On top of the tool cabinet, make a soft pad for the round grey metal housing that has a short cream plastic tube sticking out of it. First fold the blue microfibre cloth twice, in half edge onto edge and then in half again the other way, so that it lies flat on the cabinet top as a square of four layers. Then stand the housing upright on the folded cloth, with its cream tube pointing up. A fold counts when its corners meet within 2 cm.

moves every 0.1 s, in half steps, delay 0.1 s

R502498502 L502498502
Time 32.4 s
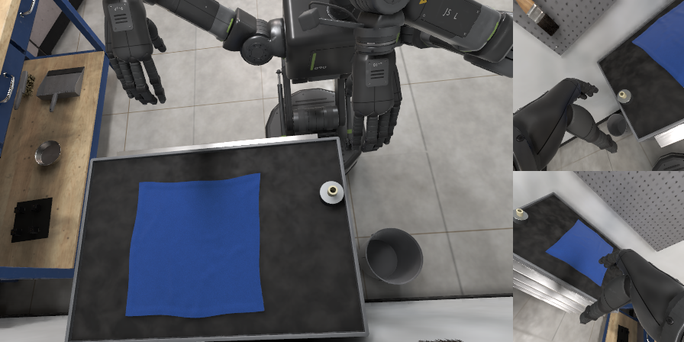C570 R440617343500600500505500400096t515488623i521606624m504606625r487607622l472604602e418624417 L532633320500600500496500600096t515512623i521394624m504394625r487393622l472396602e600623349

R503490506 L503490504
R501476508498500500500e497482507 L501476508498500500500e497480509
R502458512e496462513 L502456512e496462513
R502442512e496444515 L502442512e494452515
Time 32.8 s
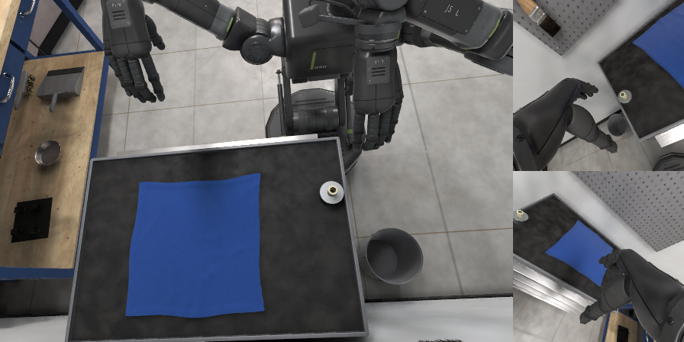C570 R440614343500600500505499400096t515488623i521606624m504606625r487607622l472604602e418622417 L532630320500600500496500600096t515512623i521394624m504394625r487393622l472396602e599622349

R503438508e502436510 L501436508e490452514
R502438500e504436510 L502440500500500500500e488454512
R504446497e502440510 L504448497e491458509
R504452497e499446508 L503454495e493462507
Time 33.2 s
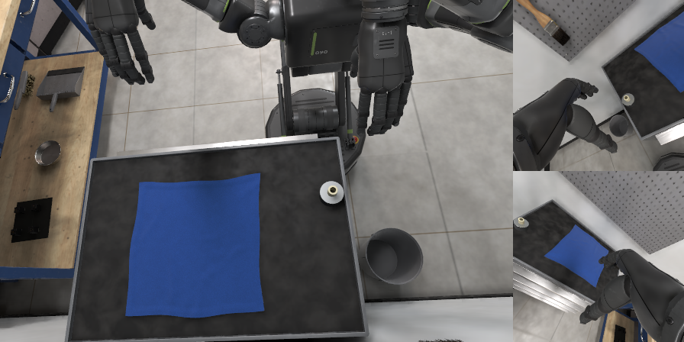C570 R440603345500600499504499400096t515488623i521606624m504606625r487607622l472604602e418610420 L532619322500600499496501600096t515512623i521394624m504394625r487393622l472396602e598612352

R503454495e499448508 L504456497e495462507
R501458496e497450507 L502462498e495464507
R501470496e493456507 L503472495e498468502
R503486495502500500500e492476501 L503486495502500500500
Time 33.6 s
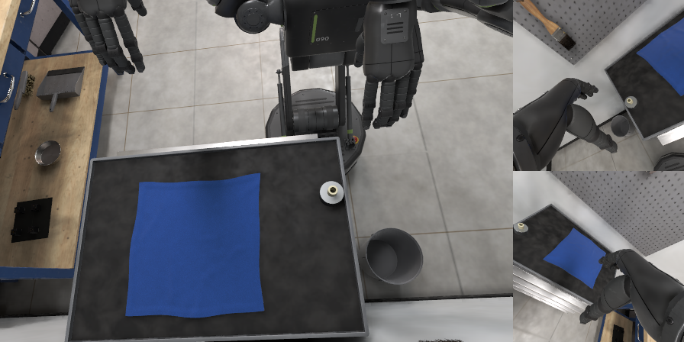C570 R440594344500600499505499400096t515488623i521606624m504606625r487607622l472604602e418599421 L532610321500600499496501600096t515512623i521394624m504394625r487393622l472396602e597605354

L503496495
hold
hold
L502496502
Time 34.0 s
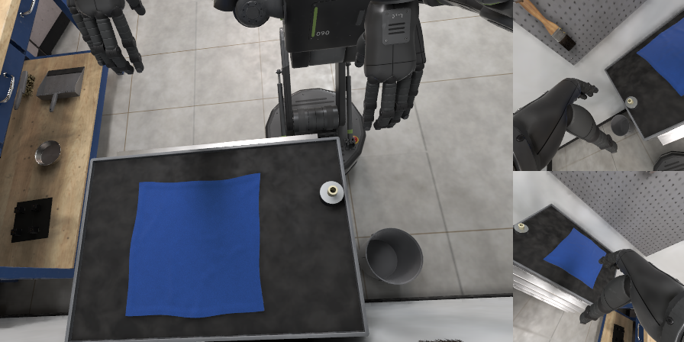C570 R440594343500600500505500400096t515488623i521606624m504606625r487607622l472604602e417596421 L532610320500600500496500600096t515512623i521394624m504394625r487393622l472396602e597603354

hold
R502496502
R496498501498502500500
R486502500498504498500
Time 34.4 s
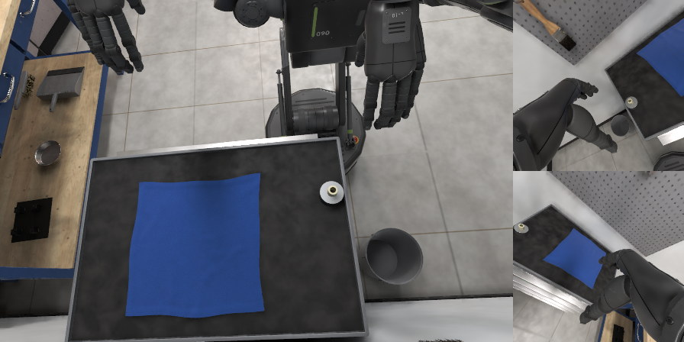C570 R440593343500600500505500400096t515488623i521606624m504606625r487607622l472604602e417596421 L532609320500600500496500600096t515512623i521394624m504394625r487393622l472396602e597603354

R472508502497508494500
R460514504498512490500e484524513
R448520504498514488500e480530517
R438526502496516486500e477536518
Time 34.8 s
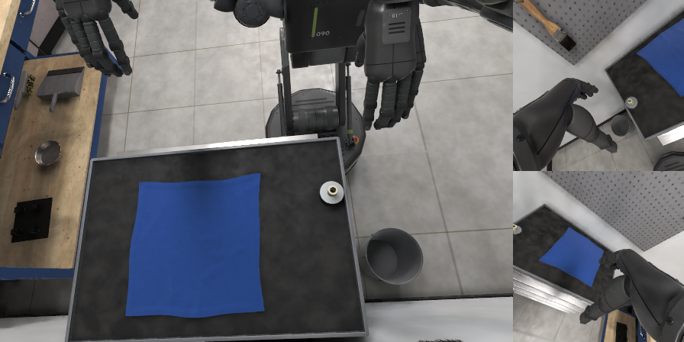C570 R434596343505600499498499400096t515488623i521606624m504606625r487607622l472604602e415599423 L532609320500600500496500600096t515512623i521394624m504394625r487393622l472396602e597603354

R429534501496518485500e470546517
R425544500497520482500e470552515
R420556496499520480500e467562511
R421570490499520478500e466572505
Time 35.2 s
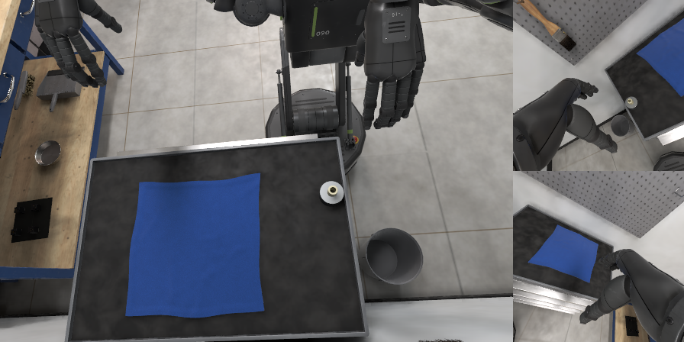C570 R420603343516599495486497401096t515488623i521606624m504606625r487607622l472604602e410608426 L532609320500600500496500600096t515512623i521394624m504394625r487393622l472396602e597603354

R426580481500520476500e467578499
R437590474502518475500e470580491
R450598463502514477500e473578482
R468602452505510479500e475582468
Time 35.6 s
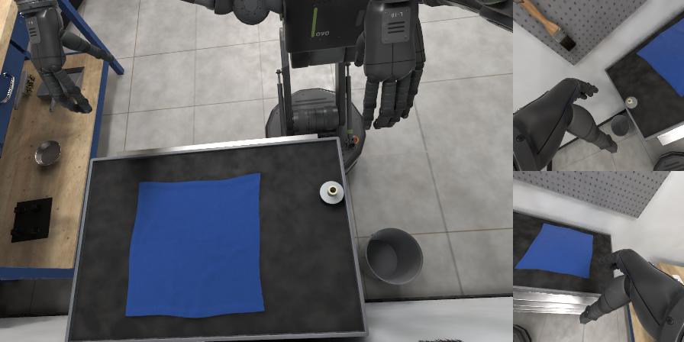C570 R406619339532595492473501404096t515488623i521606624m504606625r487607622l472604602e404622426 L532609320500600500496500600096t515512623i521394624m504394625r487393622l472396602e597603354

R484606440505508481500e479582457
R505604430507504483500e485578446
R524602419508500487500e492568436
R543592412507496491500
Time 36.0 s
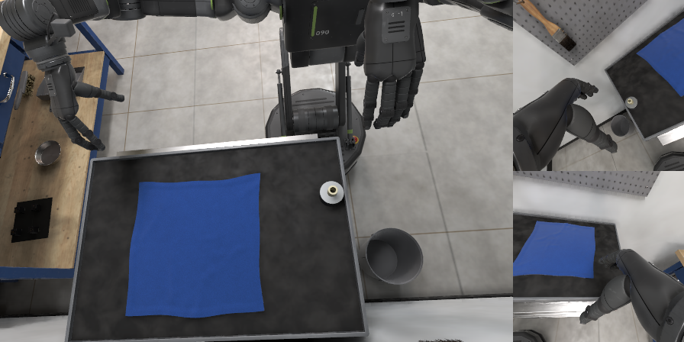C570 R404640327544590494470508405096t515488623i521606624m504606625r487607622l472604602e400638419 L532609320500600500496500600096t515512623i521394624m504394625r487393622l472396602e598603354

R560582407507492495500e506548422 Le494502501
R574568407506490499500e509536418
R588552407505488505500e516524410
R599542409504486510500e522508407
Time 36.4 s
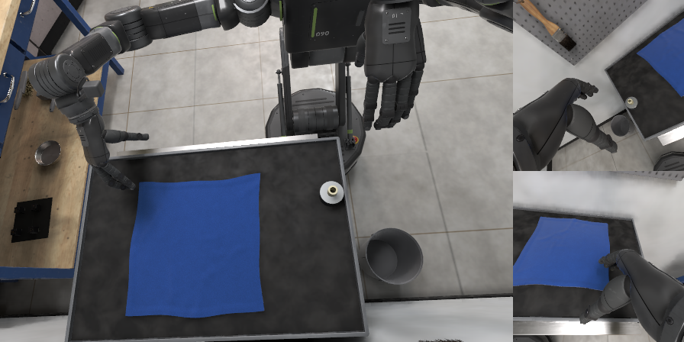C570 R415656310547588501476514404096t515488623i521606624m504606625r487607622l472604602e400647404 L532609320500600500496500600096t515512623i521394624m504394625r487393622l472396602e597603354

R598528418502486514500e525496417
R599516423499486518500e530486418
R597506432498488523500e532480424
R592496441496488523500e534472432
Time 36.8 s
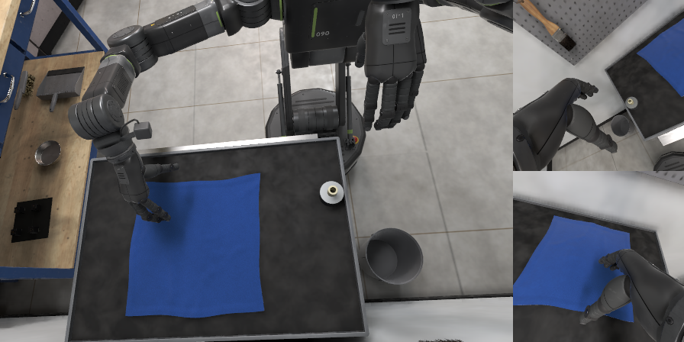C570 R434661294537593506484513402096t515488623i521606624m504606625r487607622l472604602e405647386 L532609320500600500496500600096t515512623i521394624m504394625r487393622l472396602e597603354

R585490448494488525500e535462438
R576484456492490526500e534458446
R567482463492492526500e533456454
R558476469492492524500e532458460
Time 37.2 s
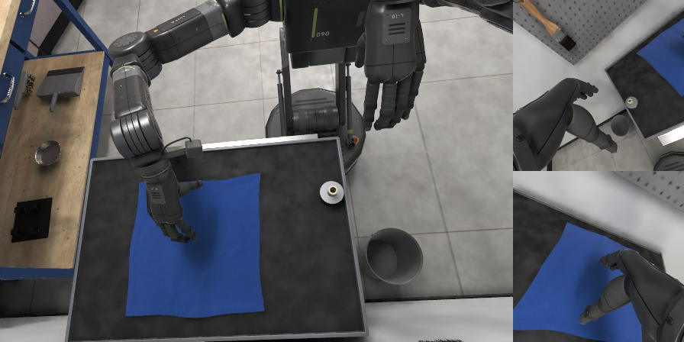C570 R449660283521598505489508401096t515488623i521606624m504606625r487607622l472604602e412641374 L532610320500600500496500600096t515512623i521394624m504394625r487393622l472396602e597603354

R549476476492494524500e528460469
R540480482493496521500e527464478
R532480485493496517500e522470482
R522482488494496513500e517472489
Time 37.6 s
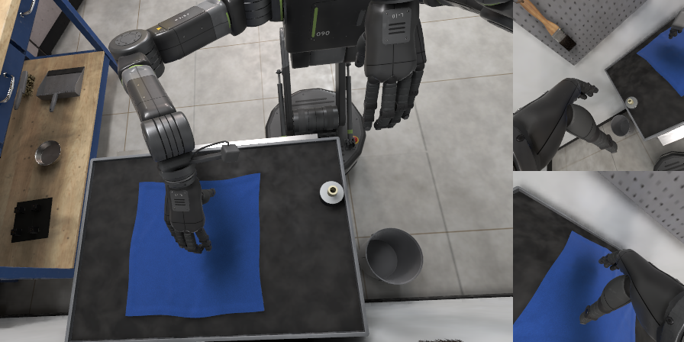C570 R457657278506600501492502400096t515488623i521606624m504606625r487607622l472604602e418633367 L532609320500600500496500600096t515512623i521394624m504394625r487393622l472396602e597603354

R517486493495498509500
R510488496497500507500
hold
hold
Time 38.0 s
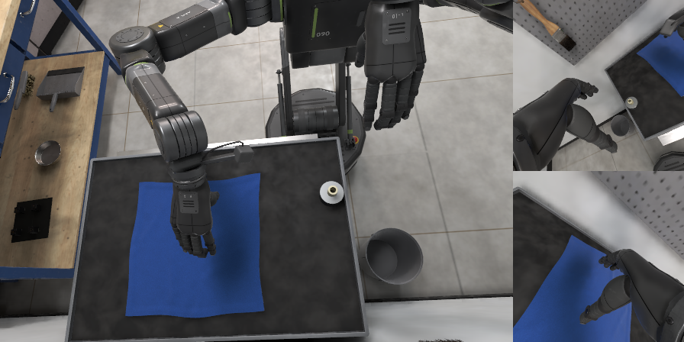C570 R459655276501600499493499400096t515488623i521606624m504606625r487607622l472604602e420629366 L532609320500600500496500600096t515512623i521394624m504394625r487393622l472396602e597603354

hold
hold
hold
R505496503
R505494505
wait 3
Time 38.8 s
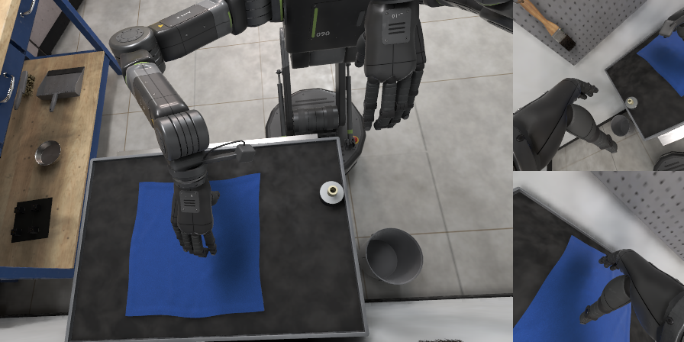C570 R459654276500600499493499400096t515488623i521606624m504606625r487607622l472604602e420629365 L532609320500600500496500600096t515512623i521394624m504394625r487393622l472396602e597603354

R502508502
R502530502
R500558500
R500584500
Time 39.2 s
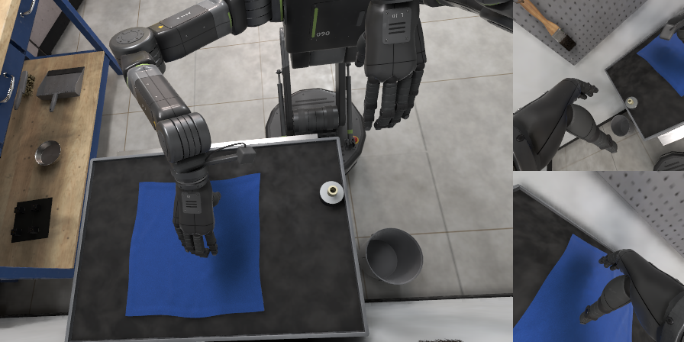C570 R460658276500600499493499400096t515488623i521606624m504606625r487607622l472604602e420630366 L532609320500600500496500600096t515512623i521394624m504394625r487393622l472396602e597603354

R498592500
R500578502
R502554502
R503540504
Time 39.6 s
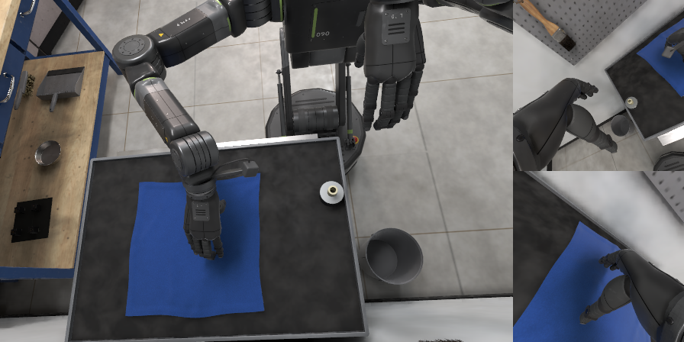C570 R459674276500600499493499400096t515488623i521606624m504606625r487607622l472604602e418637367 L532609320500600500496500600096t515512623i521394624m504394625r487393622l472396602e597603354

R503530504
R502518502
R502506502
R502502502
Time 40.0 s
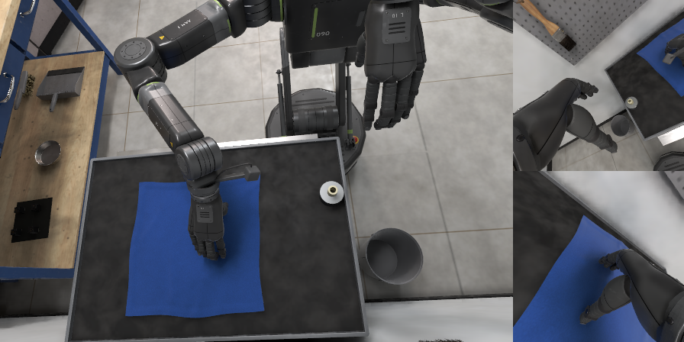C570 R459680276500600499493499400096t515488623i521606624m504606625r487607622l472604602e417639367 L532609320500600500496500600096t515512623i521394624m504394625r487393622l472396602e597603354

R502502502
R500502502
R500502502
hold
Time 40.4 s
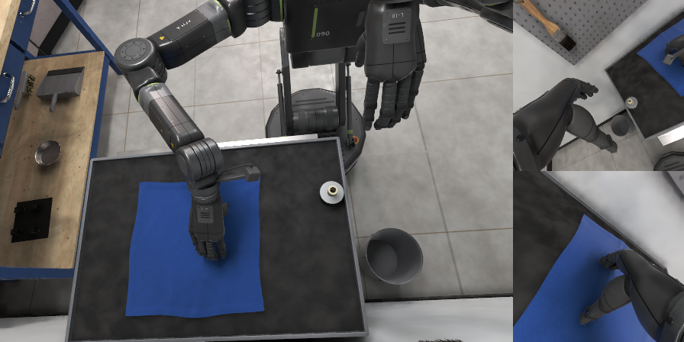C570 R459681276500600498493498400096t515488623i521606624m504606625r487607622l472604602e417640367 L532609320500600500496500600096t515512623i521394624m504394625r487393622l472396602e597603354

hold
R502500502
R513500506
R526500510
R545502517
R560502523
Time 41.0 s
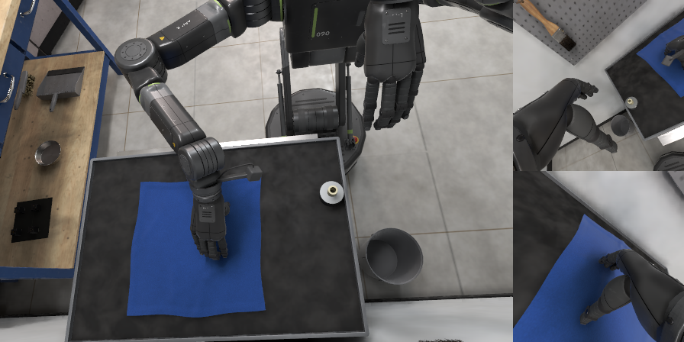C570 R461681276500600498493498400096t514488623i521606624m504607625r487607622l472604602e417640367 L532609320500600500496500600096t515512623i521394624m504394625r487393622l472396602e597603354

R571502527
R573502527
R571502527500498500500t502500500
R567504528
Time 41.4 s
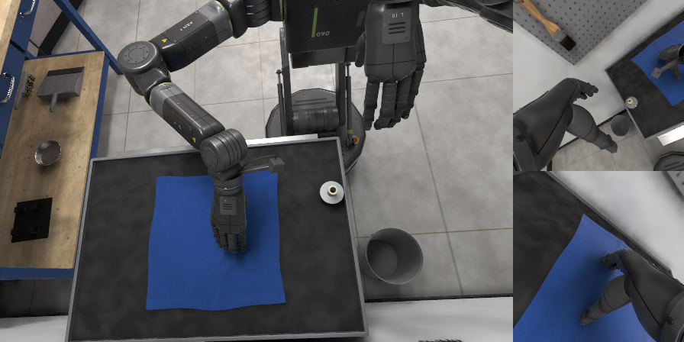C570 R472681280500600498493498400096t514487623i521606624m504607625r487607622l472604602e420639363 L532609320500600500496500600096t515512623i521394624m504394625r487393622l472396602e597603354

R556504523
R541502518m501499501
R524502510t502501501
hold
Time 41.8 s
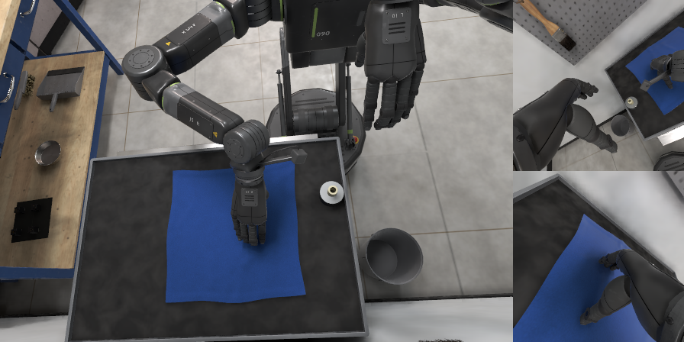C570 R483681284500600498494498400096t514487623i521606624m504607625r487607622l472604602e423639360 L532609320500600500496500600096t515512623i521394624m504394625r487393622l472396602e597603354

Rt502502501m500498500
hold
hold
R505486503 L490516500t500496501i500504501m500504500r500505500l500503502e500500500
R503468504 L475538496498500500500t500490501i500510501m500510500r500510500l500507504e498496502
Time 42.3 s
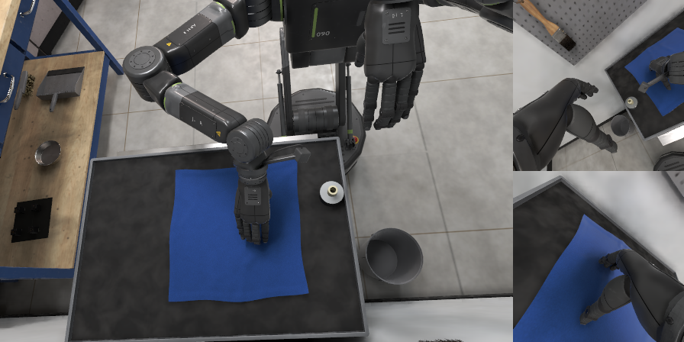C570 R484681285500600498494498400096t515488623i521606624m504607625r487607622l472604602e423639360 L532609320500600500496500600096t515512623i521394624m504394625r487393622l472396602e597603354

R499442504t502501500 L454568491t500489501i500512501m500512500r500512500l500509504e492496503
R489426508t500503501i500498501m500497500r500497500l500498501 L442584489496500501500t500487500i500512500m500512500r500512500l501509504e485492504
R467426519498498500500t499508501i500492501m500492500r500492500l500494503 L433596486t500488500i500511500m500512500r500512500l501508503e474492504
R442438529498496500500t498513501i500489501m500488500r500488500l500492504 L433596486t500488500i500511500m500512500r500512500l500509502e463506496
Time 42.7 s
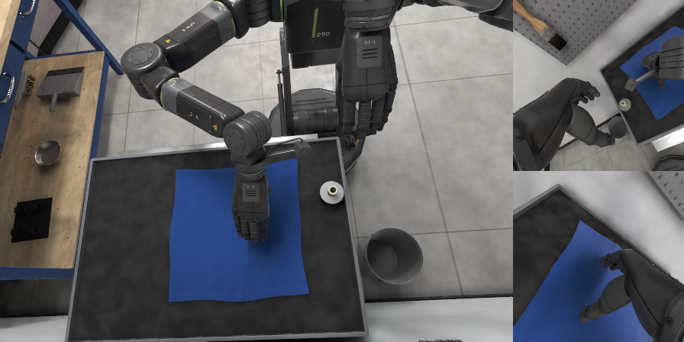C570 R483672285500600498494498400096t517490624i521605624m504605625r487606622l472604603e423636360 L524621318501600499496501600077t515499624i521408626m504407625r488407622l472405607e596602354

R419456539t499513500i500487500m500488500r500488500 L431598487496500503500t500495500i500501500m500501500r500506500e454514491
R406466545500494500500t499510500i500489500m500488500r500488500l501495502 L431598485t501482499i500508500m500504500r500505500l500506500e446518490
R398470549498494500500t500510500i500488500m500488500r500488500l501493503 L435596484496500501500t500497500i500504500m500505500r500503500l500504500e444526489
R397476551498494500500t500506500i500490500m500490500r500489500l500488503 L439592485t500499500m500505500e441538485
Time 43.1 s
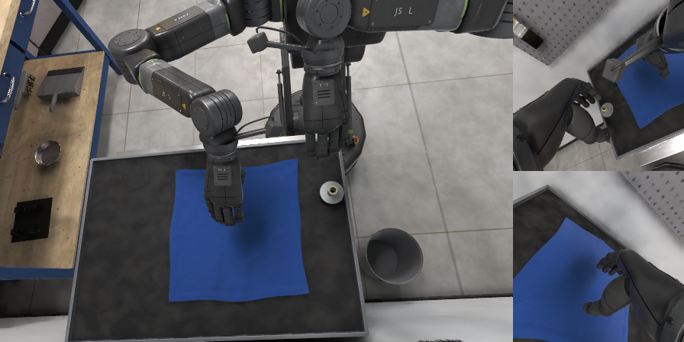C570 R469663291500600497497497400070t515505625i521589625m504590625r488591622l472595607e415634371 L510640315500600497496503600056t515486624i521417626m504415625r488417622l472415609e587603353

R398480549500494502500t500504500i500496500m500495500r500495500l500490502 L452570491m500503500e455544483
R398482549500494502500t500503500i500497500m500497500r500497500 L468548493496500503500
R400484548500494500500t500503500l500498500 L488522498
R404482548498494500500t500499500i500499500 L498508500498500500500
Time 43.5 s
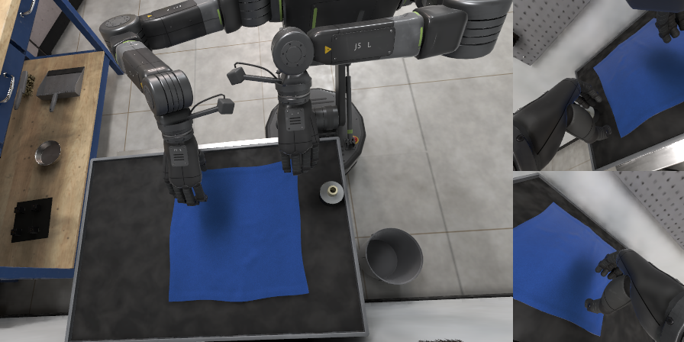C570 R448659301500600497501497400054t515511625i521581625m504581625r488581622l473583610e405638387 L500655312500600496496504600050t515485624i521421626m504420625r488420622l472418609e578610351

R425484538t500508499i500495499m500497499
R449490526t500502500i500499500m500500499
R476494512500498500500t500508499i500497500m500498500 L502498502
Rt500498500i500502500m500501500
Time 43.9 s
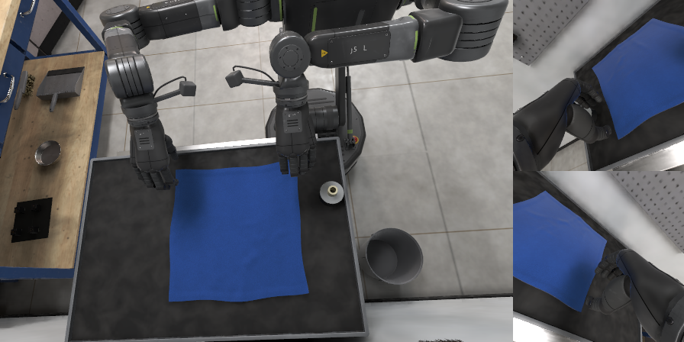C570 R434657308500600495504495400047t515515624i521577625m504578625r488580622l472583610e401642399 L499656312500600495496505600050t515485624i521421626m504420625r488420622l472418609e578611350

R502498502i500502500
Rm500501500
hold
hold
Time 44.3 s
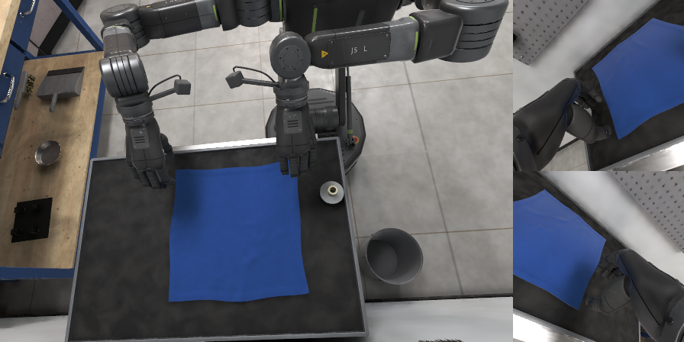C570 R432657308500600495505495400049t515515624i521579625m504579625r488580622l472583610e401642400 L499656312500600496496504600050t515485624i521421626m504420625r488420622l472418609e578611350

L503496504
hold
L505494505
L505496503
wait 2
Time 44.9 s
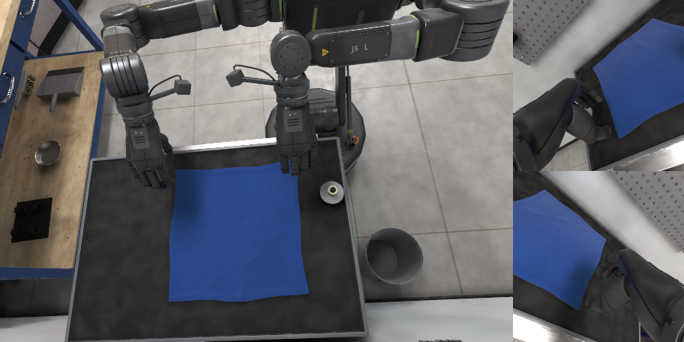C570 R432657308500600495504495400049t515515624i521579625m504579625r488580622l472583610e401642400 L499656312500600496496504600050t515485624i521421626m504420625r488420622l472418609e578611350

R502500502 L502502502
R502520502 L502522502
R502544502 L502548502
R502572502 L502576502
R502584502 L502588502
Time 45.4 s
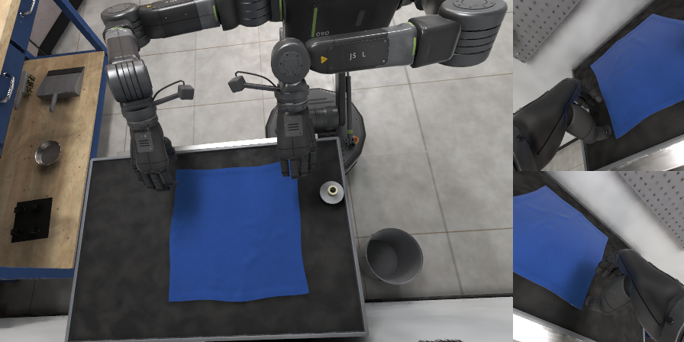C570 R432662308500600496505496400049t515515624i521579625m504579625r488580622l472583610e401643401 L500662312500600496496504600050t515485624i521421626m504420625r488420622l472418609e578613349

R502580502 L502584502
R502564502500502500500 L502568502
R502548502 L503552504
R505538503 L503540504500502500500
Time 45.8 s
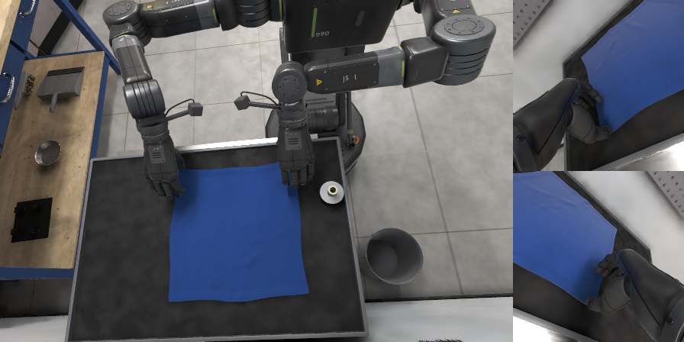C570 R432677308500600496504496400049t515515624i521579625m504579625r488580622l472583610e400646405 L499677312500600496496504600050t515485624i521421626m504420625r488420622l472418609e578621346

R502524502 L502524502
R502514502 L502514502
Lt500501500
hold
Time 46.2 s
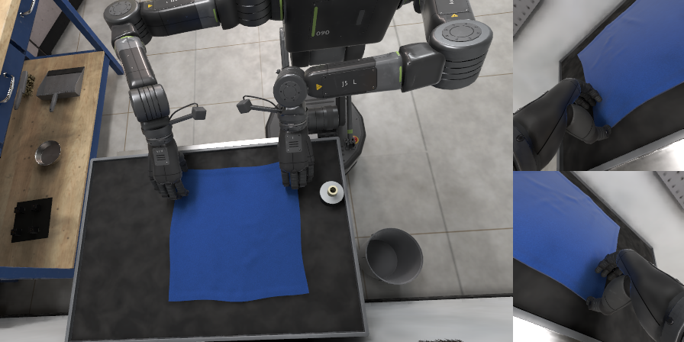C570 R432681308500600495504495400049t514516624i521579625m504579625r488580622l472583610e400646405 L500681312500600495496505600049t516484624i521420626m504420625r488420622l472418609e578624345

Rt501498501
R500510500 Lt499503501
Rt502498501 L502510500
hold
Rt502497500 Li500501499
Rt501500500r500495500l500496500 L502510500t499500500i500501500r500505500l500505500
R500508500t502515498i500492499m500496500r500494500l500494500 L502508500t501485498i500508499m500504499r500506500l500506500
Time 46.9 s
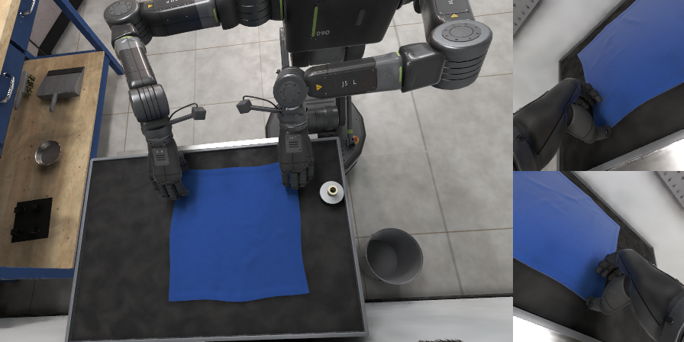C570 R432681308500600496504496400049t514516624i521579625m504579625r488580622l472583610e400646405 L500681312500600496496504600049t515484624i521420626m504421625r488420622l472418609e578624345

Rt503531493i500484498m500492499 L502506500t502470492i500516497m500509498
R502506500t504540487i500479496m500489498r500497500l500496500 Lt504461487i499521496m500512498r500504500l500503500
Rt503530488i500481495m500488497r500494500l500494500 Lt503471488i499519496m500512498r500506500l500506500
R502502502t501510497i500489498m500491499r500491500l500491500 L502502502t501491497i500510498r500508500l500508500
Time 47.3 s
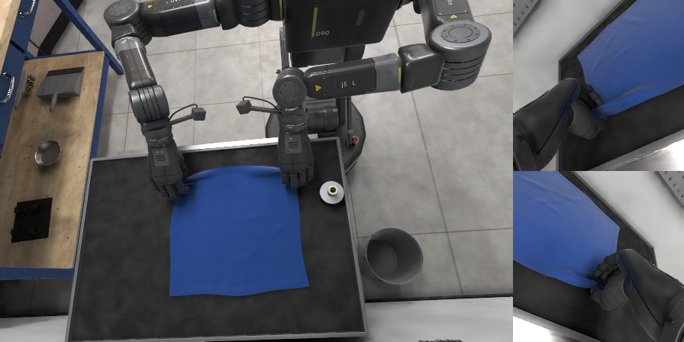C570 R432681308500600496504496400010t517543618i521566623m504571624r488574622l472576610e400647405 L499681312500600496496504600010t517457618i521435623m504429623r488426622l472424609e578624345

R503504504t500499502i499493499m500496500r500492500l500492500 L503504504t499501502i500506499m500504500r500508500l500509500
Rt499493504i499496500m500499501r500494500l500494499 Lt499507504i500503500m500501502r500507500l500507500
Rt499492504i500497500m500499501r500495500l500495499 Lt498509505i500502501m500500502r500505500l500505500
R500506502t499491504i500499500 L502506502t499509505i500501501
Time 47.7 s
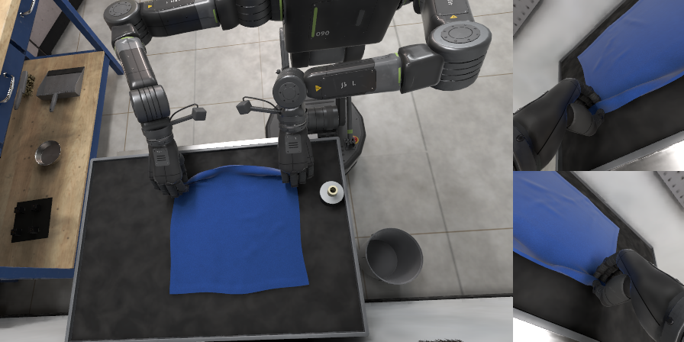C570 R432681308500600495504495400004t517545618i520563624m504565623r488565622l472566609e400646406 L499681312500600495496505600003t517455618i521437624m504436623r488435622l472434609e578624345

Rt499493503m500500501r500499500l500499500 Lt499507503m500499501r500501500
R500508502t499491502i500503501m500503501r500504500l500504501 Lt499509502i500497501m500496501r500496500l500496500
Rt499486502i500506501m500505501r500508500l500508501 Lt499512502i500493501m500494502r500492500l500492500
Rt499486502i500507501m500506501r500508500l500508500 Lt499513502i501492501m500493502r500492500l500492500
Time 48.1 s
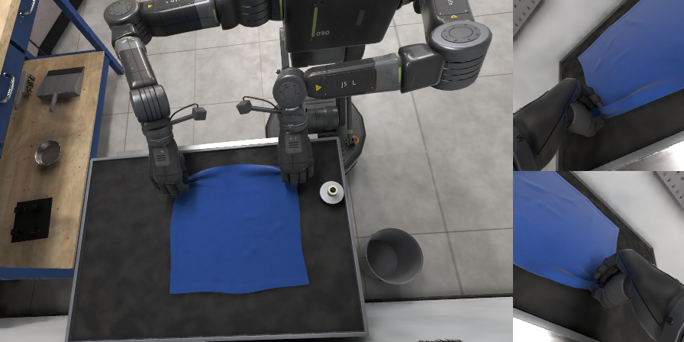C570 R432681308500600495504495400011t516538622i521563624m504564624r488563622l472565609e400646406 L499681312500600495496505600012t516464623i520438624m504436624r488437622l472436609e578624345

R500508500t499486502i501507501m500506501 Lt500512501i501492501m500494501
R500508500t499487503i501506501 Lt500511501i501494501m500494501
Rt499487503m500503501 L502508500t500510501i500495500
Rt499488502 L502506502t500509501
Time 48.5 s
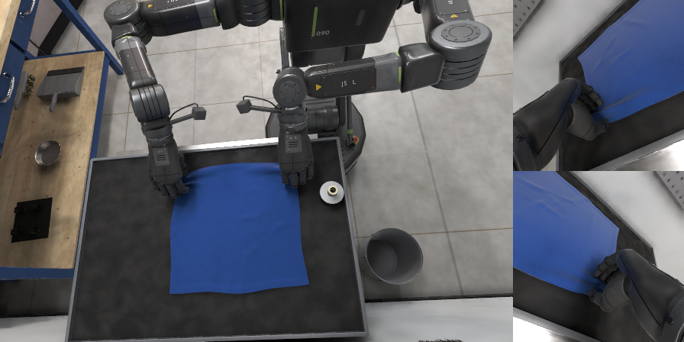C570 R432681308500600495504495400026t516529623i521569625m504570625r488570622l472572609e400646406 L499681312500600495496505600026t515472623i521431625m504431625r488430622l472428609e578624345

R500508502t500497501i500499500r500496500l501496500 Lt500503501i500499500r500504500l500503500
Rt501513497i499491498m500496499r500495500l501495500 Lt501486498i500509499m500503500r500505500l500505500
Rt503528490i499483495m500492497 Lt503471491i499517496m500508498
Rt504538483i499479493m500488496l500498500 Lt505462483i499522493m500511496
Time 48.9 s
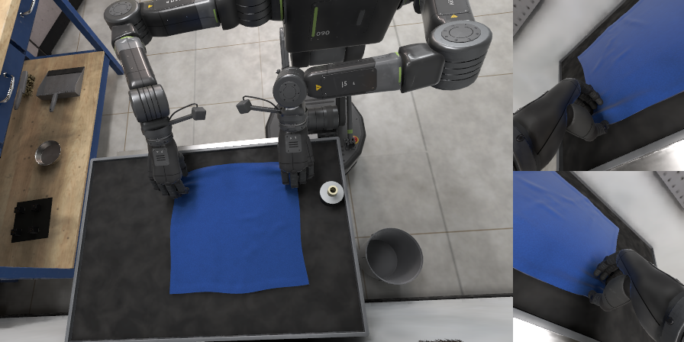C570 R432681308500600495504495400028t515528624i521570625m504571625r488567622l473569609e400646405 L499681312500600495496505600029t515474624i521430625m504429625r488433622l472430609e578624345

R502502500i500484494m500491497r500498500l500498500 Lt504472486i499518494m500510497r500503500l501503500
R502502502t502520489i500485495m500493498r500497500l500497500 Lt503480490m500507499r500504500l501504500
R502504502t502518491m500494499r500497500l500496500 L502504502t503482491r500504500
R502506502t501515493i499486496r500496500l500496500 L504506499t502485493i500514496r500504500l500504500
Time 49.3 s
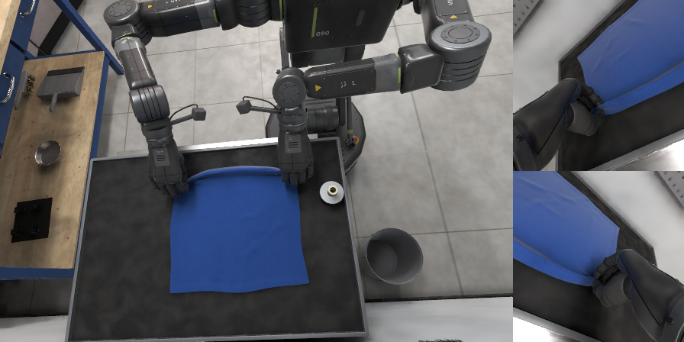C570 R432681308500600495504495400001t517546618i521562623m504562623r488564622l473566609e400647406 L499681312500600495496505600000t516454619i520439623m504439622r488436622l473435609e578624345

Rt501510497i499489498m500496500 Lt501491497i500511497m500503500r500504500l500504500
Rt500504499i499492498m500498500r500497500l500498500 Lt500498500i500508499m500501501
R500508500t501510496i500488497m500496499r500497500l500498500 Lt500495499i500509498m500502500r500502500l500502500
Rt500509497i500489497l500498500 Lt500495499m500502500r500502500l500502500
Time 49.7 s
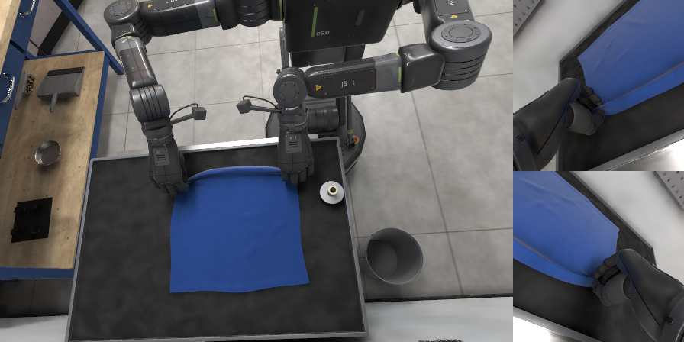C570 R432681308500600495504495400002t517545620i521562624m504562624r488560622l472562609e400646406 L499681312500600495496505600001t517456620i521440625m504440624r488441622l473440609e578624345

Rt502518491i499484494m501493498 Lt501484493i499514495m500505498
Rt503525486i499480492m501491497l500499500 Lt503474486i499520492m500508497
Rt503525485r500499500l500499500 L502506500t503474485m500509497r500501500
Rt503525485i499479492l500499500 Lt503474485i499521492l500501500
R502508500t503526485m500491496r500499500l500499500 Lt503474484i499522491m501509497r500502500
Ri499478491m500490496r500499500l500499500 Lt504473484l500502500
Rr500499500l500499500 Li498523490m501509496r500502500
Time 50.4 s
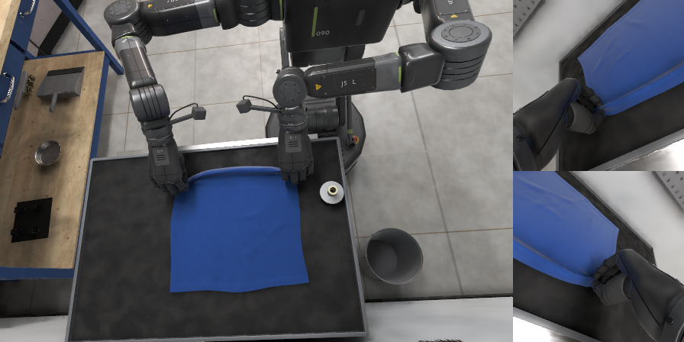C570 R432681308500600494504494400000t517546620i520562625m504560624r488557622l472559609e400647406 L499681312500600495496505600000t517454620i521440625m504442624r488444622l473442609e578624345

R500508500t504526484i500477491m501490496r500499500l500498500 Lt502473484i494521491l500502500
Rr500499500 Lt501472484r500502500
Lm500508497
Rt501527484m500491497r500499500 Ll500501500
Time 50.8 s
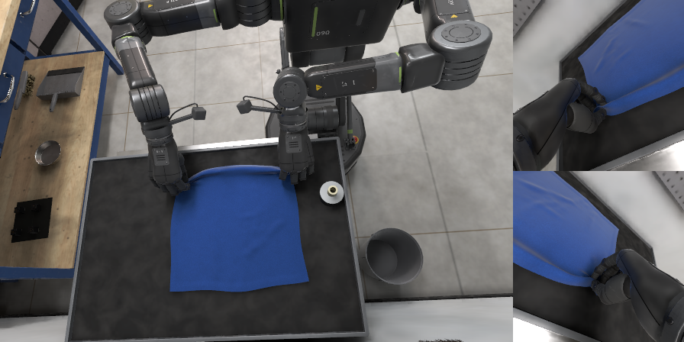C570 R432681308500600494503494400000t519546620i525561625m504558624r488556622l472557609e400647406 L500681312500600495496505600000t520454620i528442625m505445623r488446622l472444609e578624345

R504506501 L502504500i492521491
R504494501504498501500t501528484r500499500l500499500 L502492502t501472483i492522491r500501500l500501500e497512496
R502476502i494477491r500499500 L502476502e497512496
R503450504m501491496r500498500l500499500 L503450504i496524489m501508496l500501500e500496500
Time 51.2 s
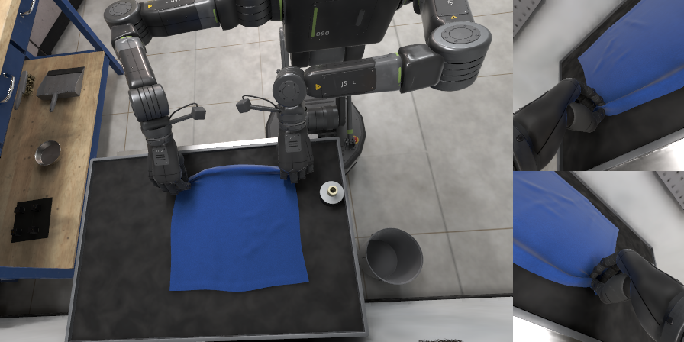C570 R432680308500600496504496400000t519548620i526561626m504556624r488555622l472557609e400647406 L499680313500600495497505600000t517453621i521440626m504445624r488448622l472445609e578624345

R503426508t501527484i493476490l500499500 L503426506t503472483i501527488
R503416516502500500500m501491496r500498500l500498500 L503416516e495452517
R502414524t502528483m500490496 L504416524502498500500t502472483m501509496e493446521
R500412528 L501412530i498527488r500501500e492446524
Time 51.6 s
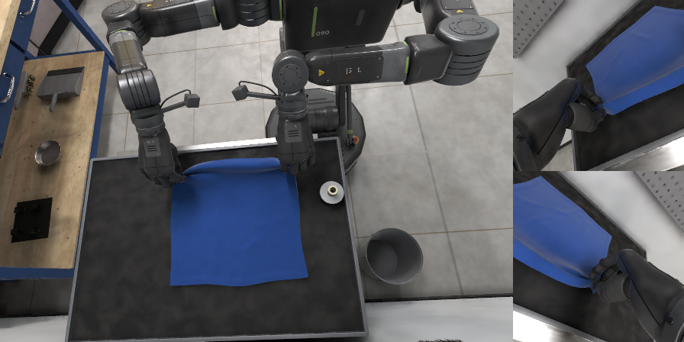C570 R432667310500600497504497400000t519549620i529559626m505556624r488553622l472555609e400645404 L499667314500600496496504600000t519452621i522439626m504445624r488448622l472446609e579621346

R500416526i491477490 L501418530t501472483e492446526
R503440504r500499500l500499500 L501440506e493462519
R504472477t502527483i493475489m501491496 L504472477
R504498461 L504498461l500501500
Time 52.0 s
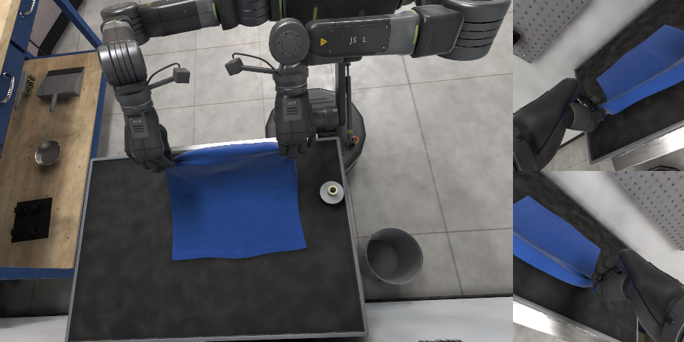C570 R432654313500600497504497400000t517550620i521561626m503555624r488552622l472554609e401643401 L499654317500600496496504600000t519452621i521439626m505445624r488449622l472446609e578611350

R504510463i498474488 L504510463
R503510481 L503510481
L503504495
Rt502527483 L503498504
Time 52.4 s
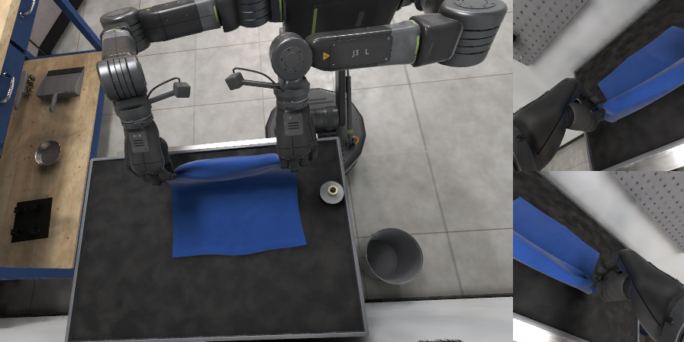C570 R432655306500600498504498400000t519550620i524560626m503555625r488551622l472553609e402642396 L499655311500600497496503600000t519452621i521439626m505445624r488449622l472447609e578613350

R503496504m502490495
hold
hold
hold
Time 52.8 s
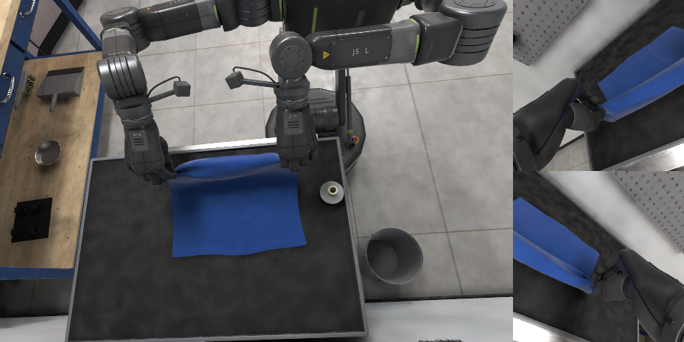C570 R432655307500600497504497400000t519551620i525560626m504555625r488551622l472553609e402642396 L500655311500600497496503600000t519452621i521439626m505445624r488449622l472447609e578613350

R502498500 L502500502
hold
hold
L502498502
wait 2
R502504488500498500500 L504504487
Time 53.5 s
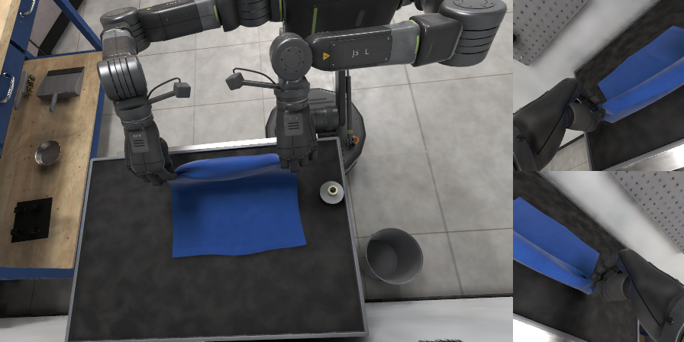C570 R432655306500600497504497400000t519551620i525560626m504555625r488551622l472553609e402642396 L500655311500600497496503600000t519452621i521439626m505445624r488449622l472447609e578613349

R503512469498496500500 L504512471498498500500
R504524447498496500500 L506524448
R505532432498496500500 L506532436498496500500
R505542428498496500500 L507540430498496500500
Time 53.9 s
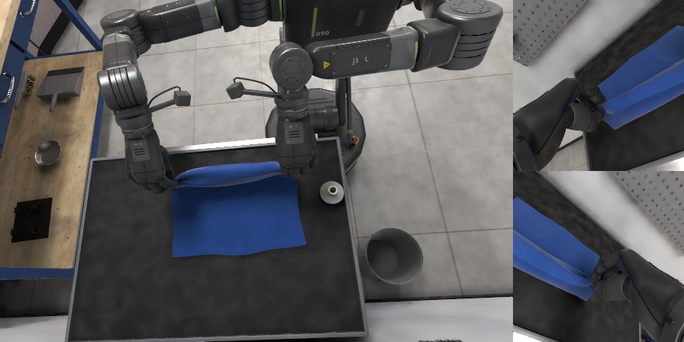C570 R432658301500600496506496400000t519551620i525560626m504555625r488551622l472553609e403642393 L500658306500600496495504600000t519452621i521439626m505445624r488449622l472447609e577615348

R506546434 L506546436
R505550442 L505550442
R506550448e515504467 L506552448e486552486
R507544454 L507542454
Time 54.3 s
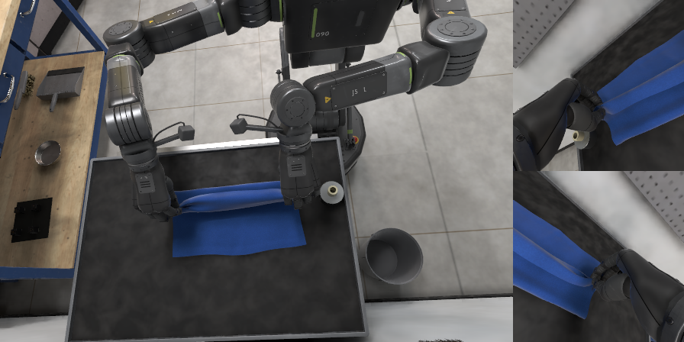C570 R433667287500600496508496400000t519551620i525560626m504555625r488551622l472553609e406643384 L500667292501600496493504600000t519452621i521439626m505445624r488449622l472447609e574623346

R506530463 L506532463
R506518473 L504518473
R501510484 L503512483
hold
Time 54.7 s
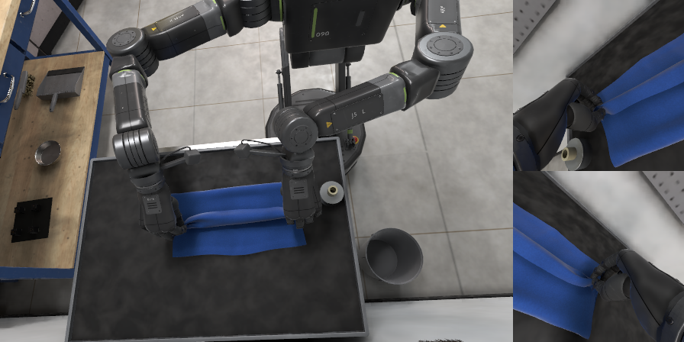C570 R434674279500600496508496400000t519551620i525560626m504555625r488551622l472553609e409643379 L501674284500600496493504600000t519452621i521439626m505445624r488449622l472447609e572629345

R502498500
hold
hold
hold
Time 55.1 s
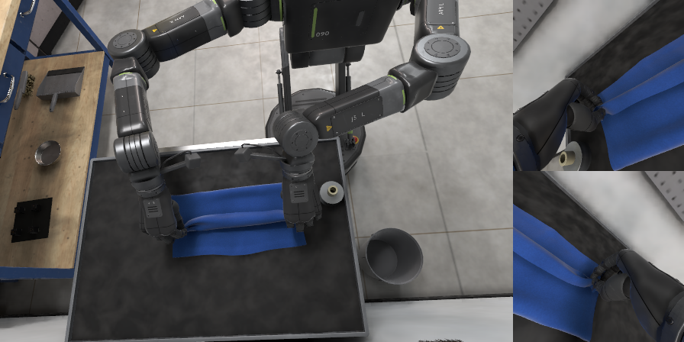C570 R434675278500600496508496400000t519551620i525560626m504555625r488551622l472553609e409643378 L501675283500600495493505600000t519452621i521439626m505445624r488449622l472447609e572630345

hold
hold
R501496504 L503496504
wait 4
Rt501523486i495477490m500492496r500501500l500501500 Lt501475485i499525489m500508496r500498500l500498500
Rt498505496i496490495m500502498r499509501l499509501 Lt499493496i500511495m500498499r499491501l499491501
Rt497479503i498507498m500514500r500518501l499519501 Lt497518503i500493499m500485501r500483501l499481501
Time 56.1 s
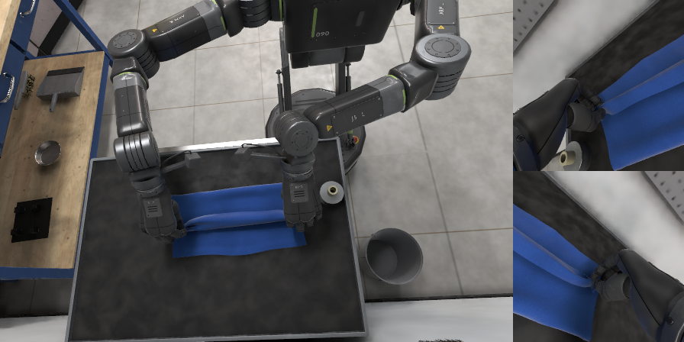C570 R434675278500600496508496400000t518551620i522561626m503555624r488552622l472554609e409643378 L501675283500600495493505600000t519452621i520439626m504445624r488448622l472446609e572630345

Rt497468504i499514499m501518501r500521500l501521500 Lt496529504i500487499r500481500l500483500
Rt498466504i499516500m501517501r501513499 Lt496532503i500486499m500482501r501488499l501486499
Rt499483502i500509501m500509501r500508499l501507499 Lt498517501i500491500m500491500r500491499l501492499
Rt500495500i500502500m500503500 Lt500505500i500497500m500496500
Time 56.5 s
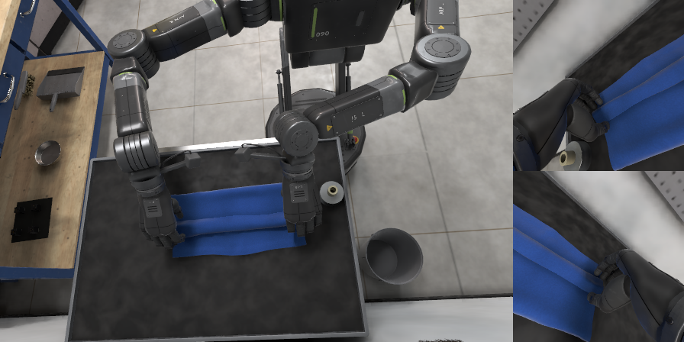C570 R434675278500600496508496400041t515519624i521575625m504575625r488573622l472576610e409643378 L501675283500600495493505600040t515481624i521425625m504426625r488428622l472426609e572630345

Rt500501500
Li500501500l500499500
Lt500499500
R502498502496500501500 L503498504496500501500
R503500504490500500500 L501502504490498500500
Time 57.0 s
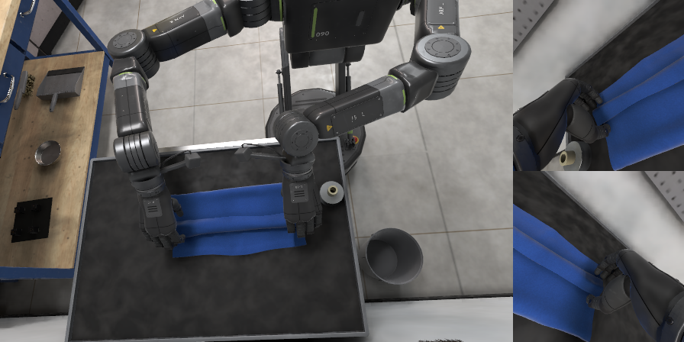C570 R434675278500600495508495400042t515518624i521575625m504576625r487576622l472578609e409643378 L501675283500600495493505600043t515482624i521425625m504424625r487424622l472422609e572630345

R501504504480500499500 L503506504479498497500e503514495
R501508504469500497500 L502510502467498497500e509532491
R503506493463500496500 L502508489463500498500e511540490
R506500473465498495500 L503500469463500498500e501540494
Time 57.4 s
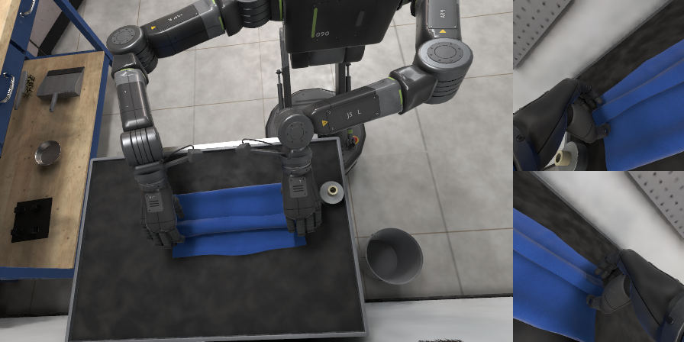C570 R433676278501598481507481402042t515518624i521575625m504576625r487576622l472578609e407645383 L501676282502598480492520598042t515482624i521425625m504424625r487424622l472422609e574632344

R507490454469498497500t500496500i500504500m500504500r500504500l500504500 L507488454469500499500t500504500i500496500m500496500r500496500l500496500e495530497
R508478450475500498500 L507472452478500500500e488512500
R510458462486502500500 L509450470
R514432488498506500500 L518428499502502500500
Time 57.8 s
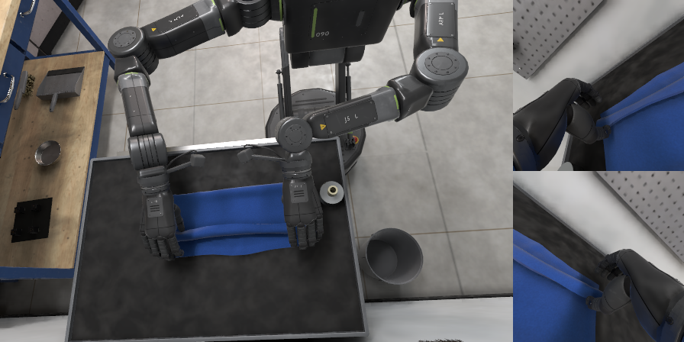C570 R434674269503593463507462408049t515515624i521579625m504579625r487579622l472581609e406647384 L502673273503593462492538592049t515485624i521422625m504421625r487421622l472419609e575638343

R526426508508514499500t500496500i500504500m500504500r500504500l501504500 L533424531510504500500t500504500i500496500m500496500r500496500l500496500
R544444519510526496500t500493500i500507500m500507500r500507500l501505500 L557436554514504500500t500510500i500490500m500491500r500490500l501493500
R556468519509536494500 L574452569514506500500t500514500i500486500m500486500r500486500l501490499
R559482517509540494500e521480464 L585462574516508499500i500489500l501493498e597472501
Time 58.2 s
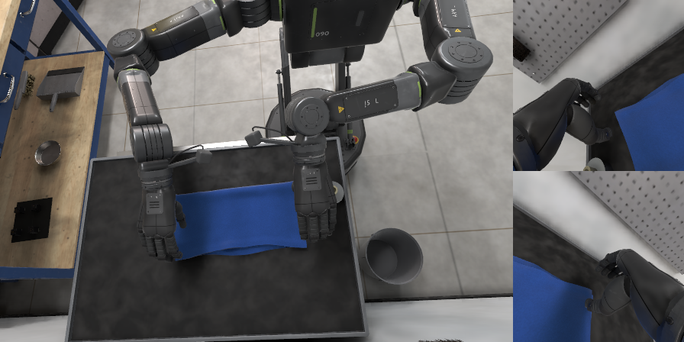C570 R440663270501594466496466406060t515510624i521584625m504585625r487585622l473586609e408644379 L509661280502595468495532595063t515492624i521414625m504414625r487413622l472412609e581631343

R559486515507540495500l500502500 L587466577516510499500l500494498e600474506
R557490517507540495500 L588470581516510499500e597480511
R555492518507540495500l500502500 L588470583516508499500e594484515
R553494518507540495500 L588472581516508497500
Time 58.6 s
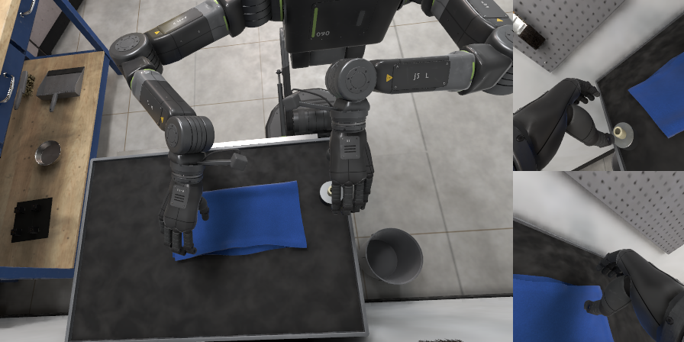C570 R451661273496596471469472409064t515507624i521586625m504586625r487587622l473588609e413640372 L526655294500597477501523597079t515500624i521406625m504406625r487406622l473405607e601627343

R555494516507540495500 L590472581516510497500
R555492516507540495500 L590472581516510499500
R555494516507540495500 L590472583516508499500
R553494516507540495500 L588472581516508499500
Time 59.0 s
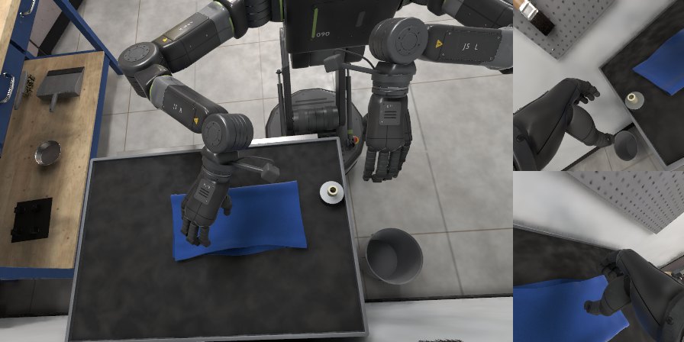C570 R461661276493597478445477420064t515507624i521586625m504586625r487587622l473589609e421638362 L543649310499599486507514599080t515500624i521406625m504406625r487406622l473405607e619625348

R553496516507540495500 L588472581518510497500e580492544
R553494516507540495500e565476453 L588472579518510497500e579490550
R555494516507540495500e566468459 L578474571514508498500e574482555
R555494516507538495500e565464463 L557482554510506500500e556482548
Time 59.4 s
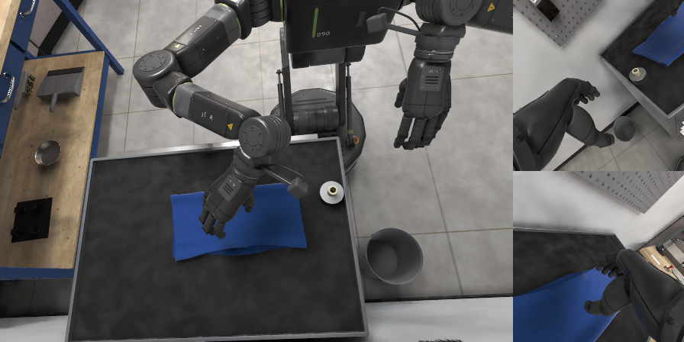C570 R469660278492598483427483434064t515507624i521586625m504586625r487587622l473589609e433634353 L557645323500600495512505599080t515500624i521406625m504406625r487406622l473405607e635624356

R553496516507538495500e570464469 L534488535508504501500e536488533
R553496516507540495500e573456474 Le514498512
R553496516507540495500e576442482 L503496506
R553494516507540495500e579434489
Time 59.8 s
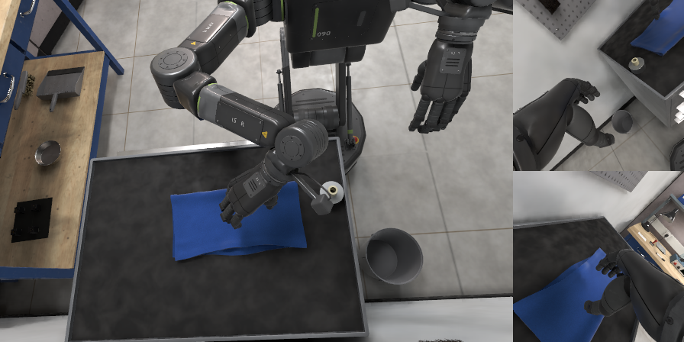C570 R481660281492599491410489458064t515507624i521586625m504586625r487587622l473589609e445627346 L565643331500600500515500599080t515500624i521406625m504406625r487406622l473405607e643622363

R553492516507538495500e582438493
R553492518507538495500e582450495
R549494516505534495500e575458500
R536496512503526495500e559474499 L500500502
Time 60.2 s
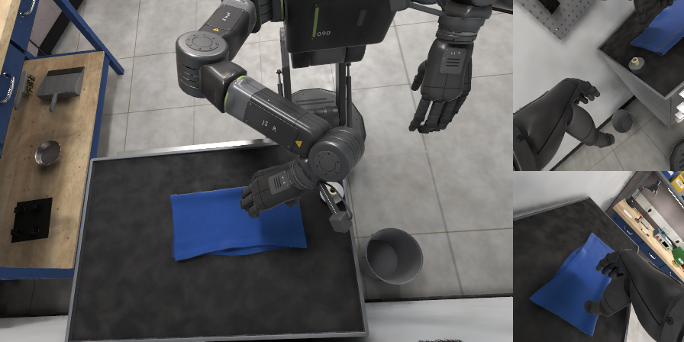C570 R492659285494600498402494483064t515507624i521586625m504586625r487587622l473589609e461615345 L565642331500600500515500599080t515500624i521406625m504406625r487406622l473405607e643622363

R521496507502516498500e536486500
Re518494499
hold
hold
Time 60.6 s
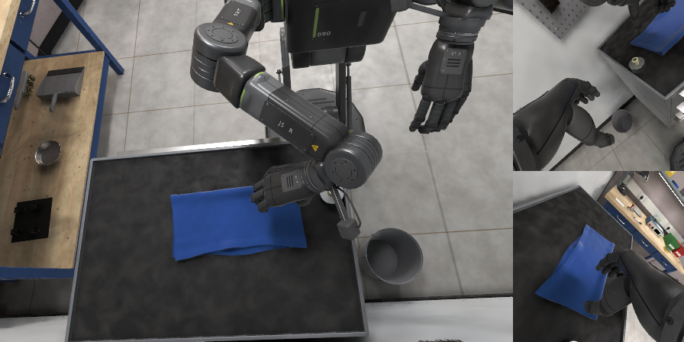C570 R496659286495600499400495492064t515507624i521586625m504586625r487587622l473589609e469611345 L565643331500600500515500599080t515500624i521406625m504406625r487406622l473405607e643622363

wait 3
L498498502
R496500503 L496498503
hold
hold
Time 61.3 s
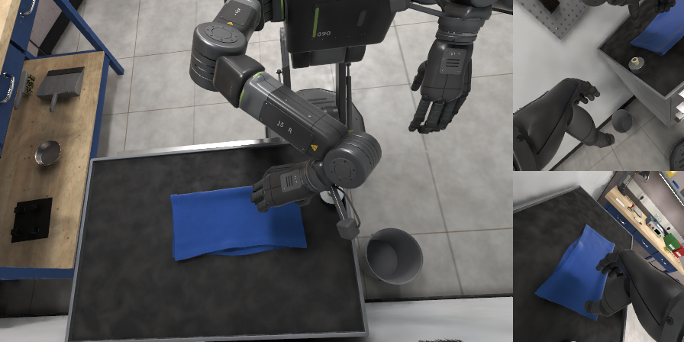C570 R496659286495600499400495492064t515507624i521586625m504586625r487587622l473589609e469611345 L565643331500600500515500599080t515500624i521406625m504406625r487406622l473405607e643622363

hold
Rl500501500
Rt500498500i499503500m500496499
Rt500493501i498509501m500482491r500487497l500497501
Rt500486500i496515500m501462471r501464482l504470497
Rt500484498i495515498m502464457r502456457l507451477
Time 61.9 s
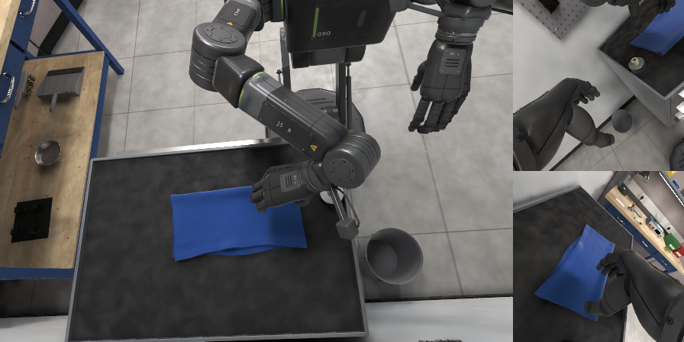C570 R496659286495600499400495492065t515505625i520590626m504579622r487583621l473588609e469611345 L565643331500600500515500599080t515500624i521406625m504406625r487406622l473405607e643622363

Rt500488498m502479465r503471452l505458455
Rm501495483r501491466l502484458
Rm500498493l499500475
Rm500500495l500501494
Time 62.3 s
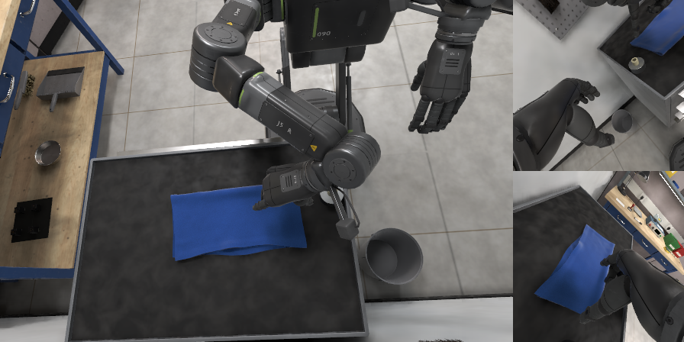C570 R496659286495600499400495492071t515488623i515604624m506544579r490540570l479537569e469611345 L565643331500600500515500599080t515500624i521406625m504406625r487406622l473405607e643622363

Rt500502501i500498501r500500499l501500496
R498514500t500508501i500492501
R496532499t500512501i500488501
R495554495t500514501i500488500
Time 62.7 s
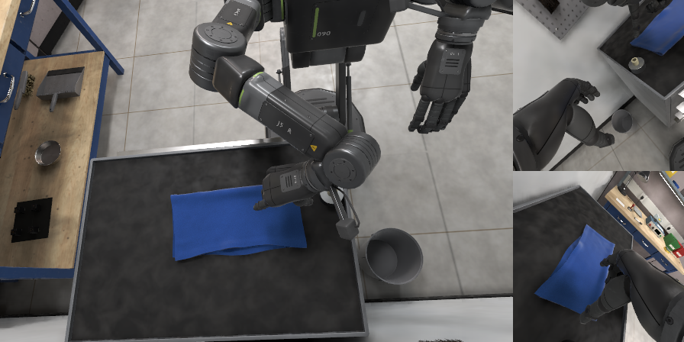C570 R496660285495600499400495492067t515490623i515600625m506544575r490540567l479539560e469612345 L565643331500600500515500599080t515500624i521406625m504406625r487406622l473405607e643622363

R493564493502498498500i500491500
R495562495i500496500
R496548499t500503498i500498500
R498534500t500499500i500495500r500500499
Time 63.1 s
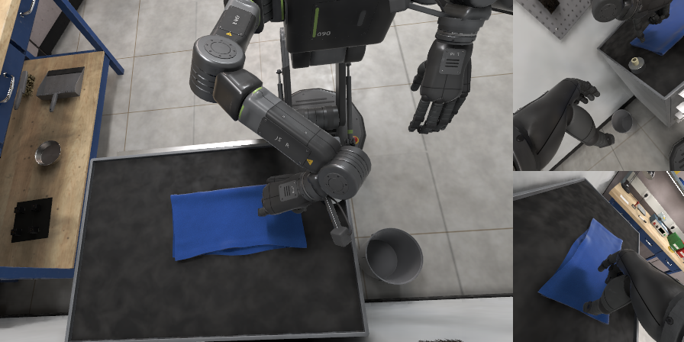C570 R495671284496600500400496491046t515504625i515587626m506544574r490540566l479539560e467618342 L565643331500600500515500599080t515500624i521406625m504406625r487406622l473405607e643622363

R498524502t501514500i501482499m500500497r500500497l500500498
R498516502t500503500i500498500m500500499r501500500l500501500
R498510502t500500499i500507500m500500501r500500501l500500501
R498506502i499511500
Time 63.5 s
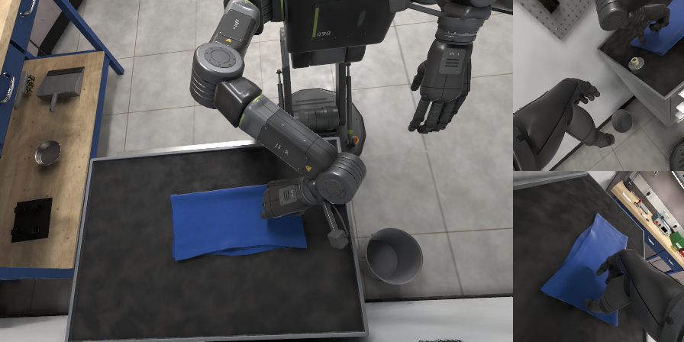C570 R495677284496600500400496491032t515512625i516575625m506544573r490540565l479539559e466621341 L565643331500600500515500599080t515500624i521406625m504406625r487406622l473405607e643622363

Rm500500501
Rt500499500
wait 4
R500500502
R500504502
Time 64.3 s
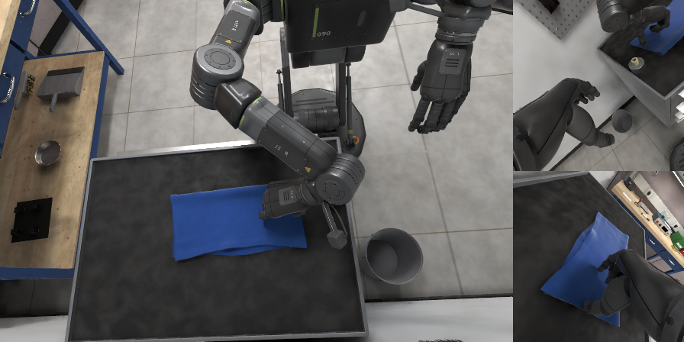C570 R494678284496600500400496491043t515507624i515586625m506544574r490540566l478539560e466621341 L565643331500600500515500599080t515500624i521406625m504406625r487406622l473405607e643622363

R500506502
R498506502
R498506502
R498508502
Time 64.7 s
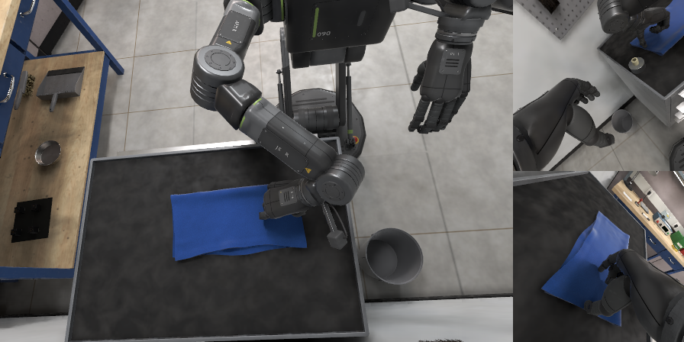C570 R495679284496600500400496491043t515507624i515586625m506544574r490540566l478539560e466622341 L565643331500600500515500599080t515500624i521406625m504406625r487406622l473405607e643622363

R498508502
hold
R498506502
Rt500503500i500498500
Rt500504500i500496500 L498498500
R498506502t501513500i501488500m500500497r500500498l500500498
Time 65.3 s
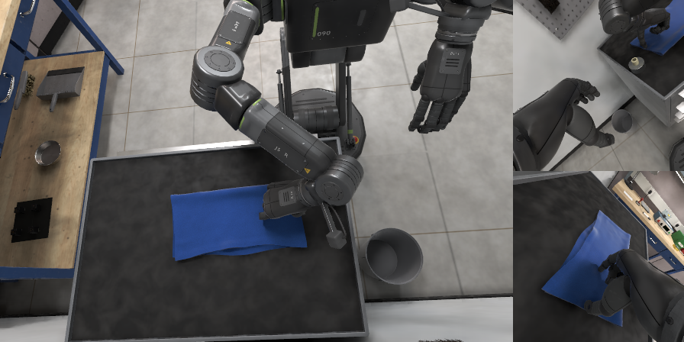C570 R494680284497600500400497491042t515508624i515586625m506544574r490540566l478539560e466622341 L565643331500600500515500599080t515500624i521406625m504406625r487406622l473405607e643622363

Rt501522498i502480498r500500497l501500497
Rt502524497i502478497m500500497r500500497
Rt501519497i501484497m500500497r500500497l501501497
R498506502t500509499l501500498
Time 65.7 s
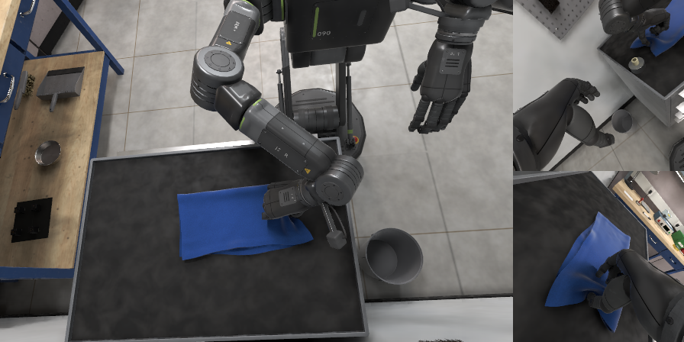C570 R495680284497600500400497491015t516526623i516568624m506544571r490540564l479539557e466622341 L565643331500600500515500599080t515500624i521406625m504406625r487406622l473405607e643622363

Rt500500501i500499500m500500499r500500499l500500499
Rt500491502i499507502m500500502r500500502l500500502
Rt499486502i498512502m500500505r500501504l500500502
R498504502500500500500t499485502i499513502m500499504
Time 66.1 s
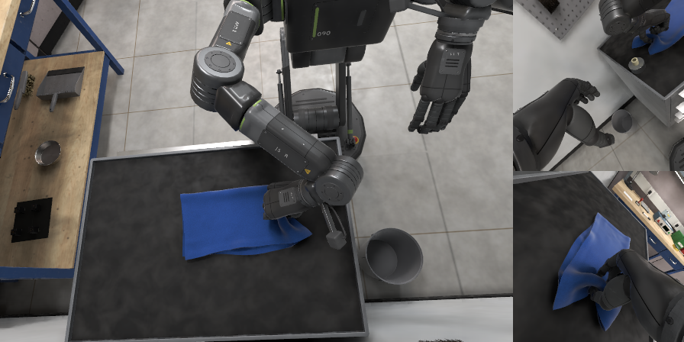C570 R494681284496600500400496491007t516532622i516564624m506543570r490540562l479539556e466622341 L565643331500600500515500599080t515500624i521406625m504406625r487406622l473405607e643622363

Rt499486502i499511501m500500502r500500502l500500502
Rt500487502i500508501m500500501
Rt500489501
Rt500497501i500499500
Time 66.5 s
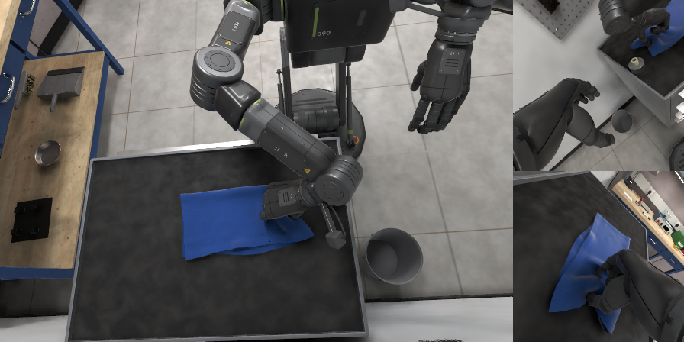C570 R494680284496600499400496491023t515522624i515576625m506543574r490540566l479539558e466622341 L565643331500600500515500599080t515500624i521406625m504406625r487406622l473405607e643622363

Rt500504500i500496499
Rt501513498i501488498m500500498r500500498l500500499
Rt502521496i502481496m500500497r500500497l501500497
R498506502t502521495i502481496m500500497r500500497
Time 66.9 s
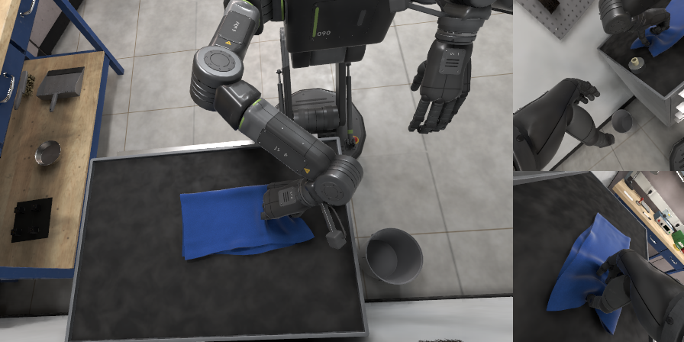C570 R495680284497600499400497491021t514522624i515574625m506543574r490540565l478539559e466622341 L565643331500600500515500599080t515500624i521406625m504406625r487406622l473405607e643622363

Rt502516496i502485496m500500497r500500497l501501497
Rt501510497i501490497m500500497r500500497
R499504504t500506499i500494499m500500497r500500497l500500498
Rt500503500i500497500m500500497r500500497l500500498
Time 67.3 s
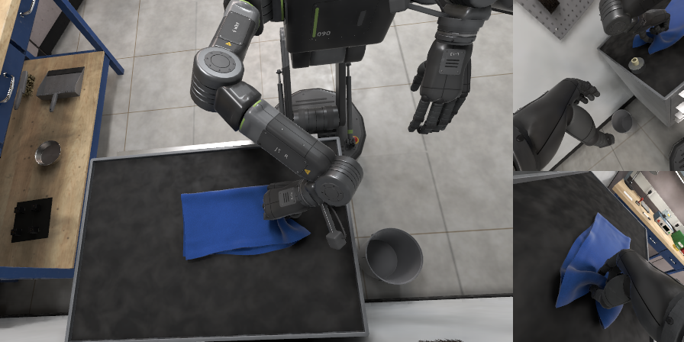C570 R494681284496600500400496491000t516538621i517560622m506543570r490540561l479540555e466622341 L565643331500600500515500599080t515500624i521406625m504406625r487406622l473405607e643622363

R498506502t500501501i500499501m500500497l500500498
Rt500499501i500500501m500500497r500501498l500501498
Rt499498502i499501501m500501498
Rl500501500
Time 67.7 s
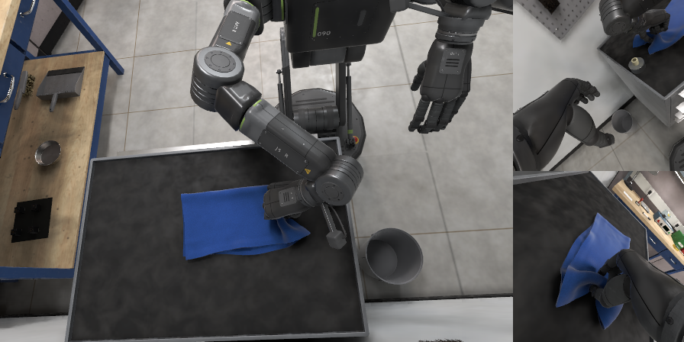C570 R494681284496600499400496491000t516537622i516562624m506543566r490540558l479540553e466622341 L565643331500600500515500599080t515500624i521406625m504406625r487406622l473405607e643622363

Rt499497501m500500502r500500501l500500501
Rt499494502i499502501m500500510r500500508l500498507
Rt500498501i500500501
Rt500507498i501492498m500500504r499500504l501499503
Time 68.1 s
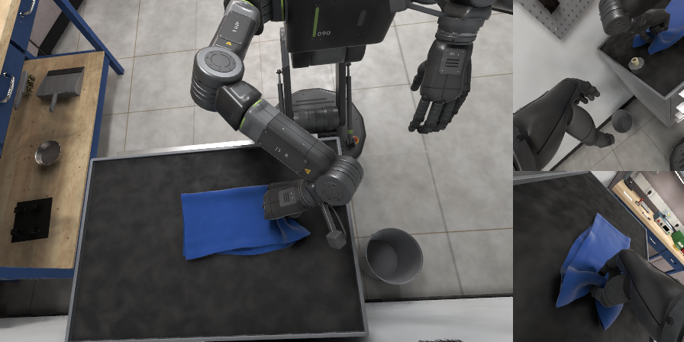C570 R494680284496600499400496491001t515537623i515563625m507543571r491540563l478539556e466622341 L565643331500600500515500599080t515500624i521406625m504406625r487406622l473405607e643622363

Rt502515495i503484495m500500497r499500497l501501498
R499506504t502517494i503483494r500500497
Ri503483494m500500497r500500497l501500498
R498506502t501516494m500500497r500500497l500500498
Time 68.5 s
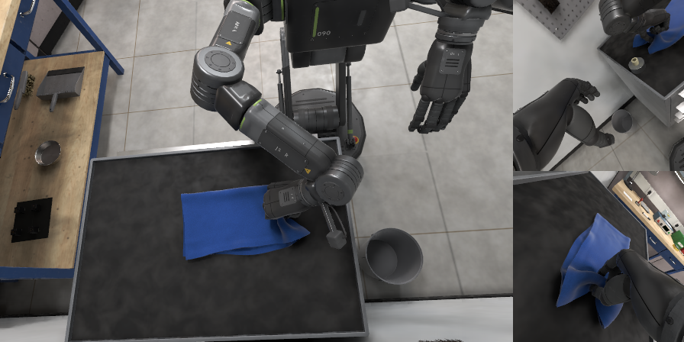C570 R494680284496600499400496491000t516539623i516560624m507543570r490540562l479540556e466622341 L565643331500600500515500599080t515500624i521406625m504406625r487406622l473405607e643622363

Rt501517494m500500497l500500498
Ri502483493m500500497r500501497l500500498
Rm500500497r500501497l500501498
R498508502i503482493m500500497l500501498
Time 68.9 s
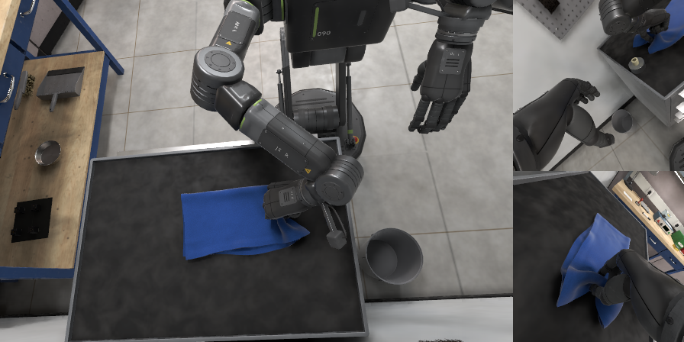C570 R494680284496600499400496491000t516540623i516560624m507544567r490541559l479540553e466622341 L565643331500600500515500599080t515500624i521406625m504406625r487406622l473405607e643622363

Rt502517493m500500497r500501498l500501498
Rm500501498
Rr500501499l500501499
Rr499501499
hold
R496502503
R490492502r500501500e499484506
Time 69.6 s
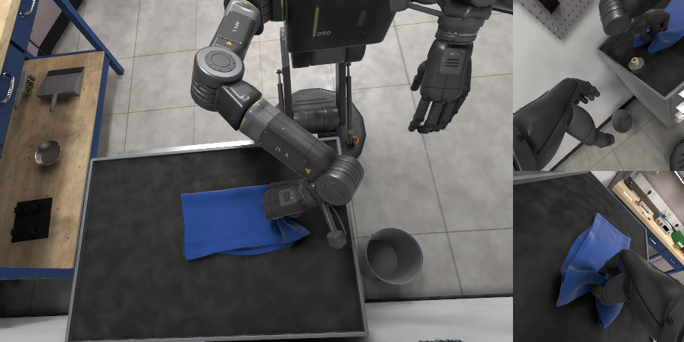C570 R494680284496600499400496491000t516540623i516560625m507545563r490542556l478542551e466622341 L565643331500600500515500599080t515500624i521406625m504406625r487406622l473405607e643622363

R480476501502500498500e494472511
R472458500501500496500e486464516
R465444499e479466520
R462440500499500496500e483462519
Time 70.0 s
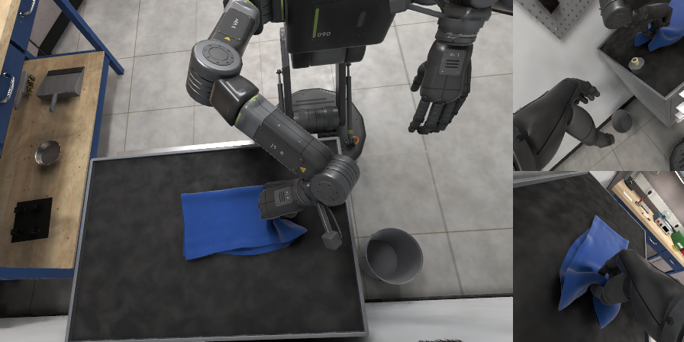C570 R492677284497600500400497491000t516540623i516560625m507545563r490543556l478542551e465618342 L565643331500600500515500599080t515500624i521406625m504406625r487406622l473405607e643622363

R457440499e481464521
R453442497500500498500e479468522
R451444496
R447448496
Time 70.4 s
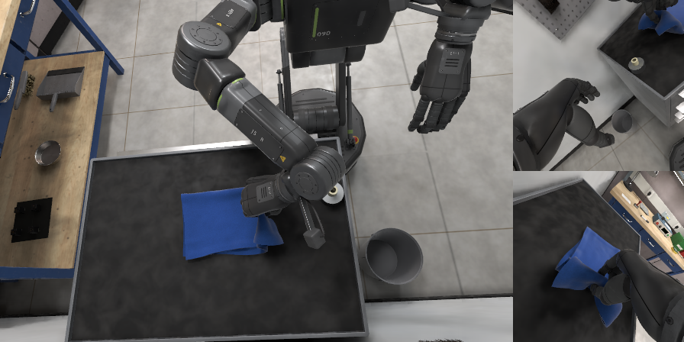C570 R484666283499600500400499491000t516540623i516560625m507545563r490543556l478542551e460611347 L565643331500600500515500599080t515500624i521406625m504406625r487406622l473405607e643622363

R453454497
R465466499
R480478501500500500500
hold
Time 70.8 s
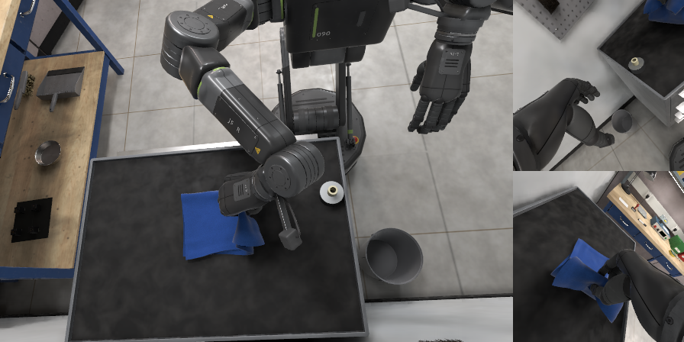C570 R475657282500600500400500491000t516540623i516560625m507545563r490543556l478542551e456608350 L565643331500600500515500599080t515500624i521406625m504406625r487406622l473405607e643622363

hold
R500498502
hold
hold
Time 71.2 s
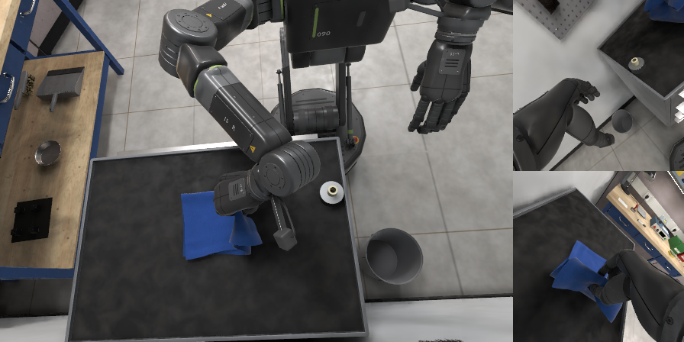C570 R474656282500600500400500491000t516540623i516560625m507545563r490543556l478542551e456608350 L565643331500600500515500599080t515500624i521406625m504406625r487406622l473405607e643622363

hold
R488504500
R473512498
R457524495
R448532494500500498500
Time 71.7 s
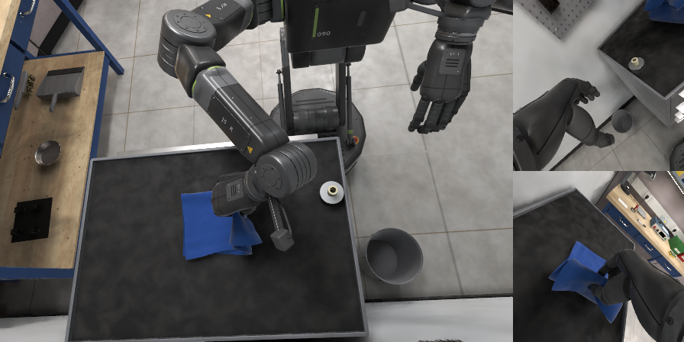C570 R472657282499600500400499491000t516540623i516560625m507545563r490543556l478542551e454609350 L565643331500600500515500599080t515500624i521406625m504406625r487406622l473405607e643622363

R453540495e472514504
R463542498
R474544500
R480542501
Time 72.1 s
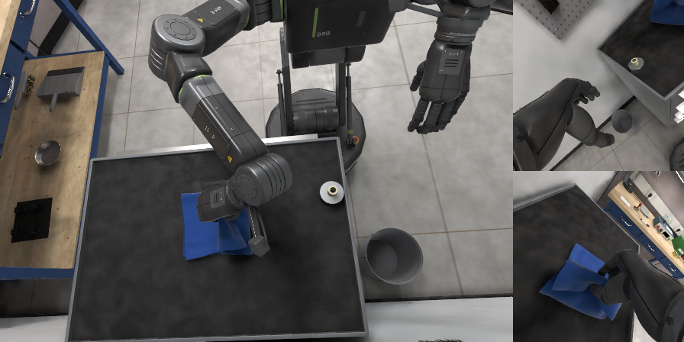C570 R463665280501600500400501491000t516540623i516560625m507545563r490543556l478542551e449612351 L565643331500600500515500599080t515500624i521406625m504406625r487406622l473405607e643622363

R486536500
R490522502
R496510503
hold
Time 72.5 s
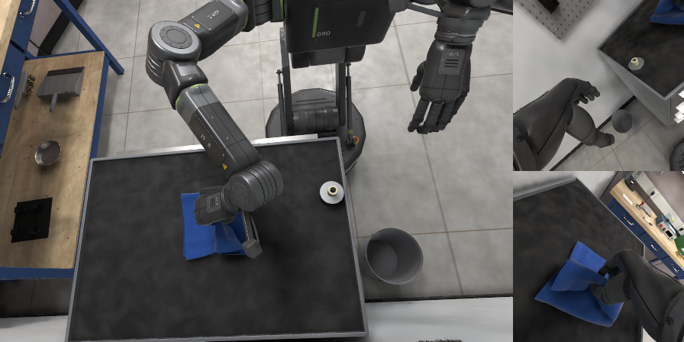C570 R460672280500600500400500491000t516540623i516560625m507545563r490543556l478542551e446615351 L565643331500600500515500599080t515500624i521406625m504406625r487406622l473405607e643622363

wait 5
R502496502
hold
hold
R500498502
hold
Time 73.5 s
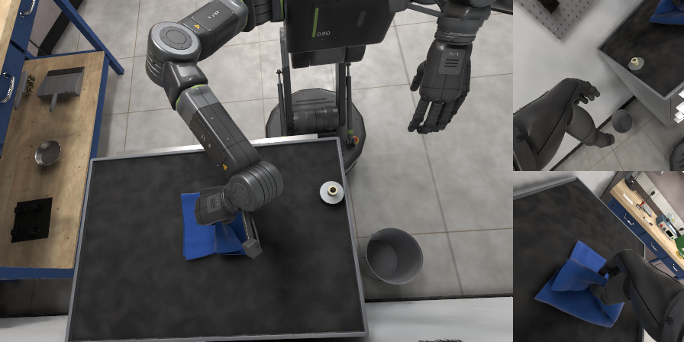C570 R460672280500600500400500491000t516540623i516560625m507545563r490543556l478542551e446615351 L565643331500600500515500599080t515500624i521406625m504406625r487406622l473405607e643622363

Rt501514495i502485495l500500501
Rt500499499i500497498m500500502r500498504l501498502
Rt499483501i499512500m499499508r501496506l501499504
Rt499478501i499516501m499499510r500499505l501498504
Rt499478501i499517501r500500503l500499503
Rt500489500i500508500m500499503r500500502
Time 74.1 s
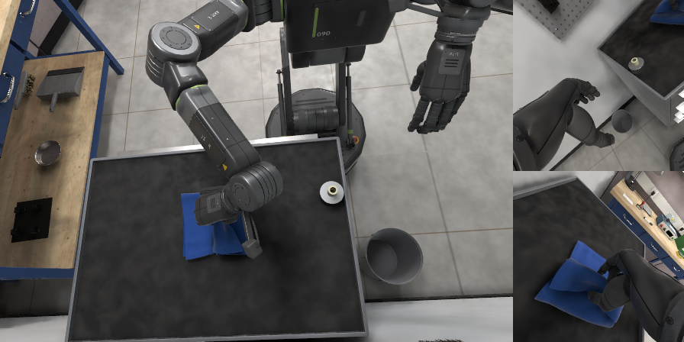C570 R460672280500600500400500491021t515522624i515573625m506543572r490541562l479540555e446615351 L565643331500600500515500599080t515500624i521406625m504406625r487406622l473405607e643622363

Rt500497500i500502500m500500502r500500502l500500502
Ri500499500r500500502
R500498502499502504500t500499500i500501500r500500502l500500502
R502500502498502511500r500500502
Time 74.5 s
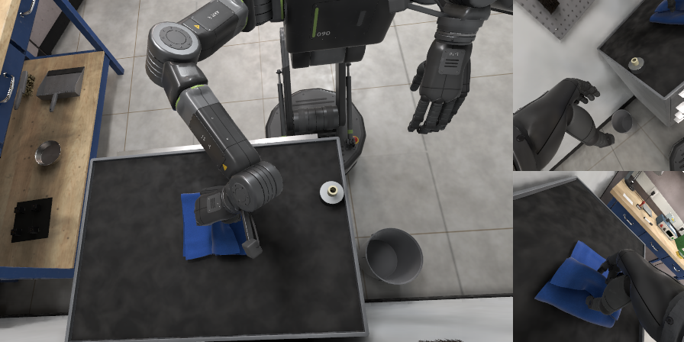C570 R460672280500600500400500491030t515516624i515578625m506543574r490541564l478540557e446615351 L565643331500600500515500599080t515500624i521406625m504406625r487406622l473405607e643622363

R504506501498500523500l501500501
R502508502497500533500l501500501
R488508502497500535500
R470504501496500529500
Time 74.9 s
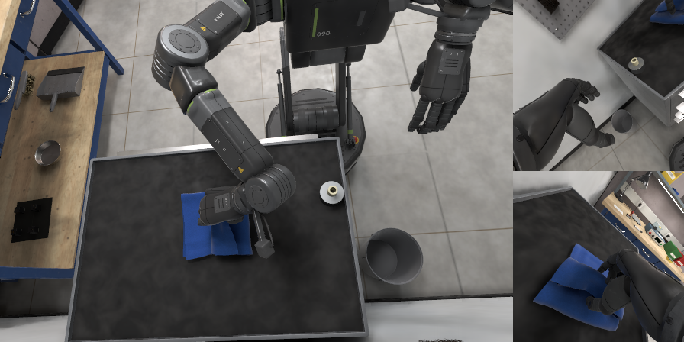C570 R459674280484599499402484492032t515514624i515579625m506543575r490541566l479539559e450615349 L565643331500600500515500599080t515500624i521406625m504406625r487406622l473405607e643622363

R451500500497500521500e496498503
R439498498498500514500e488500504
R437494496500500512500e483500509
R437496496500500510500e481504507
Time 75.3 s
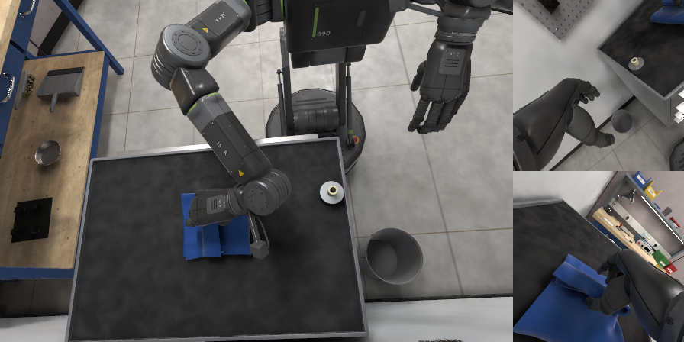C570 R449674279471596498405471492032t515514624i515579625m506543575r490541566l479540559e450615349 L565643331500600500515500599080t515500624i521406625m504406625r487406622l473405607e643622363

R439490496498500511500t500497500i500503500
R439484498499500508500
R453462499500498500500e470502515
R478434501502498488500e471490523
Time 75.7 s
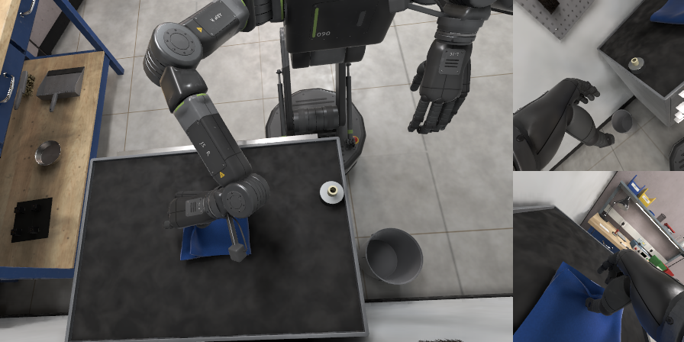C570 R439673278466594497406466492035t515512624i515581625m506543575r490541566l479540559e446616351 L565643331500600500515500599080t515500624i521406625m504406625r487406622l473405607e643622363

R511426508503490479500
R545440515503476483500
R566468520506464489500t501495500i500505500
R574482521505460493500t501489500i500511500
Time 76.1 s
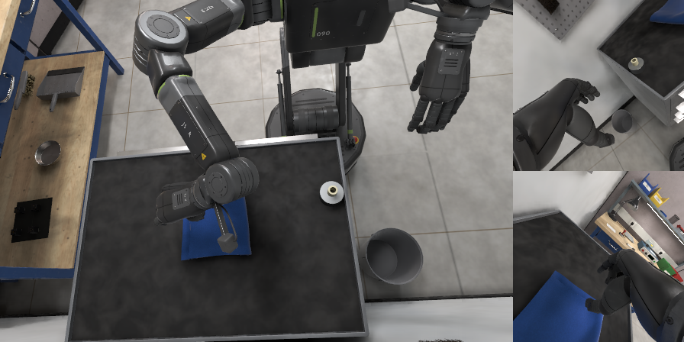C570 R441661279476597496405476481036t515511624i515582625m506543575r490541566l479540559e441612355 L565643331500600500515500599080t515500624i521406625m504406625r487406622l473405607e643622363

R572490521505460493500t500489500i500511500
R572492521505460495500e492484515
R568492520505460495500e496482515
R568494520505460495500
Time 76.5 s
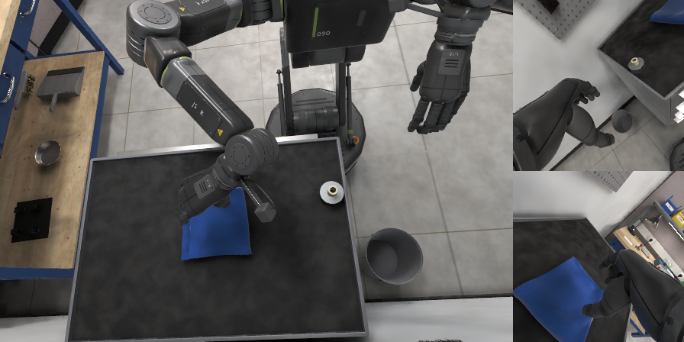C570 R455659283481598494413480456054t515500624i515594625m506543575r490541566l479540559e438609359 L565643331500600500515500599080t515500624i521406625m504406625r487406622l473405607e643622363

R566498520505460495500
R566498520506460497500
R564498518506460497500
R564496518506460497500
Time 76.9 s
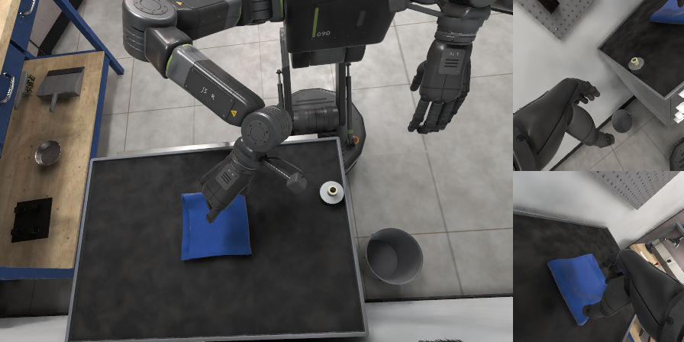C570 R468659286485599493427484433054t515499624i515594625m506543575r490541566l479540559e437608361 L565643331500600500515500599080t515500624i521406625m504406625r487406622l473405607e643622363

R562496519505460495500
R562496519505460495500e495496507
R562498519505458495500e499496504
R564498518506458497500
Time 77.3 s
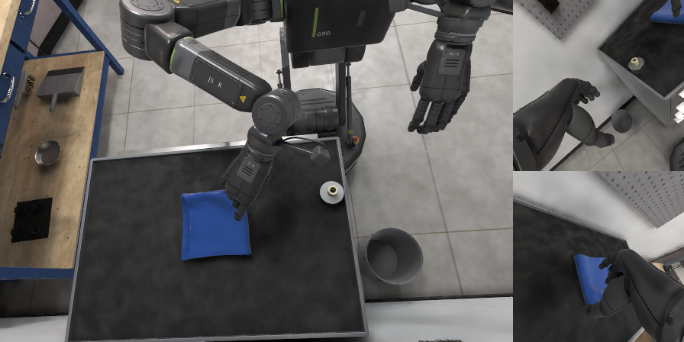C570 R480659289489599493448489416054t515499624i515594625m506543575r490541566l479540559e436607362 L565643331500600500515500599080t515500624i521406625m504406625r487406622l473405607e643622363

R564498518506460497500
R564500518505460495500
R563498516503460495500
R564498518503460495500
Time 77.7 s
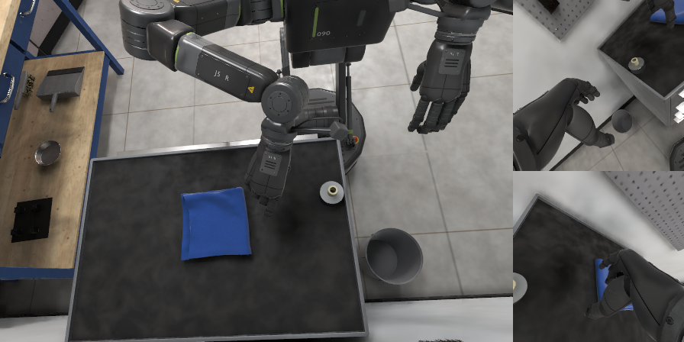C570 R491659292492600494469492405054t515499624i515594625m506543575r490541566l479540559e436607362 L565643331500600500515500599080t515500624i521406625m504406625r487406622l473405607e643622363

R566498518506460497500e509500493
R568498518506460497500e511498492
R568498518506458497500e513500490
R570498519505460495500
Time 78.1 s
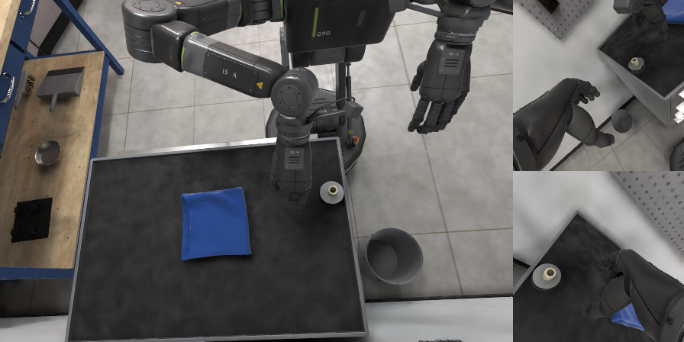C570 R506659295496600496499496400054t515499624i515594625m506543575r490541566l479540559e437608360 L565643331500600500515500599080t515500624i521406625m504406625r487406622l473405607e643622363

R570498519505460495500
R570498519505462495500
R561498517504466497500
R547496515502474498500
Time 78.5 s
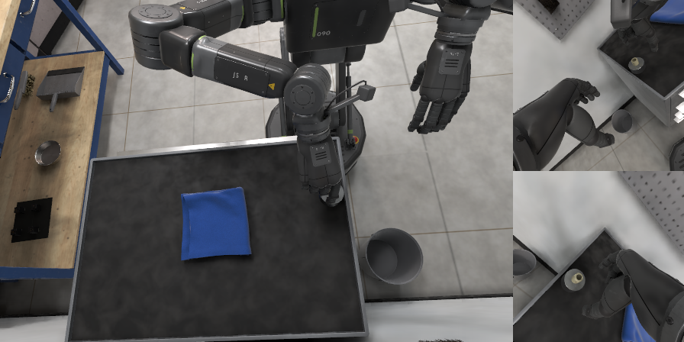C570 R519659299499600499525500403054t515499624i515594625m506543575r490541566l479540559e441609357 L565643331500600500515500599080t515500624i521406625m504406625r487406622l473405607e643622363

R528498510502484498500
hold
hold
hold
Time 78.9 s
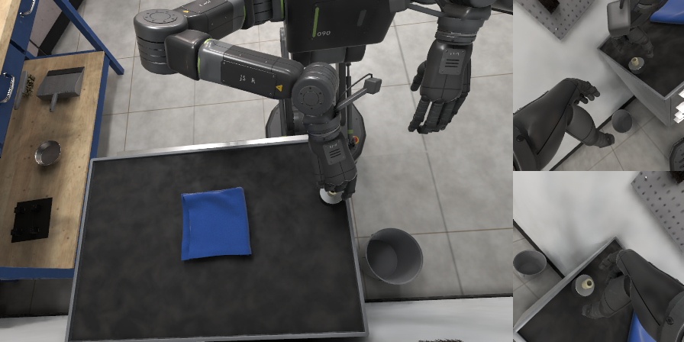C570 R524659300500600500535500406054t515499624i515594625m506543575r490541566l479540559e443610355 L565643331500600500515500599080t515500624i521406625m504406625r487406622l473405607e643622363

hold
hold
hold
R498498502
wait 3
R486498498498508500500t500506500i500494500
R471498495498516500500e490492512
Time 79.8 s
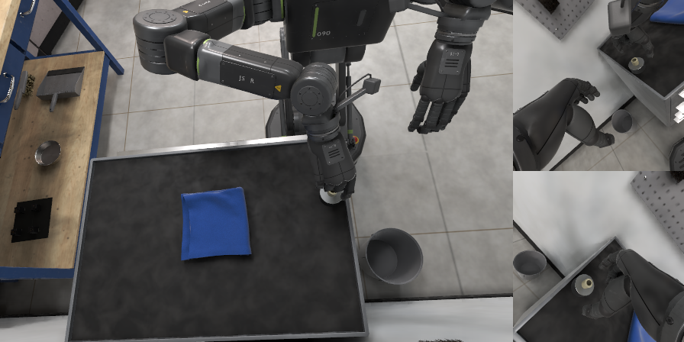C570 R524659300500600500534500406054t515499624i515594625m506543575r490541566l479540559e443610355 L565643331500600500515500599080t515500624i521406625m504406625r487406622l473405607e643622363

R450500490498528500500t500506500i500494500e484490517
R439500487500536500500t500504500i500496500
R431500485498540500500t500511500i500489500m500500498r500500498l500500499
R433498484498540502500t500501500i500499500m501500500r500499500l500500501
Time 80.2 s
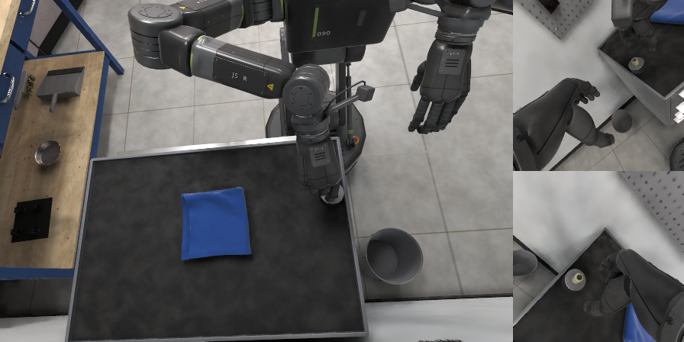C570 R516660298500600499519499402044t515506624i515587625m506543575r490541566l479540559e440609358 L565643331500600500515500599080t515500624i521406625m504406625r487406622l473405607e643622363

R435500486498542502500m500500501
R437500486498542502500m500500501r500500501
R437500486498542502500e493494509
R437500486498540502500e495492509
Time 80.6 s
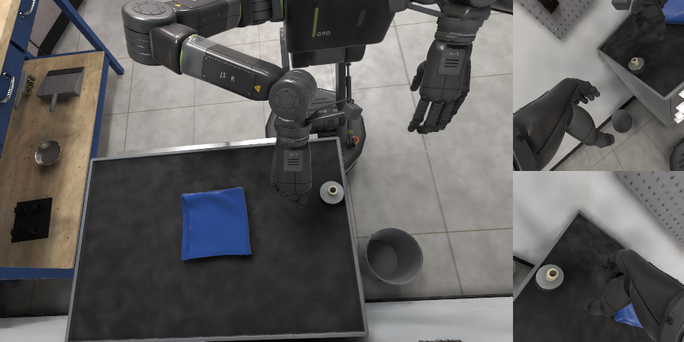C570 R503660295499600499491499400042t515508624i515585625m506543575r490540566l479539560e437609360 L565643331500600500515500599080t515500624i521406625m504406625r487406622l473405607e643622363

R439498485498540500500e497492509
R439500485498540500500
R439500487498542502500
R441500487498542502500
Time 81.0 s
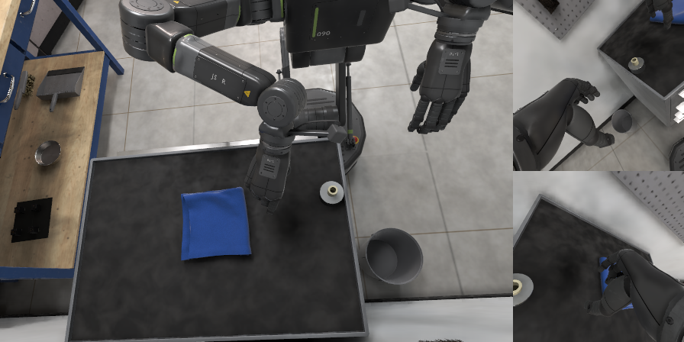C570 R491660292498600498465498406042t515507624i515586625m506543575r490540566l479540560e435608362 L565643331500600500515500599080t515500624i521406625m504406625r487406622l473405607e643622363

R441500487498542502500
R443500487498540502500
R441500487498540502500
R441500487498540502500e506498497
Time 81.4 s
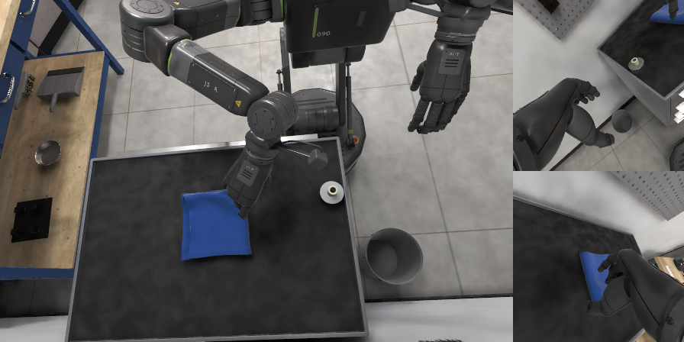C570 R479661289497600498440496420042t515507624i515586625m506543575r490540566l479540560e435608362 L565643331500600500515500599080t515500624i521406625m504406625r487406622l473405607e643622363

R439500485498540500500e507498495
R439498485498542500500
R439500485498542502500
R439502485498542502500
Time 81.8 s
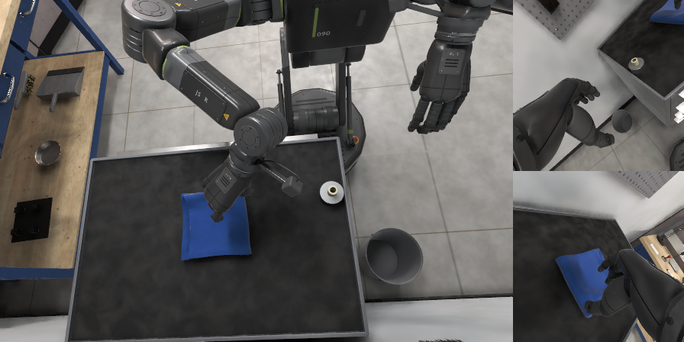C570 R467661286496600498421496439042t515507624i515586625m506543575r490540566l479540560e436608361 L565643331500600500515500599080t515500624i521406625m504406625r487406622l473405607e643622363

R437504486498540502500
R437502486498540502500
R435506486498540502500
R433510484498540502500e514508486
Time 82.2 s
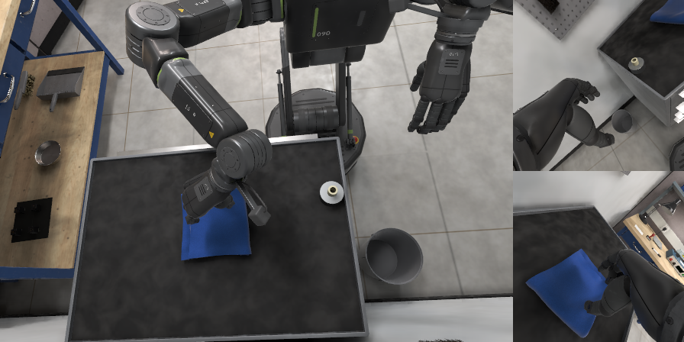C570 R455662282494600499407494463042t515507624i515586625m506543575r490540566l479540560e437611359 L565643331500600500515500599080t515500624i521406625m504406625r487406622l473405607e643622363

R435522486498538502500e511518482
R445534486498532500500e509524480
R467552493498520500500e501528484
R485562496
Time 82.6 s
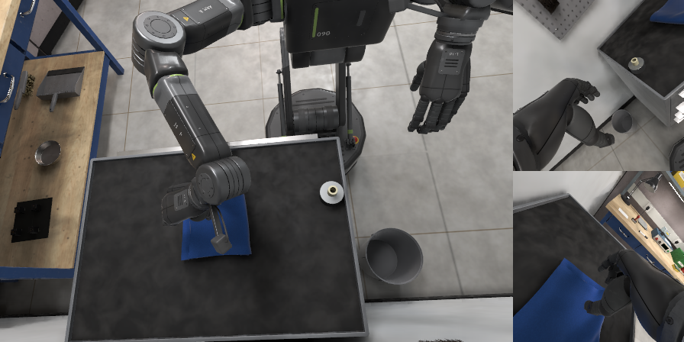C570 R443666279494600500401494488042t515507624i515586625m506543575r490540566l479540560e439614355 L565643331500600500515500599080t515500624i521406625m504406625r487406622l473405607e643622363

R498556502
R503540504
R502524502
R502514502
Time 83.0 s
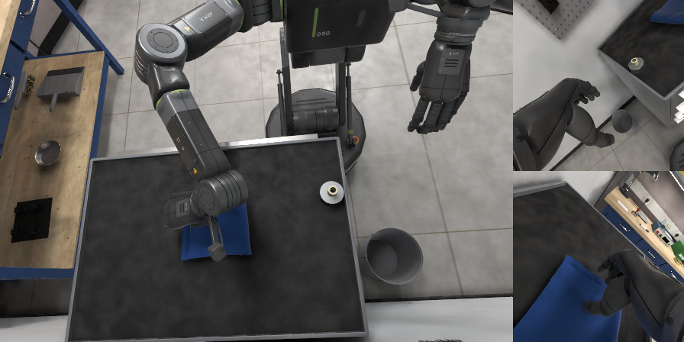C570 R441677279493600499401493491042t515507624i515586625m506543575r490540566l479540560e438619354 L565643331500600500515500599080t515500624i521406625m504406625r487406622l473405607e643622363

hold
hold
hold
R498506502501500496500t501500500
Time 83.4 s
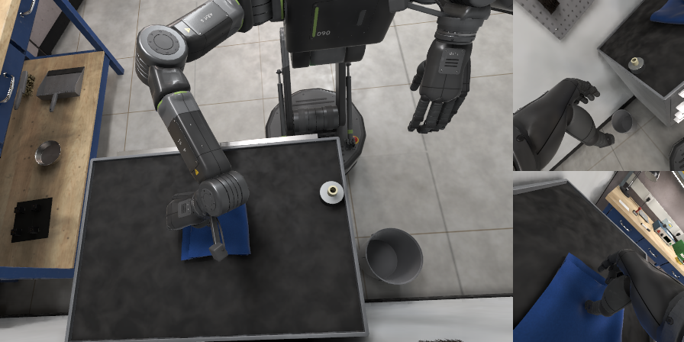C570 R441678279494600499401494491041t514508624i515586625m506543575r490540566l479540560e438619353 L565643331500600500515500599080t515500624i521406625m504406625r487406622l473405607e643622363

R498508502502500489500t501503500i500497500
Rt501506500i500494500m500500499l500500499
Rt501503500i500498500
Rt501508500i500494500r500500499
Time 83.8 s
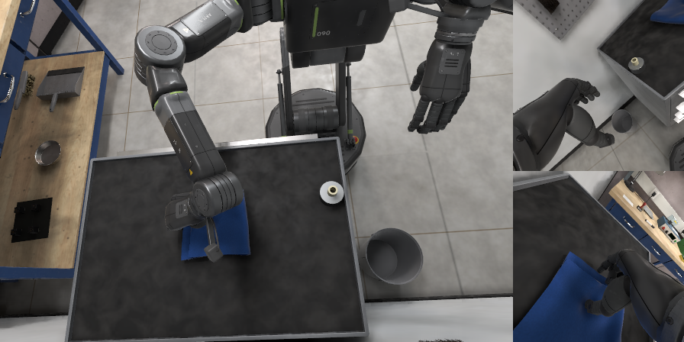C570 R441679279499600500400499491039t514509624i515583625m506543574r490540566l479540560e437620354 L565643331500600500515500599080t515500624i521406625m504406625r487406622l473405607e643622363

Rt501516499i501487499m500500497r500500497l500500498
Rt502524497i502479497l501500497
Rt502524496i502480496m500500497r500500497
Rm500500497r500500497l501501498
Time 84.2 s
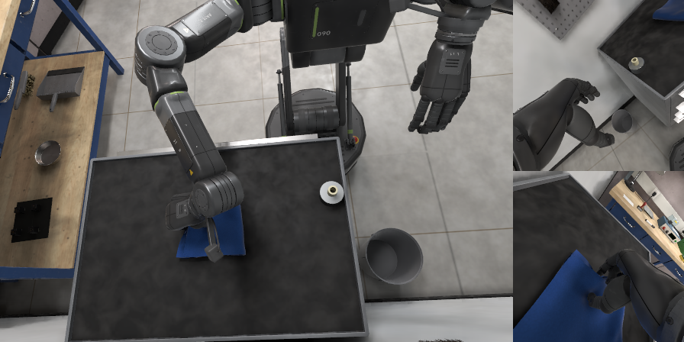C570 R441679279499600500400499491014t515526622i517566624m506543571r490540563l479540557e437620354 L565643331500600500515500599080t515500624i521406625m504406625r487406622l473405607e643622363

Rt501506500i500496500m500500497r500500497l500500498
Rt500503500i499498500r500500499
Rt500498501i499503501m500500502r500500502l501499501
R500502502502500500500t500492502i499508502m500500505r500501504l500499504
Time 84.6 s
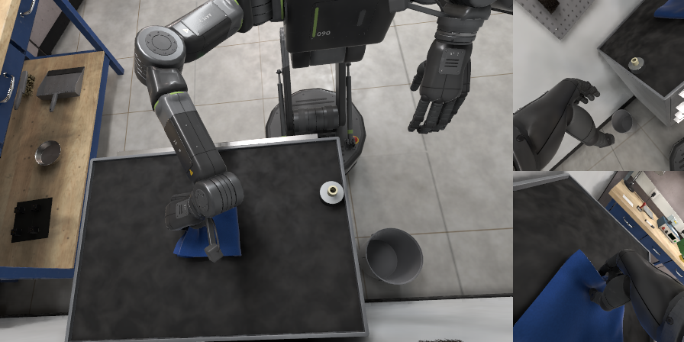C570 R441679279499600500400499491008t516530622i516563624m506543568r490540561l479540555e437620354 L565643331500600500515500599080t515500624i521406625m504406625r487406622l473405607e643622363

Rt499490502i499509502m500500505
Rt499489502i499508501m500500502r500500502
Rt499490501i499504500m500500502r500500502l500500501
Rt500490501i500501500
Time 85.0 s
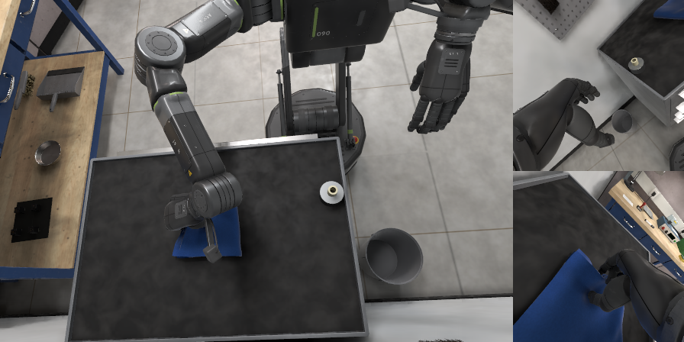C570 R440679279499600500400499492019t515525624i515574626m506543573r491540565l479539559e437620354 L565643331500600500515500599080t515500624i521406625m504406625r487406622l473405607e643622363

R502504502t500491501i500499500
Rt500499501i500498500
Rt501509499i501490498m500500499r500500499l500500499
Rt502518496i502483496m500500497r499500497l501500497
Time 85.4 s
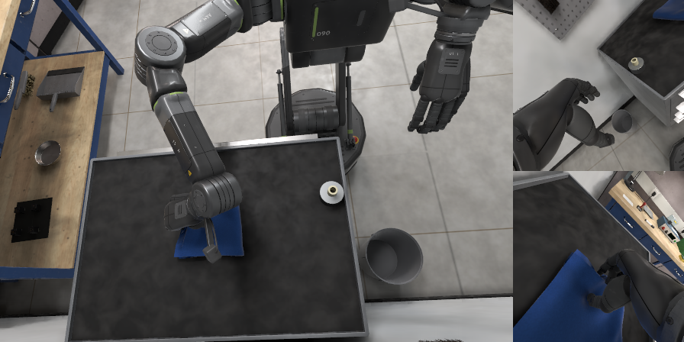C570 R440679279499600500400499491022t515521624i515573626m506543574r491541566l479539559e437620354 L565643331500600500515500599080t515500624i521406625m504406625r487406622l473405607e643622363

Rt502523494i502480494
Rt502518495i502485496m500500497r500500497l501501497
Rt501514496m500500497r500500497
Rt502514496i502489497m500500497l500500498
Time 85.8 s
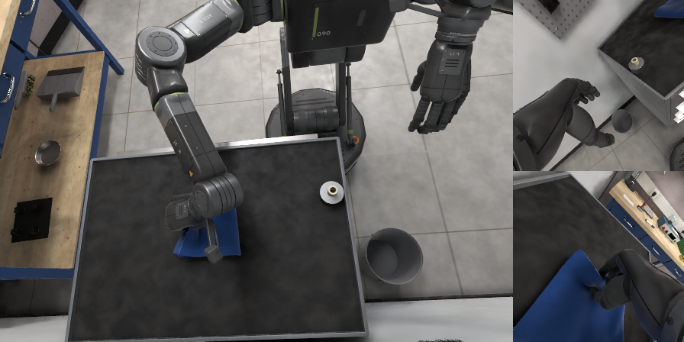C570 R441679278499600500400499491003t515533622i516560623m506543570r490540562l479539556e437620354 L565643331500600500515500599080t515500624i521406625m504406625r487406622l473405607e643622363

Rt502515496i502488496m500500497r500500497l500500498
Rt501516495i501487496m500500497l500500498
Ri501486496m500500497r500501497l500501498
Rt502516495m500500497l500501498
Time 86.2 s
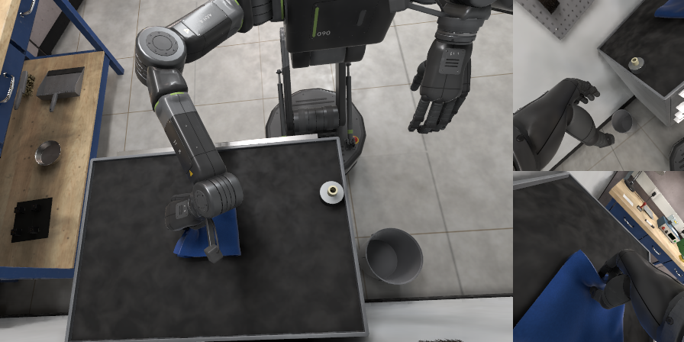C570 R441679279499600500400499491002t515534623i516560623m507543566r490540559l479540553e437620354 L565643331500600500515500599080t515500624i521406625m504406625r487406622l473405607e643622363

Rt502517495i503485495r500501498
R501502504t502518494i503485494m500501498r500501498l500501499
Rt502519494i503484494
Rm500501499r499501499
Rm500501499r499501499
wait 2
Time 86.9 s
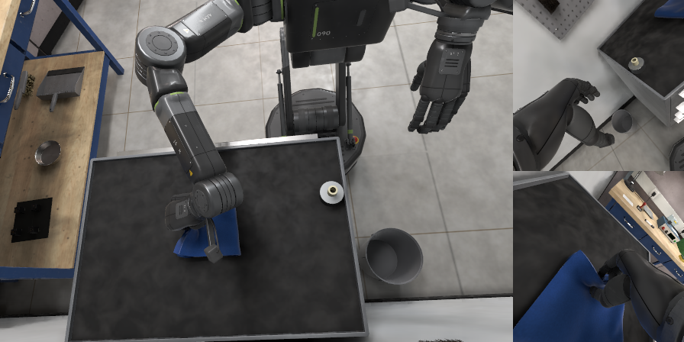C570 R441679279499600500400499491003t516535623i517560624m507545562r489543556l478541551e437620354 L565643331500600500515500599080t515500624i521406625m504406625r487406622l473405607e643622363

R500496502
R503486504
R507472503500500500500
R511462504
R511454504i502483493
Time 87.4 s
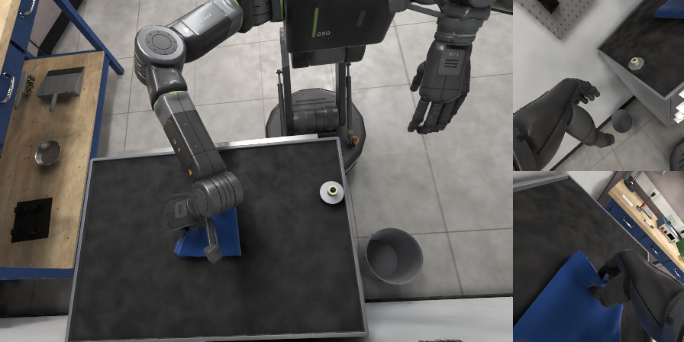C570 R441677279499600500400499491002t516535623i517560624m507545562r489543556l478541551e437619354 L565643331500600500515500599080t515500624i521406625m504406625r487406622l473405607e643622363

R511456504500500498500
R509464503
R506476501e510486500
Ri502483494
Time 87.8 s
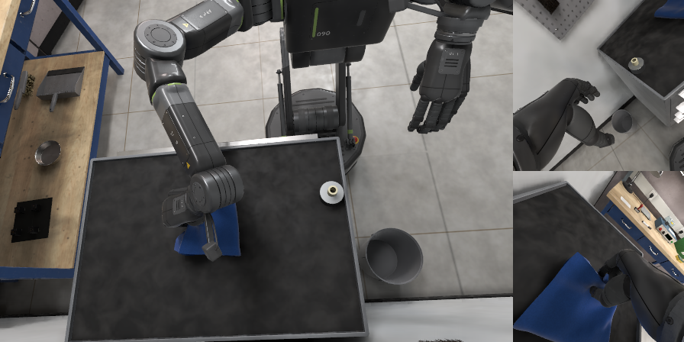C570 R443670279500600500400500492002t516535623i517560624m507545562r489543556l478541551e438617355 L565643331500600500515500599080t515500624i521406625m504406625r487406622l473405607e643622363

hold
hold
Rt502519493i503482493
hold
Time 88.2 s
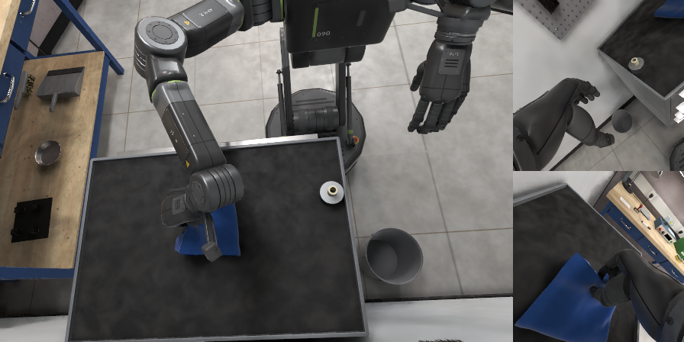C570 R443668279500600500400500492002t515535624i517559624m507545562r489543556l478541551e439615355 L565643331500600500515500599080t515500624i521406625m504406625r487406622l473405607e643622363

Ri502482493
hold
R503496504
hold
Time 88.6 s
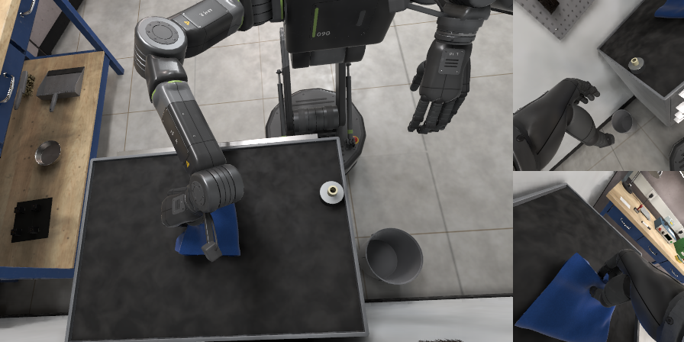C570 R443668279500600500400500492002t516535624i517559624m507545562r489543556l478541551e439615355 L565643331500600500515500599080t515500624i521406625m504406625r487406622l473405607e643622363

Rt502520493
hold
hold
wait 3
R502508502
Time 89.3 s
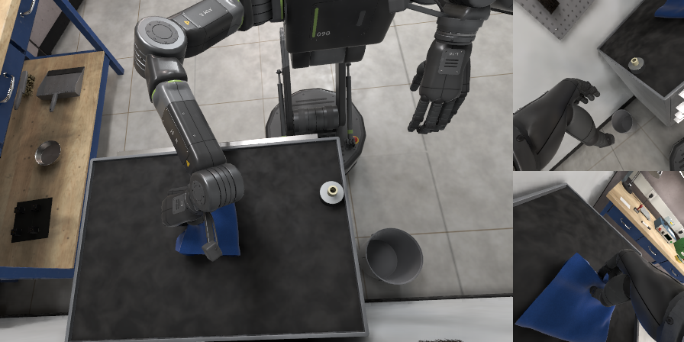C570 R444668279500600500400500492002t515535624i517560625m507545562r489543556l478541551e439615355 L565643331500600500515500599080t515500624i521406625m504406625r487406622l473405607e643622363

R502520502
R504534501498500502500
R505538503
R507538503
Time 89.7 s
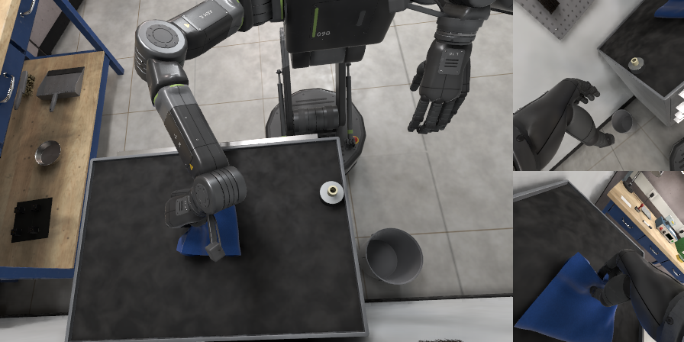C570 R444673279499600500400499492002t515535624i517560625m507545562r489543556l478541551e439617354 L565643331500600500515500599080t515500624i521406625m504406625r487406622l473405607e643622363

R509532503
R509522503
R507514503
R503508504t501514495i501486495m500500502r500499502l500500501
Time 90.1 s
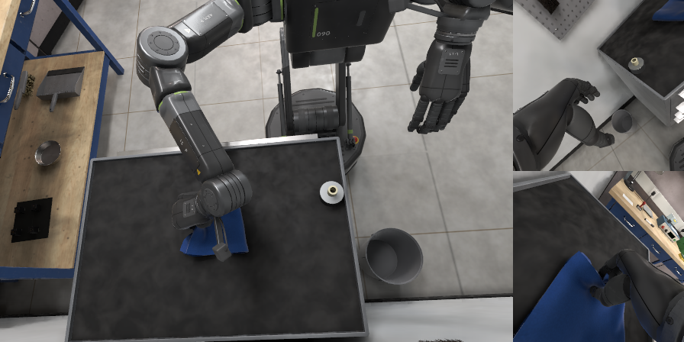C570 R445679279499600499400499492002t515536624i517560625m507545562r489543556l478541551e438619353 L565643331500600500515500599080t515500624i521406625m504406625r487406622l473405607e643622363

Rt500503499i500496499m500499507r501498506l500499503
Rt500496501i499503501m500499510l501498507
Rt500495501
Rt501495500i500502500m499500505r500500502
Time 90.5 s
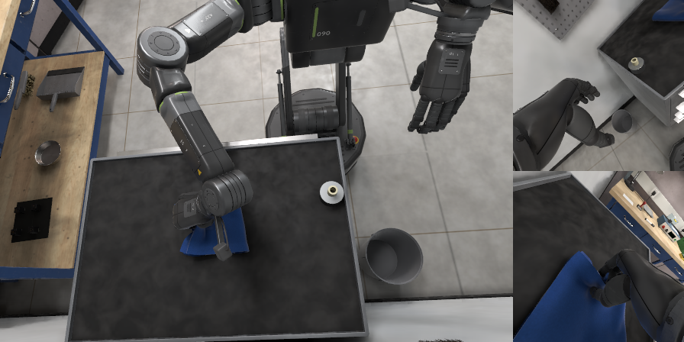C570 R445679279499600499400499492004t515534624i515563626m507544571r490541561l478540556e438620353 L565643331500600500515500599080t515500624i521406625m504406625r487406622l473405607e643622363

Rt501494501r500500502l500500502
R498504502t501492501i500502500m500500502
R496502503t500491501i499503500m500500501r500500502
R492502501t500489501i499505500r500500502
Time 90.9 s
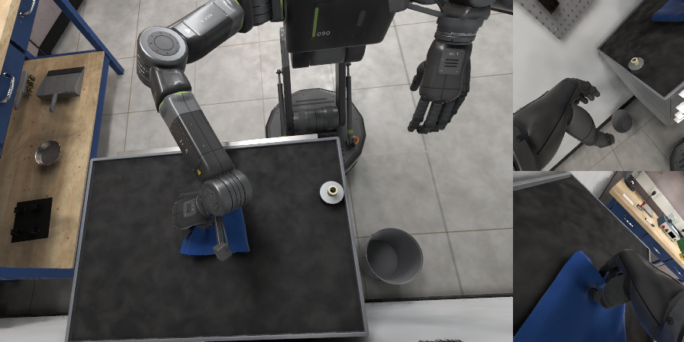C570 R445679279499600499400499492009t515531624i515566626m506544574r490541564l478539559e438620353 L565643331500600500515500599080t515500624i521406625m504406625r487406622l473405607e643622363

R492504501
R492504501t501488500i500505499r500500501
R492504503i500502500
R492502503t501488500i500504500
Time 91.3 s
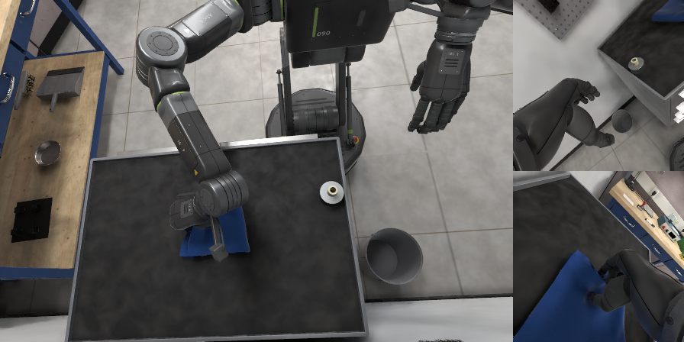C570 R443679279499600499400499492019t515523624i515571625m506544574r490541565l478539559e438620353 L565643331500600500515500599080t515500624i521406625m504406625r487406622l473405607e643622363

R492502501t501490500
R494502501t501492501i500502500
R494502501t500497501i500498500
R496502503t501510500i501491499m500500498r500500499l501500499
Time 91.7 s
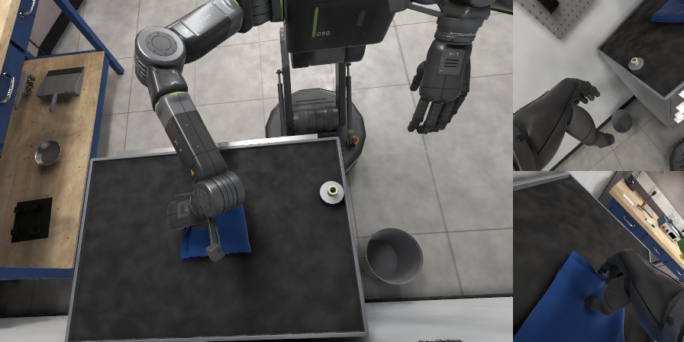C570 R442679279499600499400499492028t515515624i515573625m506544574r490541565l478539559e437620354 L565643331500600500515500599080t515500624i521406625m504406625r487406622l473405607e643622363

Rt501519497i502483496m500500497r500500497l501500497
Rt502525495i503481494m500500497
Rt501516497i501489497m500500497r500500497l500500497
Rt500505500i499499501m500500497r499500497l500500498
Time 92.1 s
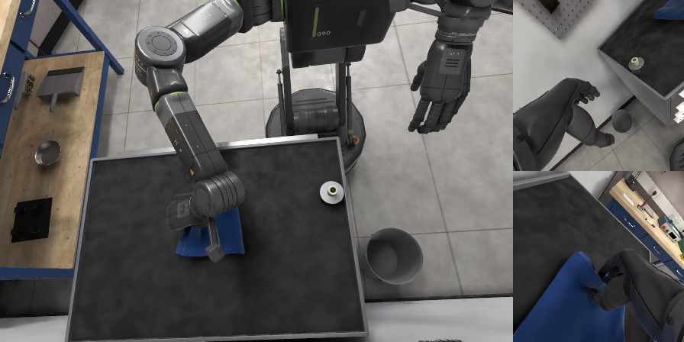C570 R442679279499600499400499492004t516531622i517557622m506544571r491540563l479539556e437621354 L565643331500600500515500599080t515500624i521406625m504406625r487406622l473405607e643622363

R498500502t500501501i499502502m500500497l500501498
Rt500500501m500500497r500500497l501501498
Rm500500497r500501498l500501498
Rt499499501i499500501
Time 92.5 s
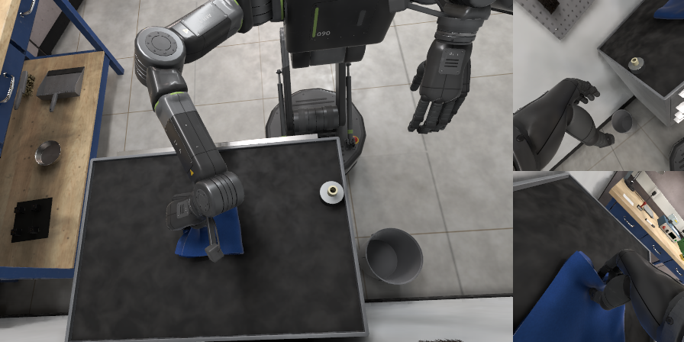C570 R442679279499600499400499492006t516531623i516560624m506544568r490540560l479540554e437621354 L565643331500600500515500599080t515500624i521406625m504406625r487406622l473405607e643622363

R500498502500500500500i499501501m500500501r500501501l500500501
Rr500500502
Rt500501500i500498500m500500503r500500502l500499502
hold
Rr500500501
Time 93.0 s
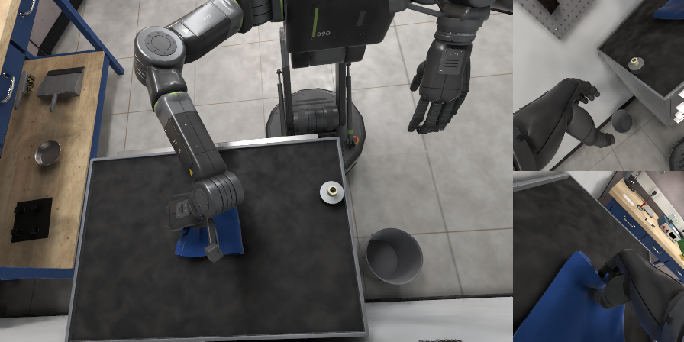C570 R441679279499600499400499492006t515531624i516561625m506544568r490541561l478540555e437620354 L565643331500600500515500599080t515500624i521406625m504406625r487406622l473405607e643622363

Rt500499500i500499500m500500501r500500501l501500501
Rt500494500i500506500m500500502r500500502l501500502
Rt500488501i500513500m500500502l501499504
Rt500487501i500514500m500500502r500500502
Rt500488501m500500502r500500502l500500502
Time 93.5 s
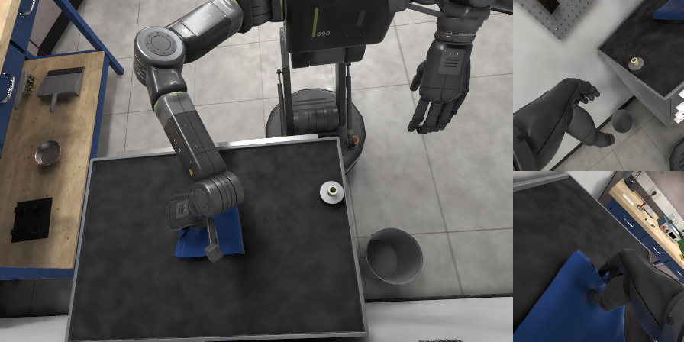C570 R441679279499600499400499492016t515526624i516570625m506544571r490541563l479539558e437620354 L565643331500600500515500599080t515500624i521406625m504406625r487406622l473405607e643622363

Rt500490500m500500503r500500502
Rt500491500
Rr500499501
Rt500494501r500499501
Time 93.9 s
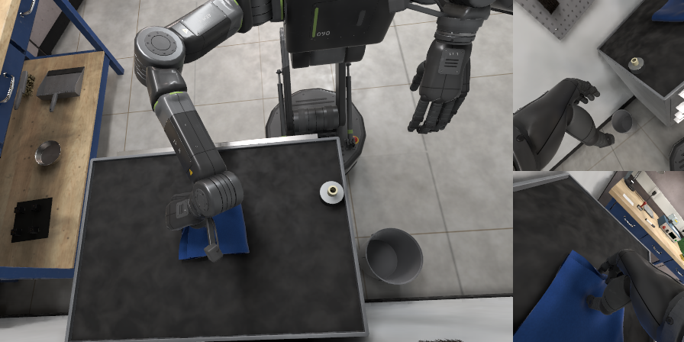C570 R441679279499600499400499492028t515517624i516576625m506544574r490541565l479539559e437620354 L565643331500600500515500599080t515500624i521406625m504406625r487406622l473405607e643622363

Rt500496501
Rt500499501i500499500
Rt500508499i500493499m500500499r500500499l500500499
Rt501515498i501486498m500500497r500500497l500500497
Rt501519497i501484497
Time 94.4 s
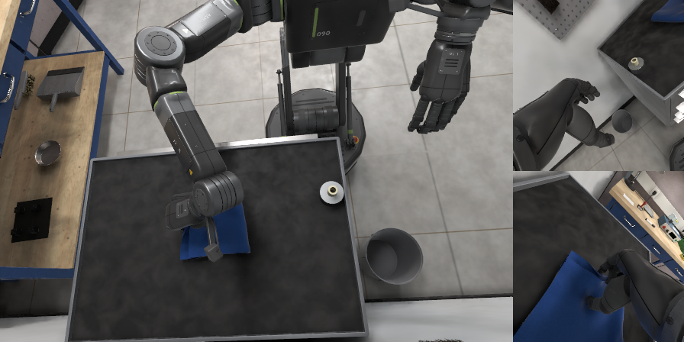C570 R442679279500600499400500492025t515518624i516572625m506544573r490540565l479539559e437620354 L565643331500600500515500599080t515500624i521406625m504406625r487406622l473405607e643622363

Rt501512498i501491498m500500497r500500497l501501497
Rm500500497r500500497l501501498
Rt500501501i500500501m500500497r500500497l501501498
Rt500499501i499502501m500500497r500500497l500500498
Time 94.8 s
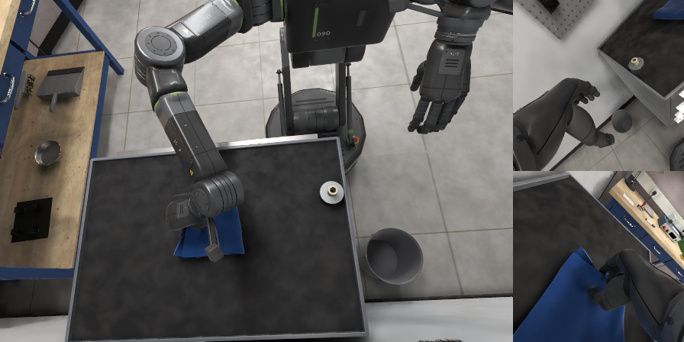C570 R442679279499600499400499492007t516530622i517561623m507544569r490540561l479540555e437620354 L565643331500600500515500599080t515500624i521406625m504406625r487406622l473405607e643622363

Ri499502501m500500497r500501498l500500498
Ri499501501m500500499l500500499
Rt500498501m500500501r499501501l500500501
Ri500500501m500500503r499500503l500500502
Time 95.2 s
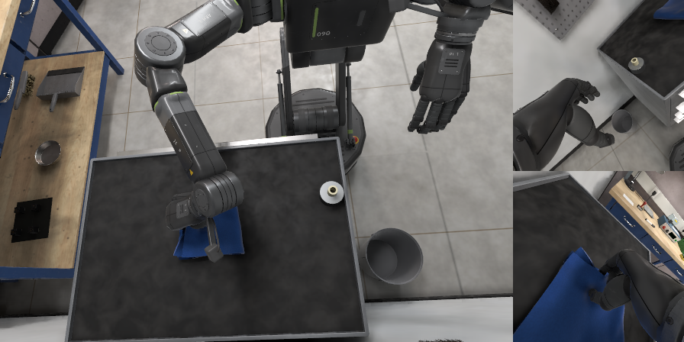C570 R441679279499600499400499492009t516530623i515564625m507544566r491541559l479540553e437620354 L565643331500600500515500599080t515500624i521406625m504406625r487406622l473405607e643622363

R500498502501500504500m500500503l500499503
R502498502502498512500m500500503r500500503
R505496503501498520500t499499501m500500503l501499502
R505494503500498524500r500500502
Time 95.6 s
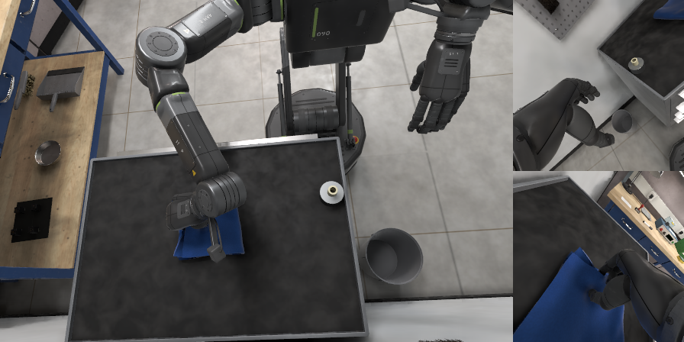C570 R441679279495600500401495491010t516529624i516565626m507543570r490541563l478539556e438620353 L565643331500600500515500599080t515500624i521406625m504406625r487406622l473405607e643622363

R505492503498500523500t499500500
Ri499498500l500500501
Rm500500501
Rr500500501
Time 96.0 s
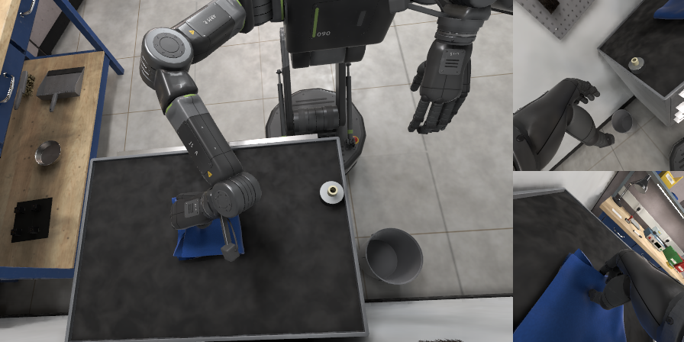C570 R442678279483599499402483491010t515529624i515564626m507543572r490540564l479539558e441619352 L565643331500600500515500599080t515500624i521406625m504406625r487406622l473405607e643622363

hold
Rt500498501i500503500m499500501l500500501
Rt500494501i500507500m499500502r500500501
Rt500492500i500509499
Rt500492500i500507500m500500501r500500501
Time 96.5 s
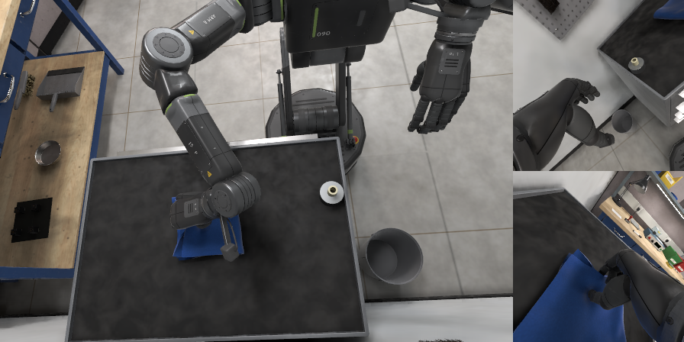C570 R441678279483599499402483491014t516527624i515568626m506543574r490540565l478539559e441619352 L565643331500600500515500599080t515500624i521406625m504406625r487406622l473405607e643622363

Rt500492500l501500501
Rt499493500
hold
Rt500499500i500498499
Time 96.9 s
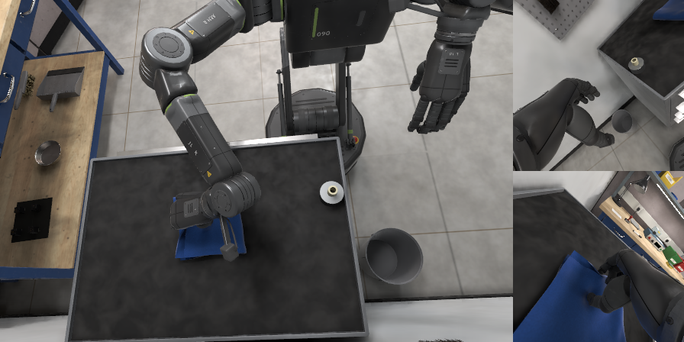C570 R441678279483599499402483491022t515521624i515573626m506543574r490540566l479539560e441619352 L565643331500600500515500599080t515500624i521406625m504406625r487406622l473405607e643622363

Rt501510499i501490498m500500499r500500499l500500499
Rt501518497i502483496m500500497r500500497l500500497
Rt501521495i502481495
Rt501516496i501486496m500500497r500500497l501500497
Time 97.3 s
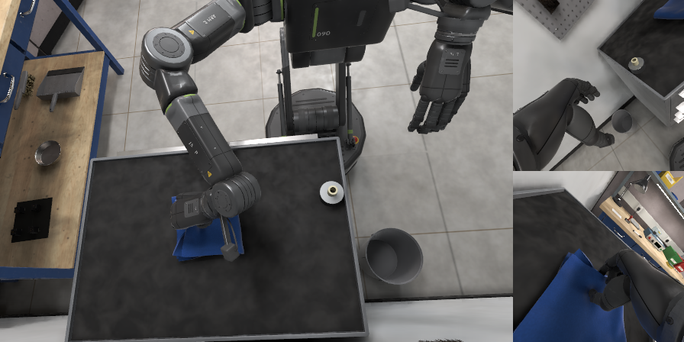C570 R442678279483599499402483491004t516532622i517560623m506543572r490540564l479539558e441619352 L565643331500600500515500599080t515500624i521406625m504406625r487406622l473405607e643622363

Rt501511497i501490497m500500497r500500497l501501497
Rt501511497i501490497m500500497
Rt502513496i502488496m500500497r500500497l500500498
Rt502514496i502487496m500500497l500500498
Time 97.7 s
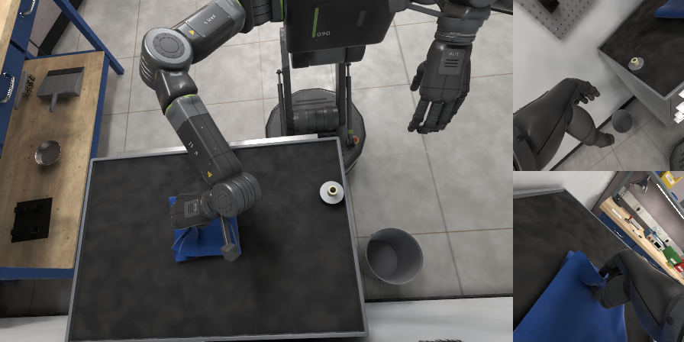C570 R442678279483599499402483491000t515536622i516558623m506543568r490540561l479540555e441619352 L565643331500600500515500599080t515500624i521406625m504406625r487406622l473405607e643622363

Rm500500497r500501497l500500498
Rt502515495i502485495m500500497l500501498
Rt502516494r500501498
Ri503484494m500501498r500501498l500501499
Rt502517494l500501499
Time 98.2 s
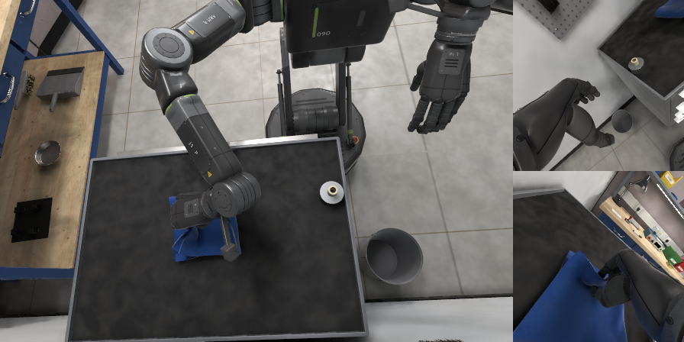C570 R442678279483599499402483491000t515536623i516557624m506544564r490541557l478541552e441619352 L565643331500600500515500599080t515500624i521406625m504406625r487406622l473405607e643622363

Rm500501499r499501499
Rm500501499r499501499
Rt502518494i502484494
Rr500501500
Ri503483493
Rt502519493i503482493
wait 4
R503486504500498498500
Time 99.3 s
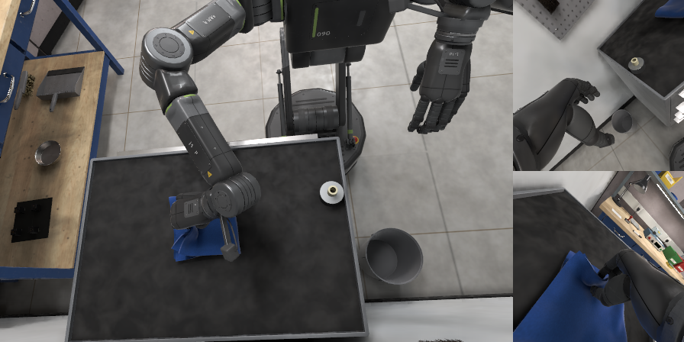C570 R442678279483599499402483491000t515537623i516557625m506545562r490543556l478542551e441619352 L565643331500600500515500599080t515500624i521406625m504406625r487406622l473405607e643622363

R505474503
R511456504501496494500
R517446505501494492500
R527438506500494490500e506470511
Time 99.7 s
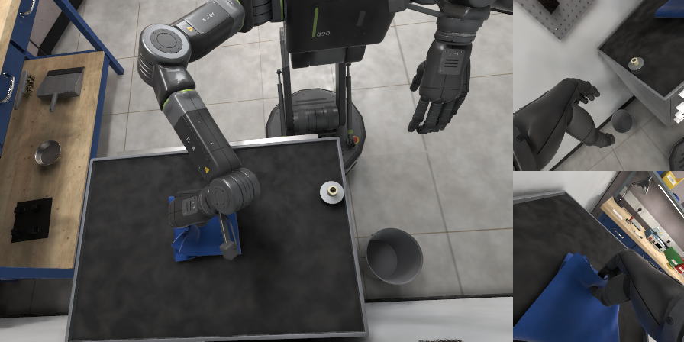C570 R443673279486599499402486489000t515536624i516557624m506545562r490543556l478542551e440618353 L565643331500600500515500599080t515500624i521406625m504406625r487406622l473405607e643622363

R538440508501496492500
R552442508501498494500
R562448510501500494500
R569458511
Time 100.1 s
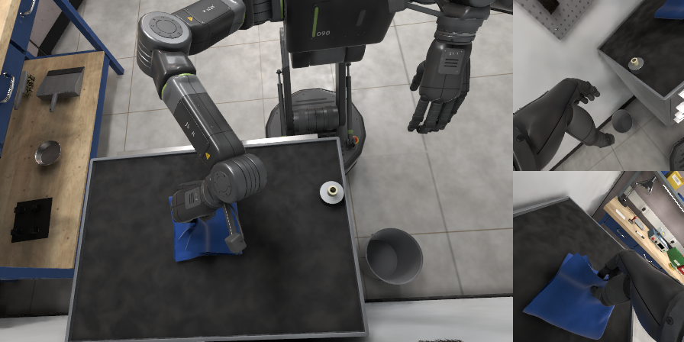C570 R451662280491600499401491486000t515536624i516556624m506545562r490543556l478542551e442612354 L565643331500600500515500599080t515500624i521406625m504406625r487406622l473405607e643622363

R573470513501500496500
R577482512e541488487
R579494512501500496500e543490487
R575506512499500496500e540496484
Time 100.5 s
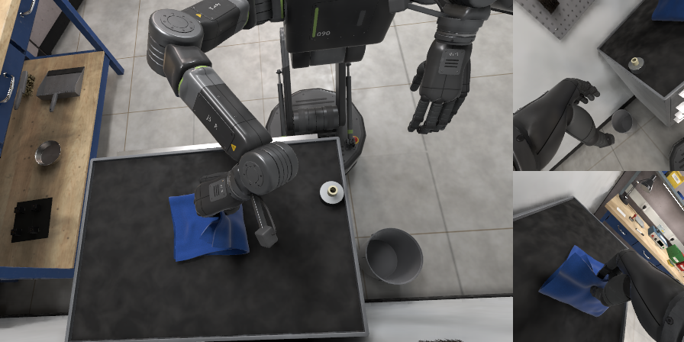C570 R463657282494600499401494486000t515536624i516556624m506545562r490543556l478542551e449609352 L565643331500600500515500599080t515500624i521406625m504406625r487406622l473405607e643622363

R571516513501500494500e534504482
R567530512501500494500e528510483
R560540511501500492500
R550544508
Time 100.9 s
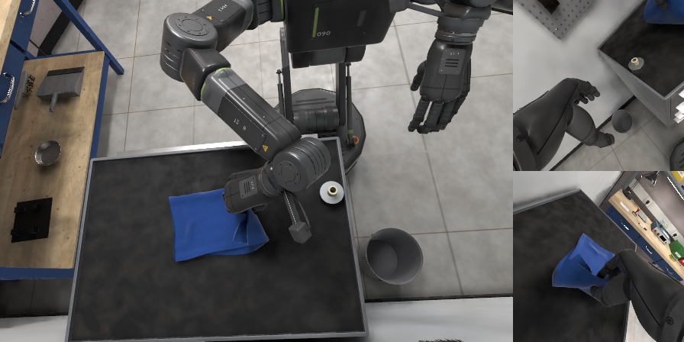C570 R479661284497600500401497487000t515536624i516556624m506545562r490543556l478542551e456609349 L565643331500600500515500599080t515500624i521406625m504406625r487406622l473405607e643622363

R540544508501500496500
R530544507
R523544506
R515536506
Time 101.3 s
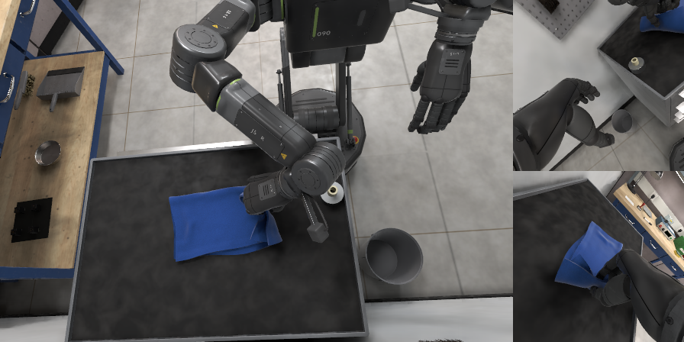C570 R487670285499600501401499487000t515536624i516556624m506545562r490543556l478542551e459613346 L565643331500600500515500599080t515500624i521406625m504406625r487406622l473405607e643622363

R511524502
R504510501
hold
hold
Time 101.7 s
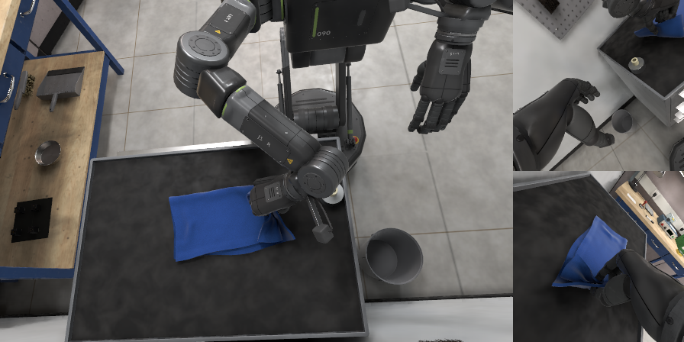C570 R489675285499600500401500487000t515536624i516556624m506545562r490543556l478542551e460616345 L565643331500600500515500599080t515500624i521406625m504406625r487406622l473405607e643622363

hold
hold
hold
hold
R498498502
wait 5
Rt502514495i502489495m500500502r500499502l500500501
Rt501499499i500503499m500499504r500498504l501498505
Rt500488500i499513501m500497508r500498508
Rt500486501i499514502m500499509r500499505l501498506
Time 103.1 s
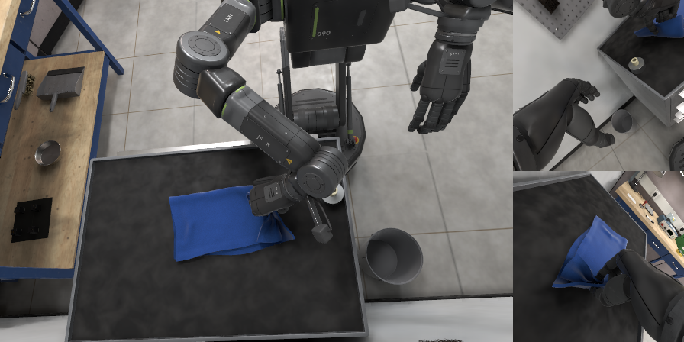C570 R488675285500600501401500487001t515535624i516558624m506545564r490542558l478541553e460616345 L565643331500600500515500599080t515500624i521406625m504406625r487406622l473405607e643622363

Rt500487501i499513501
Rt500495500i499505500r500500502l500500503
Ri500501500m500500502r500500502
Rt500499500r500500502
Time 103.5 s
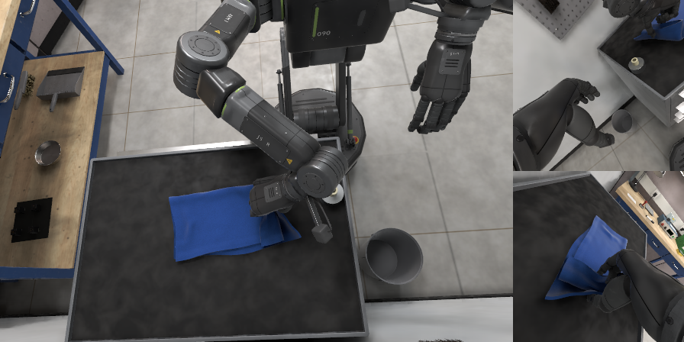C570 R488675285500600501401500487022t515521624i515573625m507544573r490541564l479539559e460616345 L565643331500600500515500599080t515500624i521406625m504406625r487406622l473405607e643622363

R503498504499500494500t500494500i500506500
R507500503501500484500t500493501i500507500
R513500504502500473500t500495500
R519502503505500467500e475508506
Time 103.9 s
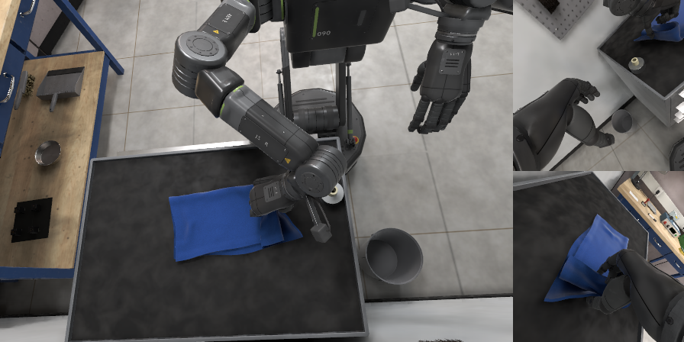C570 R489675285504600501401504487028t515517624i515577626m507543574r490541565l478539559e458616345 L565643331500600500515500599080t515500624i521406625m504406625r487406622l473405607e643622363

R531500503503500467500t500499500e488506500
R543500501504500473500e502506498
R553498500502500477500
R557498499501500482500t500498500i500502500
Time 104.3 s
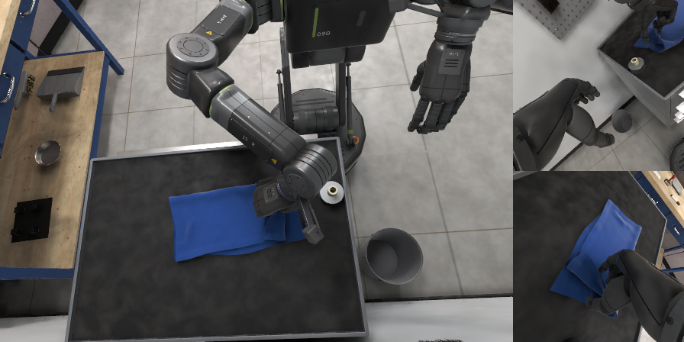C570 R494675285522598503403522487032t515515624i515579626m507543574r490541565l478539559e455617345 L565643331500600500515500599080t515500624i521406625m504406625r487406622l473405607e643622363

R557490499502500486500t500497500i500503500
R553482500500500490500
R536456500499500504500
R514428500497500517500t500498500i500502500
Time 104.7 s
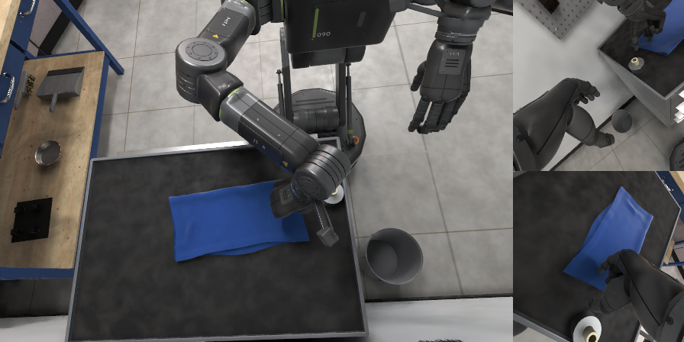C570 R507674285534594504407534488036t515512625i515582626m507543574r490541565l478539559e460619343 L565643331500600500515500599080t515500624i521406625m504406625r487406622l473405607e643622363

R476424500496500525500t500496500i500504500e532456511
R437442498498500525500e503454522
R404466495497500521500e474464524
R388480494499500516500e455478523
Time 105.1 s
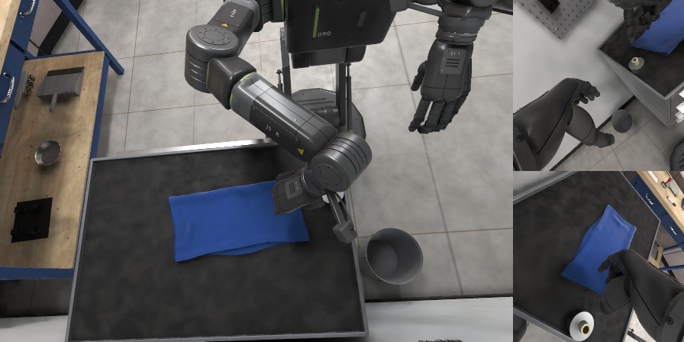C570 R504662284521598502403521487041t514509625i515585626m507543574r490541565l479539559e465611345 L565643331500600500515500599080t515500624i521406625m504406625r487406622l473405607e643622363

R382492495498500514500e443492521
R384494494498502512500e439498524
R384496494498502512500e443500523
R386494494498500512500
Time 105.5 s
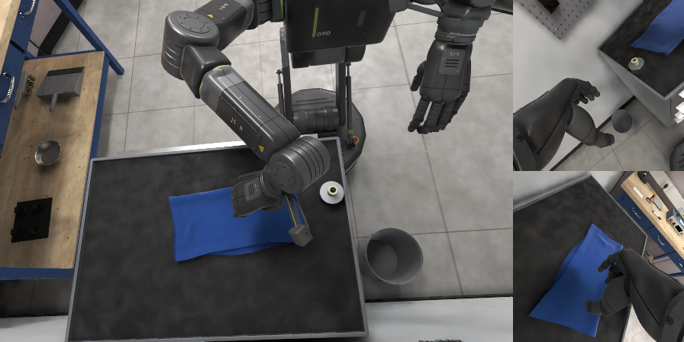C570 R481660283511599501401511487042t514508625i515586626m507543574r490541565l479539559e455608350 L565643331500600500515500599080t515500624i521406625m504406625r487406622l473405607e643622363

R386496496498500514500
R386496496498500512500
R388496494498500512500
R394496495498500512500
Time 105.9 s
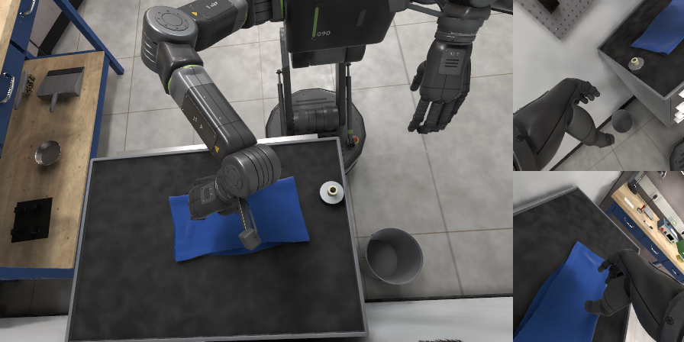C570 R459659281503600500401503487042t514508625i515586626m507543574r490541565l479539559e445609354 L565643331500600500515500599080t515500624i521406625m504406625r487406622l473405607e643622363

R417496497498500511500
R441496499
R469496499499500504500
hold
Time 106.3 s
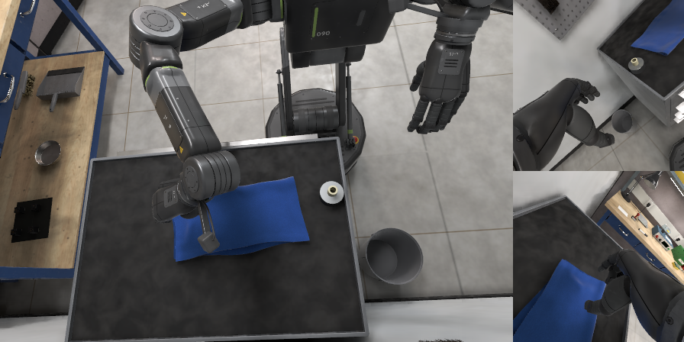C570 R441659280497600499401497487042t514508625i515586626m507543574r490541565l479539559e438611358 L565643331500600500515500599080t515500624i521406625m504406625r487406622l473405607e643622363

hold
hold
hold
hold
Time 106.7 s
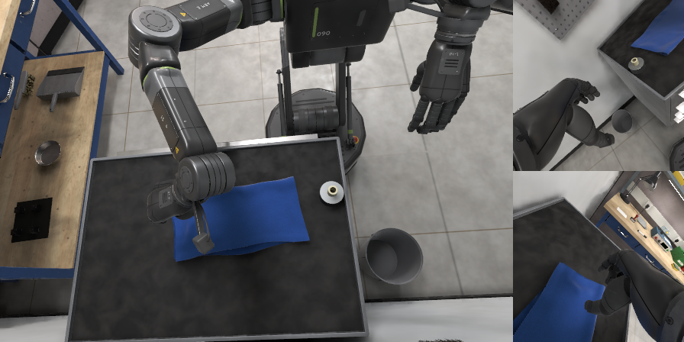C570 R440659280496600499401496487042t514508625i515586626m507543574r490541565l479539559e438612358 L565643331500600500515500599080t515500624i521406625m504406625r487406622l473405607e643622363

hold
R503496504
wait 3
R502508502t501501500
R504530501t501508500i501493500m500500499r500500499l500500499
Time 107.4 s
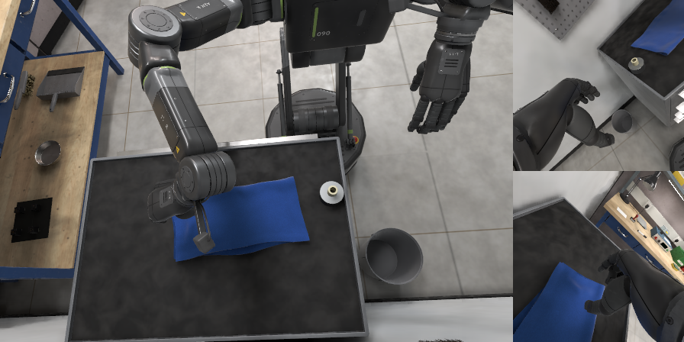C570 R440659280496600499401496487042t514508625i515586626m507543574r490541565l479539559e438612358 L565643331500600500515500599080t515500624i521406625m504406625r487406622l473405607e643622363

R504556499t500501500i500499500m499500500r500500501l501500500
R506576499t500509499i500491499m500500498r500500499l501500499
R506582499t500497500i500502500m500500501r500500501l500500501
R506570499i500503500m500500501
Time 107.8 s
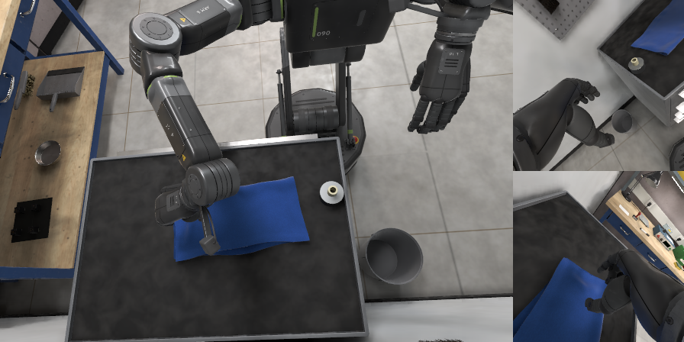C570 R440668280496600499401496487035t515513624i515581625m506543574r490541565l479539559e437616356 L565643331500600500515500599080t515500624i521406625m504406625r487406622l473405607e643622363

R504552501
R502538502
R500528502
R500520502500498500500
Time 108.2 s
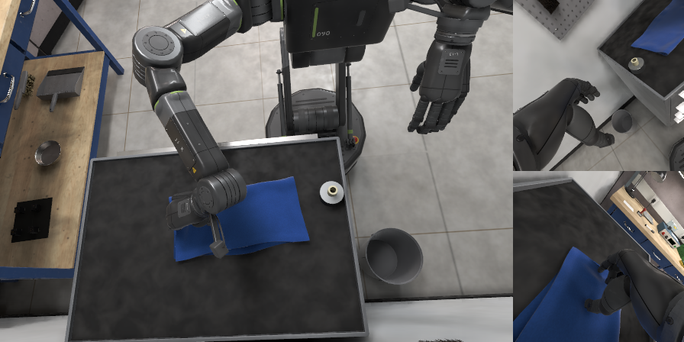C570 R441680279496600499401496487039t515510625i515584625m506543575r490541566l478539560e436621354 L565643331500600500515500599080t515500624i521406625m504406625r487406622l473405607e643622363

R500514502
R500510502t500498500
hold
Rt500497500i500499500
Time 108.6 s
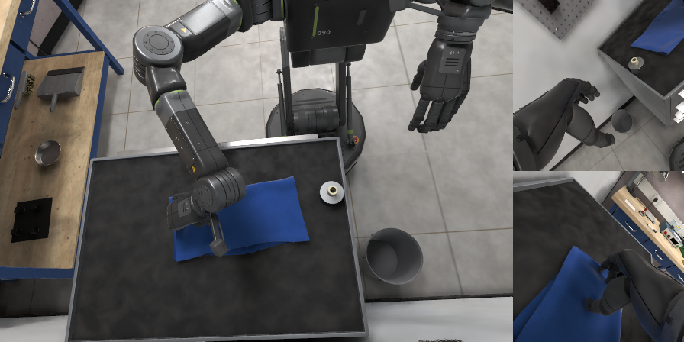C570 R441680279497600498401497487038t515511624i515585625m506543575r490541566l478539560e435621355 L565643331500600500515500599080t515500624i521406625m504406625r487406622l473405607e643622363

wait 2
R501508504t500500501
Rt500508500i500492500m500500499r500500499l501500499
R500506502t501517499i501484499m500500497r500500497l501500497
Rt501523497i502478497
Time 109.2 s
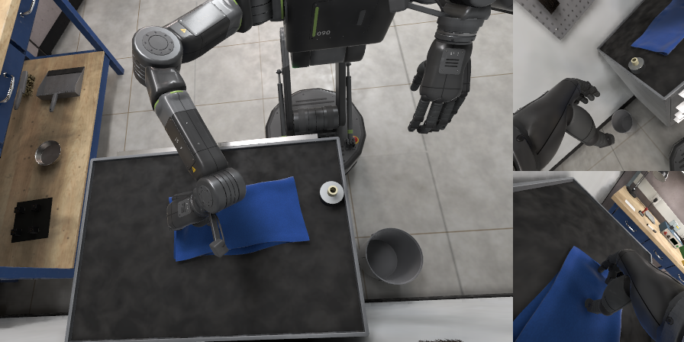C570 R441680279497600498401497486037t515511624i515583625m506543574r490541566l479539560e435621355 L565643331500600500515500599080t515500624i521406625m504406625r487406622l473405607e643622363

R498506502t502524496i502480496m500500497r500500497l501500497
Rt501514497i501489497m500500497r500500497l501500497
Rt500506499i500496499l500500498
Rt499497501i499503501m500500501r500500501l500500501
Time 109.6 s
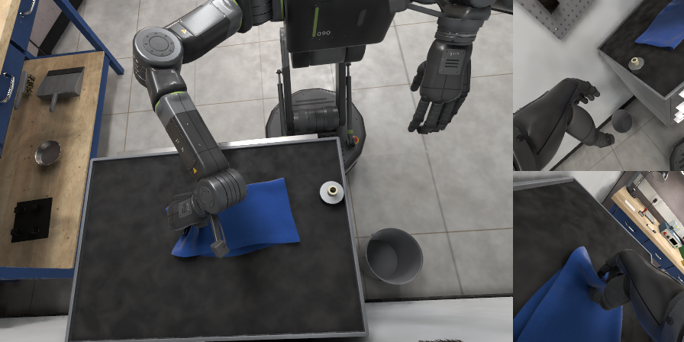C570 R441681279496600499401496486004t516533621i517561622m506543570r490540562l479539556e435621354 L565643331500600500515500599080t515500624i521406625m504406625r487406622l473405607e643622363

Rt499489503i499510503m500500502
Rt499486503i499512503m500501503r500500502l500499503
Rt499486502i499511502m500500502r500500502l500500502
Rt499487502i499508501m500500502r500500502l500500502
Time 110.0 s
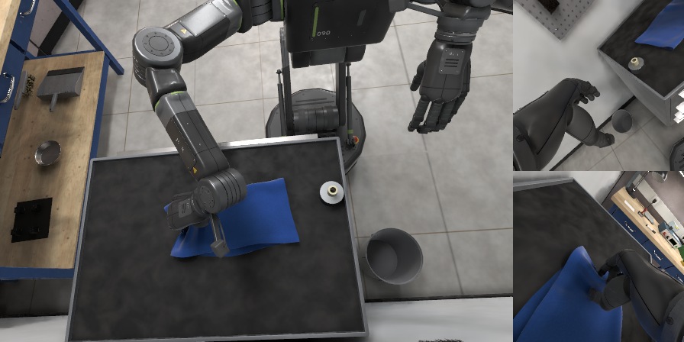C570 R441680279496600499401496486013t516529623i516569625m506544571r490540563l479539557e435621355 L565643331500600500515500599080t515500624i521406625m504406625r487406622l473405607e643622363

Rt499488501m500500502r500500502
Rt499490501i499503500r500500502l500500501
Rt500499501i500496500
Rt501509499i501492499m500500499r499500500
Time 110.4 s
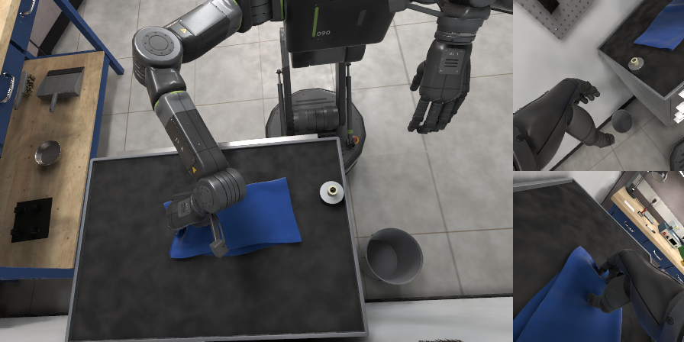C570 R441680279496600499401496487025t515520624i515576626m506544574r490540565l479539559e435621355 L565643331500600500515500599080t515500624i521406625m504406625r487406622l473405607e643622363

Rt502517497i502484497m500500497r500500497l501500498
Rt502523494i502479495
R498504502t502519495i502483495m500500497r500500497l501501497
Rt501513496i501488496m500500497r500500497l501500497
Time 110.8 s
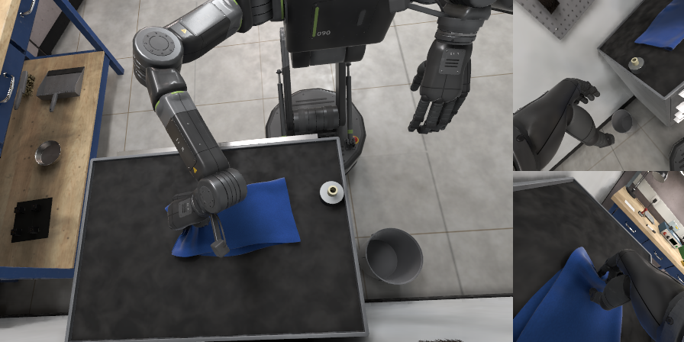C570 R441680279496600499401496486003t516534622i516562623m506544571r490540564l479539558e435621354 L565643331500600500515500599080t515500624i521406625m504406625r487406622l473405607e643622363

R501502504t501512497m500500497r500500497l500500498
Rt501510497i501491498m500500497r500500497l500500498
R500504502t500506499i501495500m500500497r500500497l500500498
Rt500503500i500497500m500500497l500501498
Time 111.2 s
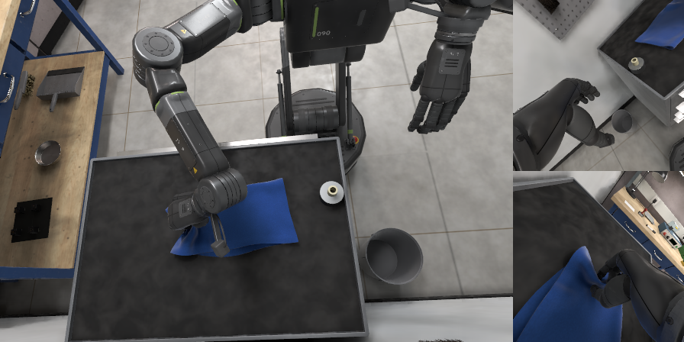C570 R441681279496600499401496486000t516537622i516560623m506544568r490540560l479539555e435621354 L565643331500600500515500599080t515500624i521406625m504406625r487406622l473405607e643622363

Rt500509498i501491498m500500497r500501498l500501498
R501506504t501511497i502489497
Rt501515495i502485495m500501498r500501499l500501499
Rt502517494i503484494r499501499l500501499
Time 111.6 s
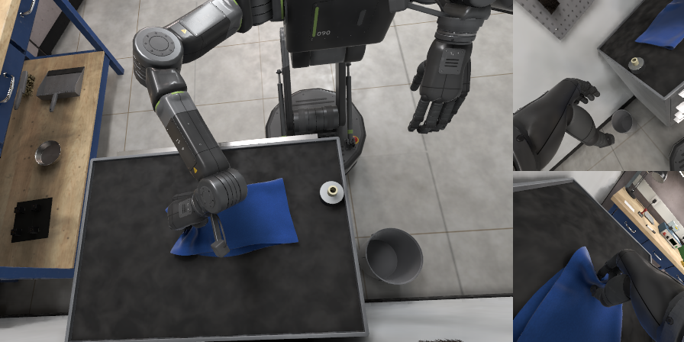C570 R441680279496600498401496486000t516538623i516560624m506544564r490541558l479540552e435621354 L565643331500600500515500599080t515500624i521406625m504406625r487406622l473405607e643622363

hold
Ri503484494r500501499l500501499
R498506502r500501499
hold
Rr500501499
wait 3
R505494503
R511482504502500498500
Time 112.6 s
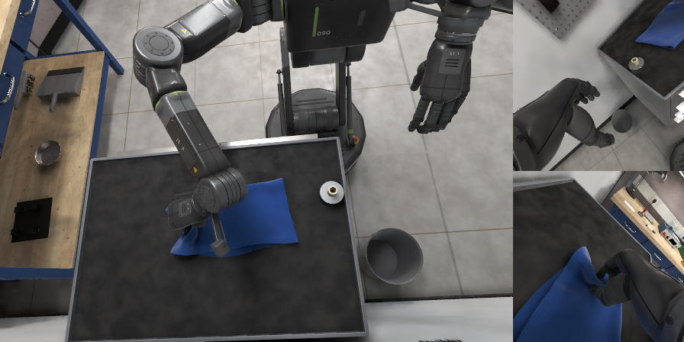C570 R441680279496600499401496486000t516538623i517559624m506545563r490543556l478542551e435621354 L565643331500600500515500599080t515500624i521406625m504406625r487406622l473405607e643622363

R523464504t501517494i502483494
R531446505501500496500
R538438508501500496500t501517493
R540438508501500496500t502518493i503482493
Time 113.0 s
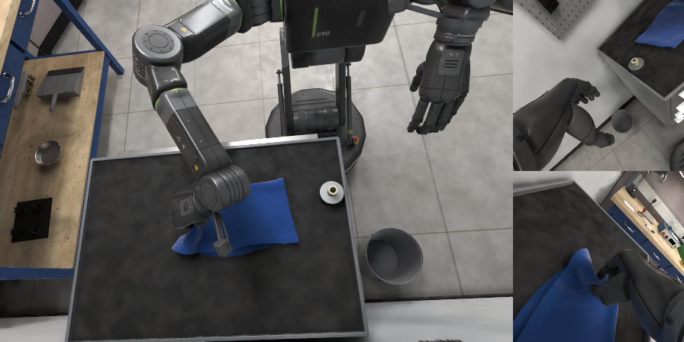C570 R445675279497600499401497486000t515538623i516559624m506545563r490543556l478542551e437619354 L565643331500600500515500599080t515500624i521406625m504406625r487406622l473405607e643622363

R544442507502500498500
R548444509
R552446510e534472495
R550450508e534472497
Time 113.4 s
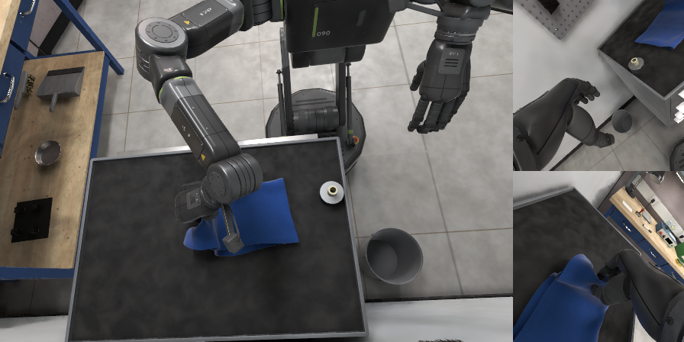C570 R453664281500600500401500486000t515538623i516559624m506545563r490543556l478542551e441615354 L565643331500600500515500599080t515500624i521406625m504406625r487406622l473405607e643622363

R540460508
R527472506
R513486504
hold
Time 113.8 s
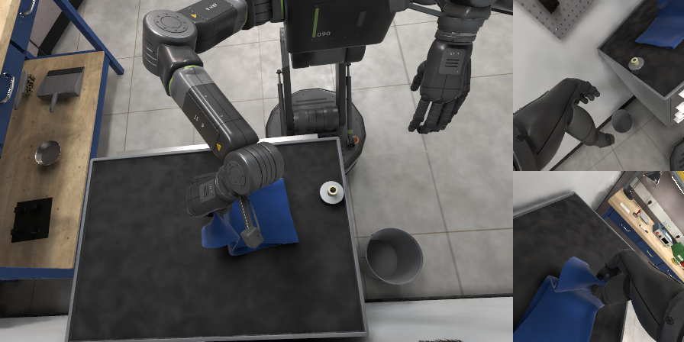C570 R461656282499600501401499486000t515538623i516559624m506545563r490543556l478542551e446610353 L565643331500600500515500599080t515500624i521406625m504406625r487406622l473405607e643622363

hold
hold
hold
hold
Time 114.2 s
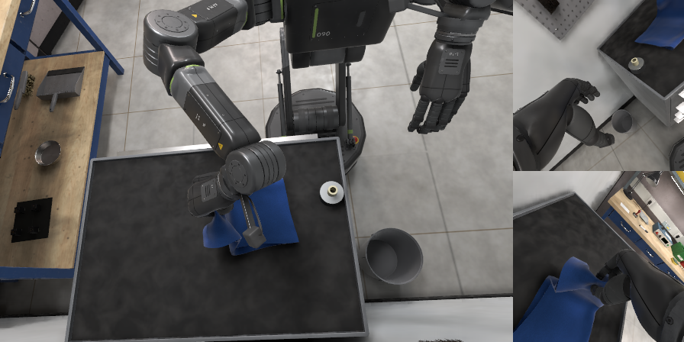C570 R461656282499600501401500486000t515538623i516559624m506545563r490543556l478542551e446610353 L565643331500600500515500599080t515500624i521406625m504406625r487406622l473405607e643622363

hold
hold
hold
hold
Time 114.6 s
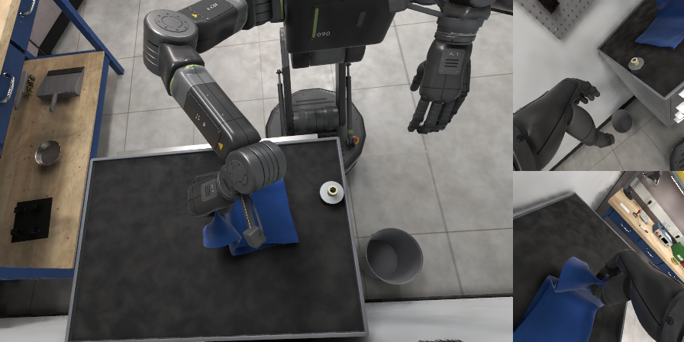C570 R461656282499600501401500486000t515538623i516559624m506545563r490543556l478542551e446610353 L565643331500600500515500599080t515500624i521406625m504406625r487406622l473405607e643622363

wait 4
R515502504
R529510505500500498500
R548522507
R554532510
R552538508
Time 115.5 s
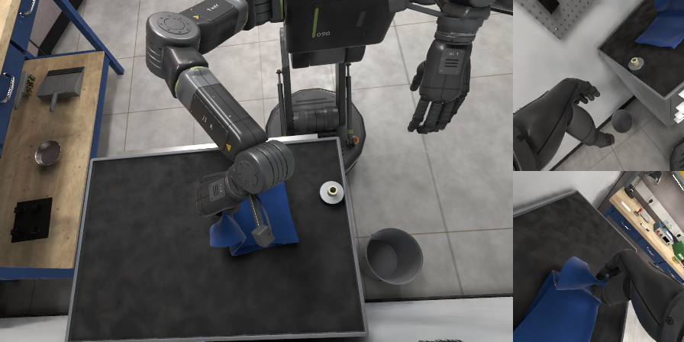C570 R466658282500600500401500486000t515538623i516559624m506545563r490543556l478542551e448611352 L565643331500600500515500599080t515500624i521406625m504406625r487406622l473405607e643622363

R542542508e517508489
R529546505e513510490
R523546506e508516489
R515536506
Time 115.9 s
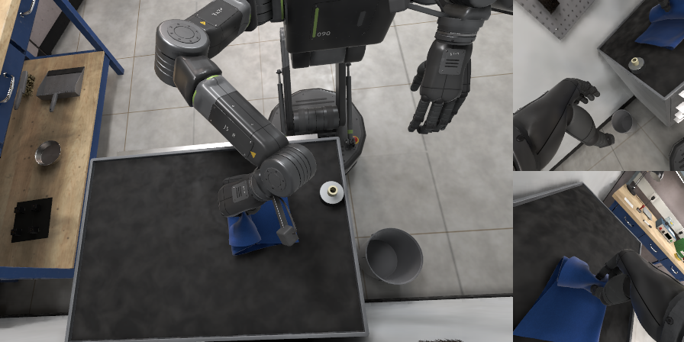C570 R475666283500600500401500486000t515538623i516559624m506545563r490543556l478542551e451613349 L565643331500600500515500599080t515500624i521406625m504406625r487406622l473405607e643622363

R511524502
R504510501
hold
hold
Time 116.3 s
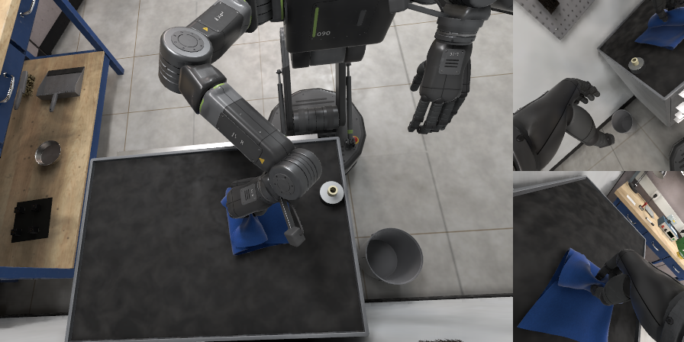C570 R477672284500600501401500487000t515538623i516559624m506545563r490543556l478542551e452616347 L565643331500600500515500599080t515500624i521406625m504406625r487406622l473405607e643622363

hold
hold
R498498502
hold
R498498502
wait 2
R494486501498500500500
R488474498
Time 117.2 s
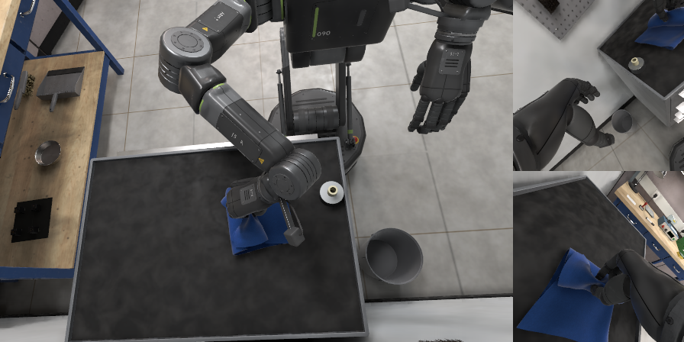C570 R477672284500600501401500486000t515538623i516559624m506545563r490543556l478542551e452616348 L565643331500600500515500599080t515500624i521406625m504406625r487406622l473405607e643622363

R479458497
R475452498
R486472498
R498500500498498500500
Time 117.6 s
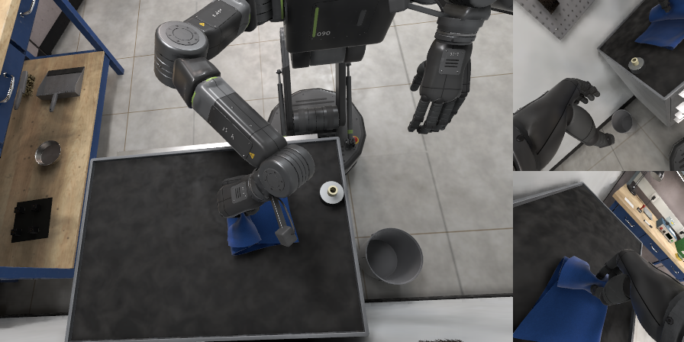C570 R473665283500600500401500487000t515538623i516559624m506545563r490543556l478542551e451614349 L565643331500600500515500599080t515500624i521406625m504406625r487406622l473405607e643622363

R512528502
R517536503
R515532504e512510488
R511520502
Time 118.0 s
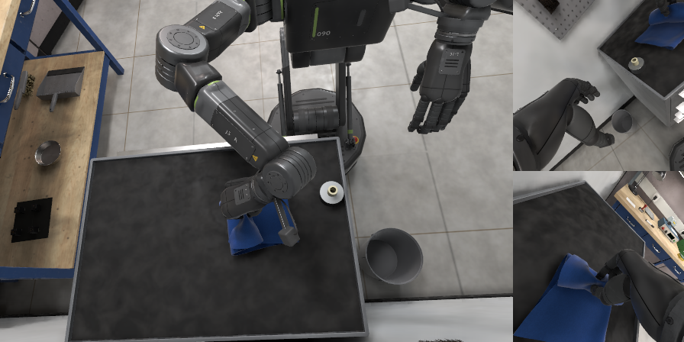C570 R475670283500600499401500486000t515538623i516559624m506545563r490543556l478542551e451615348 L565643331500600500515500599080t515500624i521406625m504406625r487406622l473405607e643622363

R507510503
hold
hold
hold
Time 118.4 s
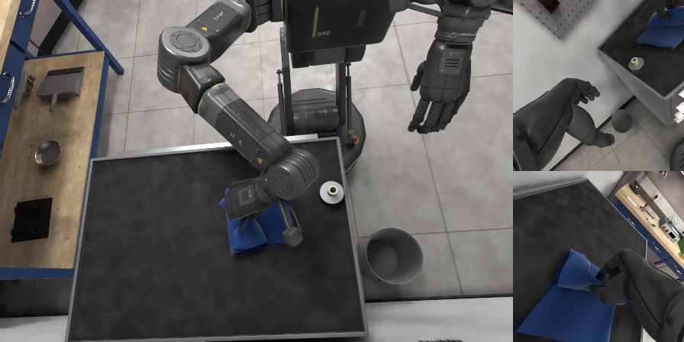C570 R476672283500600499401500486000t515538623i516559624m506545563r490543556l478542551e451616348 L565643331500600500515500599080t515500624i521406625m504406625r487406622l473405607e643622363

Rt502516494i503485494m500500501r500500501l500499501
Rt501504498i501495498m500498503r500499504l501498502
Rt500491500i500506500m500500506r500498508l500499505
Rt499487501i498510501m500499506r500499505l501499505
Rt499487501i498511501m500500505l500499503
Ri499506501m500500502r500500502l500500502
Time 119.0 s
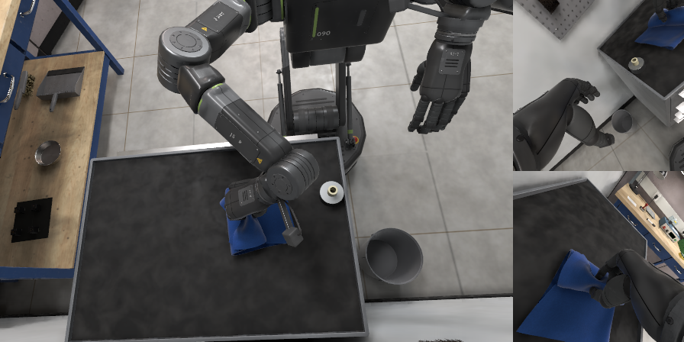C570 R476672283500600499401500486008t515531624i516564625m507544568r490541562l478540555e451616348 L565643331500600500515500599080t515500624i521406625m504406625r487406622l473405607e643622363

Rt500497500i500501500m500500502l500500502
Rt501500500m500500502r500500502
R500498502501500496500t500496500i500504500r500500502
R507500503502500488500t500491500i500509500m500500502l500500501
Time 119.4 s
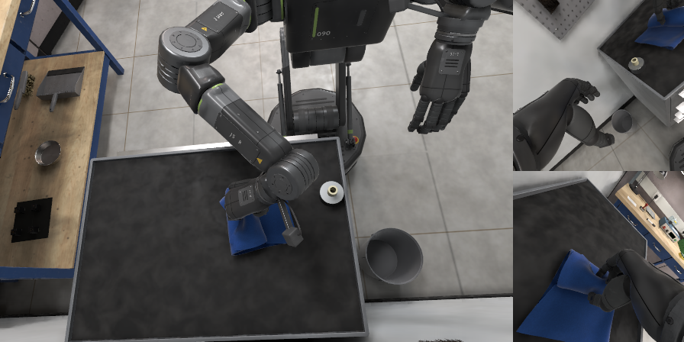C570 R476672283500600499401500486018t515523624i515570625m507543572r490541564l478540558e451616348 L565643331500600500515500599080t515500624i521406625m504406625r487406622l473405607e643622363

R513502504505502479500m500500502r500499501
R519504505505502471500i500505500
R527502506505500469500l501499501
R540500508504500471500
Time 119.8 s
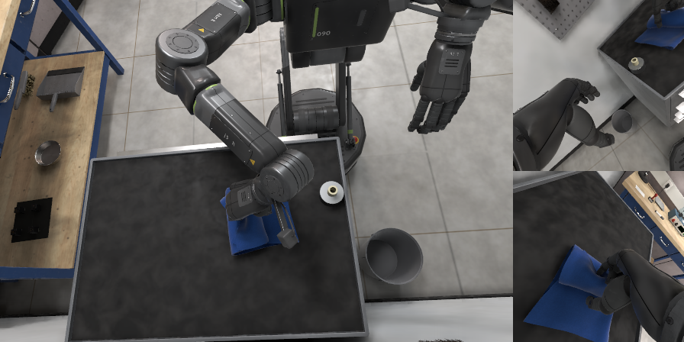C570 R479673283512599502402512487031t515515624i515579625m507543574r490540566l478540559e449617348 L565643331500600500515500599080t515500624i521406625m504406625r487406622l473405607e643622363

R550498510502500477500
R556498511503500483500
R558496511502500486500e521498491
R558496511502500488500e519496495
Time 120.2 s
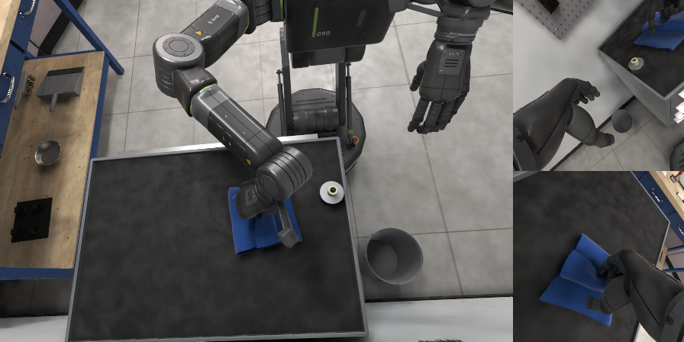C570 R488673285528596504405528487032t515515624i515579626m507543574r490540566l479539560e449619347 L565643331500600500515500599080t515500624i521406625m504406625r487406622l473405607e643622363

R552484510t500495500i500505500
R542464510499500504500i500506500
R527444506497500519500i500506499
R513432504495500531500i500502500e563448504
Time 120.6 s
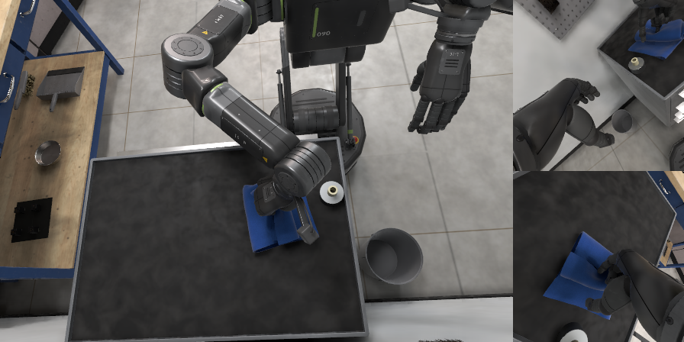C570 R498671286532595505406532487037t515511624i515584626m507543574r490540566l479539560e454617346 L565643331500600500515500599080t515500624i521406625m504406625r487406622l473405607e643622363

R500436502497500531500i500499500e560444511
R496448503496500525500
R496468503499500516500
hold
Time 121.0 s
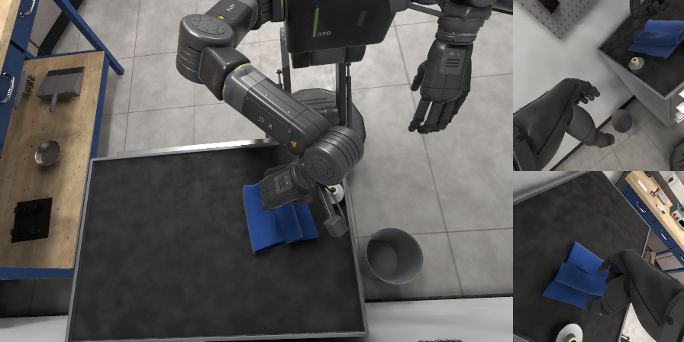C570 R499659286514599502402514487039t515509624i515585625m507543574r490540566l479539560e464608347 L565643331500600500515500599080t515500624i521406625m504406625r487406622l473405607e643622363

R496496501
hold
R498498502
Rt500503500i500497500
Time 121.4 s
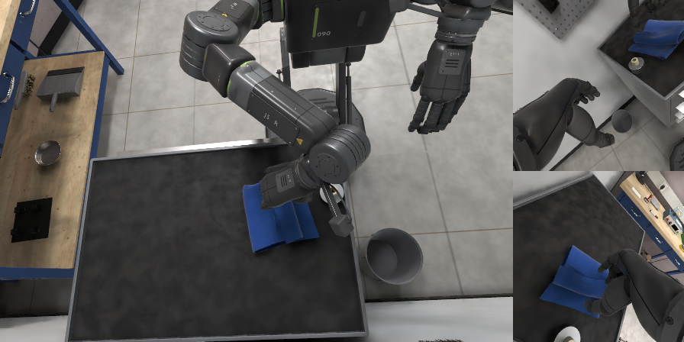C570 R498658286510599502401510487039t515509624i515584625m507543574r490540566l479539560e466607348 L565643331500600500515500599080t515500624i521406625m504406625r487406622l473405607e643622363

R494502503500500498500t500508500i500492500
R486506502499500496500t500511500i500488500
R476510504499500494500t500511500i500488500
R468512505501500492500t500510500i500488500
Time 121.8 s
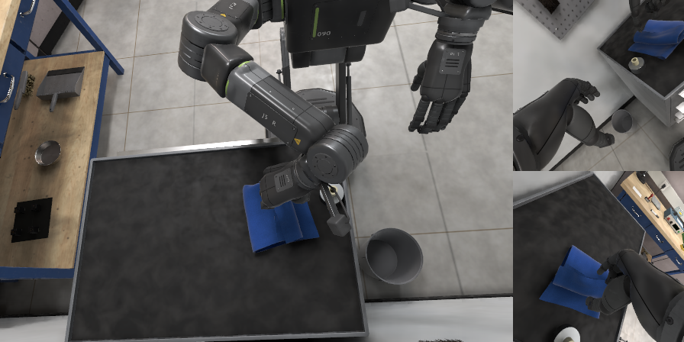C570 R497658286511599502402512487029t515516624i515577625m507543574r490540566l479539560e464608348 L565643331500600500515500599080t515500624i521406625m504406625r487406622l473405607e643622363

R466512505500500490500t500509500i501488500
R466514503500500490500t500510500i500494500
R466514503500500490500t500503500i500497500
R466514505500500490500t501505498i501493498l500500499
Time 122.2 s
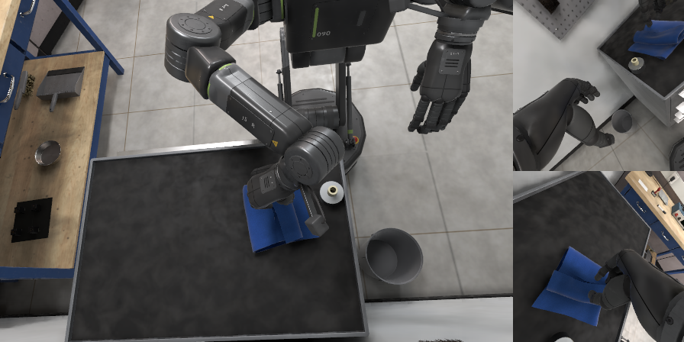C570 R491661287517598502402517487010t515528625i515563626m507543574r490540566l479539560e457609349 L565643331500600500515500599080t515500624i521406625m504406625r487406622l473405607e643622363

R468516505501500492500t500501500i500498500l500501500
R470518505501500492500t500502499i500497499l500501500
R474522504501500494500t501509498i502492497m500500498r500500498l500500499
R478524503501500494500t500502500i500501500m499500500r499500500l500499500
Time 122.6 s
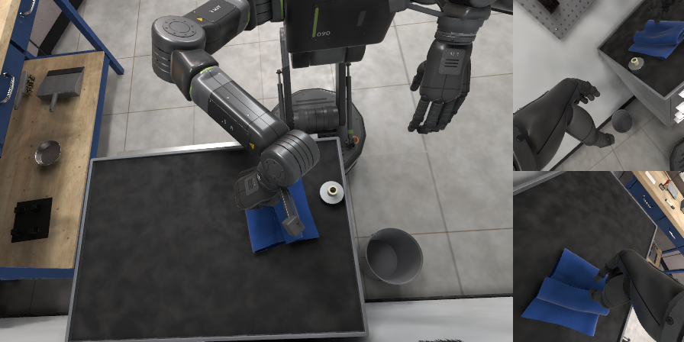C570 R486665287523597503404523487005t515532624i516559625m507543574r490540566l479540559e449612351 L565643331500600500515500599080t515500624i521406625m504406625r487406622l473405607e643622363

R486526502t500504499i500497499m499500500r500500499e488508502
R492526501t501509497i501491497m500500497r500501498l500500498
R496526503t500499501i500502501m500500501r500500501l501500500
R498528502t500504499i500498499m500500499r500500499l501500499
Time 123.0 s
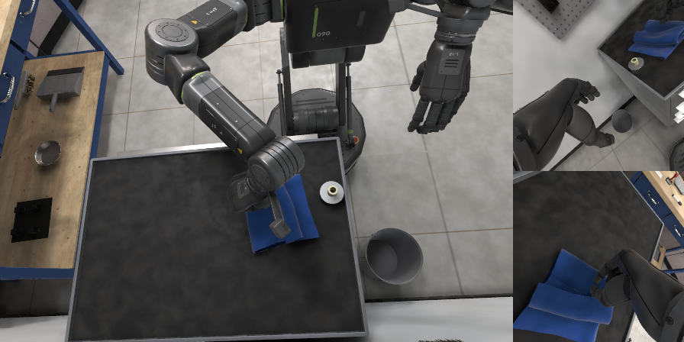C570 R483670287526597503404526487000t516539622i517553623m506543573r490540564l478539559e446614351 L565643331500600500515500599080t515500624i521406625m504406625r487406622l473405607e643622363

R498528502t499494502i499508502m500500502r500500502l500500502
R498526502i499506502
R498520502l500500501
R498512502m500500501
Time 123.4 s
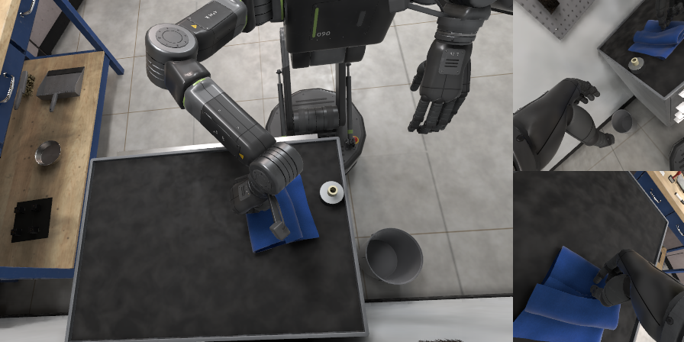C570 R482676287526597503404526487000t515536624i516558625m506543574r490540566l479539559e445616351 L565643331500600500515500599080t515500624i521406625m504406625r487406622l473405607e643622363

hold
hold
R500500502i499502500
hold
Ri499503501
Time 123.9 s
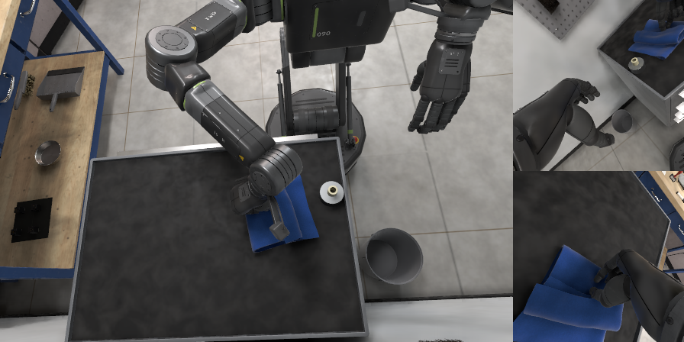C570 R482677287526597503404526487002t515533624i516559625m506543574r490540566l479539560e445617351 L565643331500600500515500599080t515500624i521406625m504406625r487406622l473405607e643622363

hold
Rt500497500i499506501
R498498500i499507500
R496500501
R498500502501500504500t500497501i499509501
R500500502499500508500t500496500i499509501
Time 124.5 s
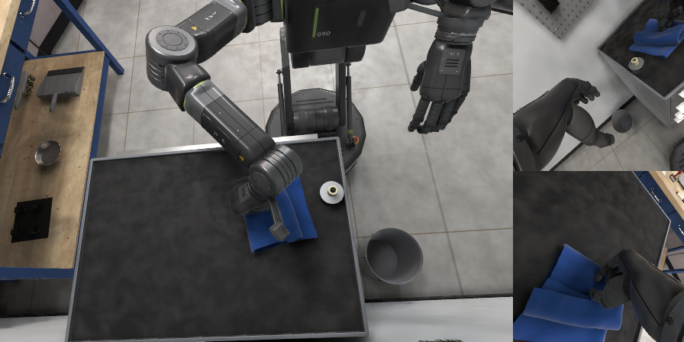C570 R482677287526597503404526487007t515531624i515562625m506543575r490540566l479539560e445617350 L565643331500600500515500599080t515500624i521406625m504406625r487406622l473405607e643622363

R504498501500498510500t500495500i499511501
R504498501499500508500t500497500
R505498503499500506500t500496500i499511500
R503500504499500506500
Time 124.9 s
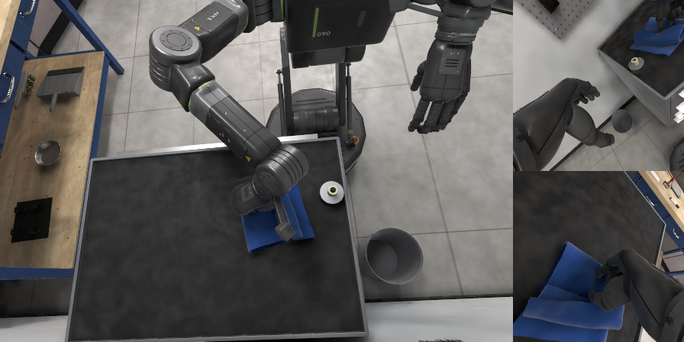C570 R482677287520598503403521486015t515526624i515570625m506543575r490540566l479539560e447617350 L565643331500600500515500599080t515500624i521406625m504406625r487406622l473405607e643622363

R503500504499500506500t501495500i500510500
Rt501495500
R502500502499500504500t500494500i500508500
R502500502499500504500t500495500i500507500
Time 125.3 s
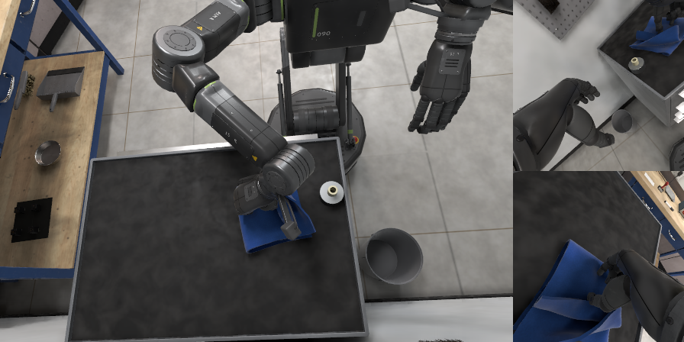C570 R483677287517599503402517486024t515522624i515577625m506543575r490540566l479539560e448616349 L565643331500600500515500599080t515500624i521406625m504406625r487406622l473405607e643622363

R505500503t500495500i500508500
R505498503500500502500t500495500i500507500
R503498504500500502500t500496500i500507500
R502498502t500496500i500506500
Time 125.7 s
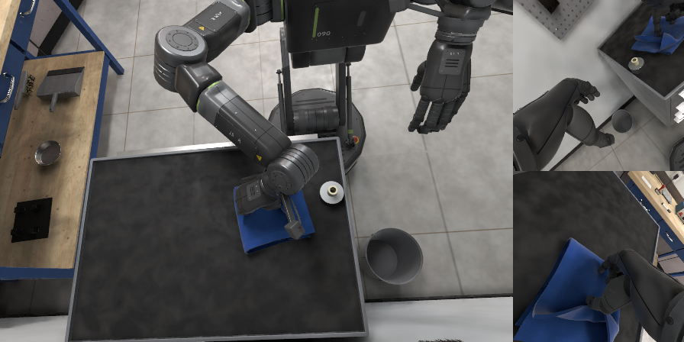C570 R483677287514599502402514486033t515516624i515583625m506543575r490540566l479539560e450616349 L565643331500600500515500599080t515500624i521406625m504406625r487406622l473405607e643622363

R502500502498500502500t500496500i500506500
Rt500495500i500505500
R503500504500500502500t500496500i501505500
R503498504500500502500t500496500i501505500
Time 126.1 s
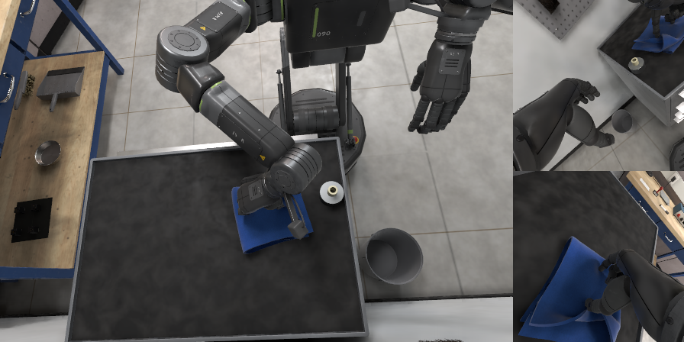C570 R484677287513599502402513486040t515511624i515588625m506543575r490540566l479539560e450616348 L565643331500600500515500599080t515500624i521406625m504406625r487406622l473405607e643622363

Rt500496500i501505500
R502500502t500495500i500505499
R502500502t500495500i500505499
R504498501500500500500t500496500i500505499
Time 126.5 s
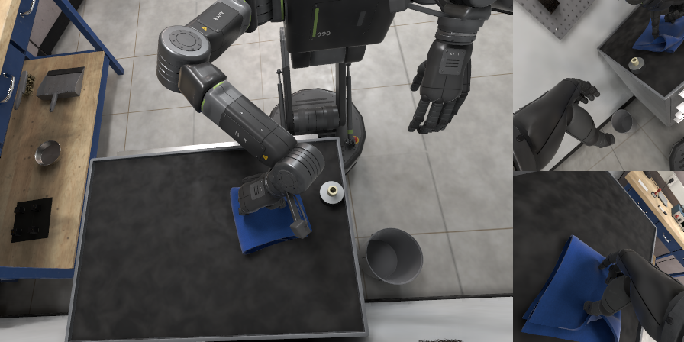C570 R484677288511599502402511486047t515506624i516593625m506543575r490540566l479539560e451615348 L565643331500600500515500599080t515500624i521406625m504406625r487406622l473405607e643622363

Rt500496500i500505500
R502498502500500502500
R503500504t500496500i500505500
hold
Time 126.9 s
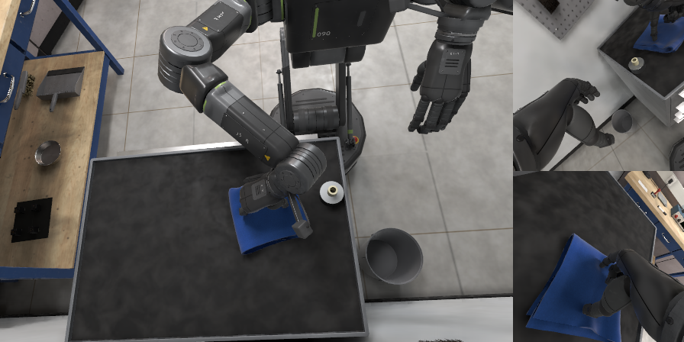C570 R485677288511599502402511486055t515501624i515598625m506543575r490540566l479539560e452615348 L565643331500600500515500599080t515500624i521406625m504406625r487406622l473405607e643622363

R503498504498500500500t500495500i500505500
R502498502
R502498502t500495500i500504499
R502498502500500500500
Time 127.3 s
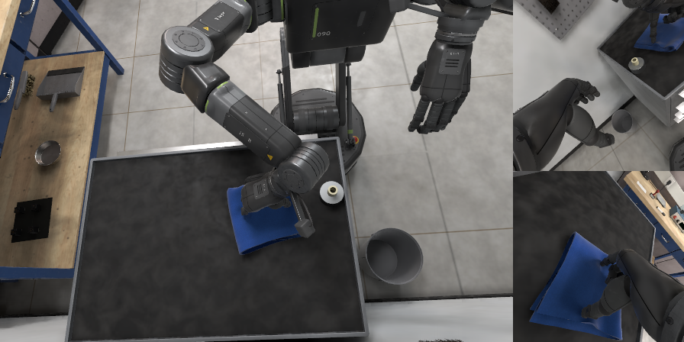C570 R486677288510600501401510486063t515495624i515603625m506543575r490540566l479539560e453615348 L565643331500600500515500599080t515500624i521406625m504406625r487406622l473405607e643622363

Ri500502499
Ri500500499
Ri500499500
Ri500498501
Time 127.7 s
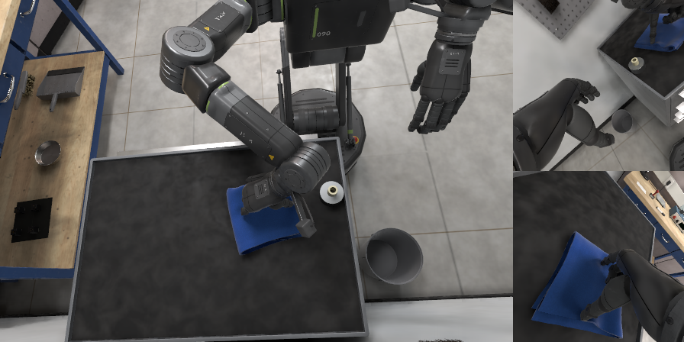C570 R486677288510600501401510486067t515492624i515605624m506543575r490540566l479539560e453615347 L565643331500600500515500599080t515500624i521406625m504406625r487406622l473405607e643622363

Ri500496502
R500494502i500495502
R500486502i500494502e504492501
R498474502i500495501e505484505
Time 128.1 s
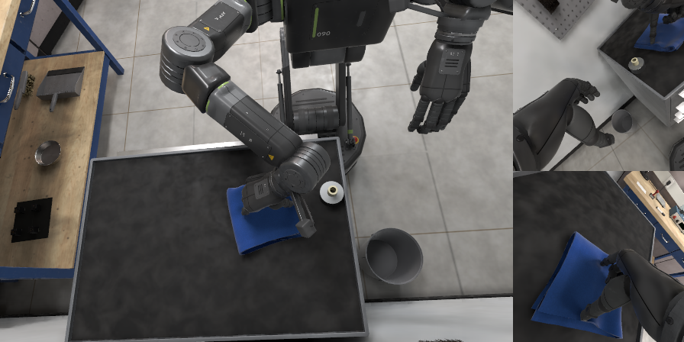C570 R486677288510600501401510486066t515492624i515603624m506543575r490540566l479539560e453615347 L565643331500600500515500599080t515500624i521406625m504406625r487406622l473405607e643622363

R497464505500500498500i500496501
R489462510501500496500i500501500
R480468517500500490500i500504499
R475476520500500488500
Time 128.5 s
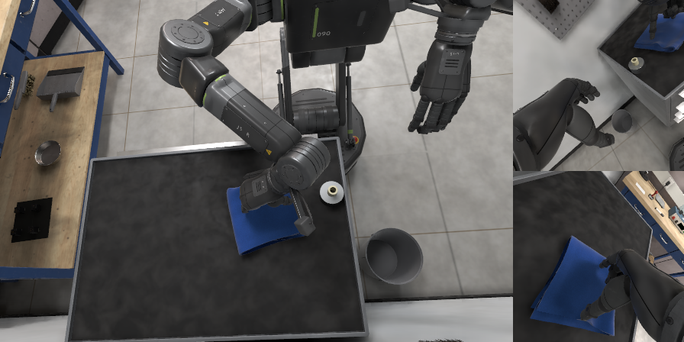C570 R485672288511599502402511486063t515492624i515598626m506543575r490540566l479539560e452612349 L565643331500600500515500599080t515500624i521406625m504406625r487406622l473405607e643622363

R478486518500500490500
R486492512
R495494505502500498500
R500496502
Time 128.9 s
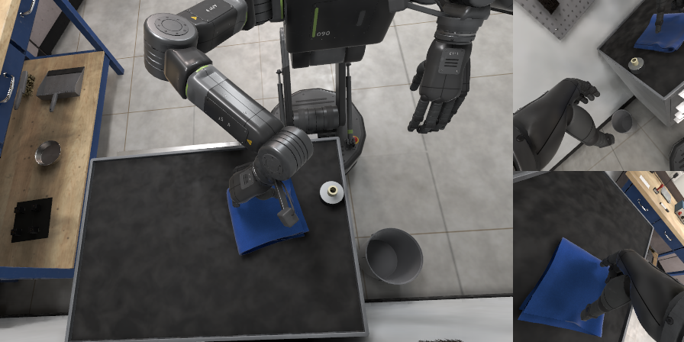C570 R481669291517599502402517486065t515492624i515601625m506543575r490540566l479539560e446612353 L565643331500600500515500599080t515500624i521406625m504406625r487406622l473405607e643622363

hold
hold
R501502504
R501508504
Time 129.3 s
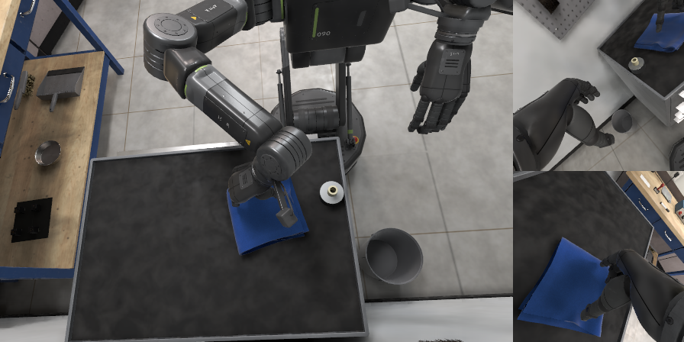C570 R482668291518598503403518486065t515492624i515601625m506543575r490540566l479539560e446612353 L565643331500600500515500599080t515500624i521406625m504406625r487406622l473405607e643622363

R501516504
R499520504
R499522504
R496520503
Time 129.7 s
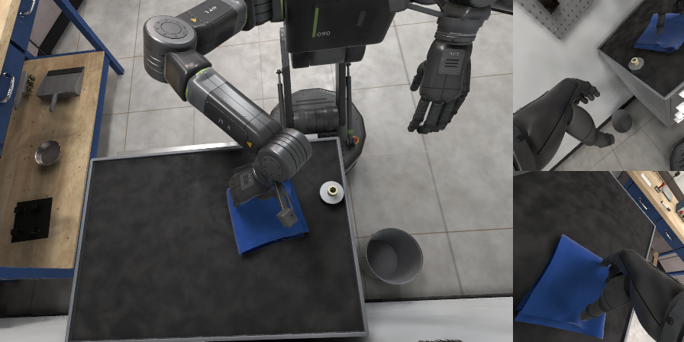C570 R482672292517598503403518486065t515492624i515601625m506543575r490540566l479539560e445613352 L565643331500600500515500599080t515500624i521406625m504406625r487406622l473405607e643622363

R494512501
R490502502
R490498500
R490498500
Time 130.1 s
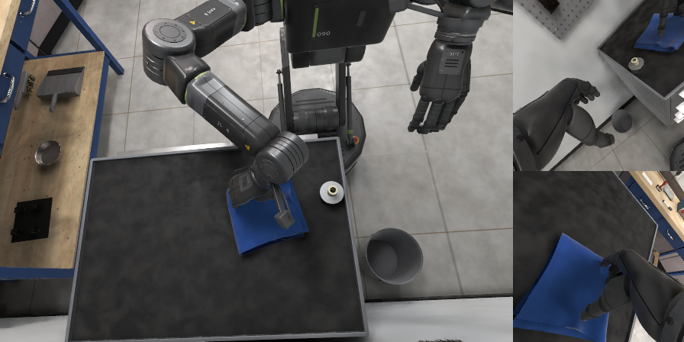C570 R480674292518598503403518486065t515492624i515601625m506543575r490540566l479539560e444614352 L565643331500600500515500599080t515500624i521406625m504406625r487406622l473405607e643622363

R490498500
R490498500
hold
R496496501
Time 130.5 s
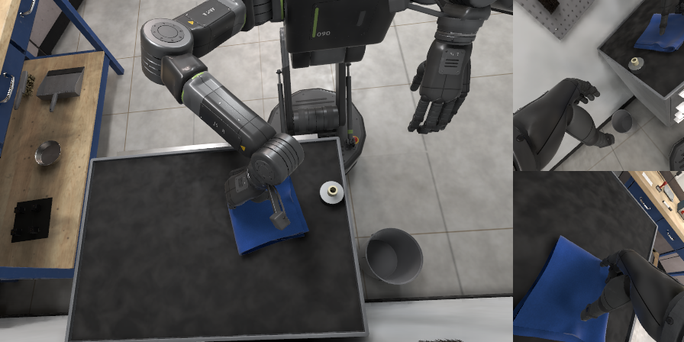C570 R478674291518598503403518486065t515492624i515601625m506543575r490540566l479539560e443615353 L565643331500600500515500599080t515500624i521406625m504406625r487406622l473405607e643622363

hold
hold
R498498502
hold
hold
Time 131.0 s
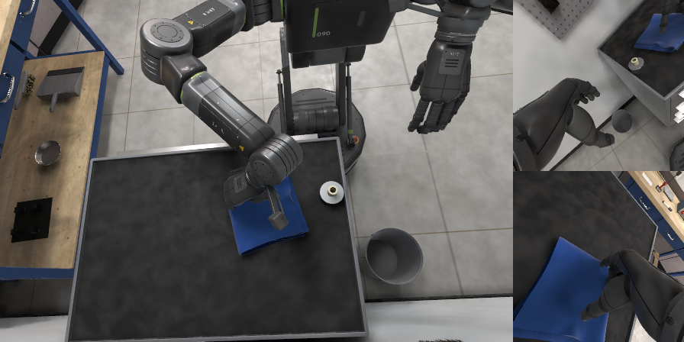C570 R478674291517598503403518486065t515492624i515601625m506543575r490540566l479539560e443615353 L565643331500600500515500599080t515500624i521406625m504406625r487406622l473405607e643622363

R505490503t500505500i500494500
R509482505500502502500t500511500i500488500
R517472503498500502500t500511500i500488500e518482499
R525470504499498504500t500510500i500489500
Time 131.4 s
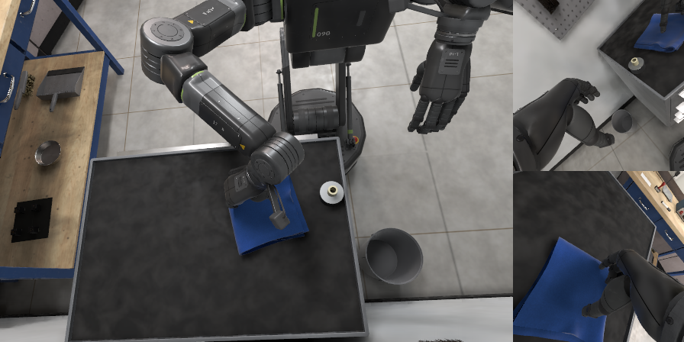C570 R479672291517599503402517487052t515500625i515591625m506543575r490540566l479539560e443614353 L565643331500600500515500599080t515500624i521406625m504406625r487406622l473405607e643622363

R535474503498496511500t500511500i500488500
R542484499496496515500t500511500i500488500
R546492497497496519500t500510500i500495500
R548498496497494519500t500503500
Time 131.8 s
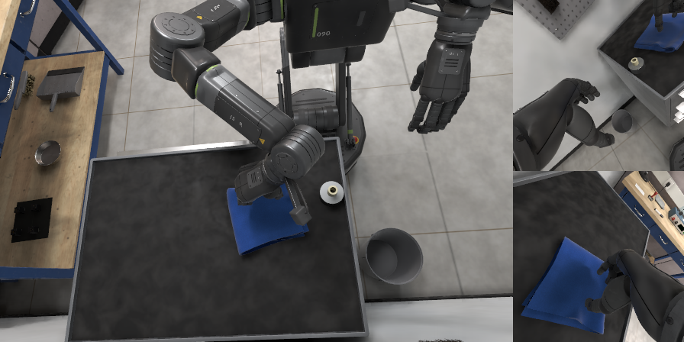C570 R485668291510600501402510484032t515513625i515577625m506543575r490540566l479539560e450610351 L565643331500600500515500599080t515500624i521406625m504406625r487406622l473405607e643622363

R548500496495494521500t500503499i500494499m500500499r500500499
R546500497495494521500t500499500i500497500r500500501
R546504497495494521500t500501500i500499500r500500501
R544506497497494519500t501510499i501492499m500500499r500500499l500500499e565498486
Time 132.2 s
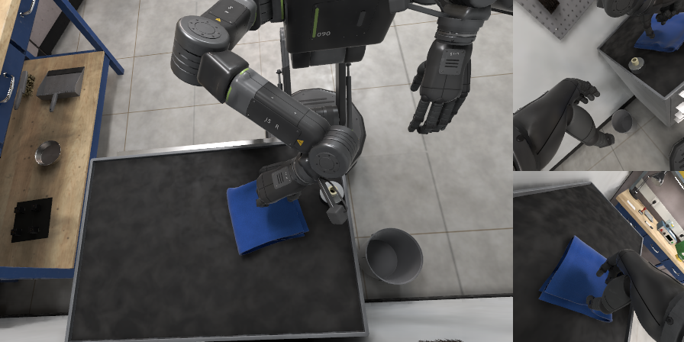C570 R494669290496600499402496480027t515516624i515574625m506543574r490540566l479539560e461610347 L565643331500600500515500599080t515500624i521406625m504406625r487406622l473405607e643622363

R542512497497494517500t500502500i500501500m500500501r500500499l501500500
R536514498496496515500t500505499i500496499m500500501
R524524500498498511500t499497500i499504500r500500501l500500501
R512530500497498507500
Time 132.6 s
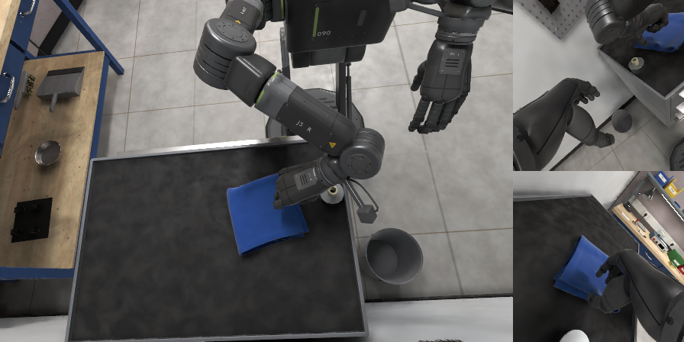C570 R501671289485599496404484477020t515522624i515571625m506543574r490540565l479539559e472610345 L565643331500600500515500599080t515500624i521406625m504406625r487406622l473405607e643622363

R502534500i500503501
R498532502
R498524502500500500500
R498516502
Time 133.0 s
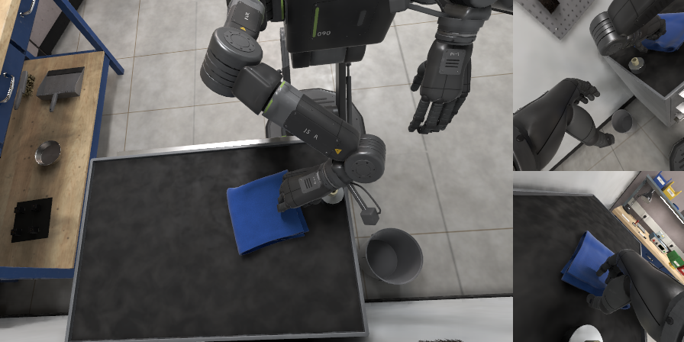C570 R502678289483598496404482477025t515519624i515574625m506543574r490540566l478539560e475613343 L565643331500600500515500599080t515500624i521406625m504406625r487406622l473405607e643622363

hold
hold
hold
R496500503t500503501i499498500
R494500501500498500500t500505500i500495499r500500499l500500499
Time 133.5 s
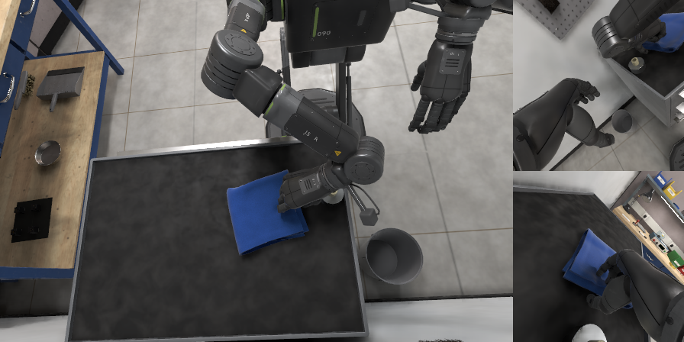C570 R502679288482598496404482477025t515519624i515574625m506543574r490540566l478539560e475615342 L565643331500600500515500599080t515500624i521406625m504406625r487406622l473405607e643622363

R492498501500498502500t500502500i500498500r500500499
R492498501t500505500i500495500l501500500
R492496501501500496500
R492494499502500488500t500504499
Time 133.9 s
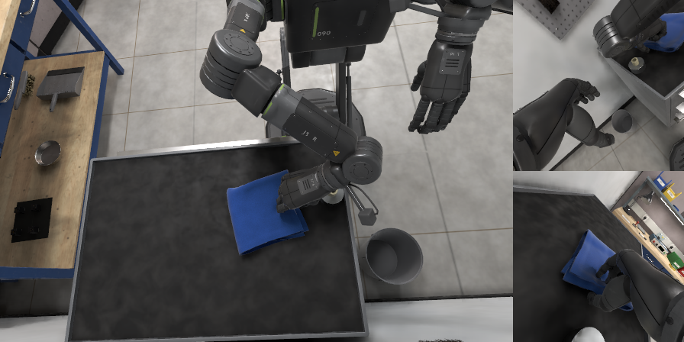C570 R501679288482598496405481476018t515524624i515570625m506543574r490540565l479539559e474614342 L565643331500600500515500599080t515500624i521406625m504406625r487406622l473405607e643622363

R490492500505500481500t501512497i501488497m500500498r500500498l500501498
R490494500506500477500t502519494i503481494m500500497r500500497l500500497
R488494500508500472500t502518495i503481494m500500497r500500497 L498498502
R488494500507500470500t501512496i502488496m500500497r500500497l501500498e455500509
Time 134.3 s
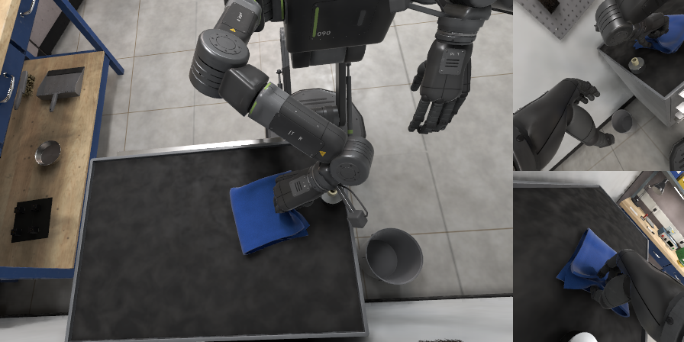C570 R500679288492600498403492476000t516536622i516559623m506543572r490540564l479539558e469614343 L565643331500600500515500599080t515500624i521406625m504406625r487406622l473405607e643622363

R488494500506500475500t501511497m500500497r500500497l501501498e461498510
R490496500503500481500t501512496i502489496m500500497l501501498
R490496500i502488496m500500497r500500497l500500498
Rt501513496m500500497l500500498
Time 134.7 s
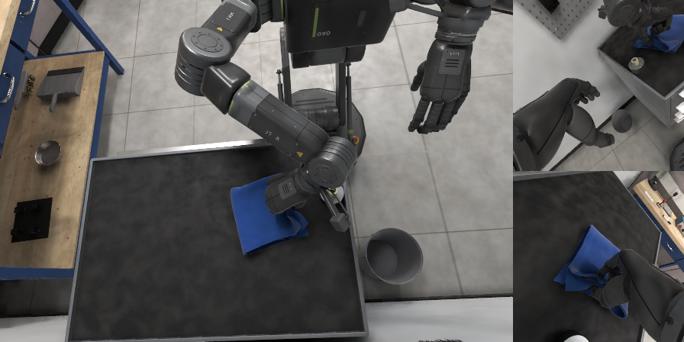C570 R498678288510600502403510476000t517538622i517557623m506543568r490540560l479540555e461614345 L565643331500600500515500599080t515500624i521406625m504406625r487406622l473405607e643622363

R496498501500500502500i501487495m500500497r500501497l500500498
Rt500514495i501486495m500500497l500501498
R498498502t501515495m500501498
Rm500501498r499501499l500501499
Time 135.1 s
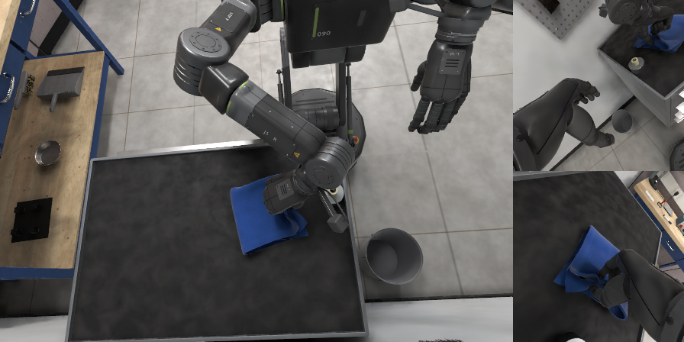C570 R498678287509600503403510476000t516537623i516556623m507544564r491541557l479541552e460614345 L565643331500600500515500599080t515500624i521406625m504406625r487406622l473405607e643622363

Rt501516494i502485494l500501499
Ri503485494m500501499r499501499
Rt501517494r500502499
hold
Ri502484494
hold
Rt501517493
Rt502518493i503483493
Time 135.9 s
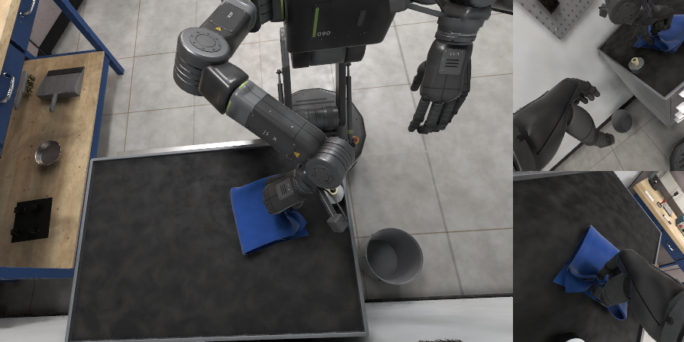C570 R498678288509600503403509476000t516538623i516556624m507545563r490543556l478542551e460614345 L565643331500600500515500599080t515500624i521406625m504406625r487406622l473405607e643622363

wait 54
R496490501
R490480500498500502500
R483468497497502505500
R477460496497502507500
R470456493499500506500
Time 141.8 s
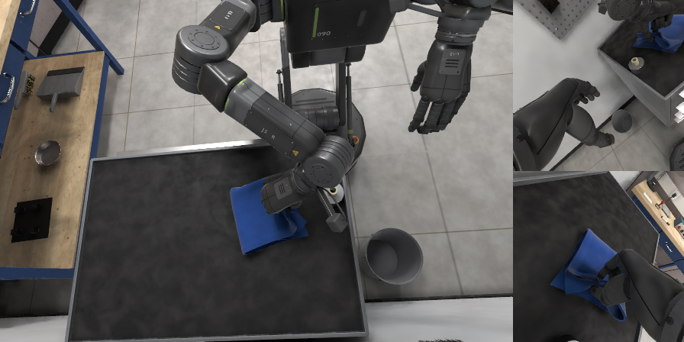C570 R496675287508600502403508476000t516538623i516556624m507545563r490543556l478542551e460613346 L565643331500600500515500599080t515500624i521406625m504406625r487406622l473405607e643622363

R464456492499500506500
R458460490499500506500
R458462490497500507500
R471478495
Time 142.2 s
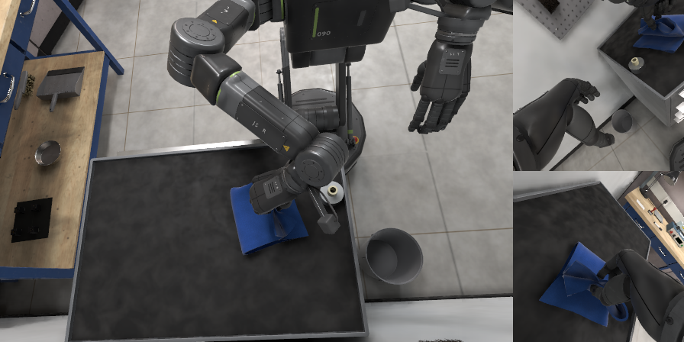C570 R489667285504600501403504476000t516538623i516556624m507545563r490543556l478542551e458610348 L565643331500600500515500599080t515500624i521406625m504406625r487406622l473405607e643622363

R488496500
R509516505
R523528506500500498500e513506492
R530534507501500496500
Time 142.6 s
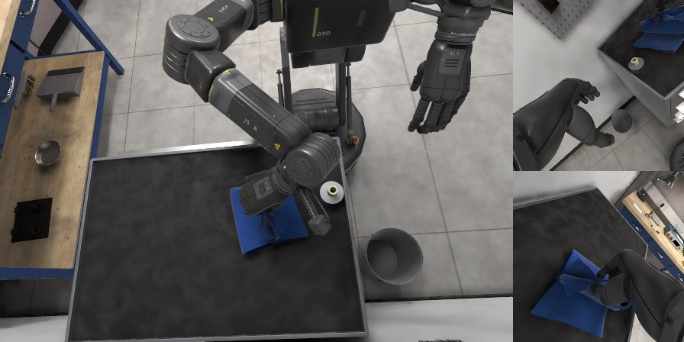C570 R486665284502600500403502476000t516538623i516556624m507545563r490543556l478542551e457610348 L565643331500600500515500599080t515500624i521406625m504406625r487406622l473405607e643622363

R528532508501500496500
R524530508501500496500
R519526507501500494500
R515524508501500494500
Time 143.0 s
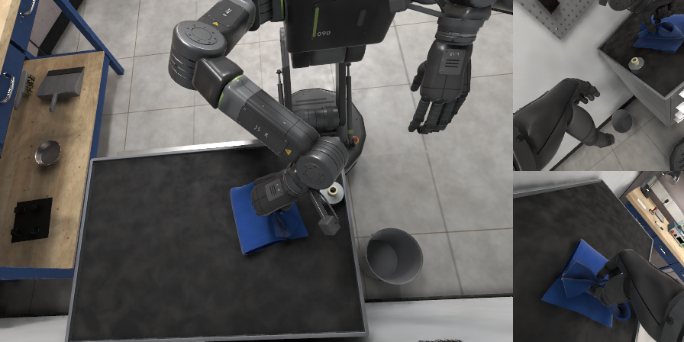C570 R492672285504600501403504476000t516538623i516556624m507545563r490543556l478542551e459612347 L565643331500600500515500599080t515500624i521406625m504406625r487406622l473405607e643622363

R513522506501500494500
R511518504501500496500
R507512503501500496500
hold
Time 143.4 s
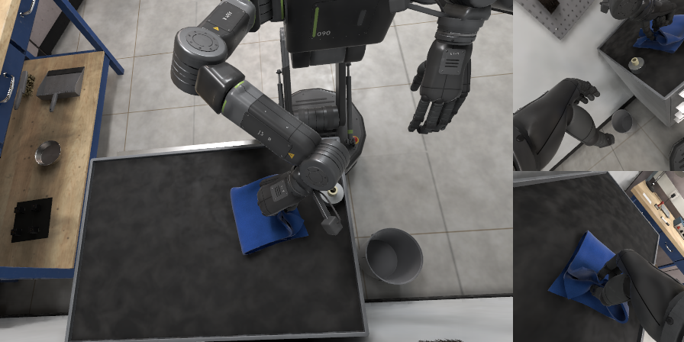C570 R495677286508600502403508476000t516538623i516556624m507545563r490543556l478542551e459615345 L565643331500600500515500599080t515500624i521406625m504406625r487406622l473405607e643622363

R500502502
R500500502
hold
hold
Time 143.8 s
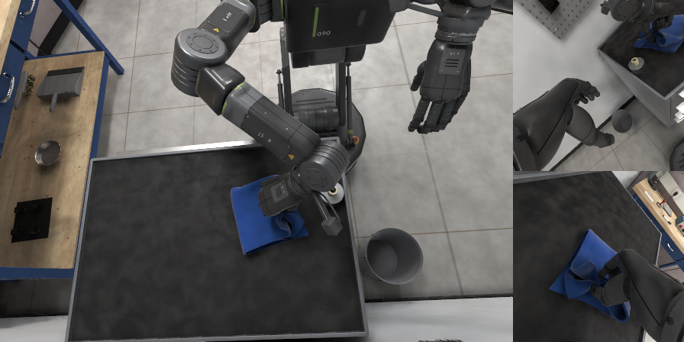C570 R495678286509600502403509476000t516538623i516556624m507545563r490543556l478542551e459615345 L565643331500600500515500599080t515500624i521406625m504406625r487406622l473405607e643622363

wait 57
R498488502497500507500
R494474501496500515500
R490458500494500523500
R484450499494500527500
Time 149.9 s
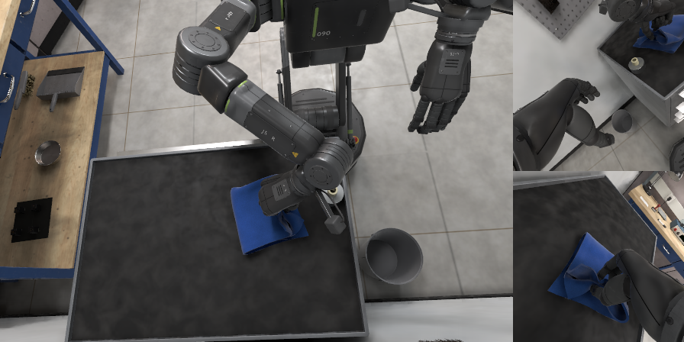C570 R494675286503600501403503476000t516538623i516556624m507545563r490543556l478542551e460614345 L565643331500600500515500599080t515500624i521406625m504406625r487406622l473405607e643622363

R473444496492500528500e524468510
R460444492494500525500
R450448490494500523500
R444454489495500519500
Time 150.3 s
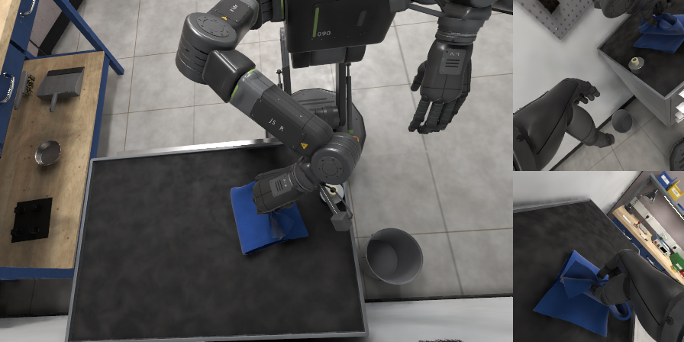C570 R488665284485599496404485476000t516538623i516556624m507545563r490543556l478542551e464608347 L565643331500600500515500599080t515500624i521406625m504406625r487406622l473405607e643622363

R439462487496500515500
R439470487498500511500i503482492
R439478487
R442484489499500504500e475496510
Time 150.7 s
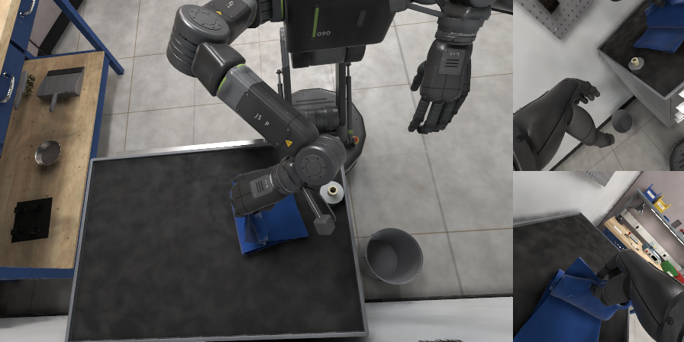C570 R476658282476597494406476477000t516539623i516556624m507545563r490543556l478542551e461606349 L565643331500600500515500599080t515500624i521406625m504406625r487406622l473405607e643622363

R454490491e483496509
R469492495498500502500
R486496498498500502500
hold
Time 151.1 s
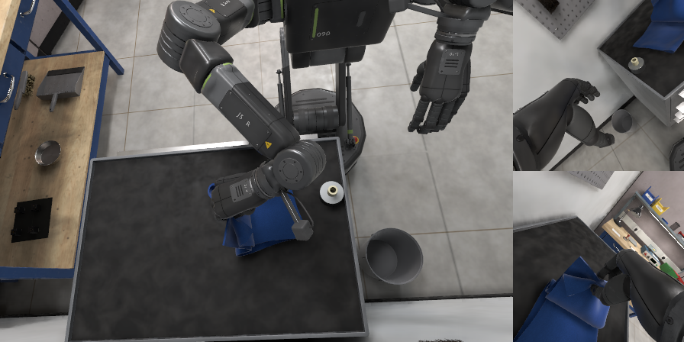C570 R468656280475597494406474477000t516539623i516556624m507545563r490543556l478542551e457605351 L565643331500600500515500599080t515500624i521406625m504406625r487406622l473405607e643622363

R500498502
hold
hold
hold
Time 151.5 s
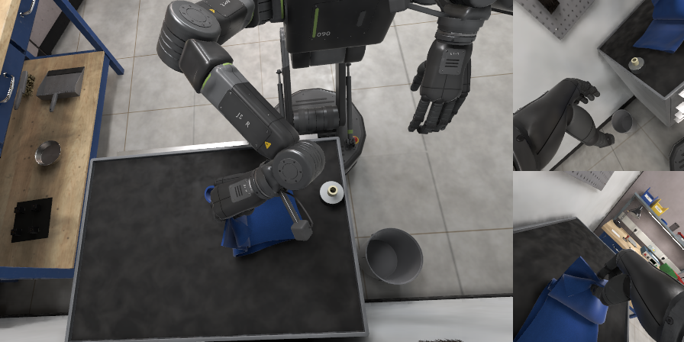C570 R468656279474596494406474477000t516539623i516556624m507545563r490543556l478542551e457605351 L565643331500600500515500599080t515500624i521406625m504406625r487406622l473405607e643622363

hold
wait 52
R513502506
R530506509
R553512516
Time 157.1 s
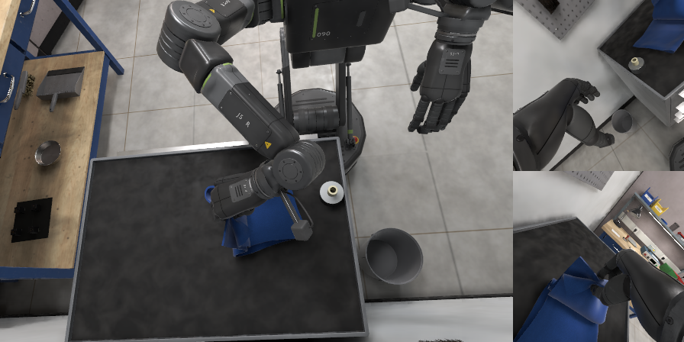C570 R468657280475596494406474477000t516539623i516556624m507545563r490543556l478542551e457605351 L565643331500600500515500599080t515500624i521406625m504406625r487406622l473405607e643622363

R568516518
R568522520
R559528517e536508486
R549534515e534510486
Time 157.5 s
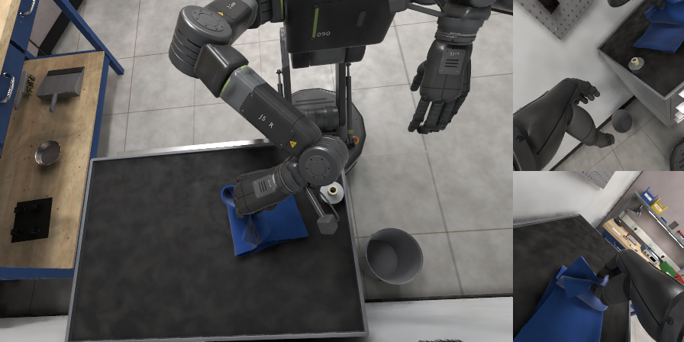C570 R480660282474596493406474477000t516539623i516556624m507545563r490543556l478542551e463607349 L565643331500600500515500599080t515500624i521406625m504406625r487406622l473405607e643622363

R540536512502500498500
R536538512
R532536511
R526528508
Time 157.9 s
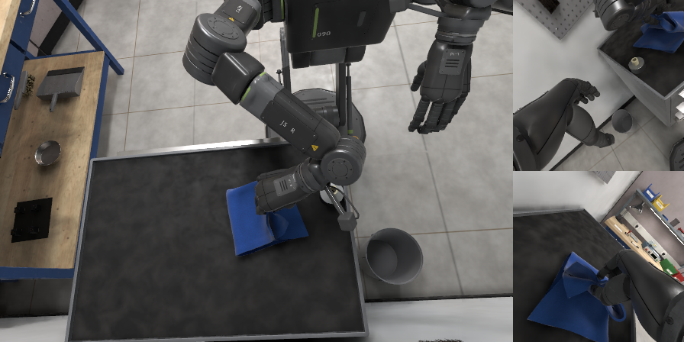C570 R489667285475597494406474477000t516539623i516556624m507545563r490543556l478542551e468609346 L565643331500600500515500599080t515500624i521406625m504406625r487406622l473405607e643622363

R517520505
hold
R503502504
hold
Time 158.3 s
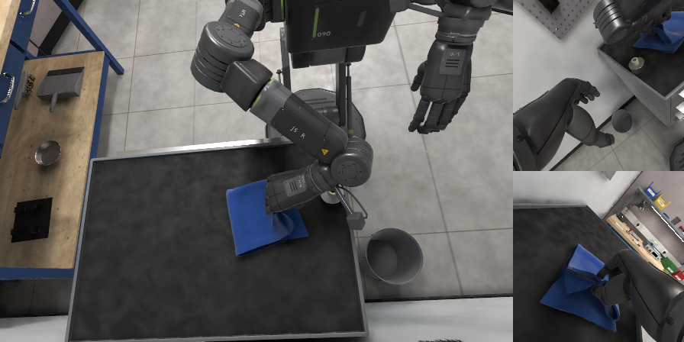C570 R493672285475597494406474477000t516539623i516556624m507545563r490543556l478542551e471611344 L565643331500600500515500599080t515500624i521406625m504406625r487406622l473405607e643622363

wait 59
R503498504
R509500505498500500500
R515500508
R520502509
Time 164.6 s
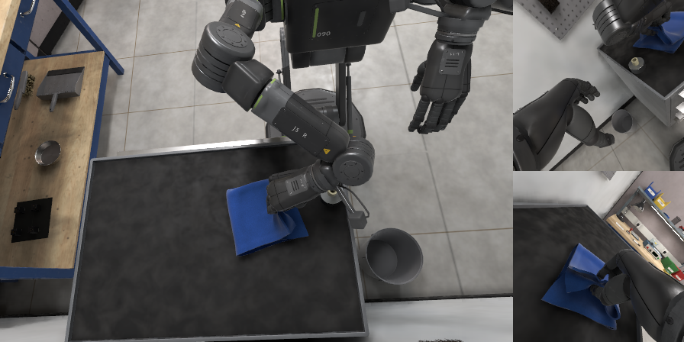C570 R494672286475597494406474477000t515539623i516556624m507545563r490543556l478542551e471611344 L565643331500600500515500599080t515500624i521406625m504406625r487406622l473405607e643622363

R517500507
R511500504500500502500
R505498503
hold
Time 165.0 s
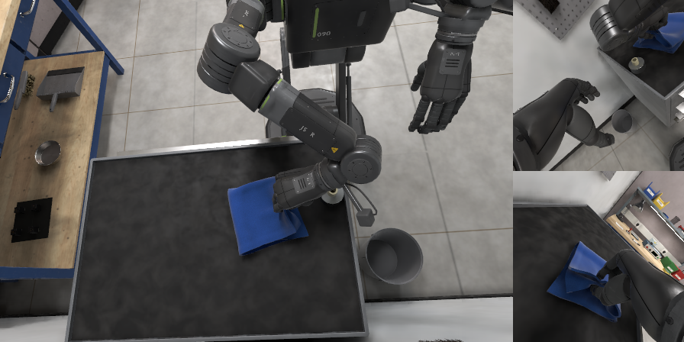C570 R497673287474596494406474477000t515539623i516556624m507545563r490543556l478542551e474612344 L565643331500600500515500599080t515500624i521406625m504406625r487406622l473405607e643622363

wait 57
R500500502
R503502504
R507508503500500498500
R507510505
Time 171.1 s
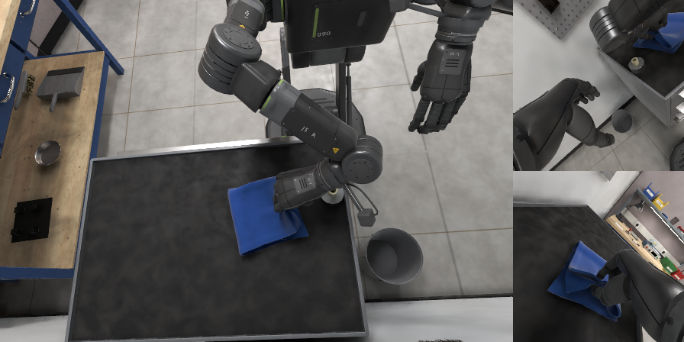C570 R497673287474596494406473477000t515539623i516556624m507545563r490543556l478542551e474612344 L565643331500600500515500599080t515500624i521406625m504406625r487406622l473405607e643622363

R507508503
R505504503i503482493
Rt501509497i502490496m500500502r500499502l500499501
Rt500494500i500505500m500498507r500499504l501498505
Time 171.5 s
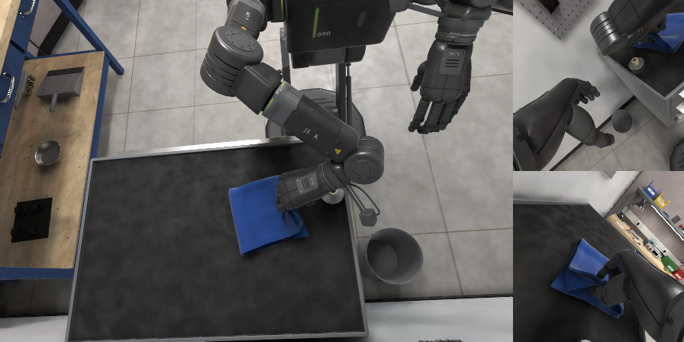C570 R499675287475597494406474477000t515539623i516556625m507545563r490543556l478542551e475613343 L565643331500600500515500599080t515500624i521406625m504406625r487406622l473405607e643622363

Rt500484501i499515500m500499510r500496507
Rt500483501i498516501r500498507l500499503
Rt500487501m499500505r500499505l500500502
Rt500495500i500504500r500501503l500500502
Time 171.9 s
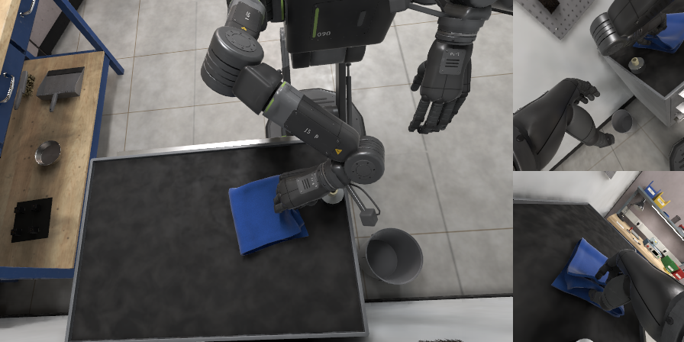C570 R499675287475597494406474477016t515526624i515569625m507544572r490540563l479540556e475613343 L565643331500600500515500599080t515500624i521406625m504406625r487406622l473405607e643622363

Rt500499500m500500501r500500502
R498498502500500498500i500499500l500500502
R505498503501500494500
R511498504504500485500
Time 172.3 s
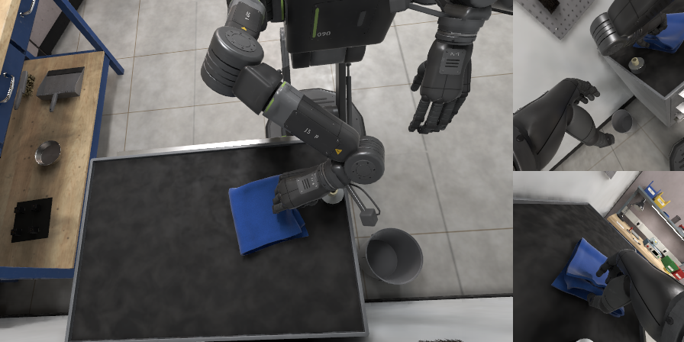C570 R499675287475597494406474477022t515521624i515573625m506544574r490540566l478539558e475613343 L565643331500600500515500599080t515500624i521406625m504406625r487406622l473405607e643622363

R517498507506500477500l501500501e484498503
R522496509507500470500t500497500i500503500e478498503
R520480509507500470500t500496500i500504500e479490507
R515462506506500475500
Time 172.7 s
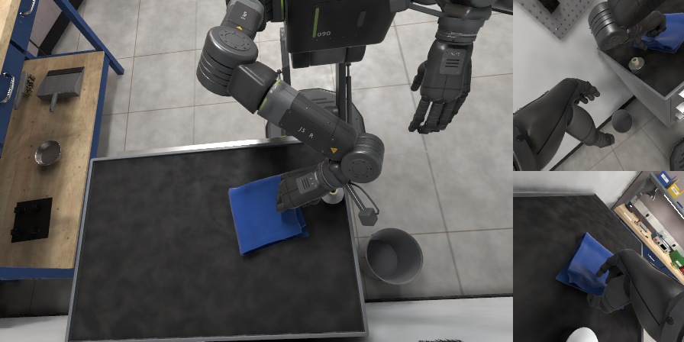C570 R502675288488599497404488476023t515520624i515573625m506544574r490540566l479539559e472613343 L565643331500600500515500599080t515500624i521406625m504406625r487406622l473405607e643622363

R507438503503500483500e490472516
R498428502e503458522
R494434503e509460521
R496452503e506474515
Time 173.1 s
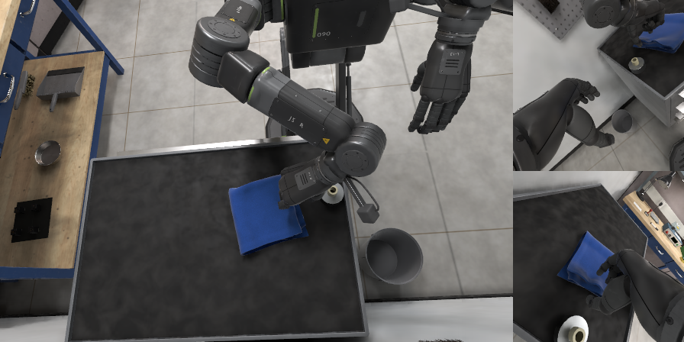C570 R505665289501600500403501476028t515517624i515576625m506544574r490540566l479539559e470608346 L565643331500600500515500599080t515500624i521406625m504406625r487406622l473405607e643622363

R498476500
R498490500
hold
hold
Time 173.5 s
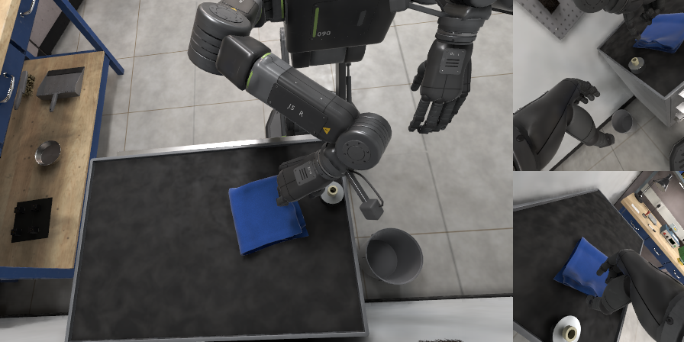C570 R504659289501600500403501476028t515517624i515576625m506544574r490540566l479539559e471604348 L565643331500600500515500599080t515500624i521406625m504406625r487406622l473405607e643622363

hold
R499504496497500507500
R502512489494500515500
R505524483494502525500
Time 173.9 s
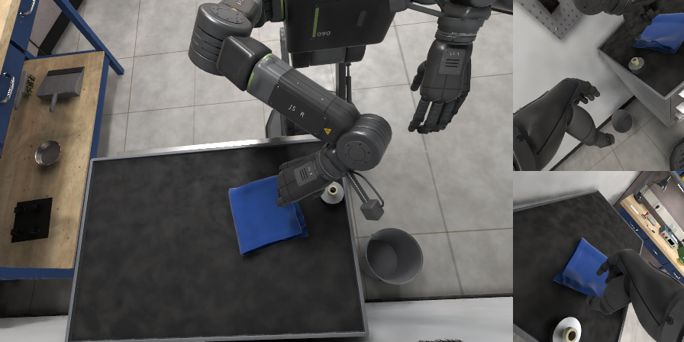C570 R504660288498600499403498476028t515517624i515576625m506544574r490540566l479539559e471605348 L565643331500600500515500599080t515500624i521406625m504406625r487406622l473405607e643622363

R509530478493502533500
R508536474492500538500
R506540475490500536500
R503540481492500526500
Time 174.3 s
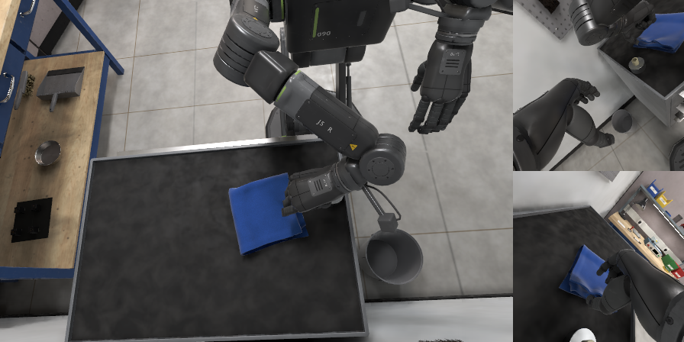C570 R505666283476597495406476477028t515517624i515576625m506544574r490540566l479539559e482609345 L565643331500600500515500599080t515500624i521406625m504406625r487406622l473405607e643622363

R500538490494500515500
R495534497
R492532499498500502500e507516493
R488522498e497510496
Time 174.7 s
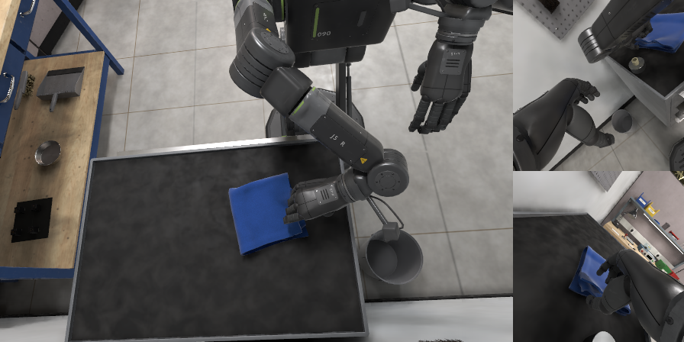C570 R505674281467594492409466478028t515517624i515576625m506544574r490540566l479539559e489615342 L565643331500600500515500599080t515500624i521406625m504406625r487406622l473405607e643622363

R483514497e498502498
R479504497e490498500
R479498497e488498500
R483492495
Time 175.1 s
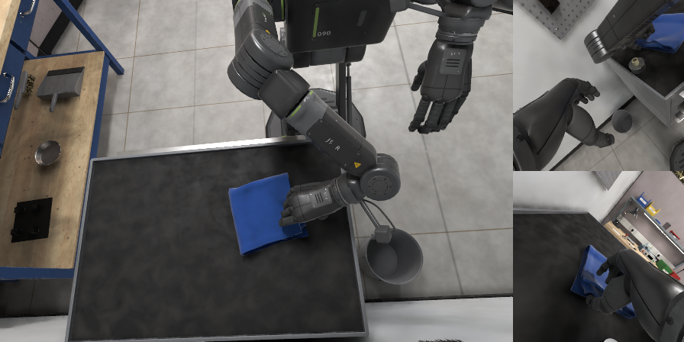C570 R502676280467594492409466478028t515517624i515576625m506544574r490540566l479539559e488616342 L565643331500600500515500599080t515500624i521406625m504406625r487406622l473405607e643622363

R487486492
R491482493
R495480493
R498482490
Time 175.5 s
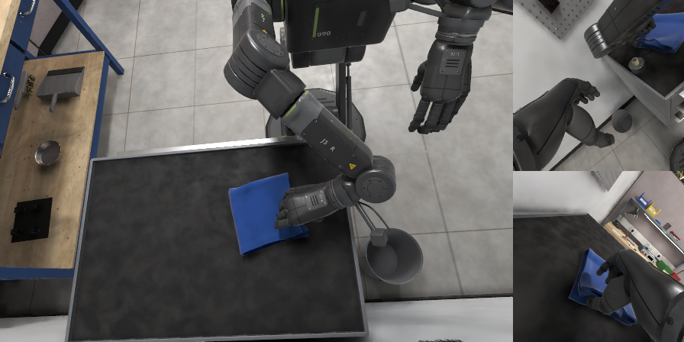C570 R500674278467594492409466478028t515517624i515576625m506544574r490540566l479539559e486615342 L565643331500600500515500599080t515500624i521406625m504406625r487406622l473405607e643622363

R502486488
R504492485
R504496485
R504498487
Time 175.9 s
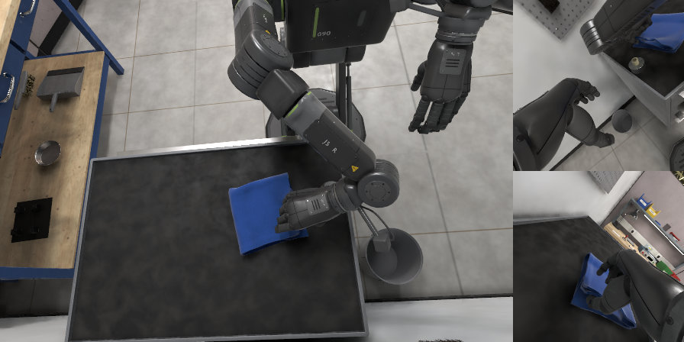C570 R500672275467594492409466478028t515517624i515576625m506544574r490540566l479539559e488616342 L565643331500600500515500599080t515500624i521406625m504406625r487406622l473405607e643622363

R503498491
hold
hold
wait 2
R496498503
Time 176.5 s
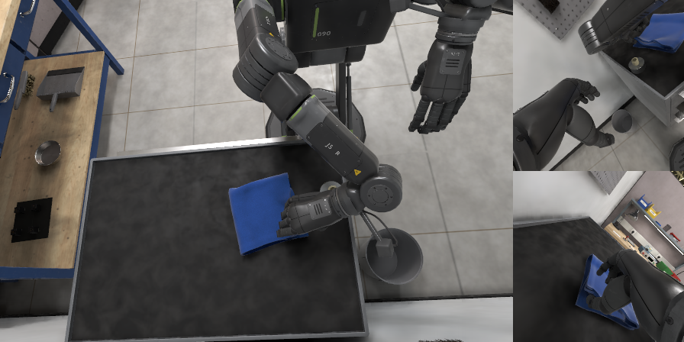C570 R501672273467594492409466478028t515517624i515576625m506544574r490540566l479539559e490618341 L565643331500600500515500599080t515500624i521406625m504406625r487406622l473405607e643622363

hold
R496498503
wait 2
R502500502
R506502501
R514506502500498500500e509516494
R518508501e511522492
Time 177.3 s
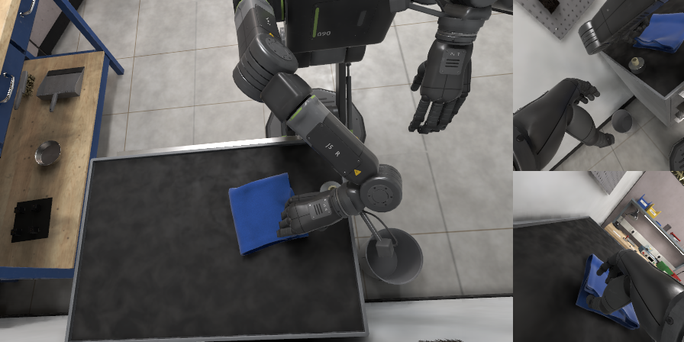C570 R501673273467594492409466478028t515517624i515576625m506544574r490540566l479539559e490618341 L565643331500600500515500599080t515500624i521406625m504406625r487406622l473405607e643622363

R520508501e515524492
R520506499e517524493
R520504499e517524493
R518504499e517526493
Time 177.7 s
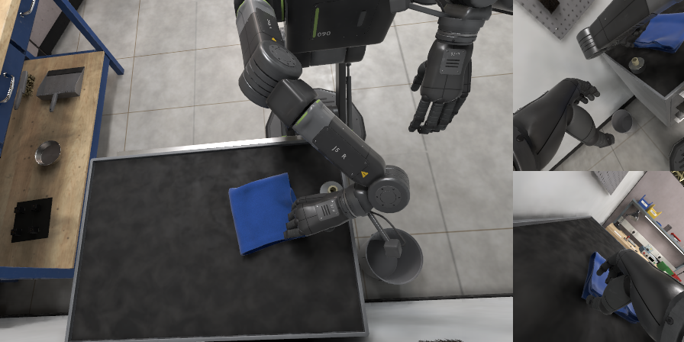C570 R505674273467594492409466478028t515517624i515576625m506544574r490540566l479539559e493622340 L565643331500600500515500599080t515500624i521406625m504406625r487406622l473405607e643622363

R514502500e514520496
R508502501e509518494
R504500501e508510497
hold
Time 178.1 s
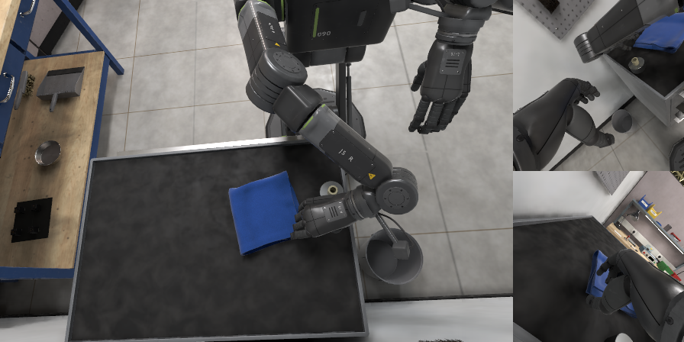C570 R509675272467594491409465477028t515517624i515576625m506544574r490540566l479539559e495625339 L565643331500600500515500599080t515500624i521406625m504406625r487406622l473405607e643622363

R498496502500500500500
R496496503
hold
R496492503502496500500t500495500i500505500
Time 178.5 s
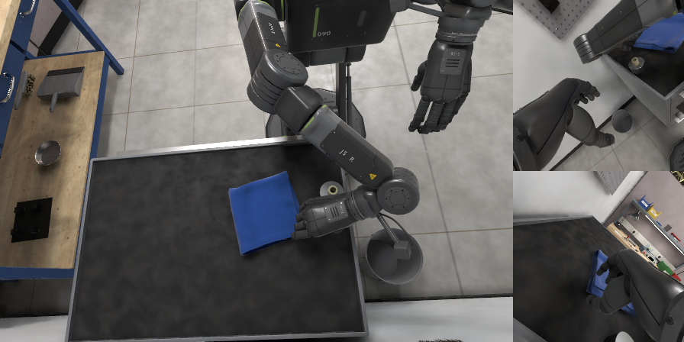C570 R509675272467594492409466477028t515517624i515576625m506544574r490540566l479539559e495626339 L565643331500600500515500599080t515500624i521406625m504406625r487406622l473405607e643622363

R496482503502488498500t500489500i500511500
R499466504504478497500t500485500i500515500
R499454508508468497500t500483500i500517500
R500446510509462494500t500483500i500517499
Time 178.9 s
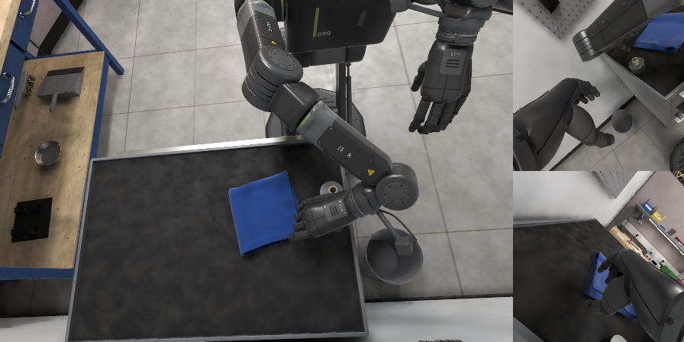C570 R509673272468594491410466473039t515510624i515584626m506544574r490540566l479539559e492623340 L565643331500600500515500599080t515500624i521406625m504406625r487406622l473405607e643622363

R500450512509458494500t500486499i500513498
R503456516509458494500
R505466519509458494500
R508476523509458494500
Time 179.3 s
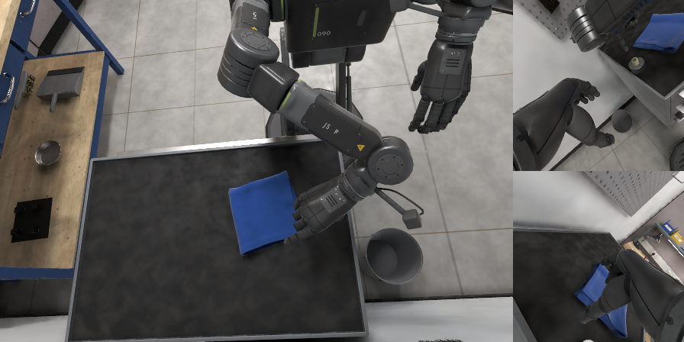C570 R510663274474596489421472446071t515489623i515606624m506544574r490540566l479539559e481613343 L565643331500600500515500599080t515500624i521406625m504406625r487406622l473405607e643622363

R508484527507458495500
R509486529507458495500
R509488529509460494500
R511490529509460494500
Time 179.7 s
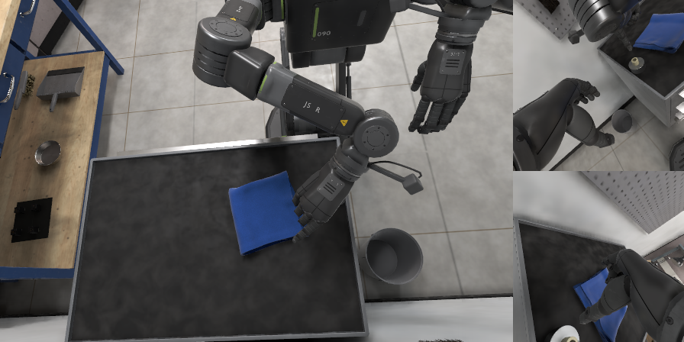C570 R512660279480597487439477424072t515488623i515606624m506544574r490540566l479539559e470609346 L565643331500600500515500599080t515500624i521406625m504406625r487406622l473405607e643622363

R513494530509460494500
R513496530509458494500
R511496531509458494500
R511496531509458494500
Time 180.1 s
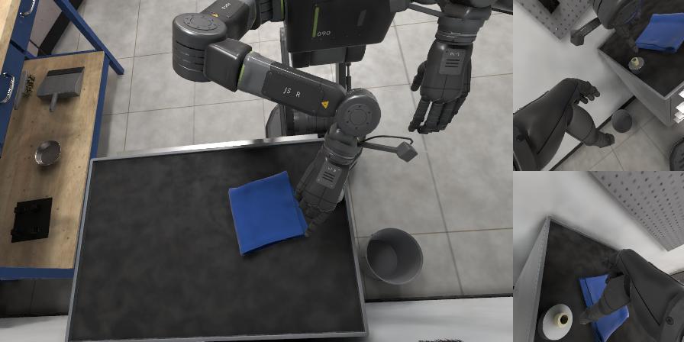C570 R515659284487598489461484409072t515488623i515606624m506544574r490540566l479539559e460608348 L565643331500600500515500599080t515500624i521406625m504406625r487406622l473405607e643622363

R511498531509460494500
R513498530509460494500
R513498530509458494500
R513498530509458494500
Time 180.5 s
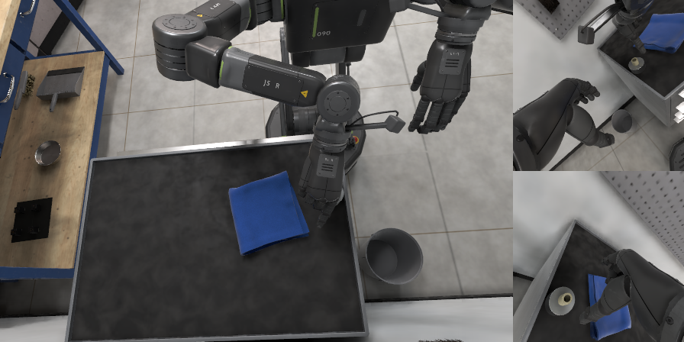C570 R517659290493599492487491401072t515488623i515606624m506544574r490540566l479539559e451610351 L565643331500600500515500599080t515500624i521406625m504406625r487406622l473405607e643622363

R513500532509460494500
R513498532509460494500
R513498530507460495500
R510498527508464497500
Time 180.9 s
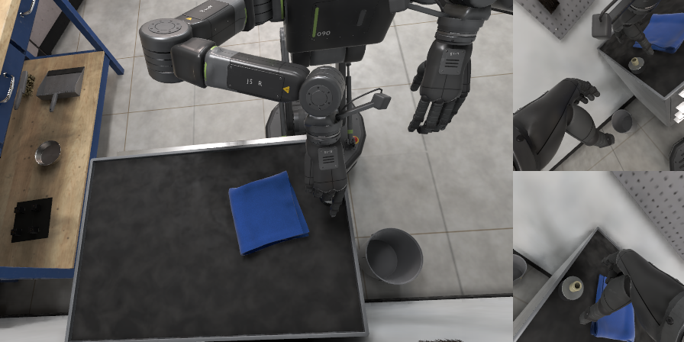C570 R520659296498600496515497401072t515488623i515606624m506544574r490540566l479539559e444614352 L565643331500600500515500599080t515500624i521406625m504406625r487406622l473405607e643622363

R507498521506474497500
R506496513504486497500
hold
R501498504500498500500
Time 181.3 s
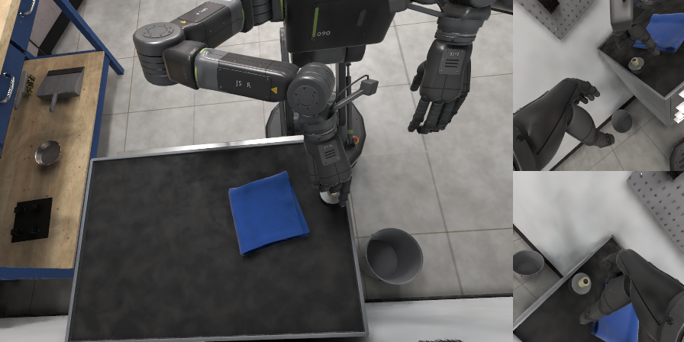C570 R522659300500600500533500406072t515488623i515606624m506544574r490540566l479539559e441616353 L565643331500600500515500599080t515500624i521406625m504406625r487406622l473405607e643622363

R500498502
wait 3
R500498502
R502498502
hold
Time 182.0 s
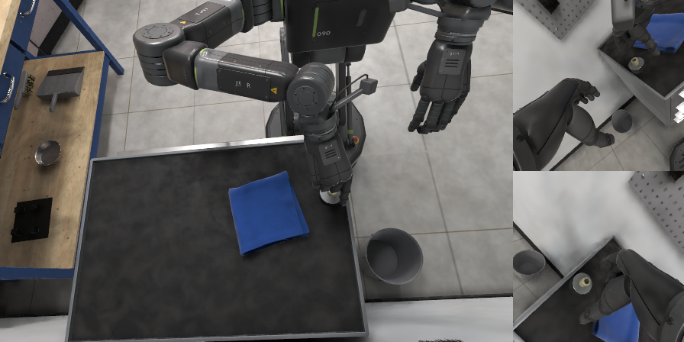C570 R522659300500600500534500406072t515488623i515606624m506544574r490540566l479539559e441616353 L565643331500600500515500599080t515500624i521406625m504406625r487406622l473405607e643622363

hold
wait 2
Ri501500500m500500504r500500501
Ri503500500m499505523r500498512l501498506
Ri505500500m498528544r498512540l501500526
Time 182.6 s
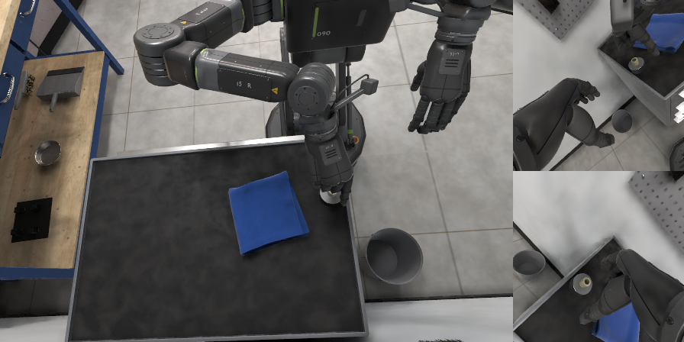C570 R523659300500600500534500406071t515488623i516605624m507543577r490540567l479539560e441616353 L565643331500600500515500599080t515500624i521406625m504406625r487406622l473405607e643622363

Ri505502500m496551543r497546553l497523545
Rm497553525r497564539l490556538
Rm501531506r499552513l492557517
Rm501516500r501524500l497536499
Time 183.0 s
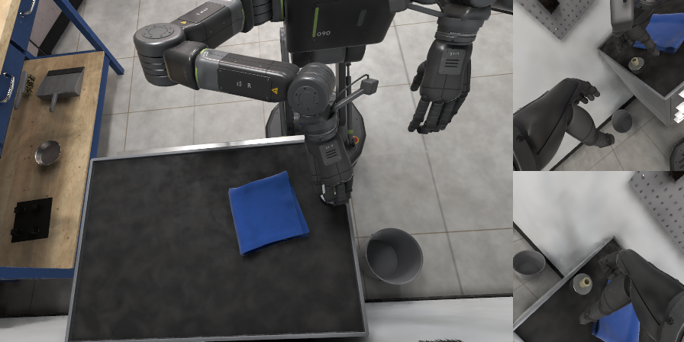C570 R523659300500600500534500406096t515488623i521604625m502596626r487591624l473577610e441616353 L565643331500600500515500599080t515500624i521406625m504406625r487406622l473405607e643622363

Rr500509498l501515495
Rr500504499l501509496
hold
hold
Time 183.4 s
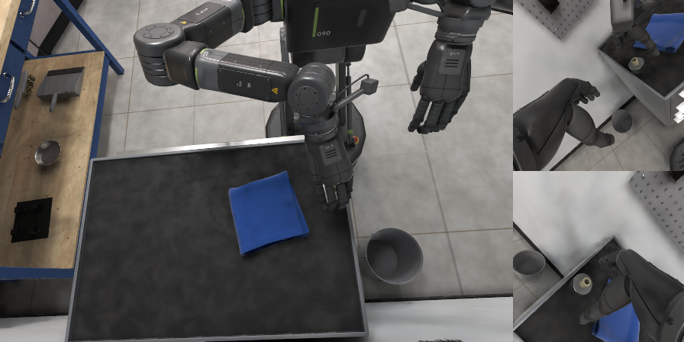C570 R523659300500600500534500406096t515488623i521605624m504606625r487607622l473602603e441616353 L565643331500600500515500599080t515500624i521406625m504406625r487406622l473405607e643622363

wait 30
R504512497t500505501i500499500m500499500r500499500l500499501
R509526493t500510502i500493501m500493500r500493500l500496502e507506493
R515544490t500509501i500490501m500489500r500488500e512510488
R515552490t500506500m500495500r500495500l500496502
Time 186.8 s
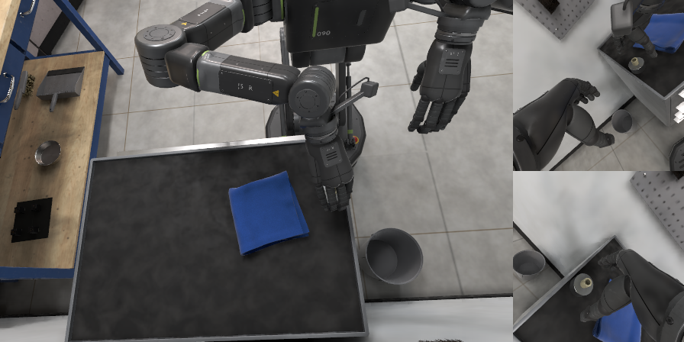C570 R523661299500600500534500406094t515493624i521600626m504604625r487604622l473601604e441617352 L565643331500600500515500599080t515500624i521406625m504406625r487406622l473405607e643622363

R511554492t500503500i500502498m500495500r500495500l500496502
R504550497i500501499r500498500l499500500
R500544502t500506501l500498501
R499540504t500501500l500501500
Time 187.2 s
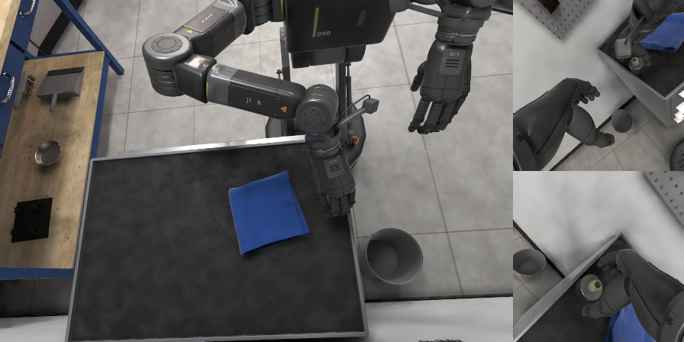C570 R526672297500600500534500406082t515499624i521596625m504595625r487595622l472597606e443621350 L565643331500600500515500599080t515500624i521406625m504406625r487406622l473405607e643622363

R498530502t500499500i500499500l500498501
R500520502
R500508502
hold
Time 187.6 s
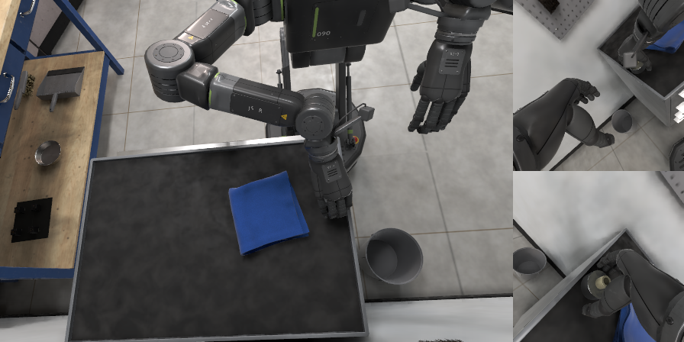C570 R525678297500600500534500406079t515500625i521594625m504594625r487595622l472595607e443624349 L565643331500600500515500599080t515500624i521406625m504406625r487406622l473405607e643622363

hold
Rt500502500i500498500m500497500r500497500l500497501
Rt500507500i500492500m500492500r500492500l500492502
Rt500511500i500488500m500488500r500488500l500487501
Rt500510500i500489500m500488500r500488500l500490500
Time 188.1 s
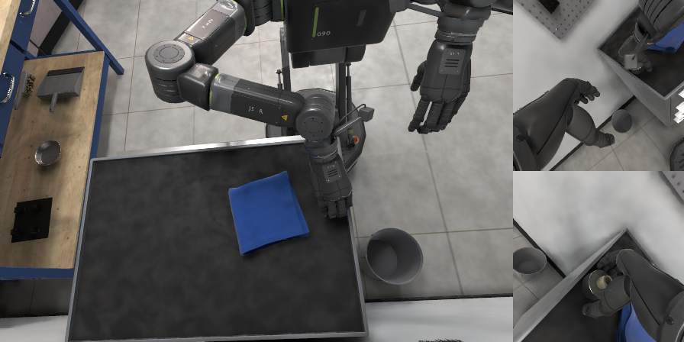C570 R526679297500600500534500406074t515502625i521591626m504591625r487592622l473588609e443624349 L565643331500600500515500599080t515500624i521406625m504406625r487406622l473405607e643622363

Rt500510500i500489500m500488500r500488500
Rt500509500i500495500m500501500r500495500
Rt500504500i500495500r500495500l500497500
Rm500497499r500495500l500496500
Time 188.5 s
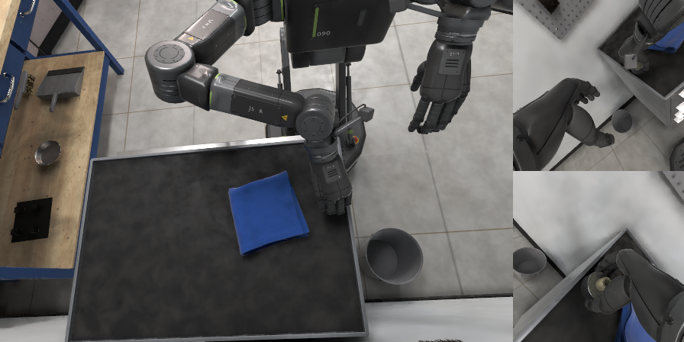C570 R526679297500600500534500406051t515513625i521578626m504580626r488577622l473578609e443624349 L565643331500600500515500599080t515500624i521406625m504406625r487406622l473405607e643622363

Rt501514498i500490499m500491499
Rt502526494i500484497m501488498
Rt502530493i499482496
Rt502532492i499480496m501488498r500499500l500499500
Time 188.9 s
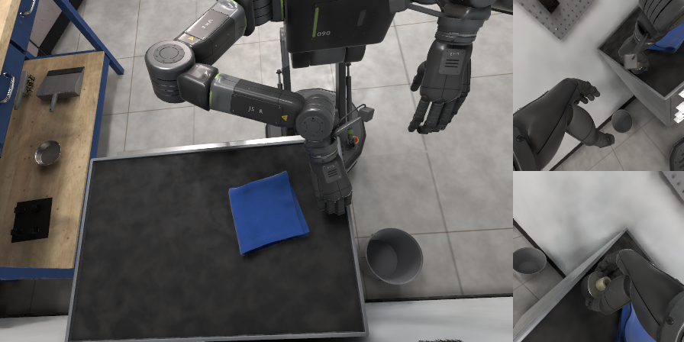C570 R526679297500600500534500406048t515515625i521577626m504579625r488573622l473575609e443624349 L565643331500600500515500599080t515500624i521406625m504406625r487406622l473405607e643622363

Rm500487498r500497500l500497500
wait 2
Rr500496499
R498490502
R498474502
R498450500e501476508
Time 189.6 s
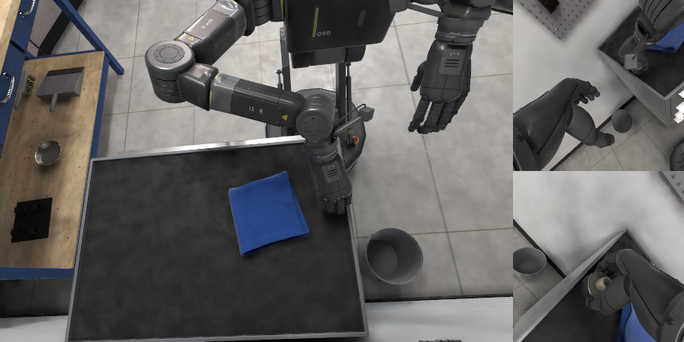C570 R526679297500600500534500406047t515515625i521576626m504578626r487570622l473572609e443624349 L565643331500600500515500599080t515500624i521406625m504406625r487406622l473405607e643622363

R496426499500502500500e502466512
R477420494500506500500t501530493i499481496e493468517
R445434486500512500500e475480524
R415456475500520500500t501529493i499482496m501489497e456492531
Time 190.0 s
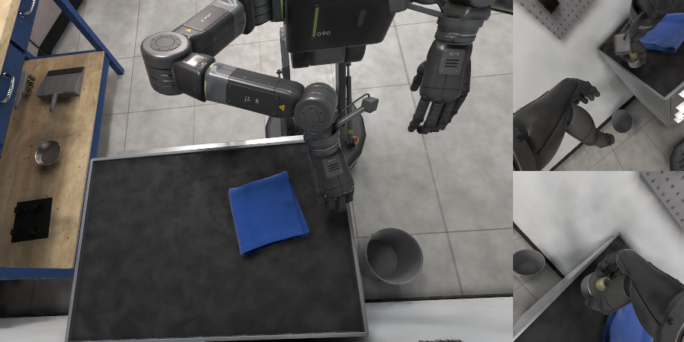C570 R524667297500600500532500405047t516515625i521576626m504578626r487570622l473572609e442619351 L565643331500600500515500599080t515500624i521406625m504406625r487406622l473405607e643622363

R394478470500524500500t501528493i500483496e450504532
R387490467500526500500t501527494e448512532
R385498468500526500500t501529493e450516532
R396506470500524500500t501531492i499482496e460516527
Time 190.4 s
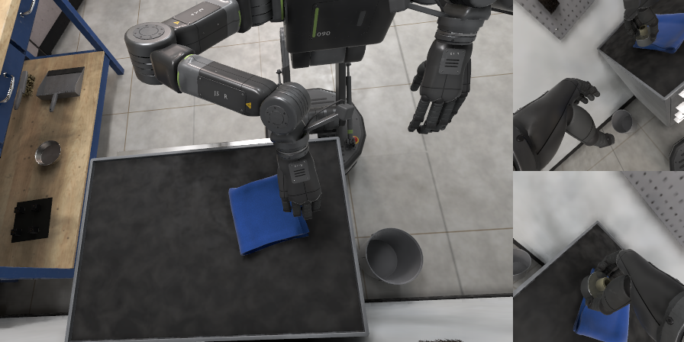C570 R508662292500600500520500402048t515514625i521576625m504578626r487569621l473572609e433619357 L565643331500600500515500599080t515500624i521406625m504406625r487406622l473405607e643622363

R413518475500520502500t501532492m500489497
R441534483500514502500t501533492
R472546492
R494548499t501532492
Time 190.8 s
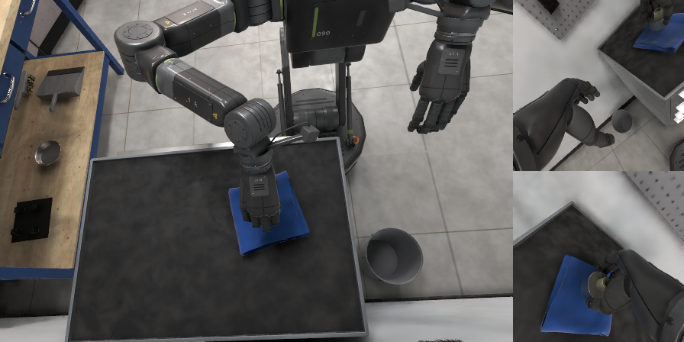C570 R488665286500600500504500400047t515514625i522576625m504578626r487569621l473572609e426623361 L565643331500600500515500599080t515500624i521406625m504406625r487406622l473405607e643622363

R503538504t501531492
R503522504
R503512504
R502506502
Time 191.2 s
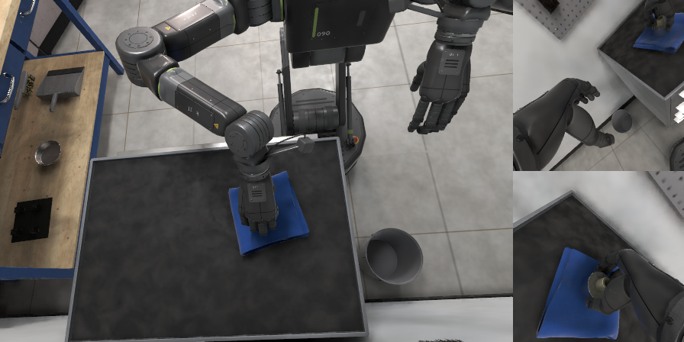C570 R487674285500600501503501400047t515514624i521576625m504578626r487569621l473572609e425626361 L565643331500600500515500599080t515500624i521406625m504406625r487406622l473405607e643622363

hold
Rt501530493i499483496r501498500
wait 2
Rt500516498i499491499m500495499r500499500
Rt500501500i501500500m500499500r499500500
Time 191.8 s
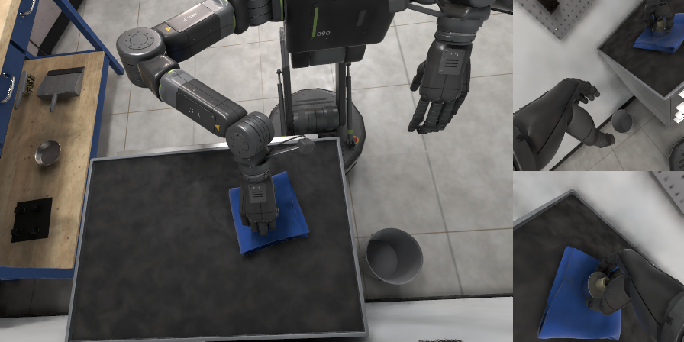C570 R487675285500600500504500400047t515514624i521576625m504577625r488569622l473572609e425627361 L565643331500600500515500599080t515500624i521406625m504406625r487406622l473405607e643622363

Rt500499500i500501500m500501500r500501500l500501500
Rt500499500i500502500m500502500r500502500l500502500
Rt500499500i500502500m500502500r500503500l500503500
Rt500498500i500503500m500503500r500503500l500504500
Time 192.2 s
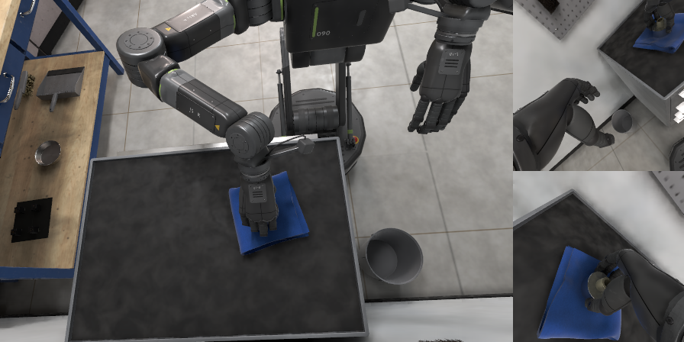C570 R487675285500600500504500400052t515511624i521578626m504579626r487571622l473573609e425627361 L565643331500600500515500599080t515500624i521406625m504406625r487406622l473405607e643622363

Rt500493500i500507500m500507500r500512500l500513500
R500498502t500493500i500509500m500509500r500514500l501514500
Rt500495500m500506500r500513500
Rt500499500
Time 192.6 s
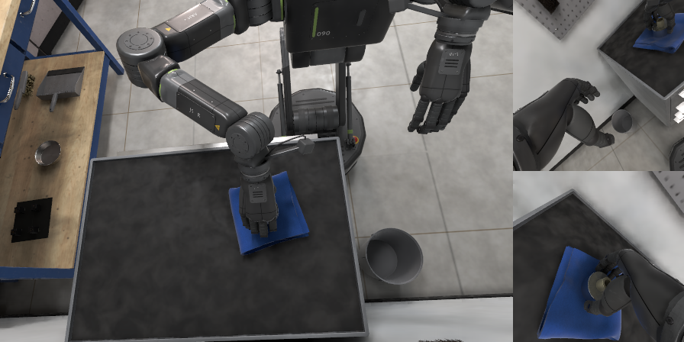C570 R487675285500600500504500400065t515506625i522585626m503586626r487582622l472586610e425627361 L565643331500600500515500599080t515500624i521406625m504406625r487406622l473405607e643622363

R501490504t500499500i499502500m501501500r500504500l499503499
R501476504
R500456502e505480503
R502436502t500501500e507472505
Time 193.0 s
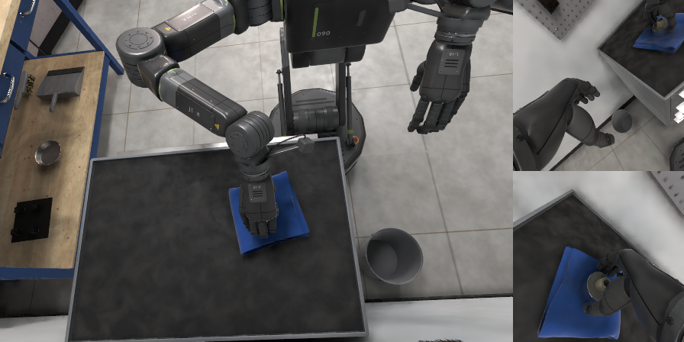C570 R487673286500600501504501400070t515504625i521589626m504589626r487589622l473590609e425626361 L565643331500600500515500599080t515500624i521406625m504406625r487406622l473405607e643622363

R501424508t500501500e507468507
R501422520e502470512
R498426539
R496434563
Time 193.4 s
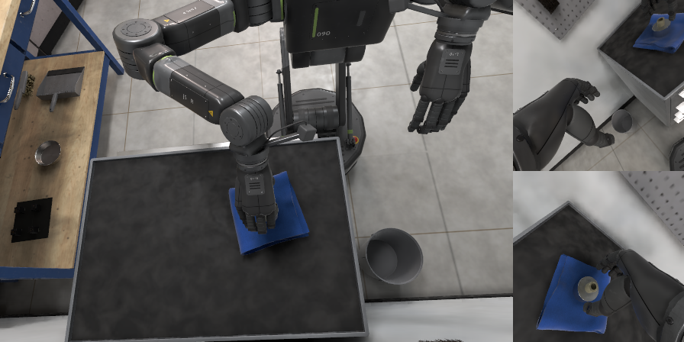C570 R487660287500600500504500400070t515504625i521589626m504589626r487590622l472590609e426621363 L565643331500600500515500599080t515500624i521406625m504406625r487406622l473405607e643622363

R494438580
R493444586500498500500
R496454576
R497466557e484488529
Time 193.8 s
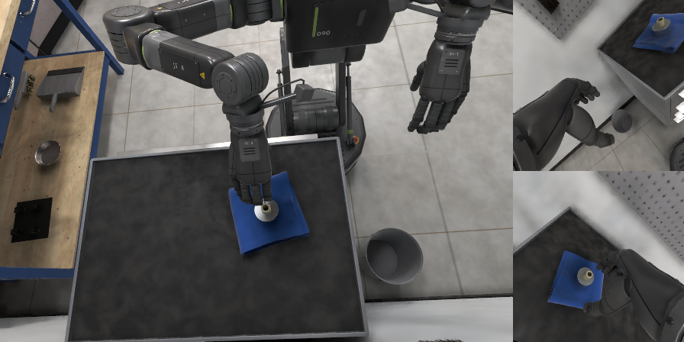C570 R486649300500600500504500400070t515504625i521589626m504589626r487590622l472590609e422617369 L565643331500600500515500599080t515500624i521406625m504406625r487406622l473405607e643622363

R499480535
R501490516
hold
hold
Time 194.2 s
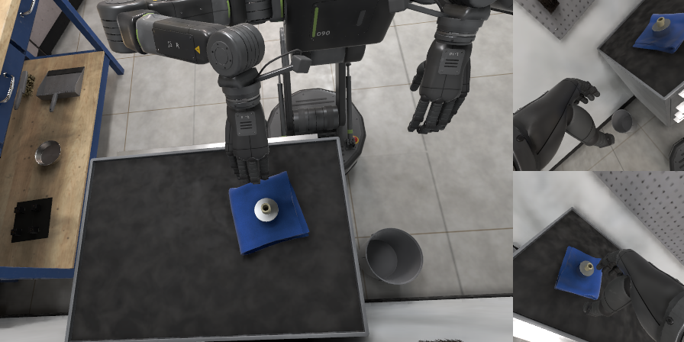C570 R486644308500600500504500400070t515504625i521589626m504589626r487590622l472590609e420616373 L565643331500600500515500599080t515500624i521406625m504406625r487406622l473405607e643622363

hold
hold
hold
hold
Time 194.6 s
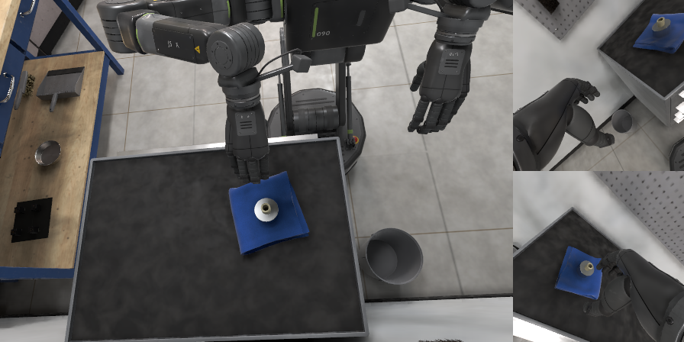C570 R486644308500600500504500400070t515504625i521589626m504589626r487590622l472590609e420616373 L565643331500600500515500599080t515500624i521406625m504406625r487406622l473405607e643622363

hold
hold
hold
hold
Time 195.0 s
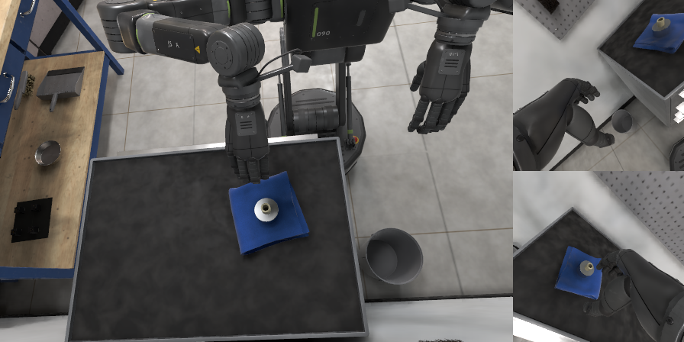C570 R486644308500600500504500400070t515504625i521589626m504589626r487590622l472590609e420616373 L565643331500600500515500599080t515500624i521406625m504406625r487406622l473405607e643622363

done
